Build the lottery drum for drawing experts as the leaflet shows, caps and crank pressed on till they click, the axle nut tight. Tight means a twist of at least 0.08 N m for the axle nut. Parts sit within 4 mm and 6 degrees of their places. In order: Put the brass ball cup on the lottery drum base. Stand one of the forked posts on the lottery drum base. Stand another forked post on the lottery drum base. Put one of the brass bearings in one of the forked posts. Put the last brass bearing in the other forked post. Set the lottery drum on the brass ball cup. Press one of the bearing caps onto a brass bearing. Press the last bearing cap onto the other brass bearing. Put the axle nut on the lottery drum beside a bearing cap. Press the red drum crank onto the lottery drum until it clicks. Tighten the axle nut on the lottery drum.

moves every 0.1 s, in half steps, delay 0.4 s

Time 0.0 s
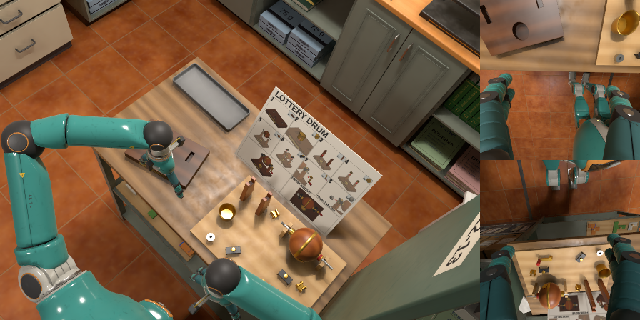C563 R518781294500600500430500571126t500425646i512574647m488574647e578750259 L477787377500600500571500429126t500575645i512426647m488426647e403727367

hold
B500501500
B501503500
B501507500
B502511501
B503514501
B503517501
B504521501
B505524501
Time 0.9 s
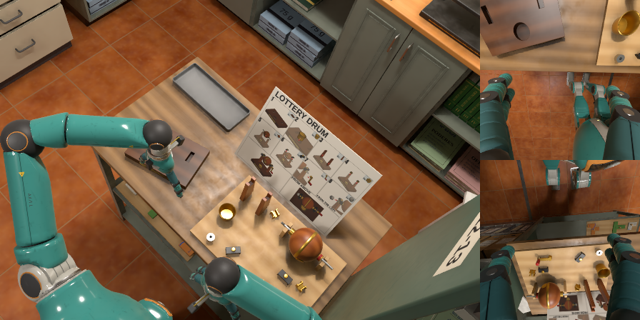C563 R517781295500600500430500571126t500425646i512574647m488574647e577750260 L477787378500600500571500429126t500575645i512426647m488426647e402727368

B505526501
B505528502
B506531502
B506533502
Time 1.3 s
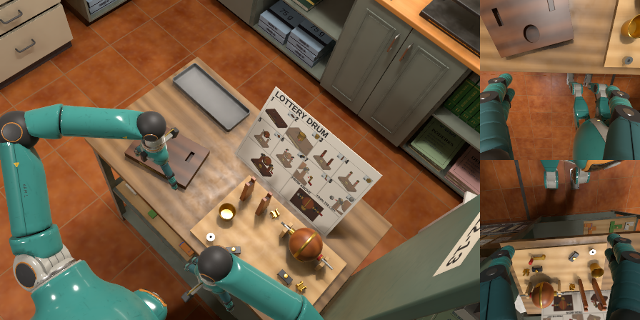C563 R514781300500600500429500571126t500425646i512574647m488574647e573750267 L473787383500600500571500430126t500575645i512426647m488426647e398727374

B506534502
B507536502
B508538502
B507538502
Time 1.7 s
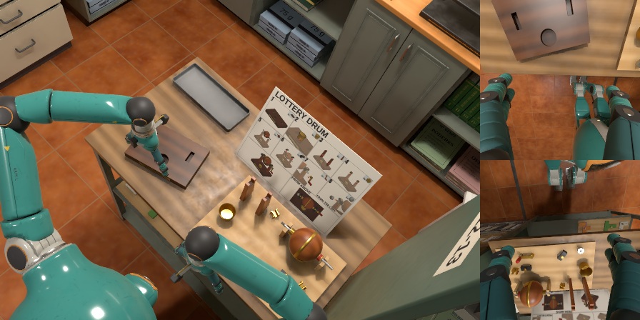C563 R507781310500600500429500570126t500425646i512574647m488574647e566750278 L465787393500600500571500430126t500575645i512426647m488426647e390727384

B507538502
B507539502
B508539502
B508538502
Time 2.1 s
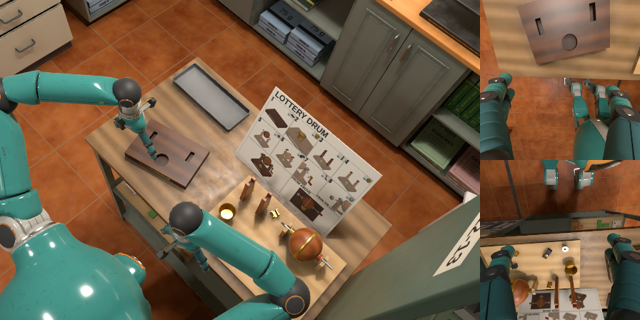C563 R496781325500600500428500570126t500425646i512574647m488574647e557750292 L454787408500600500572500430126t500575645i512426647m488426647e380727397

B507538502
B507537502
B507536502
B506534502
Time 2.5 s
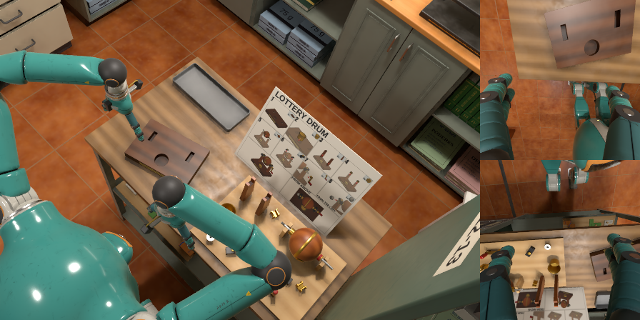C563 R487781338500600500428500570126t500425646i512574647m488574647e547750306 L445787420500600500572500431126t500575645i512426647m488426647e370727410

B506532502
B506529502
B505527501
B504524501
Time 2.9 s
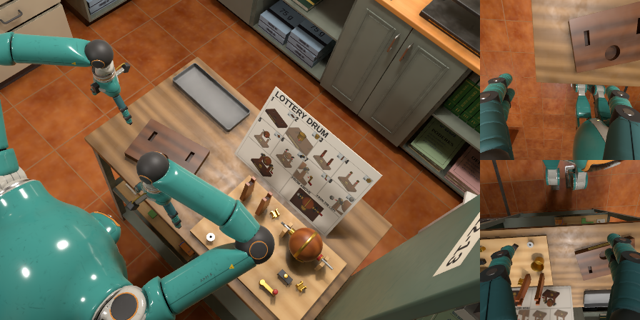C563 R476781354500600500428500569126t500425646i512574647m488574647e537750321 L433787435500600500573500431126t500575645i512426647m488426647e359727424

B504522501
B504518501
B503515501
B502512501
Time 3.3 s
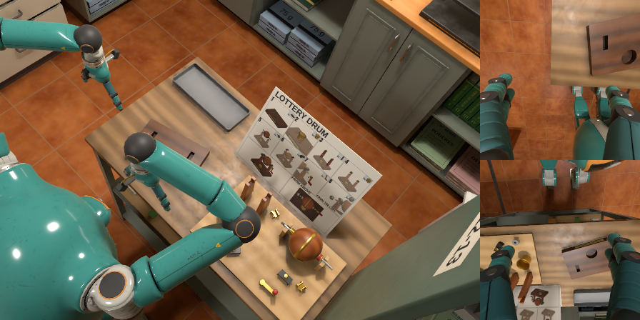C563 R468781365500600500427500569126t500425646i512574647m488574647e529750332 L425787446500600500573500432126t500575645i512426647m488426647e351727434

B501509500
B501505500
hold
hold
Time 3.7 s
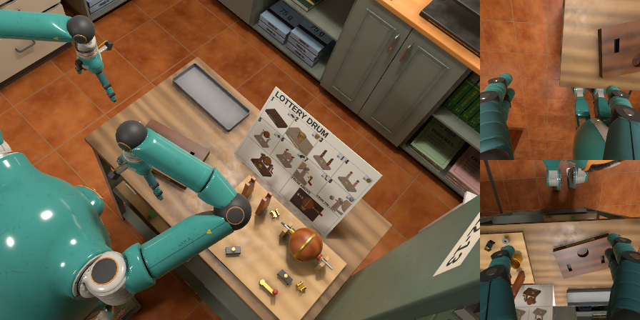C563 R463781372500600500427500568126t500425646i512574647m488574647e524750339 L419787453500600500573500432126t500575645i512426647m488426647e346727441

hold
hold
hold
hold
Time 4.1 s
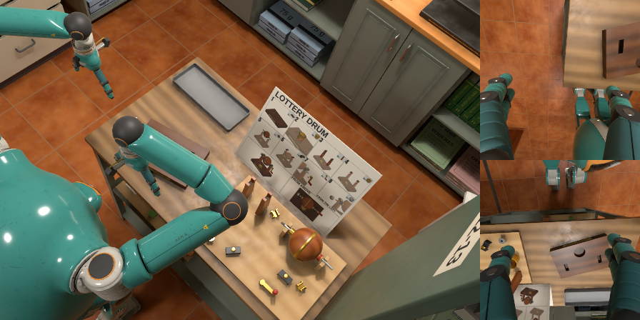C563 R461781374500600500427500568126t500425646i512574647m488574647e523750341 L417787455500600500573500432126t500575645i512426647m488426647e344727443

hold
R513502498500504500500t500506500i500494500m500494500e508488480
R530506498500510500500t500512500i500488500m500488500e517478456
R554512495500518500500t500511500i500489500m500489500e529474425
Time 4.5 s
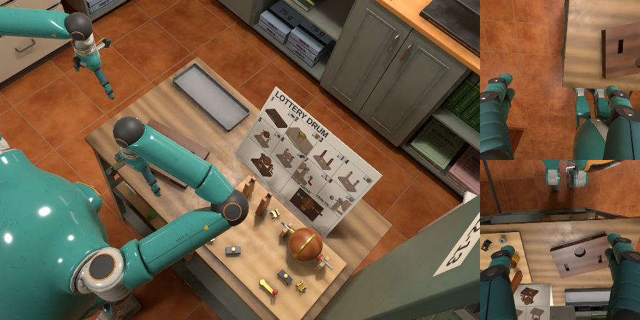C563 R461781374500600500427500568126t500425646i512574647m488574647e523750341 L418787455500600500573500432126t500575645i512426647m488426647e344727443

R578518493500526500500t500509499i500491499m500491499e529474407
R599526488500534500500t500500501i500499500m500499500e533494394
R613532485500538500500t500508502i500493501m500493501e532518396
R614540486500538500500t500500499i500498500m500498500e525528406
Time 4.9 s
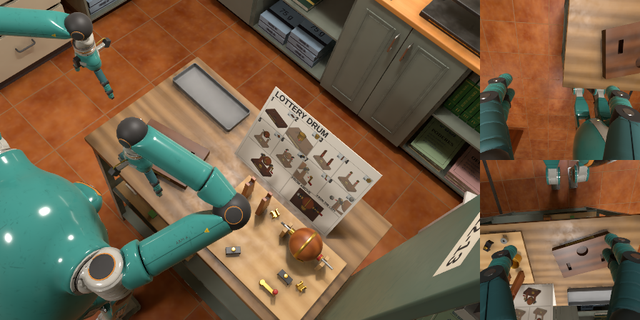C563 R464781374500600500430500571119t500431646i512567647m488567647e525748337 L418787455500600500573500432126t500575645i512426647m488426647e344727443

R611544489500538500500t500502499
R610546491501538499500t500500499i500499500m500499500
R609550489500534497500t500512501i500491501m500491501
R602558491499530499500t500503500i500498500m500498500
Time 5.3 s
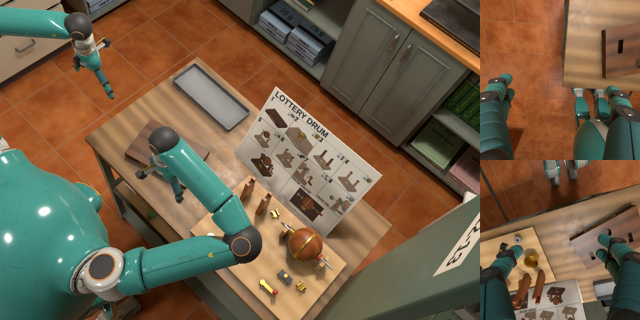C563 R481786372500600500445500584106t500437646i512560647m488560647e531746315 L418787455500600500573500432126t500575645i512426647m488426647e344727443

R589562493500528500500t500498499i500502499m500502499
R571558495501522499500
R552550497500514497500
R530536498500508497500i500502500m500502500
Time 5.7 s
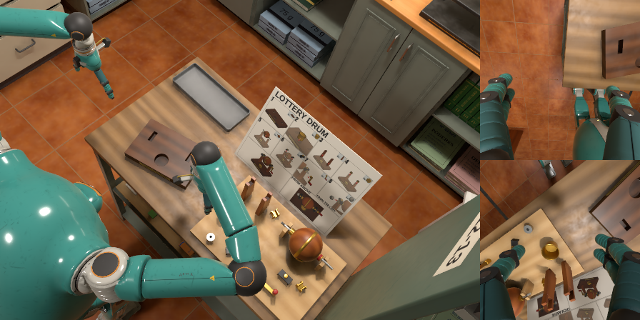C563 R509797369500600500474500597096t500443646i512555647m488555647e534753300 L418787455500600500573500432126t500575645i512426647m488426647e344728443

R514524500
R506510500
hold
R499500499
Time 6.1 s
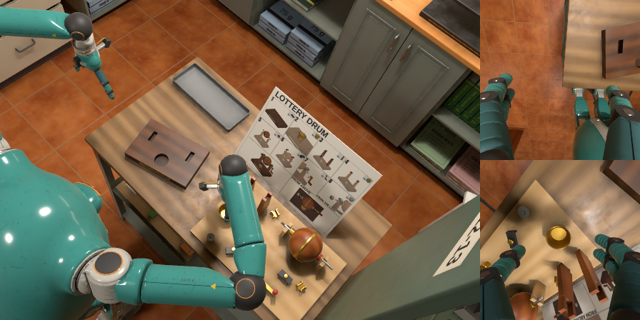C563 R525810367500600500490500599099t500441645i512557647m488557647e534758294 L418787455500600500573500432126t500575645i512426647m488426647e344728443

hold
R500502500t500506500i500496500m500496500
R501512501i500490500m500490500
R501524501i500495500m500495500
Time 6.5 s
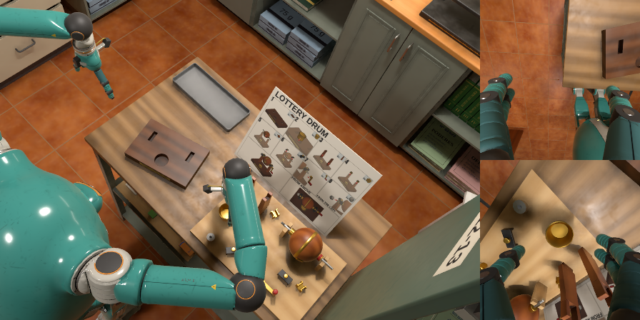C563 R527813367500600500492500600100t500441645i512558647m488558647e534759293 L418787455500600500573500432126t500575645i512426647m488426647e344728443

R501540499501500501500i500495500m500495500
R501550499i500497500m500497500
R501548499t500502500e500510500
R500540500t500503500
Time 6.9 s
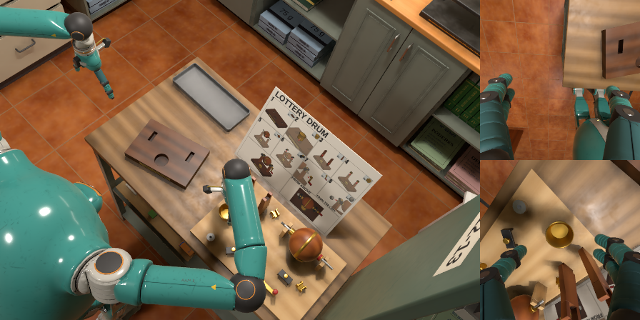C563 R527814367500600500491500600092t500445645i512554647m488554647e534759293 L418787455500600500573500432126t500575645i512426647m488426647e344728443

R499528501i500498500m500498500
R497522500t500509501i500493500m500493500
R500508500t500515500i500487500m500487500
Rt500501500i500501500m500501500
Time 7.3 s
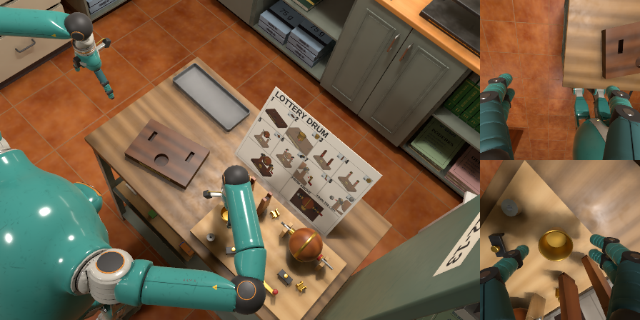C563 R527823367500600500491500600085t500447645i512549647m488549647e535762293 L418787455500600500573500432126t500575645i512426647m488426647e344727443

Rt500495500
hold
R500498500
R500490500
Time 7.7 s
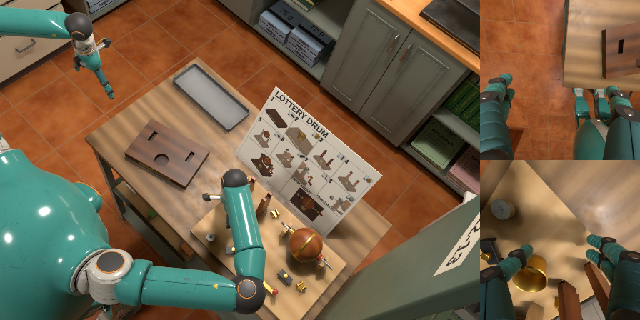C563 R527828367500600500491500600076t500453646i512545647m488545647e535764293 L418787455500600500573500432126t500575645i512426647m488426647e344727443

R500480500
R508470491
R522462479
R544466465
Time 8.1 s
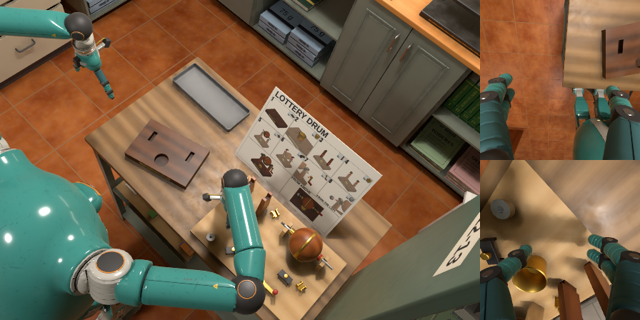C563 R527828367500600500491500600079t500451646i512547647m488547647e535764293 L418787455500600500573500432126t500575645i512426647m488426647e344727443

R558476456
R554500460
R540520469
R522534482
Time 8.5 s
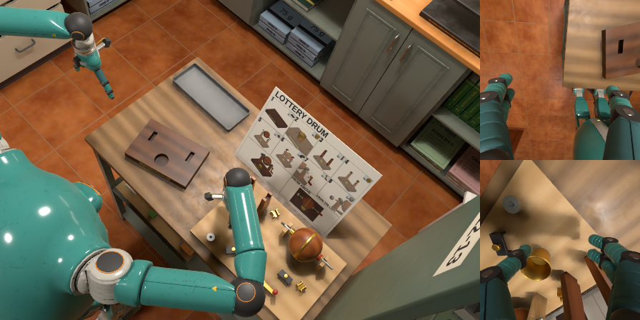C563 R528823366500600500491500600080t500451646i512548647m488548647e534761290 L418787455500600500573500432126t500575645i512426647m488426647e344727443

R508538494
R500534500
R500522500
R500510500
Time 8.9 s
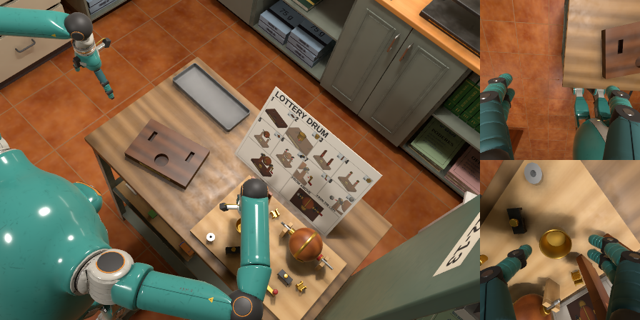C563 R540821357499600500491499600080t500451646i512548647m488548647e532759282 L418787455500600500573500432126t500575645i512426647m488426647e344727443

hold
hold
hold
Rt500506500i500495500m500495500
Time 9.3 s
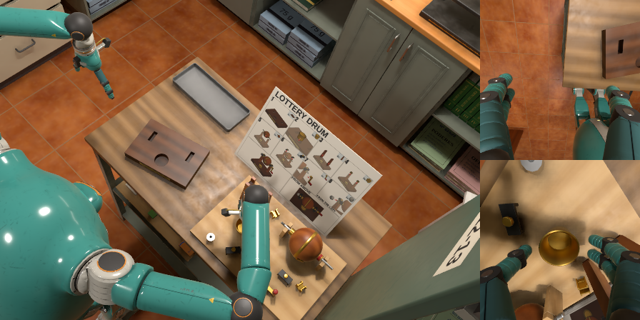C563 R541828356500600500491500600080t500451646i512548647m488548647e532761282 L418787455500600500573500432126t500575645i512426647m488426647e344727443

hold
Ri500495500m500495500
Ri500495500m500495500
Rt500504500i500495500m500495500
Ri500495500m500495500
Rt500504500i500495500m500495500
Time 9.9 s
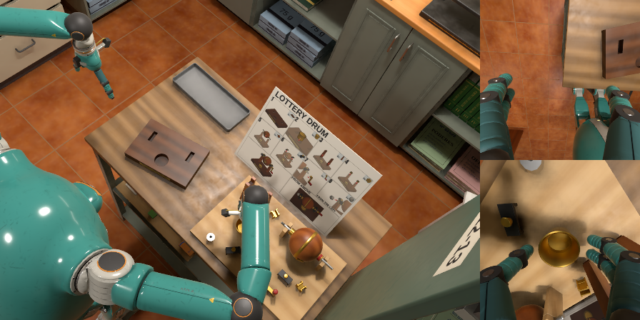C563 R541828356500600500491500600073t500455646i512545647m488545647e532762282 L418787455500600500573500432126t500575645i512426647m488426647e344727443

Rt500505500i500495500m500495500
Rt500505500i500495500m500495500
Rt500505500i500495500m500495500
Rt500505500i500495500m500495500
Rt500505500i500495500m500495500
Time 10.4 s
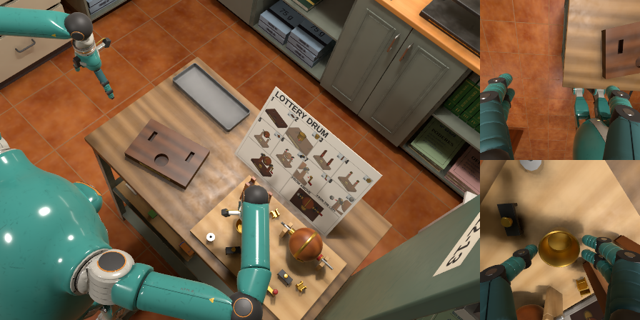C563 R541828356500600500491500600062t500460646i512538647m488538647e532762282 L418787455500600500573500432126t500575645i512426647m488426647e344727443

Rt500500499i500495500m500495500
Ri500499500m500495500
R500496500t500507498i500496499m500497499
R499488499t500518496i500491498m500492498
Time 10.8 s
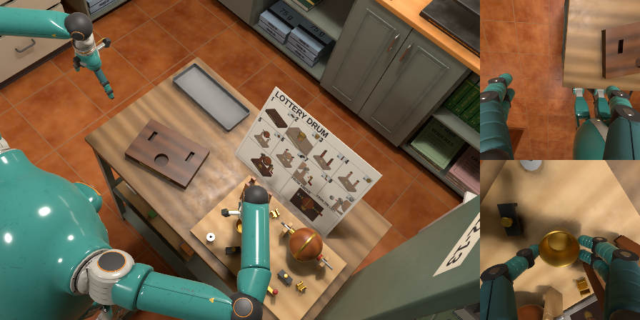C563 R541828356500600500491500600051t500465646i512532647m488532647e532762282 L418787455500600500573500432126t500575645i512426647m488426647e344727443

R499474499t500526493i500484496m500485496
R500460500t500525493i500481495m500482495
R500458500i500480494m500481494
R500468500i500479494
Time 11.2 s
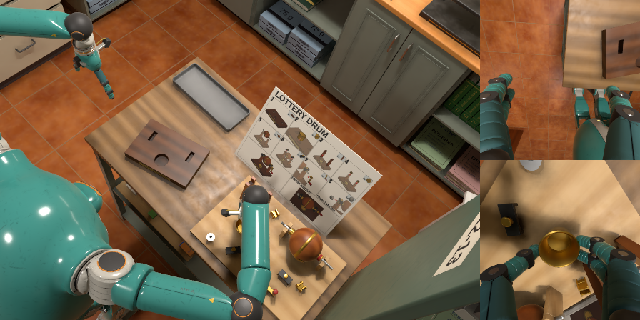C563 R541827356500600500491500600046t500466645i512530647m488529647e532762282 L418787455500600500573500432126t500575645i512426647m488426647e344727443

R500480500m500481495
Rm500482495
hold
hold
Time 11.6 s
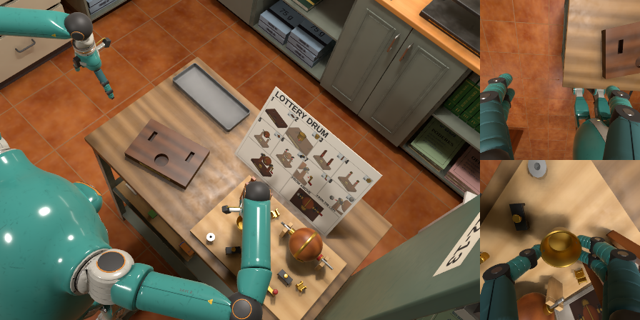C563 R541820356500600501491499600043t500469645i512530646m488529646e532759281 L418787455500600500573500432126t500575645i512426647m488426647e344727443

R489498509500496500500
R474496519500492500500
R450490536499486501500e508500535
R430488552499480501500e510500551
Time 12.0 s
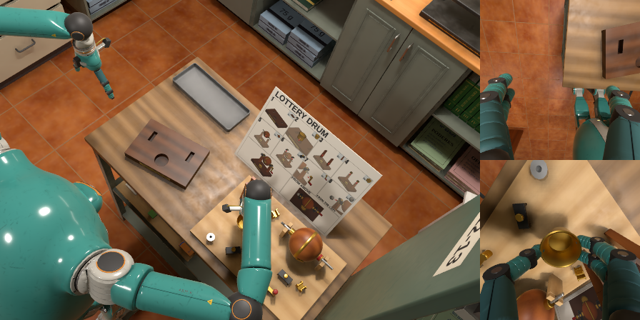C563 R541818356500600500491500600043t500469645i512530646m488529646e532758281 L418787455500600500573500432126t500575645i512426647m488426647e344727443

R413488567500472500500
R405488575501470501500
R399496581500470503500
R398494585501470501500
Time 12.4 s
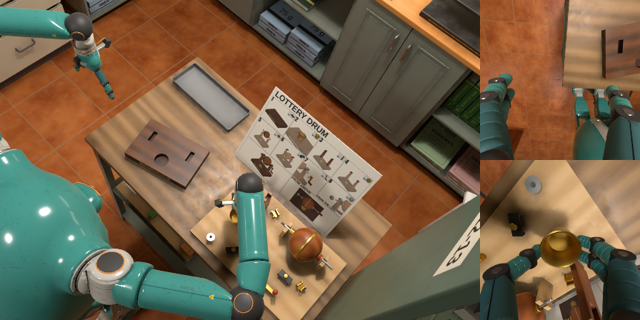C563 R533817361499600500484500599043t500469645i512530646m488529646e533759285 L418788455500600500573500432126t500575645i512426647m488426647e344727443

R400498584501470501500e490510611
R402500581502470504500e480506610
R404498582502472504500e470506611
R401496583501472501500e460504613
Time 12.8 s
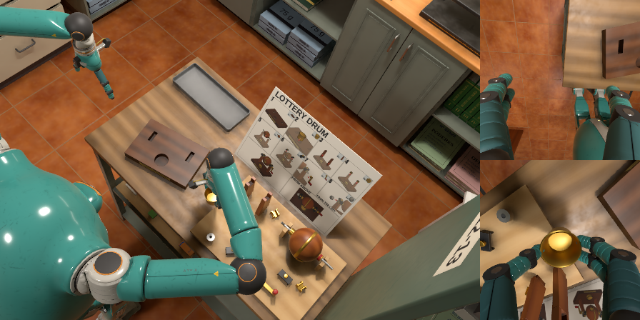C563 R515815376499600500465500594043t500469645i512530646m488529646e535762304 L418787455500600500573500432126t500575645i512426647m488426647e344727443

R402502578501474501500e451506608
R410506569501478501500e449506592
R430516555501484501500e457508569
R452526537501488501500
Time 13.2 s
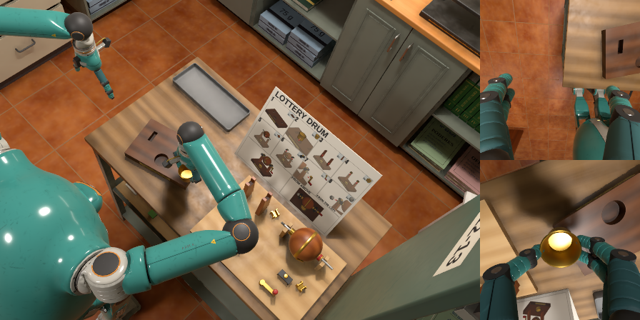C563 R491815396497600500443498582043t500469645i512530646m488529646e531763328 L418787455500600500573500432126t500575645i512426647m488426647e344727443

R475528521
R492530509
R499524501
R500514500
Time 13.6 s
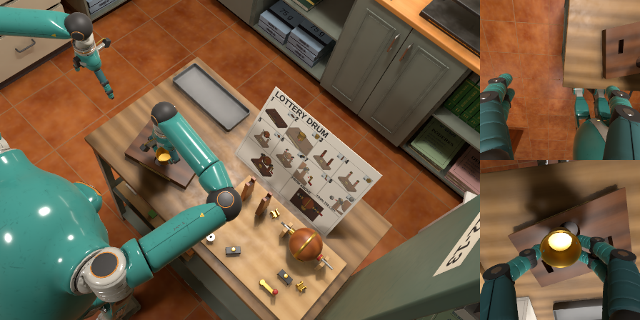C563 R473818410496600499431498572043t500469645i512530646m488529646e520765349 L418788455500600500573500432126t500575645i512426647m488426647e344727443

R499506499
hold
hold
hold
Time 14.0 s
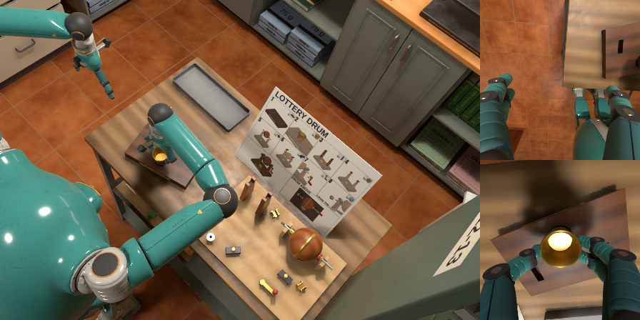C563 R471823412496600500430497571043t500469645i512530646m488529646e518768352 L418787455500600500573500432126t500575645i512426647m488426647e344727443

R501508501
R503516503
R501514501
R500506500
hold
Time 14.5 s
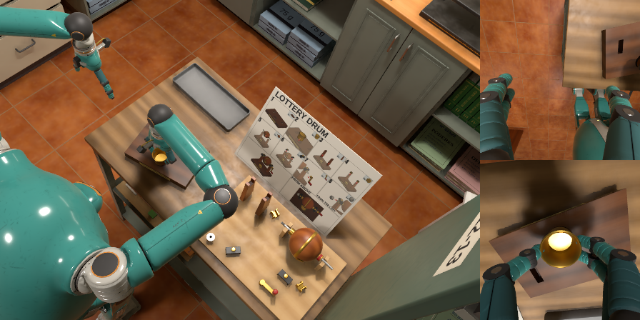C563 R471824412496600500430497571043t500469645i512530646m488529646e518769352 L418787455500600500573500432126t500575645i512426647m488426647e344727443

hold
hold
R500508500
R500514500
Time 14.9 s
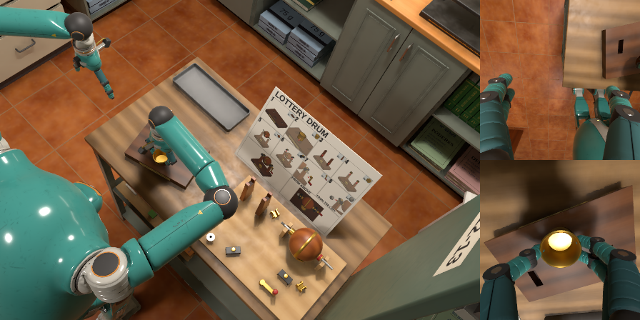C563 R472826412496600500430497571043t500469645i512530646m488529646e518771352 L418787455500600500573500432126t500575645i512426647m488426647e344727443

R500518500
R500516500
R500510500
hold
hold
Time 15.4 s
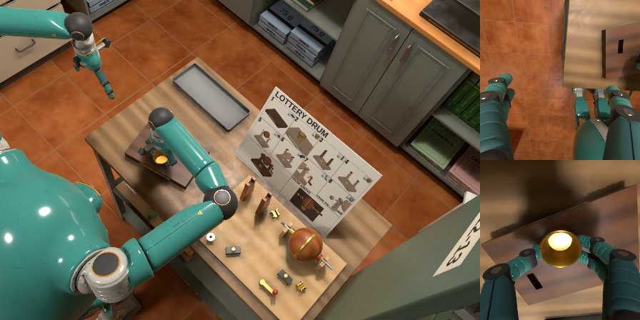C563 R472828412496600500430497571043t500469645i512530646m488529646e518772352 L418787455500600500573500432126t500575645i512426647m488426647e344727443

R499502499t500512497i500489498m500491498
R499500499t500499500i500499500m500499500
R499498499t500498500i500501500m500501500
R500496497t500498500i500503500m500503500
R500488497t500497500i500504500m500504500
R503478497t500493500i500508500m500509500
R520462494t500486500i500514500m500515500
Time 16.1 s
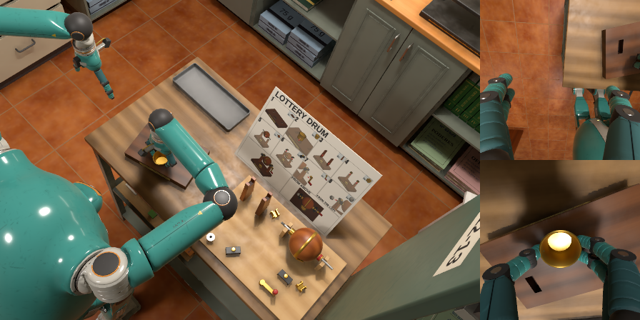C563 R471830412496600500430497571044t500468645i512530646m488529646e518773352 L418787455500600500573500432126t500575645i512426647m488426647e344727443

R541450489499500499500t500489500i500510500m500515500
R566440479t500494500m500507500
R584436469499498499500i500501500m500501500
R598438463t500501500m500498500e536462432
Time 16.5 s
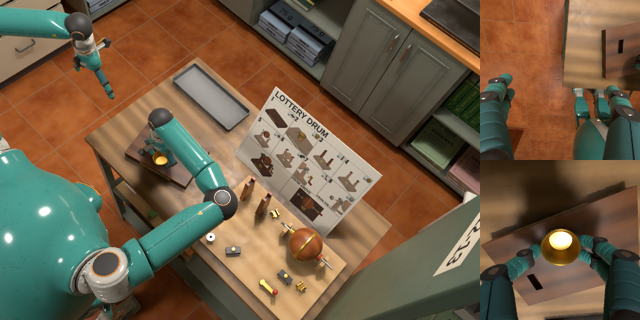C563 R471827412496600500430497571054t500464645i512535647m488534646e518771352 L418787455500600500573500432126t500575645i512426647m488426647e344727443

R606444460500498497500m500498500e533464430
R610450458500498497500e530472427
R612460454499498499500e526480428
R615458457500498497500
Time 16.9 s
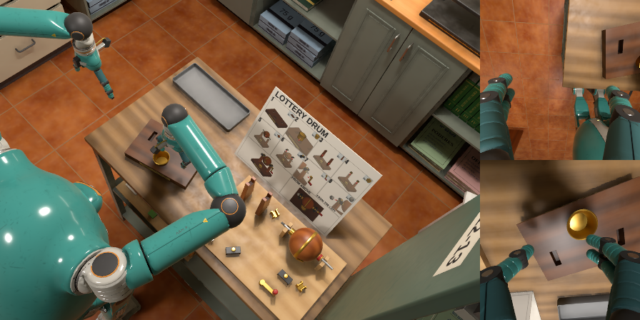C563 R485815407497600500429498571074t500454645i512544647m488546647e524765343 L418787455500600500573500432126t500575645i512426647m488426647e344727443

R617458456500498497500
R617458456
R612464459500498497500
R591484467
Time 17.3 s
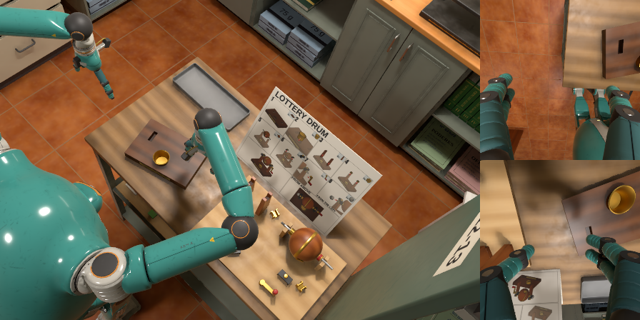C563 R508804398498600500428499570073t500455645i512544647m488544647e531758327 L418787455500600500573500432126t500575645i512426647m488426647e344727443

R567502475
R539512485
R517514494
R506510497
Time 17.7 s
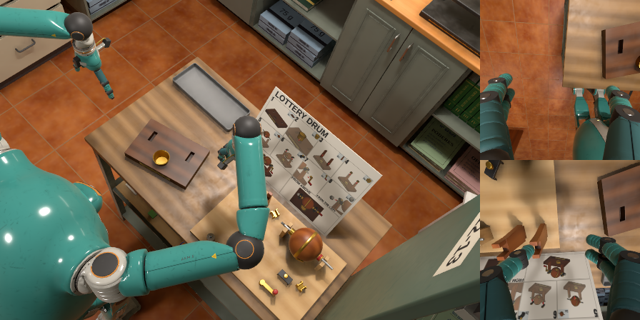C563 R531796389499600500428499569073t500455645i512544647m488544647e533755316 L418787455500600500573500432126t500575645i512426647m488426647e344727443

hold
R500500500
hold
Rt500504500i500496500m500496500
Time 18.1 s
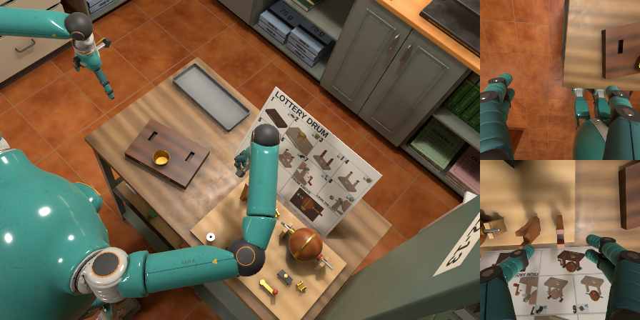C563 R543797385500600500427500568073t500455645i512544647m488544647e534756313 L418787455500600500573500432126t500575645i512426647m488426647e344727443

R499510501t500512500i500488500m500488500
R499522501t500512500i500488500m500488500e501504499
R499536501t500512500i500488500m500488500e501506496
R500546500t500503500i500497500m500497500
R501550501t500511498i500491499m500491499
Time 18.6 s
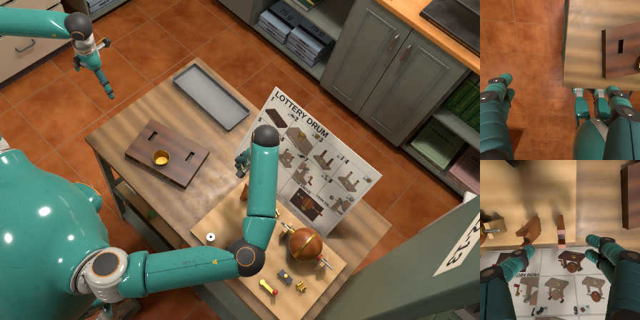C563 R544797385500600500427500569069t500457645i512543647m488543647e534756313 L418787455500600500573500432126t500575645i512426647m488426647e344727443

R500550503t500502500i500498500m500498500
R500534503500498500500t500511497i500491498m500491498
R501522501t500498501i500501500m500500501
R500510500i500501500
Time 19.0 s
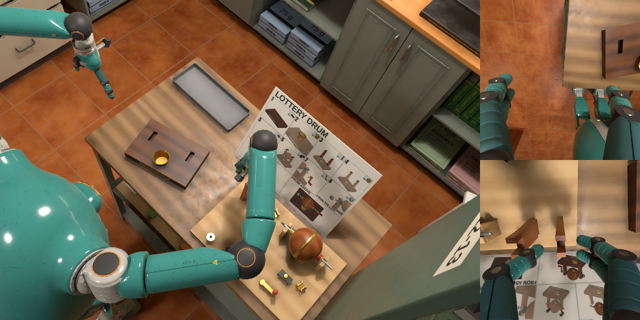C563 R544806385500600500427500569046t500468645i512531647m488531647e534758312 L418787455500600500573500432126t500575645i512426647m488426647e344727443

Rm500503501
R500500500
hold
Rt500504500i500497500m500495500
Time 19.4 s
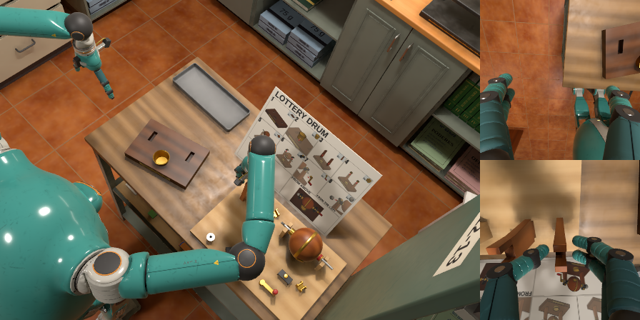C563 R544813385500600500427500568034t500475644i512526646m488526646e534762312 L418787455500600500573500432126t500575645i512426647m488426647e344727443

Rt500505500i500496500
Rt500505500i500496500m500495500
Rt500505500i500496500m500495500
Rt500505500i500496500m500495500
Rt500505500i500496500m500495500
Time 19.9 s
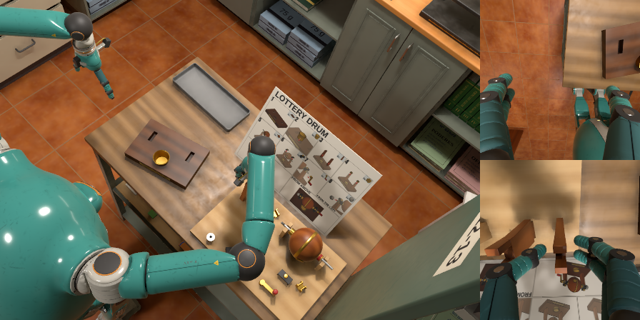C563 R544813385500600500427500568038t500472645i512527646m488527647e534762312 L418787455500600500573500432126t500575645i512426647m488426647e344727443

Rt500505500i500496500m500495500
Rt500505500i500496500m500495500
Rt500505500i500496500m500495500
Rt500505500i500496500m500494500
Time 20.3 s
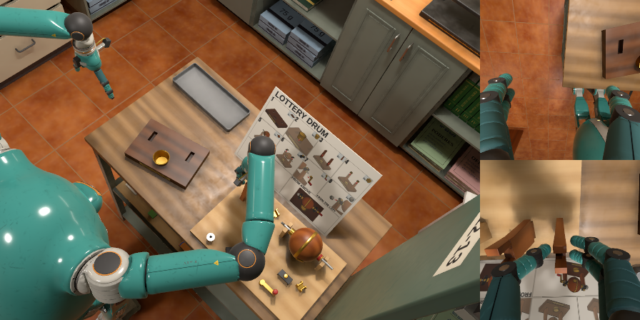C563 R544813385500600500427500568025t500479645i512522646m488520647e534762312 L418787455500600500573500432126t500575645i512426647m488426647e344727443

Rt500505500i500496500m500494500
Rt500499500i500496501m500499500
R500498500i500496500m500500499
R500492500t500505498i500498499m500494498
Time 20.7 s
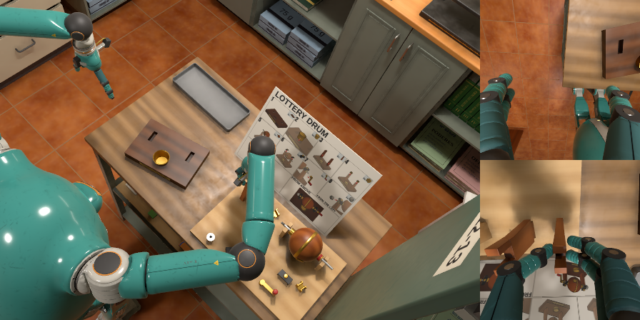C563 R544813385500600500427500568014t500485645i512517646m488515647e534762312 L418787455500600500573500432126t500575645i512426647m488426647e344727443

R500482500t500516494i500493497m500488496
R500464500t500524489i500487494m500482493
R500454500t500524487i500484493m500480491
R499460499t500523488
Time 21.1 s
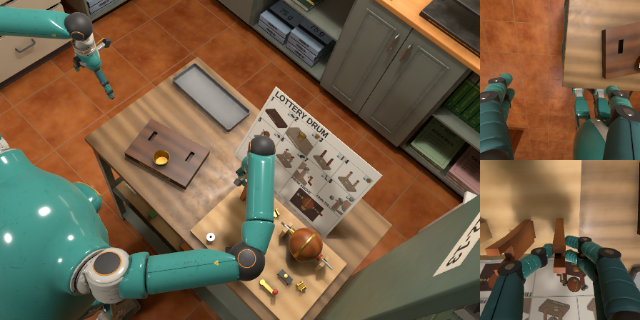C563 R544812385500600500427500568013t500484646i512514647m488514647e534762312 L418787455500600500573500432126t500575645i512426647m488426647e344727443

R497476497i500483492m500479490
R497488497
Rt500522489
hold
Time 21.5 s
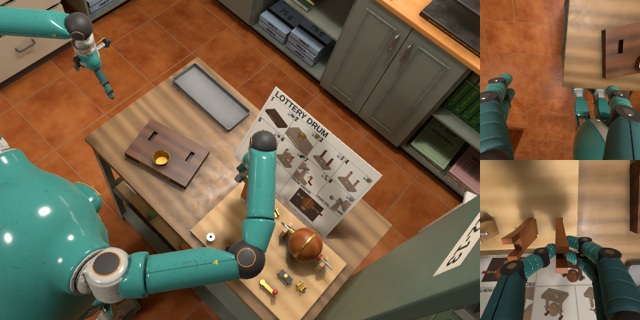C563 R544805385500600500427500568008t500488645i512514646m488513647e534760312 L418787455500600500573500432126t500575645i512426647m488426647e344727443

hold
R490498507
R476496516500498500500
R453492530500494500500
R431488542501492501500
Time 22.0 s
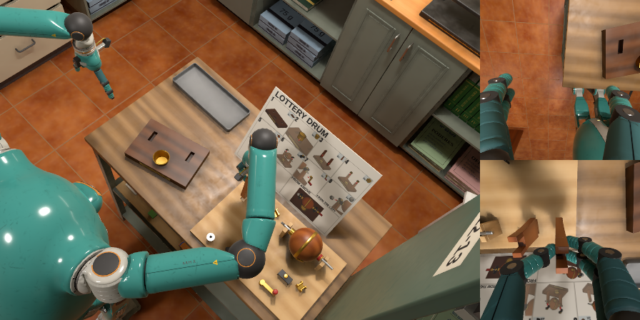C563 R543802385500600500427500568008t500488645i512514646m488513647e534758312 L418787455500600500573500432126t500575645i512426647m488426647e344727443

R411488554501490501500e488490554
R403488557501488501500e484488561
R399488559501488501500e480492566
R401488558501488501500
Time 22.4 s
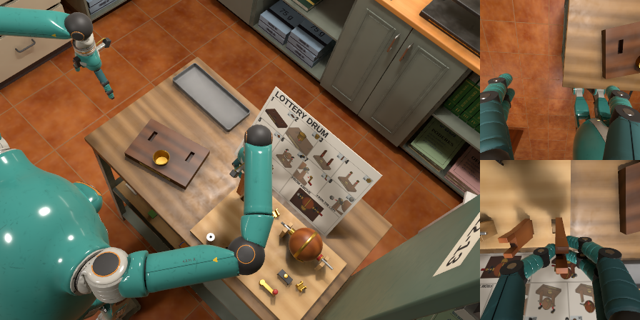C563 R538802388500600500425500567008t500488645i512514646m488513647e533758315 L418787455500600500573500432126t500575645i512426647m488426647e344727443

R402492561501488501500
R400496566501490501500
R398498569501490501500
R395498566501488501500e446492578
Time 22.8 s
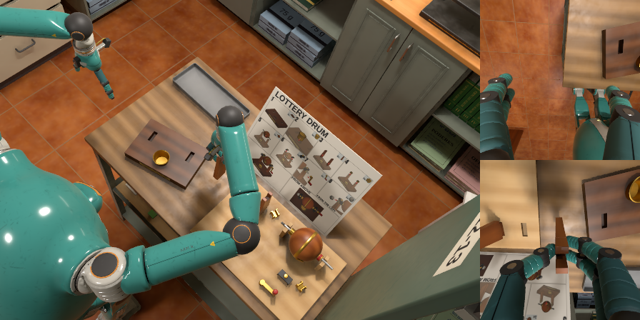C563 R517799400499600501420499560008t500488645i512514646m488513647e530756328 L418787455500600500573500432126t500575645i512426647m488426647e344727443

R393498564501488501500e439492577
R395498566503490503500e432492576
R403506563503492503500e431496567
R414510554501492501500
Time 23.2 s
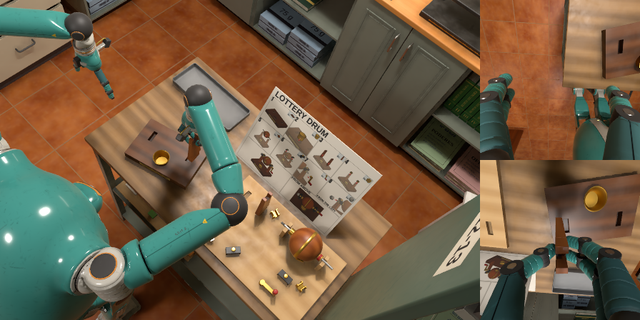C563 R498798413499600501416498554008t500488645i512514646m488513647e521756346 L418787455500600500573500432126t500575645i512426647m488426647e344727443

R433520539501494501500
R454524526501496501500
R478528512
R493528502
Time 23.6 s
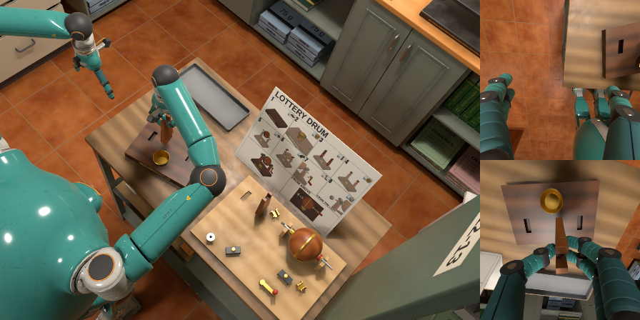C563 R473798429497600502412496546008t500488645i512514646m488513647e507754362 L418787455500600500573500432126t500575645i512426647m488426647e344727443

R500520497
R501512499
hold
R500502500
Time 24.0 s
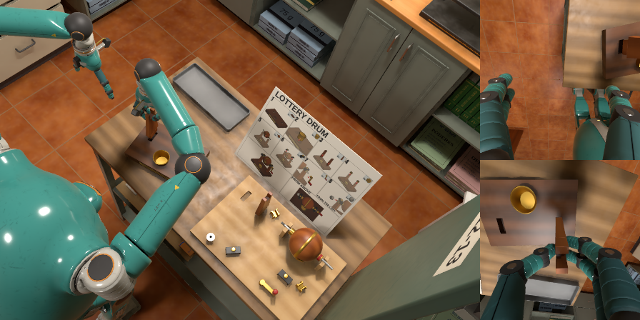C563 R462803435496600502410496543008t500488645i512514646m488513647e499757369 L418787455500600500573500432126t500575645i512426647m488426647e344727443

hold
hold
R500508497501500499500
R501516496
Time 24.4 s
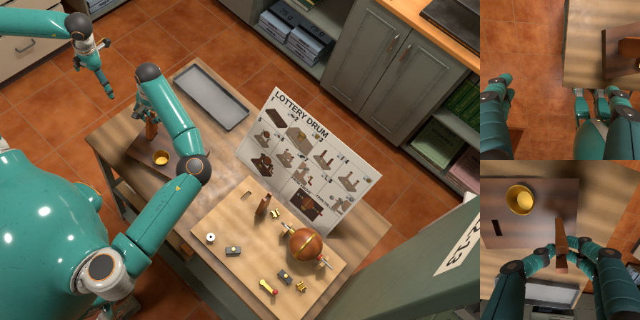C563 R462806435496600502410496543008t500488645i512514646m488513647e499759369 L418787455500600500573500432126t500575645i512426647m488426647e344727443

R500514497
hold
R499500501
R499500501
hold
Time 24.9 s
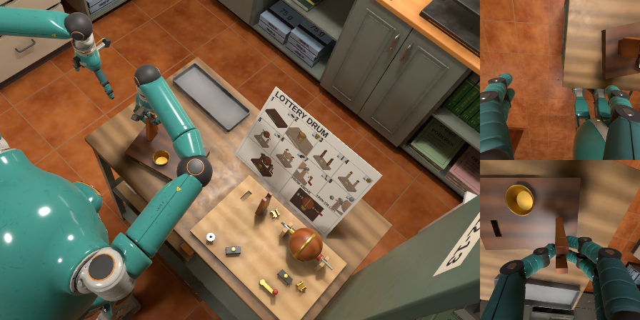C563 R462808434497600503410496543008t500488645i512514646m488513647e500760368 L418787455500600500573500432126t500575645i512426647m488426647e344727443

hold
R500506500
R499514501
R500516500
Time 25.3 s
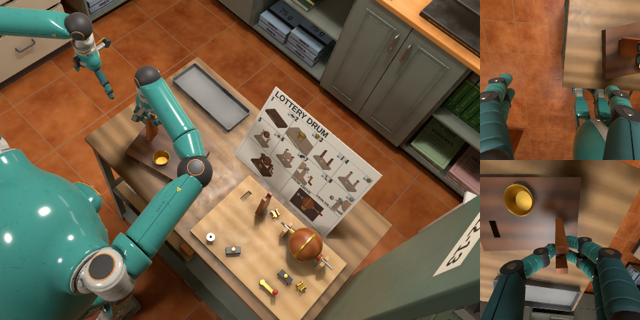C563 R462809434497600503410496543008t500488645i512514646m488512647e500760368 L418787455500600500573500432126t500575645i512426647m488426647e344727443

R499514499
R499508499
Rt500521490m500478490
R500504500
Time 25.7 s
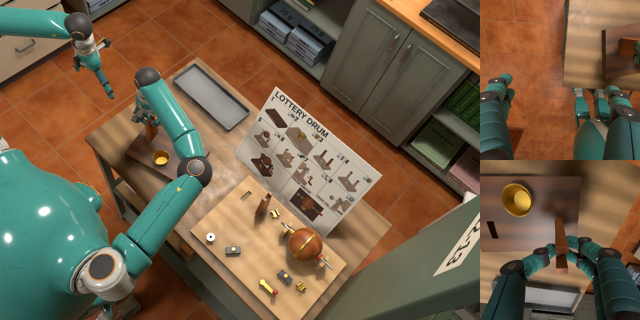C563 R462811435497600503410496543008t500488645i512514646m488513647e500761368 L418787455500600500573500432126t500575645i512426647m488426647e344727443

hold
Rt500516493i500487495m500484493
R500502500t500506498i500496499m500494498
Rt500499500i500501500m500501500
R500500500t500498500i500502500m500502500
R500498500t500497500i500503500m500503500
R500490500t500496500i500504500m500504500
R501478499t500487499i500512500m500512499
R506462497t500487500m500512499
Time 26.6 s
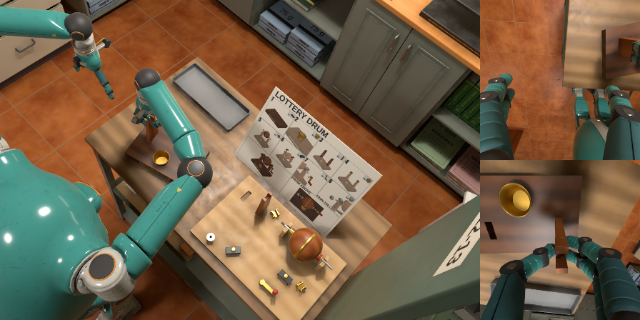C563 R462812435497600503410496543010t500487646i512515646m488513647e500762368 L418787455500600500573500432126t500575645i512426647m488426647e344727443

R511450494
R528448482500502500500m500505500e519466482
R550452467500506500500
R573462454499508499500
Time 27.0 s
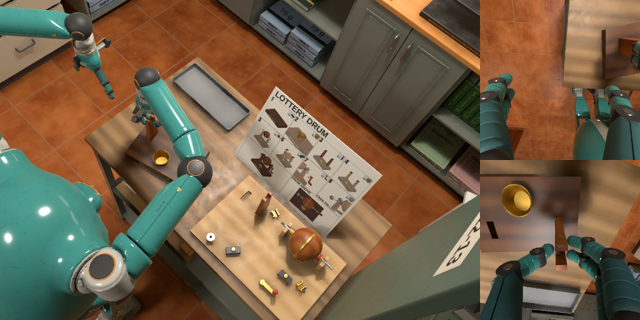C563 R462810434497600503410496543017t500483646i512518646m488517647e500761368 L418787455500600500573500432126t500575645i512426647m488426647e344727443

R589472443497510500500
R600482434497510500500
R607486433499510499500e564494420
R608488434499510499500
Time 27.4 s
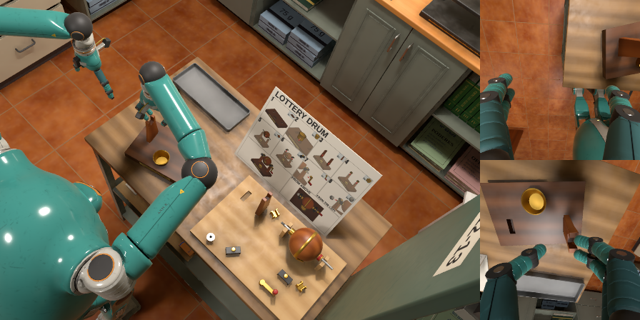C563 R468799430497600503411496545039t500471646i512528646m488528646e505755364 L418788455500600500573500432126t500575645i512426647m488426647e344727443

R611486434497512500500
R610490435496512499500e540480417
R610490435497510497500e533474415
R607490430499510499500e528486417
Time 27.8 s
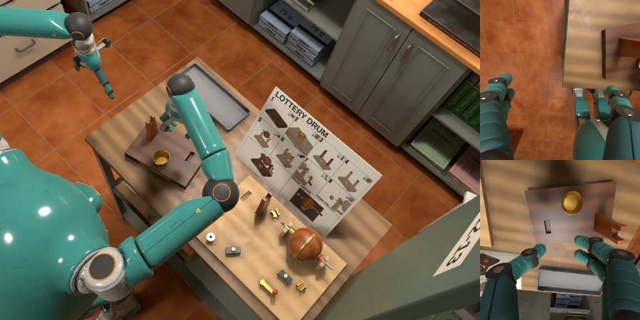C563 R489794417498600503415497552040t500471646i512528646m488528647e519754349 L418787455500600500573500432126t500575645i512426647m488426647e344727443

R602492426499510499500
R602492426499510499500
R604494427499510499500
R604502427499510499500
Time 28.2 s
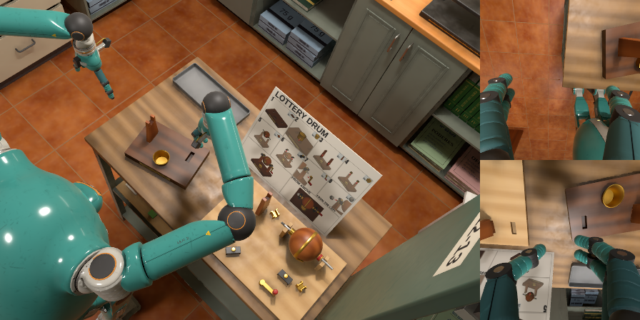C563 R513791402499600501419498559040t500471646i512528646m488528647e528750330 L418788455500600500573500432126t500575645i512426647m488426647e344727443

R597508432499508499500
R582516445499506499500e504502460
R558522464499504499500e502502474
R532522481
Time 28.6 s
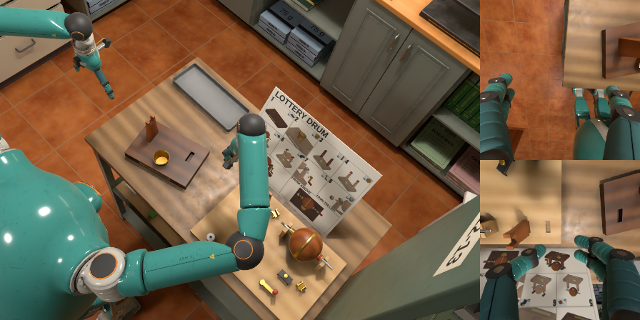C563 R536790386499600501424499565040t500471646i512528646m488528647e532751314 L418787455500600500573500432126t500575645i512426647m488426647e344727443

R512518493
R504512498
R501504499
R500500500
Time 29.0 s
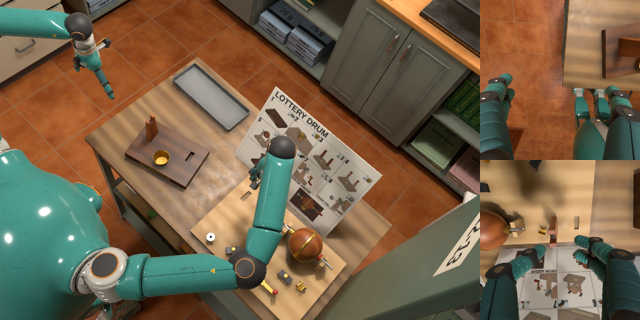C563 R552792375499600500427499568040t500471646i512528646m488528647e533752304 L418787455500600500573500432126t500575645i512426647m488426647e344727443

hold
R499502501
R501514501500502500500
R503528503
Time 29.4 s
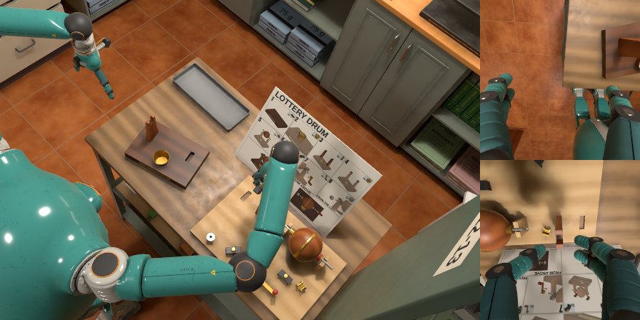C563 R555796373500600500427500569040t500471646i512528646m488528647e534753303 L418787455500600500573500432126t500575645i512426647m488426647e344727443

R503546503
R503556503
R503556500
R501548501
R500534500
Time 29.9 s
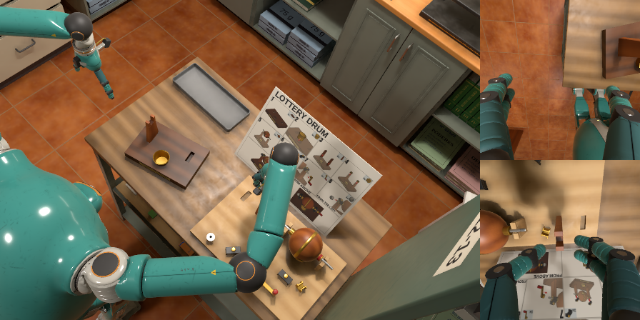C563 R556800373500600500428500569040t500471646i512528646m488528647e534754303 L418787455500600500573500432126t500575645i512426647m488426647e344727443

R501522499
R501510499
hold
hold
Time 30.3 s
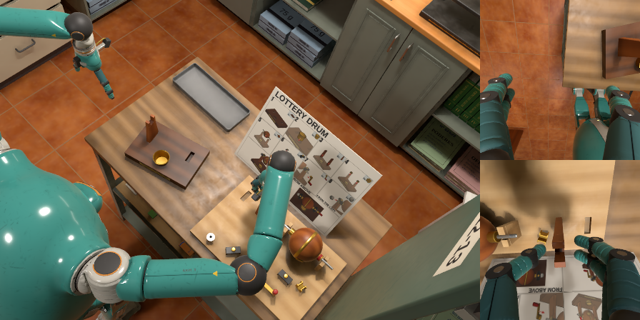C563 R556811374500600500428500569040t500471646i512528646m488528647e535759303 L418787455500600500573500432126t500575645i512426647m488426647e344727443

Rt500504500i500496500m500496500
Rt500505500i500495500m500495500
Rt500505500m500495500
Rt500505500i500495500m500495500
Rt500505500i500495500m500495500
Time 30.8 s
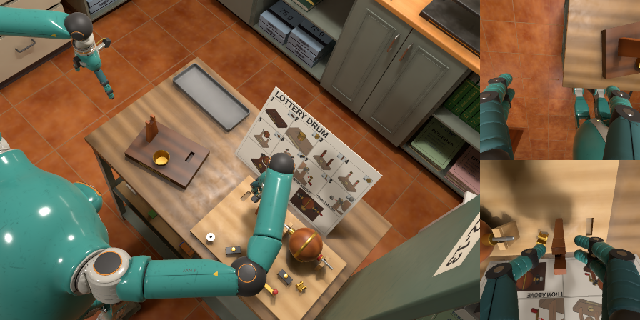C563 R556813373500600500428500569040t500471646i512528646m488528647e535760302 L418787455500600500573500432126t500575645i512426647m488426647e344727443

Rt500505500m500495500
Rt500505500i500495500m500495500
Rt500505500i500495500m500495500
Rt500505500m500495500
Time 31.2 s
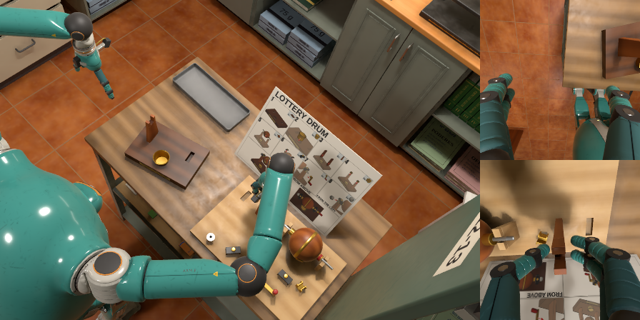C563 R556813373500600500428500569028t500478646i512522646m488522647e535760302 L418787455500600500573500432126t500575645i512426647m488426647e344727443

Rt500505500i500495500m500495500
Rt500505500i500495500m500495500
Rt500500499i500495500m500500499
Rt500505498i500497499m500496499
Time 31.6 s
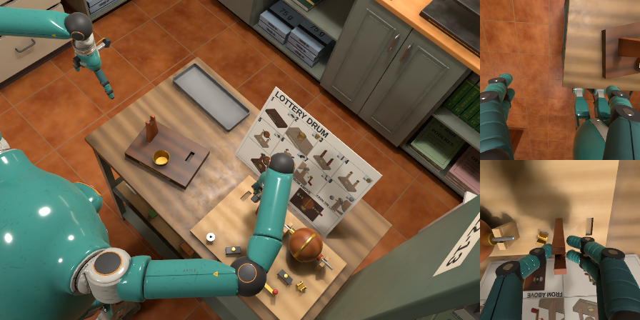C563 R556813373500600500428500569016t500484646i512517646m488516647e535760302 L418787455500600500573500432126t500575645i512426647m488426647e344727443

Rt500514493i500491496m500490496
Rt500523489i500486493m500483493
Rt500523488i500484492m500482492
R500498500
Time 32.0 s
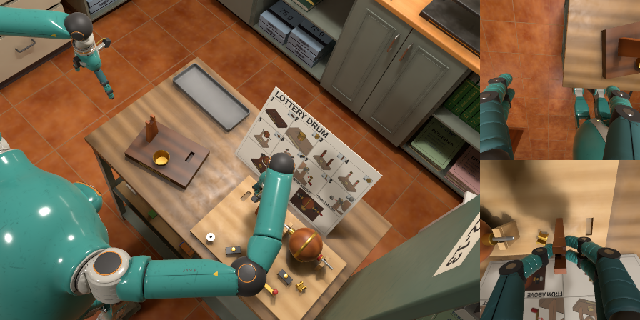C563 R556813373500600500428500569012t500485646i512513647m488514647e535760302 L418787455500600500573500432126t500575645i512426647m488426647e344727443

R501492499
R501482499i500484493
R500468497
R499458499
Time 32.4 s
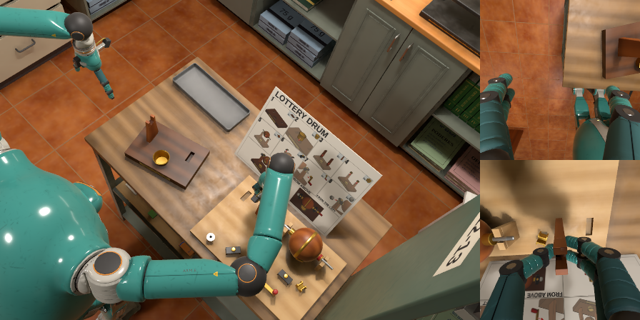C563 R556813373500600500428500569008t500488645i512513646m488513646e535760302 L418787455500600500573500432126t500575645i512426647m488426647e344727443

R499462501e497480506
R500474503
R501486501
hold
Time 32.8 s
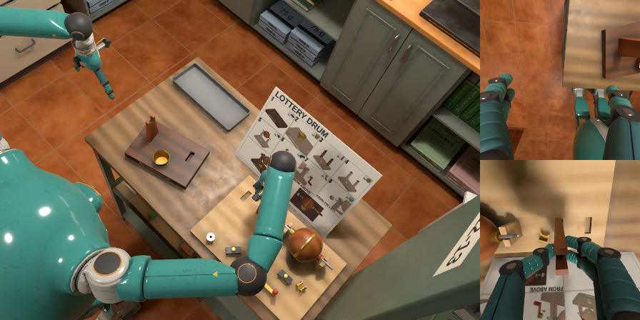C563 R556808373500600500428500569008t500488645i512513646m488513646e535759302 L418787455500600500573500432126t500575645i512426647m488426647e344727443

hold
R488498507500498500500
R471494519500496500500
R447488536500494500500
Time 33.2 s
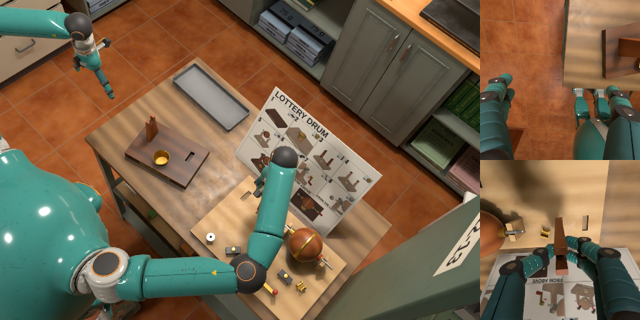C563 R556803373500600500428500569008t500488645i512513646m488513646e534756303 L418787455500600500573500432126t500575645i512426647m488426647e344727443

R425484548500490500500
R409482562501488501500e495492550
R400482571501488501500e491490563
R396484573501486501500e487492570
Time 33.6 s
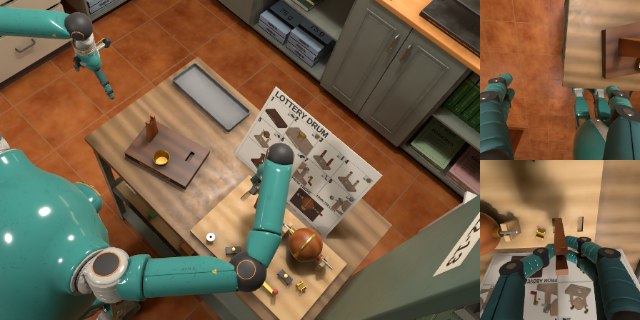C563 R552802376500600500426500568008t500488645i512513646m488513646e534756304 L418787455500600500573500432126t500575645i512426647m488426647e344727443

R396490573501486501500e483494574
R398496574501488501500e477498580
R398502577501488501500e472502583
R402504573501488501500e466500583
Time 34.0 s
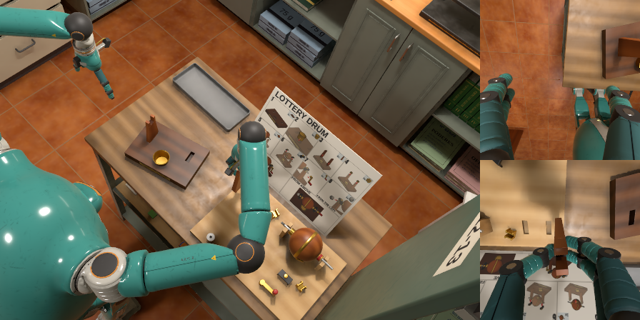C563 R532799390500600501421499561008t500488645i512513646m488513646e533754314 L418787455500600500573500432126t500575645i512426647m488426647e344727443

R409508562501490501500e466502572
R428516548501492501500e472508553
R452526534501494501500e479512540
R475532521
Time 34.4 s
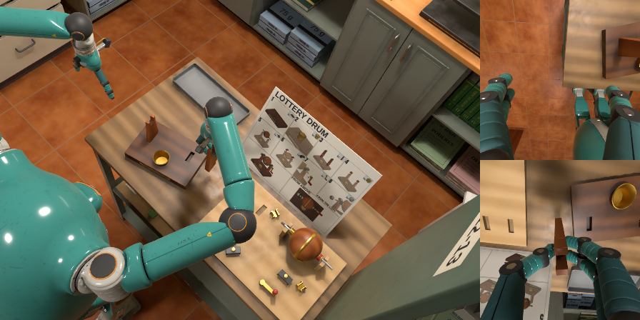C563 R510798406499600501415498553008t500488645i512513646m488513646e528754332 L418787455500600500573500432126t500575645i512426647m488426647e344727443

R492530509
R499524501
R499514501
hold
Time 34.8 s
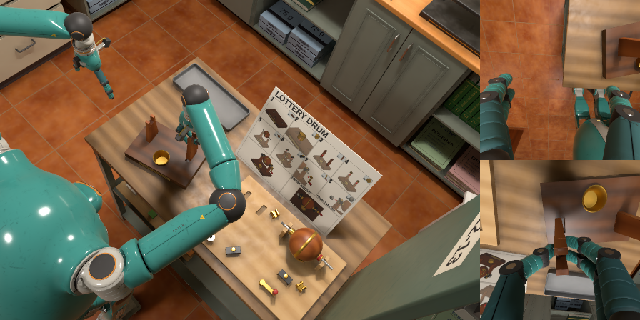C563 R496802416498600502412498548008t500488645i512513646m488513646e522755345 L418787455500600500573500432126t500575645i512426647m488426647e344727443

hold
hold
R496508499
R493516499
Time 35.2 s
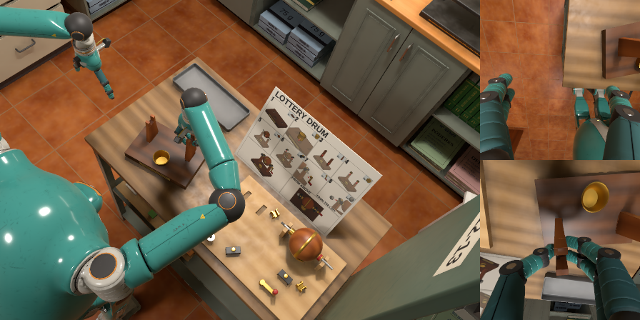C563 R495807417498600502412497548008t500488645i512513646m488513646e521758346 L418787455500600500573500432126t500575645i512426647m488426647e344727443

R497514500
R506504500
hold
hold
hold
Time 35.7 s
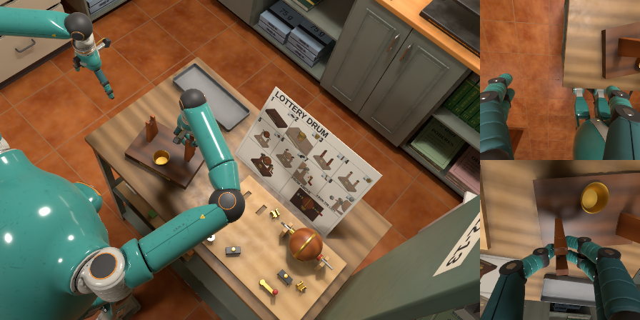C563 R494809417498600502412497548008t500488645i512513646m488513646e521759346 L418787455500600500573500432126t500575645i512426647m488426647e344727443

R501506501
R500514503
R499518501
R500514500
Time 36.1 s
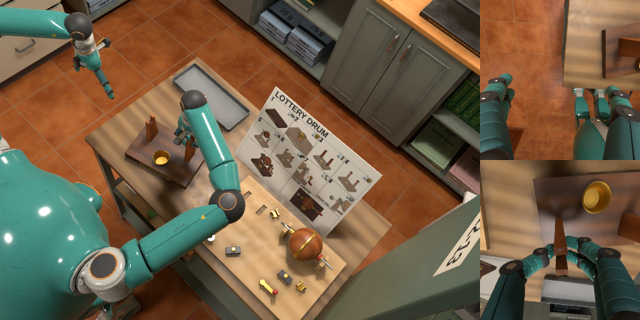C563 R495809417498600502412497548008t500488645i512513646m488513646e522759346 L418787455500600500573500432126t500575645i512426647m488426647e344727443

R500508500
Rt500521490i500483493m500481492
hold
hold
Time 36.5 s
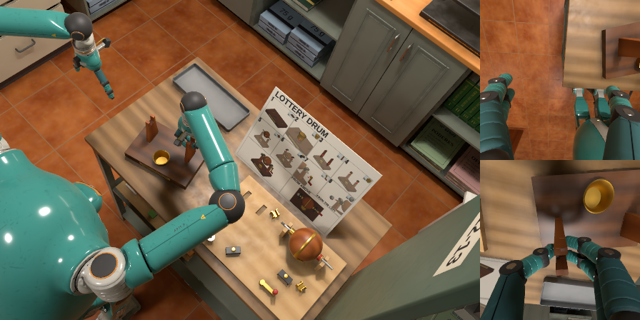C563 R495812417498600502412497548008t500488645i512513646m488513646e522760346 L418787455500600500573500432126t500575645i512426647m488426647e344727443

Rt500511495i500491496m500490496
R500502500t500500499i500500501m500500501
R500498500t500499500i500502500m500502500
R500496500t500498500i500503500m500503500
R500488500t500497500i500504500m500504500
R501478499t500492500i500508500m500508500
R503462497t500487500i500512500m500512500
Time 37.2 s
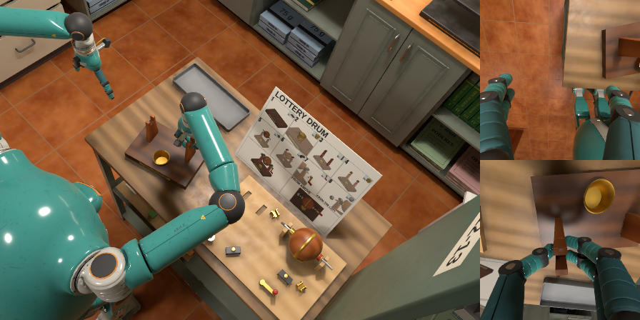C563 R495812417498600502412497548011t500486645i512514647m488514647e522761346 L418787455500600500573500432126t500575645i512426647m488426647e344727443

R507450490500504500500
R522450474500514500500t500493500
R541458456500524500500e522472453
R563470433500536500500e534478425
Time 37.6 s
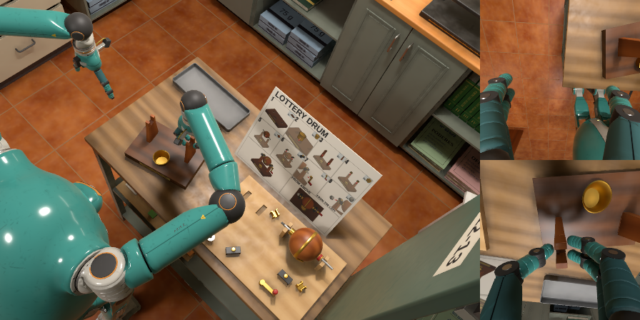C563 R495809417498600502412497548022t500481645i512520647m488520647e522760346 L418787455500600500573500432126t500575645i512426647m488426647e344727443

R576480413499546501500t500499500e541488404
R582490404499550501500e536494400
R583492405497552500500e528492397
R582494404497550500500e519492395
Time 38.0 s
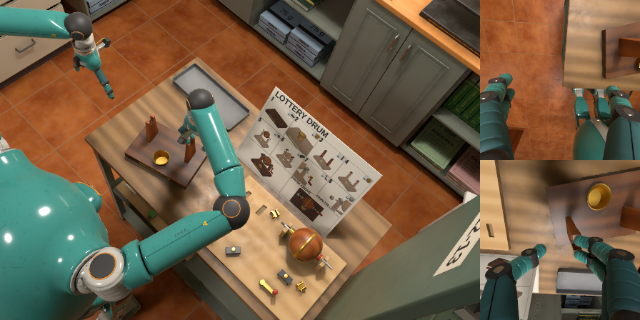C563 R502798410498600503420497559039t500472645i512528646m488528647e524754340 L418787455500600500573500432126t500575645i512426647m488426647e344727443

R583498400497550500500e512494391
R587502398497550500500e505498392
R589506399497548500500e497496401
R586508402497548500500e491496407
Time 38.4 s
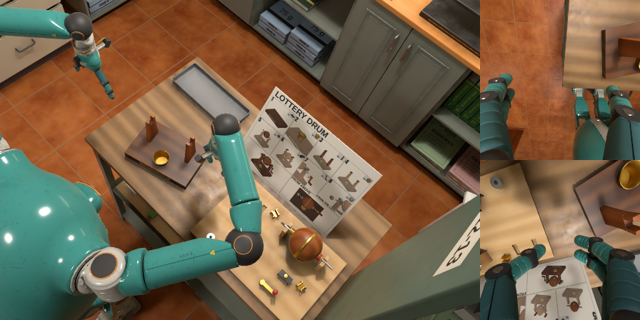C563 R517796392499600503444497582040t500471645i512528646m488528647e532752318 L418787455500600500573500432126t500575645i512426647m488426647e344727443

R585504404500550500500e484490414
R580502403500550500500
R577498400499548499500
R577510400497544500500
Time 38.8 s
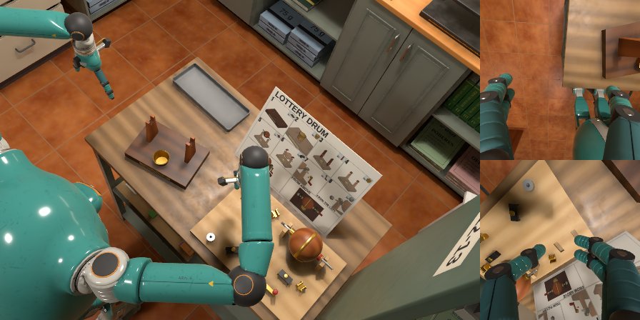C563 R538797367499600502482498598040t500471645i512528646m488528647e533751295 L418787455500600500573500432126t500575645i512426647m488426647e344727443

R582520401497544500500
R583534405497540500500
R581546411499536499500
R576554415499534499500
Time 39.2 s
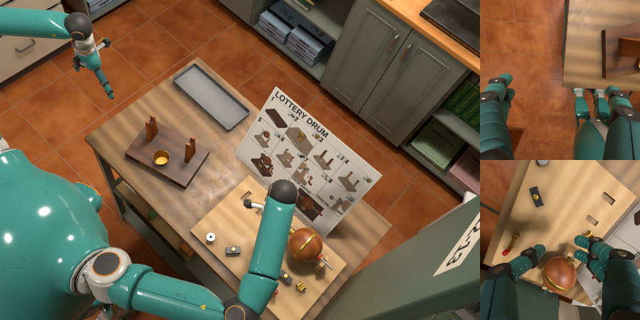C563 R556797345500600502519499598040t500471645i512528646m488528647e529749277 L418787455500600500573500432126t500575645i512426647m488426647e344727443

R571556421499532499500
R559554434499526499500
R544546450499520499500
R524536471499512499500
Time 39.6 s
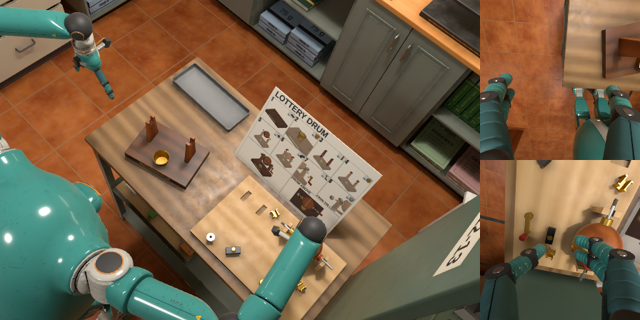C563 R573806325500600501547500588040t500471645i512528646m488528647e525750268 L418787455500600500573500432126t500575645i512426647m488426647e344727443

R511524488
R504512498
R501504501501500499500
hold
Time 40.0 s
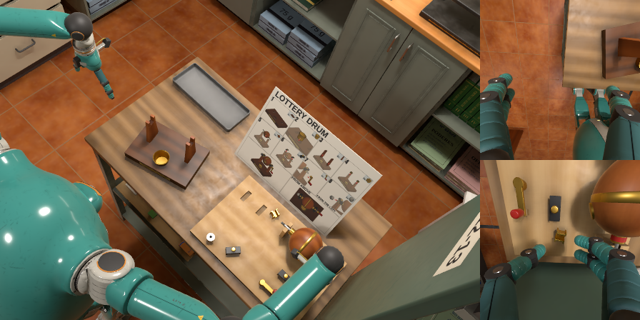C563 R585817312499600500562501578040t500471645i512528646m488528647e526753267 L418787455500600500573500432126t500575645i512426647m488426647e344727443

hold
R499508501500508500500
R497518503500516500500
R496532502500520500500
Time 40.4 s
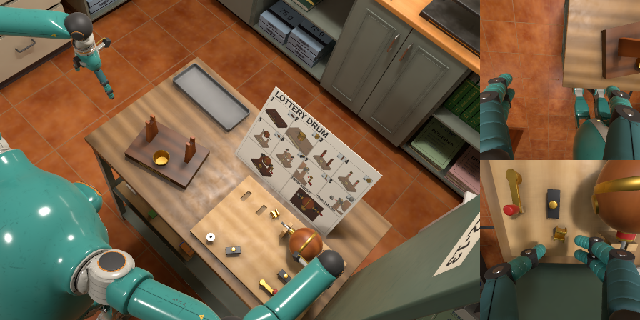C563 R586819311500600500563500578040t500471645i512528646m488528647e526754267 L418787455500600500573500432126t500575645i512426647m488426647e344727443

R497540500500522500500
R499542501500514500500
R502538504500506500500e505504510
R501528501
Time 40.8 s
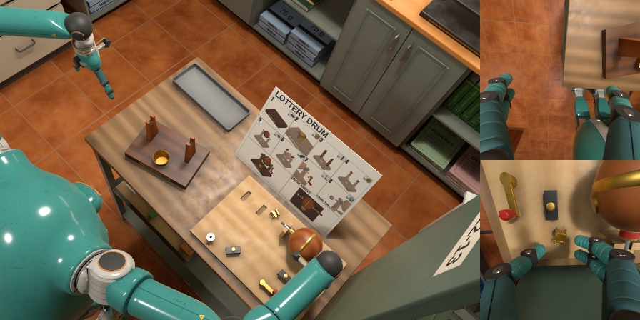C563 R585822311500600500569500572040t500471645i512528646m488528647e526754267 L418787455500600500573500432126t500575645i512426647m488426647e344727443

R499516501
hold
R500502500
hold
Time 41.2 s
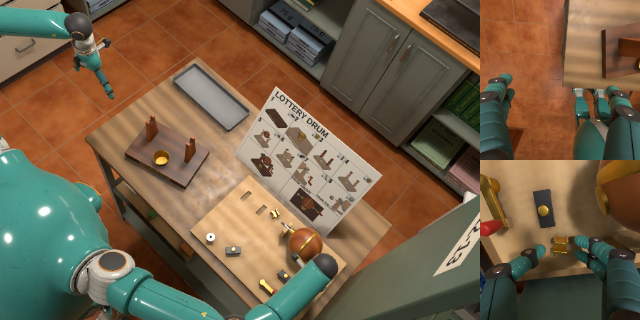C563 R585830312500600500575500566040t500471645i512528646m488528647e527756268 L418787455500600500573500432126t500575645i512426647m488426647e344727443

hold
Rt500504500i500496500m500495500
Ri500495500m500494500
Rt500504500
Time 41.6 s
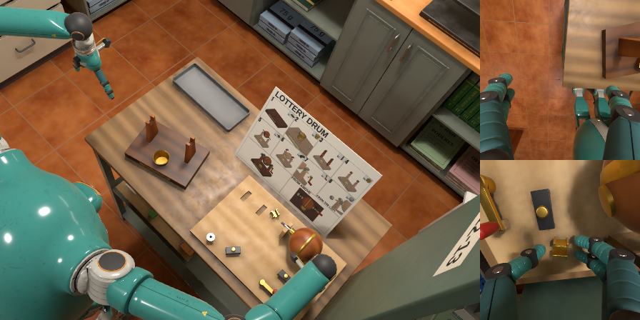C563 R585832312500600500575500566040t500471645i512528646m488528647e527756268 L418787455500600500573500432126t500575645i512426647m488426647e344727443

Rt500504500i500495500m500494500
Rt500504500i500495500m500494500
Rt500504500m500494500
Rt500504500i500495500m500494500
Rt500504500i500495500m500494500
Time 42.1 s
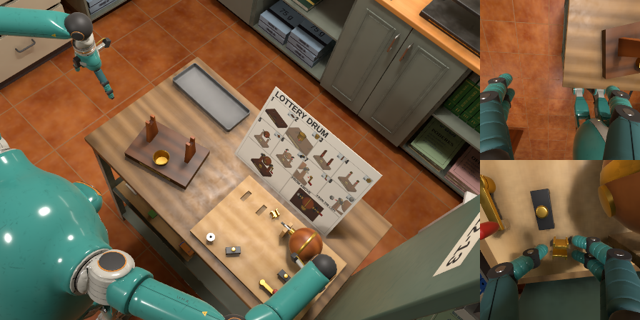C563 R585832312500600500575500566032t500475645i512524646m488523647e527756268 L418787455500600500573500432126t500575645i512426647m488426647e344727443

Rt500504500i500495500m500494499
Rt500499500i500495500m500497499
Rt500504499i500497499m500496499
Rt500514495i500491496m500490496
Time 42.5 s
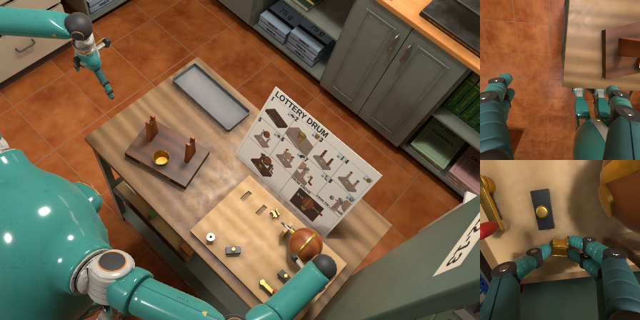C563 R585832312500600500575500566022t500479645i512519646m488517647e527756268 L418787455500600500573500432126t500575645i512426647m488426647e344727443

Rt500523490i500486494m500484493
Rt500523489i500484493m500482492
R500498500t500520491i500485494m500483493
R499490499t500515494i500488496m500486495
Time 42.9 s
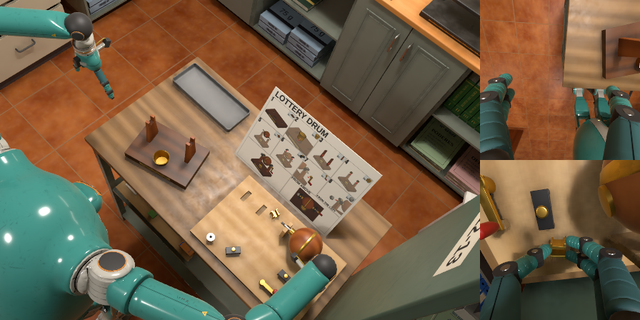C563 R585832312500600500575500566018t500480646i512516647m488514647e527756268 L418787455500600500573500432126t500575645i512426647m488426647e344727443

R500480497
R500466497
R500456500
R499460501
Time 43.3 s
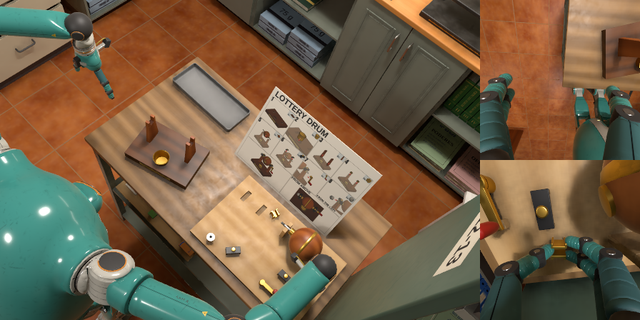C563 R585832312500600500575500566014t500483645i512515646m488513647e527756268 L418787455500600500573500432126t500575645i512426647m488426647e344727443

R501474501t500516493i500487495m500485494
R501488501t500519492i500485494m500484493
Rt500521490i500484493m500482492
Rt500522490i500483493m500481492
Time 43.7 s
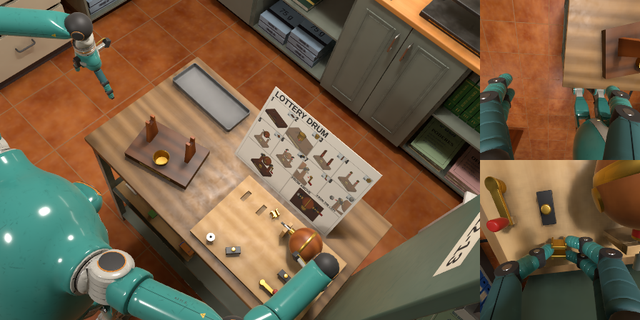C563 R585825311500600500575500566014t500483645i512515646m488513647e526754267 L418787455500600500573500432126t500575645i512426647m488426647e344727443

hold
R499500501
R489498506500496500500
R475494515500490500500
R451488529500480500500
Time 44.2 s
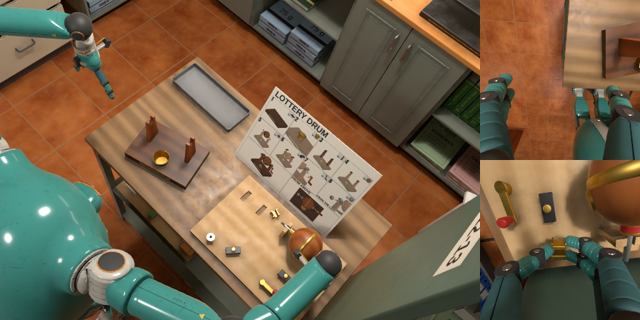C563 R585821312500600500575500566014t500483645i512515646m488513647e526753267 L418787455500600500573500432126t500575645i512426647m488426647e344727443

R429482541500470500500
R408478548501464501500
R394474554501460501500
R390472559501456501500
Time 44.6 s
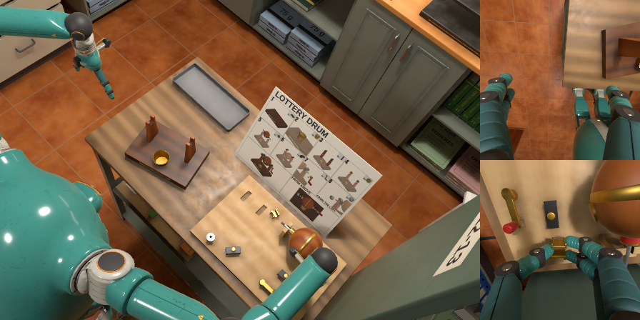C563 R581821314500600500572500570014t500483645i512515646m488513647e525753266 L418787455500600500573500432126t500575645i512426647m488426647e344727443

R393470559500456503500
R399470564500456503500
R403472574500456503500
R406474580500458503500t500519492i500485494m500483493e527506550
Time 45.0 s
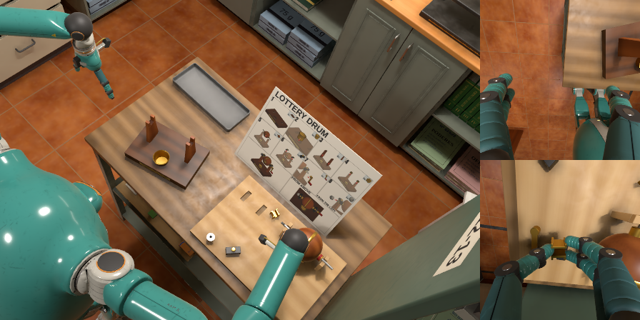C563 R561816325501600501549499587014t500483645i512515646m488513647e522749262 L418787455500600500573500432126t500575645i512426647m488426647e344727443

R408476581501458501500t500517493i500487495m500485494e529504560
R411480584501458501500t500518492i500486494m500484493
R414482584501458501500t500521491i500484493m500482492
R414478586501458501500t500522490i500483493m500481491
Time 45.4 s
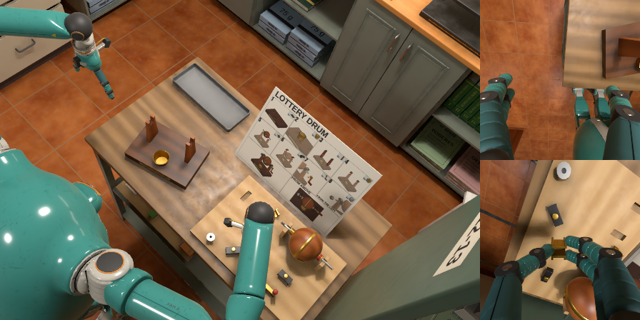C563 R539810340500600500518500598014t500483645i512515646m488513647e523749265 L418787455500600500573500432126t500575645i512426647m488426647e344727443

R414474586501458501500
R412474588501458501500e512498613
R414478586501458501500e501496619
R412478588501456501500e491496623
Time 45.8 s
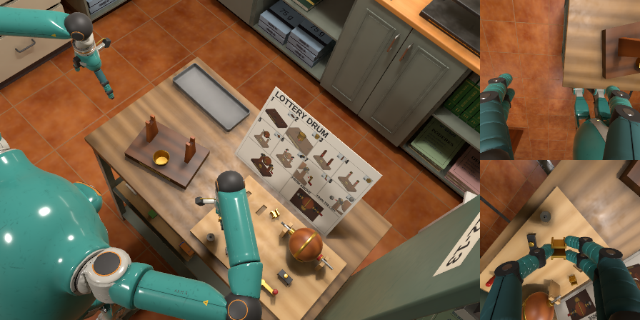C563 R520805358499600501486499599014t500483645i512515646m488513647e530751281 L418787455500600500573500432126t500575645i512426647m488426647e344727443

R412480588501458501500e481498622
R411480589501460501500e470496623
R417480589501462501500e459492617
R425484594500464500500e450494612
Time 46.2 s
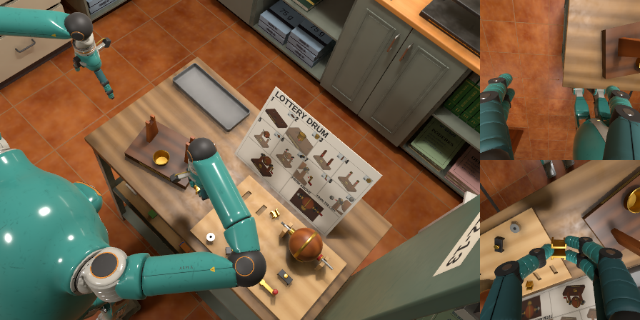C563 R501800377498600501456498590014t500483645i512515646m488513647e533751306 L418787455500600500573500432126t500575645i512426647m488426647e344727443

R433486601501466501500e441496607
R437486603503468500500e434494597
R441490601503468500500e428492589
R442494600503470500500
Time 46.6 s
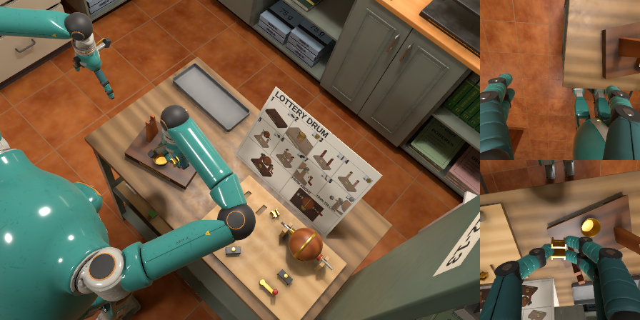C563 R482796397497600500431498572014t500483645i512515646m488513647e527750333 L418787455500600500573500432126t500575645i512426647m488426647e344727443

R448500594501472501500
R461508573503478500500
R475516550503486500500
R488520527503492500500
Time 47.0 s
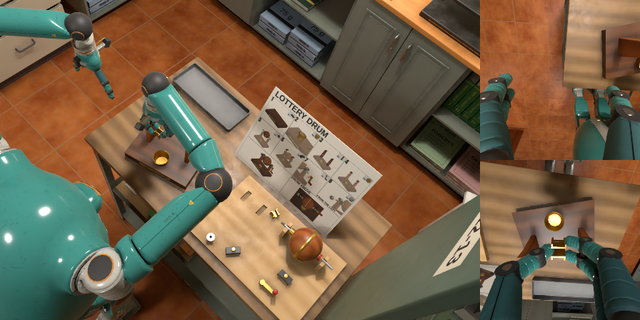C563 R468793419497600500415497553014t500483645i512515646m488513647e512748355 L418787455500600500573500432126t500575645i512426647m488426647e344727443

R498522511
R502520504
R501514501
hold
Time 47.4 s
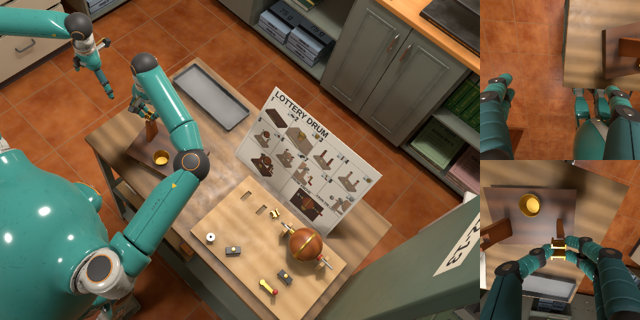C563 R460795433497600500408497540014t500483645i512515646m488513647e498750368 L418787455500600500573500432126t500575645i512426647m488426647e344727443

hold
hold
R500510500
R501518501
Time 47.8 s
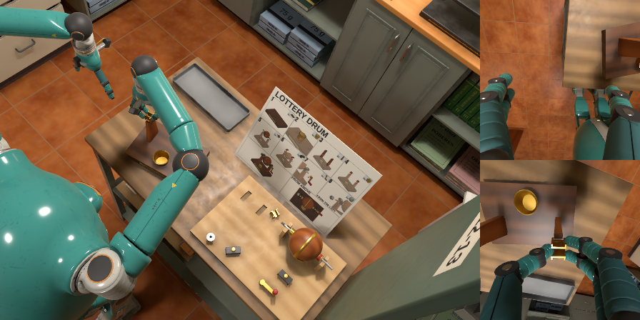C563 R460799434497600500408497539014t500483645i512515646m488513647e497752369 L418787455500600500573500432126t500575645i512426647m488426647e344727443

R503514500
R501504499t500519492i500485494m500484493
R499500499t500515494i500488496m500487495
hold
hold
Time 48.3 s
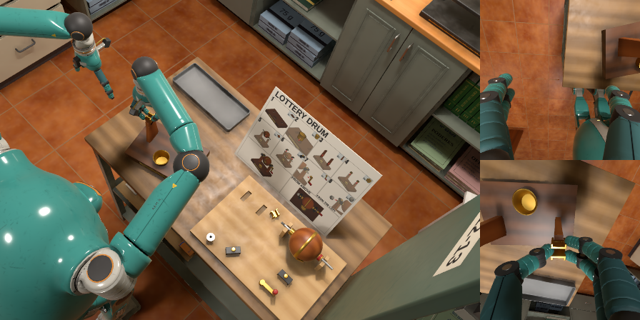C563 R461801434497600501408497540014t500483645i512515646m488513647e498753369 L418787455500600500573500432126t500575645i512426647m488426647e344727443

R500500500i500488495
R500502500
R500510500
R500520500
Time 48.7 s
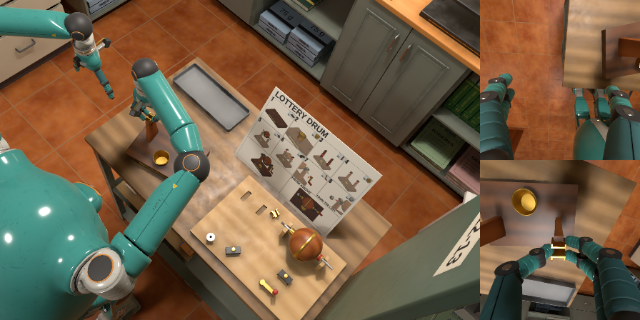C563 R461802434497600501408497540014t500483645i512515646m488513647e498754369 L418787455500600500573500432126t500575645i512426647m488426647e344727443

R501522499
R501518499
hold
Rt500516493i500487495m500486494
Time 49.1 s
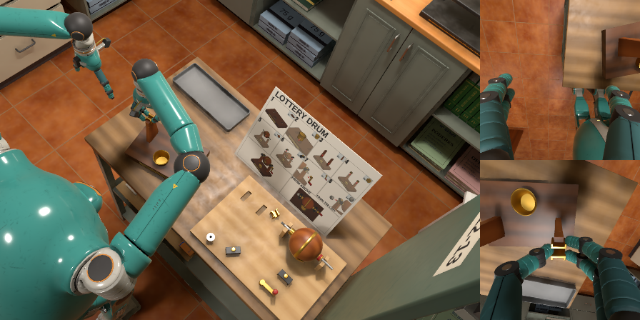C563 R461803434497600500408497540014t500483645i512515646m488513647e498754369 L418787455500600500573500432126t500575645i512426647m488426647e344727443

Rt500519492i500485494m500484493
Rt500521490i500484493m500482492
Rt500517493i500487495m500486494
Rt500506498i500496498m500495498
Rt500499500i500501500m500501500
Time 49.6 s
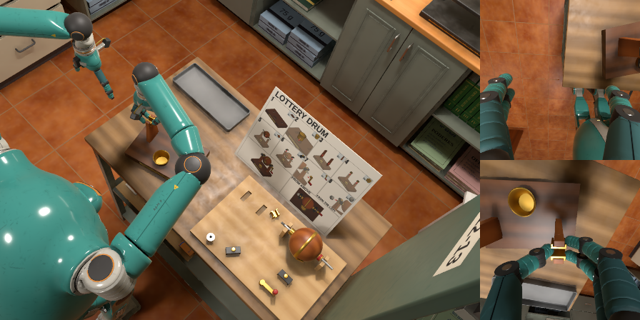C563 R461806434497600501408497540014t500483645i512515646m488513647e499756369 L418787455500600500573500432126t500575645i512426647m488426647e344727443

R503500500t500498500i500502500m500502500
R501498501t500497500i500503500m500503500
R501490501t500496500i500504500m500504500
R503482500t500487500i500512500m500515500
R515474492499502501500t500490500m500513500
R533470482497506500500t500494500i500508500e519478482
R561468470494512500500e534476469
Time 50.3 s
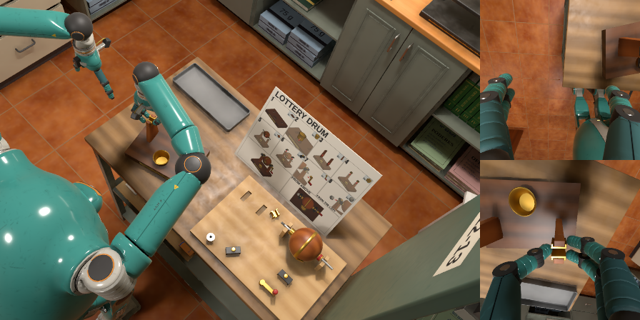C563 R461805434497600500408497540020t500480645i512518646m488516647e499756369 L418787455500600500573500432126t500575645i512426647m488426647e344727443

R579472459492516500500
R593478453490520502500
R602484450490522502500
R606488446492522500500
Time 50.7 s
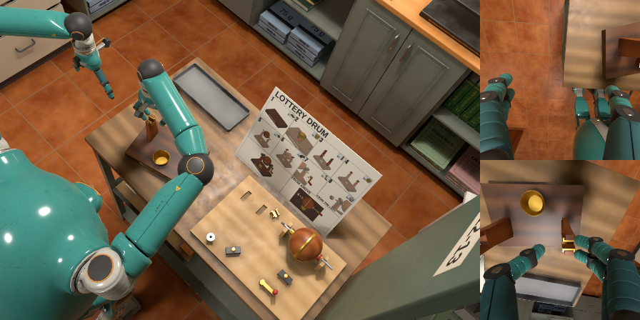C563 R466800431497600499410497542042t500470645i512528646m488529647e501753367 L418787455500600500573500432126t500575645i512426647m488426647e344727443

R607494441490522499500e549484436
R606498443489520500500e539476441
R610500444490520502500e535486445
R609504445490522502500e531500449
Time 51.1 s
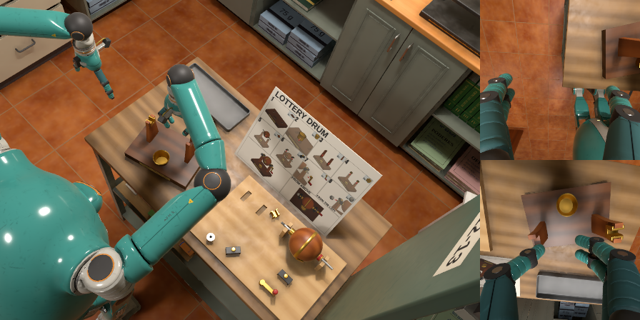C563 R487795420495600493417500556042t500470645i512529647m488529647e512751357 L418787455500600500573500432126t500575645i512426647m488426647e344727443

R608508443490522499500e527496451
R608506443490520499500e520490455
R604504444492520500500e516494466
R604510444492520500500e515506473
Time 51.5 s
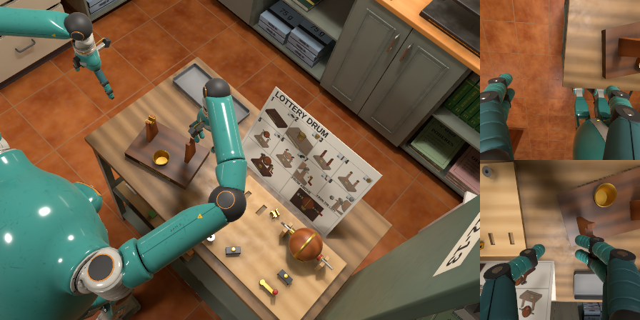C563 R510795408493599487427503568042t500470645i512529647m488529647e521748343 L418787455500600500573500432126t500575645i512426647m488426647e344727443

R603526446492518500500e513518477
R602538450492516500500e510522490
R596544453493516499500e507524498
R592552452493514499500e504528504
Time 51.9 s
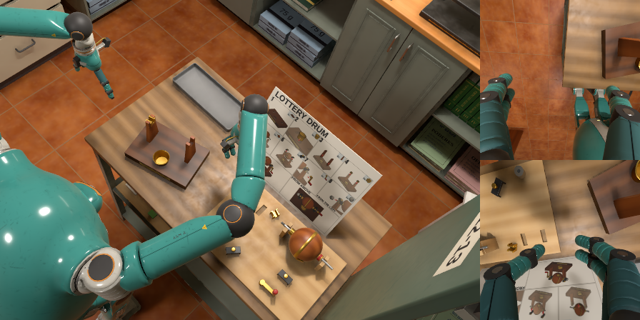C563 R533796395490598482439508579042t500470645i512529647m488529647e526747334 L418787455500600500573500432126t500575645i512426647m488426647e344727443

R586554452493512499500
R569550461496510499500
R551546469497508497500
R528536479499504499500
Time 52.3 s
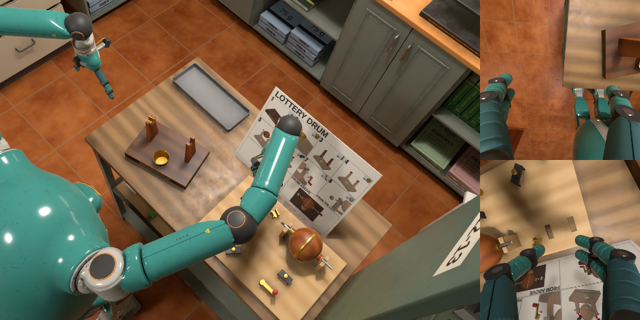C563 R555804384486597478449512585042t500470645i512529647m488529647e528752331 L418787455500600500573500432126t500575645i512426647m488426647e344727443

R509526487499502499500
R503512494
hold
hold
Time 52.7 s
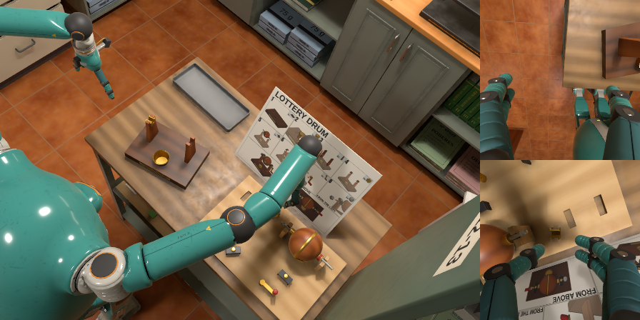C563 R569815376485596476455515588042t500470645i512529647m488529647e528759333 L418787455500600500573500432126t500575645i512426647m488426647e344727443

hold
R494512497t500502500i500498500m500497499
R493524493t500509498i500493499m500492498
R491536486t500503500i500497500m500497500
R490544485t500511497i500491498m500491498
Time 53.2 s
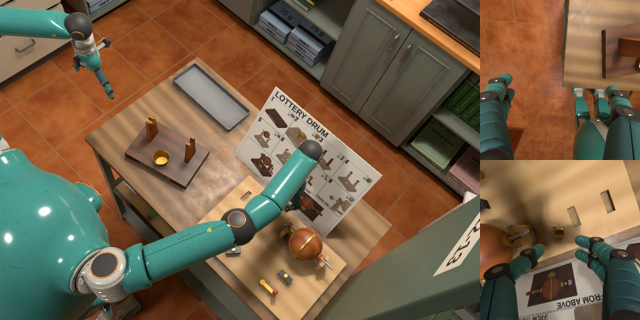C563 R569817374485596476456516588042t500470645i512529647m488529647e529761333 L418787455500600500573500432126t500575645i512426647m488426647e344727443

R492544485t500497501i500501501m500502501
R495538487
R496528493t500494502i500504501
R497520494
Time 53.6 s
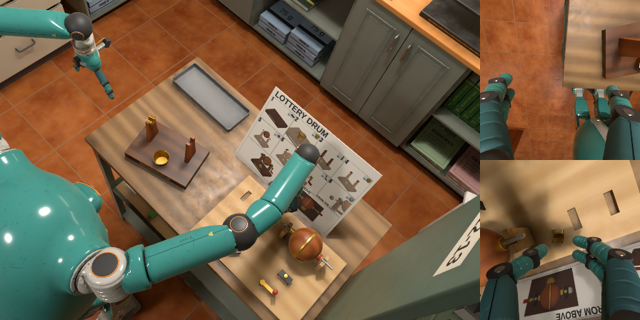C563 R568821373485596475456516588034t500474644i512526646m488525646e531762329 L418787455500600500573500432126t500575645i512426647m488426647e344727443

R498510496
hold
hold
Rt500504500i500496500m500496500
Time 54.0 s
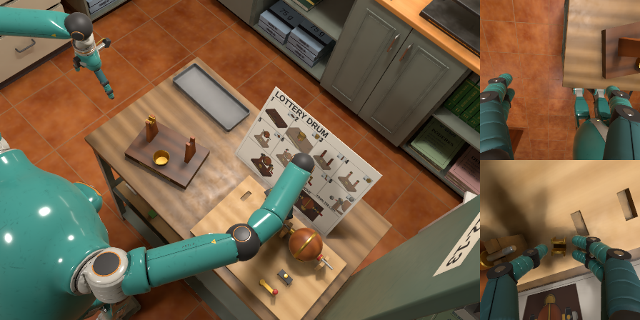C563 R566830370485596475456516588035t500473645i512525647m488525647e532766324 L418787455500600500573500432126t500575645i512426647m488426647e344727443

Rt500505500i500495500m500495500
Rt500505500i500495500m500495500
Rt500505500i500495500m500495500
Rt500505500i500495500m500495500
Rt500505500i500495500m500495500
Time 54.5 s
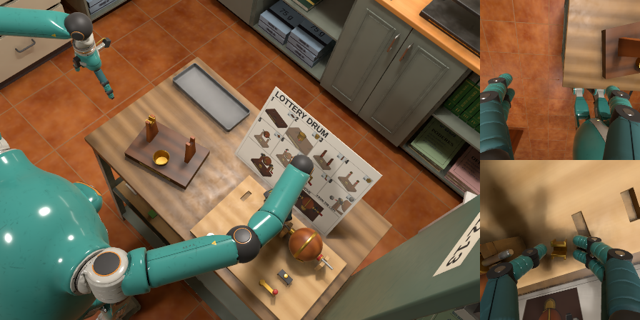C563 R566832370485596476456516588035t500473646i512525647m488526647e532766323 L418787455500600500573500432126t500575645i512426647m488426647e344727443

Rt500505500i500495500m500495500
Rt500503500i500495500m500495500
Rt500504499i500497499m500497499
R501492501t500513494i500490496m500491496
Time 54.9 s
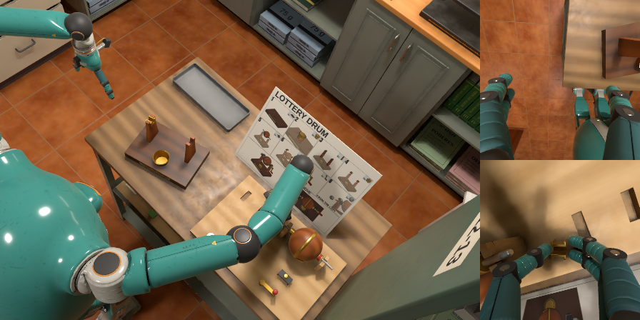C563 R566831370485596476456516588023t500480646i512519647m488519647e532766323 L418787455500600500573500432126t500575645i512426647m488426647e344727443

R504482504t500522489i500484493m500485493
R507462510t500524488i500483492m500483492e494478519
R510450512i500482492m500482492
R509456511t500521490m500482493
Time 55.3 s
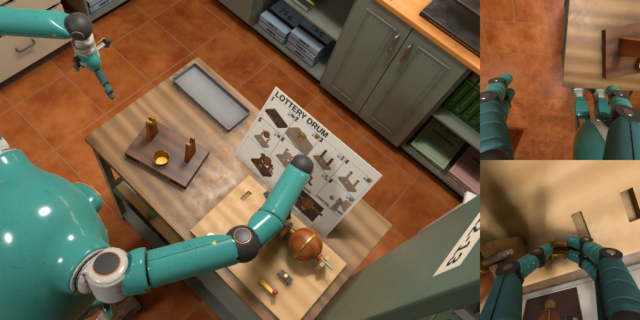C563 R566831370485596476456516588018t500482646i512516647m488516647e532766324 L418787455500600500573500432126t500575645i512426647m488426647e344727443

R503476508m500483493
R502488504
hold
hold
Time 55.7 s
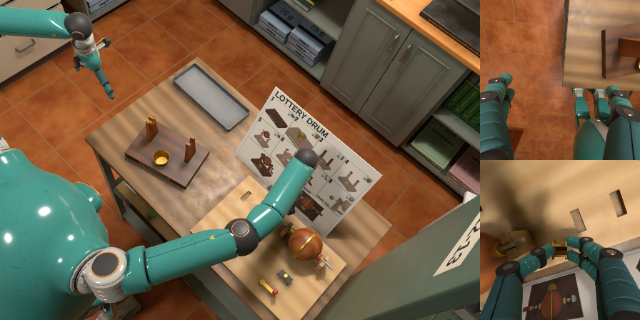C563 R568823372485596476456515588014t500484644i512516646m488515646e531763327 L418787455500600500573500432126t500575645i512426647m488426647e344727443

R489494506500496500500
R472486515500492500500
R446474529501486501500
R424464541503482503500
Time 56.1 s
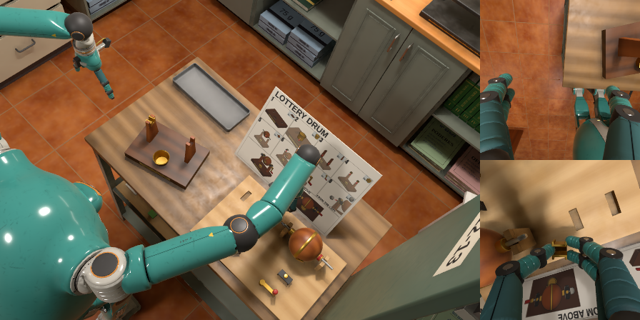C563 R568821373485596476456515588014t500484645i512516646m488515646e530762329 L418787455500600500573500432126t500575645i512426647m488426647e344727443

R410456550503478503500e496472507
R404454553502476504500e489468517
R397454557502474504500
R397456557502474504500
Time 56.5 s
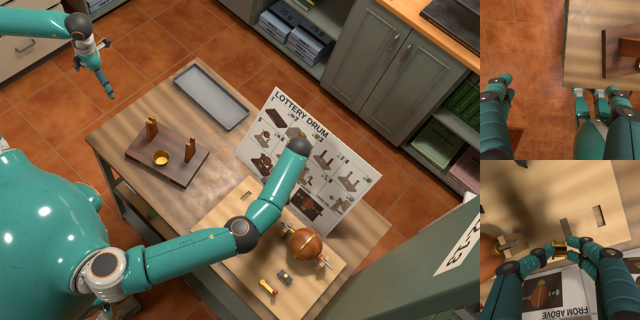C563 R560817377486596475449515585014t500484645i512516646m488515646e531760327 L418787455500600500573500432126t500575645i512426647m488426647e344727443

R394456560503474503500e475472545
R396458561503474503500e466462551
R397460563502474504500e458464559
R400462566502476504500e453474565
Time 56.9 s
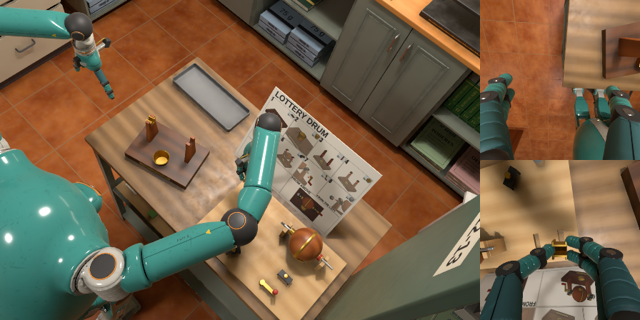C563 R539807389489596474434512574014t500484645i512516646m488515646e529754330 L418787455500600500573500432126t500575645i512426647m488426647e344727443

R399466570503478503500e443470567
R402480564503480503500e441476566
R420492551501484501500
R445506536501490501500
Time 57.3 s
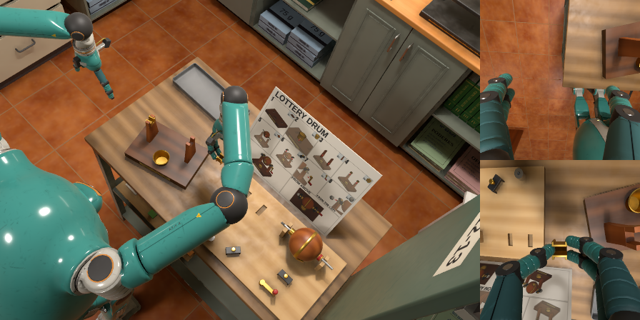C563 R516798403492596474420510559014t500484645i512516646m488515646e522747342 L418787455500600500573500432126t500575645i512426647m488426647e344727443

R470516521501494501500
R489524506
R497522500
R500514500
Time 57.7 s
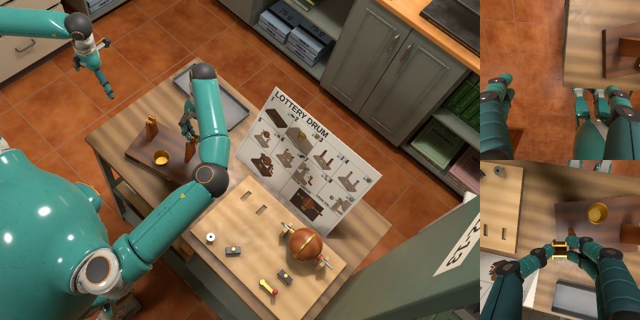C563 R499794414495596474413508549014t500484645i512516646m488515646e510742355 L418787455500600500573500432126t500575645i512426647m488426647e344727443

hold
hold
hold
R497508494501500501500
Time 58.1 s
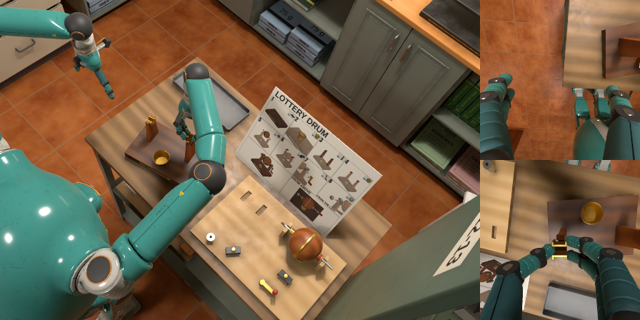C563 R494799417495597475412508546014t500484645i512516646m488515646e508745358 L418787455500600500573500432126t500575645i512426647m488426647e344727443

R497514492
R498510496
R500504503
hold
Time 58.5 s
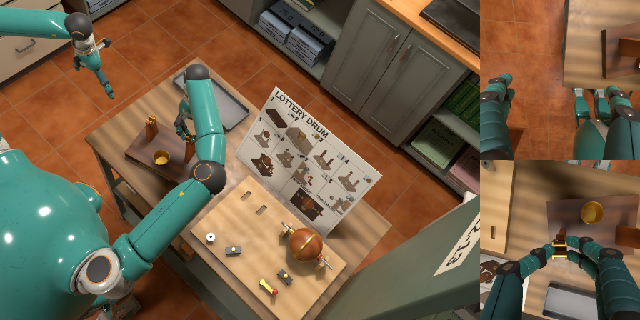C563 R494799417495597475412507547014t500484645i512516646m488515646e508745358 L418787455500600500573500432126t500575645i512426647m488426647e344727443

hold
hold
R500508500t500521491i500481492
R500516500
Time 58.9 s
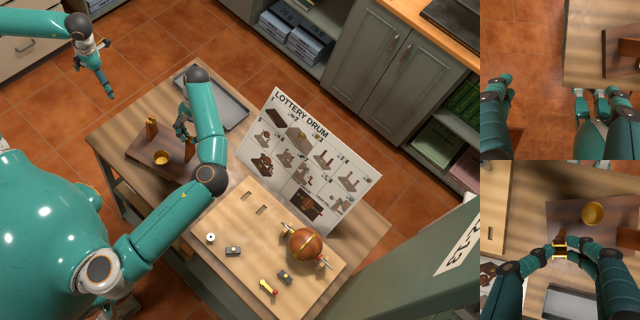C563 R494801416494597475412507547014t500484645i512516646m488515646e510746357 L418787455500600500573500432126t500575645i512426647m488426647e344727443

R500522500
R499520499
R499512499
hold
hold
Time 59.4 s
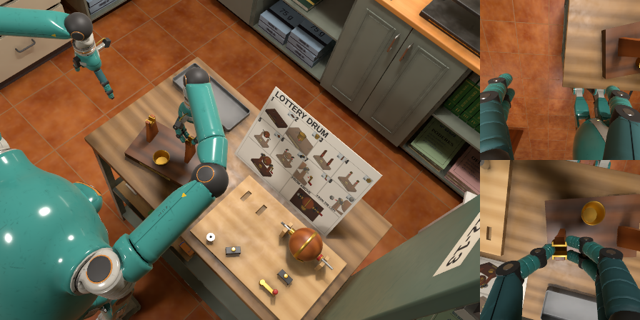C563 R494802416494597475412507547014t500484645i512516646m488515646e510747357 L418787455500600500573500432126t500575645i512426647m488426647e344727443

Rt500516493i500485494m500487495
R500500500t500505498i500495498m500495498
R500498500t500499500i500501500m500501500
R500496500t500498500i500502500m500502500e497492500
R501488499t500497500i500503500m500503500e497488500
R504478498500502500500t500496500i500504500m500504500e498486496
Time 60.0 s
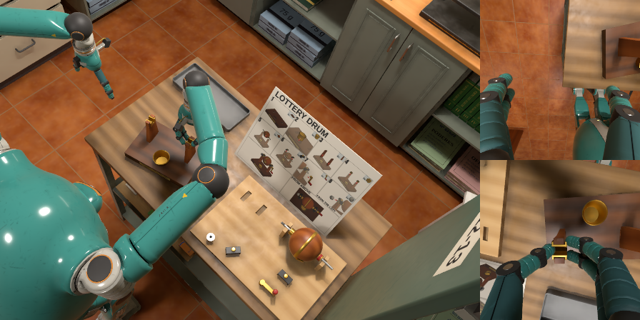C563 R494805416494597475412507547015t500484645i512516646m488515646e510748357 L418787455500600500573500432126t500575645i512426647m488426647e344727443

R515470490500510500500t500488500i500512500m500512500
R532462478501520499500t500481500i500519500m500519500
R554458457503534494500t500475500i500525500m500525500
R574458438504546493500t500473500i500527500m500527500
R588466426504554493500t500472500i500527500m500527500e551472408
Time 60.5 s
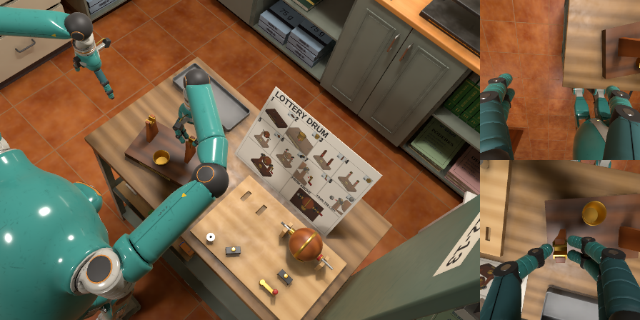C563 R494803416494597475412507547022t500480645i512519647m488519646e510746357 L418788455500600500573500432126t500575645i512426647m488426647e344727443

R594478420503558491500t500472500i500527500m500528500e545476405
R596486420503560491500t500482500i500520499m500518500e539484405
R601490419503560491500t500489500i500513499m500511500
R602494417503558491500t500495499m500506499
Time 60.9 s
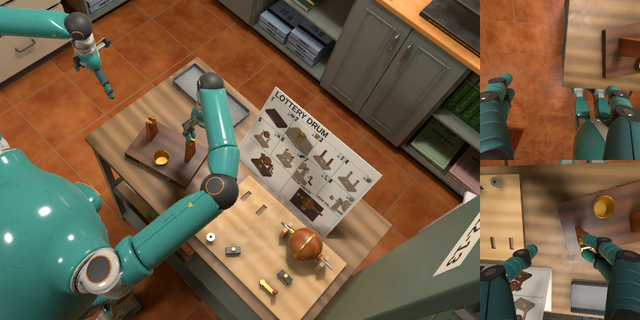C563 R505794408492597479426508567072t500455646i512544647m488543647e517742346 L418787455500600500573500432126t500575645i512426647m488426647e344727443

R602498417503558491500
R602502420503556491500e513502419
R601500422504556490500t500499500e507500425
R598498422504556490500e505502433
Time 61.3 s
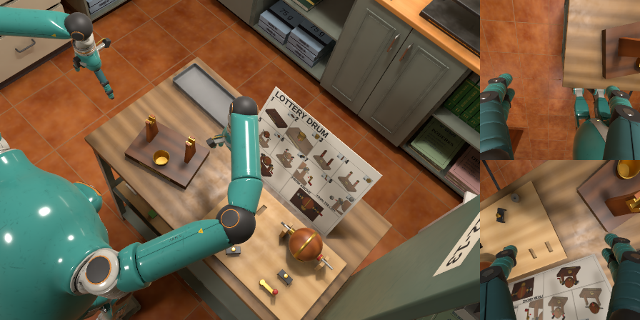C563 R526791390490598486463510592126t500428646i512571647m488570647e526738325 L418788455500600500573500432126t500575645i512426647m488426647e344727443

R595502422503556491500e502504445
R595506422503552491500
R598514422503548491500
R598524422504546493500
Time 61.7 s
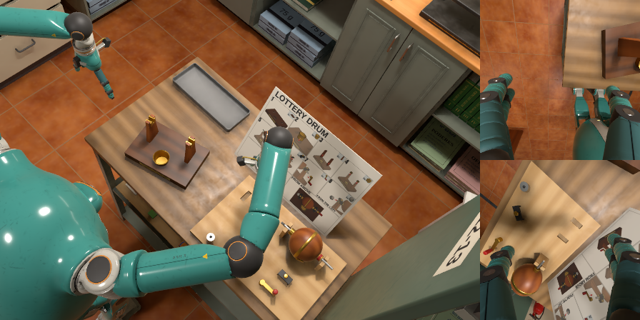C563 R548790373492599493506508600126t500425645i512574647m488574646e530739307 L418787455500600500573500432126t500575645i512426647m488426647e344727442

R594530426503542494500
R577532438501534493500
R554532454500524494500
R530528474500514497500
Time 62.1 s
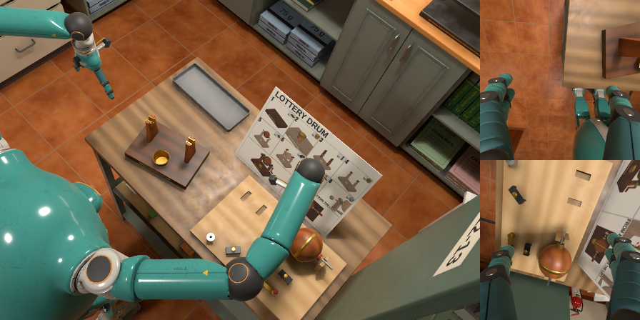C563 R569792356496600498544504589126t500425645i512574647m488574646e530741296 L418787455500600500573500432126t500575645i512426647m488426647e344727443

R512522490
R503512500e494496497
R499504501501500499500
hold
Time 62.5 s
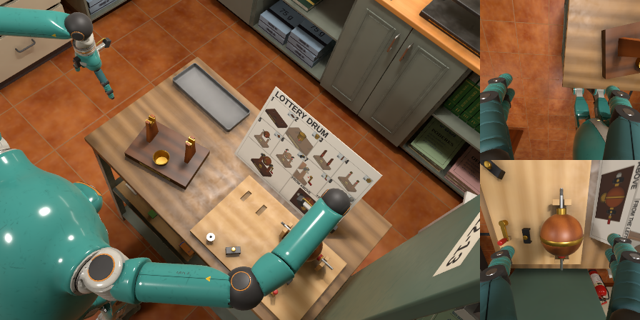C563 R586799342499600500566501575126t500425646i512574647m488574646e531745292 L418787455500600500573500432126t500575645i512426647m488426647e344727443

hold
R501510499
R501524499
R501540501
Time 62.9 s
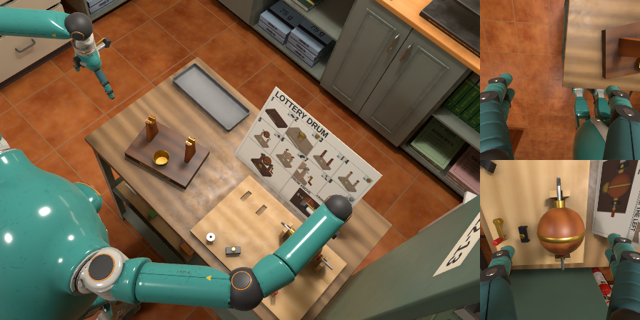C563 R587802341500600500568500573126t500425646i512574647m488574646e531745292 L418787455500600500573500432126t500575645i512426647m488426647e344727443

R501550501
R500554503
R500550503
R500544503
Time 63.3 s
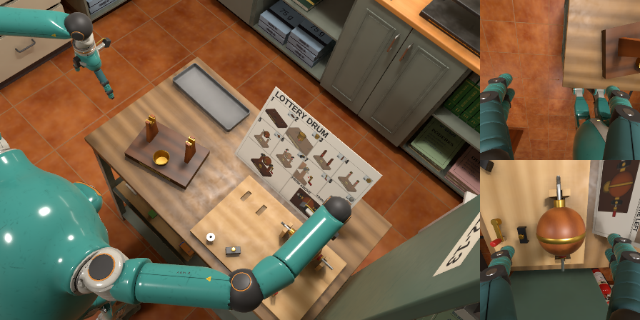C563 R588804341500600500568500573126t500425646i512574647m488574646e531746291 L418787455500600500573500432126t500575645i512426647m488426647e344727443

R500540500
R500528500
R503518500
hold
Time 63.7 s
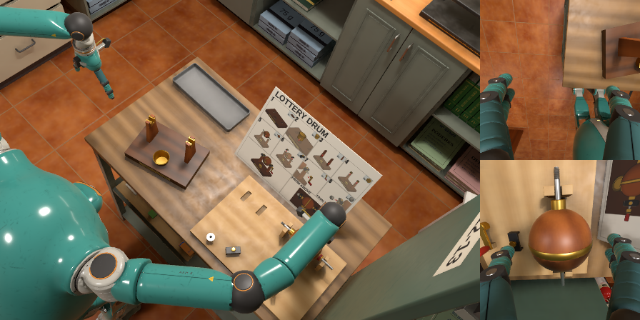C563 R588814341500600500568500573126t500425646i512574647m488574646e532750291 L418787455500600500573500432126t500575645i512426647m488426647e344727443

hold
hold
Rt500505500i500495500m500495500
hold
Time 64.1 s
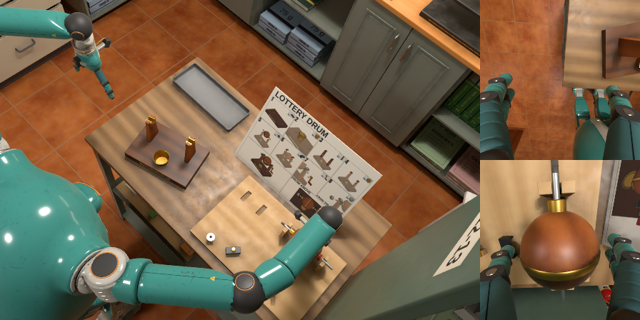C563 R588822341500600500568500573126t500425646i512574647m488574646e533753292 L418787455500600500573500432126t500575645i512426647m488426647e344727443

Rt500505500i500496500m500495500
Rt500504500i500496500m500495500
Ri500496500m500495500
Rt500503500i500496500m500495500
Rt500503500i500496500m500496500
Ri500496500m500496500
Rt500503500i500496500m500496500
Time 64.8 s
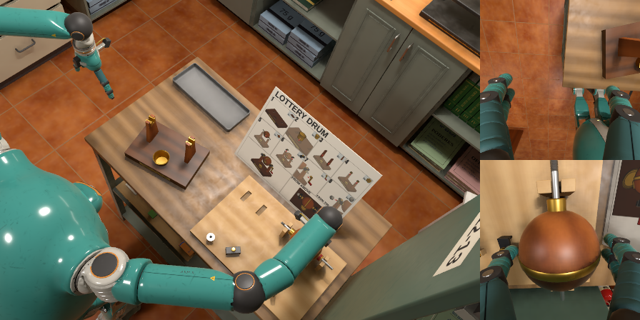C563 R588822341500600500568500573119t500431646i512568647m488567647e533753292 L418787455500600500573500432126t500575645i512426647m488426647e344727443

Rt500503500i500496500m500496500
Rt500503500i500496500m500495500
Rt500503500i500496500m500495500
Rt500503500i500496500m500495500
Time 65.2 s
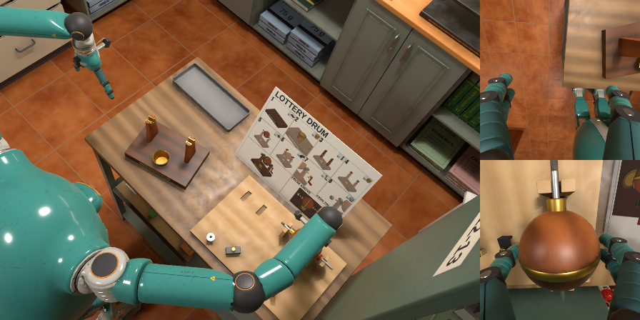C563 R588822341500600500568500573109t500435646i512562647m488561647e533753292 L418787455500600500573500432126t500575645i512426647m488426647e344727443

Rt500503500i500496500m500495500
Ri500496500m500499500
Rt500499500i500496500
R499496499t500509501i500494501m500493501
R499488499t500520501i500487501m500485501
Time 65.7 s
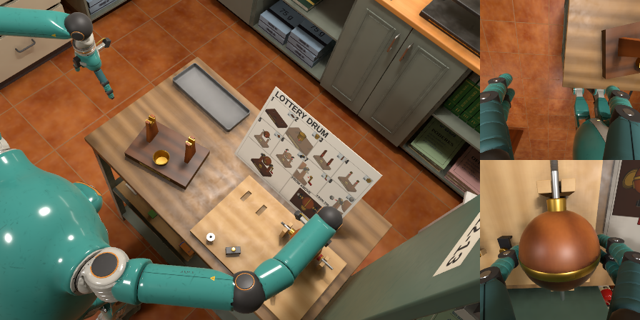C563 R588822341500600500568500573099t500440646i512556647m488555647e533753292 L418787455500600500573500432126t500575645i512426647m488426647e344727443

R500474500t500529499i500481500m500478499
R501456501t500526499i500480500
R500454503t500527499i500478500m500477499
R500462500
R501478499
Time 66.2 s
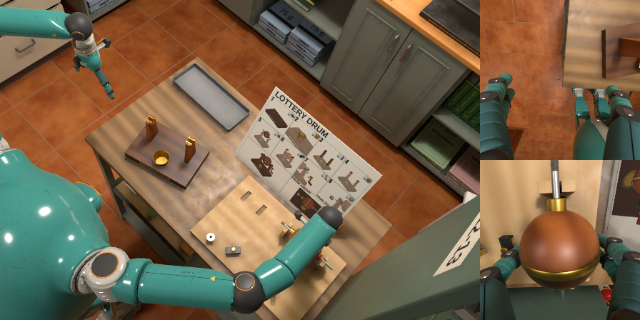C563 R588821341500600500568500573094t500443646i512554647m488553647e533753292 L418787455500600500573500432126t500575645i512426647m488426647e344727443

hold
hold
hold
R490488507e499488499
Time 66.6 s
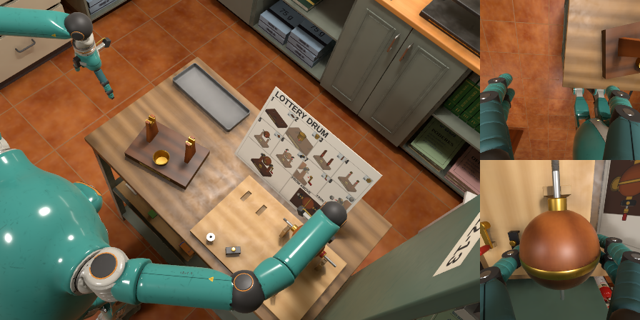C563 R588812341500600500568500573094t500443646i512554647m488553647e532750292 L418787455500600500573500432126t500575645i512426647m488426647e344727443

R478478515500498500500e497484500
R463460528500496500500e493478496
R445444539499496501500e491474497
R428428553500494500500e490466502
R418424558500494500500
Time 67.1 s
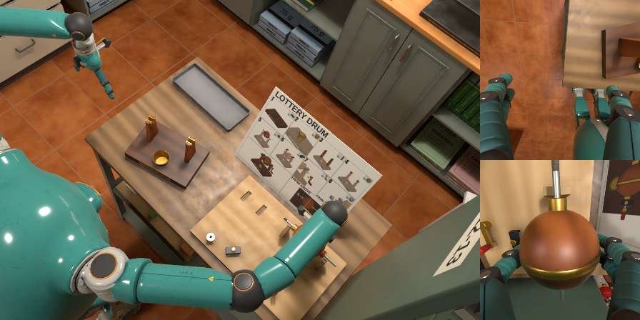C563 R588811342500600500568500573094t500443646i512554647m488553647e532749292 L418787455500600500573500432126t500575645i512426647m488426647e344727443

R416422564501494501500
R416428566500494503500
R413444569499494501500
R410458572500494500500
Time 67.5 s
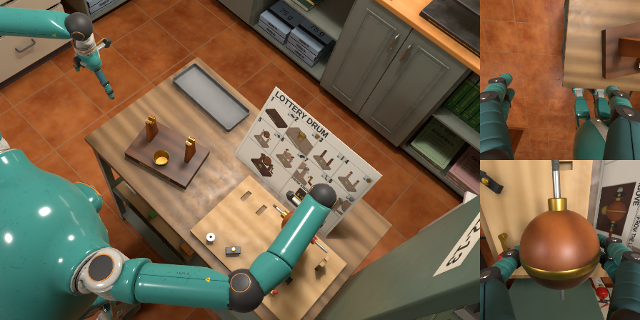C563 R577800350500600500566500575094t500443646i512554647m488553647e530743291 L418787455500600500573500432126t500575645i512426647m488426647e344727443

R405474575501492501500e493476548
R402486578500492503500e490478551
R396492578500492503500e488478557
R396494576501494501500
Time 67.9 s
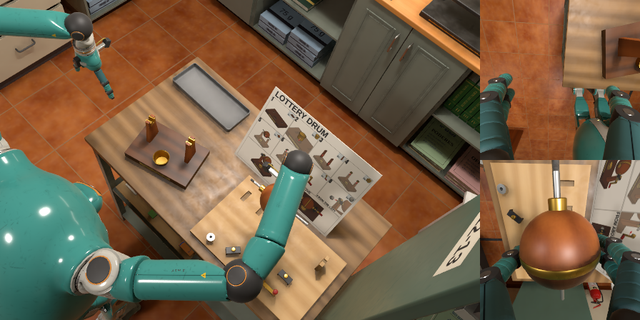C563 R558786364500600500562500578094t500443646i512554647m488553647e529738296 L418787455500600500573500432126t500575645i512426647m488426647e344727443

R400496571501494501500
R402498573501492501500
R405502573501492501500
R403504574501492501500e470488576
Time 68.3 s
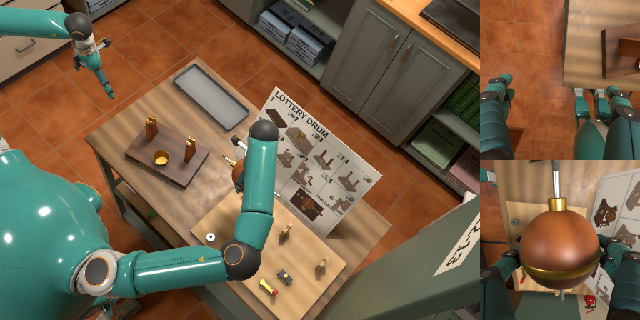C563 R537782381499600500558500582094t500443646i512554647m488553647e527733308 L418787455500600500573500432126t500575645i512426647m488426647e344727443

R399508576501494501500e463488580
R394510576500494500500e458496586
R393510573500494500500e452498584
R399510567501494501500e446498581
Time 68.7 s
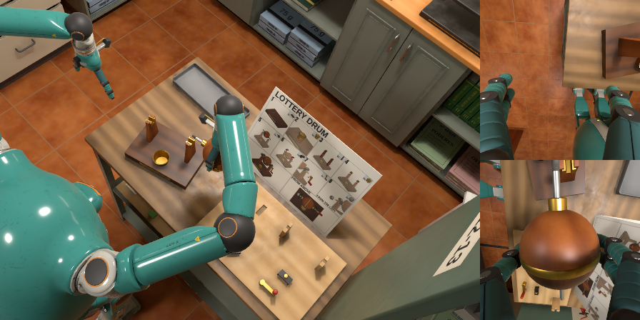C563 R515782397499600501553500585094t500443646i512554647m488553647e523731323 L418787455500600500573500432126t500575645i512426647m488426647e344727443

R414516559501496501500e451504567
R435522549501496501500e462512552
R460528534e477514533
R482534516e492516520
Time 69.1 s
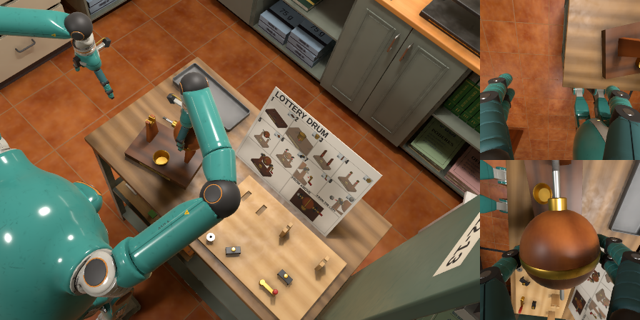C563 R493784413498600500549501587094t500443646i512554647m488553647e514729341 L418787455500600500573500432126t500575645i512426647m488426647e344727442

R497536506e502514507
R501536501
R503532500
R501530499
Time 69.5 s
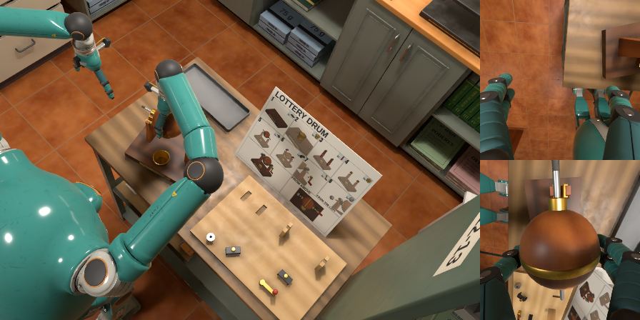C563 R478790424498600500547501589094t500443646i512554647m488553647e505732354 L418787455500600500573500432126t500575645i512426647m488426647e344727443

R501520499
R501510499
R500502500
R500500500
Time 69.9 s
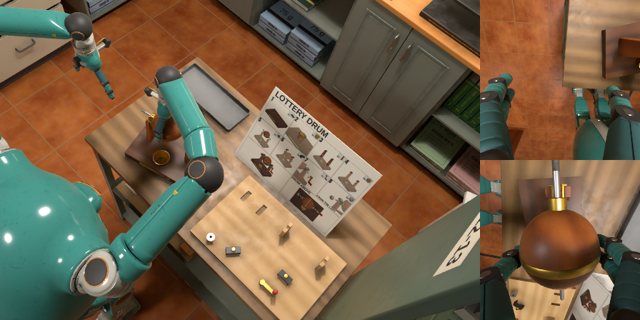C563 R478798425498600501547501588094t500443646i512554647m488553647e506735355 L418787455500600500573500432126t500575645i512426647m488426647e344727443

hold
hold
R500506500
R503516500
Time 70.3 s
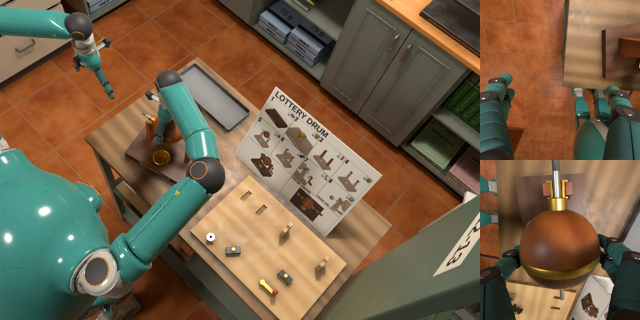C563 R478801425498600501547500588094t500443646i512554647m488553647e507737355 L418787455500600500573500432126t500575645i512426647m488426647e344727443

R501518499
R499514499
R499512499
R500512497
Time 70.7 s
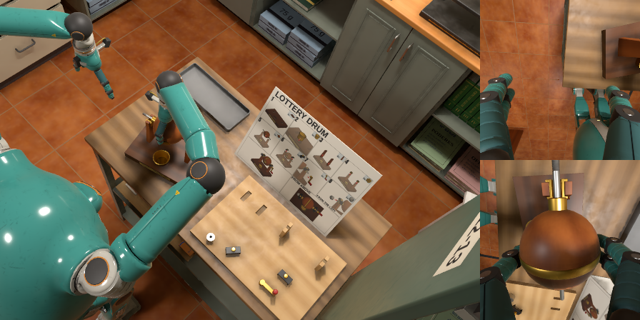C563 R478802425498600501547500588094t500443646i512554647m488553647e507737355 L418787455500600500573500432126t500575645i512426647m488426647e344727443

R501506499
hold
hold
hold
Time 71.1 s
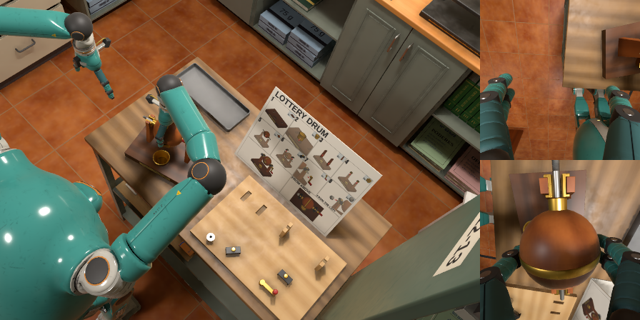C563 R478806425498600501547500589094t500443646i512554647m488553647e508739356 L418787455500600500573500432126t500575645i512426647m488426647e344727443

R499500499t500514500i500489500m500489500
Rt500499500i500500501m500500501
R500496500t500499500i500502500m500502500
R501494499t500498500i500503500m500503500
R500488500t500497500i500503500m500503500
R499482501t500493500i500508500m500508500
R499466499t500486500i500516500m500515500
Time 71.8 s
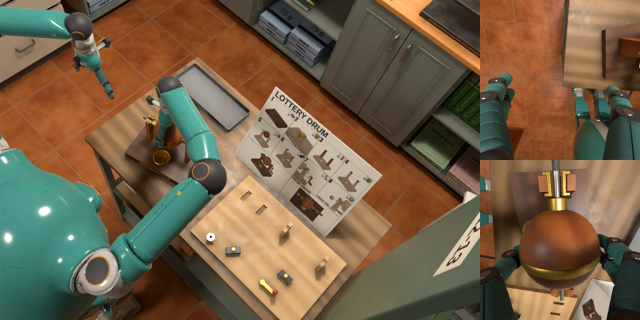C563 R478807425498600501547500588095t500442646i512555647m488554647e508739356 L418787455500600500573500432126t500575645i512426647m488426647e344727443

R503454494t500490500i500513499m500511500e494472492
R515450481500506500500m500509499
R526456464500514500500t500497500m500504500
R542472443500522500500
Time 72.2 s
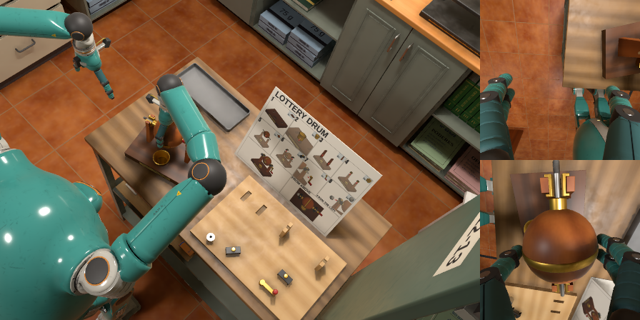C563 R478804425497600501547500588104t500438646i512560647m488558647e508738355 L418787455500600500573500432126t500575645i512426647m488426647e344727443

R555492423499530499500
R563506406499536499500e551486408
R565514399497536500500e548490399
R565518399497536500500e543500398
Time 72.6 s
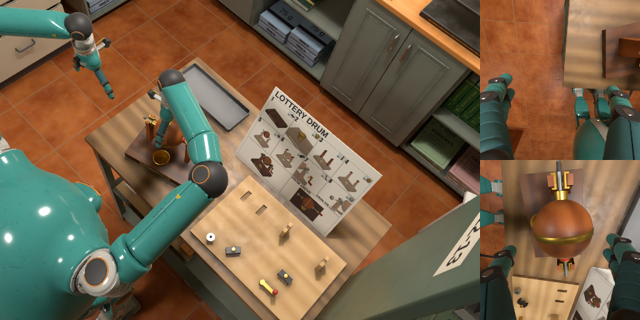C563 R481794421498600501551500586126t500427646i512572647m488572646e509733350 L418787455500600500573500432126t500575645i512426647m488426647e344727443

R565524399497536500500e536506397
R563526397499534499500
R564524396499534499500
R564524393499536499500
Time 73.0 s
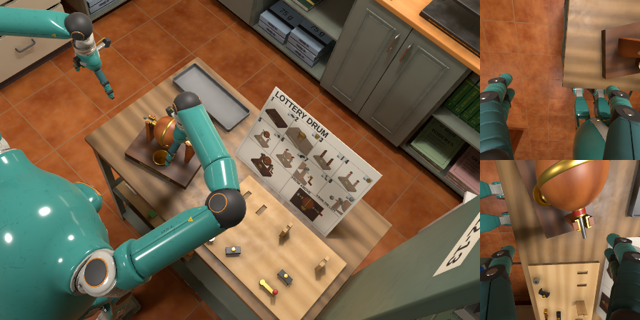C563 R494795402499600501571500571126t500425646i512573646m488573647e520730331 L418787455500600500573500432126t500575645i512426647m488426647e344727443

R564530393497534500500
R563534397497532500500e498524391
R565536399497530500500e489524394
R562536402499528499500
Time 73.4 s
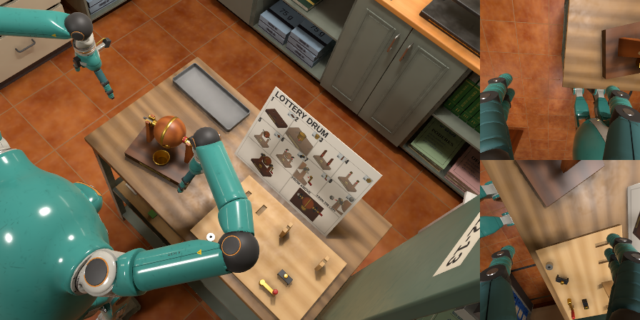C563 R506799382499600501585500553126t500425646i512573646m488573647e527732307 L418788455500600500573500432126t500575645i512426647m488426647e344727443

R560538403499526499500
R547540421499520499500
R531540444500514500500
R516534468500508500500
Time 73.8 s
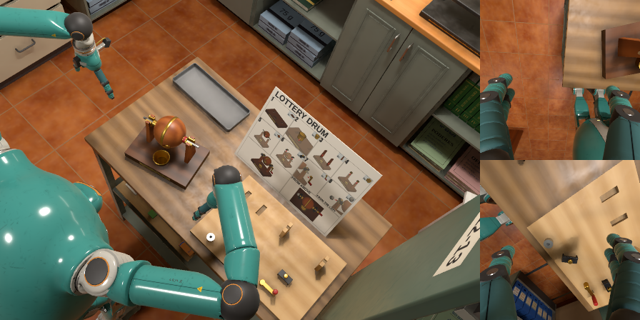C563 R522807356499600500596500527126t500425646i512573646m488573647e527738282 L418787455500600500573500432126t500575645i512426647m488426647e344727443

R507524487499504499500
R501510499
R501502501
hold
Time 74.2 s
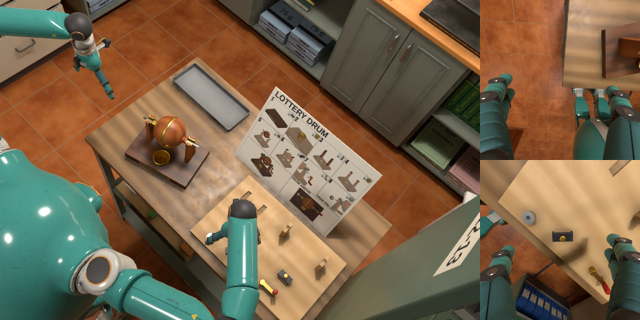C563 R532816339500600501599500511126t500425646i512573646m488573647e522744266 L418787455500600500573500432126t500575645i512426647m488426647e344727443

R500500500
Rt500504500i500495500m500496500
R500504500t500511500i500487500m500489500
R501508501t500511499i500488500m500489499
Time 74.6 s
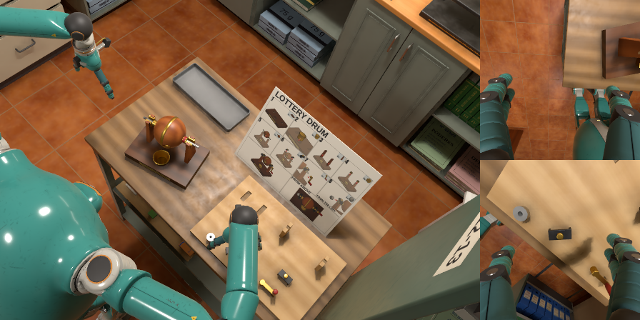C563 R533819337500600500600500509126t500425646i512573646m488573647e522745265 L418787455500600500573500432126t500575645i512426647m488426647e344727443

R501512501t500510499i500488500m500490499
R501514501t500507500i500488500m500489500
R500518500t500506500i500488500m500488500
R499522499t500506500i500488500m500488500
R499528499t500507500i500489500m500488500
R500530500500498500500t500508500i500495500m500495500
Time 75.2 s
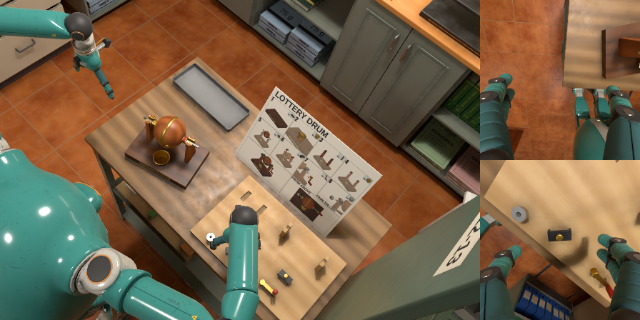C563 R533820337500600500600500510106t500437646i512559647m488561647e522745265 L418787455500600500573500432126t500575645i512426647m488426647e344727443

R500534500t500508500i500496500m500495500
R500534500t500509500m500496500
R500528500t500499500i500498500m500498500
R500518500t500507500i500491500m500492500
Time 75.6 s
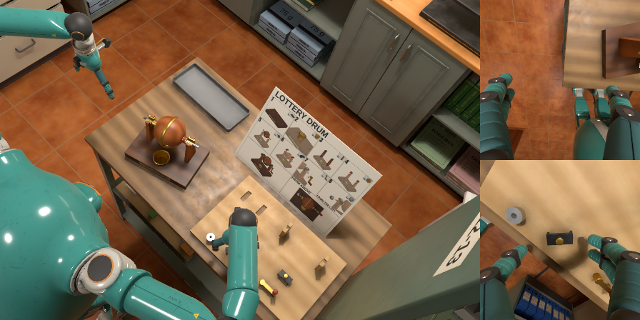C563 R533824337500600500600500510086t500444646i512547647m488549647e523745266 L418787455500600500573500432126t500575645i512426647m488426647e344727443

R500508500t500503500i500499500m500499500
Ri500501500
Rt500502500
hold
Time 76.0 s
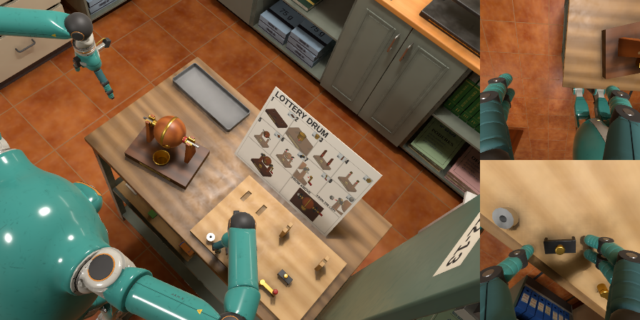C563 R533831337500600500599500510071t500454646i512542647m488542647e524747268 L418787455500600500573500432126t500575645i512426647m488426647e344727443

R500500500t500504500i500495500m500496500
Rt500511500i500488500m500488500
Rt500512500i500488500m500488500
Rt500501500i500499500m500499500
Rt500508498i500494499m500494499
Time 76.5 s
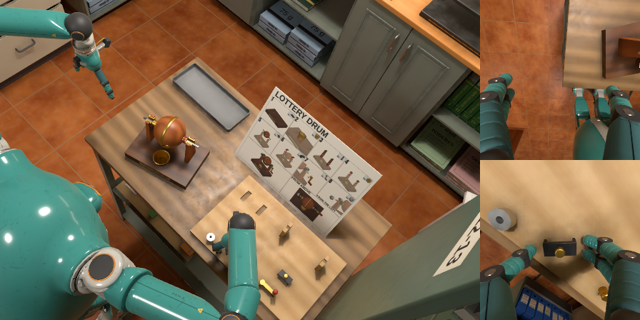C563 R533833337500600500599500510066t500458646i512540647m488541647e525747268 L418787455500600500573500432126t500575645i512426647m488426647e344727443

Rt500504500i500497500m500497500
Rt500510498i500493499m500493499
Rt500516496i500488497m500488497
Rt500521493i500484495m500485496
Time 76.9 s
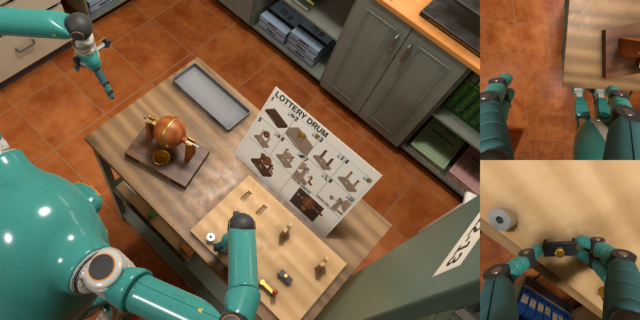C563 R533833337500600500599500510049t500466646i512531647m488532647e525747268 L418787455500600500573500432126t500575645i512426647m488426647e344727443

R500492500t500517494i500486496m500487496
R500482500t500517495i500486497m500487497
R500468500t500515496i500487497m500488497
R503458500t500514496
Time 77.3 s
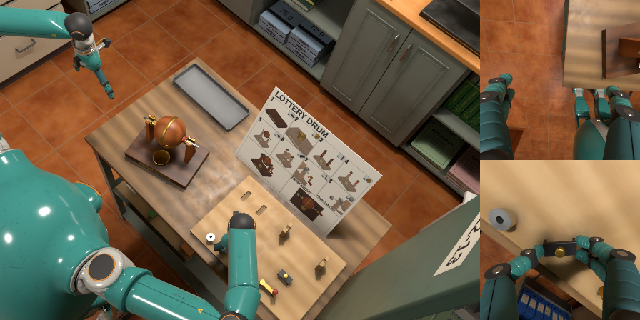C563 R533833337500600500599500510041t500471645i512529646m488529646e525747268 L418787455500600500573500432126t500575645i512426647m488426647e344727443

R503462500m500489498
R501474501t500513497i500488498
R499488501
hold
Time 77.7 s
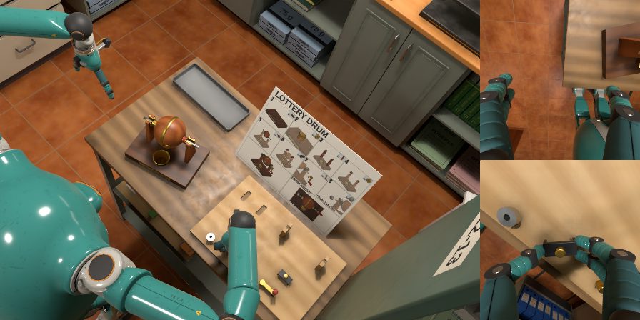C563 R533828337500600500599500510040t500471645i512529646m488528646e524746267 L418787455500600500573500432126t500575645i512426647m488426647e344727443

R500500500t500513497i500489498m500490498
Rt500512497i500490497m500491498
R500498500t500511498i500491498m500492499
R495488509500498500500t500510498i500492498m500493499
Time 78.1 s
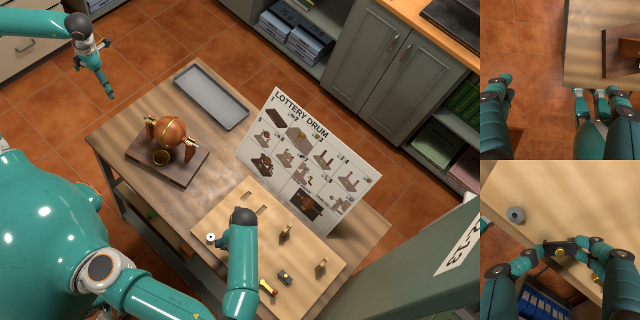C563 R533823338500600500599500510041t500471645i512528647m488528646e523745266 L418787455500600500573500432126t500575645i512426647m488426647e344727443

R489474517500496500500
R477454530500492500500e503482520
R466432545500486500500t500509498i500493499m500494499
R459414555500484500500
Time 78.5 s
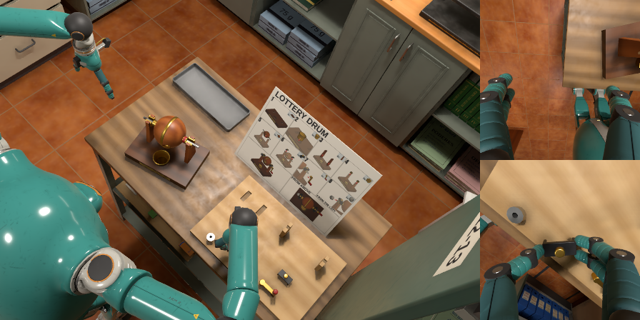C563 R533823338500600500599500510041t500470645i512528647m488528646e523745266 L418787455500600500573500432126t500575645i512426647m488426647e344727443

R454404561500482500500
R453396562500480500500t500508498i500493498
R455396560500480500500
R453404562501480501500e495452567
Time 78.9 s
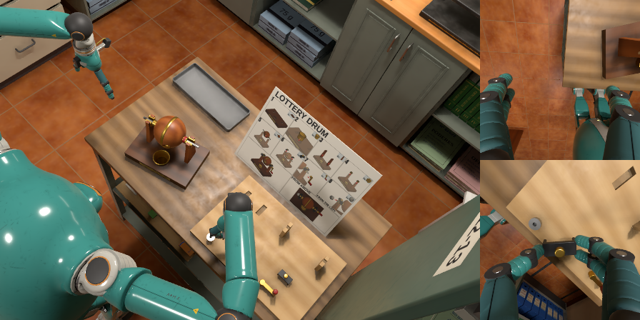C563 R528813344500600500599500517041t500470645i512528647m488528647e524742270 L418787455500600500573500432126t500575645i512426647m488426647e344727443

R444420568501478501500
R438446581500476500500
R434472591499472501500
R428486597500470500500e481470608
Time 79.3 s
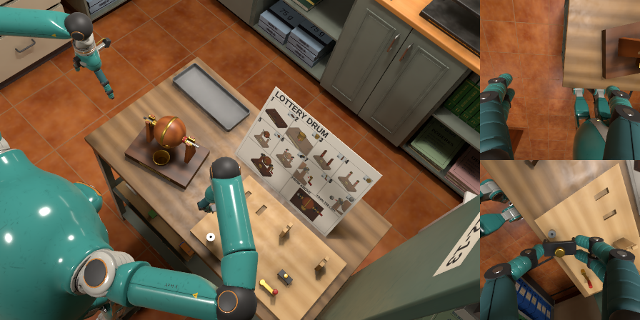C563 R517789359501600501595499532041t500470645i512528647m488528647e525735283 L418787455500600500573500432126t500575645i512426647m488426647e344727443

R424494599501470499500e473474611
R421498602503470500500e467484614
R423502600501470501500e461492612
R428512597501470501500
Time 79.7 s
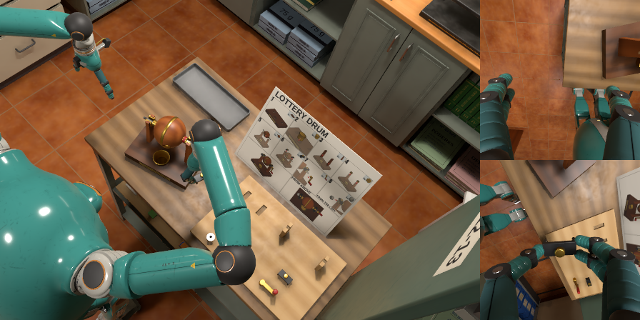C563 R505779374500600500588500548041t500470645i512528647m488528647e524726302 L418787455500600500573500432126t500575645i512426647m488426647e344727443

R431520597501472501500
R434530597503474500500
R434540597501476499500e441524598
R435548596501478499500e437530591
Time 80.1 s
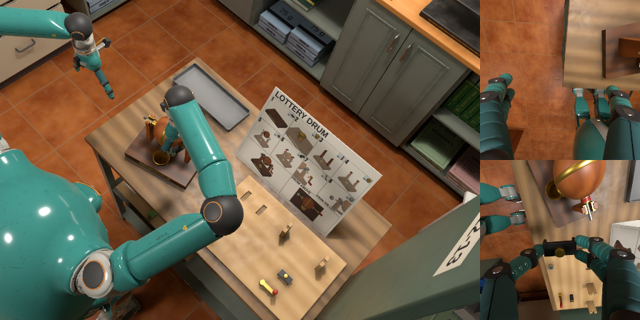C563 R486778399500600500573500569041t500470645i512528647m488528647e516722327 L418787455500600500573500432126t500575645i512426647m488426647e344727443

R438550587503480500500e436534583
R450550568503484500500
R466544548503488500500
R482538525
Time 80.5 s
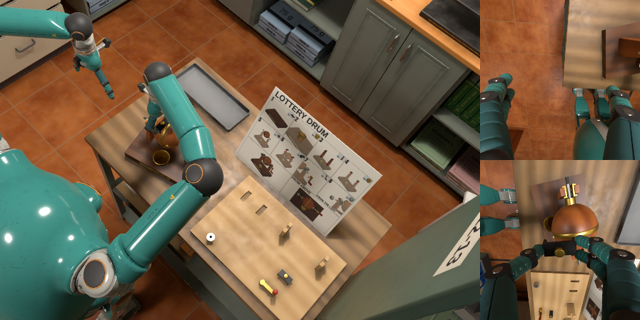C563 R472786420500600500558500581041t500470645i512528647m488528647e505726350 L418787455500600500573500432126t500575645i512426647m488426647e344727443

R495532509
R500522500
R500512497
R499506499
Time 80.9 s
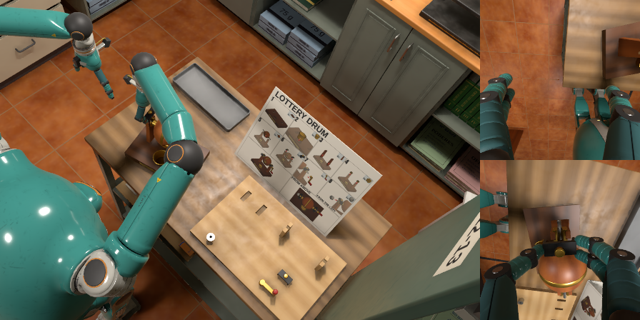C563 R462796434500600501549499587041t500470645i512528647m488528647e493734365 L418787455500600500573500432126t500575645i512426647m488426647e344727443

R500502500
hold
hold
hold
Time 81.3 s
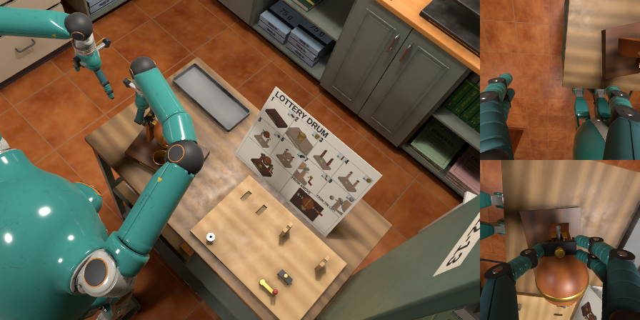C563 R461800434500600501549499587041t500470645i512528647m488528647e494736366 L418787455500600500573500432126t500575645i512426647m488426647e344727443

R501506501499500499500
R501516501
R500520500499500499500
R499518501
R499512501
Rt500509498m500493498
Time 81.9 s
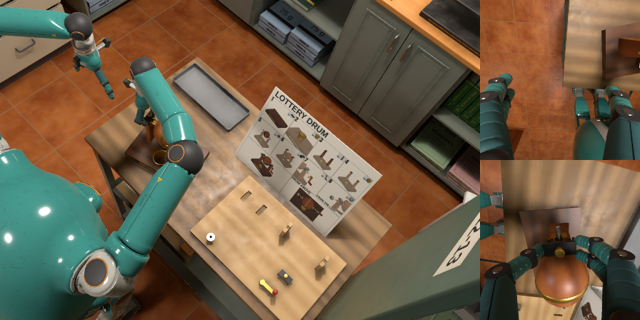C563 R462801434500600501549499587041t500470645i512528647m488528647e493737366 L418787455500600500573500432126t500575645i512426647m488426647e344727443

Rt500511498i500493499
R500506500t500511497i500492498m500493498
Rt500512497m500492498
hold
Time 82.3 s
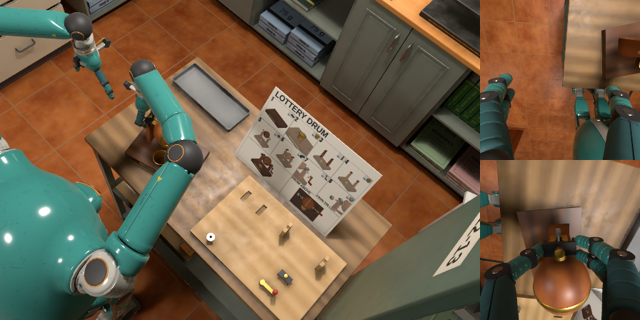C563 R461804434501600501549499587041t500470645i512528646m488528647e493738367 L418787455500600500573500432126t500575645i512426647m488426647e344727443

R500504500t500513497i500491498m500491498
R500496500i500490498
R500490500
R500490500
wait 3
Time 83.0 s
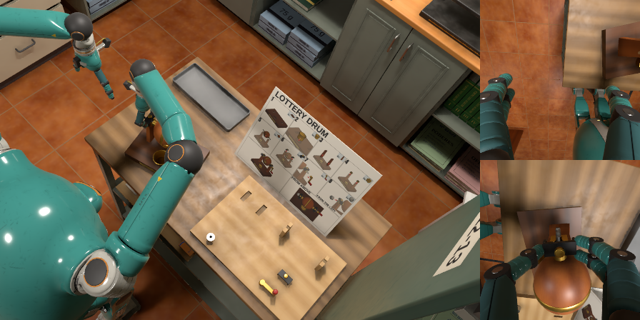C563 R461803434501600500549499587041t500470645i512528646m488528646e493738367 L418787455500600500573500432126t500575645i512426647m488426647e344727443

Rt500509498i500493499m500494499
R499496501t500503500i500498500m500498500
R497494500t500499500i500501500m500501500
R499492499t500498500i500502500m500502500
R500486500t500497500i500503500m500503500
R503480500t500496500i500504500m500504500
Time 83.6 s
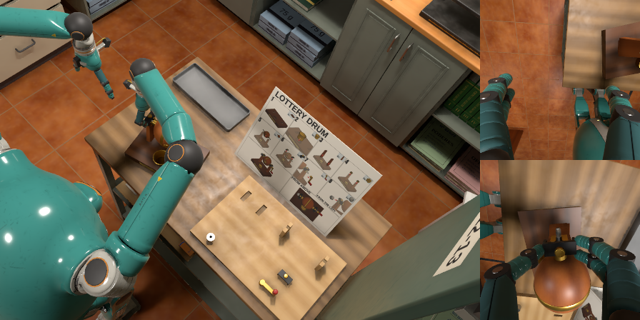C563 R461802434501600500549499587041t500470645i512528646m488528646e493738367 L418787455500600500573500432126t500575645i512426647m488426647e344727443

R511470494500504500500t500490500i500510500m500510500e500478492
R528462485500512500500
R553460470500522500500i500507500m500507500
R575464455500530500500
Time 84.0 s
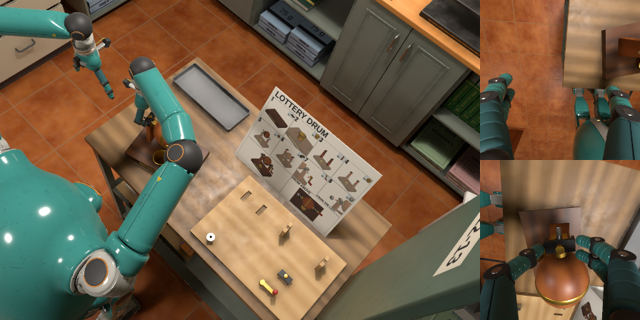C563 R461800434501600501549499587045t500468646i512530647m488530647e493737367 L418787455500600500573500432126t500575645i512426647m488426647e344727443

R596472447499538501500
R607478444499542501500m500501500e557480433
R610478438500544500500
R607478433500544500500
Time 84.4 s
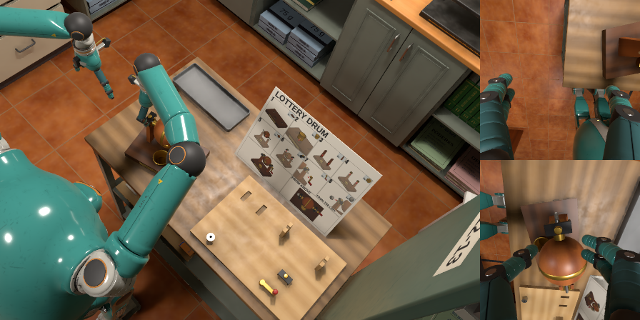C563 R467793431501600501556499583063t500459646i512539647m488539647e496732362 L418787455500600500573500432126t500575645i512426647m488426647e344727443

R604486427499544499500
R604492424499544499500e542494417
R595492419499542501500e535492413
R588492412499544501500
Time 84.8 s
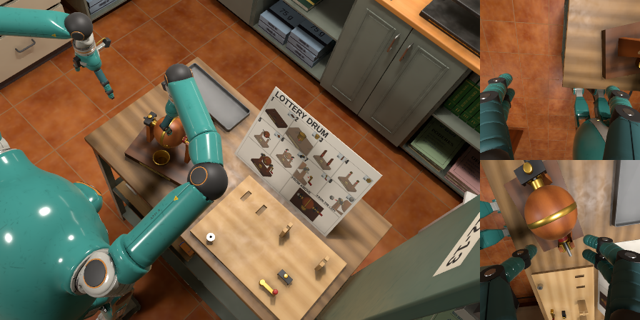C563 R489787419501600501579499562065t500458646i512540647m488540647e510728346 L418787455500600500573500432126t500575645i512426647m488426647e344727443

R585496407500544500500
R589504402499544499500
R592504405499544499500e518512410
R589502411500542500500e510508419
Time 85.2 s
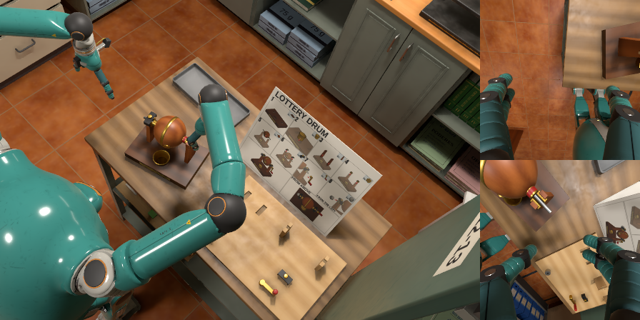C563 R511785402500600500594500533065t500458646i512540647m488540647e519726327 L418788455500600500573500432126t500575645i512426647m488426647e344727443

R583500411499542501500
R580502408499542501500
R578514405499540499500
R573526404499536499500
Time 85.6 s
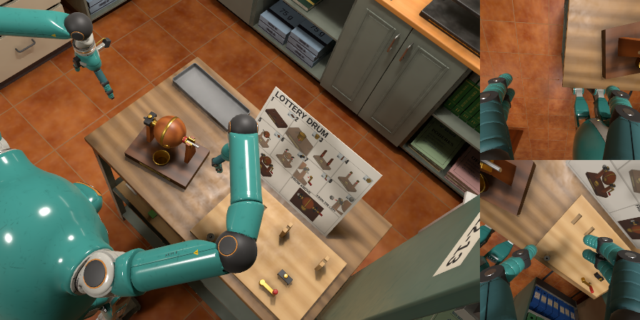C563 R531785381501600500600499500065t500458646i512540647m488540647e525729306 L418787455500600500573500432126t500575645i512426647m488426647e344727443

R565542407500532500500
R556554410500530500500
R552564409499528499500
R552570409499526499500
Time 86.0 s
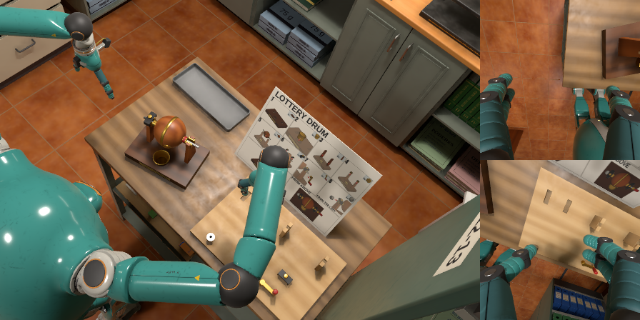C563 R548786361500600500595500469065t500458646i512540647m488540647e526733290 L418787455500600500573500432126t500575645i512426647m488426647e344727443

R551572411500526500500
R550572415500526500500
R540566428500520500500
R529556445500514500500
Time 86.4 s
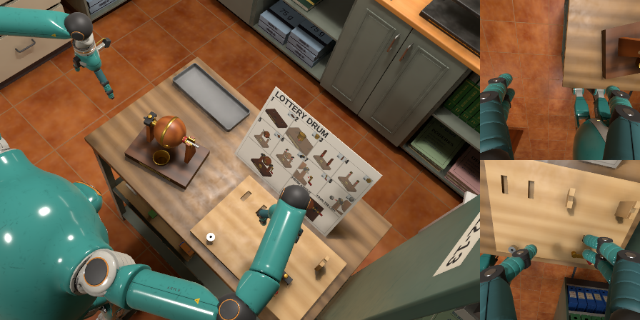C563 R560795343500600500586500450065t500458646i512540647m488540647e525740275 L418787455500600500573500432126t500575645i512426647m488426647e344727443

R516540468499508499500
R507526487500504497500
R500514497
R499504499500500500500
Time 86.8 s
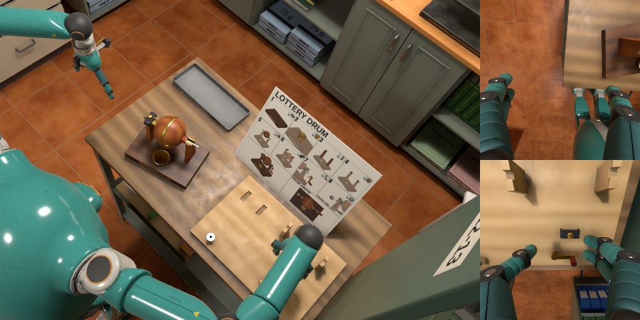C563 R572813323499600500574501433065t500458646i512540647m488540647e523745267 L418787455500600500573500432126t500575645i512426647m488426647e344727443

hold
hold
R500510503
R497520503
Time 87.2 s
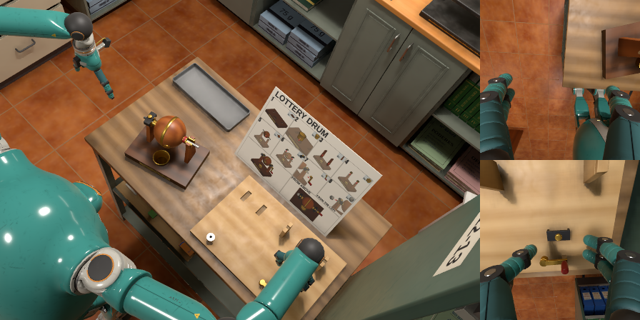C563 R574819318500600500571500430065t500458646i512540647m488540647e523746265 L418787455500600500573500432126t500575645i512426647m488426647e344727443

R499534501
R501544501
R500546500
R500540500
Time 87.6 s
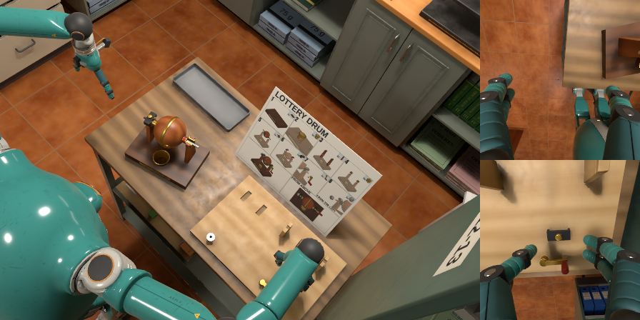C563 R574820318500600500572500430065t500458646i512540647m488540647e523746266 L418787455500600500573500432126t500575645i512426647m488426647e344727443

R500528500
R501516501
R501508501
hold
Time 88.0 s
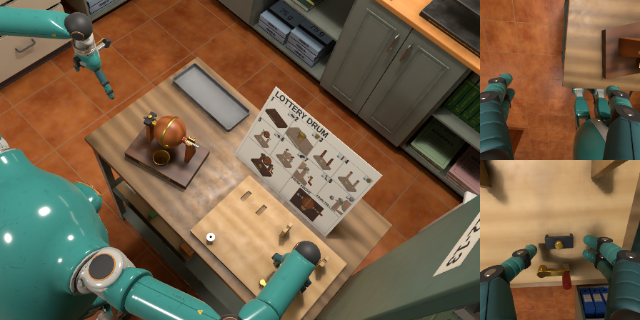C563 R574828319500600500572500430065t500458646i512540647m488540647e524747267 L418787455500600500573500432126t500575645i512426647m488426647e344727443

hold
Rt500504500i500496500m500496500
Rt500512500i500488500m500488500
Rt500512500i500488500m500488500
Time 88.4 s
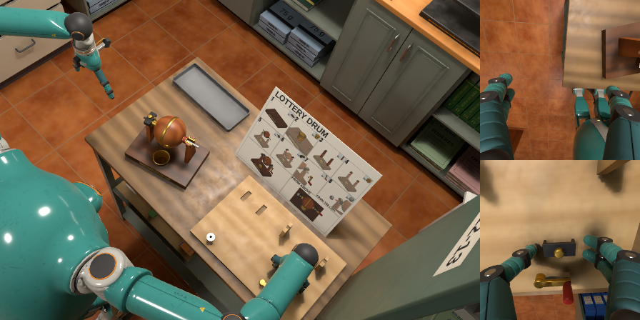C563 R574833319500600500572500430065t500458646i512540647m488540647e525748268 L418787455500600500573500432126t500575645i512426647m488426647e344727443

Rt500503500i500498500m500498500
Rt500511497i500492498m500492498
Rt500519494i500485496m500485496
Rt500524492i500480495m500480495
R499492499i500483496
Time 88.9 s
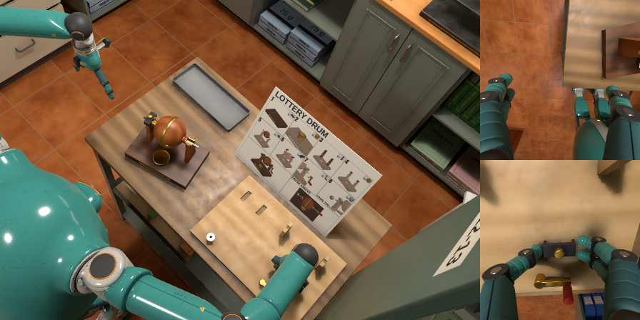C563 R574833319500600500572500430045t500468646i512531647m488531647e525748268 L418787455500600500573500432126t500575645i512426647m488426647e344727443

R499480499t500520494m500483496
R500464500t500514496i500497500m500485497
R500456500t500507498i500508502m500488497
R500462500t500502500i500512503m500491498
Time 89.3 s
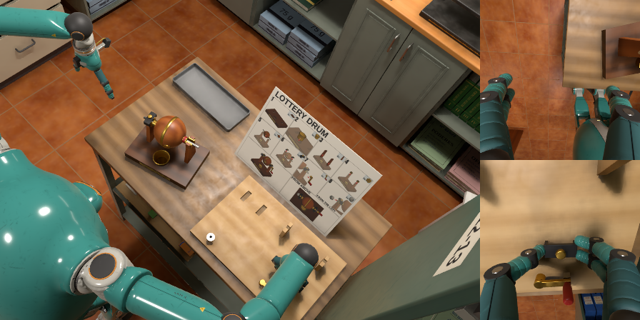C563 R574833319500600500572500430039t500472644i512527646m488529646e525748268 L418787455500600500573500432126t500575645i512426647m488426647e344727443

R499474501t500499500m500492498
R500488500t500498501m500494499
Rt500498500m500496499
Rt500499500
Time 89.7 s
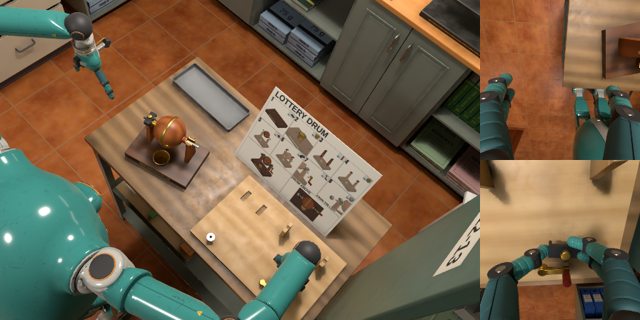C563 R574826319500600500572500430030t500477643i512518644m488531647e524747266 L418787455500600500573500432126t500575645i512426647m488426647e344727443

Rt500501500m500495499
R499500501500498500500t500505499i500498500m500493499
R490496510500494500500t500507498i500497499m500492498
R478490523500486500500
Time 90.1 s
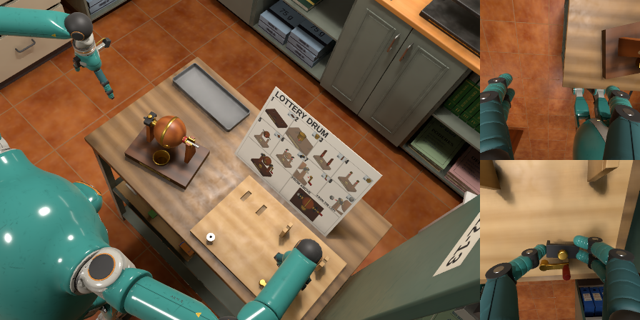C563 R574823319500600500572500430039t500472645i512527646m488529646e523747266 L418787455500600500573500432126t500575645i512426647m488426647e344727443

R460480545500472500500t500508499i500497500m500491499
R446472567500460500500t500507499i500499500m500491498
R432466582500450500500m500490498
R422460592500444500500t500505498i500501500m500492498e511482538
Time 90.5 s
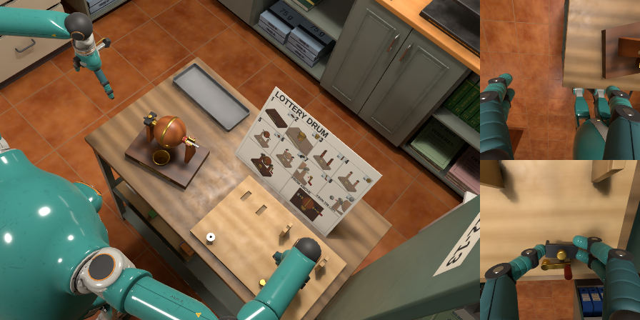C563 R572822320500600500574500433038t500472645i512526646m488529646e523747266 L418787455500600500573500432126t500575645i512426647m488426647e344727443

R420462595500442500500t500504499m500494499e513476551
R420466595500442500500t500502500i500502501
R421470596499442501500t500503500
R424472596499444501500t500504499i500501500m500492498
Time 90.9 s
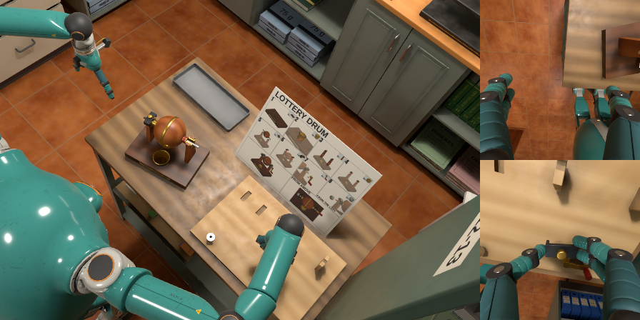C563 R559816335500600500591500460038t500472645i512525646m488530647e524745269 L418787455500600500573500432126t500575645i512426647m488426647e344727443

R425476594501444501500m500494499e508478579
R425476592501444501500t500503499
R424470590500444500500m500495499
R421466593500444500500t500504499m500493498
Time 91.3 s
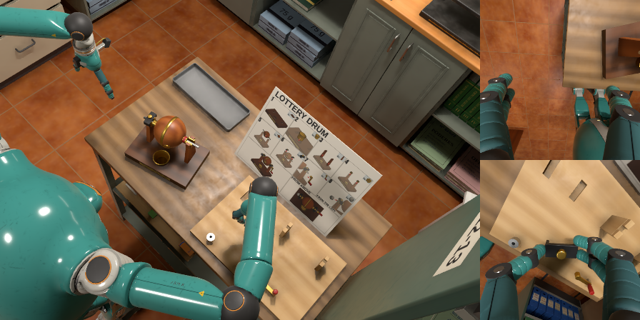C563 R542808356501600499600499502040t500472646i512527647m488530647e528741281 L418787455500600500573500432126t500575645i512426647m488426647e344727443

R423468597500444500500t500505499i500499500m500492498
R423474600500448500500t500506498e481486603
R420478600501450501500e471486610
R417480600501452501500t500506499e464490606
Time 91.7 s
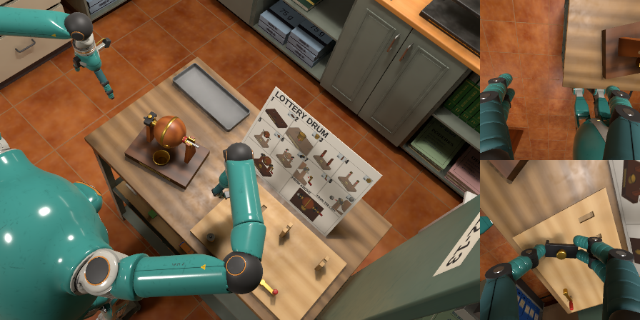C563 R526802376501600499590499544040t500471645i512526646m488530647e529737300 L418787455500600500573500432126t500575645i512426647m488426647e344727443

R421484596500456500500m500492499e457494602
R427490590500460500500
R444496571503468500500
R465510544500478500500t500505499m500493499
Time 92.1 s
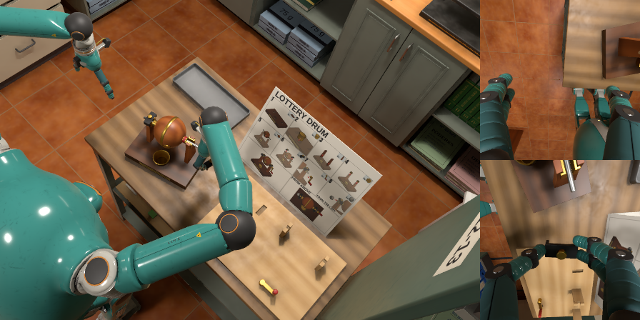C563 R508796398501600500566500575039t500472645i512526646m488530646e525734323 L418787455500600500573500432126t500575645i512426647m488426647e344727442

R482522522500488500500t500504499i500501500m500494499
R495524506t500503499
R499520499m500495499
R500512497t500502499
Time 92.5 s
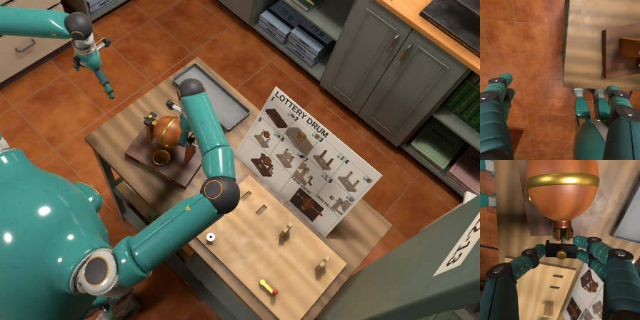C563 R494795415501600500543500590039t500472645i512526646m488530647e516734342 L418787455500600500573500432126t500575645i512426647m488426647e344727443

R501506499t500504499m500493498
Rt500505499m500492498
Rt500507499i500499500m500491498
Ri500498500
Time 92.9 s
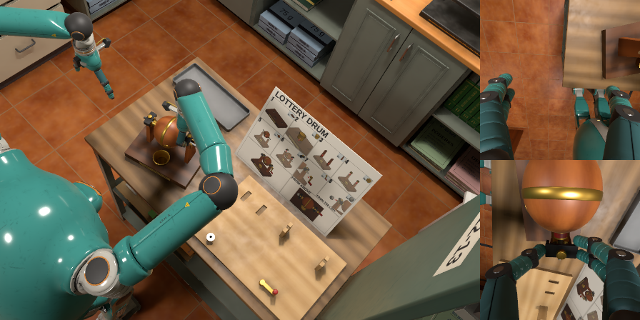C563 R493800417501600499540500592040t500472645i512526646m488530647e515737346 L418787455500600500573500432126t500575645i512426647m488426647e344727443

hold
R501498499500498500500t500506499i500499500m500493499
R504498496t500504499i500501500m500494499
R504498496500496503500t500503499i500502500m500495499
R504498498t500502499m500495499
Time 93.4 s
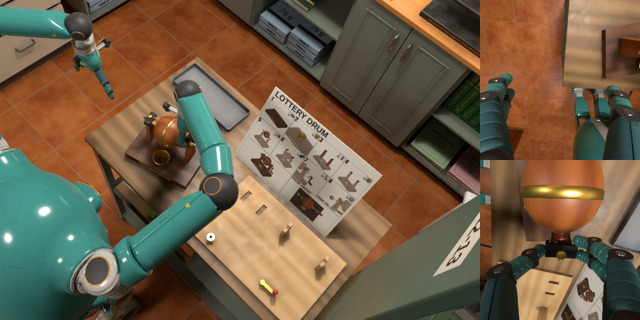C563 R493800417501600500540500591039t500472645i512526646m488530646e515737346 L418787455500600500573500432126t500575645i512426647m488426647e344727443

R503500500500498500500i500502500m500496499
R500500500t500504499i500501500m500494499
Rt500506499i500498500m500492499
Rt500508498i500496499m500490498
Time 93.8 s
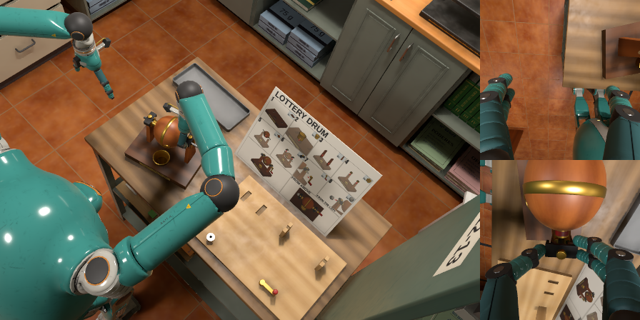C563 R493800416500600500538500592040t500472645i512526646m488530647e516737345 L418787455500600500573500432126t500575645i512426647m488426647e344727443

Rt500508498
R499508501i500498500m500492498
R497516503t500506499i500501501
R500520500t500505499i500502501m500493499
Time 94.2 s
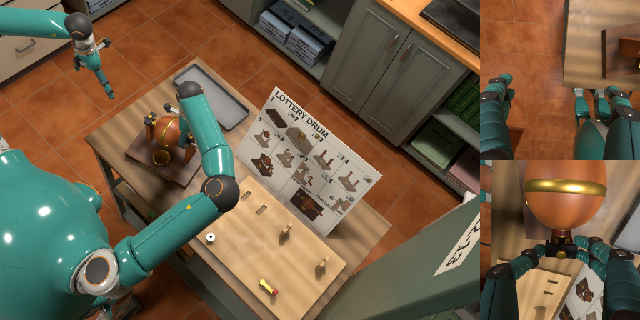C563 R494800416500600500538500592040t500472645i512527646m488530647e516737345 L418787455500600500573500432126t500575645i512426647m488426647e344727443

R503518497t500504500m500494499
R503512497t500503499i500502500
Rm500495499e499498501
Rt500502499
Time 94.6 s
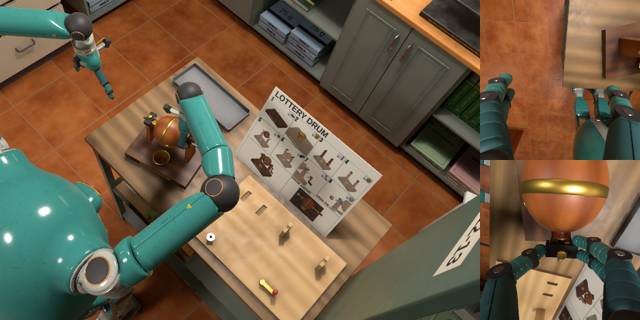C563 R493802416500600500538500592038t500472645i512525646m488530647e516738345 L418787455500600500573500432126t500575645i512426647m488426647e344727443

Rt500503500i500500501m500494499
Rt500506499i500497500m500491499
Rt500508498i500496499m500490498
Ri500497499m500491498
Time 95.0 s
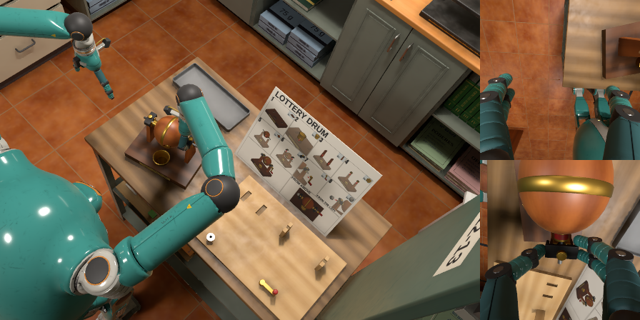C563 R494803416500600500538500592040t500472645i512527646m488530647e516738345 L418787455500600500573500432126t500575645i512426647m488426647e344727443

R500496500t500505499i500499500m500493499
R500490500i500501500
R500490500t500504499m500493499
Rt500504499i500502500m500494499
R500494500t500503499
hold
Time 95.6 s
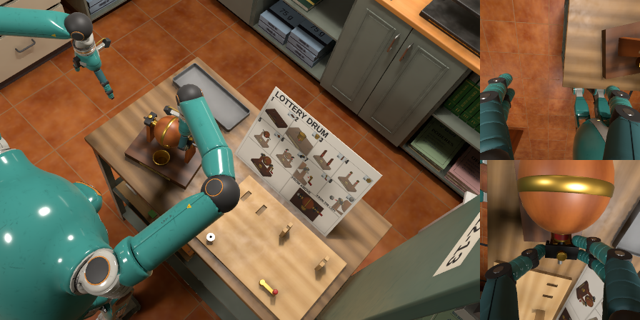C563 R494803416500600500538500592038t500472645i512525646m488530646e516738345 L418787455500600500573500432126t500575645i512426647m488426647e344727443

Rt500502500m500495499
Rt500501500i500499500m500498500
R500496500t500499500i500501500m500501500
R500494500t500498500i500502500m500503500
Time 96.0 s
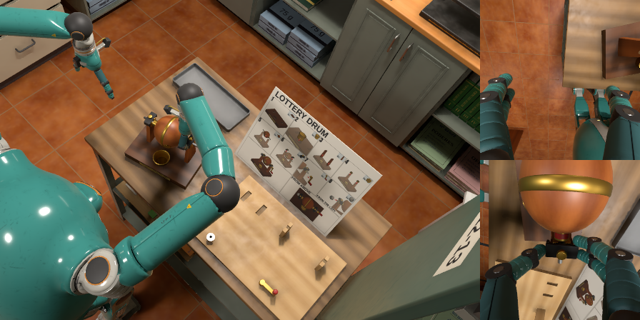C563 R494802416500600500538500592039t500472645i512526646m488530647e516738345 L418787455500600500573500432126t500575645i512426647m488426647e344727443

R500494500t500497500i500504500m500504500
R500490500t500496500i500505500m500505500
R501482499t500489500i500512500m500510500
R505476486500502500500i500511500m500507500
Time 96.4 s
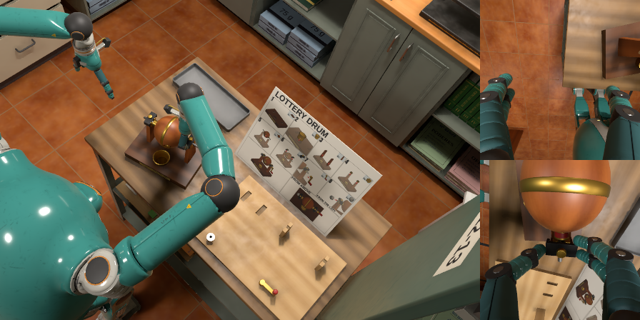C563 R494802416500600500538500592041t500471645i512526646m488531647e516738345 L418787455500600500573500432126t500575645i512426647m488426647e344727443

R509474470500508500500t500492500
R517482444500516500500
R521492421500520500500e530482427
R528508403499526501500e536486405
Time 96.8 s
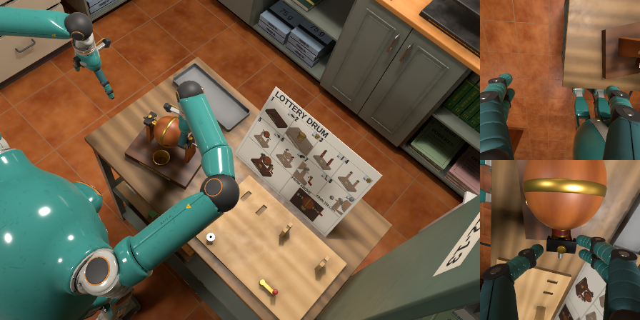C563 R494799416500600500538500593051t500466645i512532647m488536647e516737345 L418787455500600500573500432126t500575645i512426647m488426647e344727443

R529522393499530501500
R535532390500530500500
R537538390499528501500
R534538387499528501500
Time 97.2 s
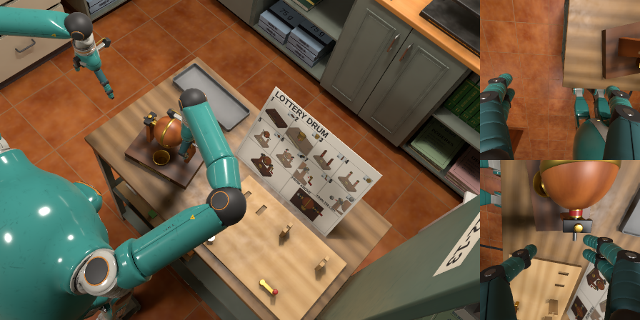C563 R497795405500600500547500588065t500458645i512540646m488541647e520733334 L418787455500600500573500432126t500575645i512426647m488426647e344727443

R530538383500528500500
R532540384499524499500e499520381
R533542394497520500500e491520390
R527542418499516501500e487520417
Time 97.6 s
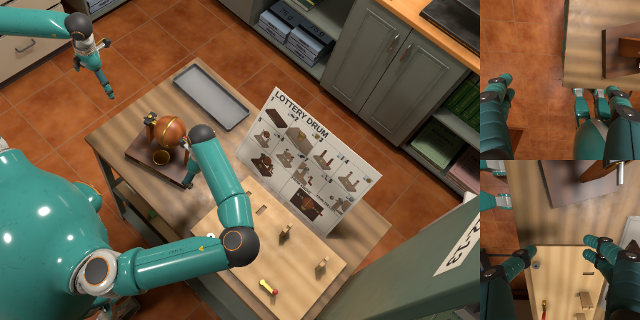C563 R504802381500600500565500576065t500458645i512540646m488541647e528734310 L418788455500600500573500432126t500575645i512426647m488426647e344726442

R521542440500512500500
R510536466500508500500
R505524486
R503512497
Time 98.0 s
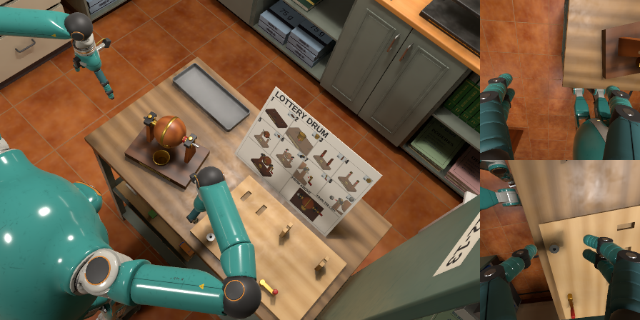C563 R511810357500600500578500562065t500458645i512540646m488541647e528739285 L418788455500600500573500432126t500575645i512426647m488426647e344727443

hold
hold
hold
R500510500t500503500i500498500m500498500
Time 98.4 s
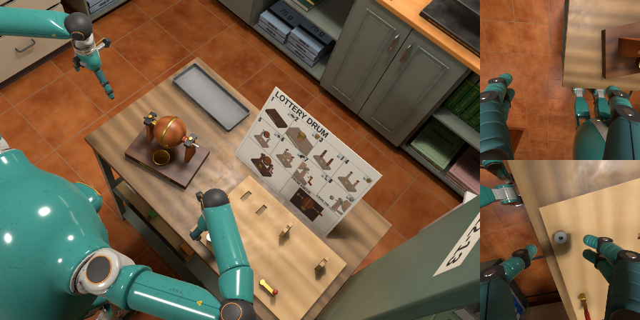C563 R514818348500600501582500557065t500458645i512540646m488541647e526742276 L418787455500600500573500432126t500575645i512426647m488426647e344727443

R500522500t500507499i500495499m500495499
R500536500t500503500i500498500m500498500
R501546501t500499500i500501500
R500546500
R500540500i500501500m500501500
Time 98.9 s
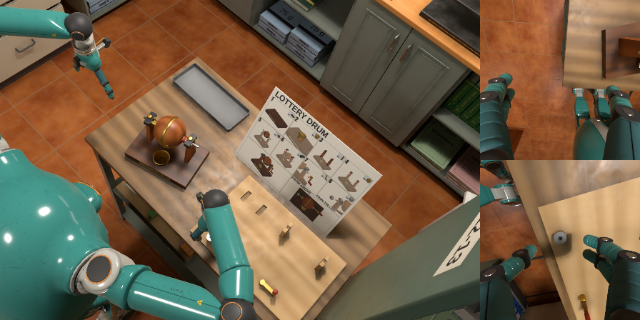C563 R514819348500600500582500557065t500458645i512540646m488541647e526743276 L418787455500600500573500432126t500575645i512426647m488426647e344727443

R500530500
R501518501
R501508501
hold
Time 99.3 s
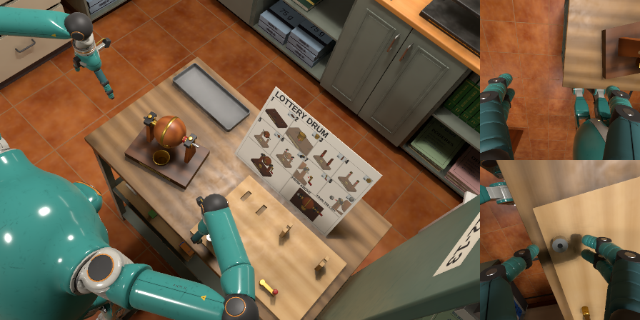C563 R514828348500600500582500557061t500461645i512539646m488539647e528745278 L418787455500600500573500432126t500575645i512426647m488426647e344727443

R500500500
hold
Rt500509500m500490500
Rt500514501m500489501
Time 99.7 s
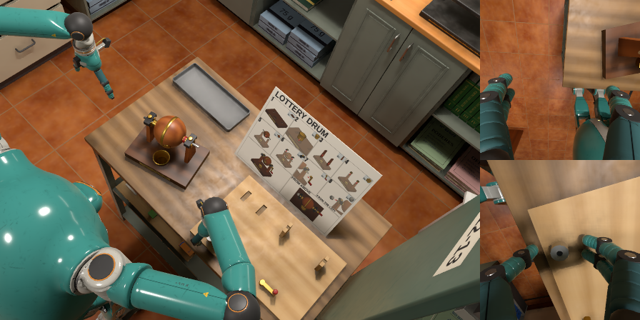C563 R514833348500600500582500557062t500460645i512539646m488539647e529746280 L418787455500600500573500432126t500575645i512426647m488426647e344727443

Rt500514501m500490501
Rt500513500m500490500
Rt500513499m500489499
Rm500489499
Rm500490499
Rt500503500m500492499
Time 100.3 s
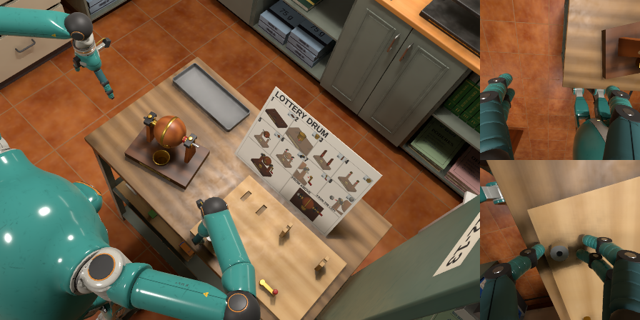C563 R514833348500600500582500557046t500472646i512539646m488530648e529746280 L418787455500600500573500432126t500575645i512426647m488426647e344727443

Rt500504500m500489499
Rt500506499m500489498
Rt500508498m500488497
Rt500509497m500485495
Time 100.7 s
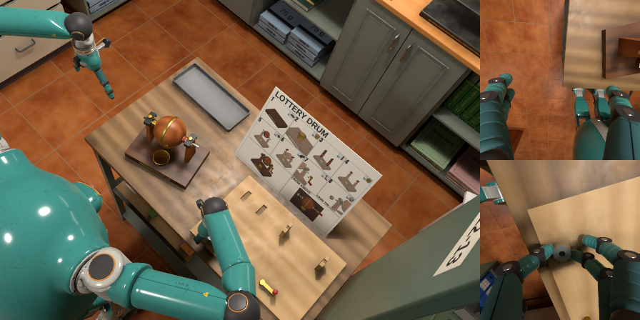C563 R514833348500600500582500557030t500483646i512539646m488520647e529746280 L418787455500600500573500432126t500575645i512426647m488426647e344727443

Rt500511496m500484494
R500500500t500512495 Lt500496500i500504500m500504500
R500492500 Lt500488500i500512500m500512500
R499480501 Lt500488500i500512500m500512500
R495462506501498501500 Lt500490500i500511500m500511500
R489446515507496504500 Lt500493500i500511500m500511500
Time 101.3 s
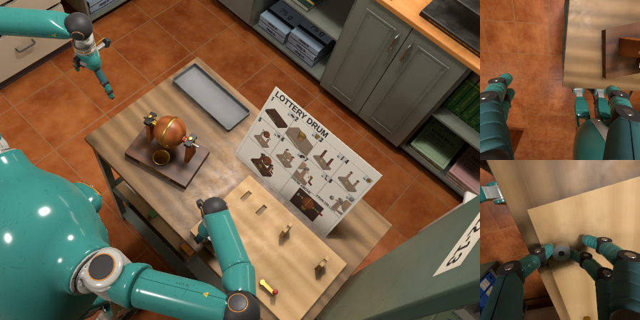C563 R514833348500600500582500557029t500483646i512539646m488518648e529746280 L418787455500600500573500432126t500575645i512426647m488426647e344727443

R481430529513494509500 Lt500494500i500511500m500511500
R472420545522492515500 Lt500495500i500511500m500511500
R461418562529488519500e491480495 Lt500494500i500511500m500511500
R454422572533484523500e494480503 Lt500493500i500511500m500511500
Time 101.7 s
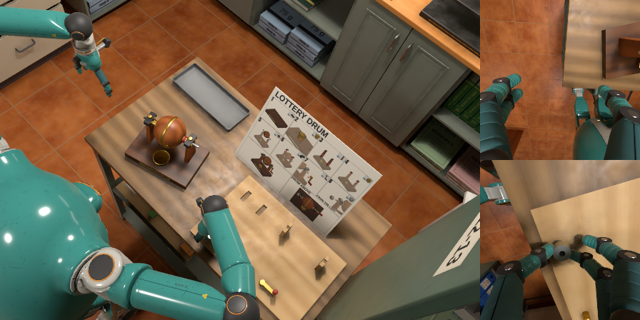C563 R514828348499600501582500557028t500484646i512539646m488519648e528745279 L418787455500600500573500432106t500563646i512439647m488439647e344727443

R452422578536484523500 Lt500492500i500511500m500511500
R449422581536484523500 Lt500491500i500512500m500512500
R448428585538484524500 Lt500491500i500505500m500505500
R448432591538484524500 Lt500491500i500505500m500505500
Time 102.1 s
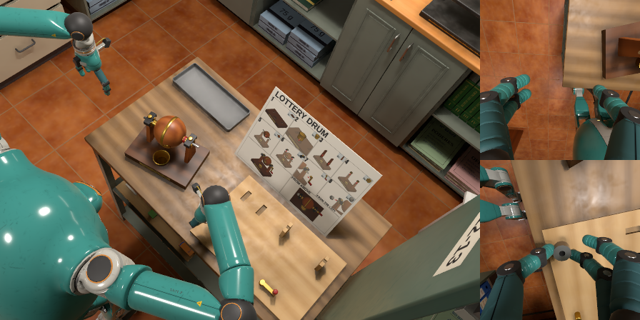C563 R508812358489598516578498563028t500484646i512539646m488519648e526742276 L418787455500600500573500432087t500556646i512452647m488452647e344727443

R448434585538484524500 Lt500491500i500504500m500504500
R448434582538484524500 Lt500498500i500501500m500501500
R446430584538486524500e509502552 Lt500494499i500507499m500507499
R443430587535486524500e510504559 Lt500496500i500501500m500501500
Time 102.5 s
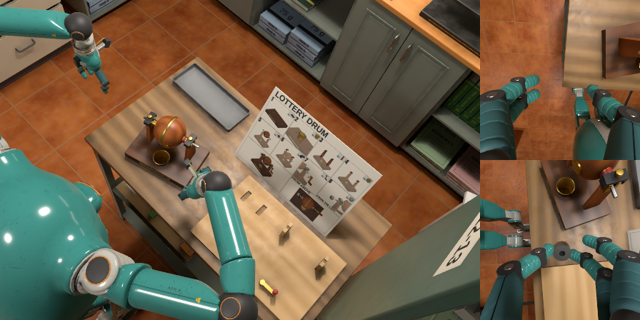C563 R496794377470587539570493571028t500484646i512539646m488519648e527739280 L418787455500600500573500432064t500546646i512464647m488464647e344727443

R442434588535486521500e511512570 Lt500495500
R444438590533486520500 Lt500493499i500504499m500504499
R449444581529488519500e511540579 Lt500498500i500499500m500499500e500500500
R456452571525490518500e510554578
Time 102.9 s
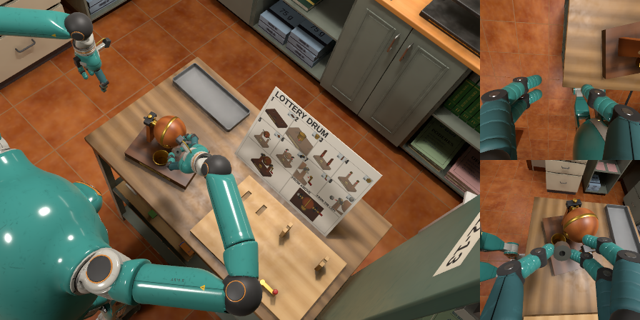C563 R484779396450567555564485576028t500484646i512539646m488519648e529740290 L418787455500600500573500432054t500539646i512467647m488467647e344727443

R472464548519494512500e506544552
R485476527512496508500 Lt500501500
R495488511
hold
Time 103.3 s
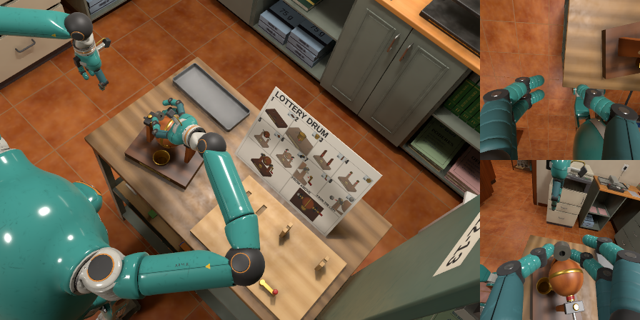C563 R471765415436544562558476578028t500484646i512539646m488519648e531744307 L418787455500600500573500432044t500532645i512470646m488470646e344727442

hold
hold
Re501510501
Re504530507
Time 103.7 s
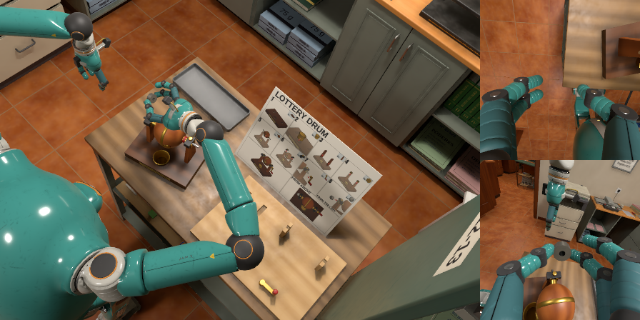C563 R467759422431534563557472577028t500484646i512539646m488519648e532751315 L418787455500600500573500432048t500533646i512468647m488468647e344727443

Re506546511
Re505554515
Re502556518
Re499560521
Re497562524
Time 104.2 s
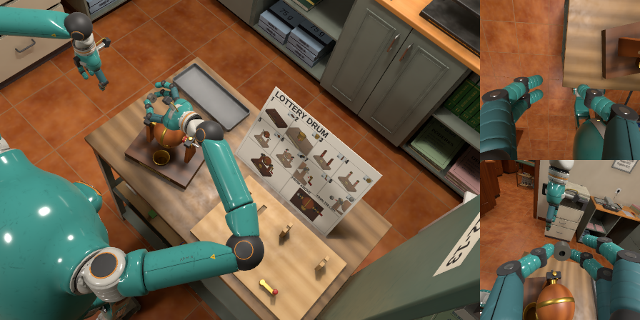C563 R467759422431534563557472577028t500484646i512539646m488519648e533753316 L418787455500600500573500432048t500533646i512468647m488468647e344727442

R499500501e492564529
Re488564530
Re484564534
Re479566538
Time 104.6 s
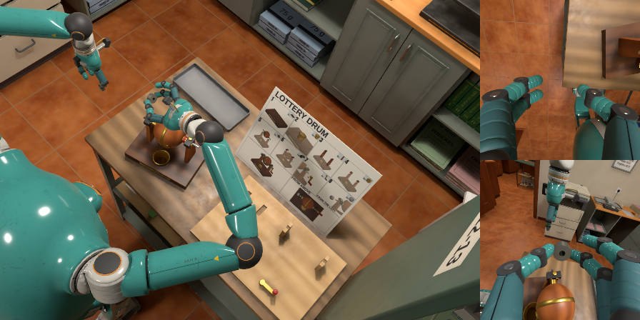C563 R467759422431534563557473577028t500484646i512539646m488519648e533766320 L418787455500600500573500432048t500533646i512468647m488468647e344727442

Re478554532
R500498500
hold
hold
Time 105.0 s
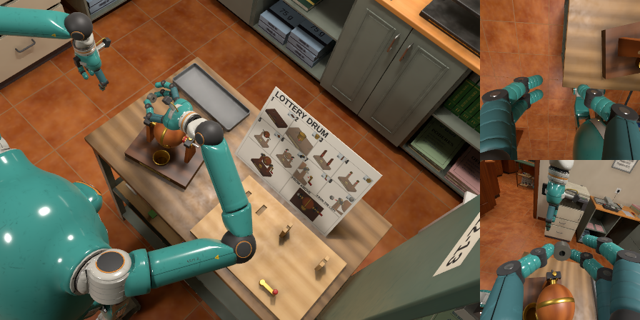C563 R467759422431534564557472577028t500484646i512539646m488519648e531779327 L418787455500600500573500432048t500533646i512468647m488468647e344727442

hold
hold
L497500500499494499500
L493498499493486496500
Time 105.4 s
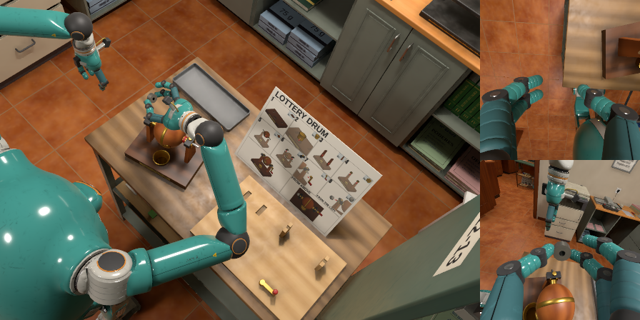C563 R467759422431534564557473577028t500484646i512539646m488519648e528786331 L418787455500600500573500432048t500533646i512468647m488468647e344727442

L489498498490476493500e479504496
L486498498484466491500e471504492
L484498493480458489500e466508493
L484498493474452487500e459514494
L487496491467446486500e454516493
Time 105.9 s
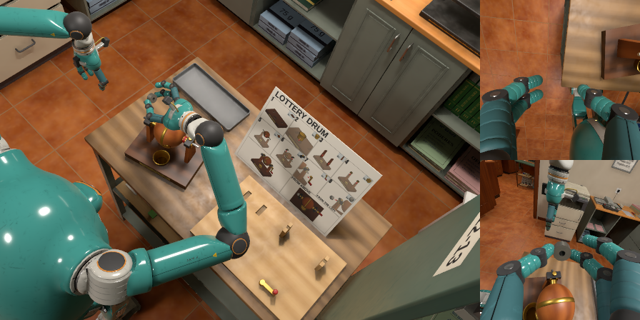C563 R467759422431534563557473577028t500484646i512539646m488519648e528786331 L417787455501600499575499434048t500533646i512468647m488468647e343727443

L491496489461440486500e453524494
L495494487454436485500e452532496
L502492486447434486500e452540499
L508490486442436486500e458546501
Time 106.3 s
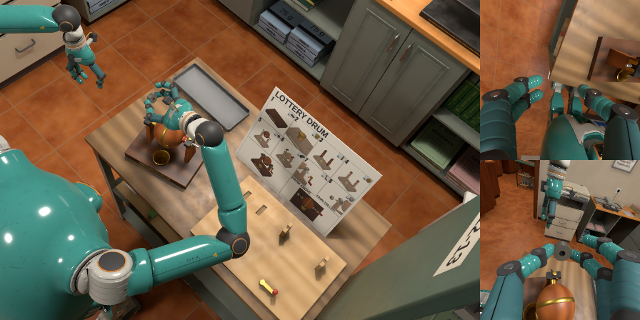C563 R467759422431534563557472577028t500484646i512539646m488519648e528786331 L414787454512598485591483463048t500533646i512468647m488468647e335729441

L515488487435438488500e463552504
L524484486429444491500
L528484488423450494500e476558514
L531482490422456496500e484562515
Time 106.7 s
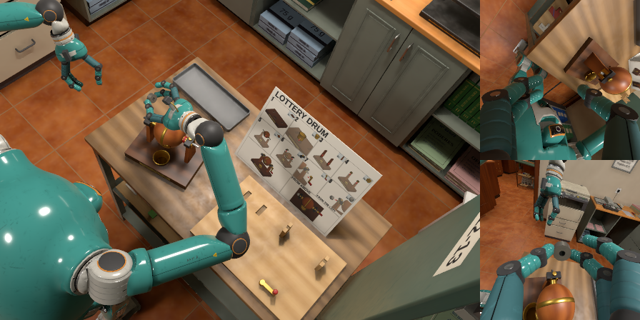C563 R467759422431534563557472577028t500484646i512539646m488519648e528786331 L414785450535587465594469517048t500533646i512468647m488468647e325736440

L536478490419462498500e494564519
L535484492424470503500e502556518
L535484495431478504500e508550518
L535484495435484505500e509544517
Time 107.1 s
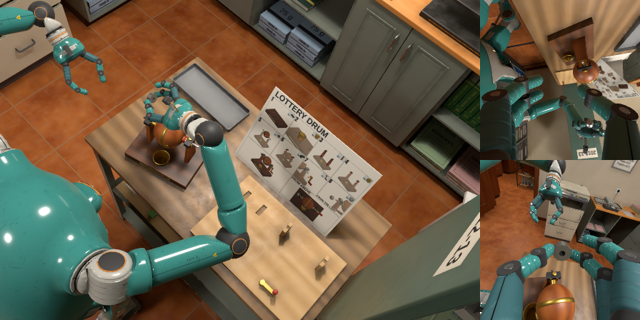C563 R467759422431534563557472577028t500484646i512539646m488519648e528786331 L419782447559560447574486566048t500533646i512468647m488468647e319747442

L531486496442488506500e516538518
L528490496452492507500e513528515
L523494496462496506500e516524512
L517494497472498504500e509520508
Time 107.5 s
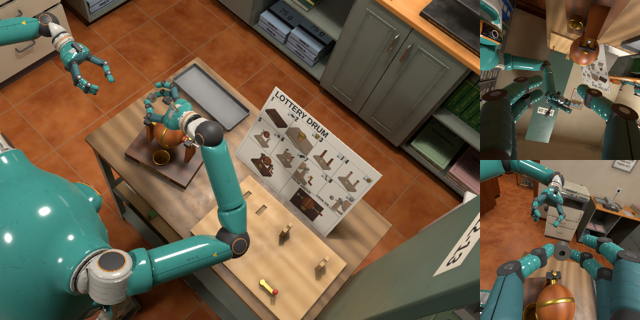C563 R467759422431534563557472577028t500484646i512539646m488519648e528786331 L427776445573527437556530577048t500533646i512468647m488468647e319759446

L511496500483498503500e504512504
L506500500493500502500e501502501
hold
hold
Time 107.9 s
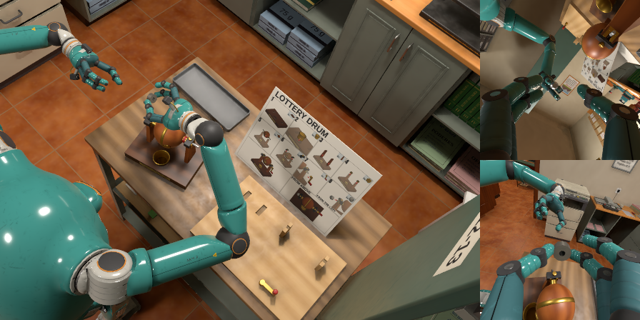C563 R467759422431534563557472577028t500484646i512539646m488519648e528786331 L433773444576506435549560564048t500533646i512468647m488468647e322766449

hold
L504494498492502503500
L511488494480502506500
L522484488466506510500
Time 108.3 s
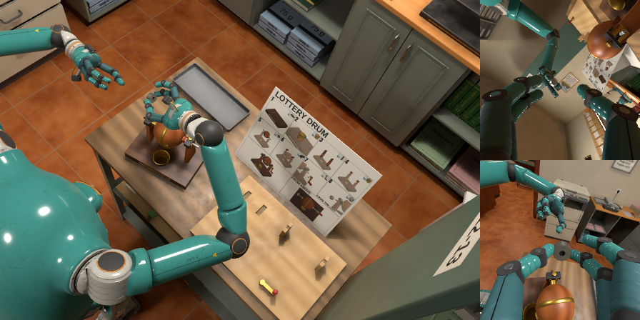C563 R467758422431534564557472577028t500484646i512539646m488519648e528786331 L435772444576502435548565559048t500533646i512468647m488468647e323767450

L532482483452508516500
L546480480436510522500
L556480476426512524500
L560484468430512522500
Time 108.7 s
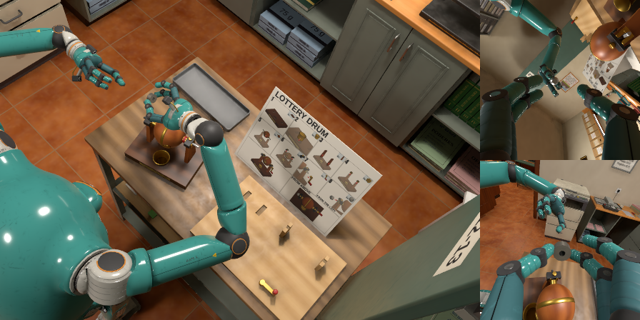C563 R467759422431534563557473577028t500484646i512539646m488519648e528786331 L436772443576500435547570554048t500533646i512468647m488468647e324768450

L560488463440510520500
L554492466457506514500
L546494472473504508500
L531494482486502503500
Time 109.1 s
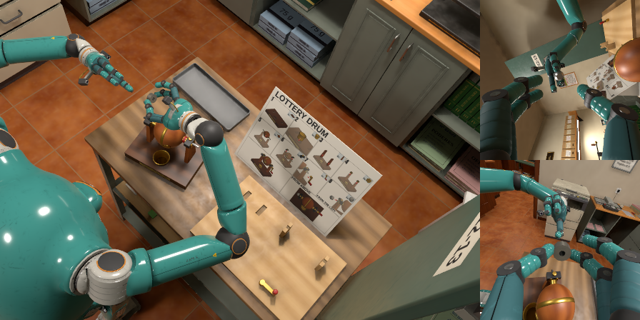C563 R467759422431534563557472577028t500484646i512539646m488519648e528786331 L445767439572480433537592513048t500533646i512468647m488468647e332778455

L518494489
L508498494
hold
hold
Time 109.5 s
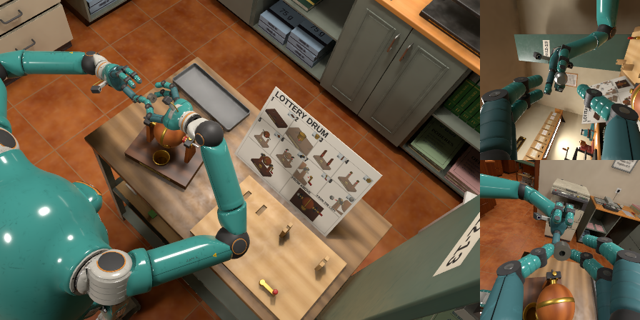C563 R467759422431534563557472577028t500484646i512539646m488519648e528786331 L457764432571466438526594478048t500533646i512468647m488468647e342786457

hold
L506498497500498500500
L512496490
L518494484499498499500
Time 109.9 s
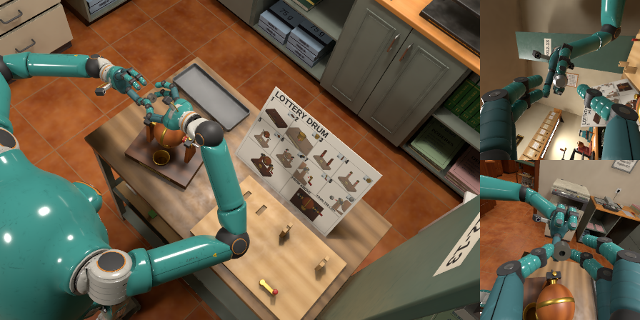C563 R467759422431534563557472577028t500484646i512539646m488519648e528786331 L460764430571465439526594476048t500533646i512468647m488468647e344787458

L521492481
L518492484
L512494490
hold
hold
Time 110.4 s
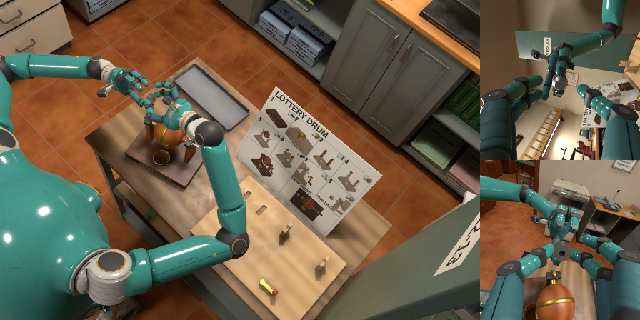C563 R467759422431534563557472577028t500484646i512539646m488519648e528786331 L462763428572465440526594476048t500533646i512468647m488468647e346788458

hold
Lt500491500i500509500m500509500
Lt500488500i500512500m500512500
Lt500488500i500512500m500512500
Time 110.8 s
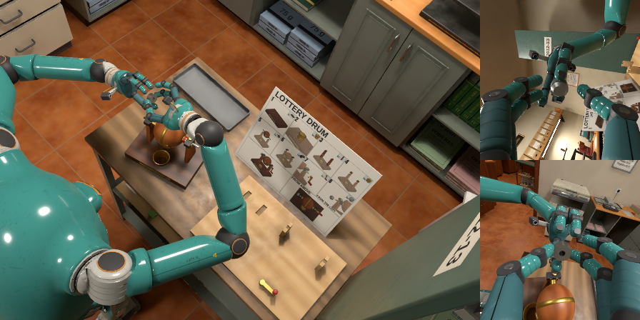C563 R467759422431534563557472577028t500484646i512539646m488519648e528786331 L465762426572464440527593476048t500533646i512468647m488468647e348789459

Lt500488500i500512500m500512500
Lt500494498i500505499m500505499
Lt500497500i500503500m500503500
Lt500494498i500504498m500504498
Lt500486495i500511496m500511496
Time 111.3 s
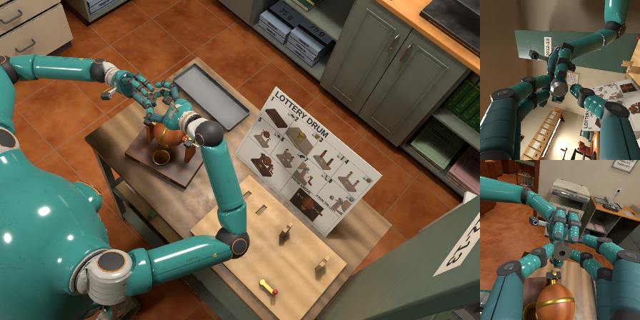C563 R467759422431534563557472577028t500484646i512539646m488519648e528786331 L465762426572464440527593476025t500522646i512479647m488479647e348789458

Lt500478490i500517493m500517493
Lt500477489i500518493m500517493
L500500500
hold
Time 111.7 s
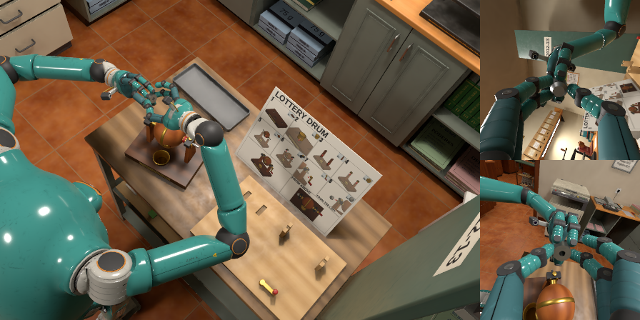C563 R467759422431534563557472577028t500484646i512539646m488519648e528786331 L465762426572464440527593476018t500518646i512483647m488483646e348789458

hold
R501500499t500501500m500498499
R504498498t500499500m500499500
R506498497t500498500i500502500m500501500
R507496496t500498500i500503500m500502500
R510494493t500497499i500505500m500504499
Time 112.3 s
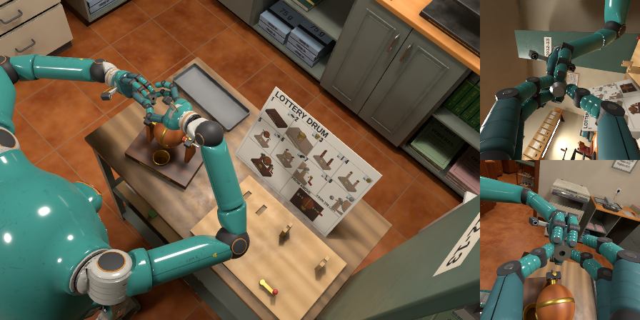C563 R467759422431534563557472577028t500484646i512539646m488519648e528786331 L465762426572464440527593476015t500516645i512484646m488484646e348789459

R515494487t500488499i500508500m500511499
R529494472497502497500t500479499i500515500m500518498
R542494455494502495500t500480500i500514500m500517499
R553502440490502490500i500508500
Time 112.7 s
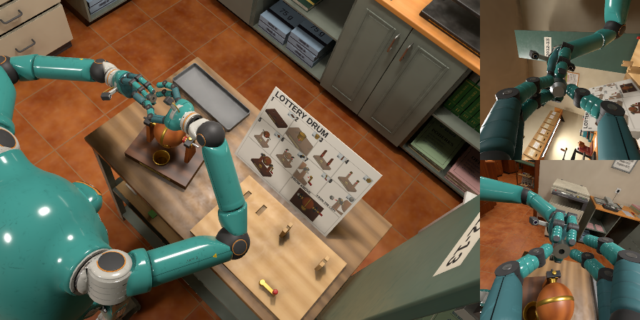C563 R468758422431534563557472577033t500481646i512541646m488521648e528786330 L465762426572464440527593476015t500516645i512484646m488484646e348789458

R563514427483504486500i500499500
R567524417477506481500i500495500
R569530411474506478500i500494500
R572536408474506478500i500494500
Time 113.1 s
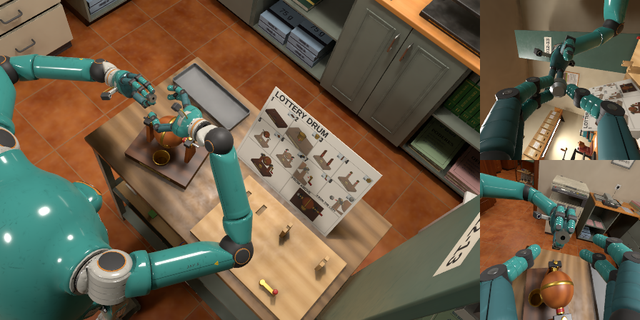C563 R476757414433538563557473577068t500461645i512555647m488538647e530785324 L465762426572464440527593476015t500516645i512484646m488484646e348789458

R572540408472506477500i500493500
R573546410471508478500i500493500
R573548413472508480500i500493500
R573550413472506480500
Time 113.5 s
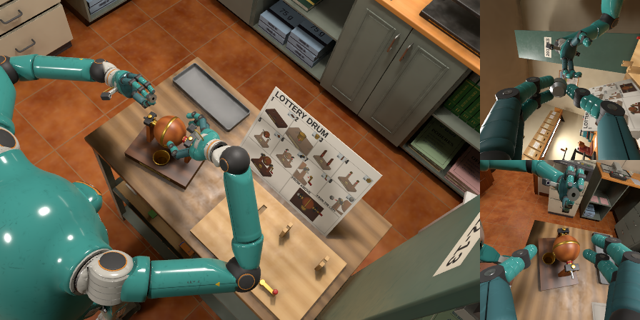C563 R491763396442557558558478579071t500458645i512551647m488541647e534779308 L465762426572464440527593476015t500516645i512484646m488484646e348789458

R573548413474506478500
R572548414474506478500
R572548414474506478500
R571548413474506478500
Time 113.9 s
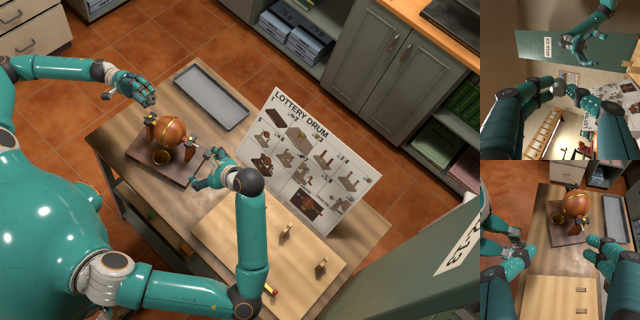C563 R507774376456576548560485579067t500458645i512543646m488541647e534774290 L465762426572464440527593476015t500516645i512484646m488484646e348789458

R568552410472508480500
R565554410474508481500
R562552413477506481500
R561550414478504482500e472488454
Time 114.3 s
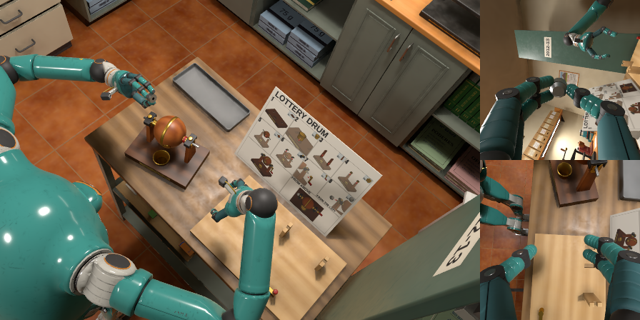C563 R523785356471590534561490578066t500458645i512541647m488541647e530769274 L465762426572464440527593476015t500516645i512484646m488484646e348789458

R559552416480504484500
R561556417481506485500e481518468
R564554420481506485500e482516469
R553556432483504486500e485524478
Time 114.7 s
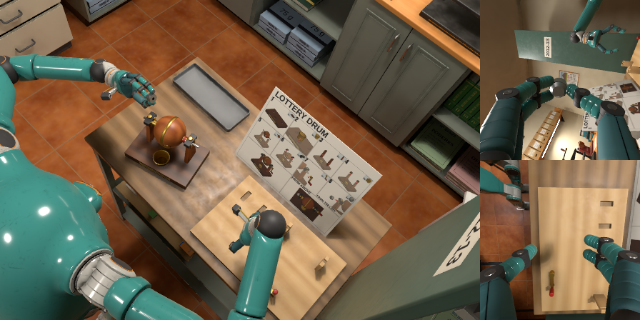C563 R536795339484597520564495577066t500458645i512541647m488541647e523762260 L465762426572464440527593476015t500516645i512484646m488484646e348789458

R539554449488504489500
R522544471493502493500
R511528488
R503516497
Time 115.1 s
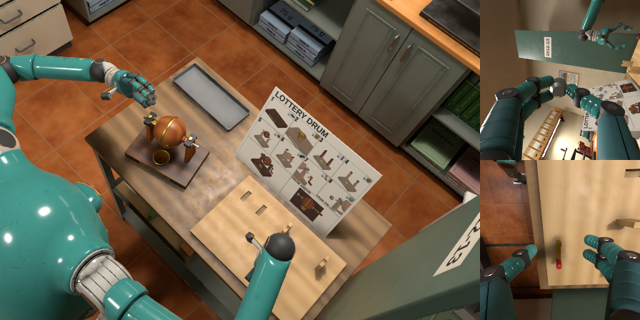C563 R551808318496600505567499574066t500458645i512541647m488541647e519766252 L465761426572464440527593476015t500516645i512484646m488484646e348789459

hold
R500500500
hold
Rt500502500i500497500m500498500
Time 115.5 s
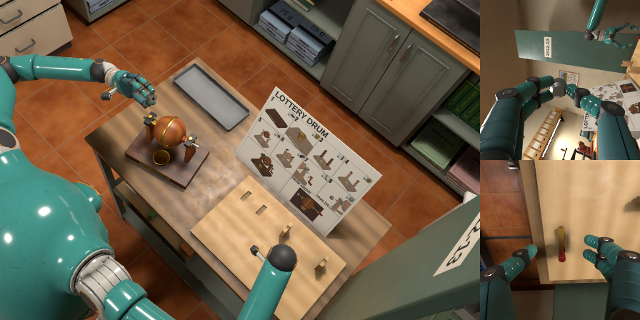C563 R556816313500600500568500574066t500458645i512541647m488541647e518770250 L465762426572464440527593476015t500516645i512484646m488484646e348789459

R500510500t500511500i500489500m500489500
R500522503500502500500t500512500i500488500m500488500
R499540501t500501500i500499500m500499500
R496552499t500509498i500493499m500493499
R496554499t500501500i500499500m500499500
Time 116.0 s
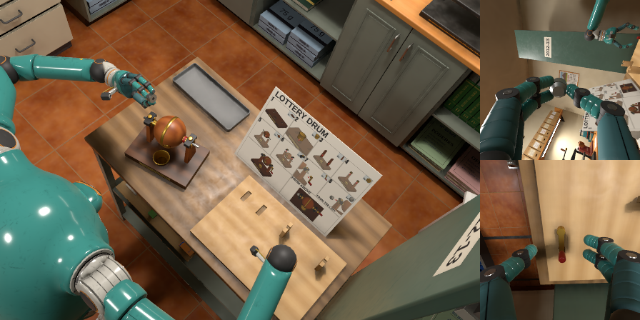C563 R556817313500600500568500574064t500459645i512540647m488540647e518771249 L465762426572464440527593476015t500516645i512484646m488484646e348789459

R499548501t500511498i500491499m500491498
R500536503t500500501i500499500m500499500
R499522501t500505499i500496499m500496499
R500510500t500497501i500500501m500501501
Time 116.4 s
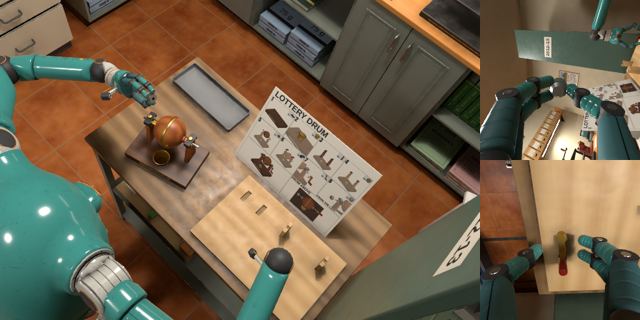C563 R555826313500600500568500573046t500469645i512532646m488531647e517774249 L465762426572464440527593476015t500516645i512484646m488484646e348789459

hold
R500500500
hold
Rt500502500i500497500m500497500
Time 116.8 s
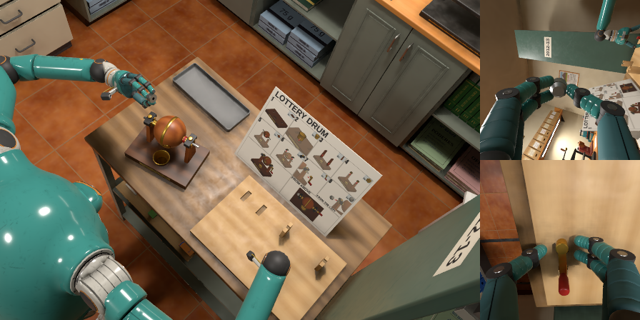C563 R555832313500600500568500573038t500473645i512528646m488528646e517777249 L465762426572464440527593476015t500516645i512484646m488484646e348789459

Rt500505500i500494500m500495500
Rm500495500
Rt500505500i500494500m500495500
Rt500505500i500494500m500495500
Rt500505500i500494500m500495500
Rt500505500i500494500m500495500
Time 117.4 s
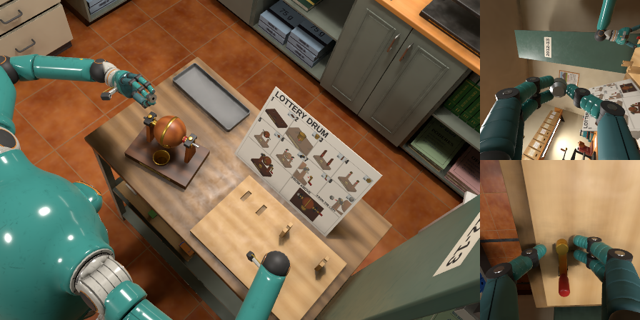C563 R555833313500600500568500573036t500473645i512525647m488526647e517777249 L465762426572464440527593476015t500516645i512484646m488484646e348789459

Rt500505500i500494500m500495500
Rt500505500i500494500m500495500
Rt500505500i500494500m500495500
Rt500505500i500494499m500495500
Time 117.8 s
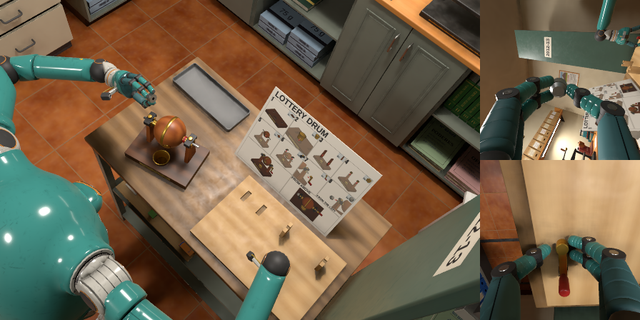C563 R555833313500600500568500573023t500479645i512518647m488520647e517777249 L465762426572464440527593476015t500516645i512484646m488484646e348789459

Rt500499500i500499499m500494500
Rt500507497i500493497m500494498
Rt500516492i500487494m500489494
Rt500522489i500484493m500487493
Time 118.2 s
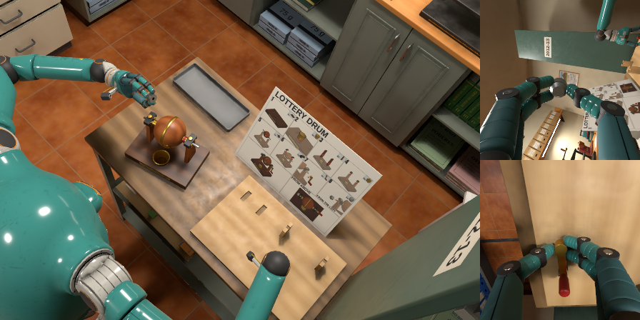C563 R555833313500600500568500573014t500484645i512513647m488516647e517777249 L465762426572464440527593476015t500516645i512484646m488484646e348789459

R500492500t500516493i500487495m500491496
R500484503
R500470503m500490496
R500456503i500486494
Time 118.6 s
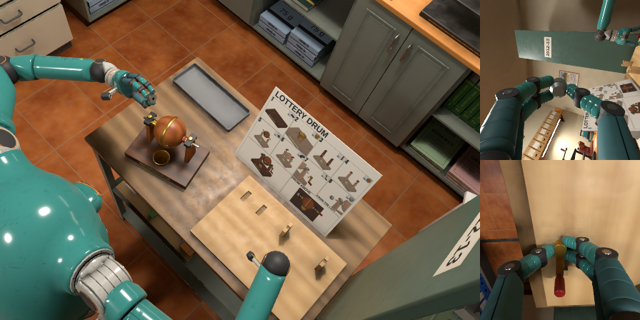C563 R555833313500600500568500573009t500485645i512511647m488512646e517777249 L465762426572464440527593476015t500516645i512484646m488484646e348789459

R499458501
R500472500
R500488500
hold
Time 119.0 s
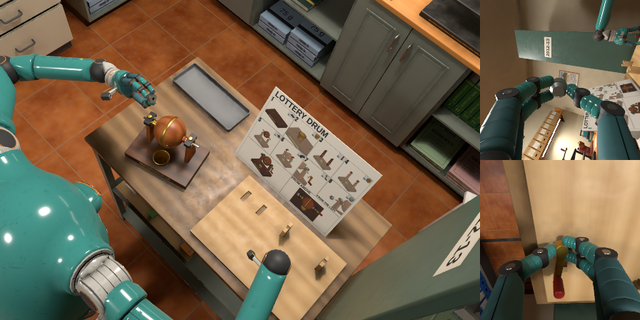C563 R555829313500600500568500573007t500488644i512511647m488512646e517776249 L465762426572464440527593476015t500516645i512484646m488484646e348789459

hold
R495496511504500507500 L496510504499498504500
R488492527510498512500 L489526509496498510500
R478486550519496521500 L479548516492498517500
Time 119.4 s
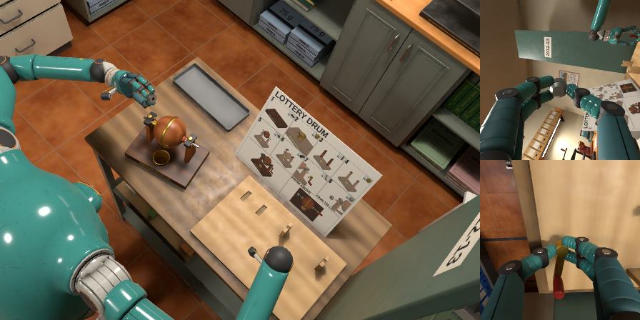C563 R555823313500600500568500573007t500488644i512510647m488512646e517773249 L465762426572464440527593476015t500516645i512484646m488484646e348789459

R467480573529492530500 L470568521489496523500
R459474593537490537500 L461590527488494530500
R454474608541490541500 L454602531486494536500
R454476610542490542500m500488495 L453606536486496536500
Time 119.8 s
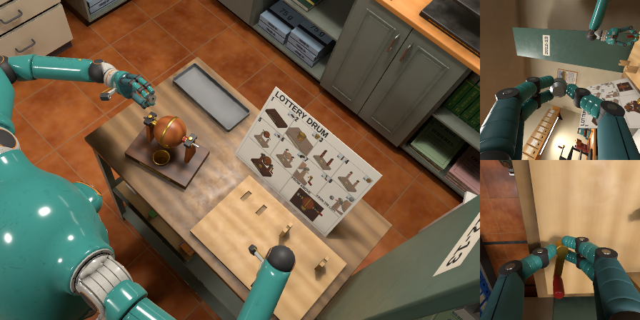C563 R554822316496600504568500574007t500488644i512510647m488512646e518773251 L464765427574466441523594475015t500516645i512484646m488484646e346789458

R454476610544490544500t500517492i500484493m500487494 L456606535487496534500
R454482610542492542500t500519491i500483492m500485493 L461598532487494532500
R451486613542492542500t500520490i500482491m500484493 L467588527488496527500
R447488612542490542500 L482568519492496520500
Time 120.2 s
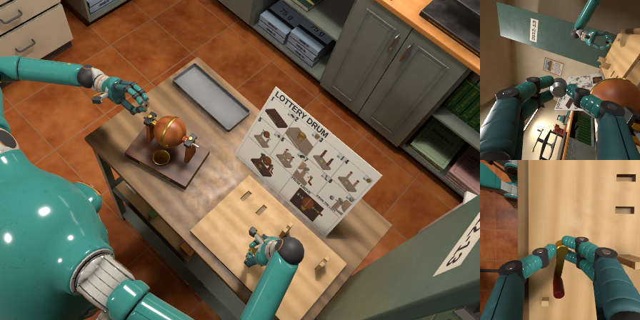C563 R546818333473593524564498577007t500488644i512510647m488512646e523781259 L457780432581476446507595468015t500516645i512484646m488484646e334785455

R446490608541490541500 L499544507495498514500
R446494608540492540500 L510524495
R447498612538492538500 L517508491500500503500
R449500611537492534500 L515500490
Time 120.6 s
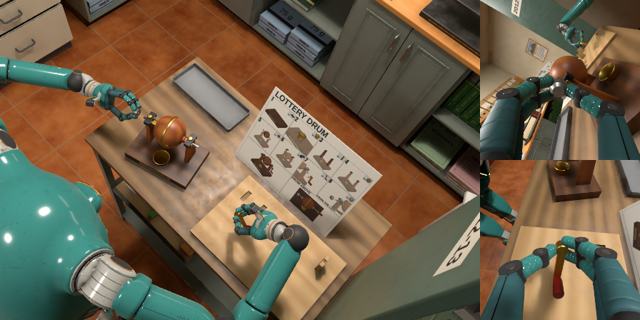C563 R534812361441564549559492581006t500488644i512510646m488512646e527797275 L447805440587493451483589457015t500516645i512484646m488484646e328783452

R447502606534494531500 L510496493
R448504591525496526500t500517492i500485493m500486494
R453502571518498519500t500513494i500488495m500489495
R465500546510500510500 L500500500
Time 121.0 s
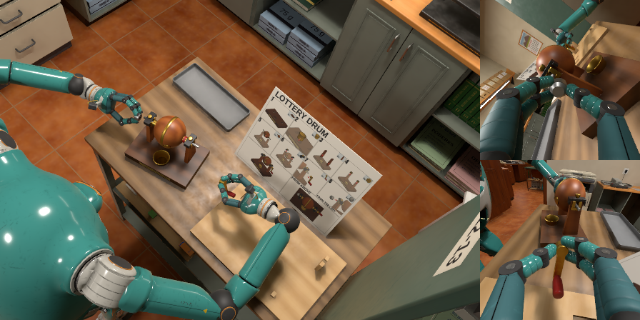C563 R523809383424531557556486582006t500488644i512509646m488512646e523814295 L448812440588497452478587455015t500516645i512484646m488484646e330784453

R474500525504500504500
R483498512
R492498506
R496498502
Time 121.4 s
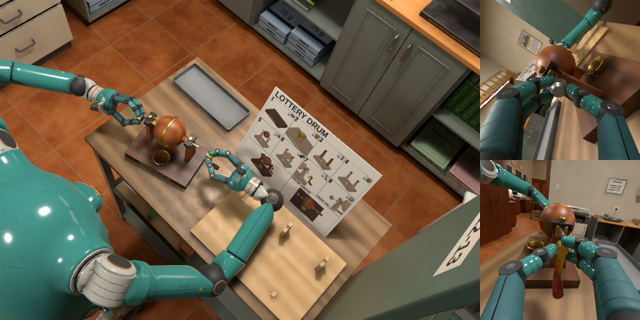C563 R510809406418499557556480580006t500488644i512509646m488512646e515823313 L450811439588498452478587455015t500516645i512484646m488484646e330785453

hold
R500500500
hold
hold
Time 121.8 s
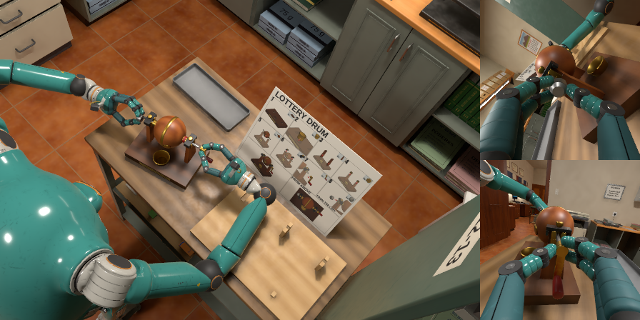C563 R506809410418496557556480580006t500488644i512510646m488512646e513824315 L450812439588498452478587455015t500516645i512484646m488484646e330785453

R499498499499498499500 L501496499
R497498497499496499500 L500494497
L501492496500498500500
L503494497
hold
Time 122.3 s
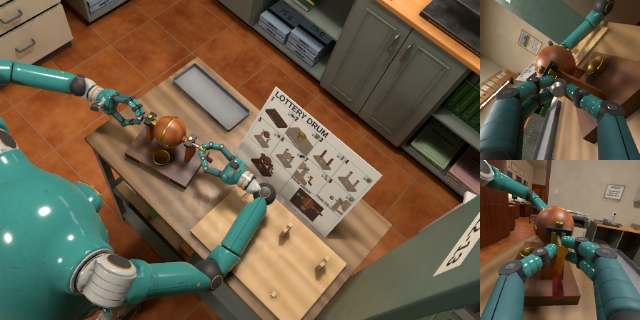C563 R506809410418496557556480580006t500488644i512510646m488512646e513824315 L450811439588498452478587455015t500516645i512484646m488484646e330785453

L500498500499500499500
hold
hold
R493498502499500499500
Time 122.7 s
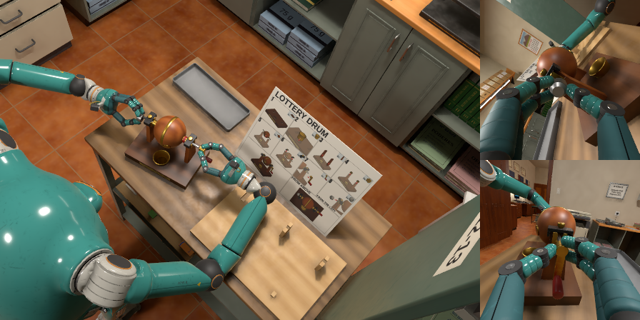C563 R506808409417497556555480581006t500488644i512510646m488512646e514824316 L450810438588498453478587455015t500516645i512484646m488484646e330784453

R487498505
R487500505
R493500504
R497500503
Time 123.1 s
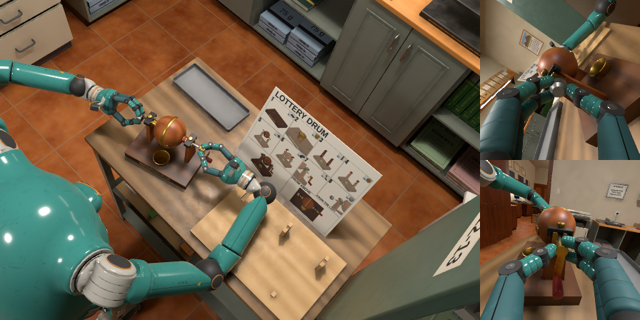C563 R506808409417497556555480581006t500488644i512510646m488512646e514824316 L450810438588497453479586455015t500516645i512484646m488484646e330784453

hold
hold
R494500503 L503502500
R489500506 L507502498
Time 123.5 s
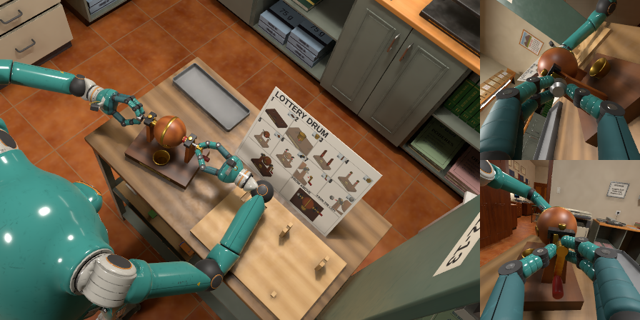C563 R503808410417498556555480581006t500488644i512510646m488512646e513824316 L450810438588497453479586454015t500516645i512484646m488484646e330785453

R489500506 L507502498
R492500503 L506500497
R492500503t500515494i500486494m500487495 L505500494
R490500505t500517492i500484493m500485494
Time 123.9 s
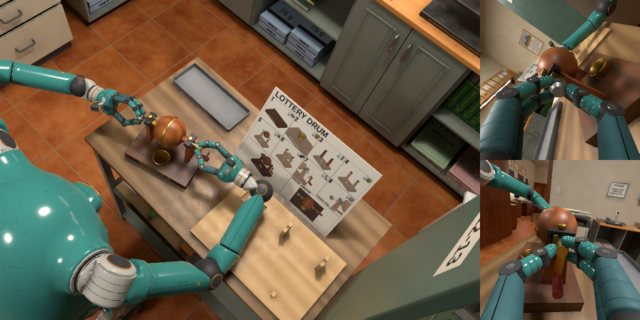C563 R503808411417498556555480581006t500488644i512510646m488512646e513824316 L451810438588497453479586454015t500516645i512484646m488484646e330785453

Rt500519491i500483492m500484493 L507500496
hold
hold
R494500503 L499498499
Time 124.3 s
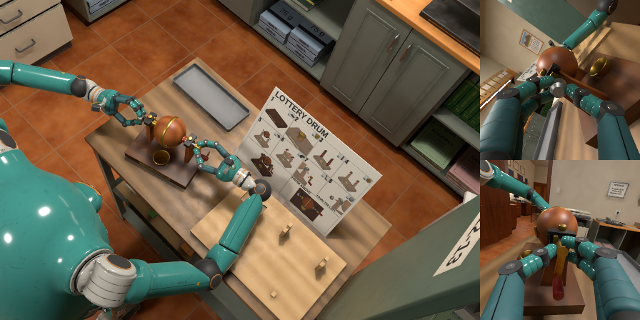C563 R502808411417498556555480581006t500488644i512510646m488512646e513825316 L451810438588497453479586454015t500516645i512484646m488484646e331785453

R496500502 L494496503
R499500501 L499494504
R501500499 L504490507501500501500
Rt500513494i500488495m500488495 L504492504
Rt500512495 L501496501
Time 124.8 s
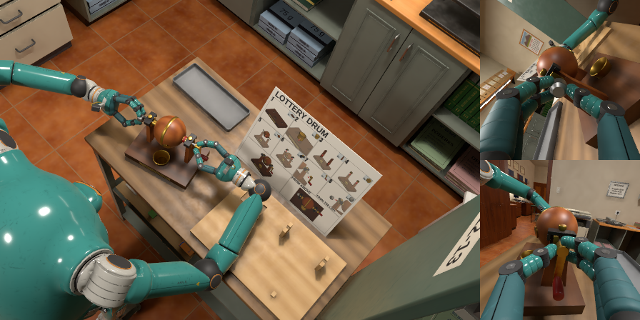C563 R502808411417498556555480581005t500488644i512509646m488512646e513825316 L451810438588497453479586454015t500516645i512484646m488484646e331785453

L500498500
Ri500488495
hold
hold
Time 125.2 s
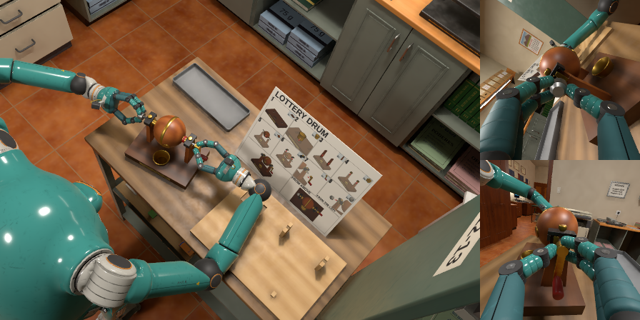C563 R502808411417498555555480581005t500488644i512509646m488512646e513825316 L451809439588498453478587455015t500516645i512484646m488484646e331784453

L506504500
L511506497500502500500
L514502494
L511500494
L507500496
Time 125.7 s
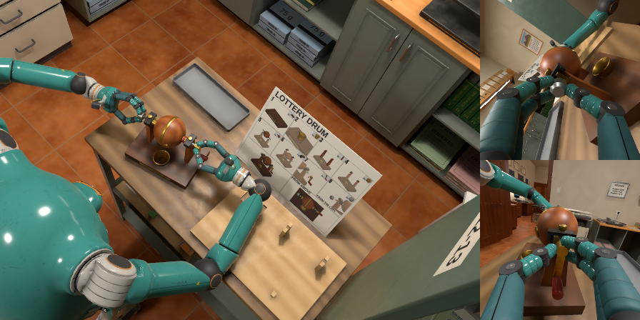C563 R502808411417498555555480581006t500488644i512509646m488512646e513825316 L451808439588498453478587455015t500516645i512484646m488484646e331784453

Rt500514494i500487494
Rt500516492i500486493m500486494
Rt500518491i500484492m500484493
R499500501497500500500t500519490i500483492 L503500497503500500500
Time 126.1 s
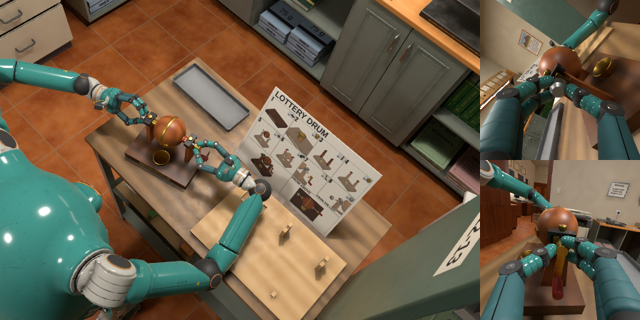C563 R502808411417498556555480581006t500488644i512509646m488512646e513825316 L454809438588498453478587455015t500516645i512484646m488484646e333785454

R499498501489500506500e508492494 L503500500521500489500
R497498503478500512500 L503500500543500477500
R499496501464500518500 L503500500567500467500
R499496501456500524500t500516492i500486493m500485493 L503500500583500458500
R499496501451500526500t500518491i500484492m500483492 L503498500592500452500
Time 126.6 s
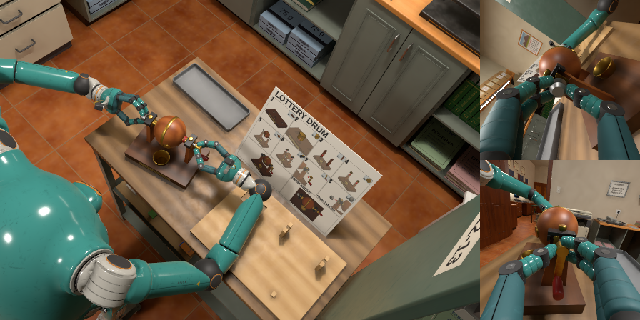C563 R502808411417499556555482582005t500488644i512509646m488512646e513825316 L454809438588498453479588458015t500516645i512484646m488484646e333785454

R499496501451500526500 L503498500593500450500
R499494501451500526500 L503498500593500450500
R499496501451500526500 L503498500593500450500
R499498501450500527500 L503496500593500450500
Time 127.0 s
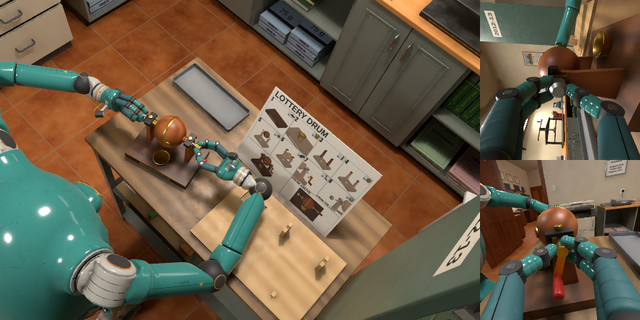C563 R502808411417501556556508583005t500488644i512509646m488512646e516822314 L454809438588499452501600499015t500516645i512484646m488484646e332789453

R500498503450500527500 L503496500592500452500
R499496504451500526500 L501496499592500452500i500518492m500516494
R499496504451500526500 L501496499593500450500e500530486
R500498503450500527500 L501496499593500450500
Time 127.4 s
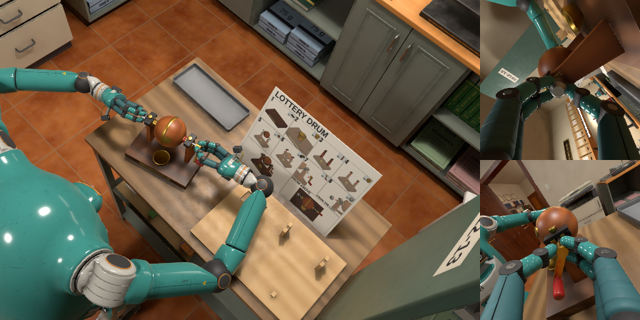C563 R502807411416506554549552570005t500488644i512509646m488512646e519818314 L454809439587500451537564567015t500516645i512484646m488484646e331796451

R499498501451500526500 L500494497592500452500
R499500501451500526500e514478505 L500494497593500450500
R500498503451500526500 L500494497593500450500
R500500503451500526500 L500496497592500452500
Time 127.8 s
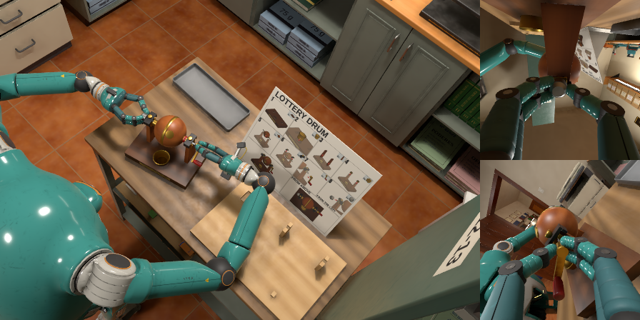C563 R502807412415509552535582545005t500488644i512509646m488512646e521814314 L454808439588502452548492587015t500516645i512484646m488484646e331803448

R500498503451500526500 L501498496592500452500
R500500503451500526500 L500500494590500450500
R499500501451500526500 L498498496590500450500
R500502500450500527500 L498498496592500452500
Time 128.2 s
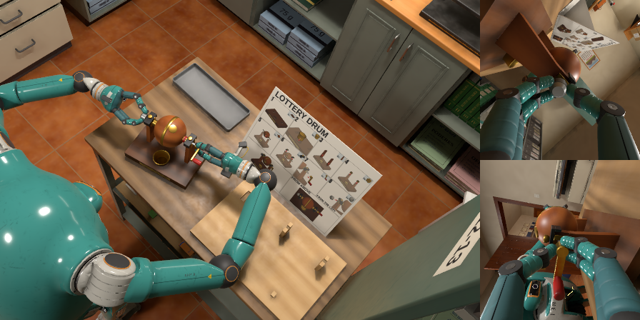C563 R503807412413510548517598510005t500488644i512509646m488512646e524809316 L454808439588502453532423556015t500516645i512484646m488484646e332812443

R500500500450500527500 L498500496592500452500
R501500501451500526500e498496514 L498500496593500450500
R501500501451500526500 L498500496592500452500
R499502501451500526500 L499500499592500452500
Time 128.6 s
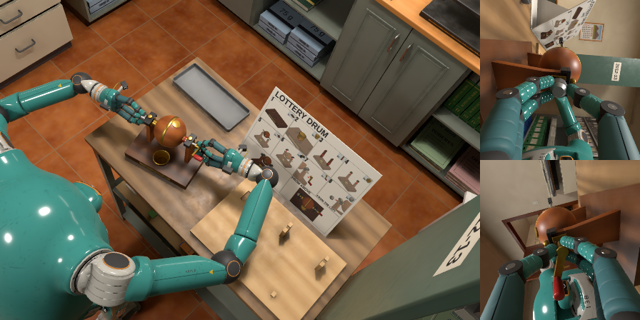C563 R503807413411509544497597474005t500488644i512509646m488512646e525806318 L454807438589502454498400493015t500516645i512484646m488484646e334822437

R500502500451498526500t500516493i500486494m500485493 L500502500590500450500
R500502500450498527500t500512495i500489496m500488495 L500502500592502452500
R501500501451500526500t500513494i500489495m500487494 L501502499589500455500
R500500500460500520500t500512495i500489495m500488495 L501502499575500461500
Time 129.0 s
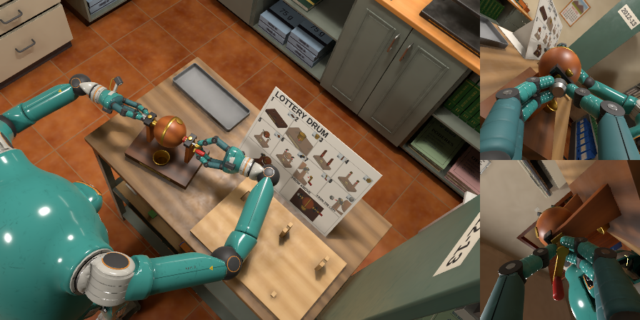C563 R503807413409507541479578441005t500488644i512509646m488512646e525805320 L454808437589500455466434432015t500516645i512484646m488484646e339831430

R500500500471500514500t500515493i500487494m500486494 L501502499556502470500
R500500500485500508500t500517492i500486493m500484493 L501500501529500483500
Rt500519490i500484492m500483492 L500500500510500495500
Rt500517492i500486493m500485493
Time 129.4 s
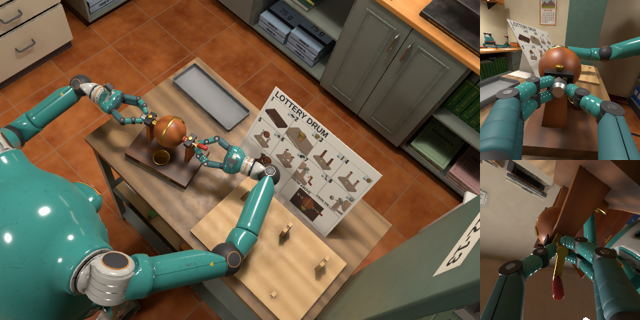C563 R503808413408504539467547418006t500488644i512509646m488512646e525803322 L454808437589499455455504411015t500516645i512484646m488484646e344837425

Rt500513494i500489495m500487494
R500500500t500512495m500488495
hold
R501500499 L497500500
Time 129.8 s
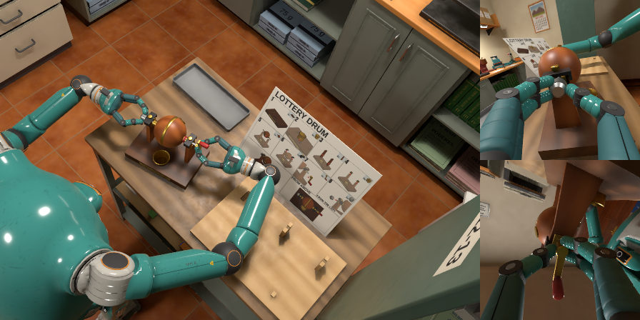C563 R503808413408503538465537414005t500488644i512509646m488512646e525803323 L454808438589498454456525414015t500516645i512484646m488484646e347839423

hold
Rt500514493m500487494
Rt500516492i500487494m500485493
Rt500518491i500485493m500484493
Rt500519491i500484493m500483492
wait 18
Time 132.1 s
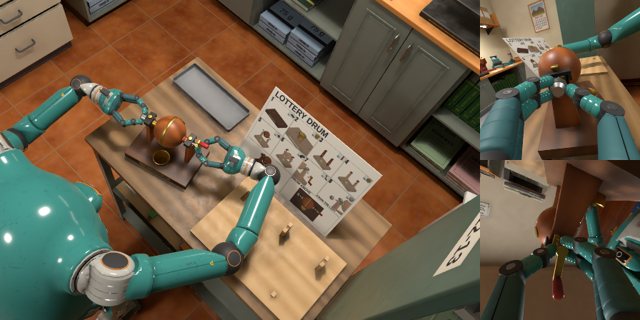C563 R503808413408503538465537414005t500488644i512509646m488512646e525803323 L454808437589499454456525414015t500516645i512484646m488484646e347839423

hold
hold
hold
hold
hold
hold
hold
hold
hold
hold
hold
hold
hold
hold
hold
hold
hold
hold
hold
hold
hold
hold
Lt500479490i500518493m500517493
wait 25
Rt500511495i500492496m500490496 L497500503t500488496i500510497m500510497
R504498498t500501500i500499500m500499500 L497500503497500500500t500499500i500501500m500501500
R506498497t500499500i500501500m500501500 L499498501479500511500t500501500i500499500m500499500
R506498497t500497500i500502500m500502500 L501498501456500524500t500502500i500498500m500497500
R508498494t500497499i500503499m500503499 L503498500430500536500t500503499i500497499m500497499
R515498490t500493500i500510500m500507500 L503498500411500545500t500507500i500493500m500493500
R528496485t500484501i500520499m500517500 L500498500404500550500t500509500i500491500m500491500
R536492482501500496500t500478501i500523499m500523501 L500498500403500551500
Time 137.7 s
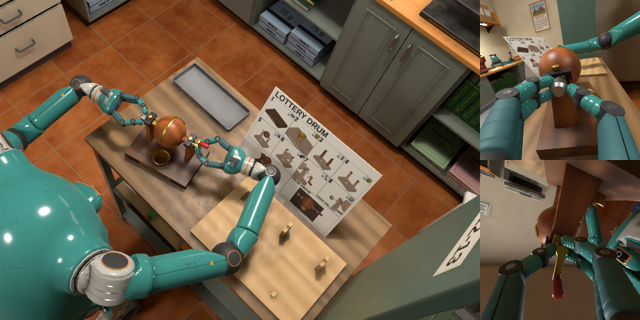C563 R503808413408503538465537414008t500487645i512510647m488513646e525803323 L453808438589499454455518413018t500518646i512483647m488483647e346839424

R535474483505498483500t500472500i500527499m500527500 L500500500405500551500e470462532
R528452485512496467500t500472500i500527500m500528500 L500500500404500550500i500498500
R514434494525490450500t500473500i500526500m500526500 L500498500404500550500t500501500
R500428500538480436500t500472500i500527500m500525500 L500498500403500551500
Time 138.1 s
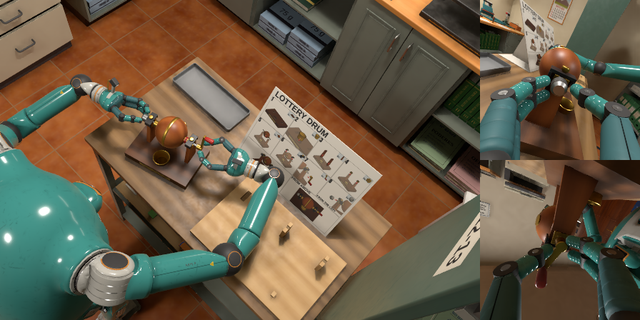C563 R506808411408503539465537414019t500482645i512517647m488518646e526802322 L454808438589499455458461418028t500523645i512478646m488478646e342834428

R490440507547468432500t500482500i500519500m500521499 L500498503403500551500
R483460512554456430500t500489499i500511500m500513499e501436537 L500500503403500551500
R482476513557448433500t500495500i500506500e496446537 L500502503405500551500
R481482512560444436500t500497500e495458531 L500502503405500551500
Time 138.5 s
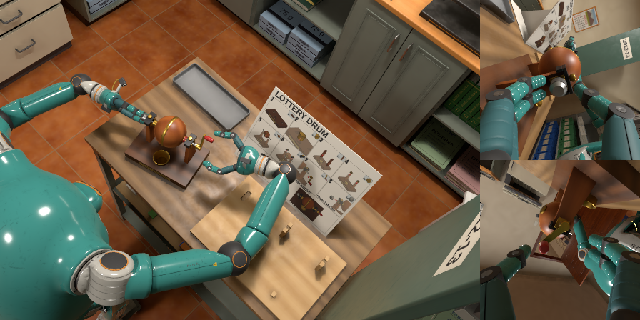C563 R513799408409521537479552418090t500446646i512552647m488553647e530792321 L454808438589501454489403477039t500529645i512473646m488472646e336826435

R478484509560440436500e496464519 L501500501404498550500
R476484508559440434500 L501500501403498551500
R471486511557440436500 L500500500403500551500
R460494517552440439500 L499502501403500551500
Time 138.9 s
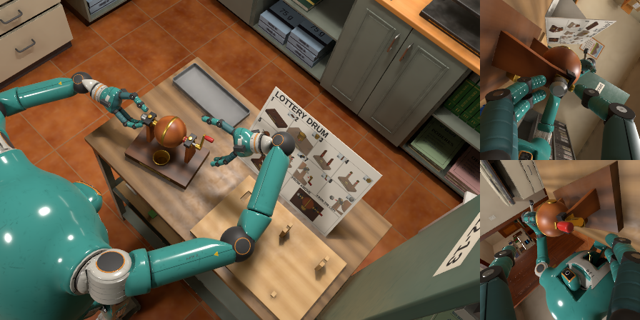C563 R510790409419554525535577447126t500426646i512572647m488574646e530778328 L454808438588502453527416547040t500529645i512473646m488472646e332816441

R441502527539440441500 L500502503404500550500
R422508537526442443500 L501502501404500550500
R409522541515448449500 L500502500405502551500
R407536541507454454500 L499500499404502550500
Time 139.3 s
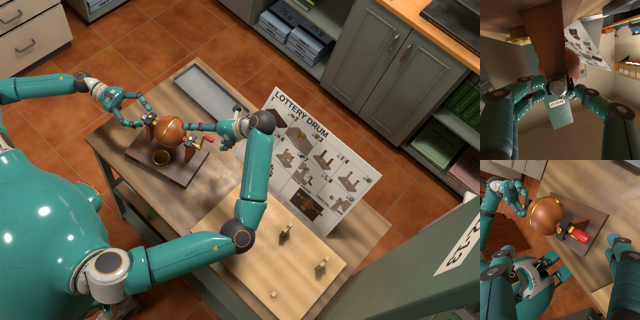C563 R505787411442578523581558507126t500425646i512574647m488574646e530772331 L454808438588502452547483587040t500529645i512473646m488472646e331806446

R426546535503468467500 L500500497404500550500
R451550526502480480500 L500502497405500551500
R475552515501490490500 L501500499405500551500
R486550509 L501500499404500550500
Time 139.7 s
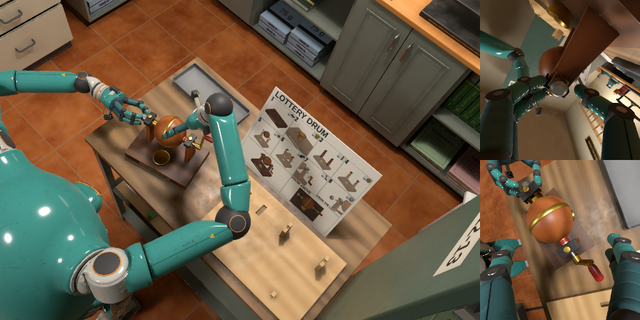C563 R493789418466591523585520549126t500425646i512574647m488574646e525768341 L454808438588501452541552575040t500529645i512473646m488472646e331798450

R493536507 L500500497404500550500
R496524504 L497500497403500551500
L499498499405500551500
L499498499407500550500
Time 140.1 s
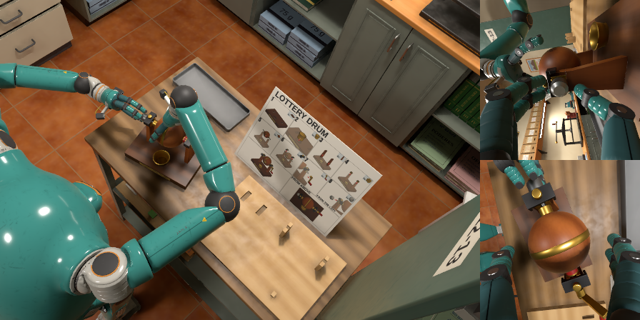C563 R479799424482597519575501567126t500425646i512574647m488574646e519770350 L454808438587499452511598517040t500529645i512473646m488472646e332790453

R500500500 L499498499422500539500
L500500500442500530500
L500500500468500517500
hold
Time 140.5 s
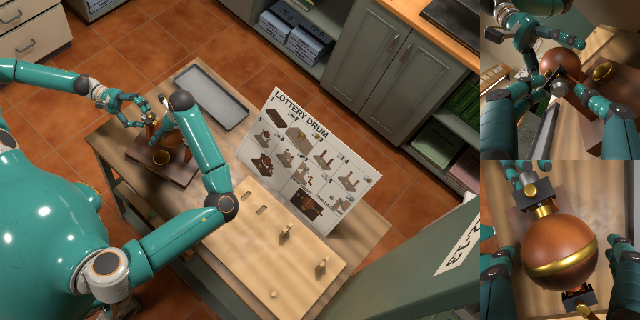C563 R478806426483597519574500567126t500425646i512574647m488574646e519773350 L454808438588498453470575441040t500529645i512472646m488472646e333783455

hold
hold
R501500499t500508500i500492500m500491501 Lt500492500i500508500m500508500
Rt500512500i500488500m500487501 L500500500504500498500t500488500i500512500m500512500
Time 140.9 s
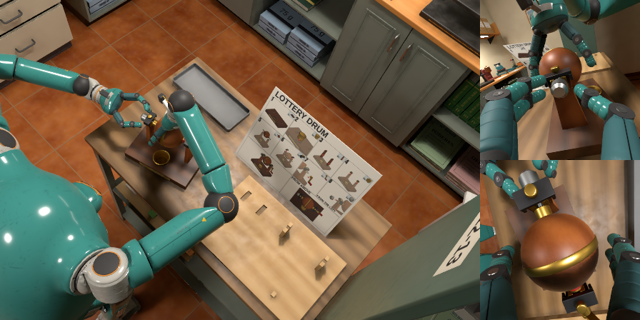C563 R478806426483597519574500567126t500425646i512574647m488574646e519773350 L454808438589498454457534416040t500529645i512472646m488472646e334780455

R501500499i500489499m500488500 L500500500521500489500t500488500i500512500m500512500
Rt500508499i500490499m500490499 L500502500546500477500t500495500i500504500m500505500
Rt500506499i500491499m500491499 L500502500570500464500t500494497i500504498m500504498
Rt500506499i500495500m500496499 L501500501586500455500t500486493i500509496m500510495
Rt500505500i500499500m500499500 L501500501596500450500t500478489i500516493m500516493
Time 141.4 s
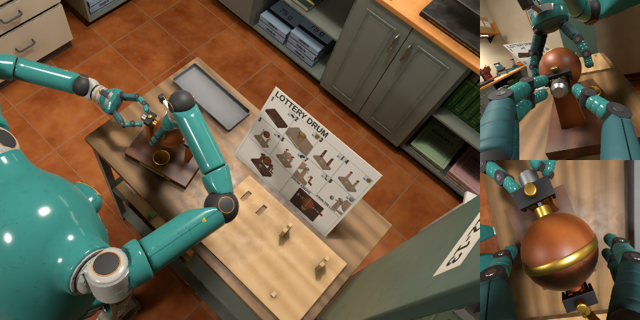C563 R478806425483597519574500567117t500432646i512566647m488566647e519773350 L454808438589498454458535417028t500523646i512478647m488478647e334780455

Rt500504502i500493501m500493501 L501500501597500449500
Rt500513503i500485501m500484501 L500500500596502450500
Rt500521502i500479501m500478501 L499500501597502449500i500514495m500516495
Ri500483500m500481500 L499498501597500449500
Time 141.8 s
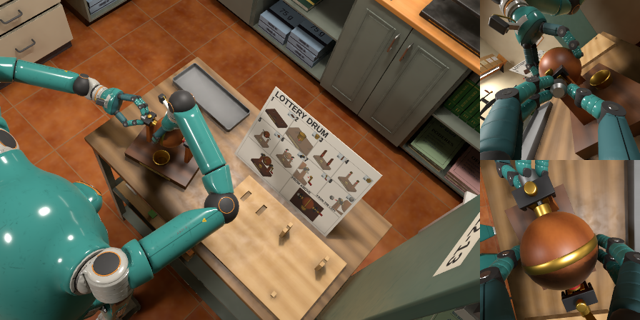C563 R478806425483597519574500567098t500441645i512555646m488556646e519773350 L454808438588498453472578444017t500518645i512484646m488483646e333784454

Rt500525499i500481499m500479499 L500498500595500449500
Rt500522500i500484500m500482500 L500498500596500450500e498528490
Rt500519500i500486500m500484500 L501498501596500450500
Rt500515501i500489500m500487500 L501496501597500449500
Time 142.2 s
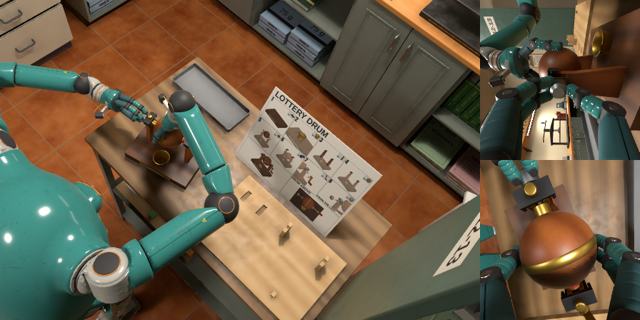C563 R478806425483597519574500567095t500441647i512552647m488554647e519773350 L454808438587499452503600504015t500517644i512485645m488483645e332791452

Rt500512501i500491500m500489500 L501498501595500449500
Rt500509501i500493500m500491500 L500498500597500449500
Rt500507501i500494500m500492500 L500498500596500450500
Rt500506500i500495500m500493500 L500496500596500450500
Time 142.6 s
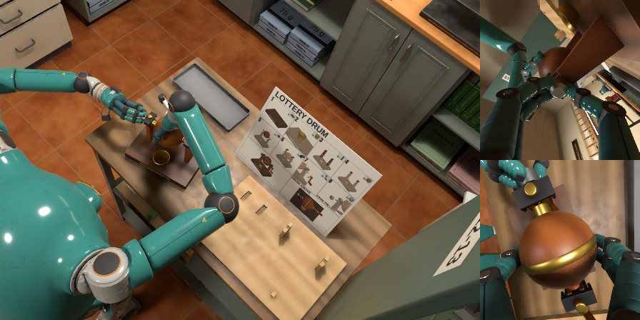C563 R478806425483597519574500567094t500441646i512552647m488553647e519773350 L454808438587501451540556573015t500517644i512485645m488484646e331798450

Rt500505500 L500496500596500450500
Ri500496500m500494500 L501496499596500447500
Rt500505501 L500496497596500447500
Rt500504501 L500498497597500449500
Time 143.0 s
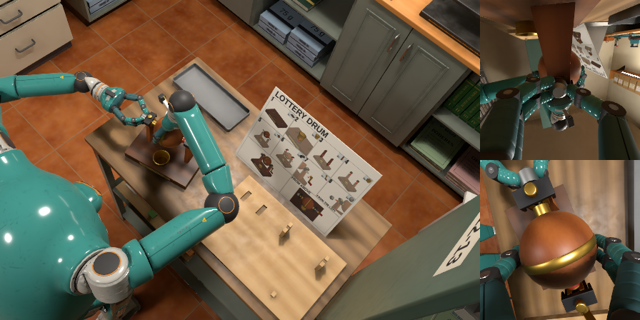C563 R478806425483597519574500567096t500441646i512552647m488554646e519773350 L454808438588502452547478585015t500517644i512485645m488484646e331806446

Ri500497500m500495501 L500498497596500450500
L500500497595500449500
L498500496596500447500e516542468
Rt500506501m500494501 L498500496595500449500
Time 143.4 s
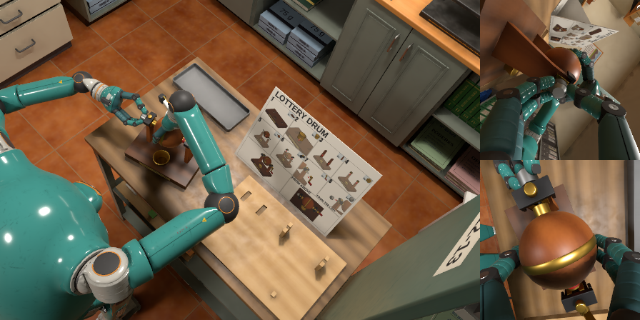C563 R478806425483597519574500567096t500440645i512552646m488554646e519773350 L454808438588502453525413543015t500517644i512485645m488484646e333816441

Rt500508501i500495500m500493500 L500500497596500447500t500480491m500516493
L501502499597500449500
Rt500508501 L501502499597500449500
Rt500507501 L500502500596500450500
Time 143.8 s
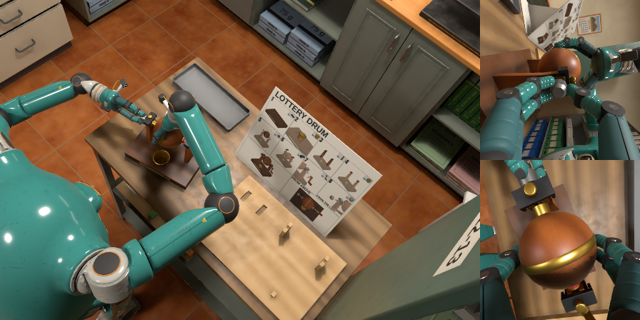C563 R478806425483597519574500567097t500440646i512552646m488554647e519773350 L454808438589501455488404473015t500516644i512485645m488483646e336826434

Rt500506501 L500504500593500450500
Rt500505501i500496501m500494501 L500502500579502459500
L500502500558502470500
Rt500505501 L500500500532500483500
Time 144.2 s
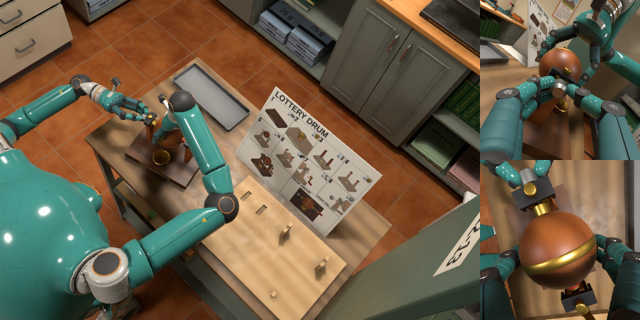C563 R478806425483597519574500567096t500440646i512552646m488554646e519773350 L454808437589500455459456420015t500516644i512485645m488483646e342834428

Rt500507501i500495500 L500500500511500494500
Rt500510501i500493500m500491500 L500500500501500499500
Rt500511501i500492500m500490500
Lt500485494i500511496m500513495
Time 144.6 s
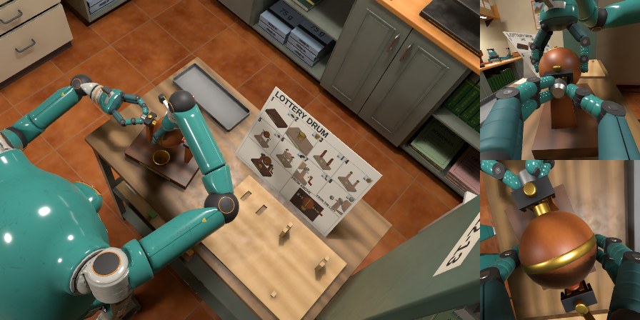C563 R478806425483597519574500567096t500440646i512553647m488554646e519773350 L454808438589499454455521413015t500516644i512485645m488483646e347839424

Rt500509501i500493500m500491501 Lt500495499i500504499m500504499
Rt500508501i500494500m500492501 L499500501496500502500t500501500i500499500m500499500
Rt500507500 L500498500478500512500t500502500i500498500m500498500
Ri500495500m500493500 L501498499456500524500t500503499i500497500m500497500
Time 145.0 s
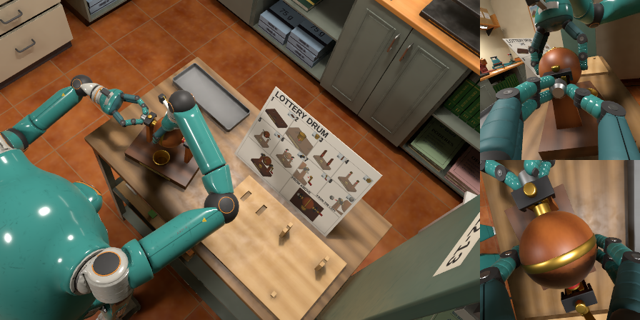C563 R478806425483597519574500567095t500441646i512552647m488554646e519773350 L454808438589498454456526414015t500517644i512485645m488483646e347839423

Rt500506501 L501500499430500536500t500503500i500496500m500496500
L500500500412500547500t500509500i500490500m500491500
Rt500505501i500496500m500494500 L500498500405500548500i500491501
Rt500505501 L501498501404500550500t500506501
Ri500497500m500495500 L501500501403500551500
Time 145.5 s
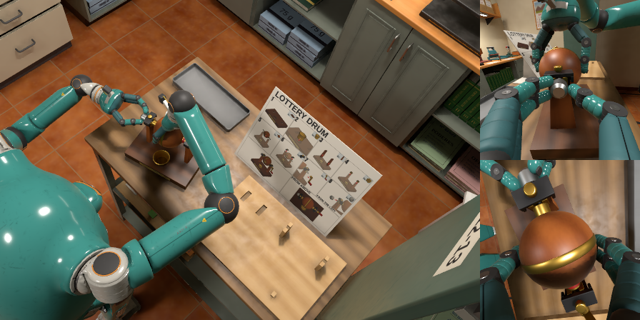C563 R478806425483597519574500567096t500440645i512552646m488554647e519773350 L454808438589499454454507411021t500520645i512483646m488481646e346838424

Rt500504501m500495501 L500500503404500550500
L499500501403500551500i500499500
L500498500403500551500
Rt500506500 L501498501405500551500e479450535
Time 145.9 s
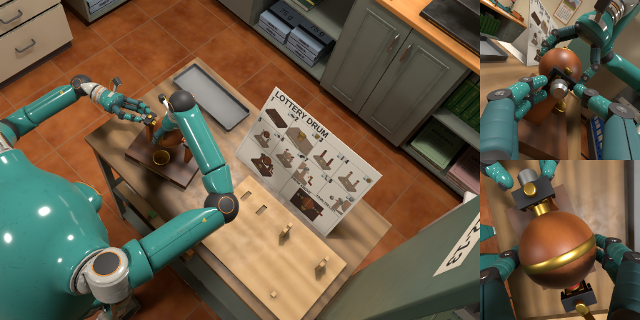C563 R478806425483597519574500567096t500440646i512552646m488554646e519773350 L454808438589499455463443427036t500527645i512474646m488474646e340832429

Rt500508501i500495500m500493500 L501498501403500551500
Rt500509501 L500500503403500551500
Rt500508501 L500500500405500551500
Rt500506501 L500500500405500551500
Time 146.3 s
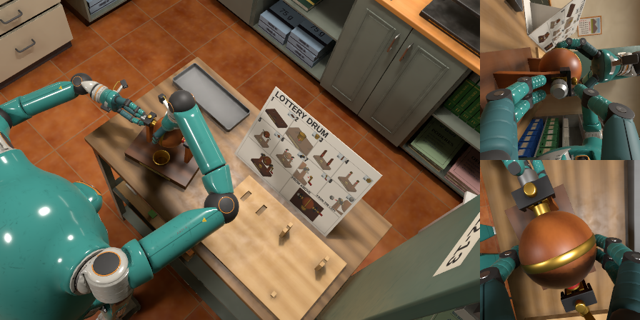C563 R478806425483597519574500567097t500439646i512552646m488554647e519773350 L454808438589501454499400496039t500529646i512473647m488472646e335824436

Ri500496501m500494501 L500500500403500551500
Rt500505501 L500500500403500551500
L500502500404498550500
Rt500507501i500496500 L500502500405500551500
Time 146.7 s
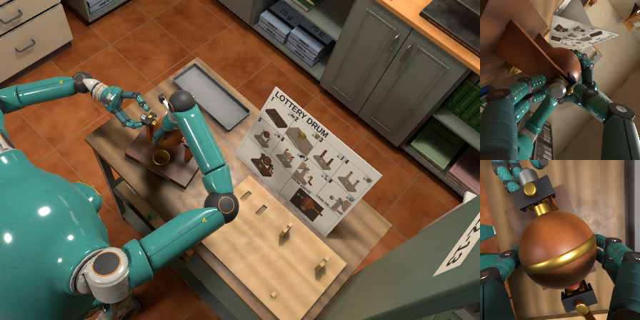C563 R478806425483597519574500567096t500440646i512552646m488554646e519773350 L454808438588502453534429561039t500529646i512472647m488472646e332814442

Rt500510501i500494500m500492500 L499502499405500551500
Rt500511501i500493500m500491500 L499500501404500550500
L500500500404500550500
Rt500509501 L500500500404500550500
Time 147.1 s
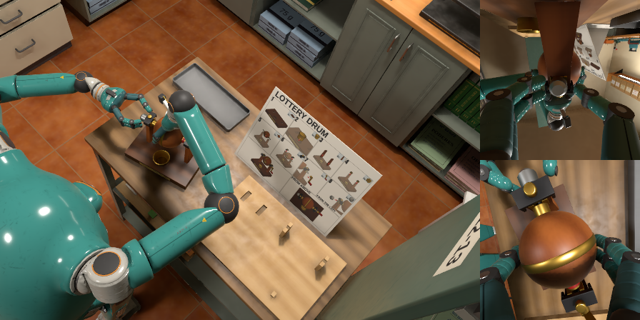C563 R478806425483597519574500567096t500440646i512552647m488554647e519773350 L454808438588501452548503588039t500529646i512472647m488472646e331804447

Rt500508501i500494500m500492500 L499500499404500550500
Rt500507501i500495500m500493500 L500502497404500550500
Rt500506501 L500502497405500551500
Ri500496500m500494501 L499500499403500551500
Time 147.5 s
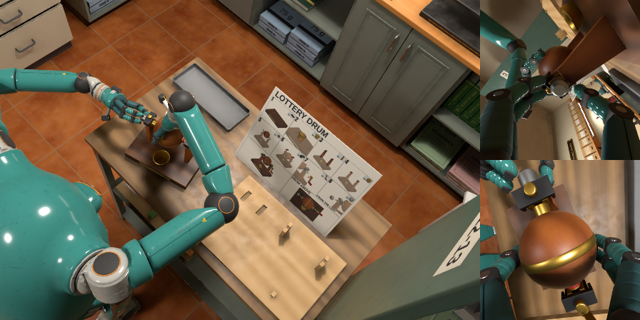C563 R478806425483597519574500567095t500440646i512552647m488554647e519773350 L454808438587500451532575558039t500529646i512472647m488472646e331796451

Rt500505501 L499498499404500550500
Ri500497500m500495501 L500500497405500548500
Rm500494500 L500500497408500548500
Rt500507501i500496500 L499500499422500542500
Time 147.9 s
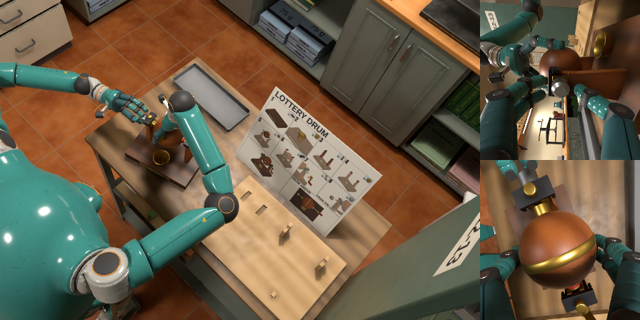C563 R478806425483597519574500567096t500440646i512552647m488554646e519773350 L454808438588499452496599490039t500529646i512472647m488472646e332789453

Rt500508501i500495500m500493500 L497500500442500530500
L499500499468500517500
Rt500507500
Ri500496500m500494500
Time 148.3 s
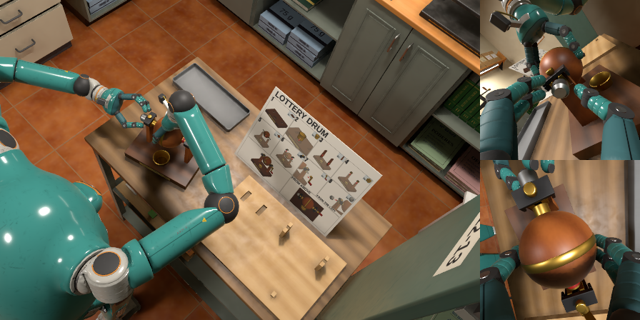C563 R478806425483597519574500567096t500440646i512552646m488554647e519773350 L454808438589498454465561430039t500529646i512472647m488472646e333782455

Rt500506500
Rt500505501
Rt500504501i500497500m500495500 Lt500495500i500505500m500503501
Rt500503501 Lt500488500i500512500m500511501
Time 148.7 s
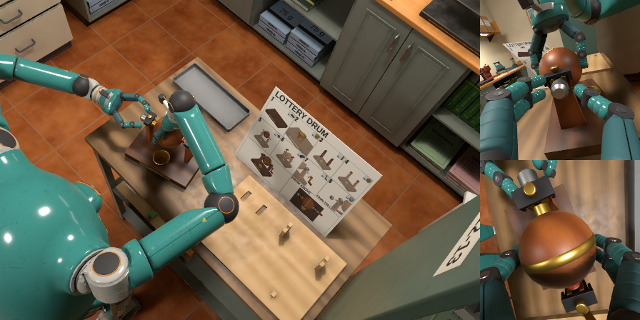C563 R478806425483597519574500567096t500440646i512552646m488554646e519773350 L454808438589498454457534416039t500529646i512472647m488472646e334780455

Rt500503501m500496501 Lt500488500i500512500m500512500
Lt500489500i500512500m500513500
Lt500499500i500506500m500506500
Rt500506501m500494501 Lt500495498i500503499m500503499
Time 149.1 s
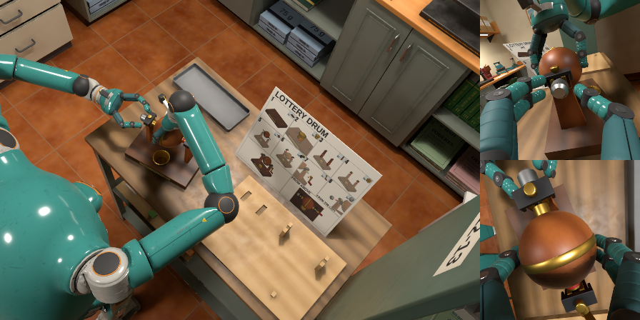C563 R478806425483597519574500567096t500440645i512552646m488554646e519773350 L454808438589498454457534416038t500528646i512473647m488472646e334780455

Rt500509501i500495500m500493500 Lt500486494i500509496m500509496
Rm500492500 L500500500t500477489i500514493m500515493
Rt500510500i500493500m500491500 L500500500503500497500t500475488i500517492m500517492
Rt500508501 L501500501521500489500m500518492
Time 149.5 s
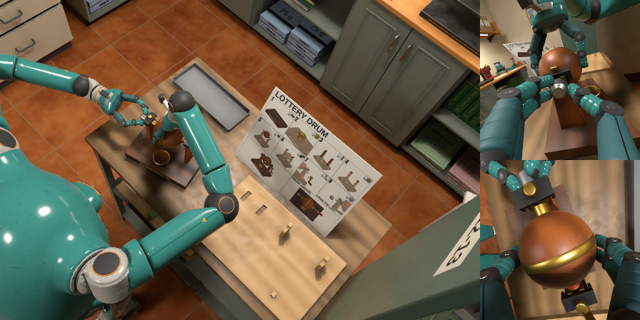C563 R478806425483597519574500567097t500439646i512552646m488554647e519773350 L454808438589498454457534416019t500519647i512484648m488483648e334780455

Rt500507501i500494501m500492501 L501500501543500477500
Rt500506501i500495501m500493501 L501500501568500465500
Rt500505501m500494501 L503502500585500456500
Ri500495500 L503502500593500450500
Rt500507501i500493500m500492500 L501500501595502449500
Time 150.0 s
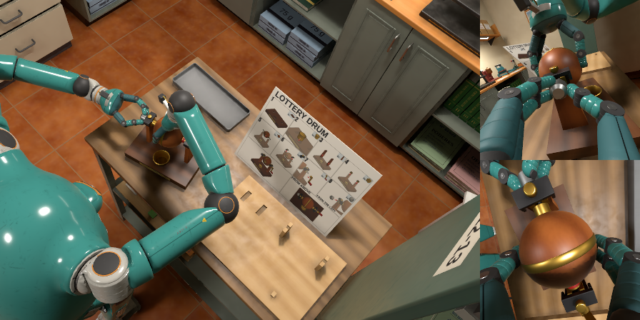C563 R478806425483597519574500567095t500441645i512552646m488554646e519773350 L454808437589498454459541419015t500517645i512486646m488484646e334780455

Rt500509501i500492500m500490500 L503500503593500450500
Rt500510501 L503498503593500450500
R499500499t500508501 L501498501595500452500
Rt500507501i500493501m500492501 L500498500595500452500
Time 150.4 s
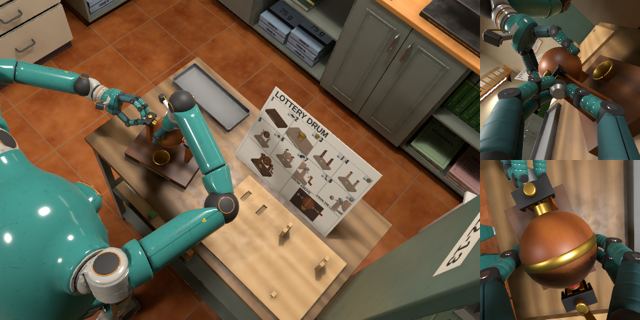C563 R478806425483597519575500567096t500440646i512553646m488554647e519773350 L455809437588498453480589459015t500517645i512486646m488484646e333786454

Ri500494501 L501498501593500450500
Rt500506500m500493500 L501498501595500449500
Ri500494500m500492500 L501496501595500449500
Rt500508501i500492500m500491500 L500498500593500450500
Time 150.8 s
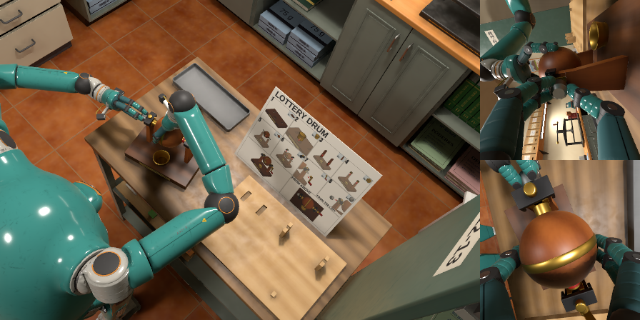C563 R478806425483597519575500567095t500441646i512553646m488554646e519773350 L455809438587499451511598518015t500517645i512486646m488484646e332793452

R499500499500500500500 L500498500593500450500
Rt500507501i500494500 L501496499592500452500
Rt500506501m500493501 L501496499593500450500
Rt500505501i500495501 L501498499593500450500e504536481
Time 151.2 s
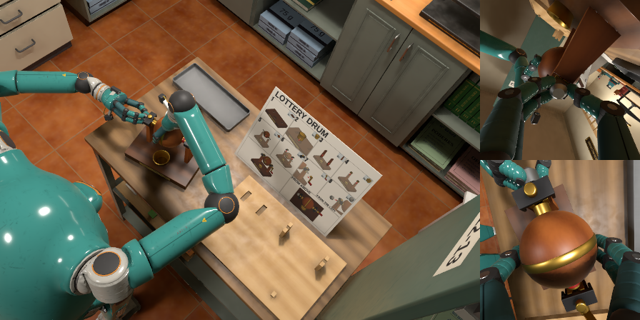C563 R478806425483597519575500567096t500441646i512553647m488554647e519773350 L455808438587501451541552575015t500517645i512486646m488484646e331800449

R500502500t500504501m500494501 L501498499593498450500
Ri500496500 L501496499593500450500
Rt500507501i500495500m500493500 L500498497593500450500
Rt500509501i500493500m500492500 L500498497592500452500
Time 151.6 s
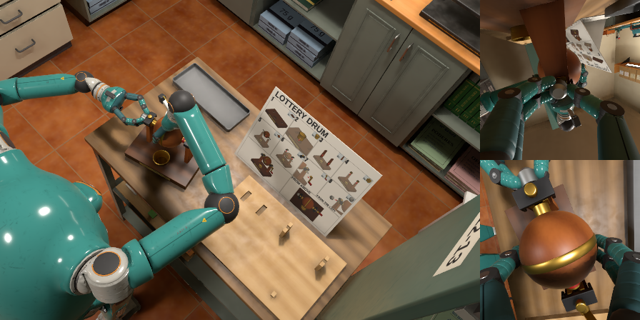C563 R478806425483597519575500567096t500441645i512552646m488554646e519773350 L455808438588502452546466582015t500517645i512486646m488484646e332809445

Rm500491500 L500500497593500450500
Rt500508501m500492501 L500500497595500449500
Rt500507501i500495501m500493501 L500500497593500450500
Rt500506501 L500500497592500452500
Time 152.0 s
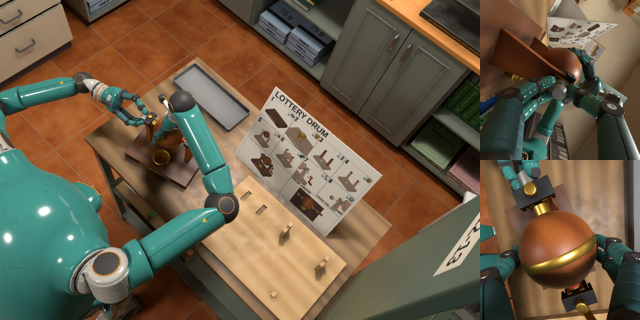C563 R478806425483597519574500567096t500440646i512552646m488554647e519773350 L455808438589502454521409535014t500516645i512486646m488483646e334818440

Rt500505500i500496500m500494500 L500500500576500459500
Rt500506500i500495500 L500500500557500468500
Rt500507500i500494500m500493500 L500502500532500483500
Rt500506501 L503500500511500494500
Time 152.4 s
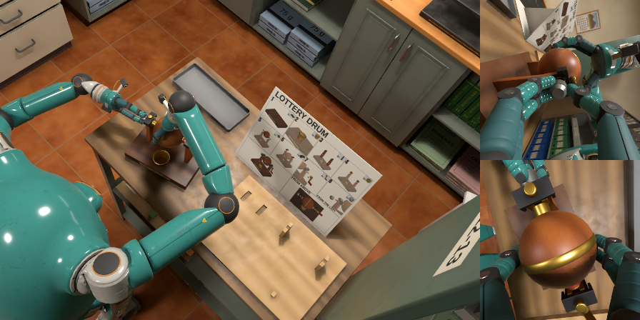C563 R478806425483597519574500567096t500440646i512552646m488554647e519773350 L455808438589501455485407467014t500516645i512486646m488483646e337827433

Rt500504501i500495501m500494501
Rt500503501i500496501m500495501
Rt500502500i500497500m500496500
Rt500501500i500499500m500498500 L500500500
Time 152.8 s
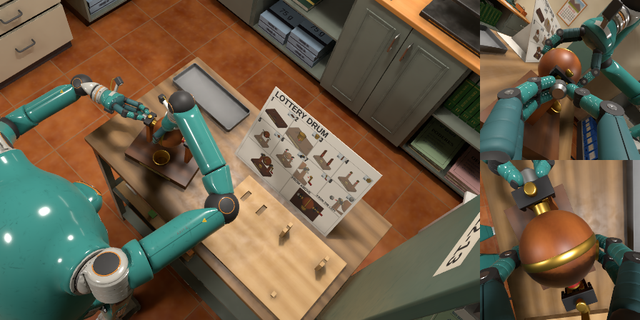C563 R478806425483597520575499567096t500441645i512553646m488554646e519773350 L455808438589500455466435432015t500516645i512486646m488483646e341832429

Rt500499500i500501500m500501500
Rt500498500i500502500m500502500
Rt500497500i500503500m500503500
Rt500496500i500504500m500504500
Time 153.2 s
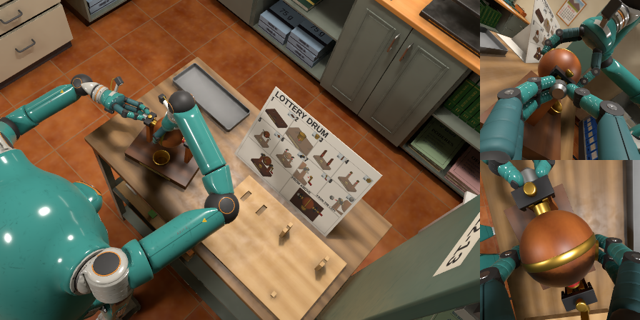C563 R478806425483597520575499567096t500440646i512553646m488554646e519773350 L455808438589500455466435432014t500516645i512486646m488483646e341832430

Rt500490500i500513500m500512500
Rt500487500i500518500m500517500
Rt500490500
Ri500507500m500507500 Li500515494m500520492
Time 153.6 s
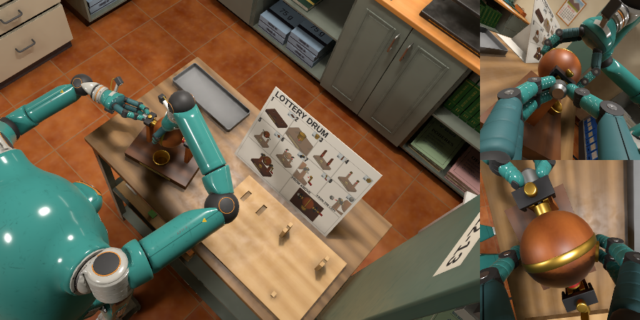C563 R478806425483597519575500567101t500438645i512555646m488556646e519773350 L455808438589500455465435432014t500516645i512486646m488483646e341832430

hold
Rt500501500
R500498500
R503490497
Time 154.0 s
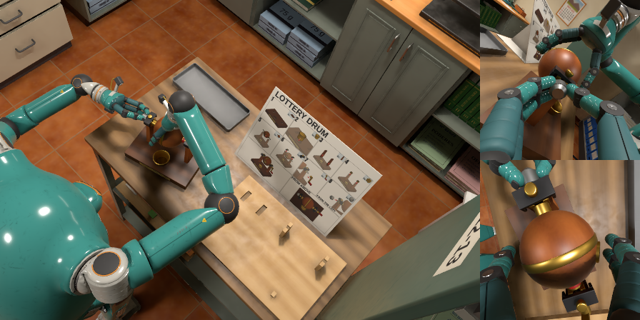C563 R478806425483597519574500567126t500425645i512573646m488573646e519773350 L455808438589500455465435432014t500516645i512486646m488483646e341833430

R507478493
R508458488e508472491
R511440485 L501500499497500503500
R512428487 L501500499478500512500
R514418488 L500500500456500524500
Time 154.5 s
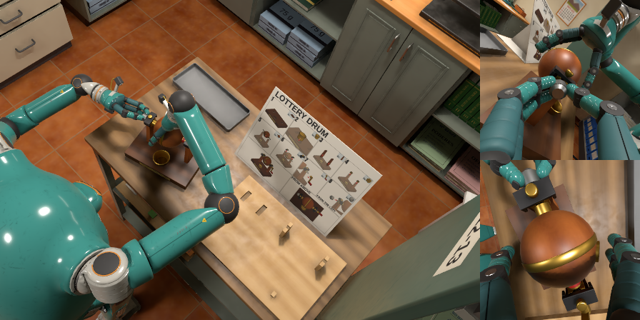C563 R478805425483597519575500567126t500425645i512574646m488574646e519773350 L455808438589500455465435432014t500516645i512486646m488483646e341833429

R514414491 L501500501430500536500
R511416491e496430493 L500500500414500545500
R507434493e497438489 L499500501407500550500
R505456494 L500498500403500551500e477450533
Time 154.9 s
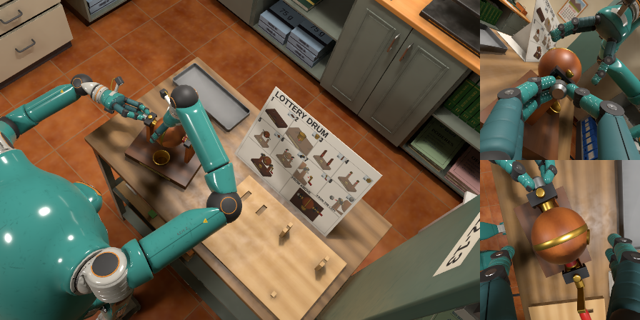C563 R480794422483597519574500567126t500425645i512574646m488574646e520766349 L455808437589500455468430437014t500516645i512486646m488483646e340832430

R504482498 L503500503403498551500
L502500504404498550500
L501500501404500550500
L500500500404500550500
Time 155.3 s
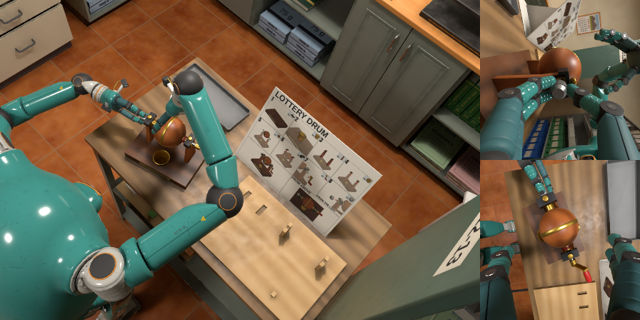C563 R483776420483597519575500567126t500425645i512574646m488574646e520753347 L455808438589502454496401489014t500516645i512486646m488483646e336825436

L501500501404500550500
L503500500405500551500
L500500500405500551500
L499500499404500550500
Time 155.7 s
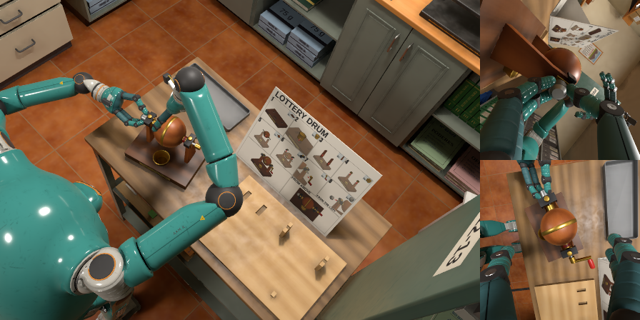C563 R483774420483597519575500567126t500425645i512574646m488574646e519751347 L455808438588502453532424557014t500516645i512486646m488483646e333815442

L499502499404500550500
L500502500408500548500
L500502500424500541500
L500502500443500532500
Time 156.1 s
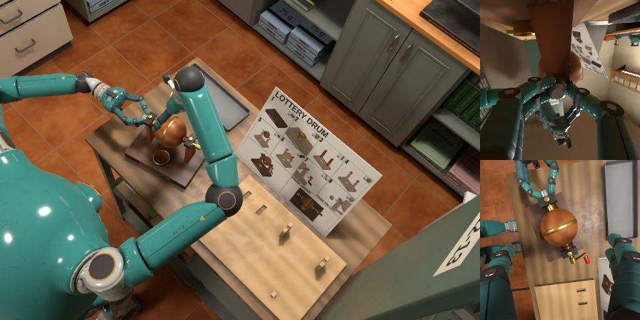C563 R483774420483597519575500567126t500425645i512574646m488574646e519751347 L455808438588502452548496588014t500516645i512486646m488483646e332805447

L500500500468500517500
hold
hold
L499498501t500483493i500511497m500516494
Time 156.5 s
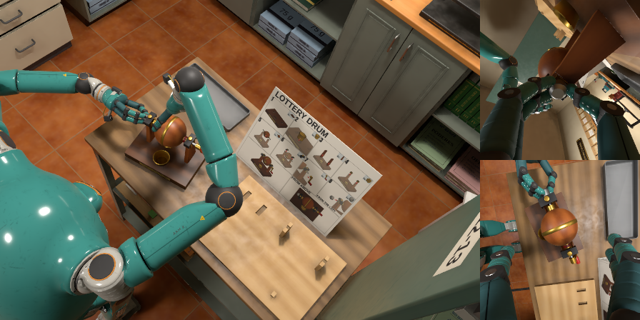C563 R483774420483597519575500567126t500425645i512574646m488574646e519751347 L455808438587500451539560570014t500516645i512486646m488483646e332798450

L496498502t500494498i500504499m500506498
L490500505t500501500i500499500m500499500
L483498506t500502500i500498500m500498500
L472498515t500502500i500497500m500496500
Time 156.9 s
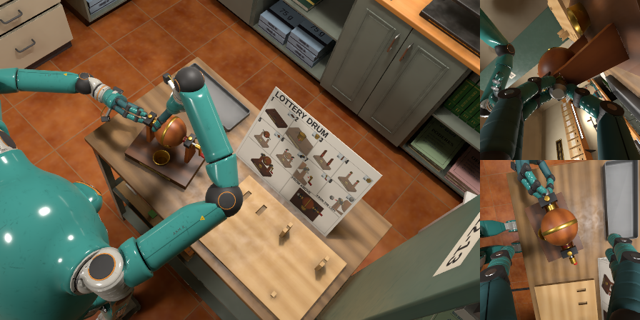C563 R483774420483597519575500567126t500425645i512574646m488574646e519751347 L455809438587500451531577556014t500516645i512486646m488483646e332797451

L461494518t500503500i500496500m500496500
R499500499 L454488514t500511499i500487500m500489500
L451478506t500519500i500480500m500482500
L449466499i500482500m500485500
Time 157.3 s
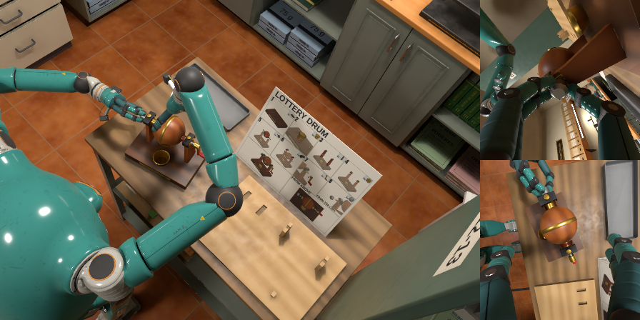C563 R484774420483597519575500567126t500425645i512574646m488574646e519751347 L453808439587500452531577556019t500519646i512485646m488482647e330796450

L452460490
L463468490
L477482495
L490492499
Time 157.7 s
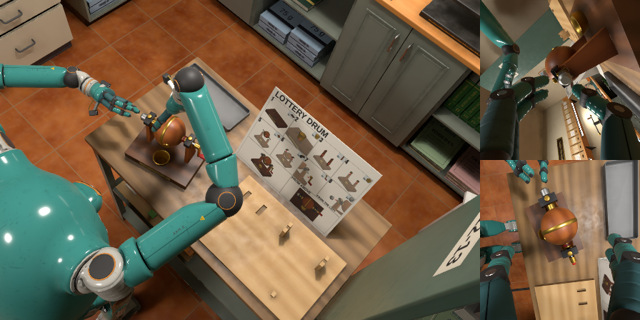C563 R483774420483597519574500567126t500425645i512574646m488574646e519751347 L444805442587500452531577556040t500529646i512473647m488472647e323790448

hold
hold
hold
hold
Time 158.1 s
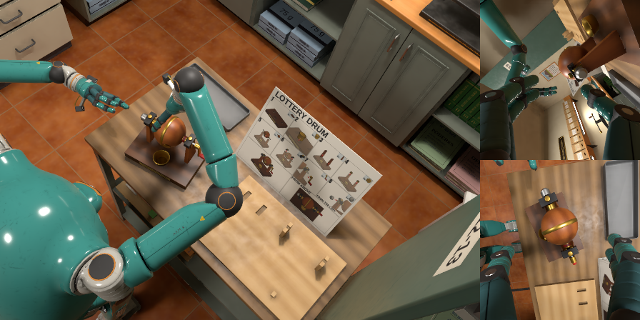C563 R483774420483597519575500567126t500425645i512574646m488574646e519751347 L436799440588500452531576556059t500539646i512463646m488463647e316781445

hold
hold
hold
hold
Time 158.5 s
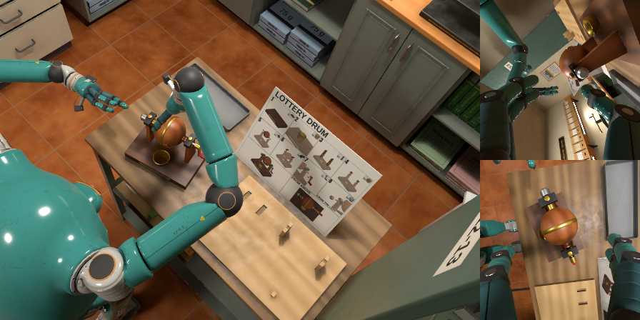C563 R483774420483597519575500567126t500425645i512574646m488574646e519751347 L435799440587500451531576556059t500539646i512462646m488463647e316781445

hold
hold
hold
hold
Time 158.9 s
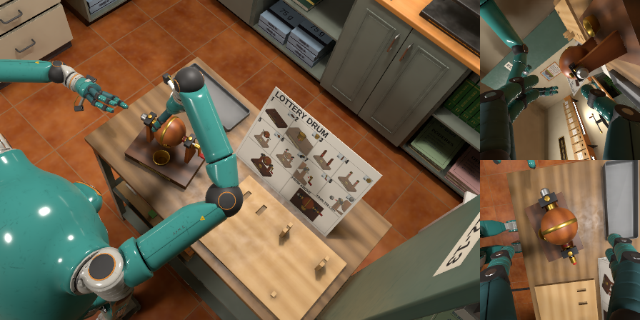C563 R483774420483597519575500567126t500425645i512574646m488574646e519751347 L435799440587500451531576556059t500539646i512462646m488463647e316781444

hold
hold
hold
hold
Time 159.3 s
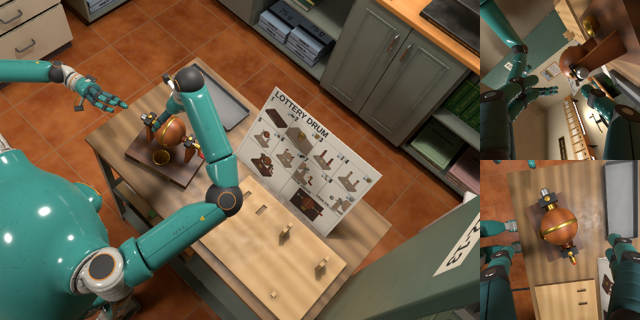C563 R483774420483597519575500567126t500425645i512574646m488574646e519751347 L435799440587500451531576556059t500539646i512462646m488463647e316781445

done
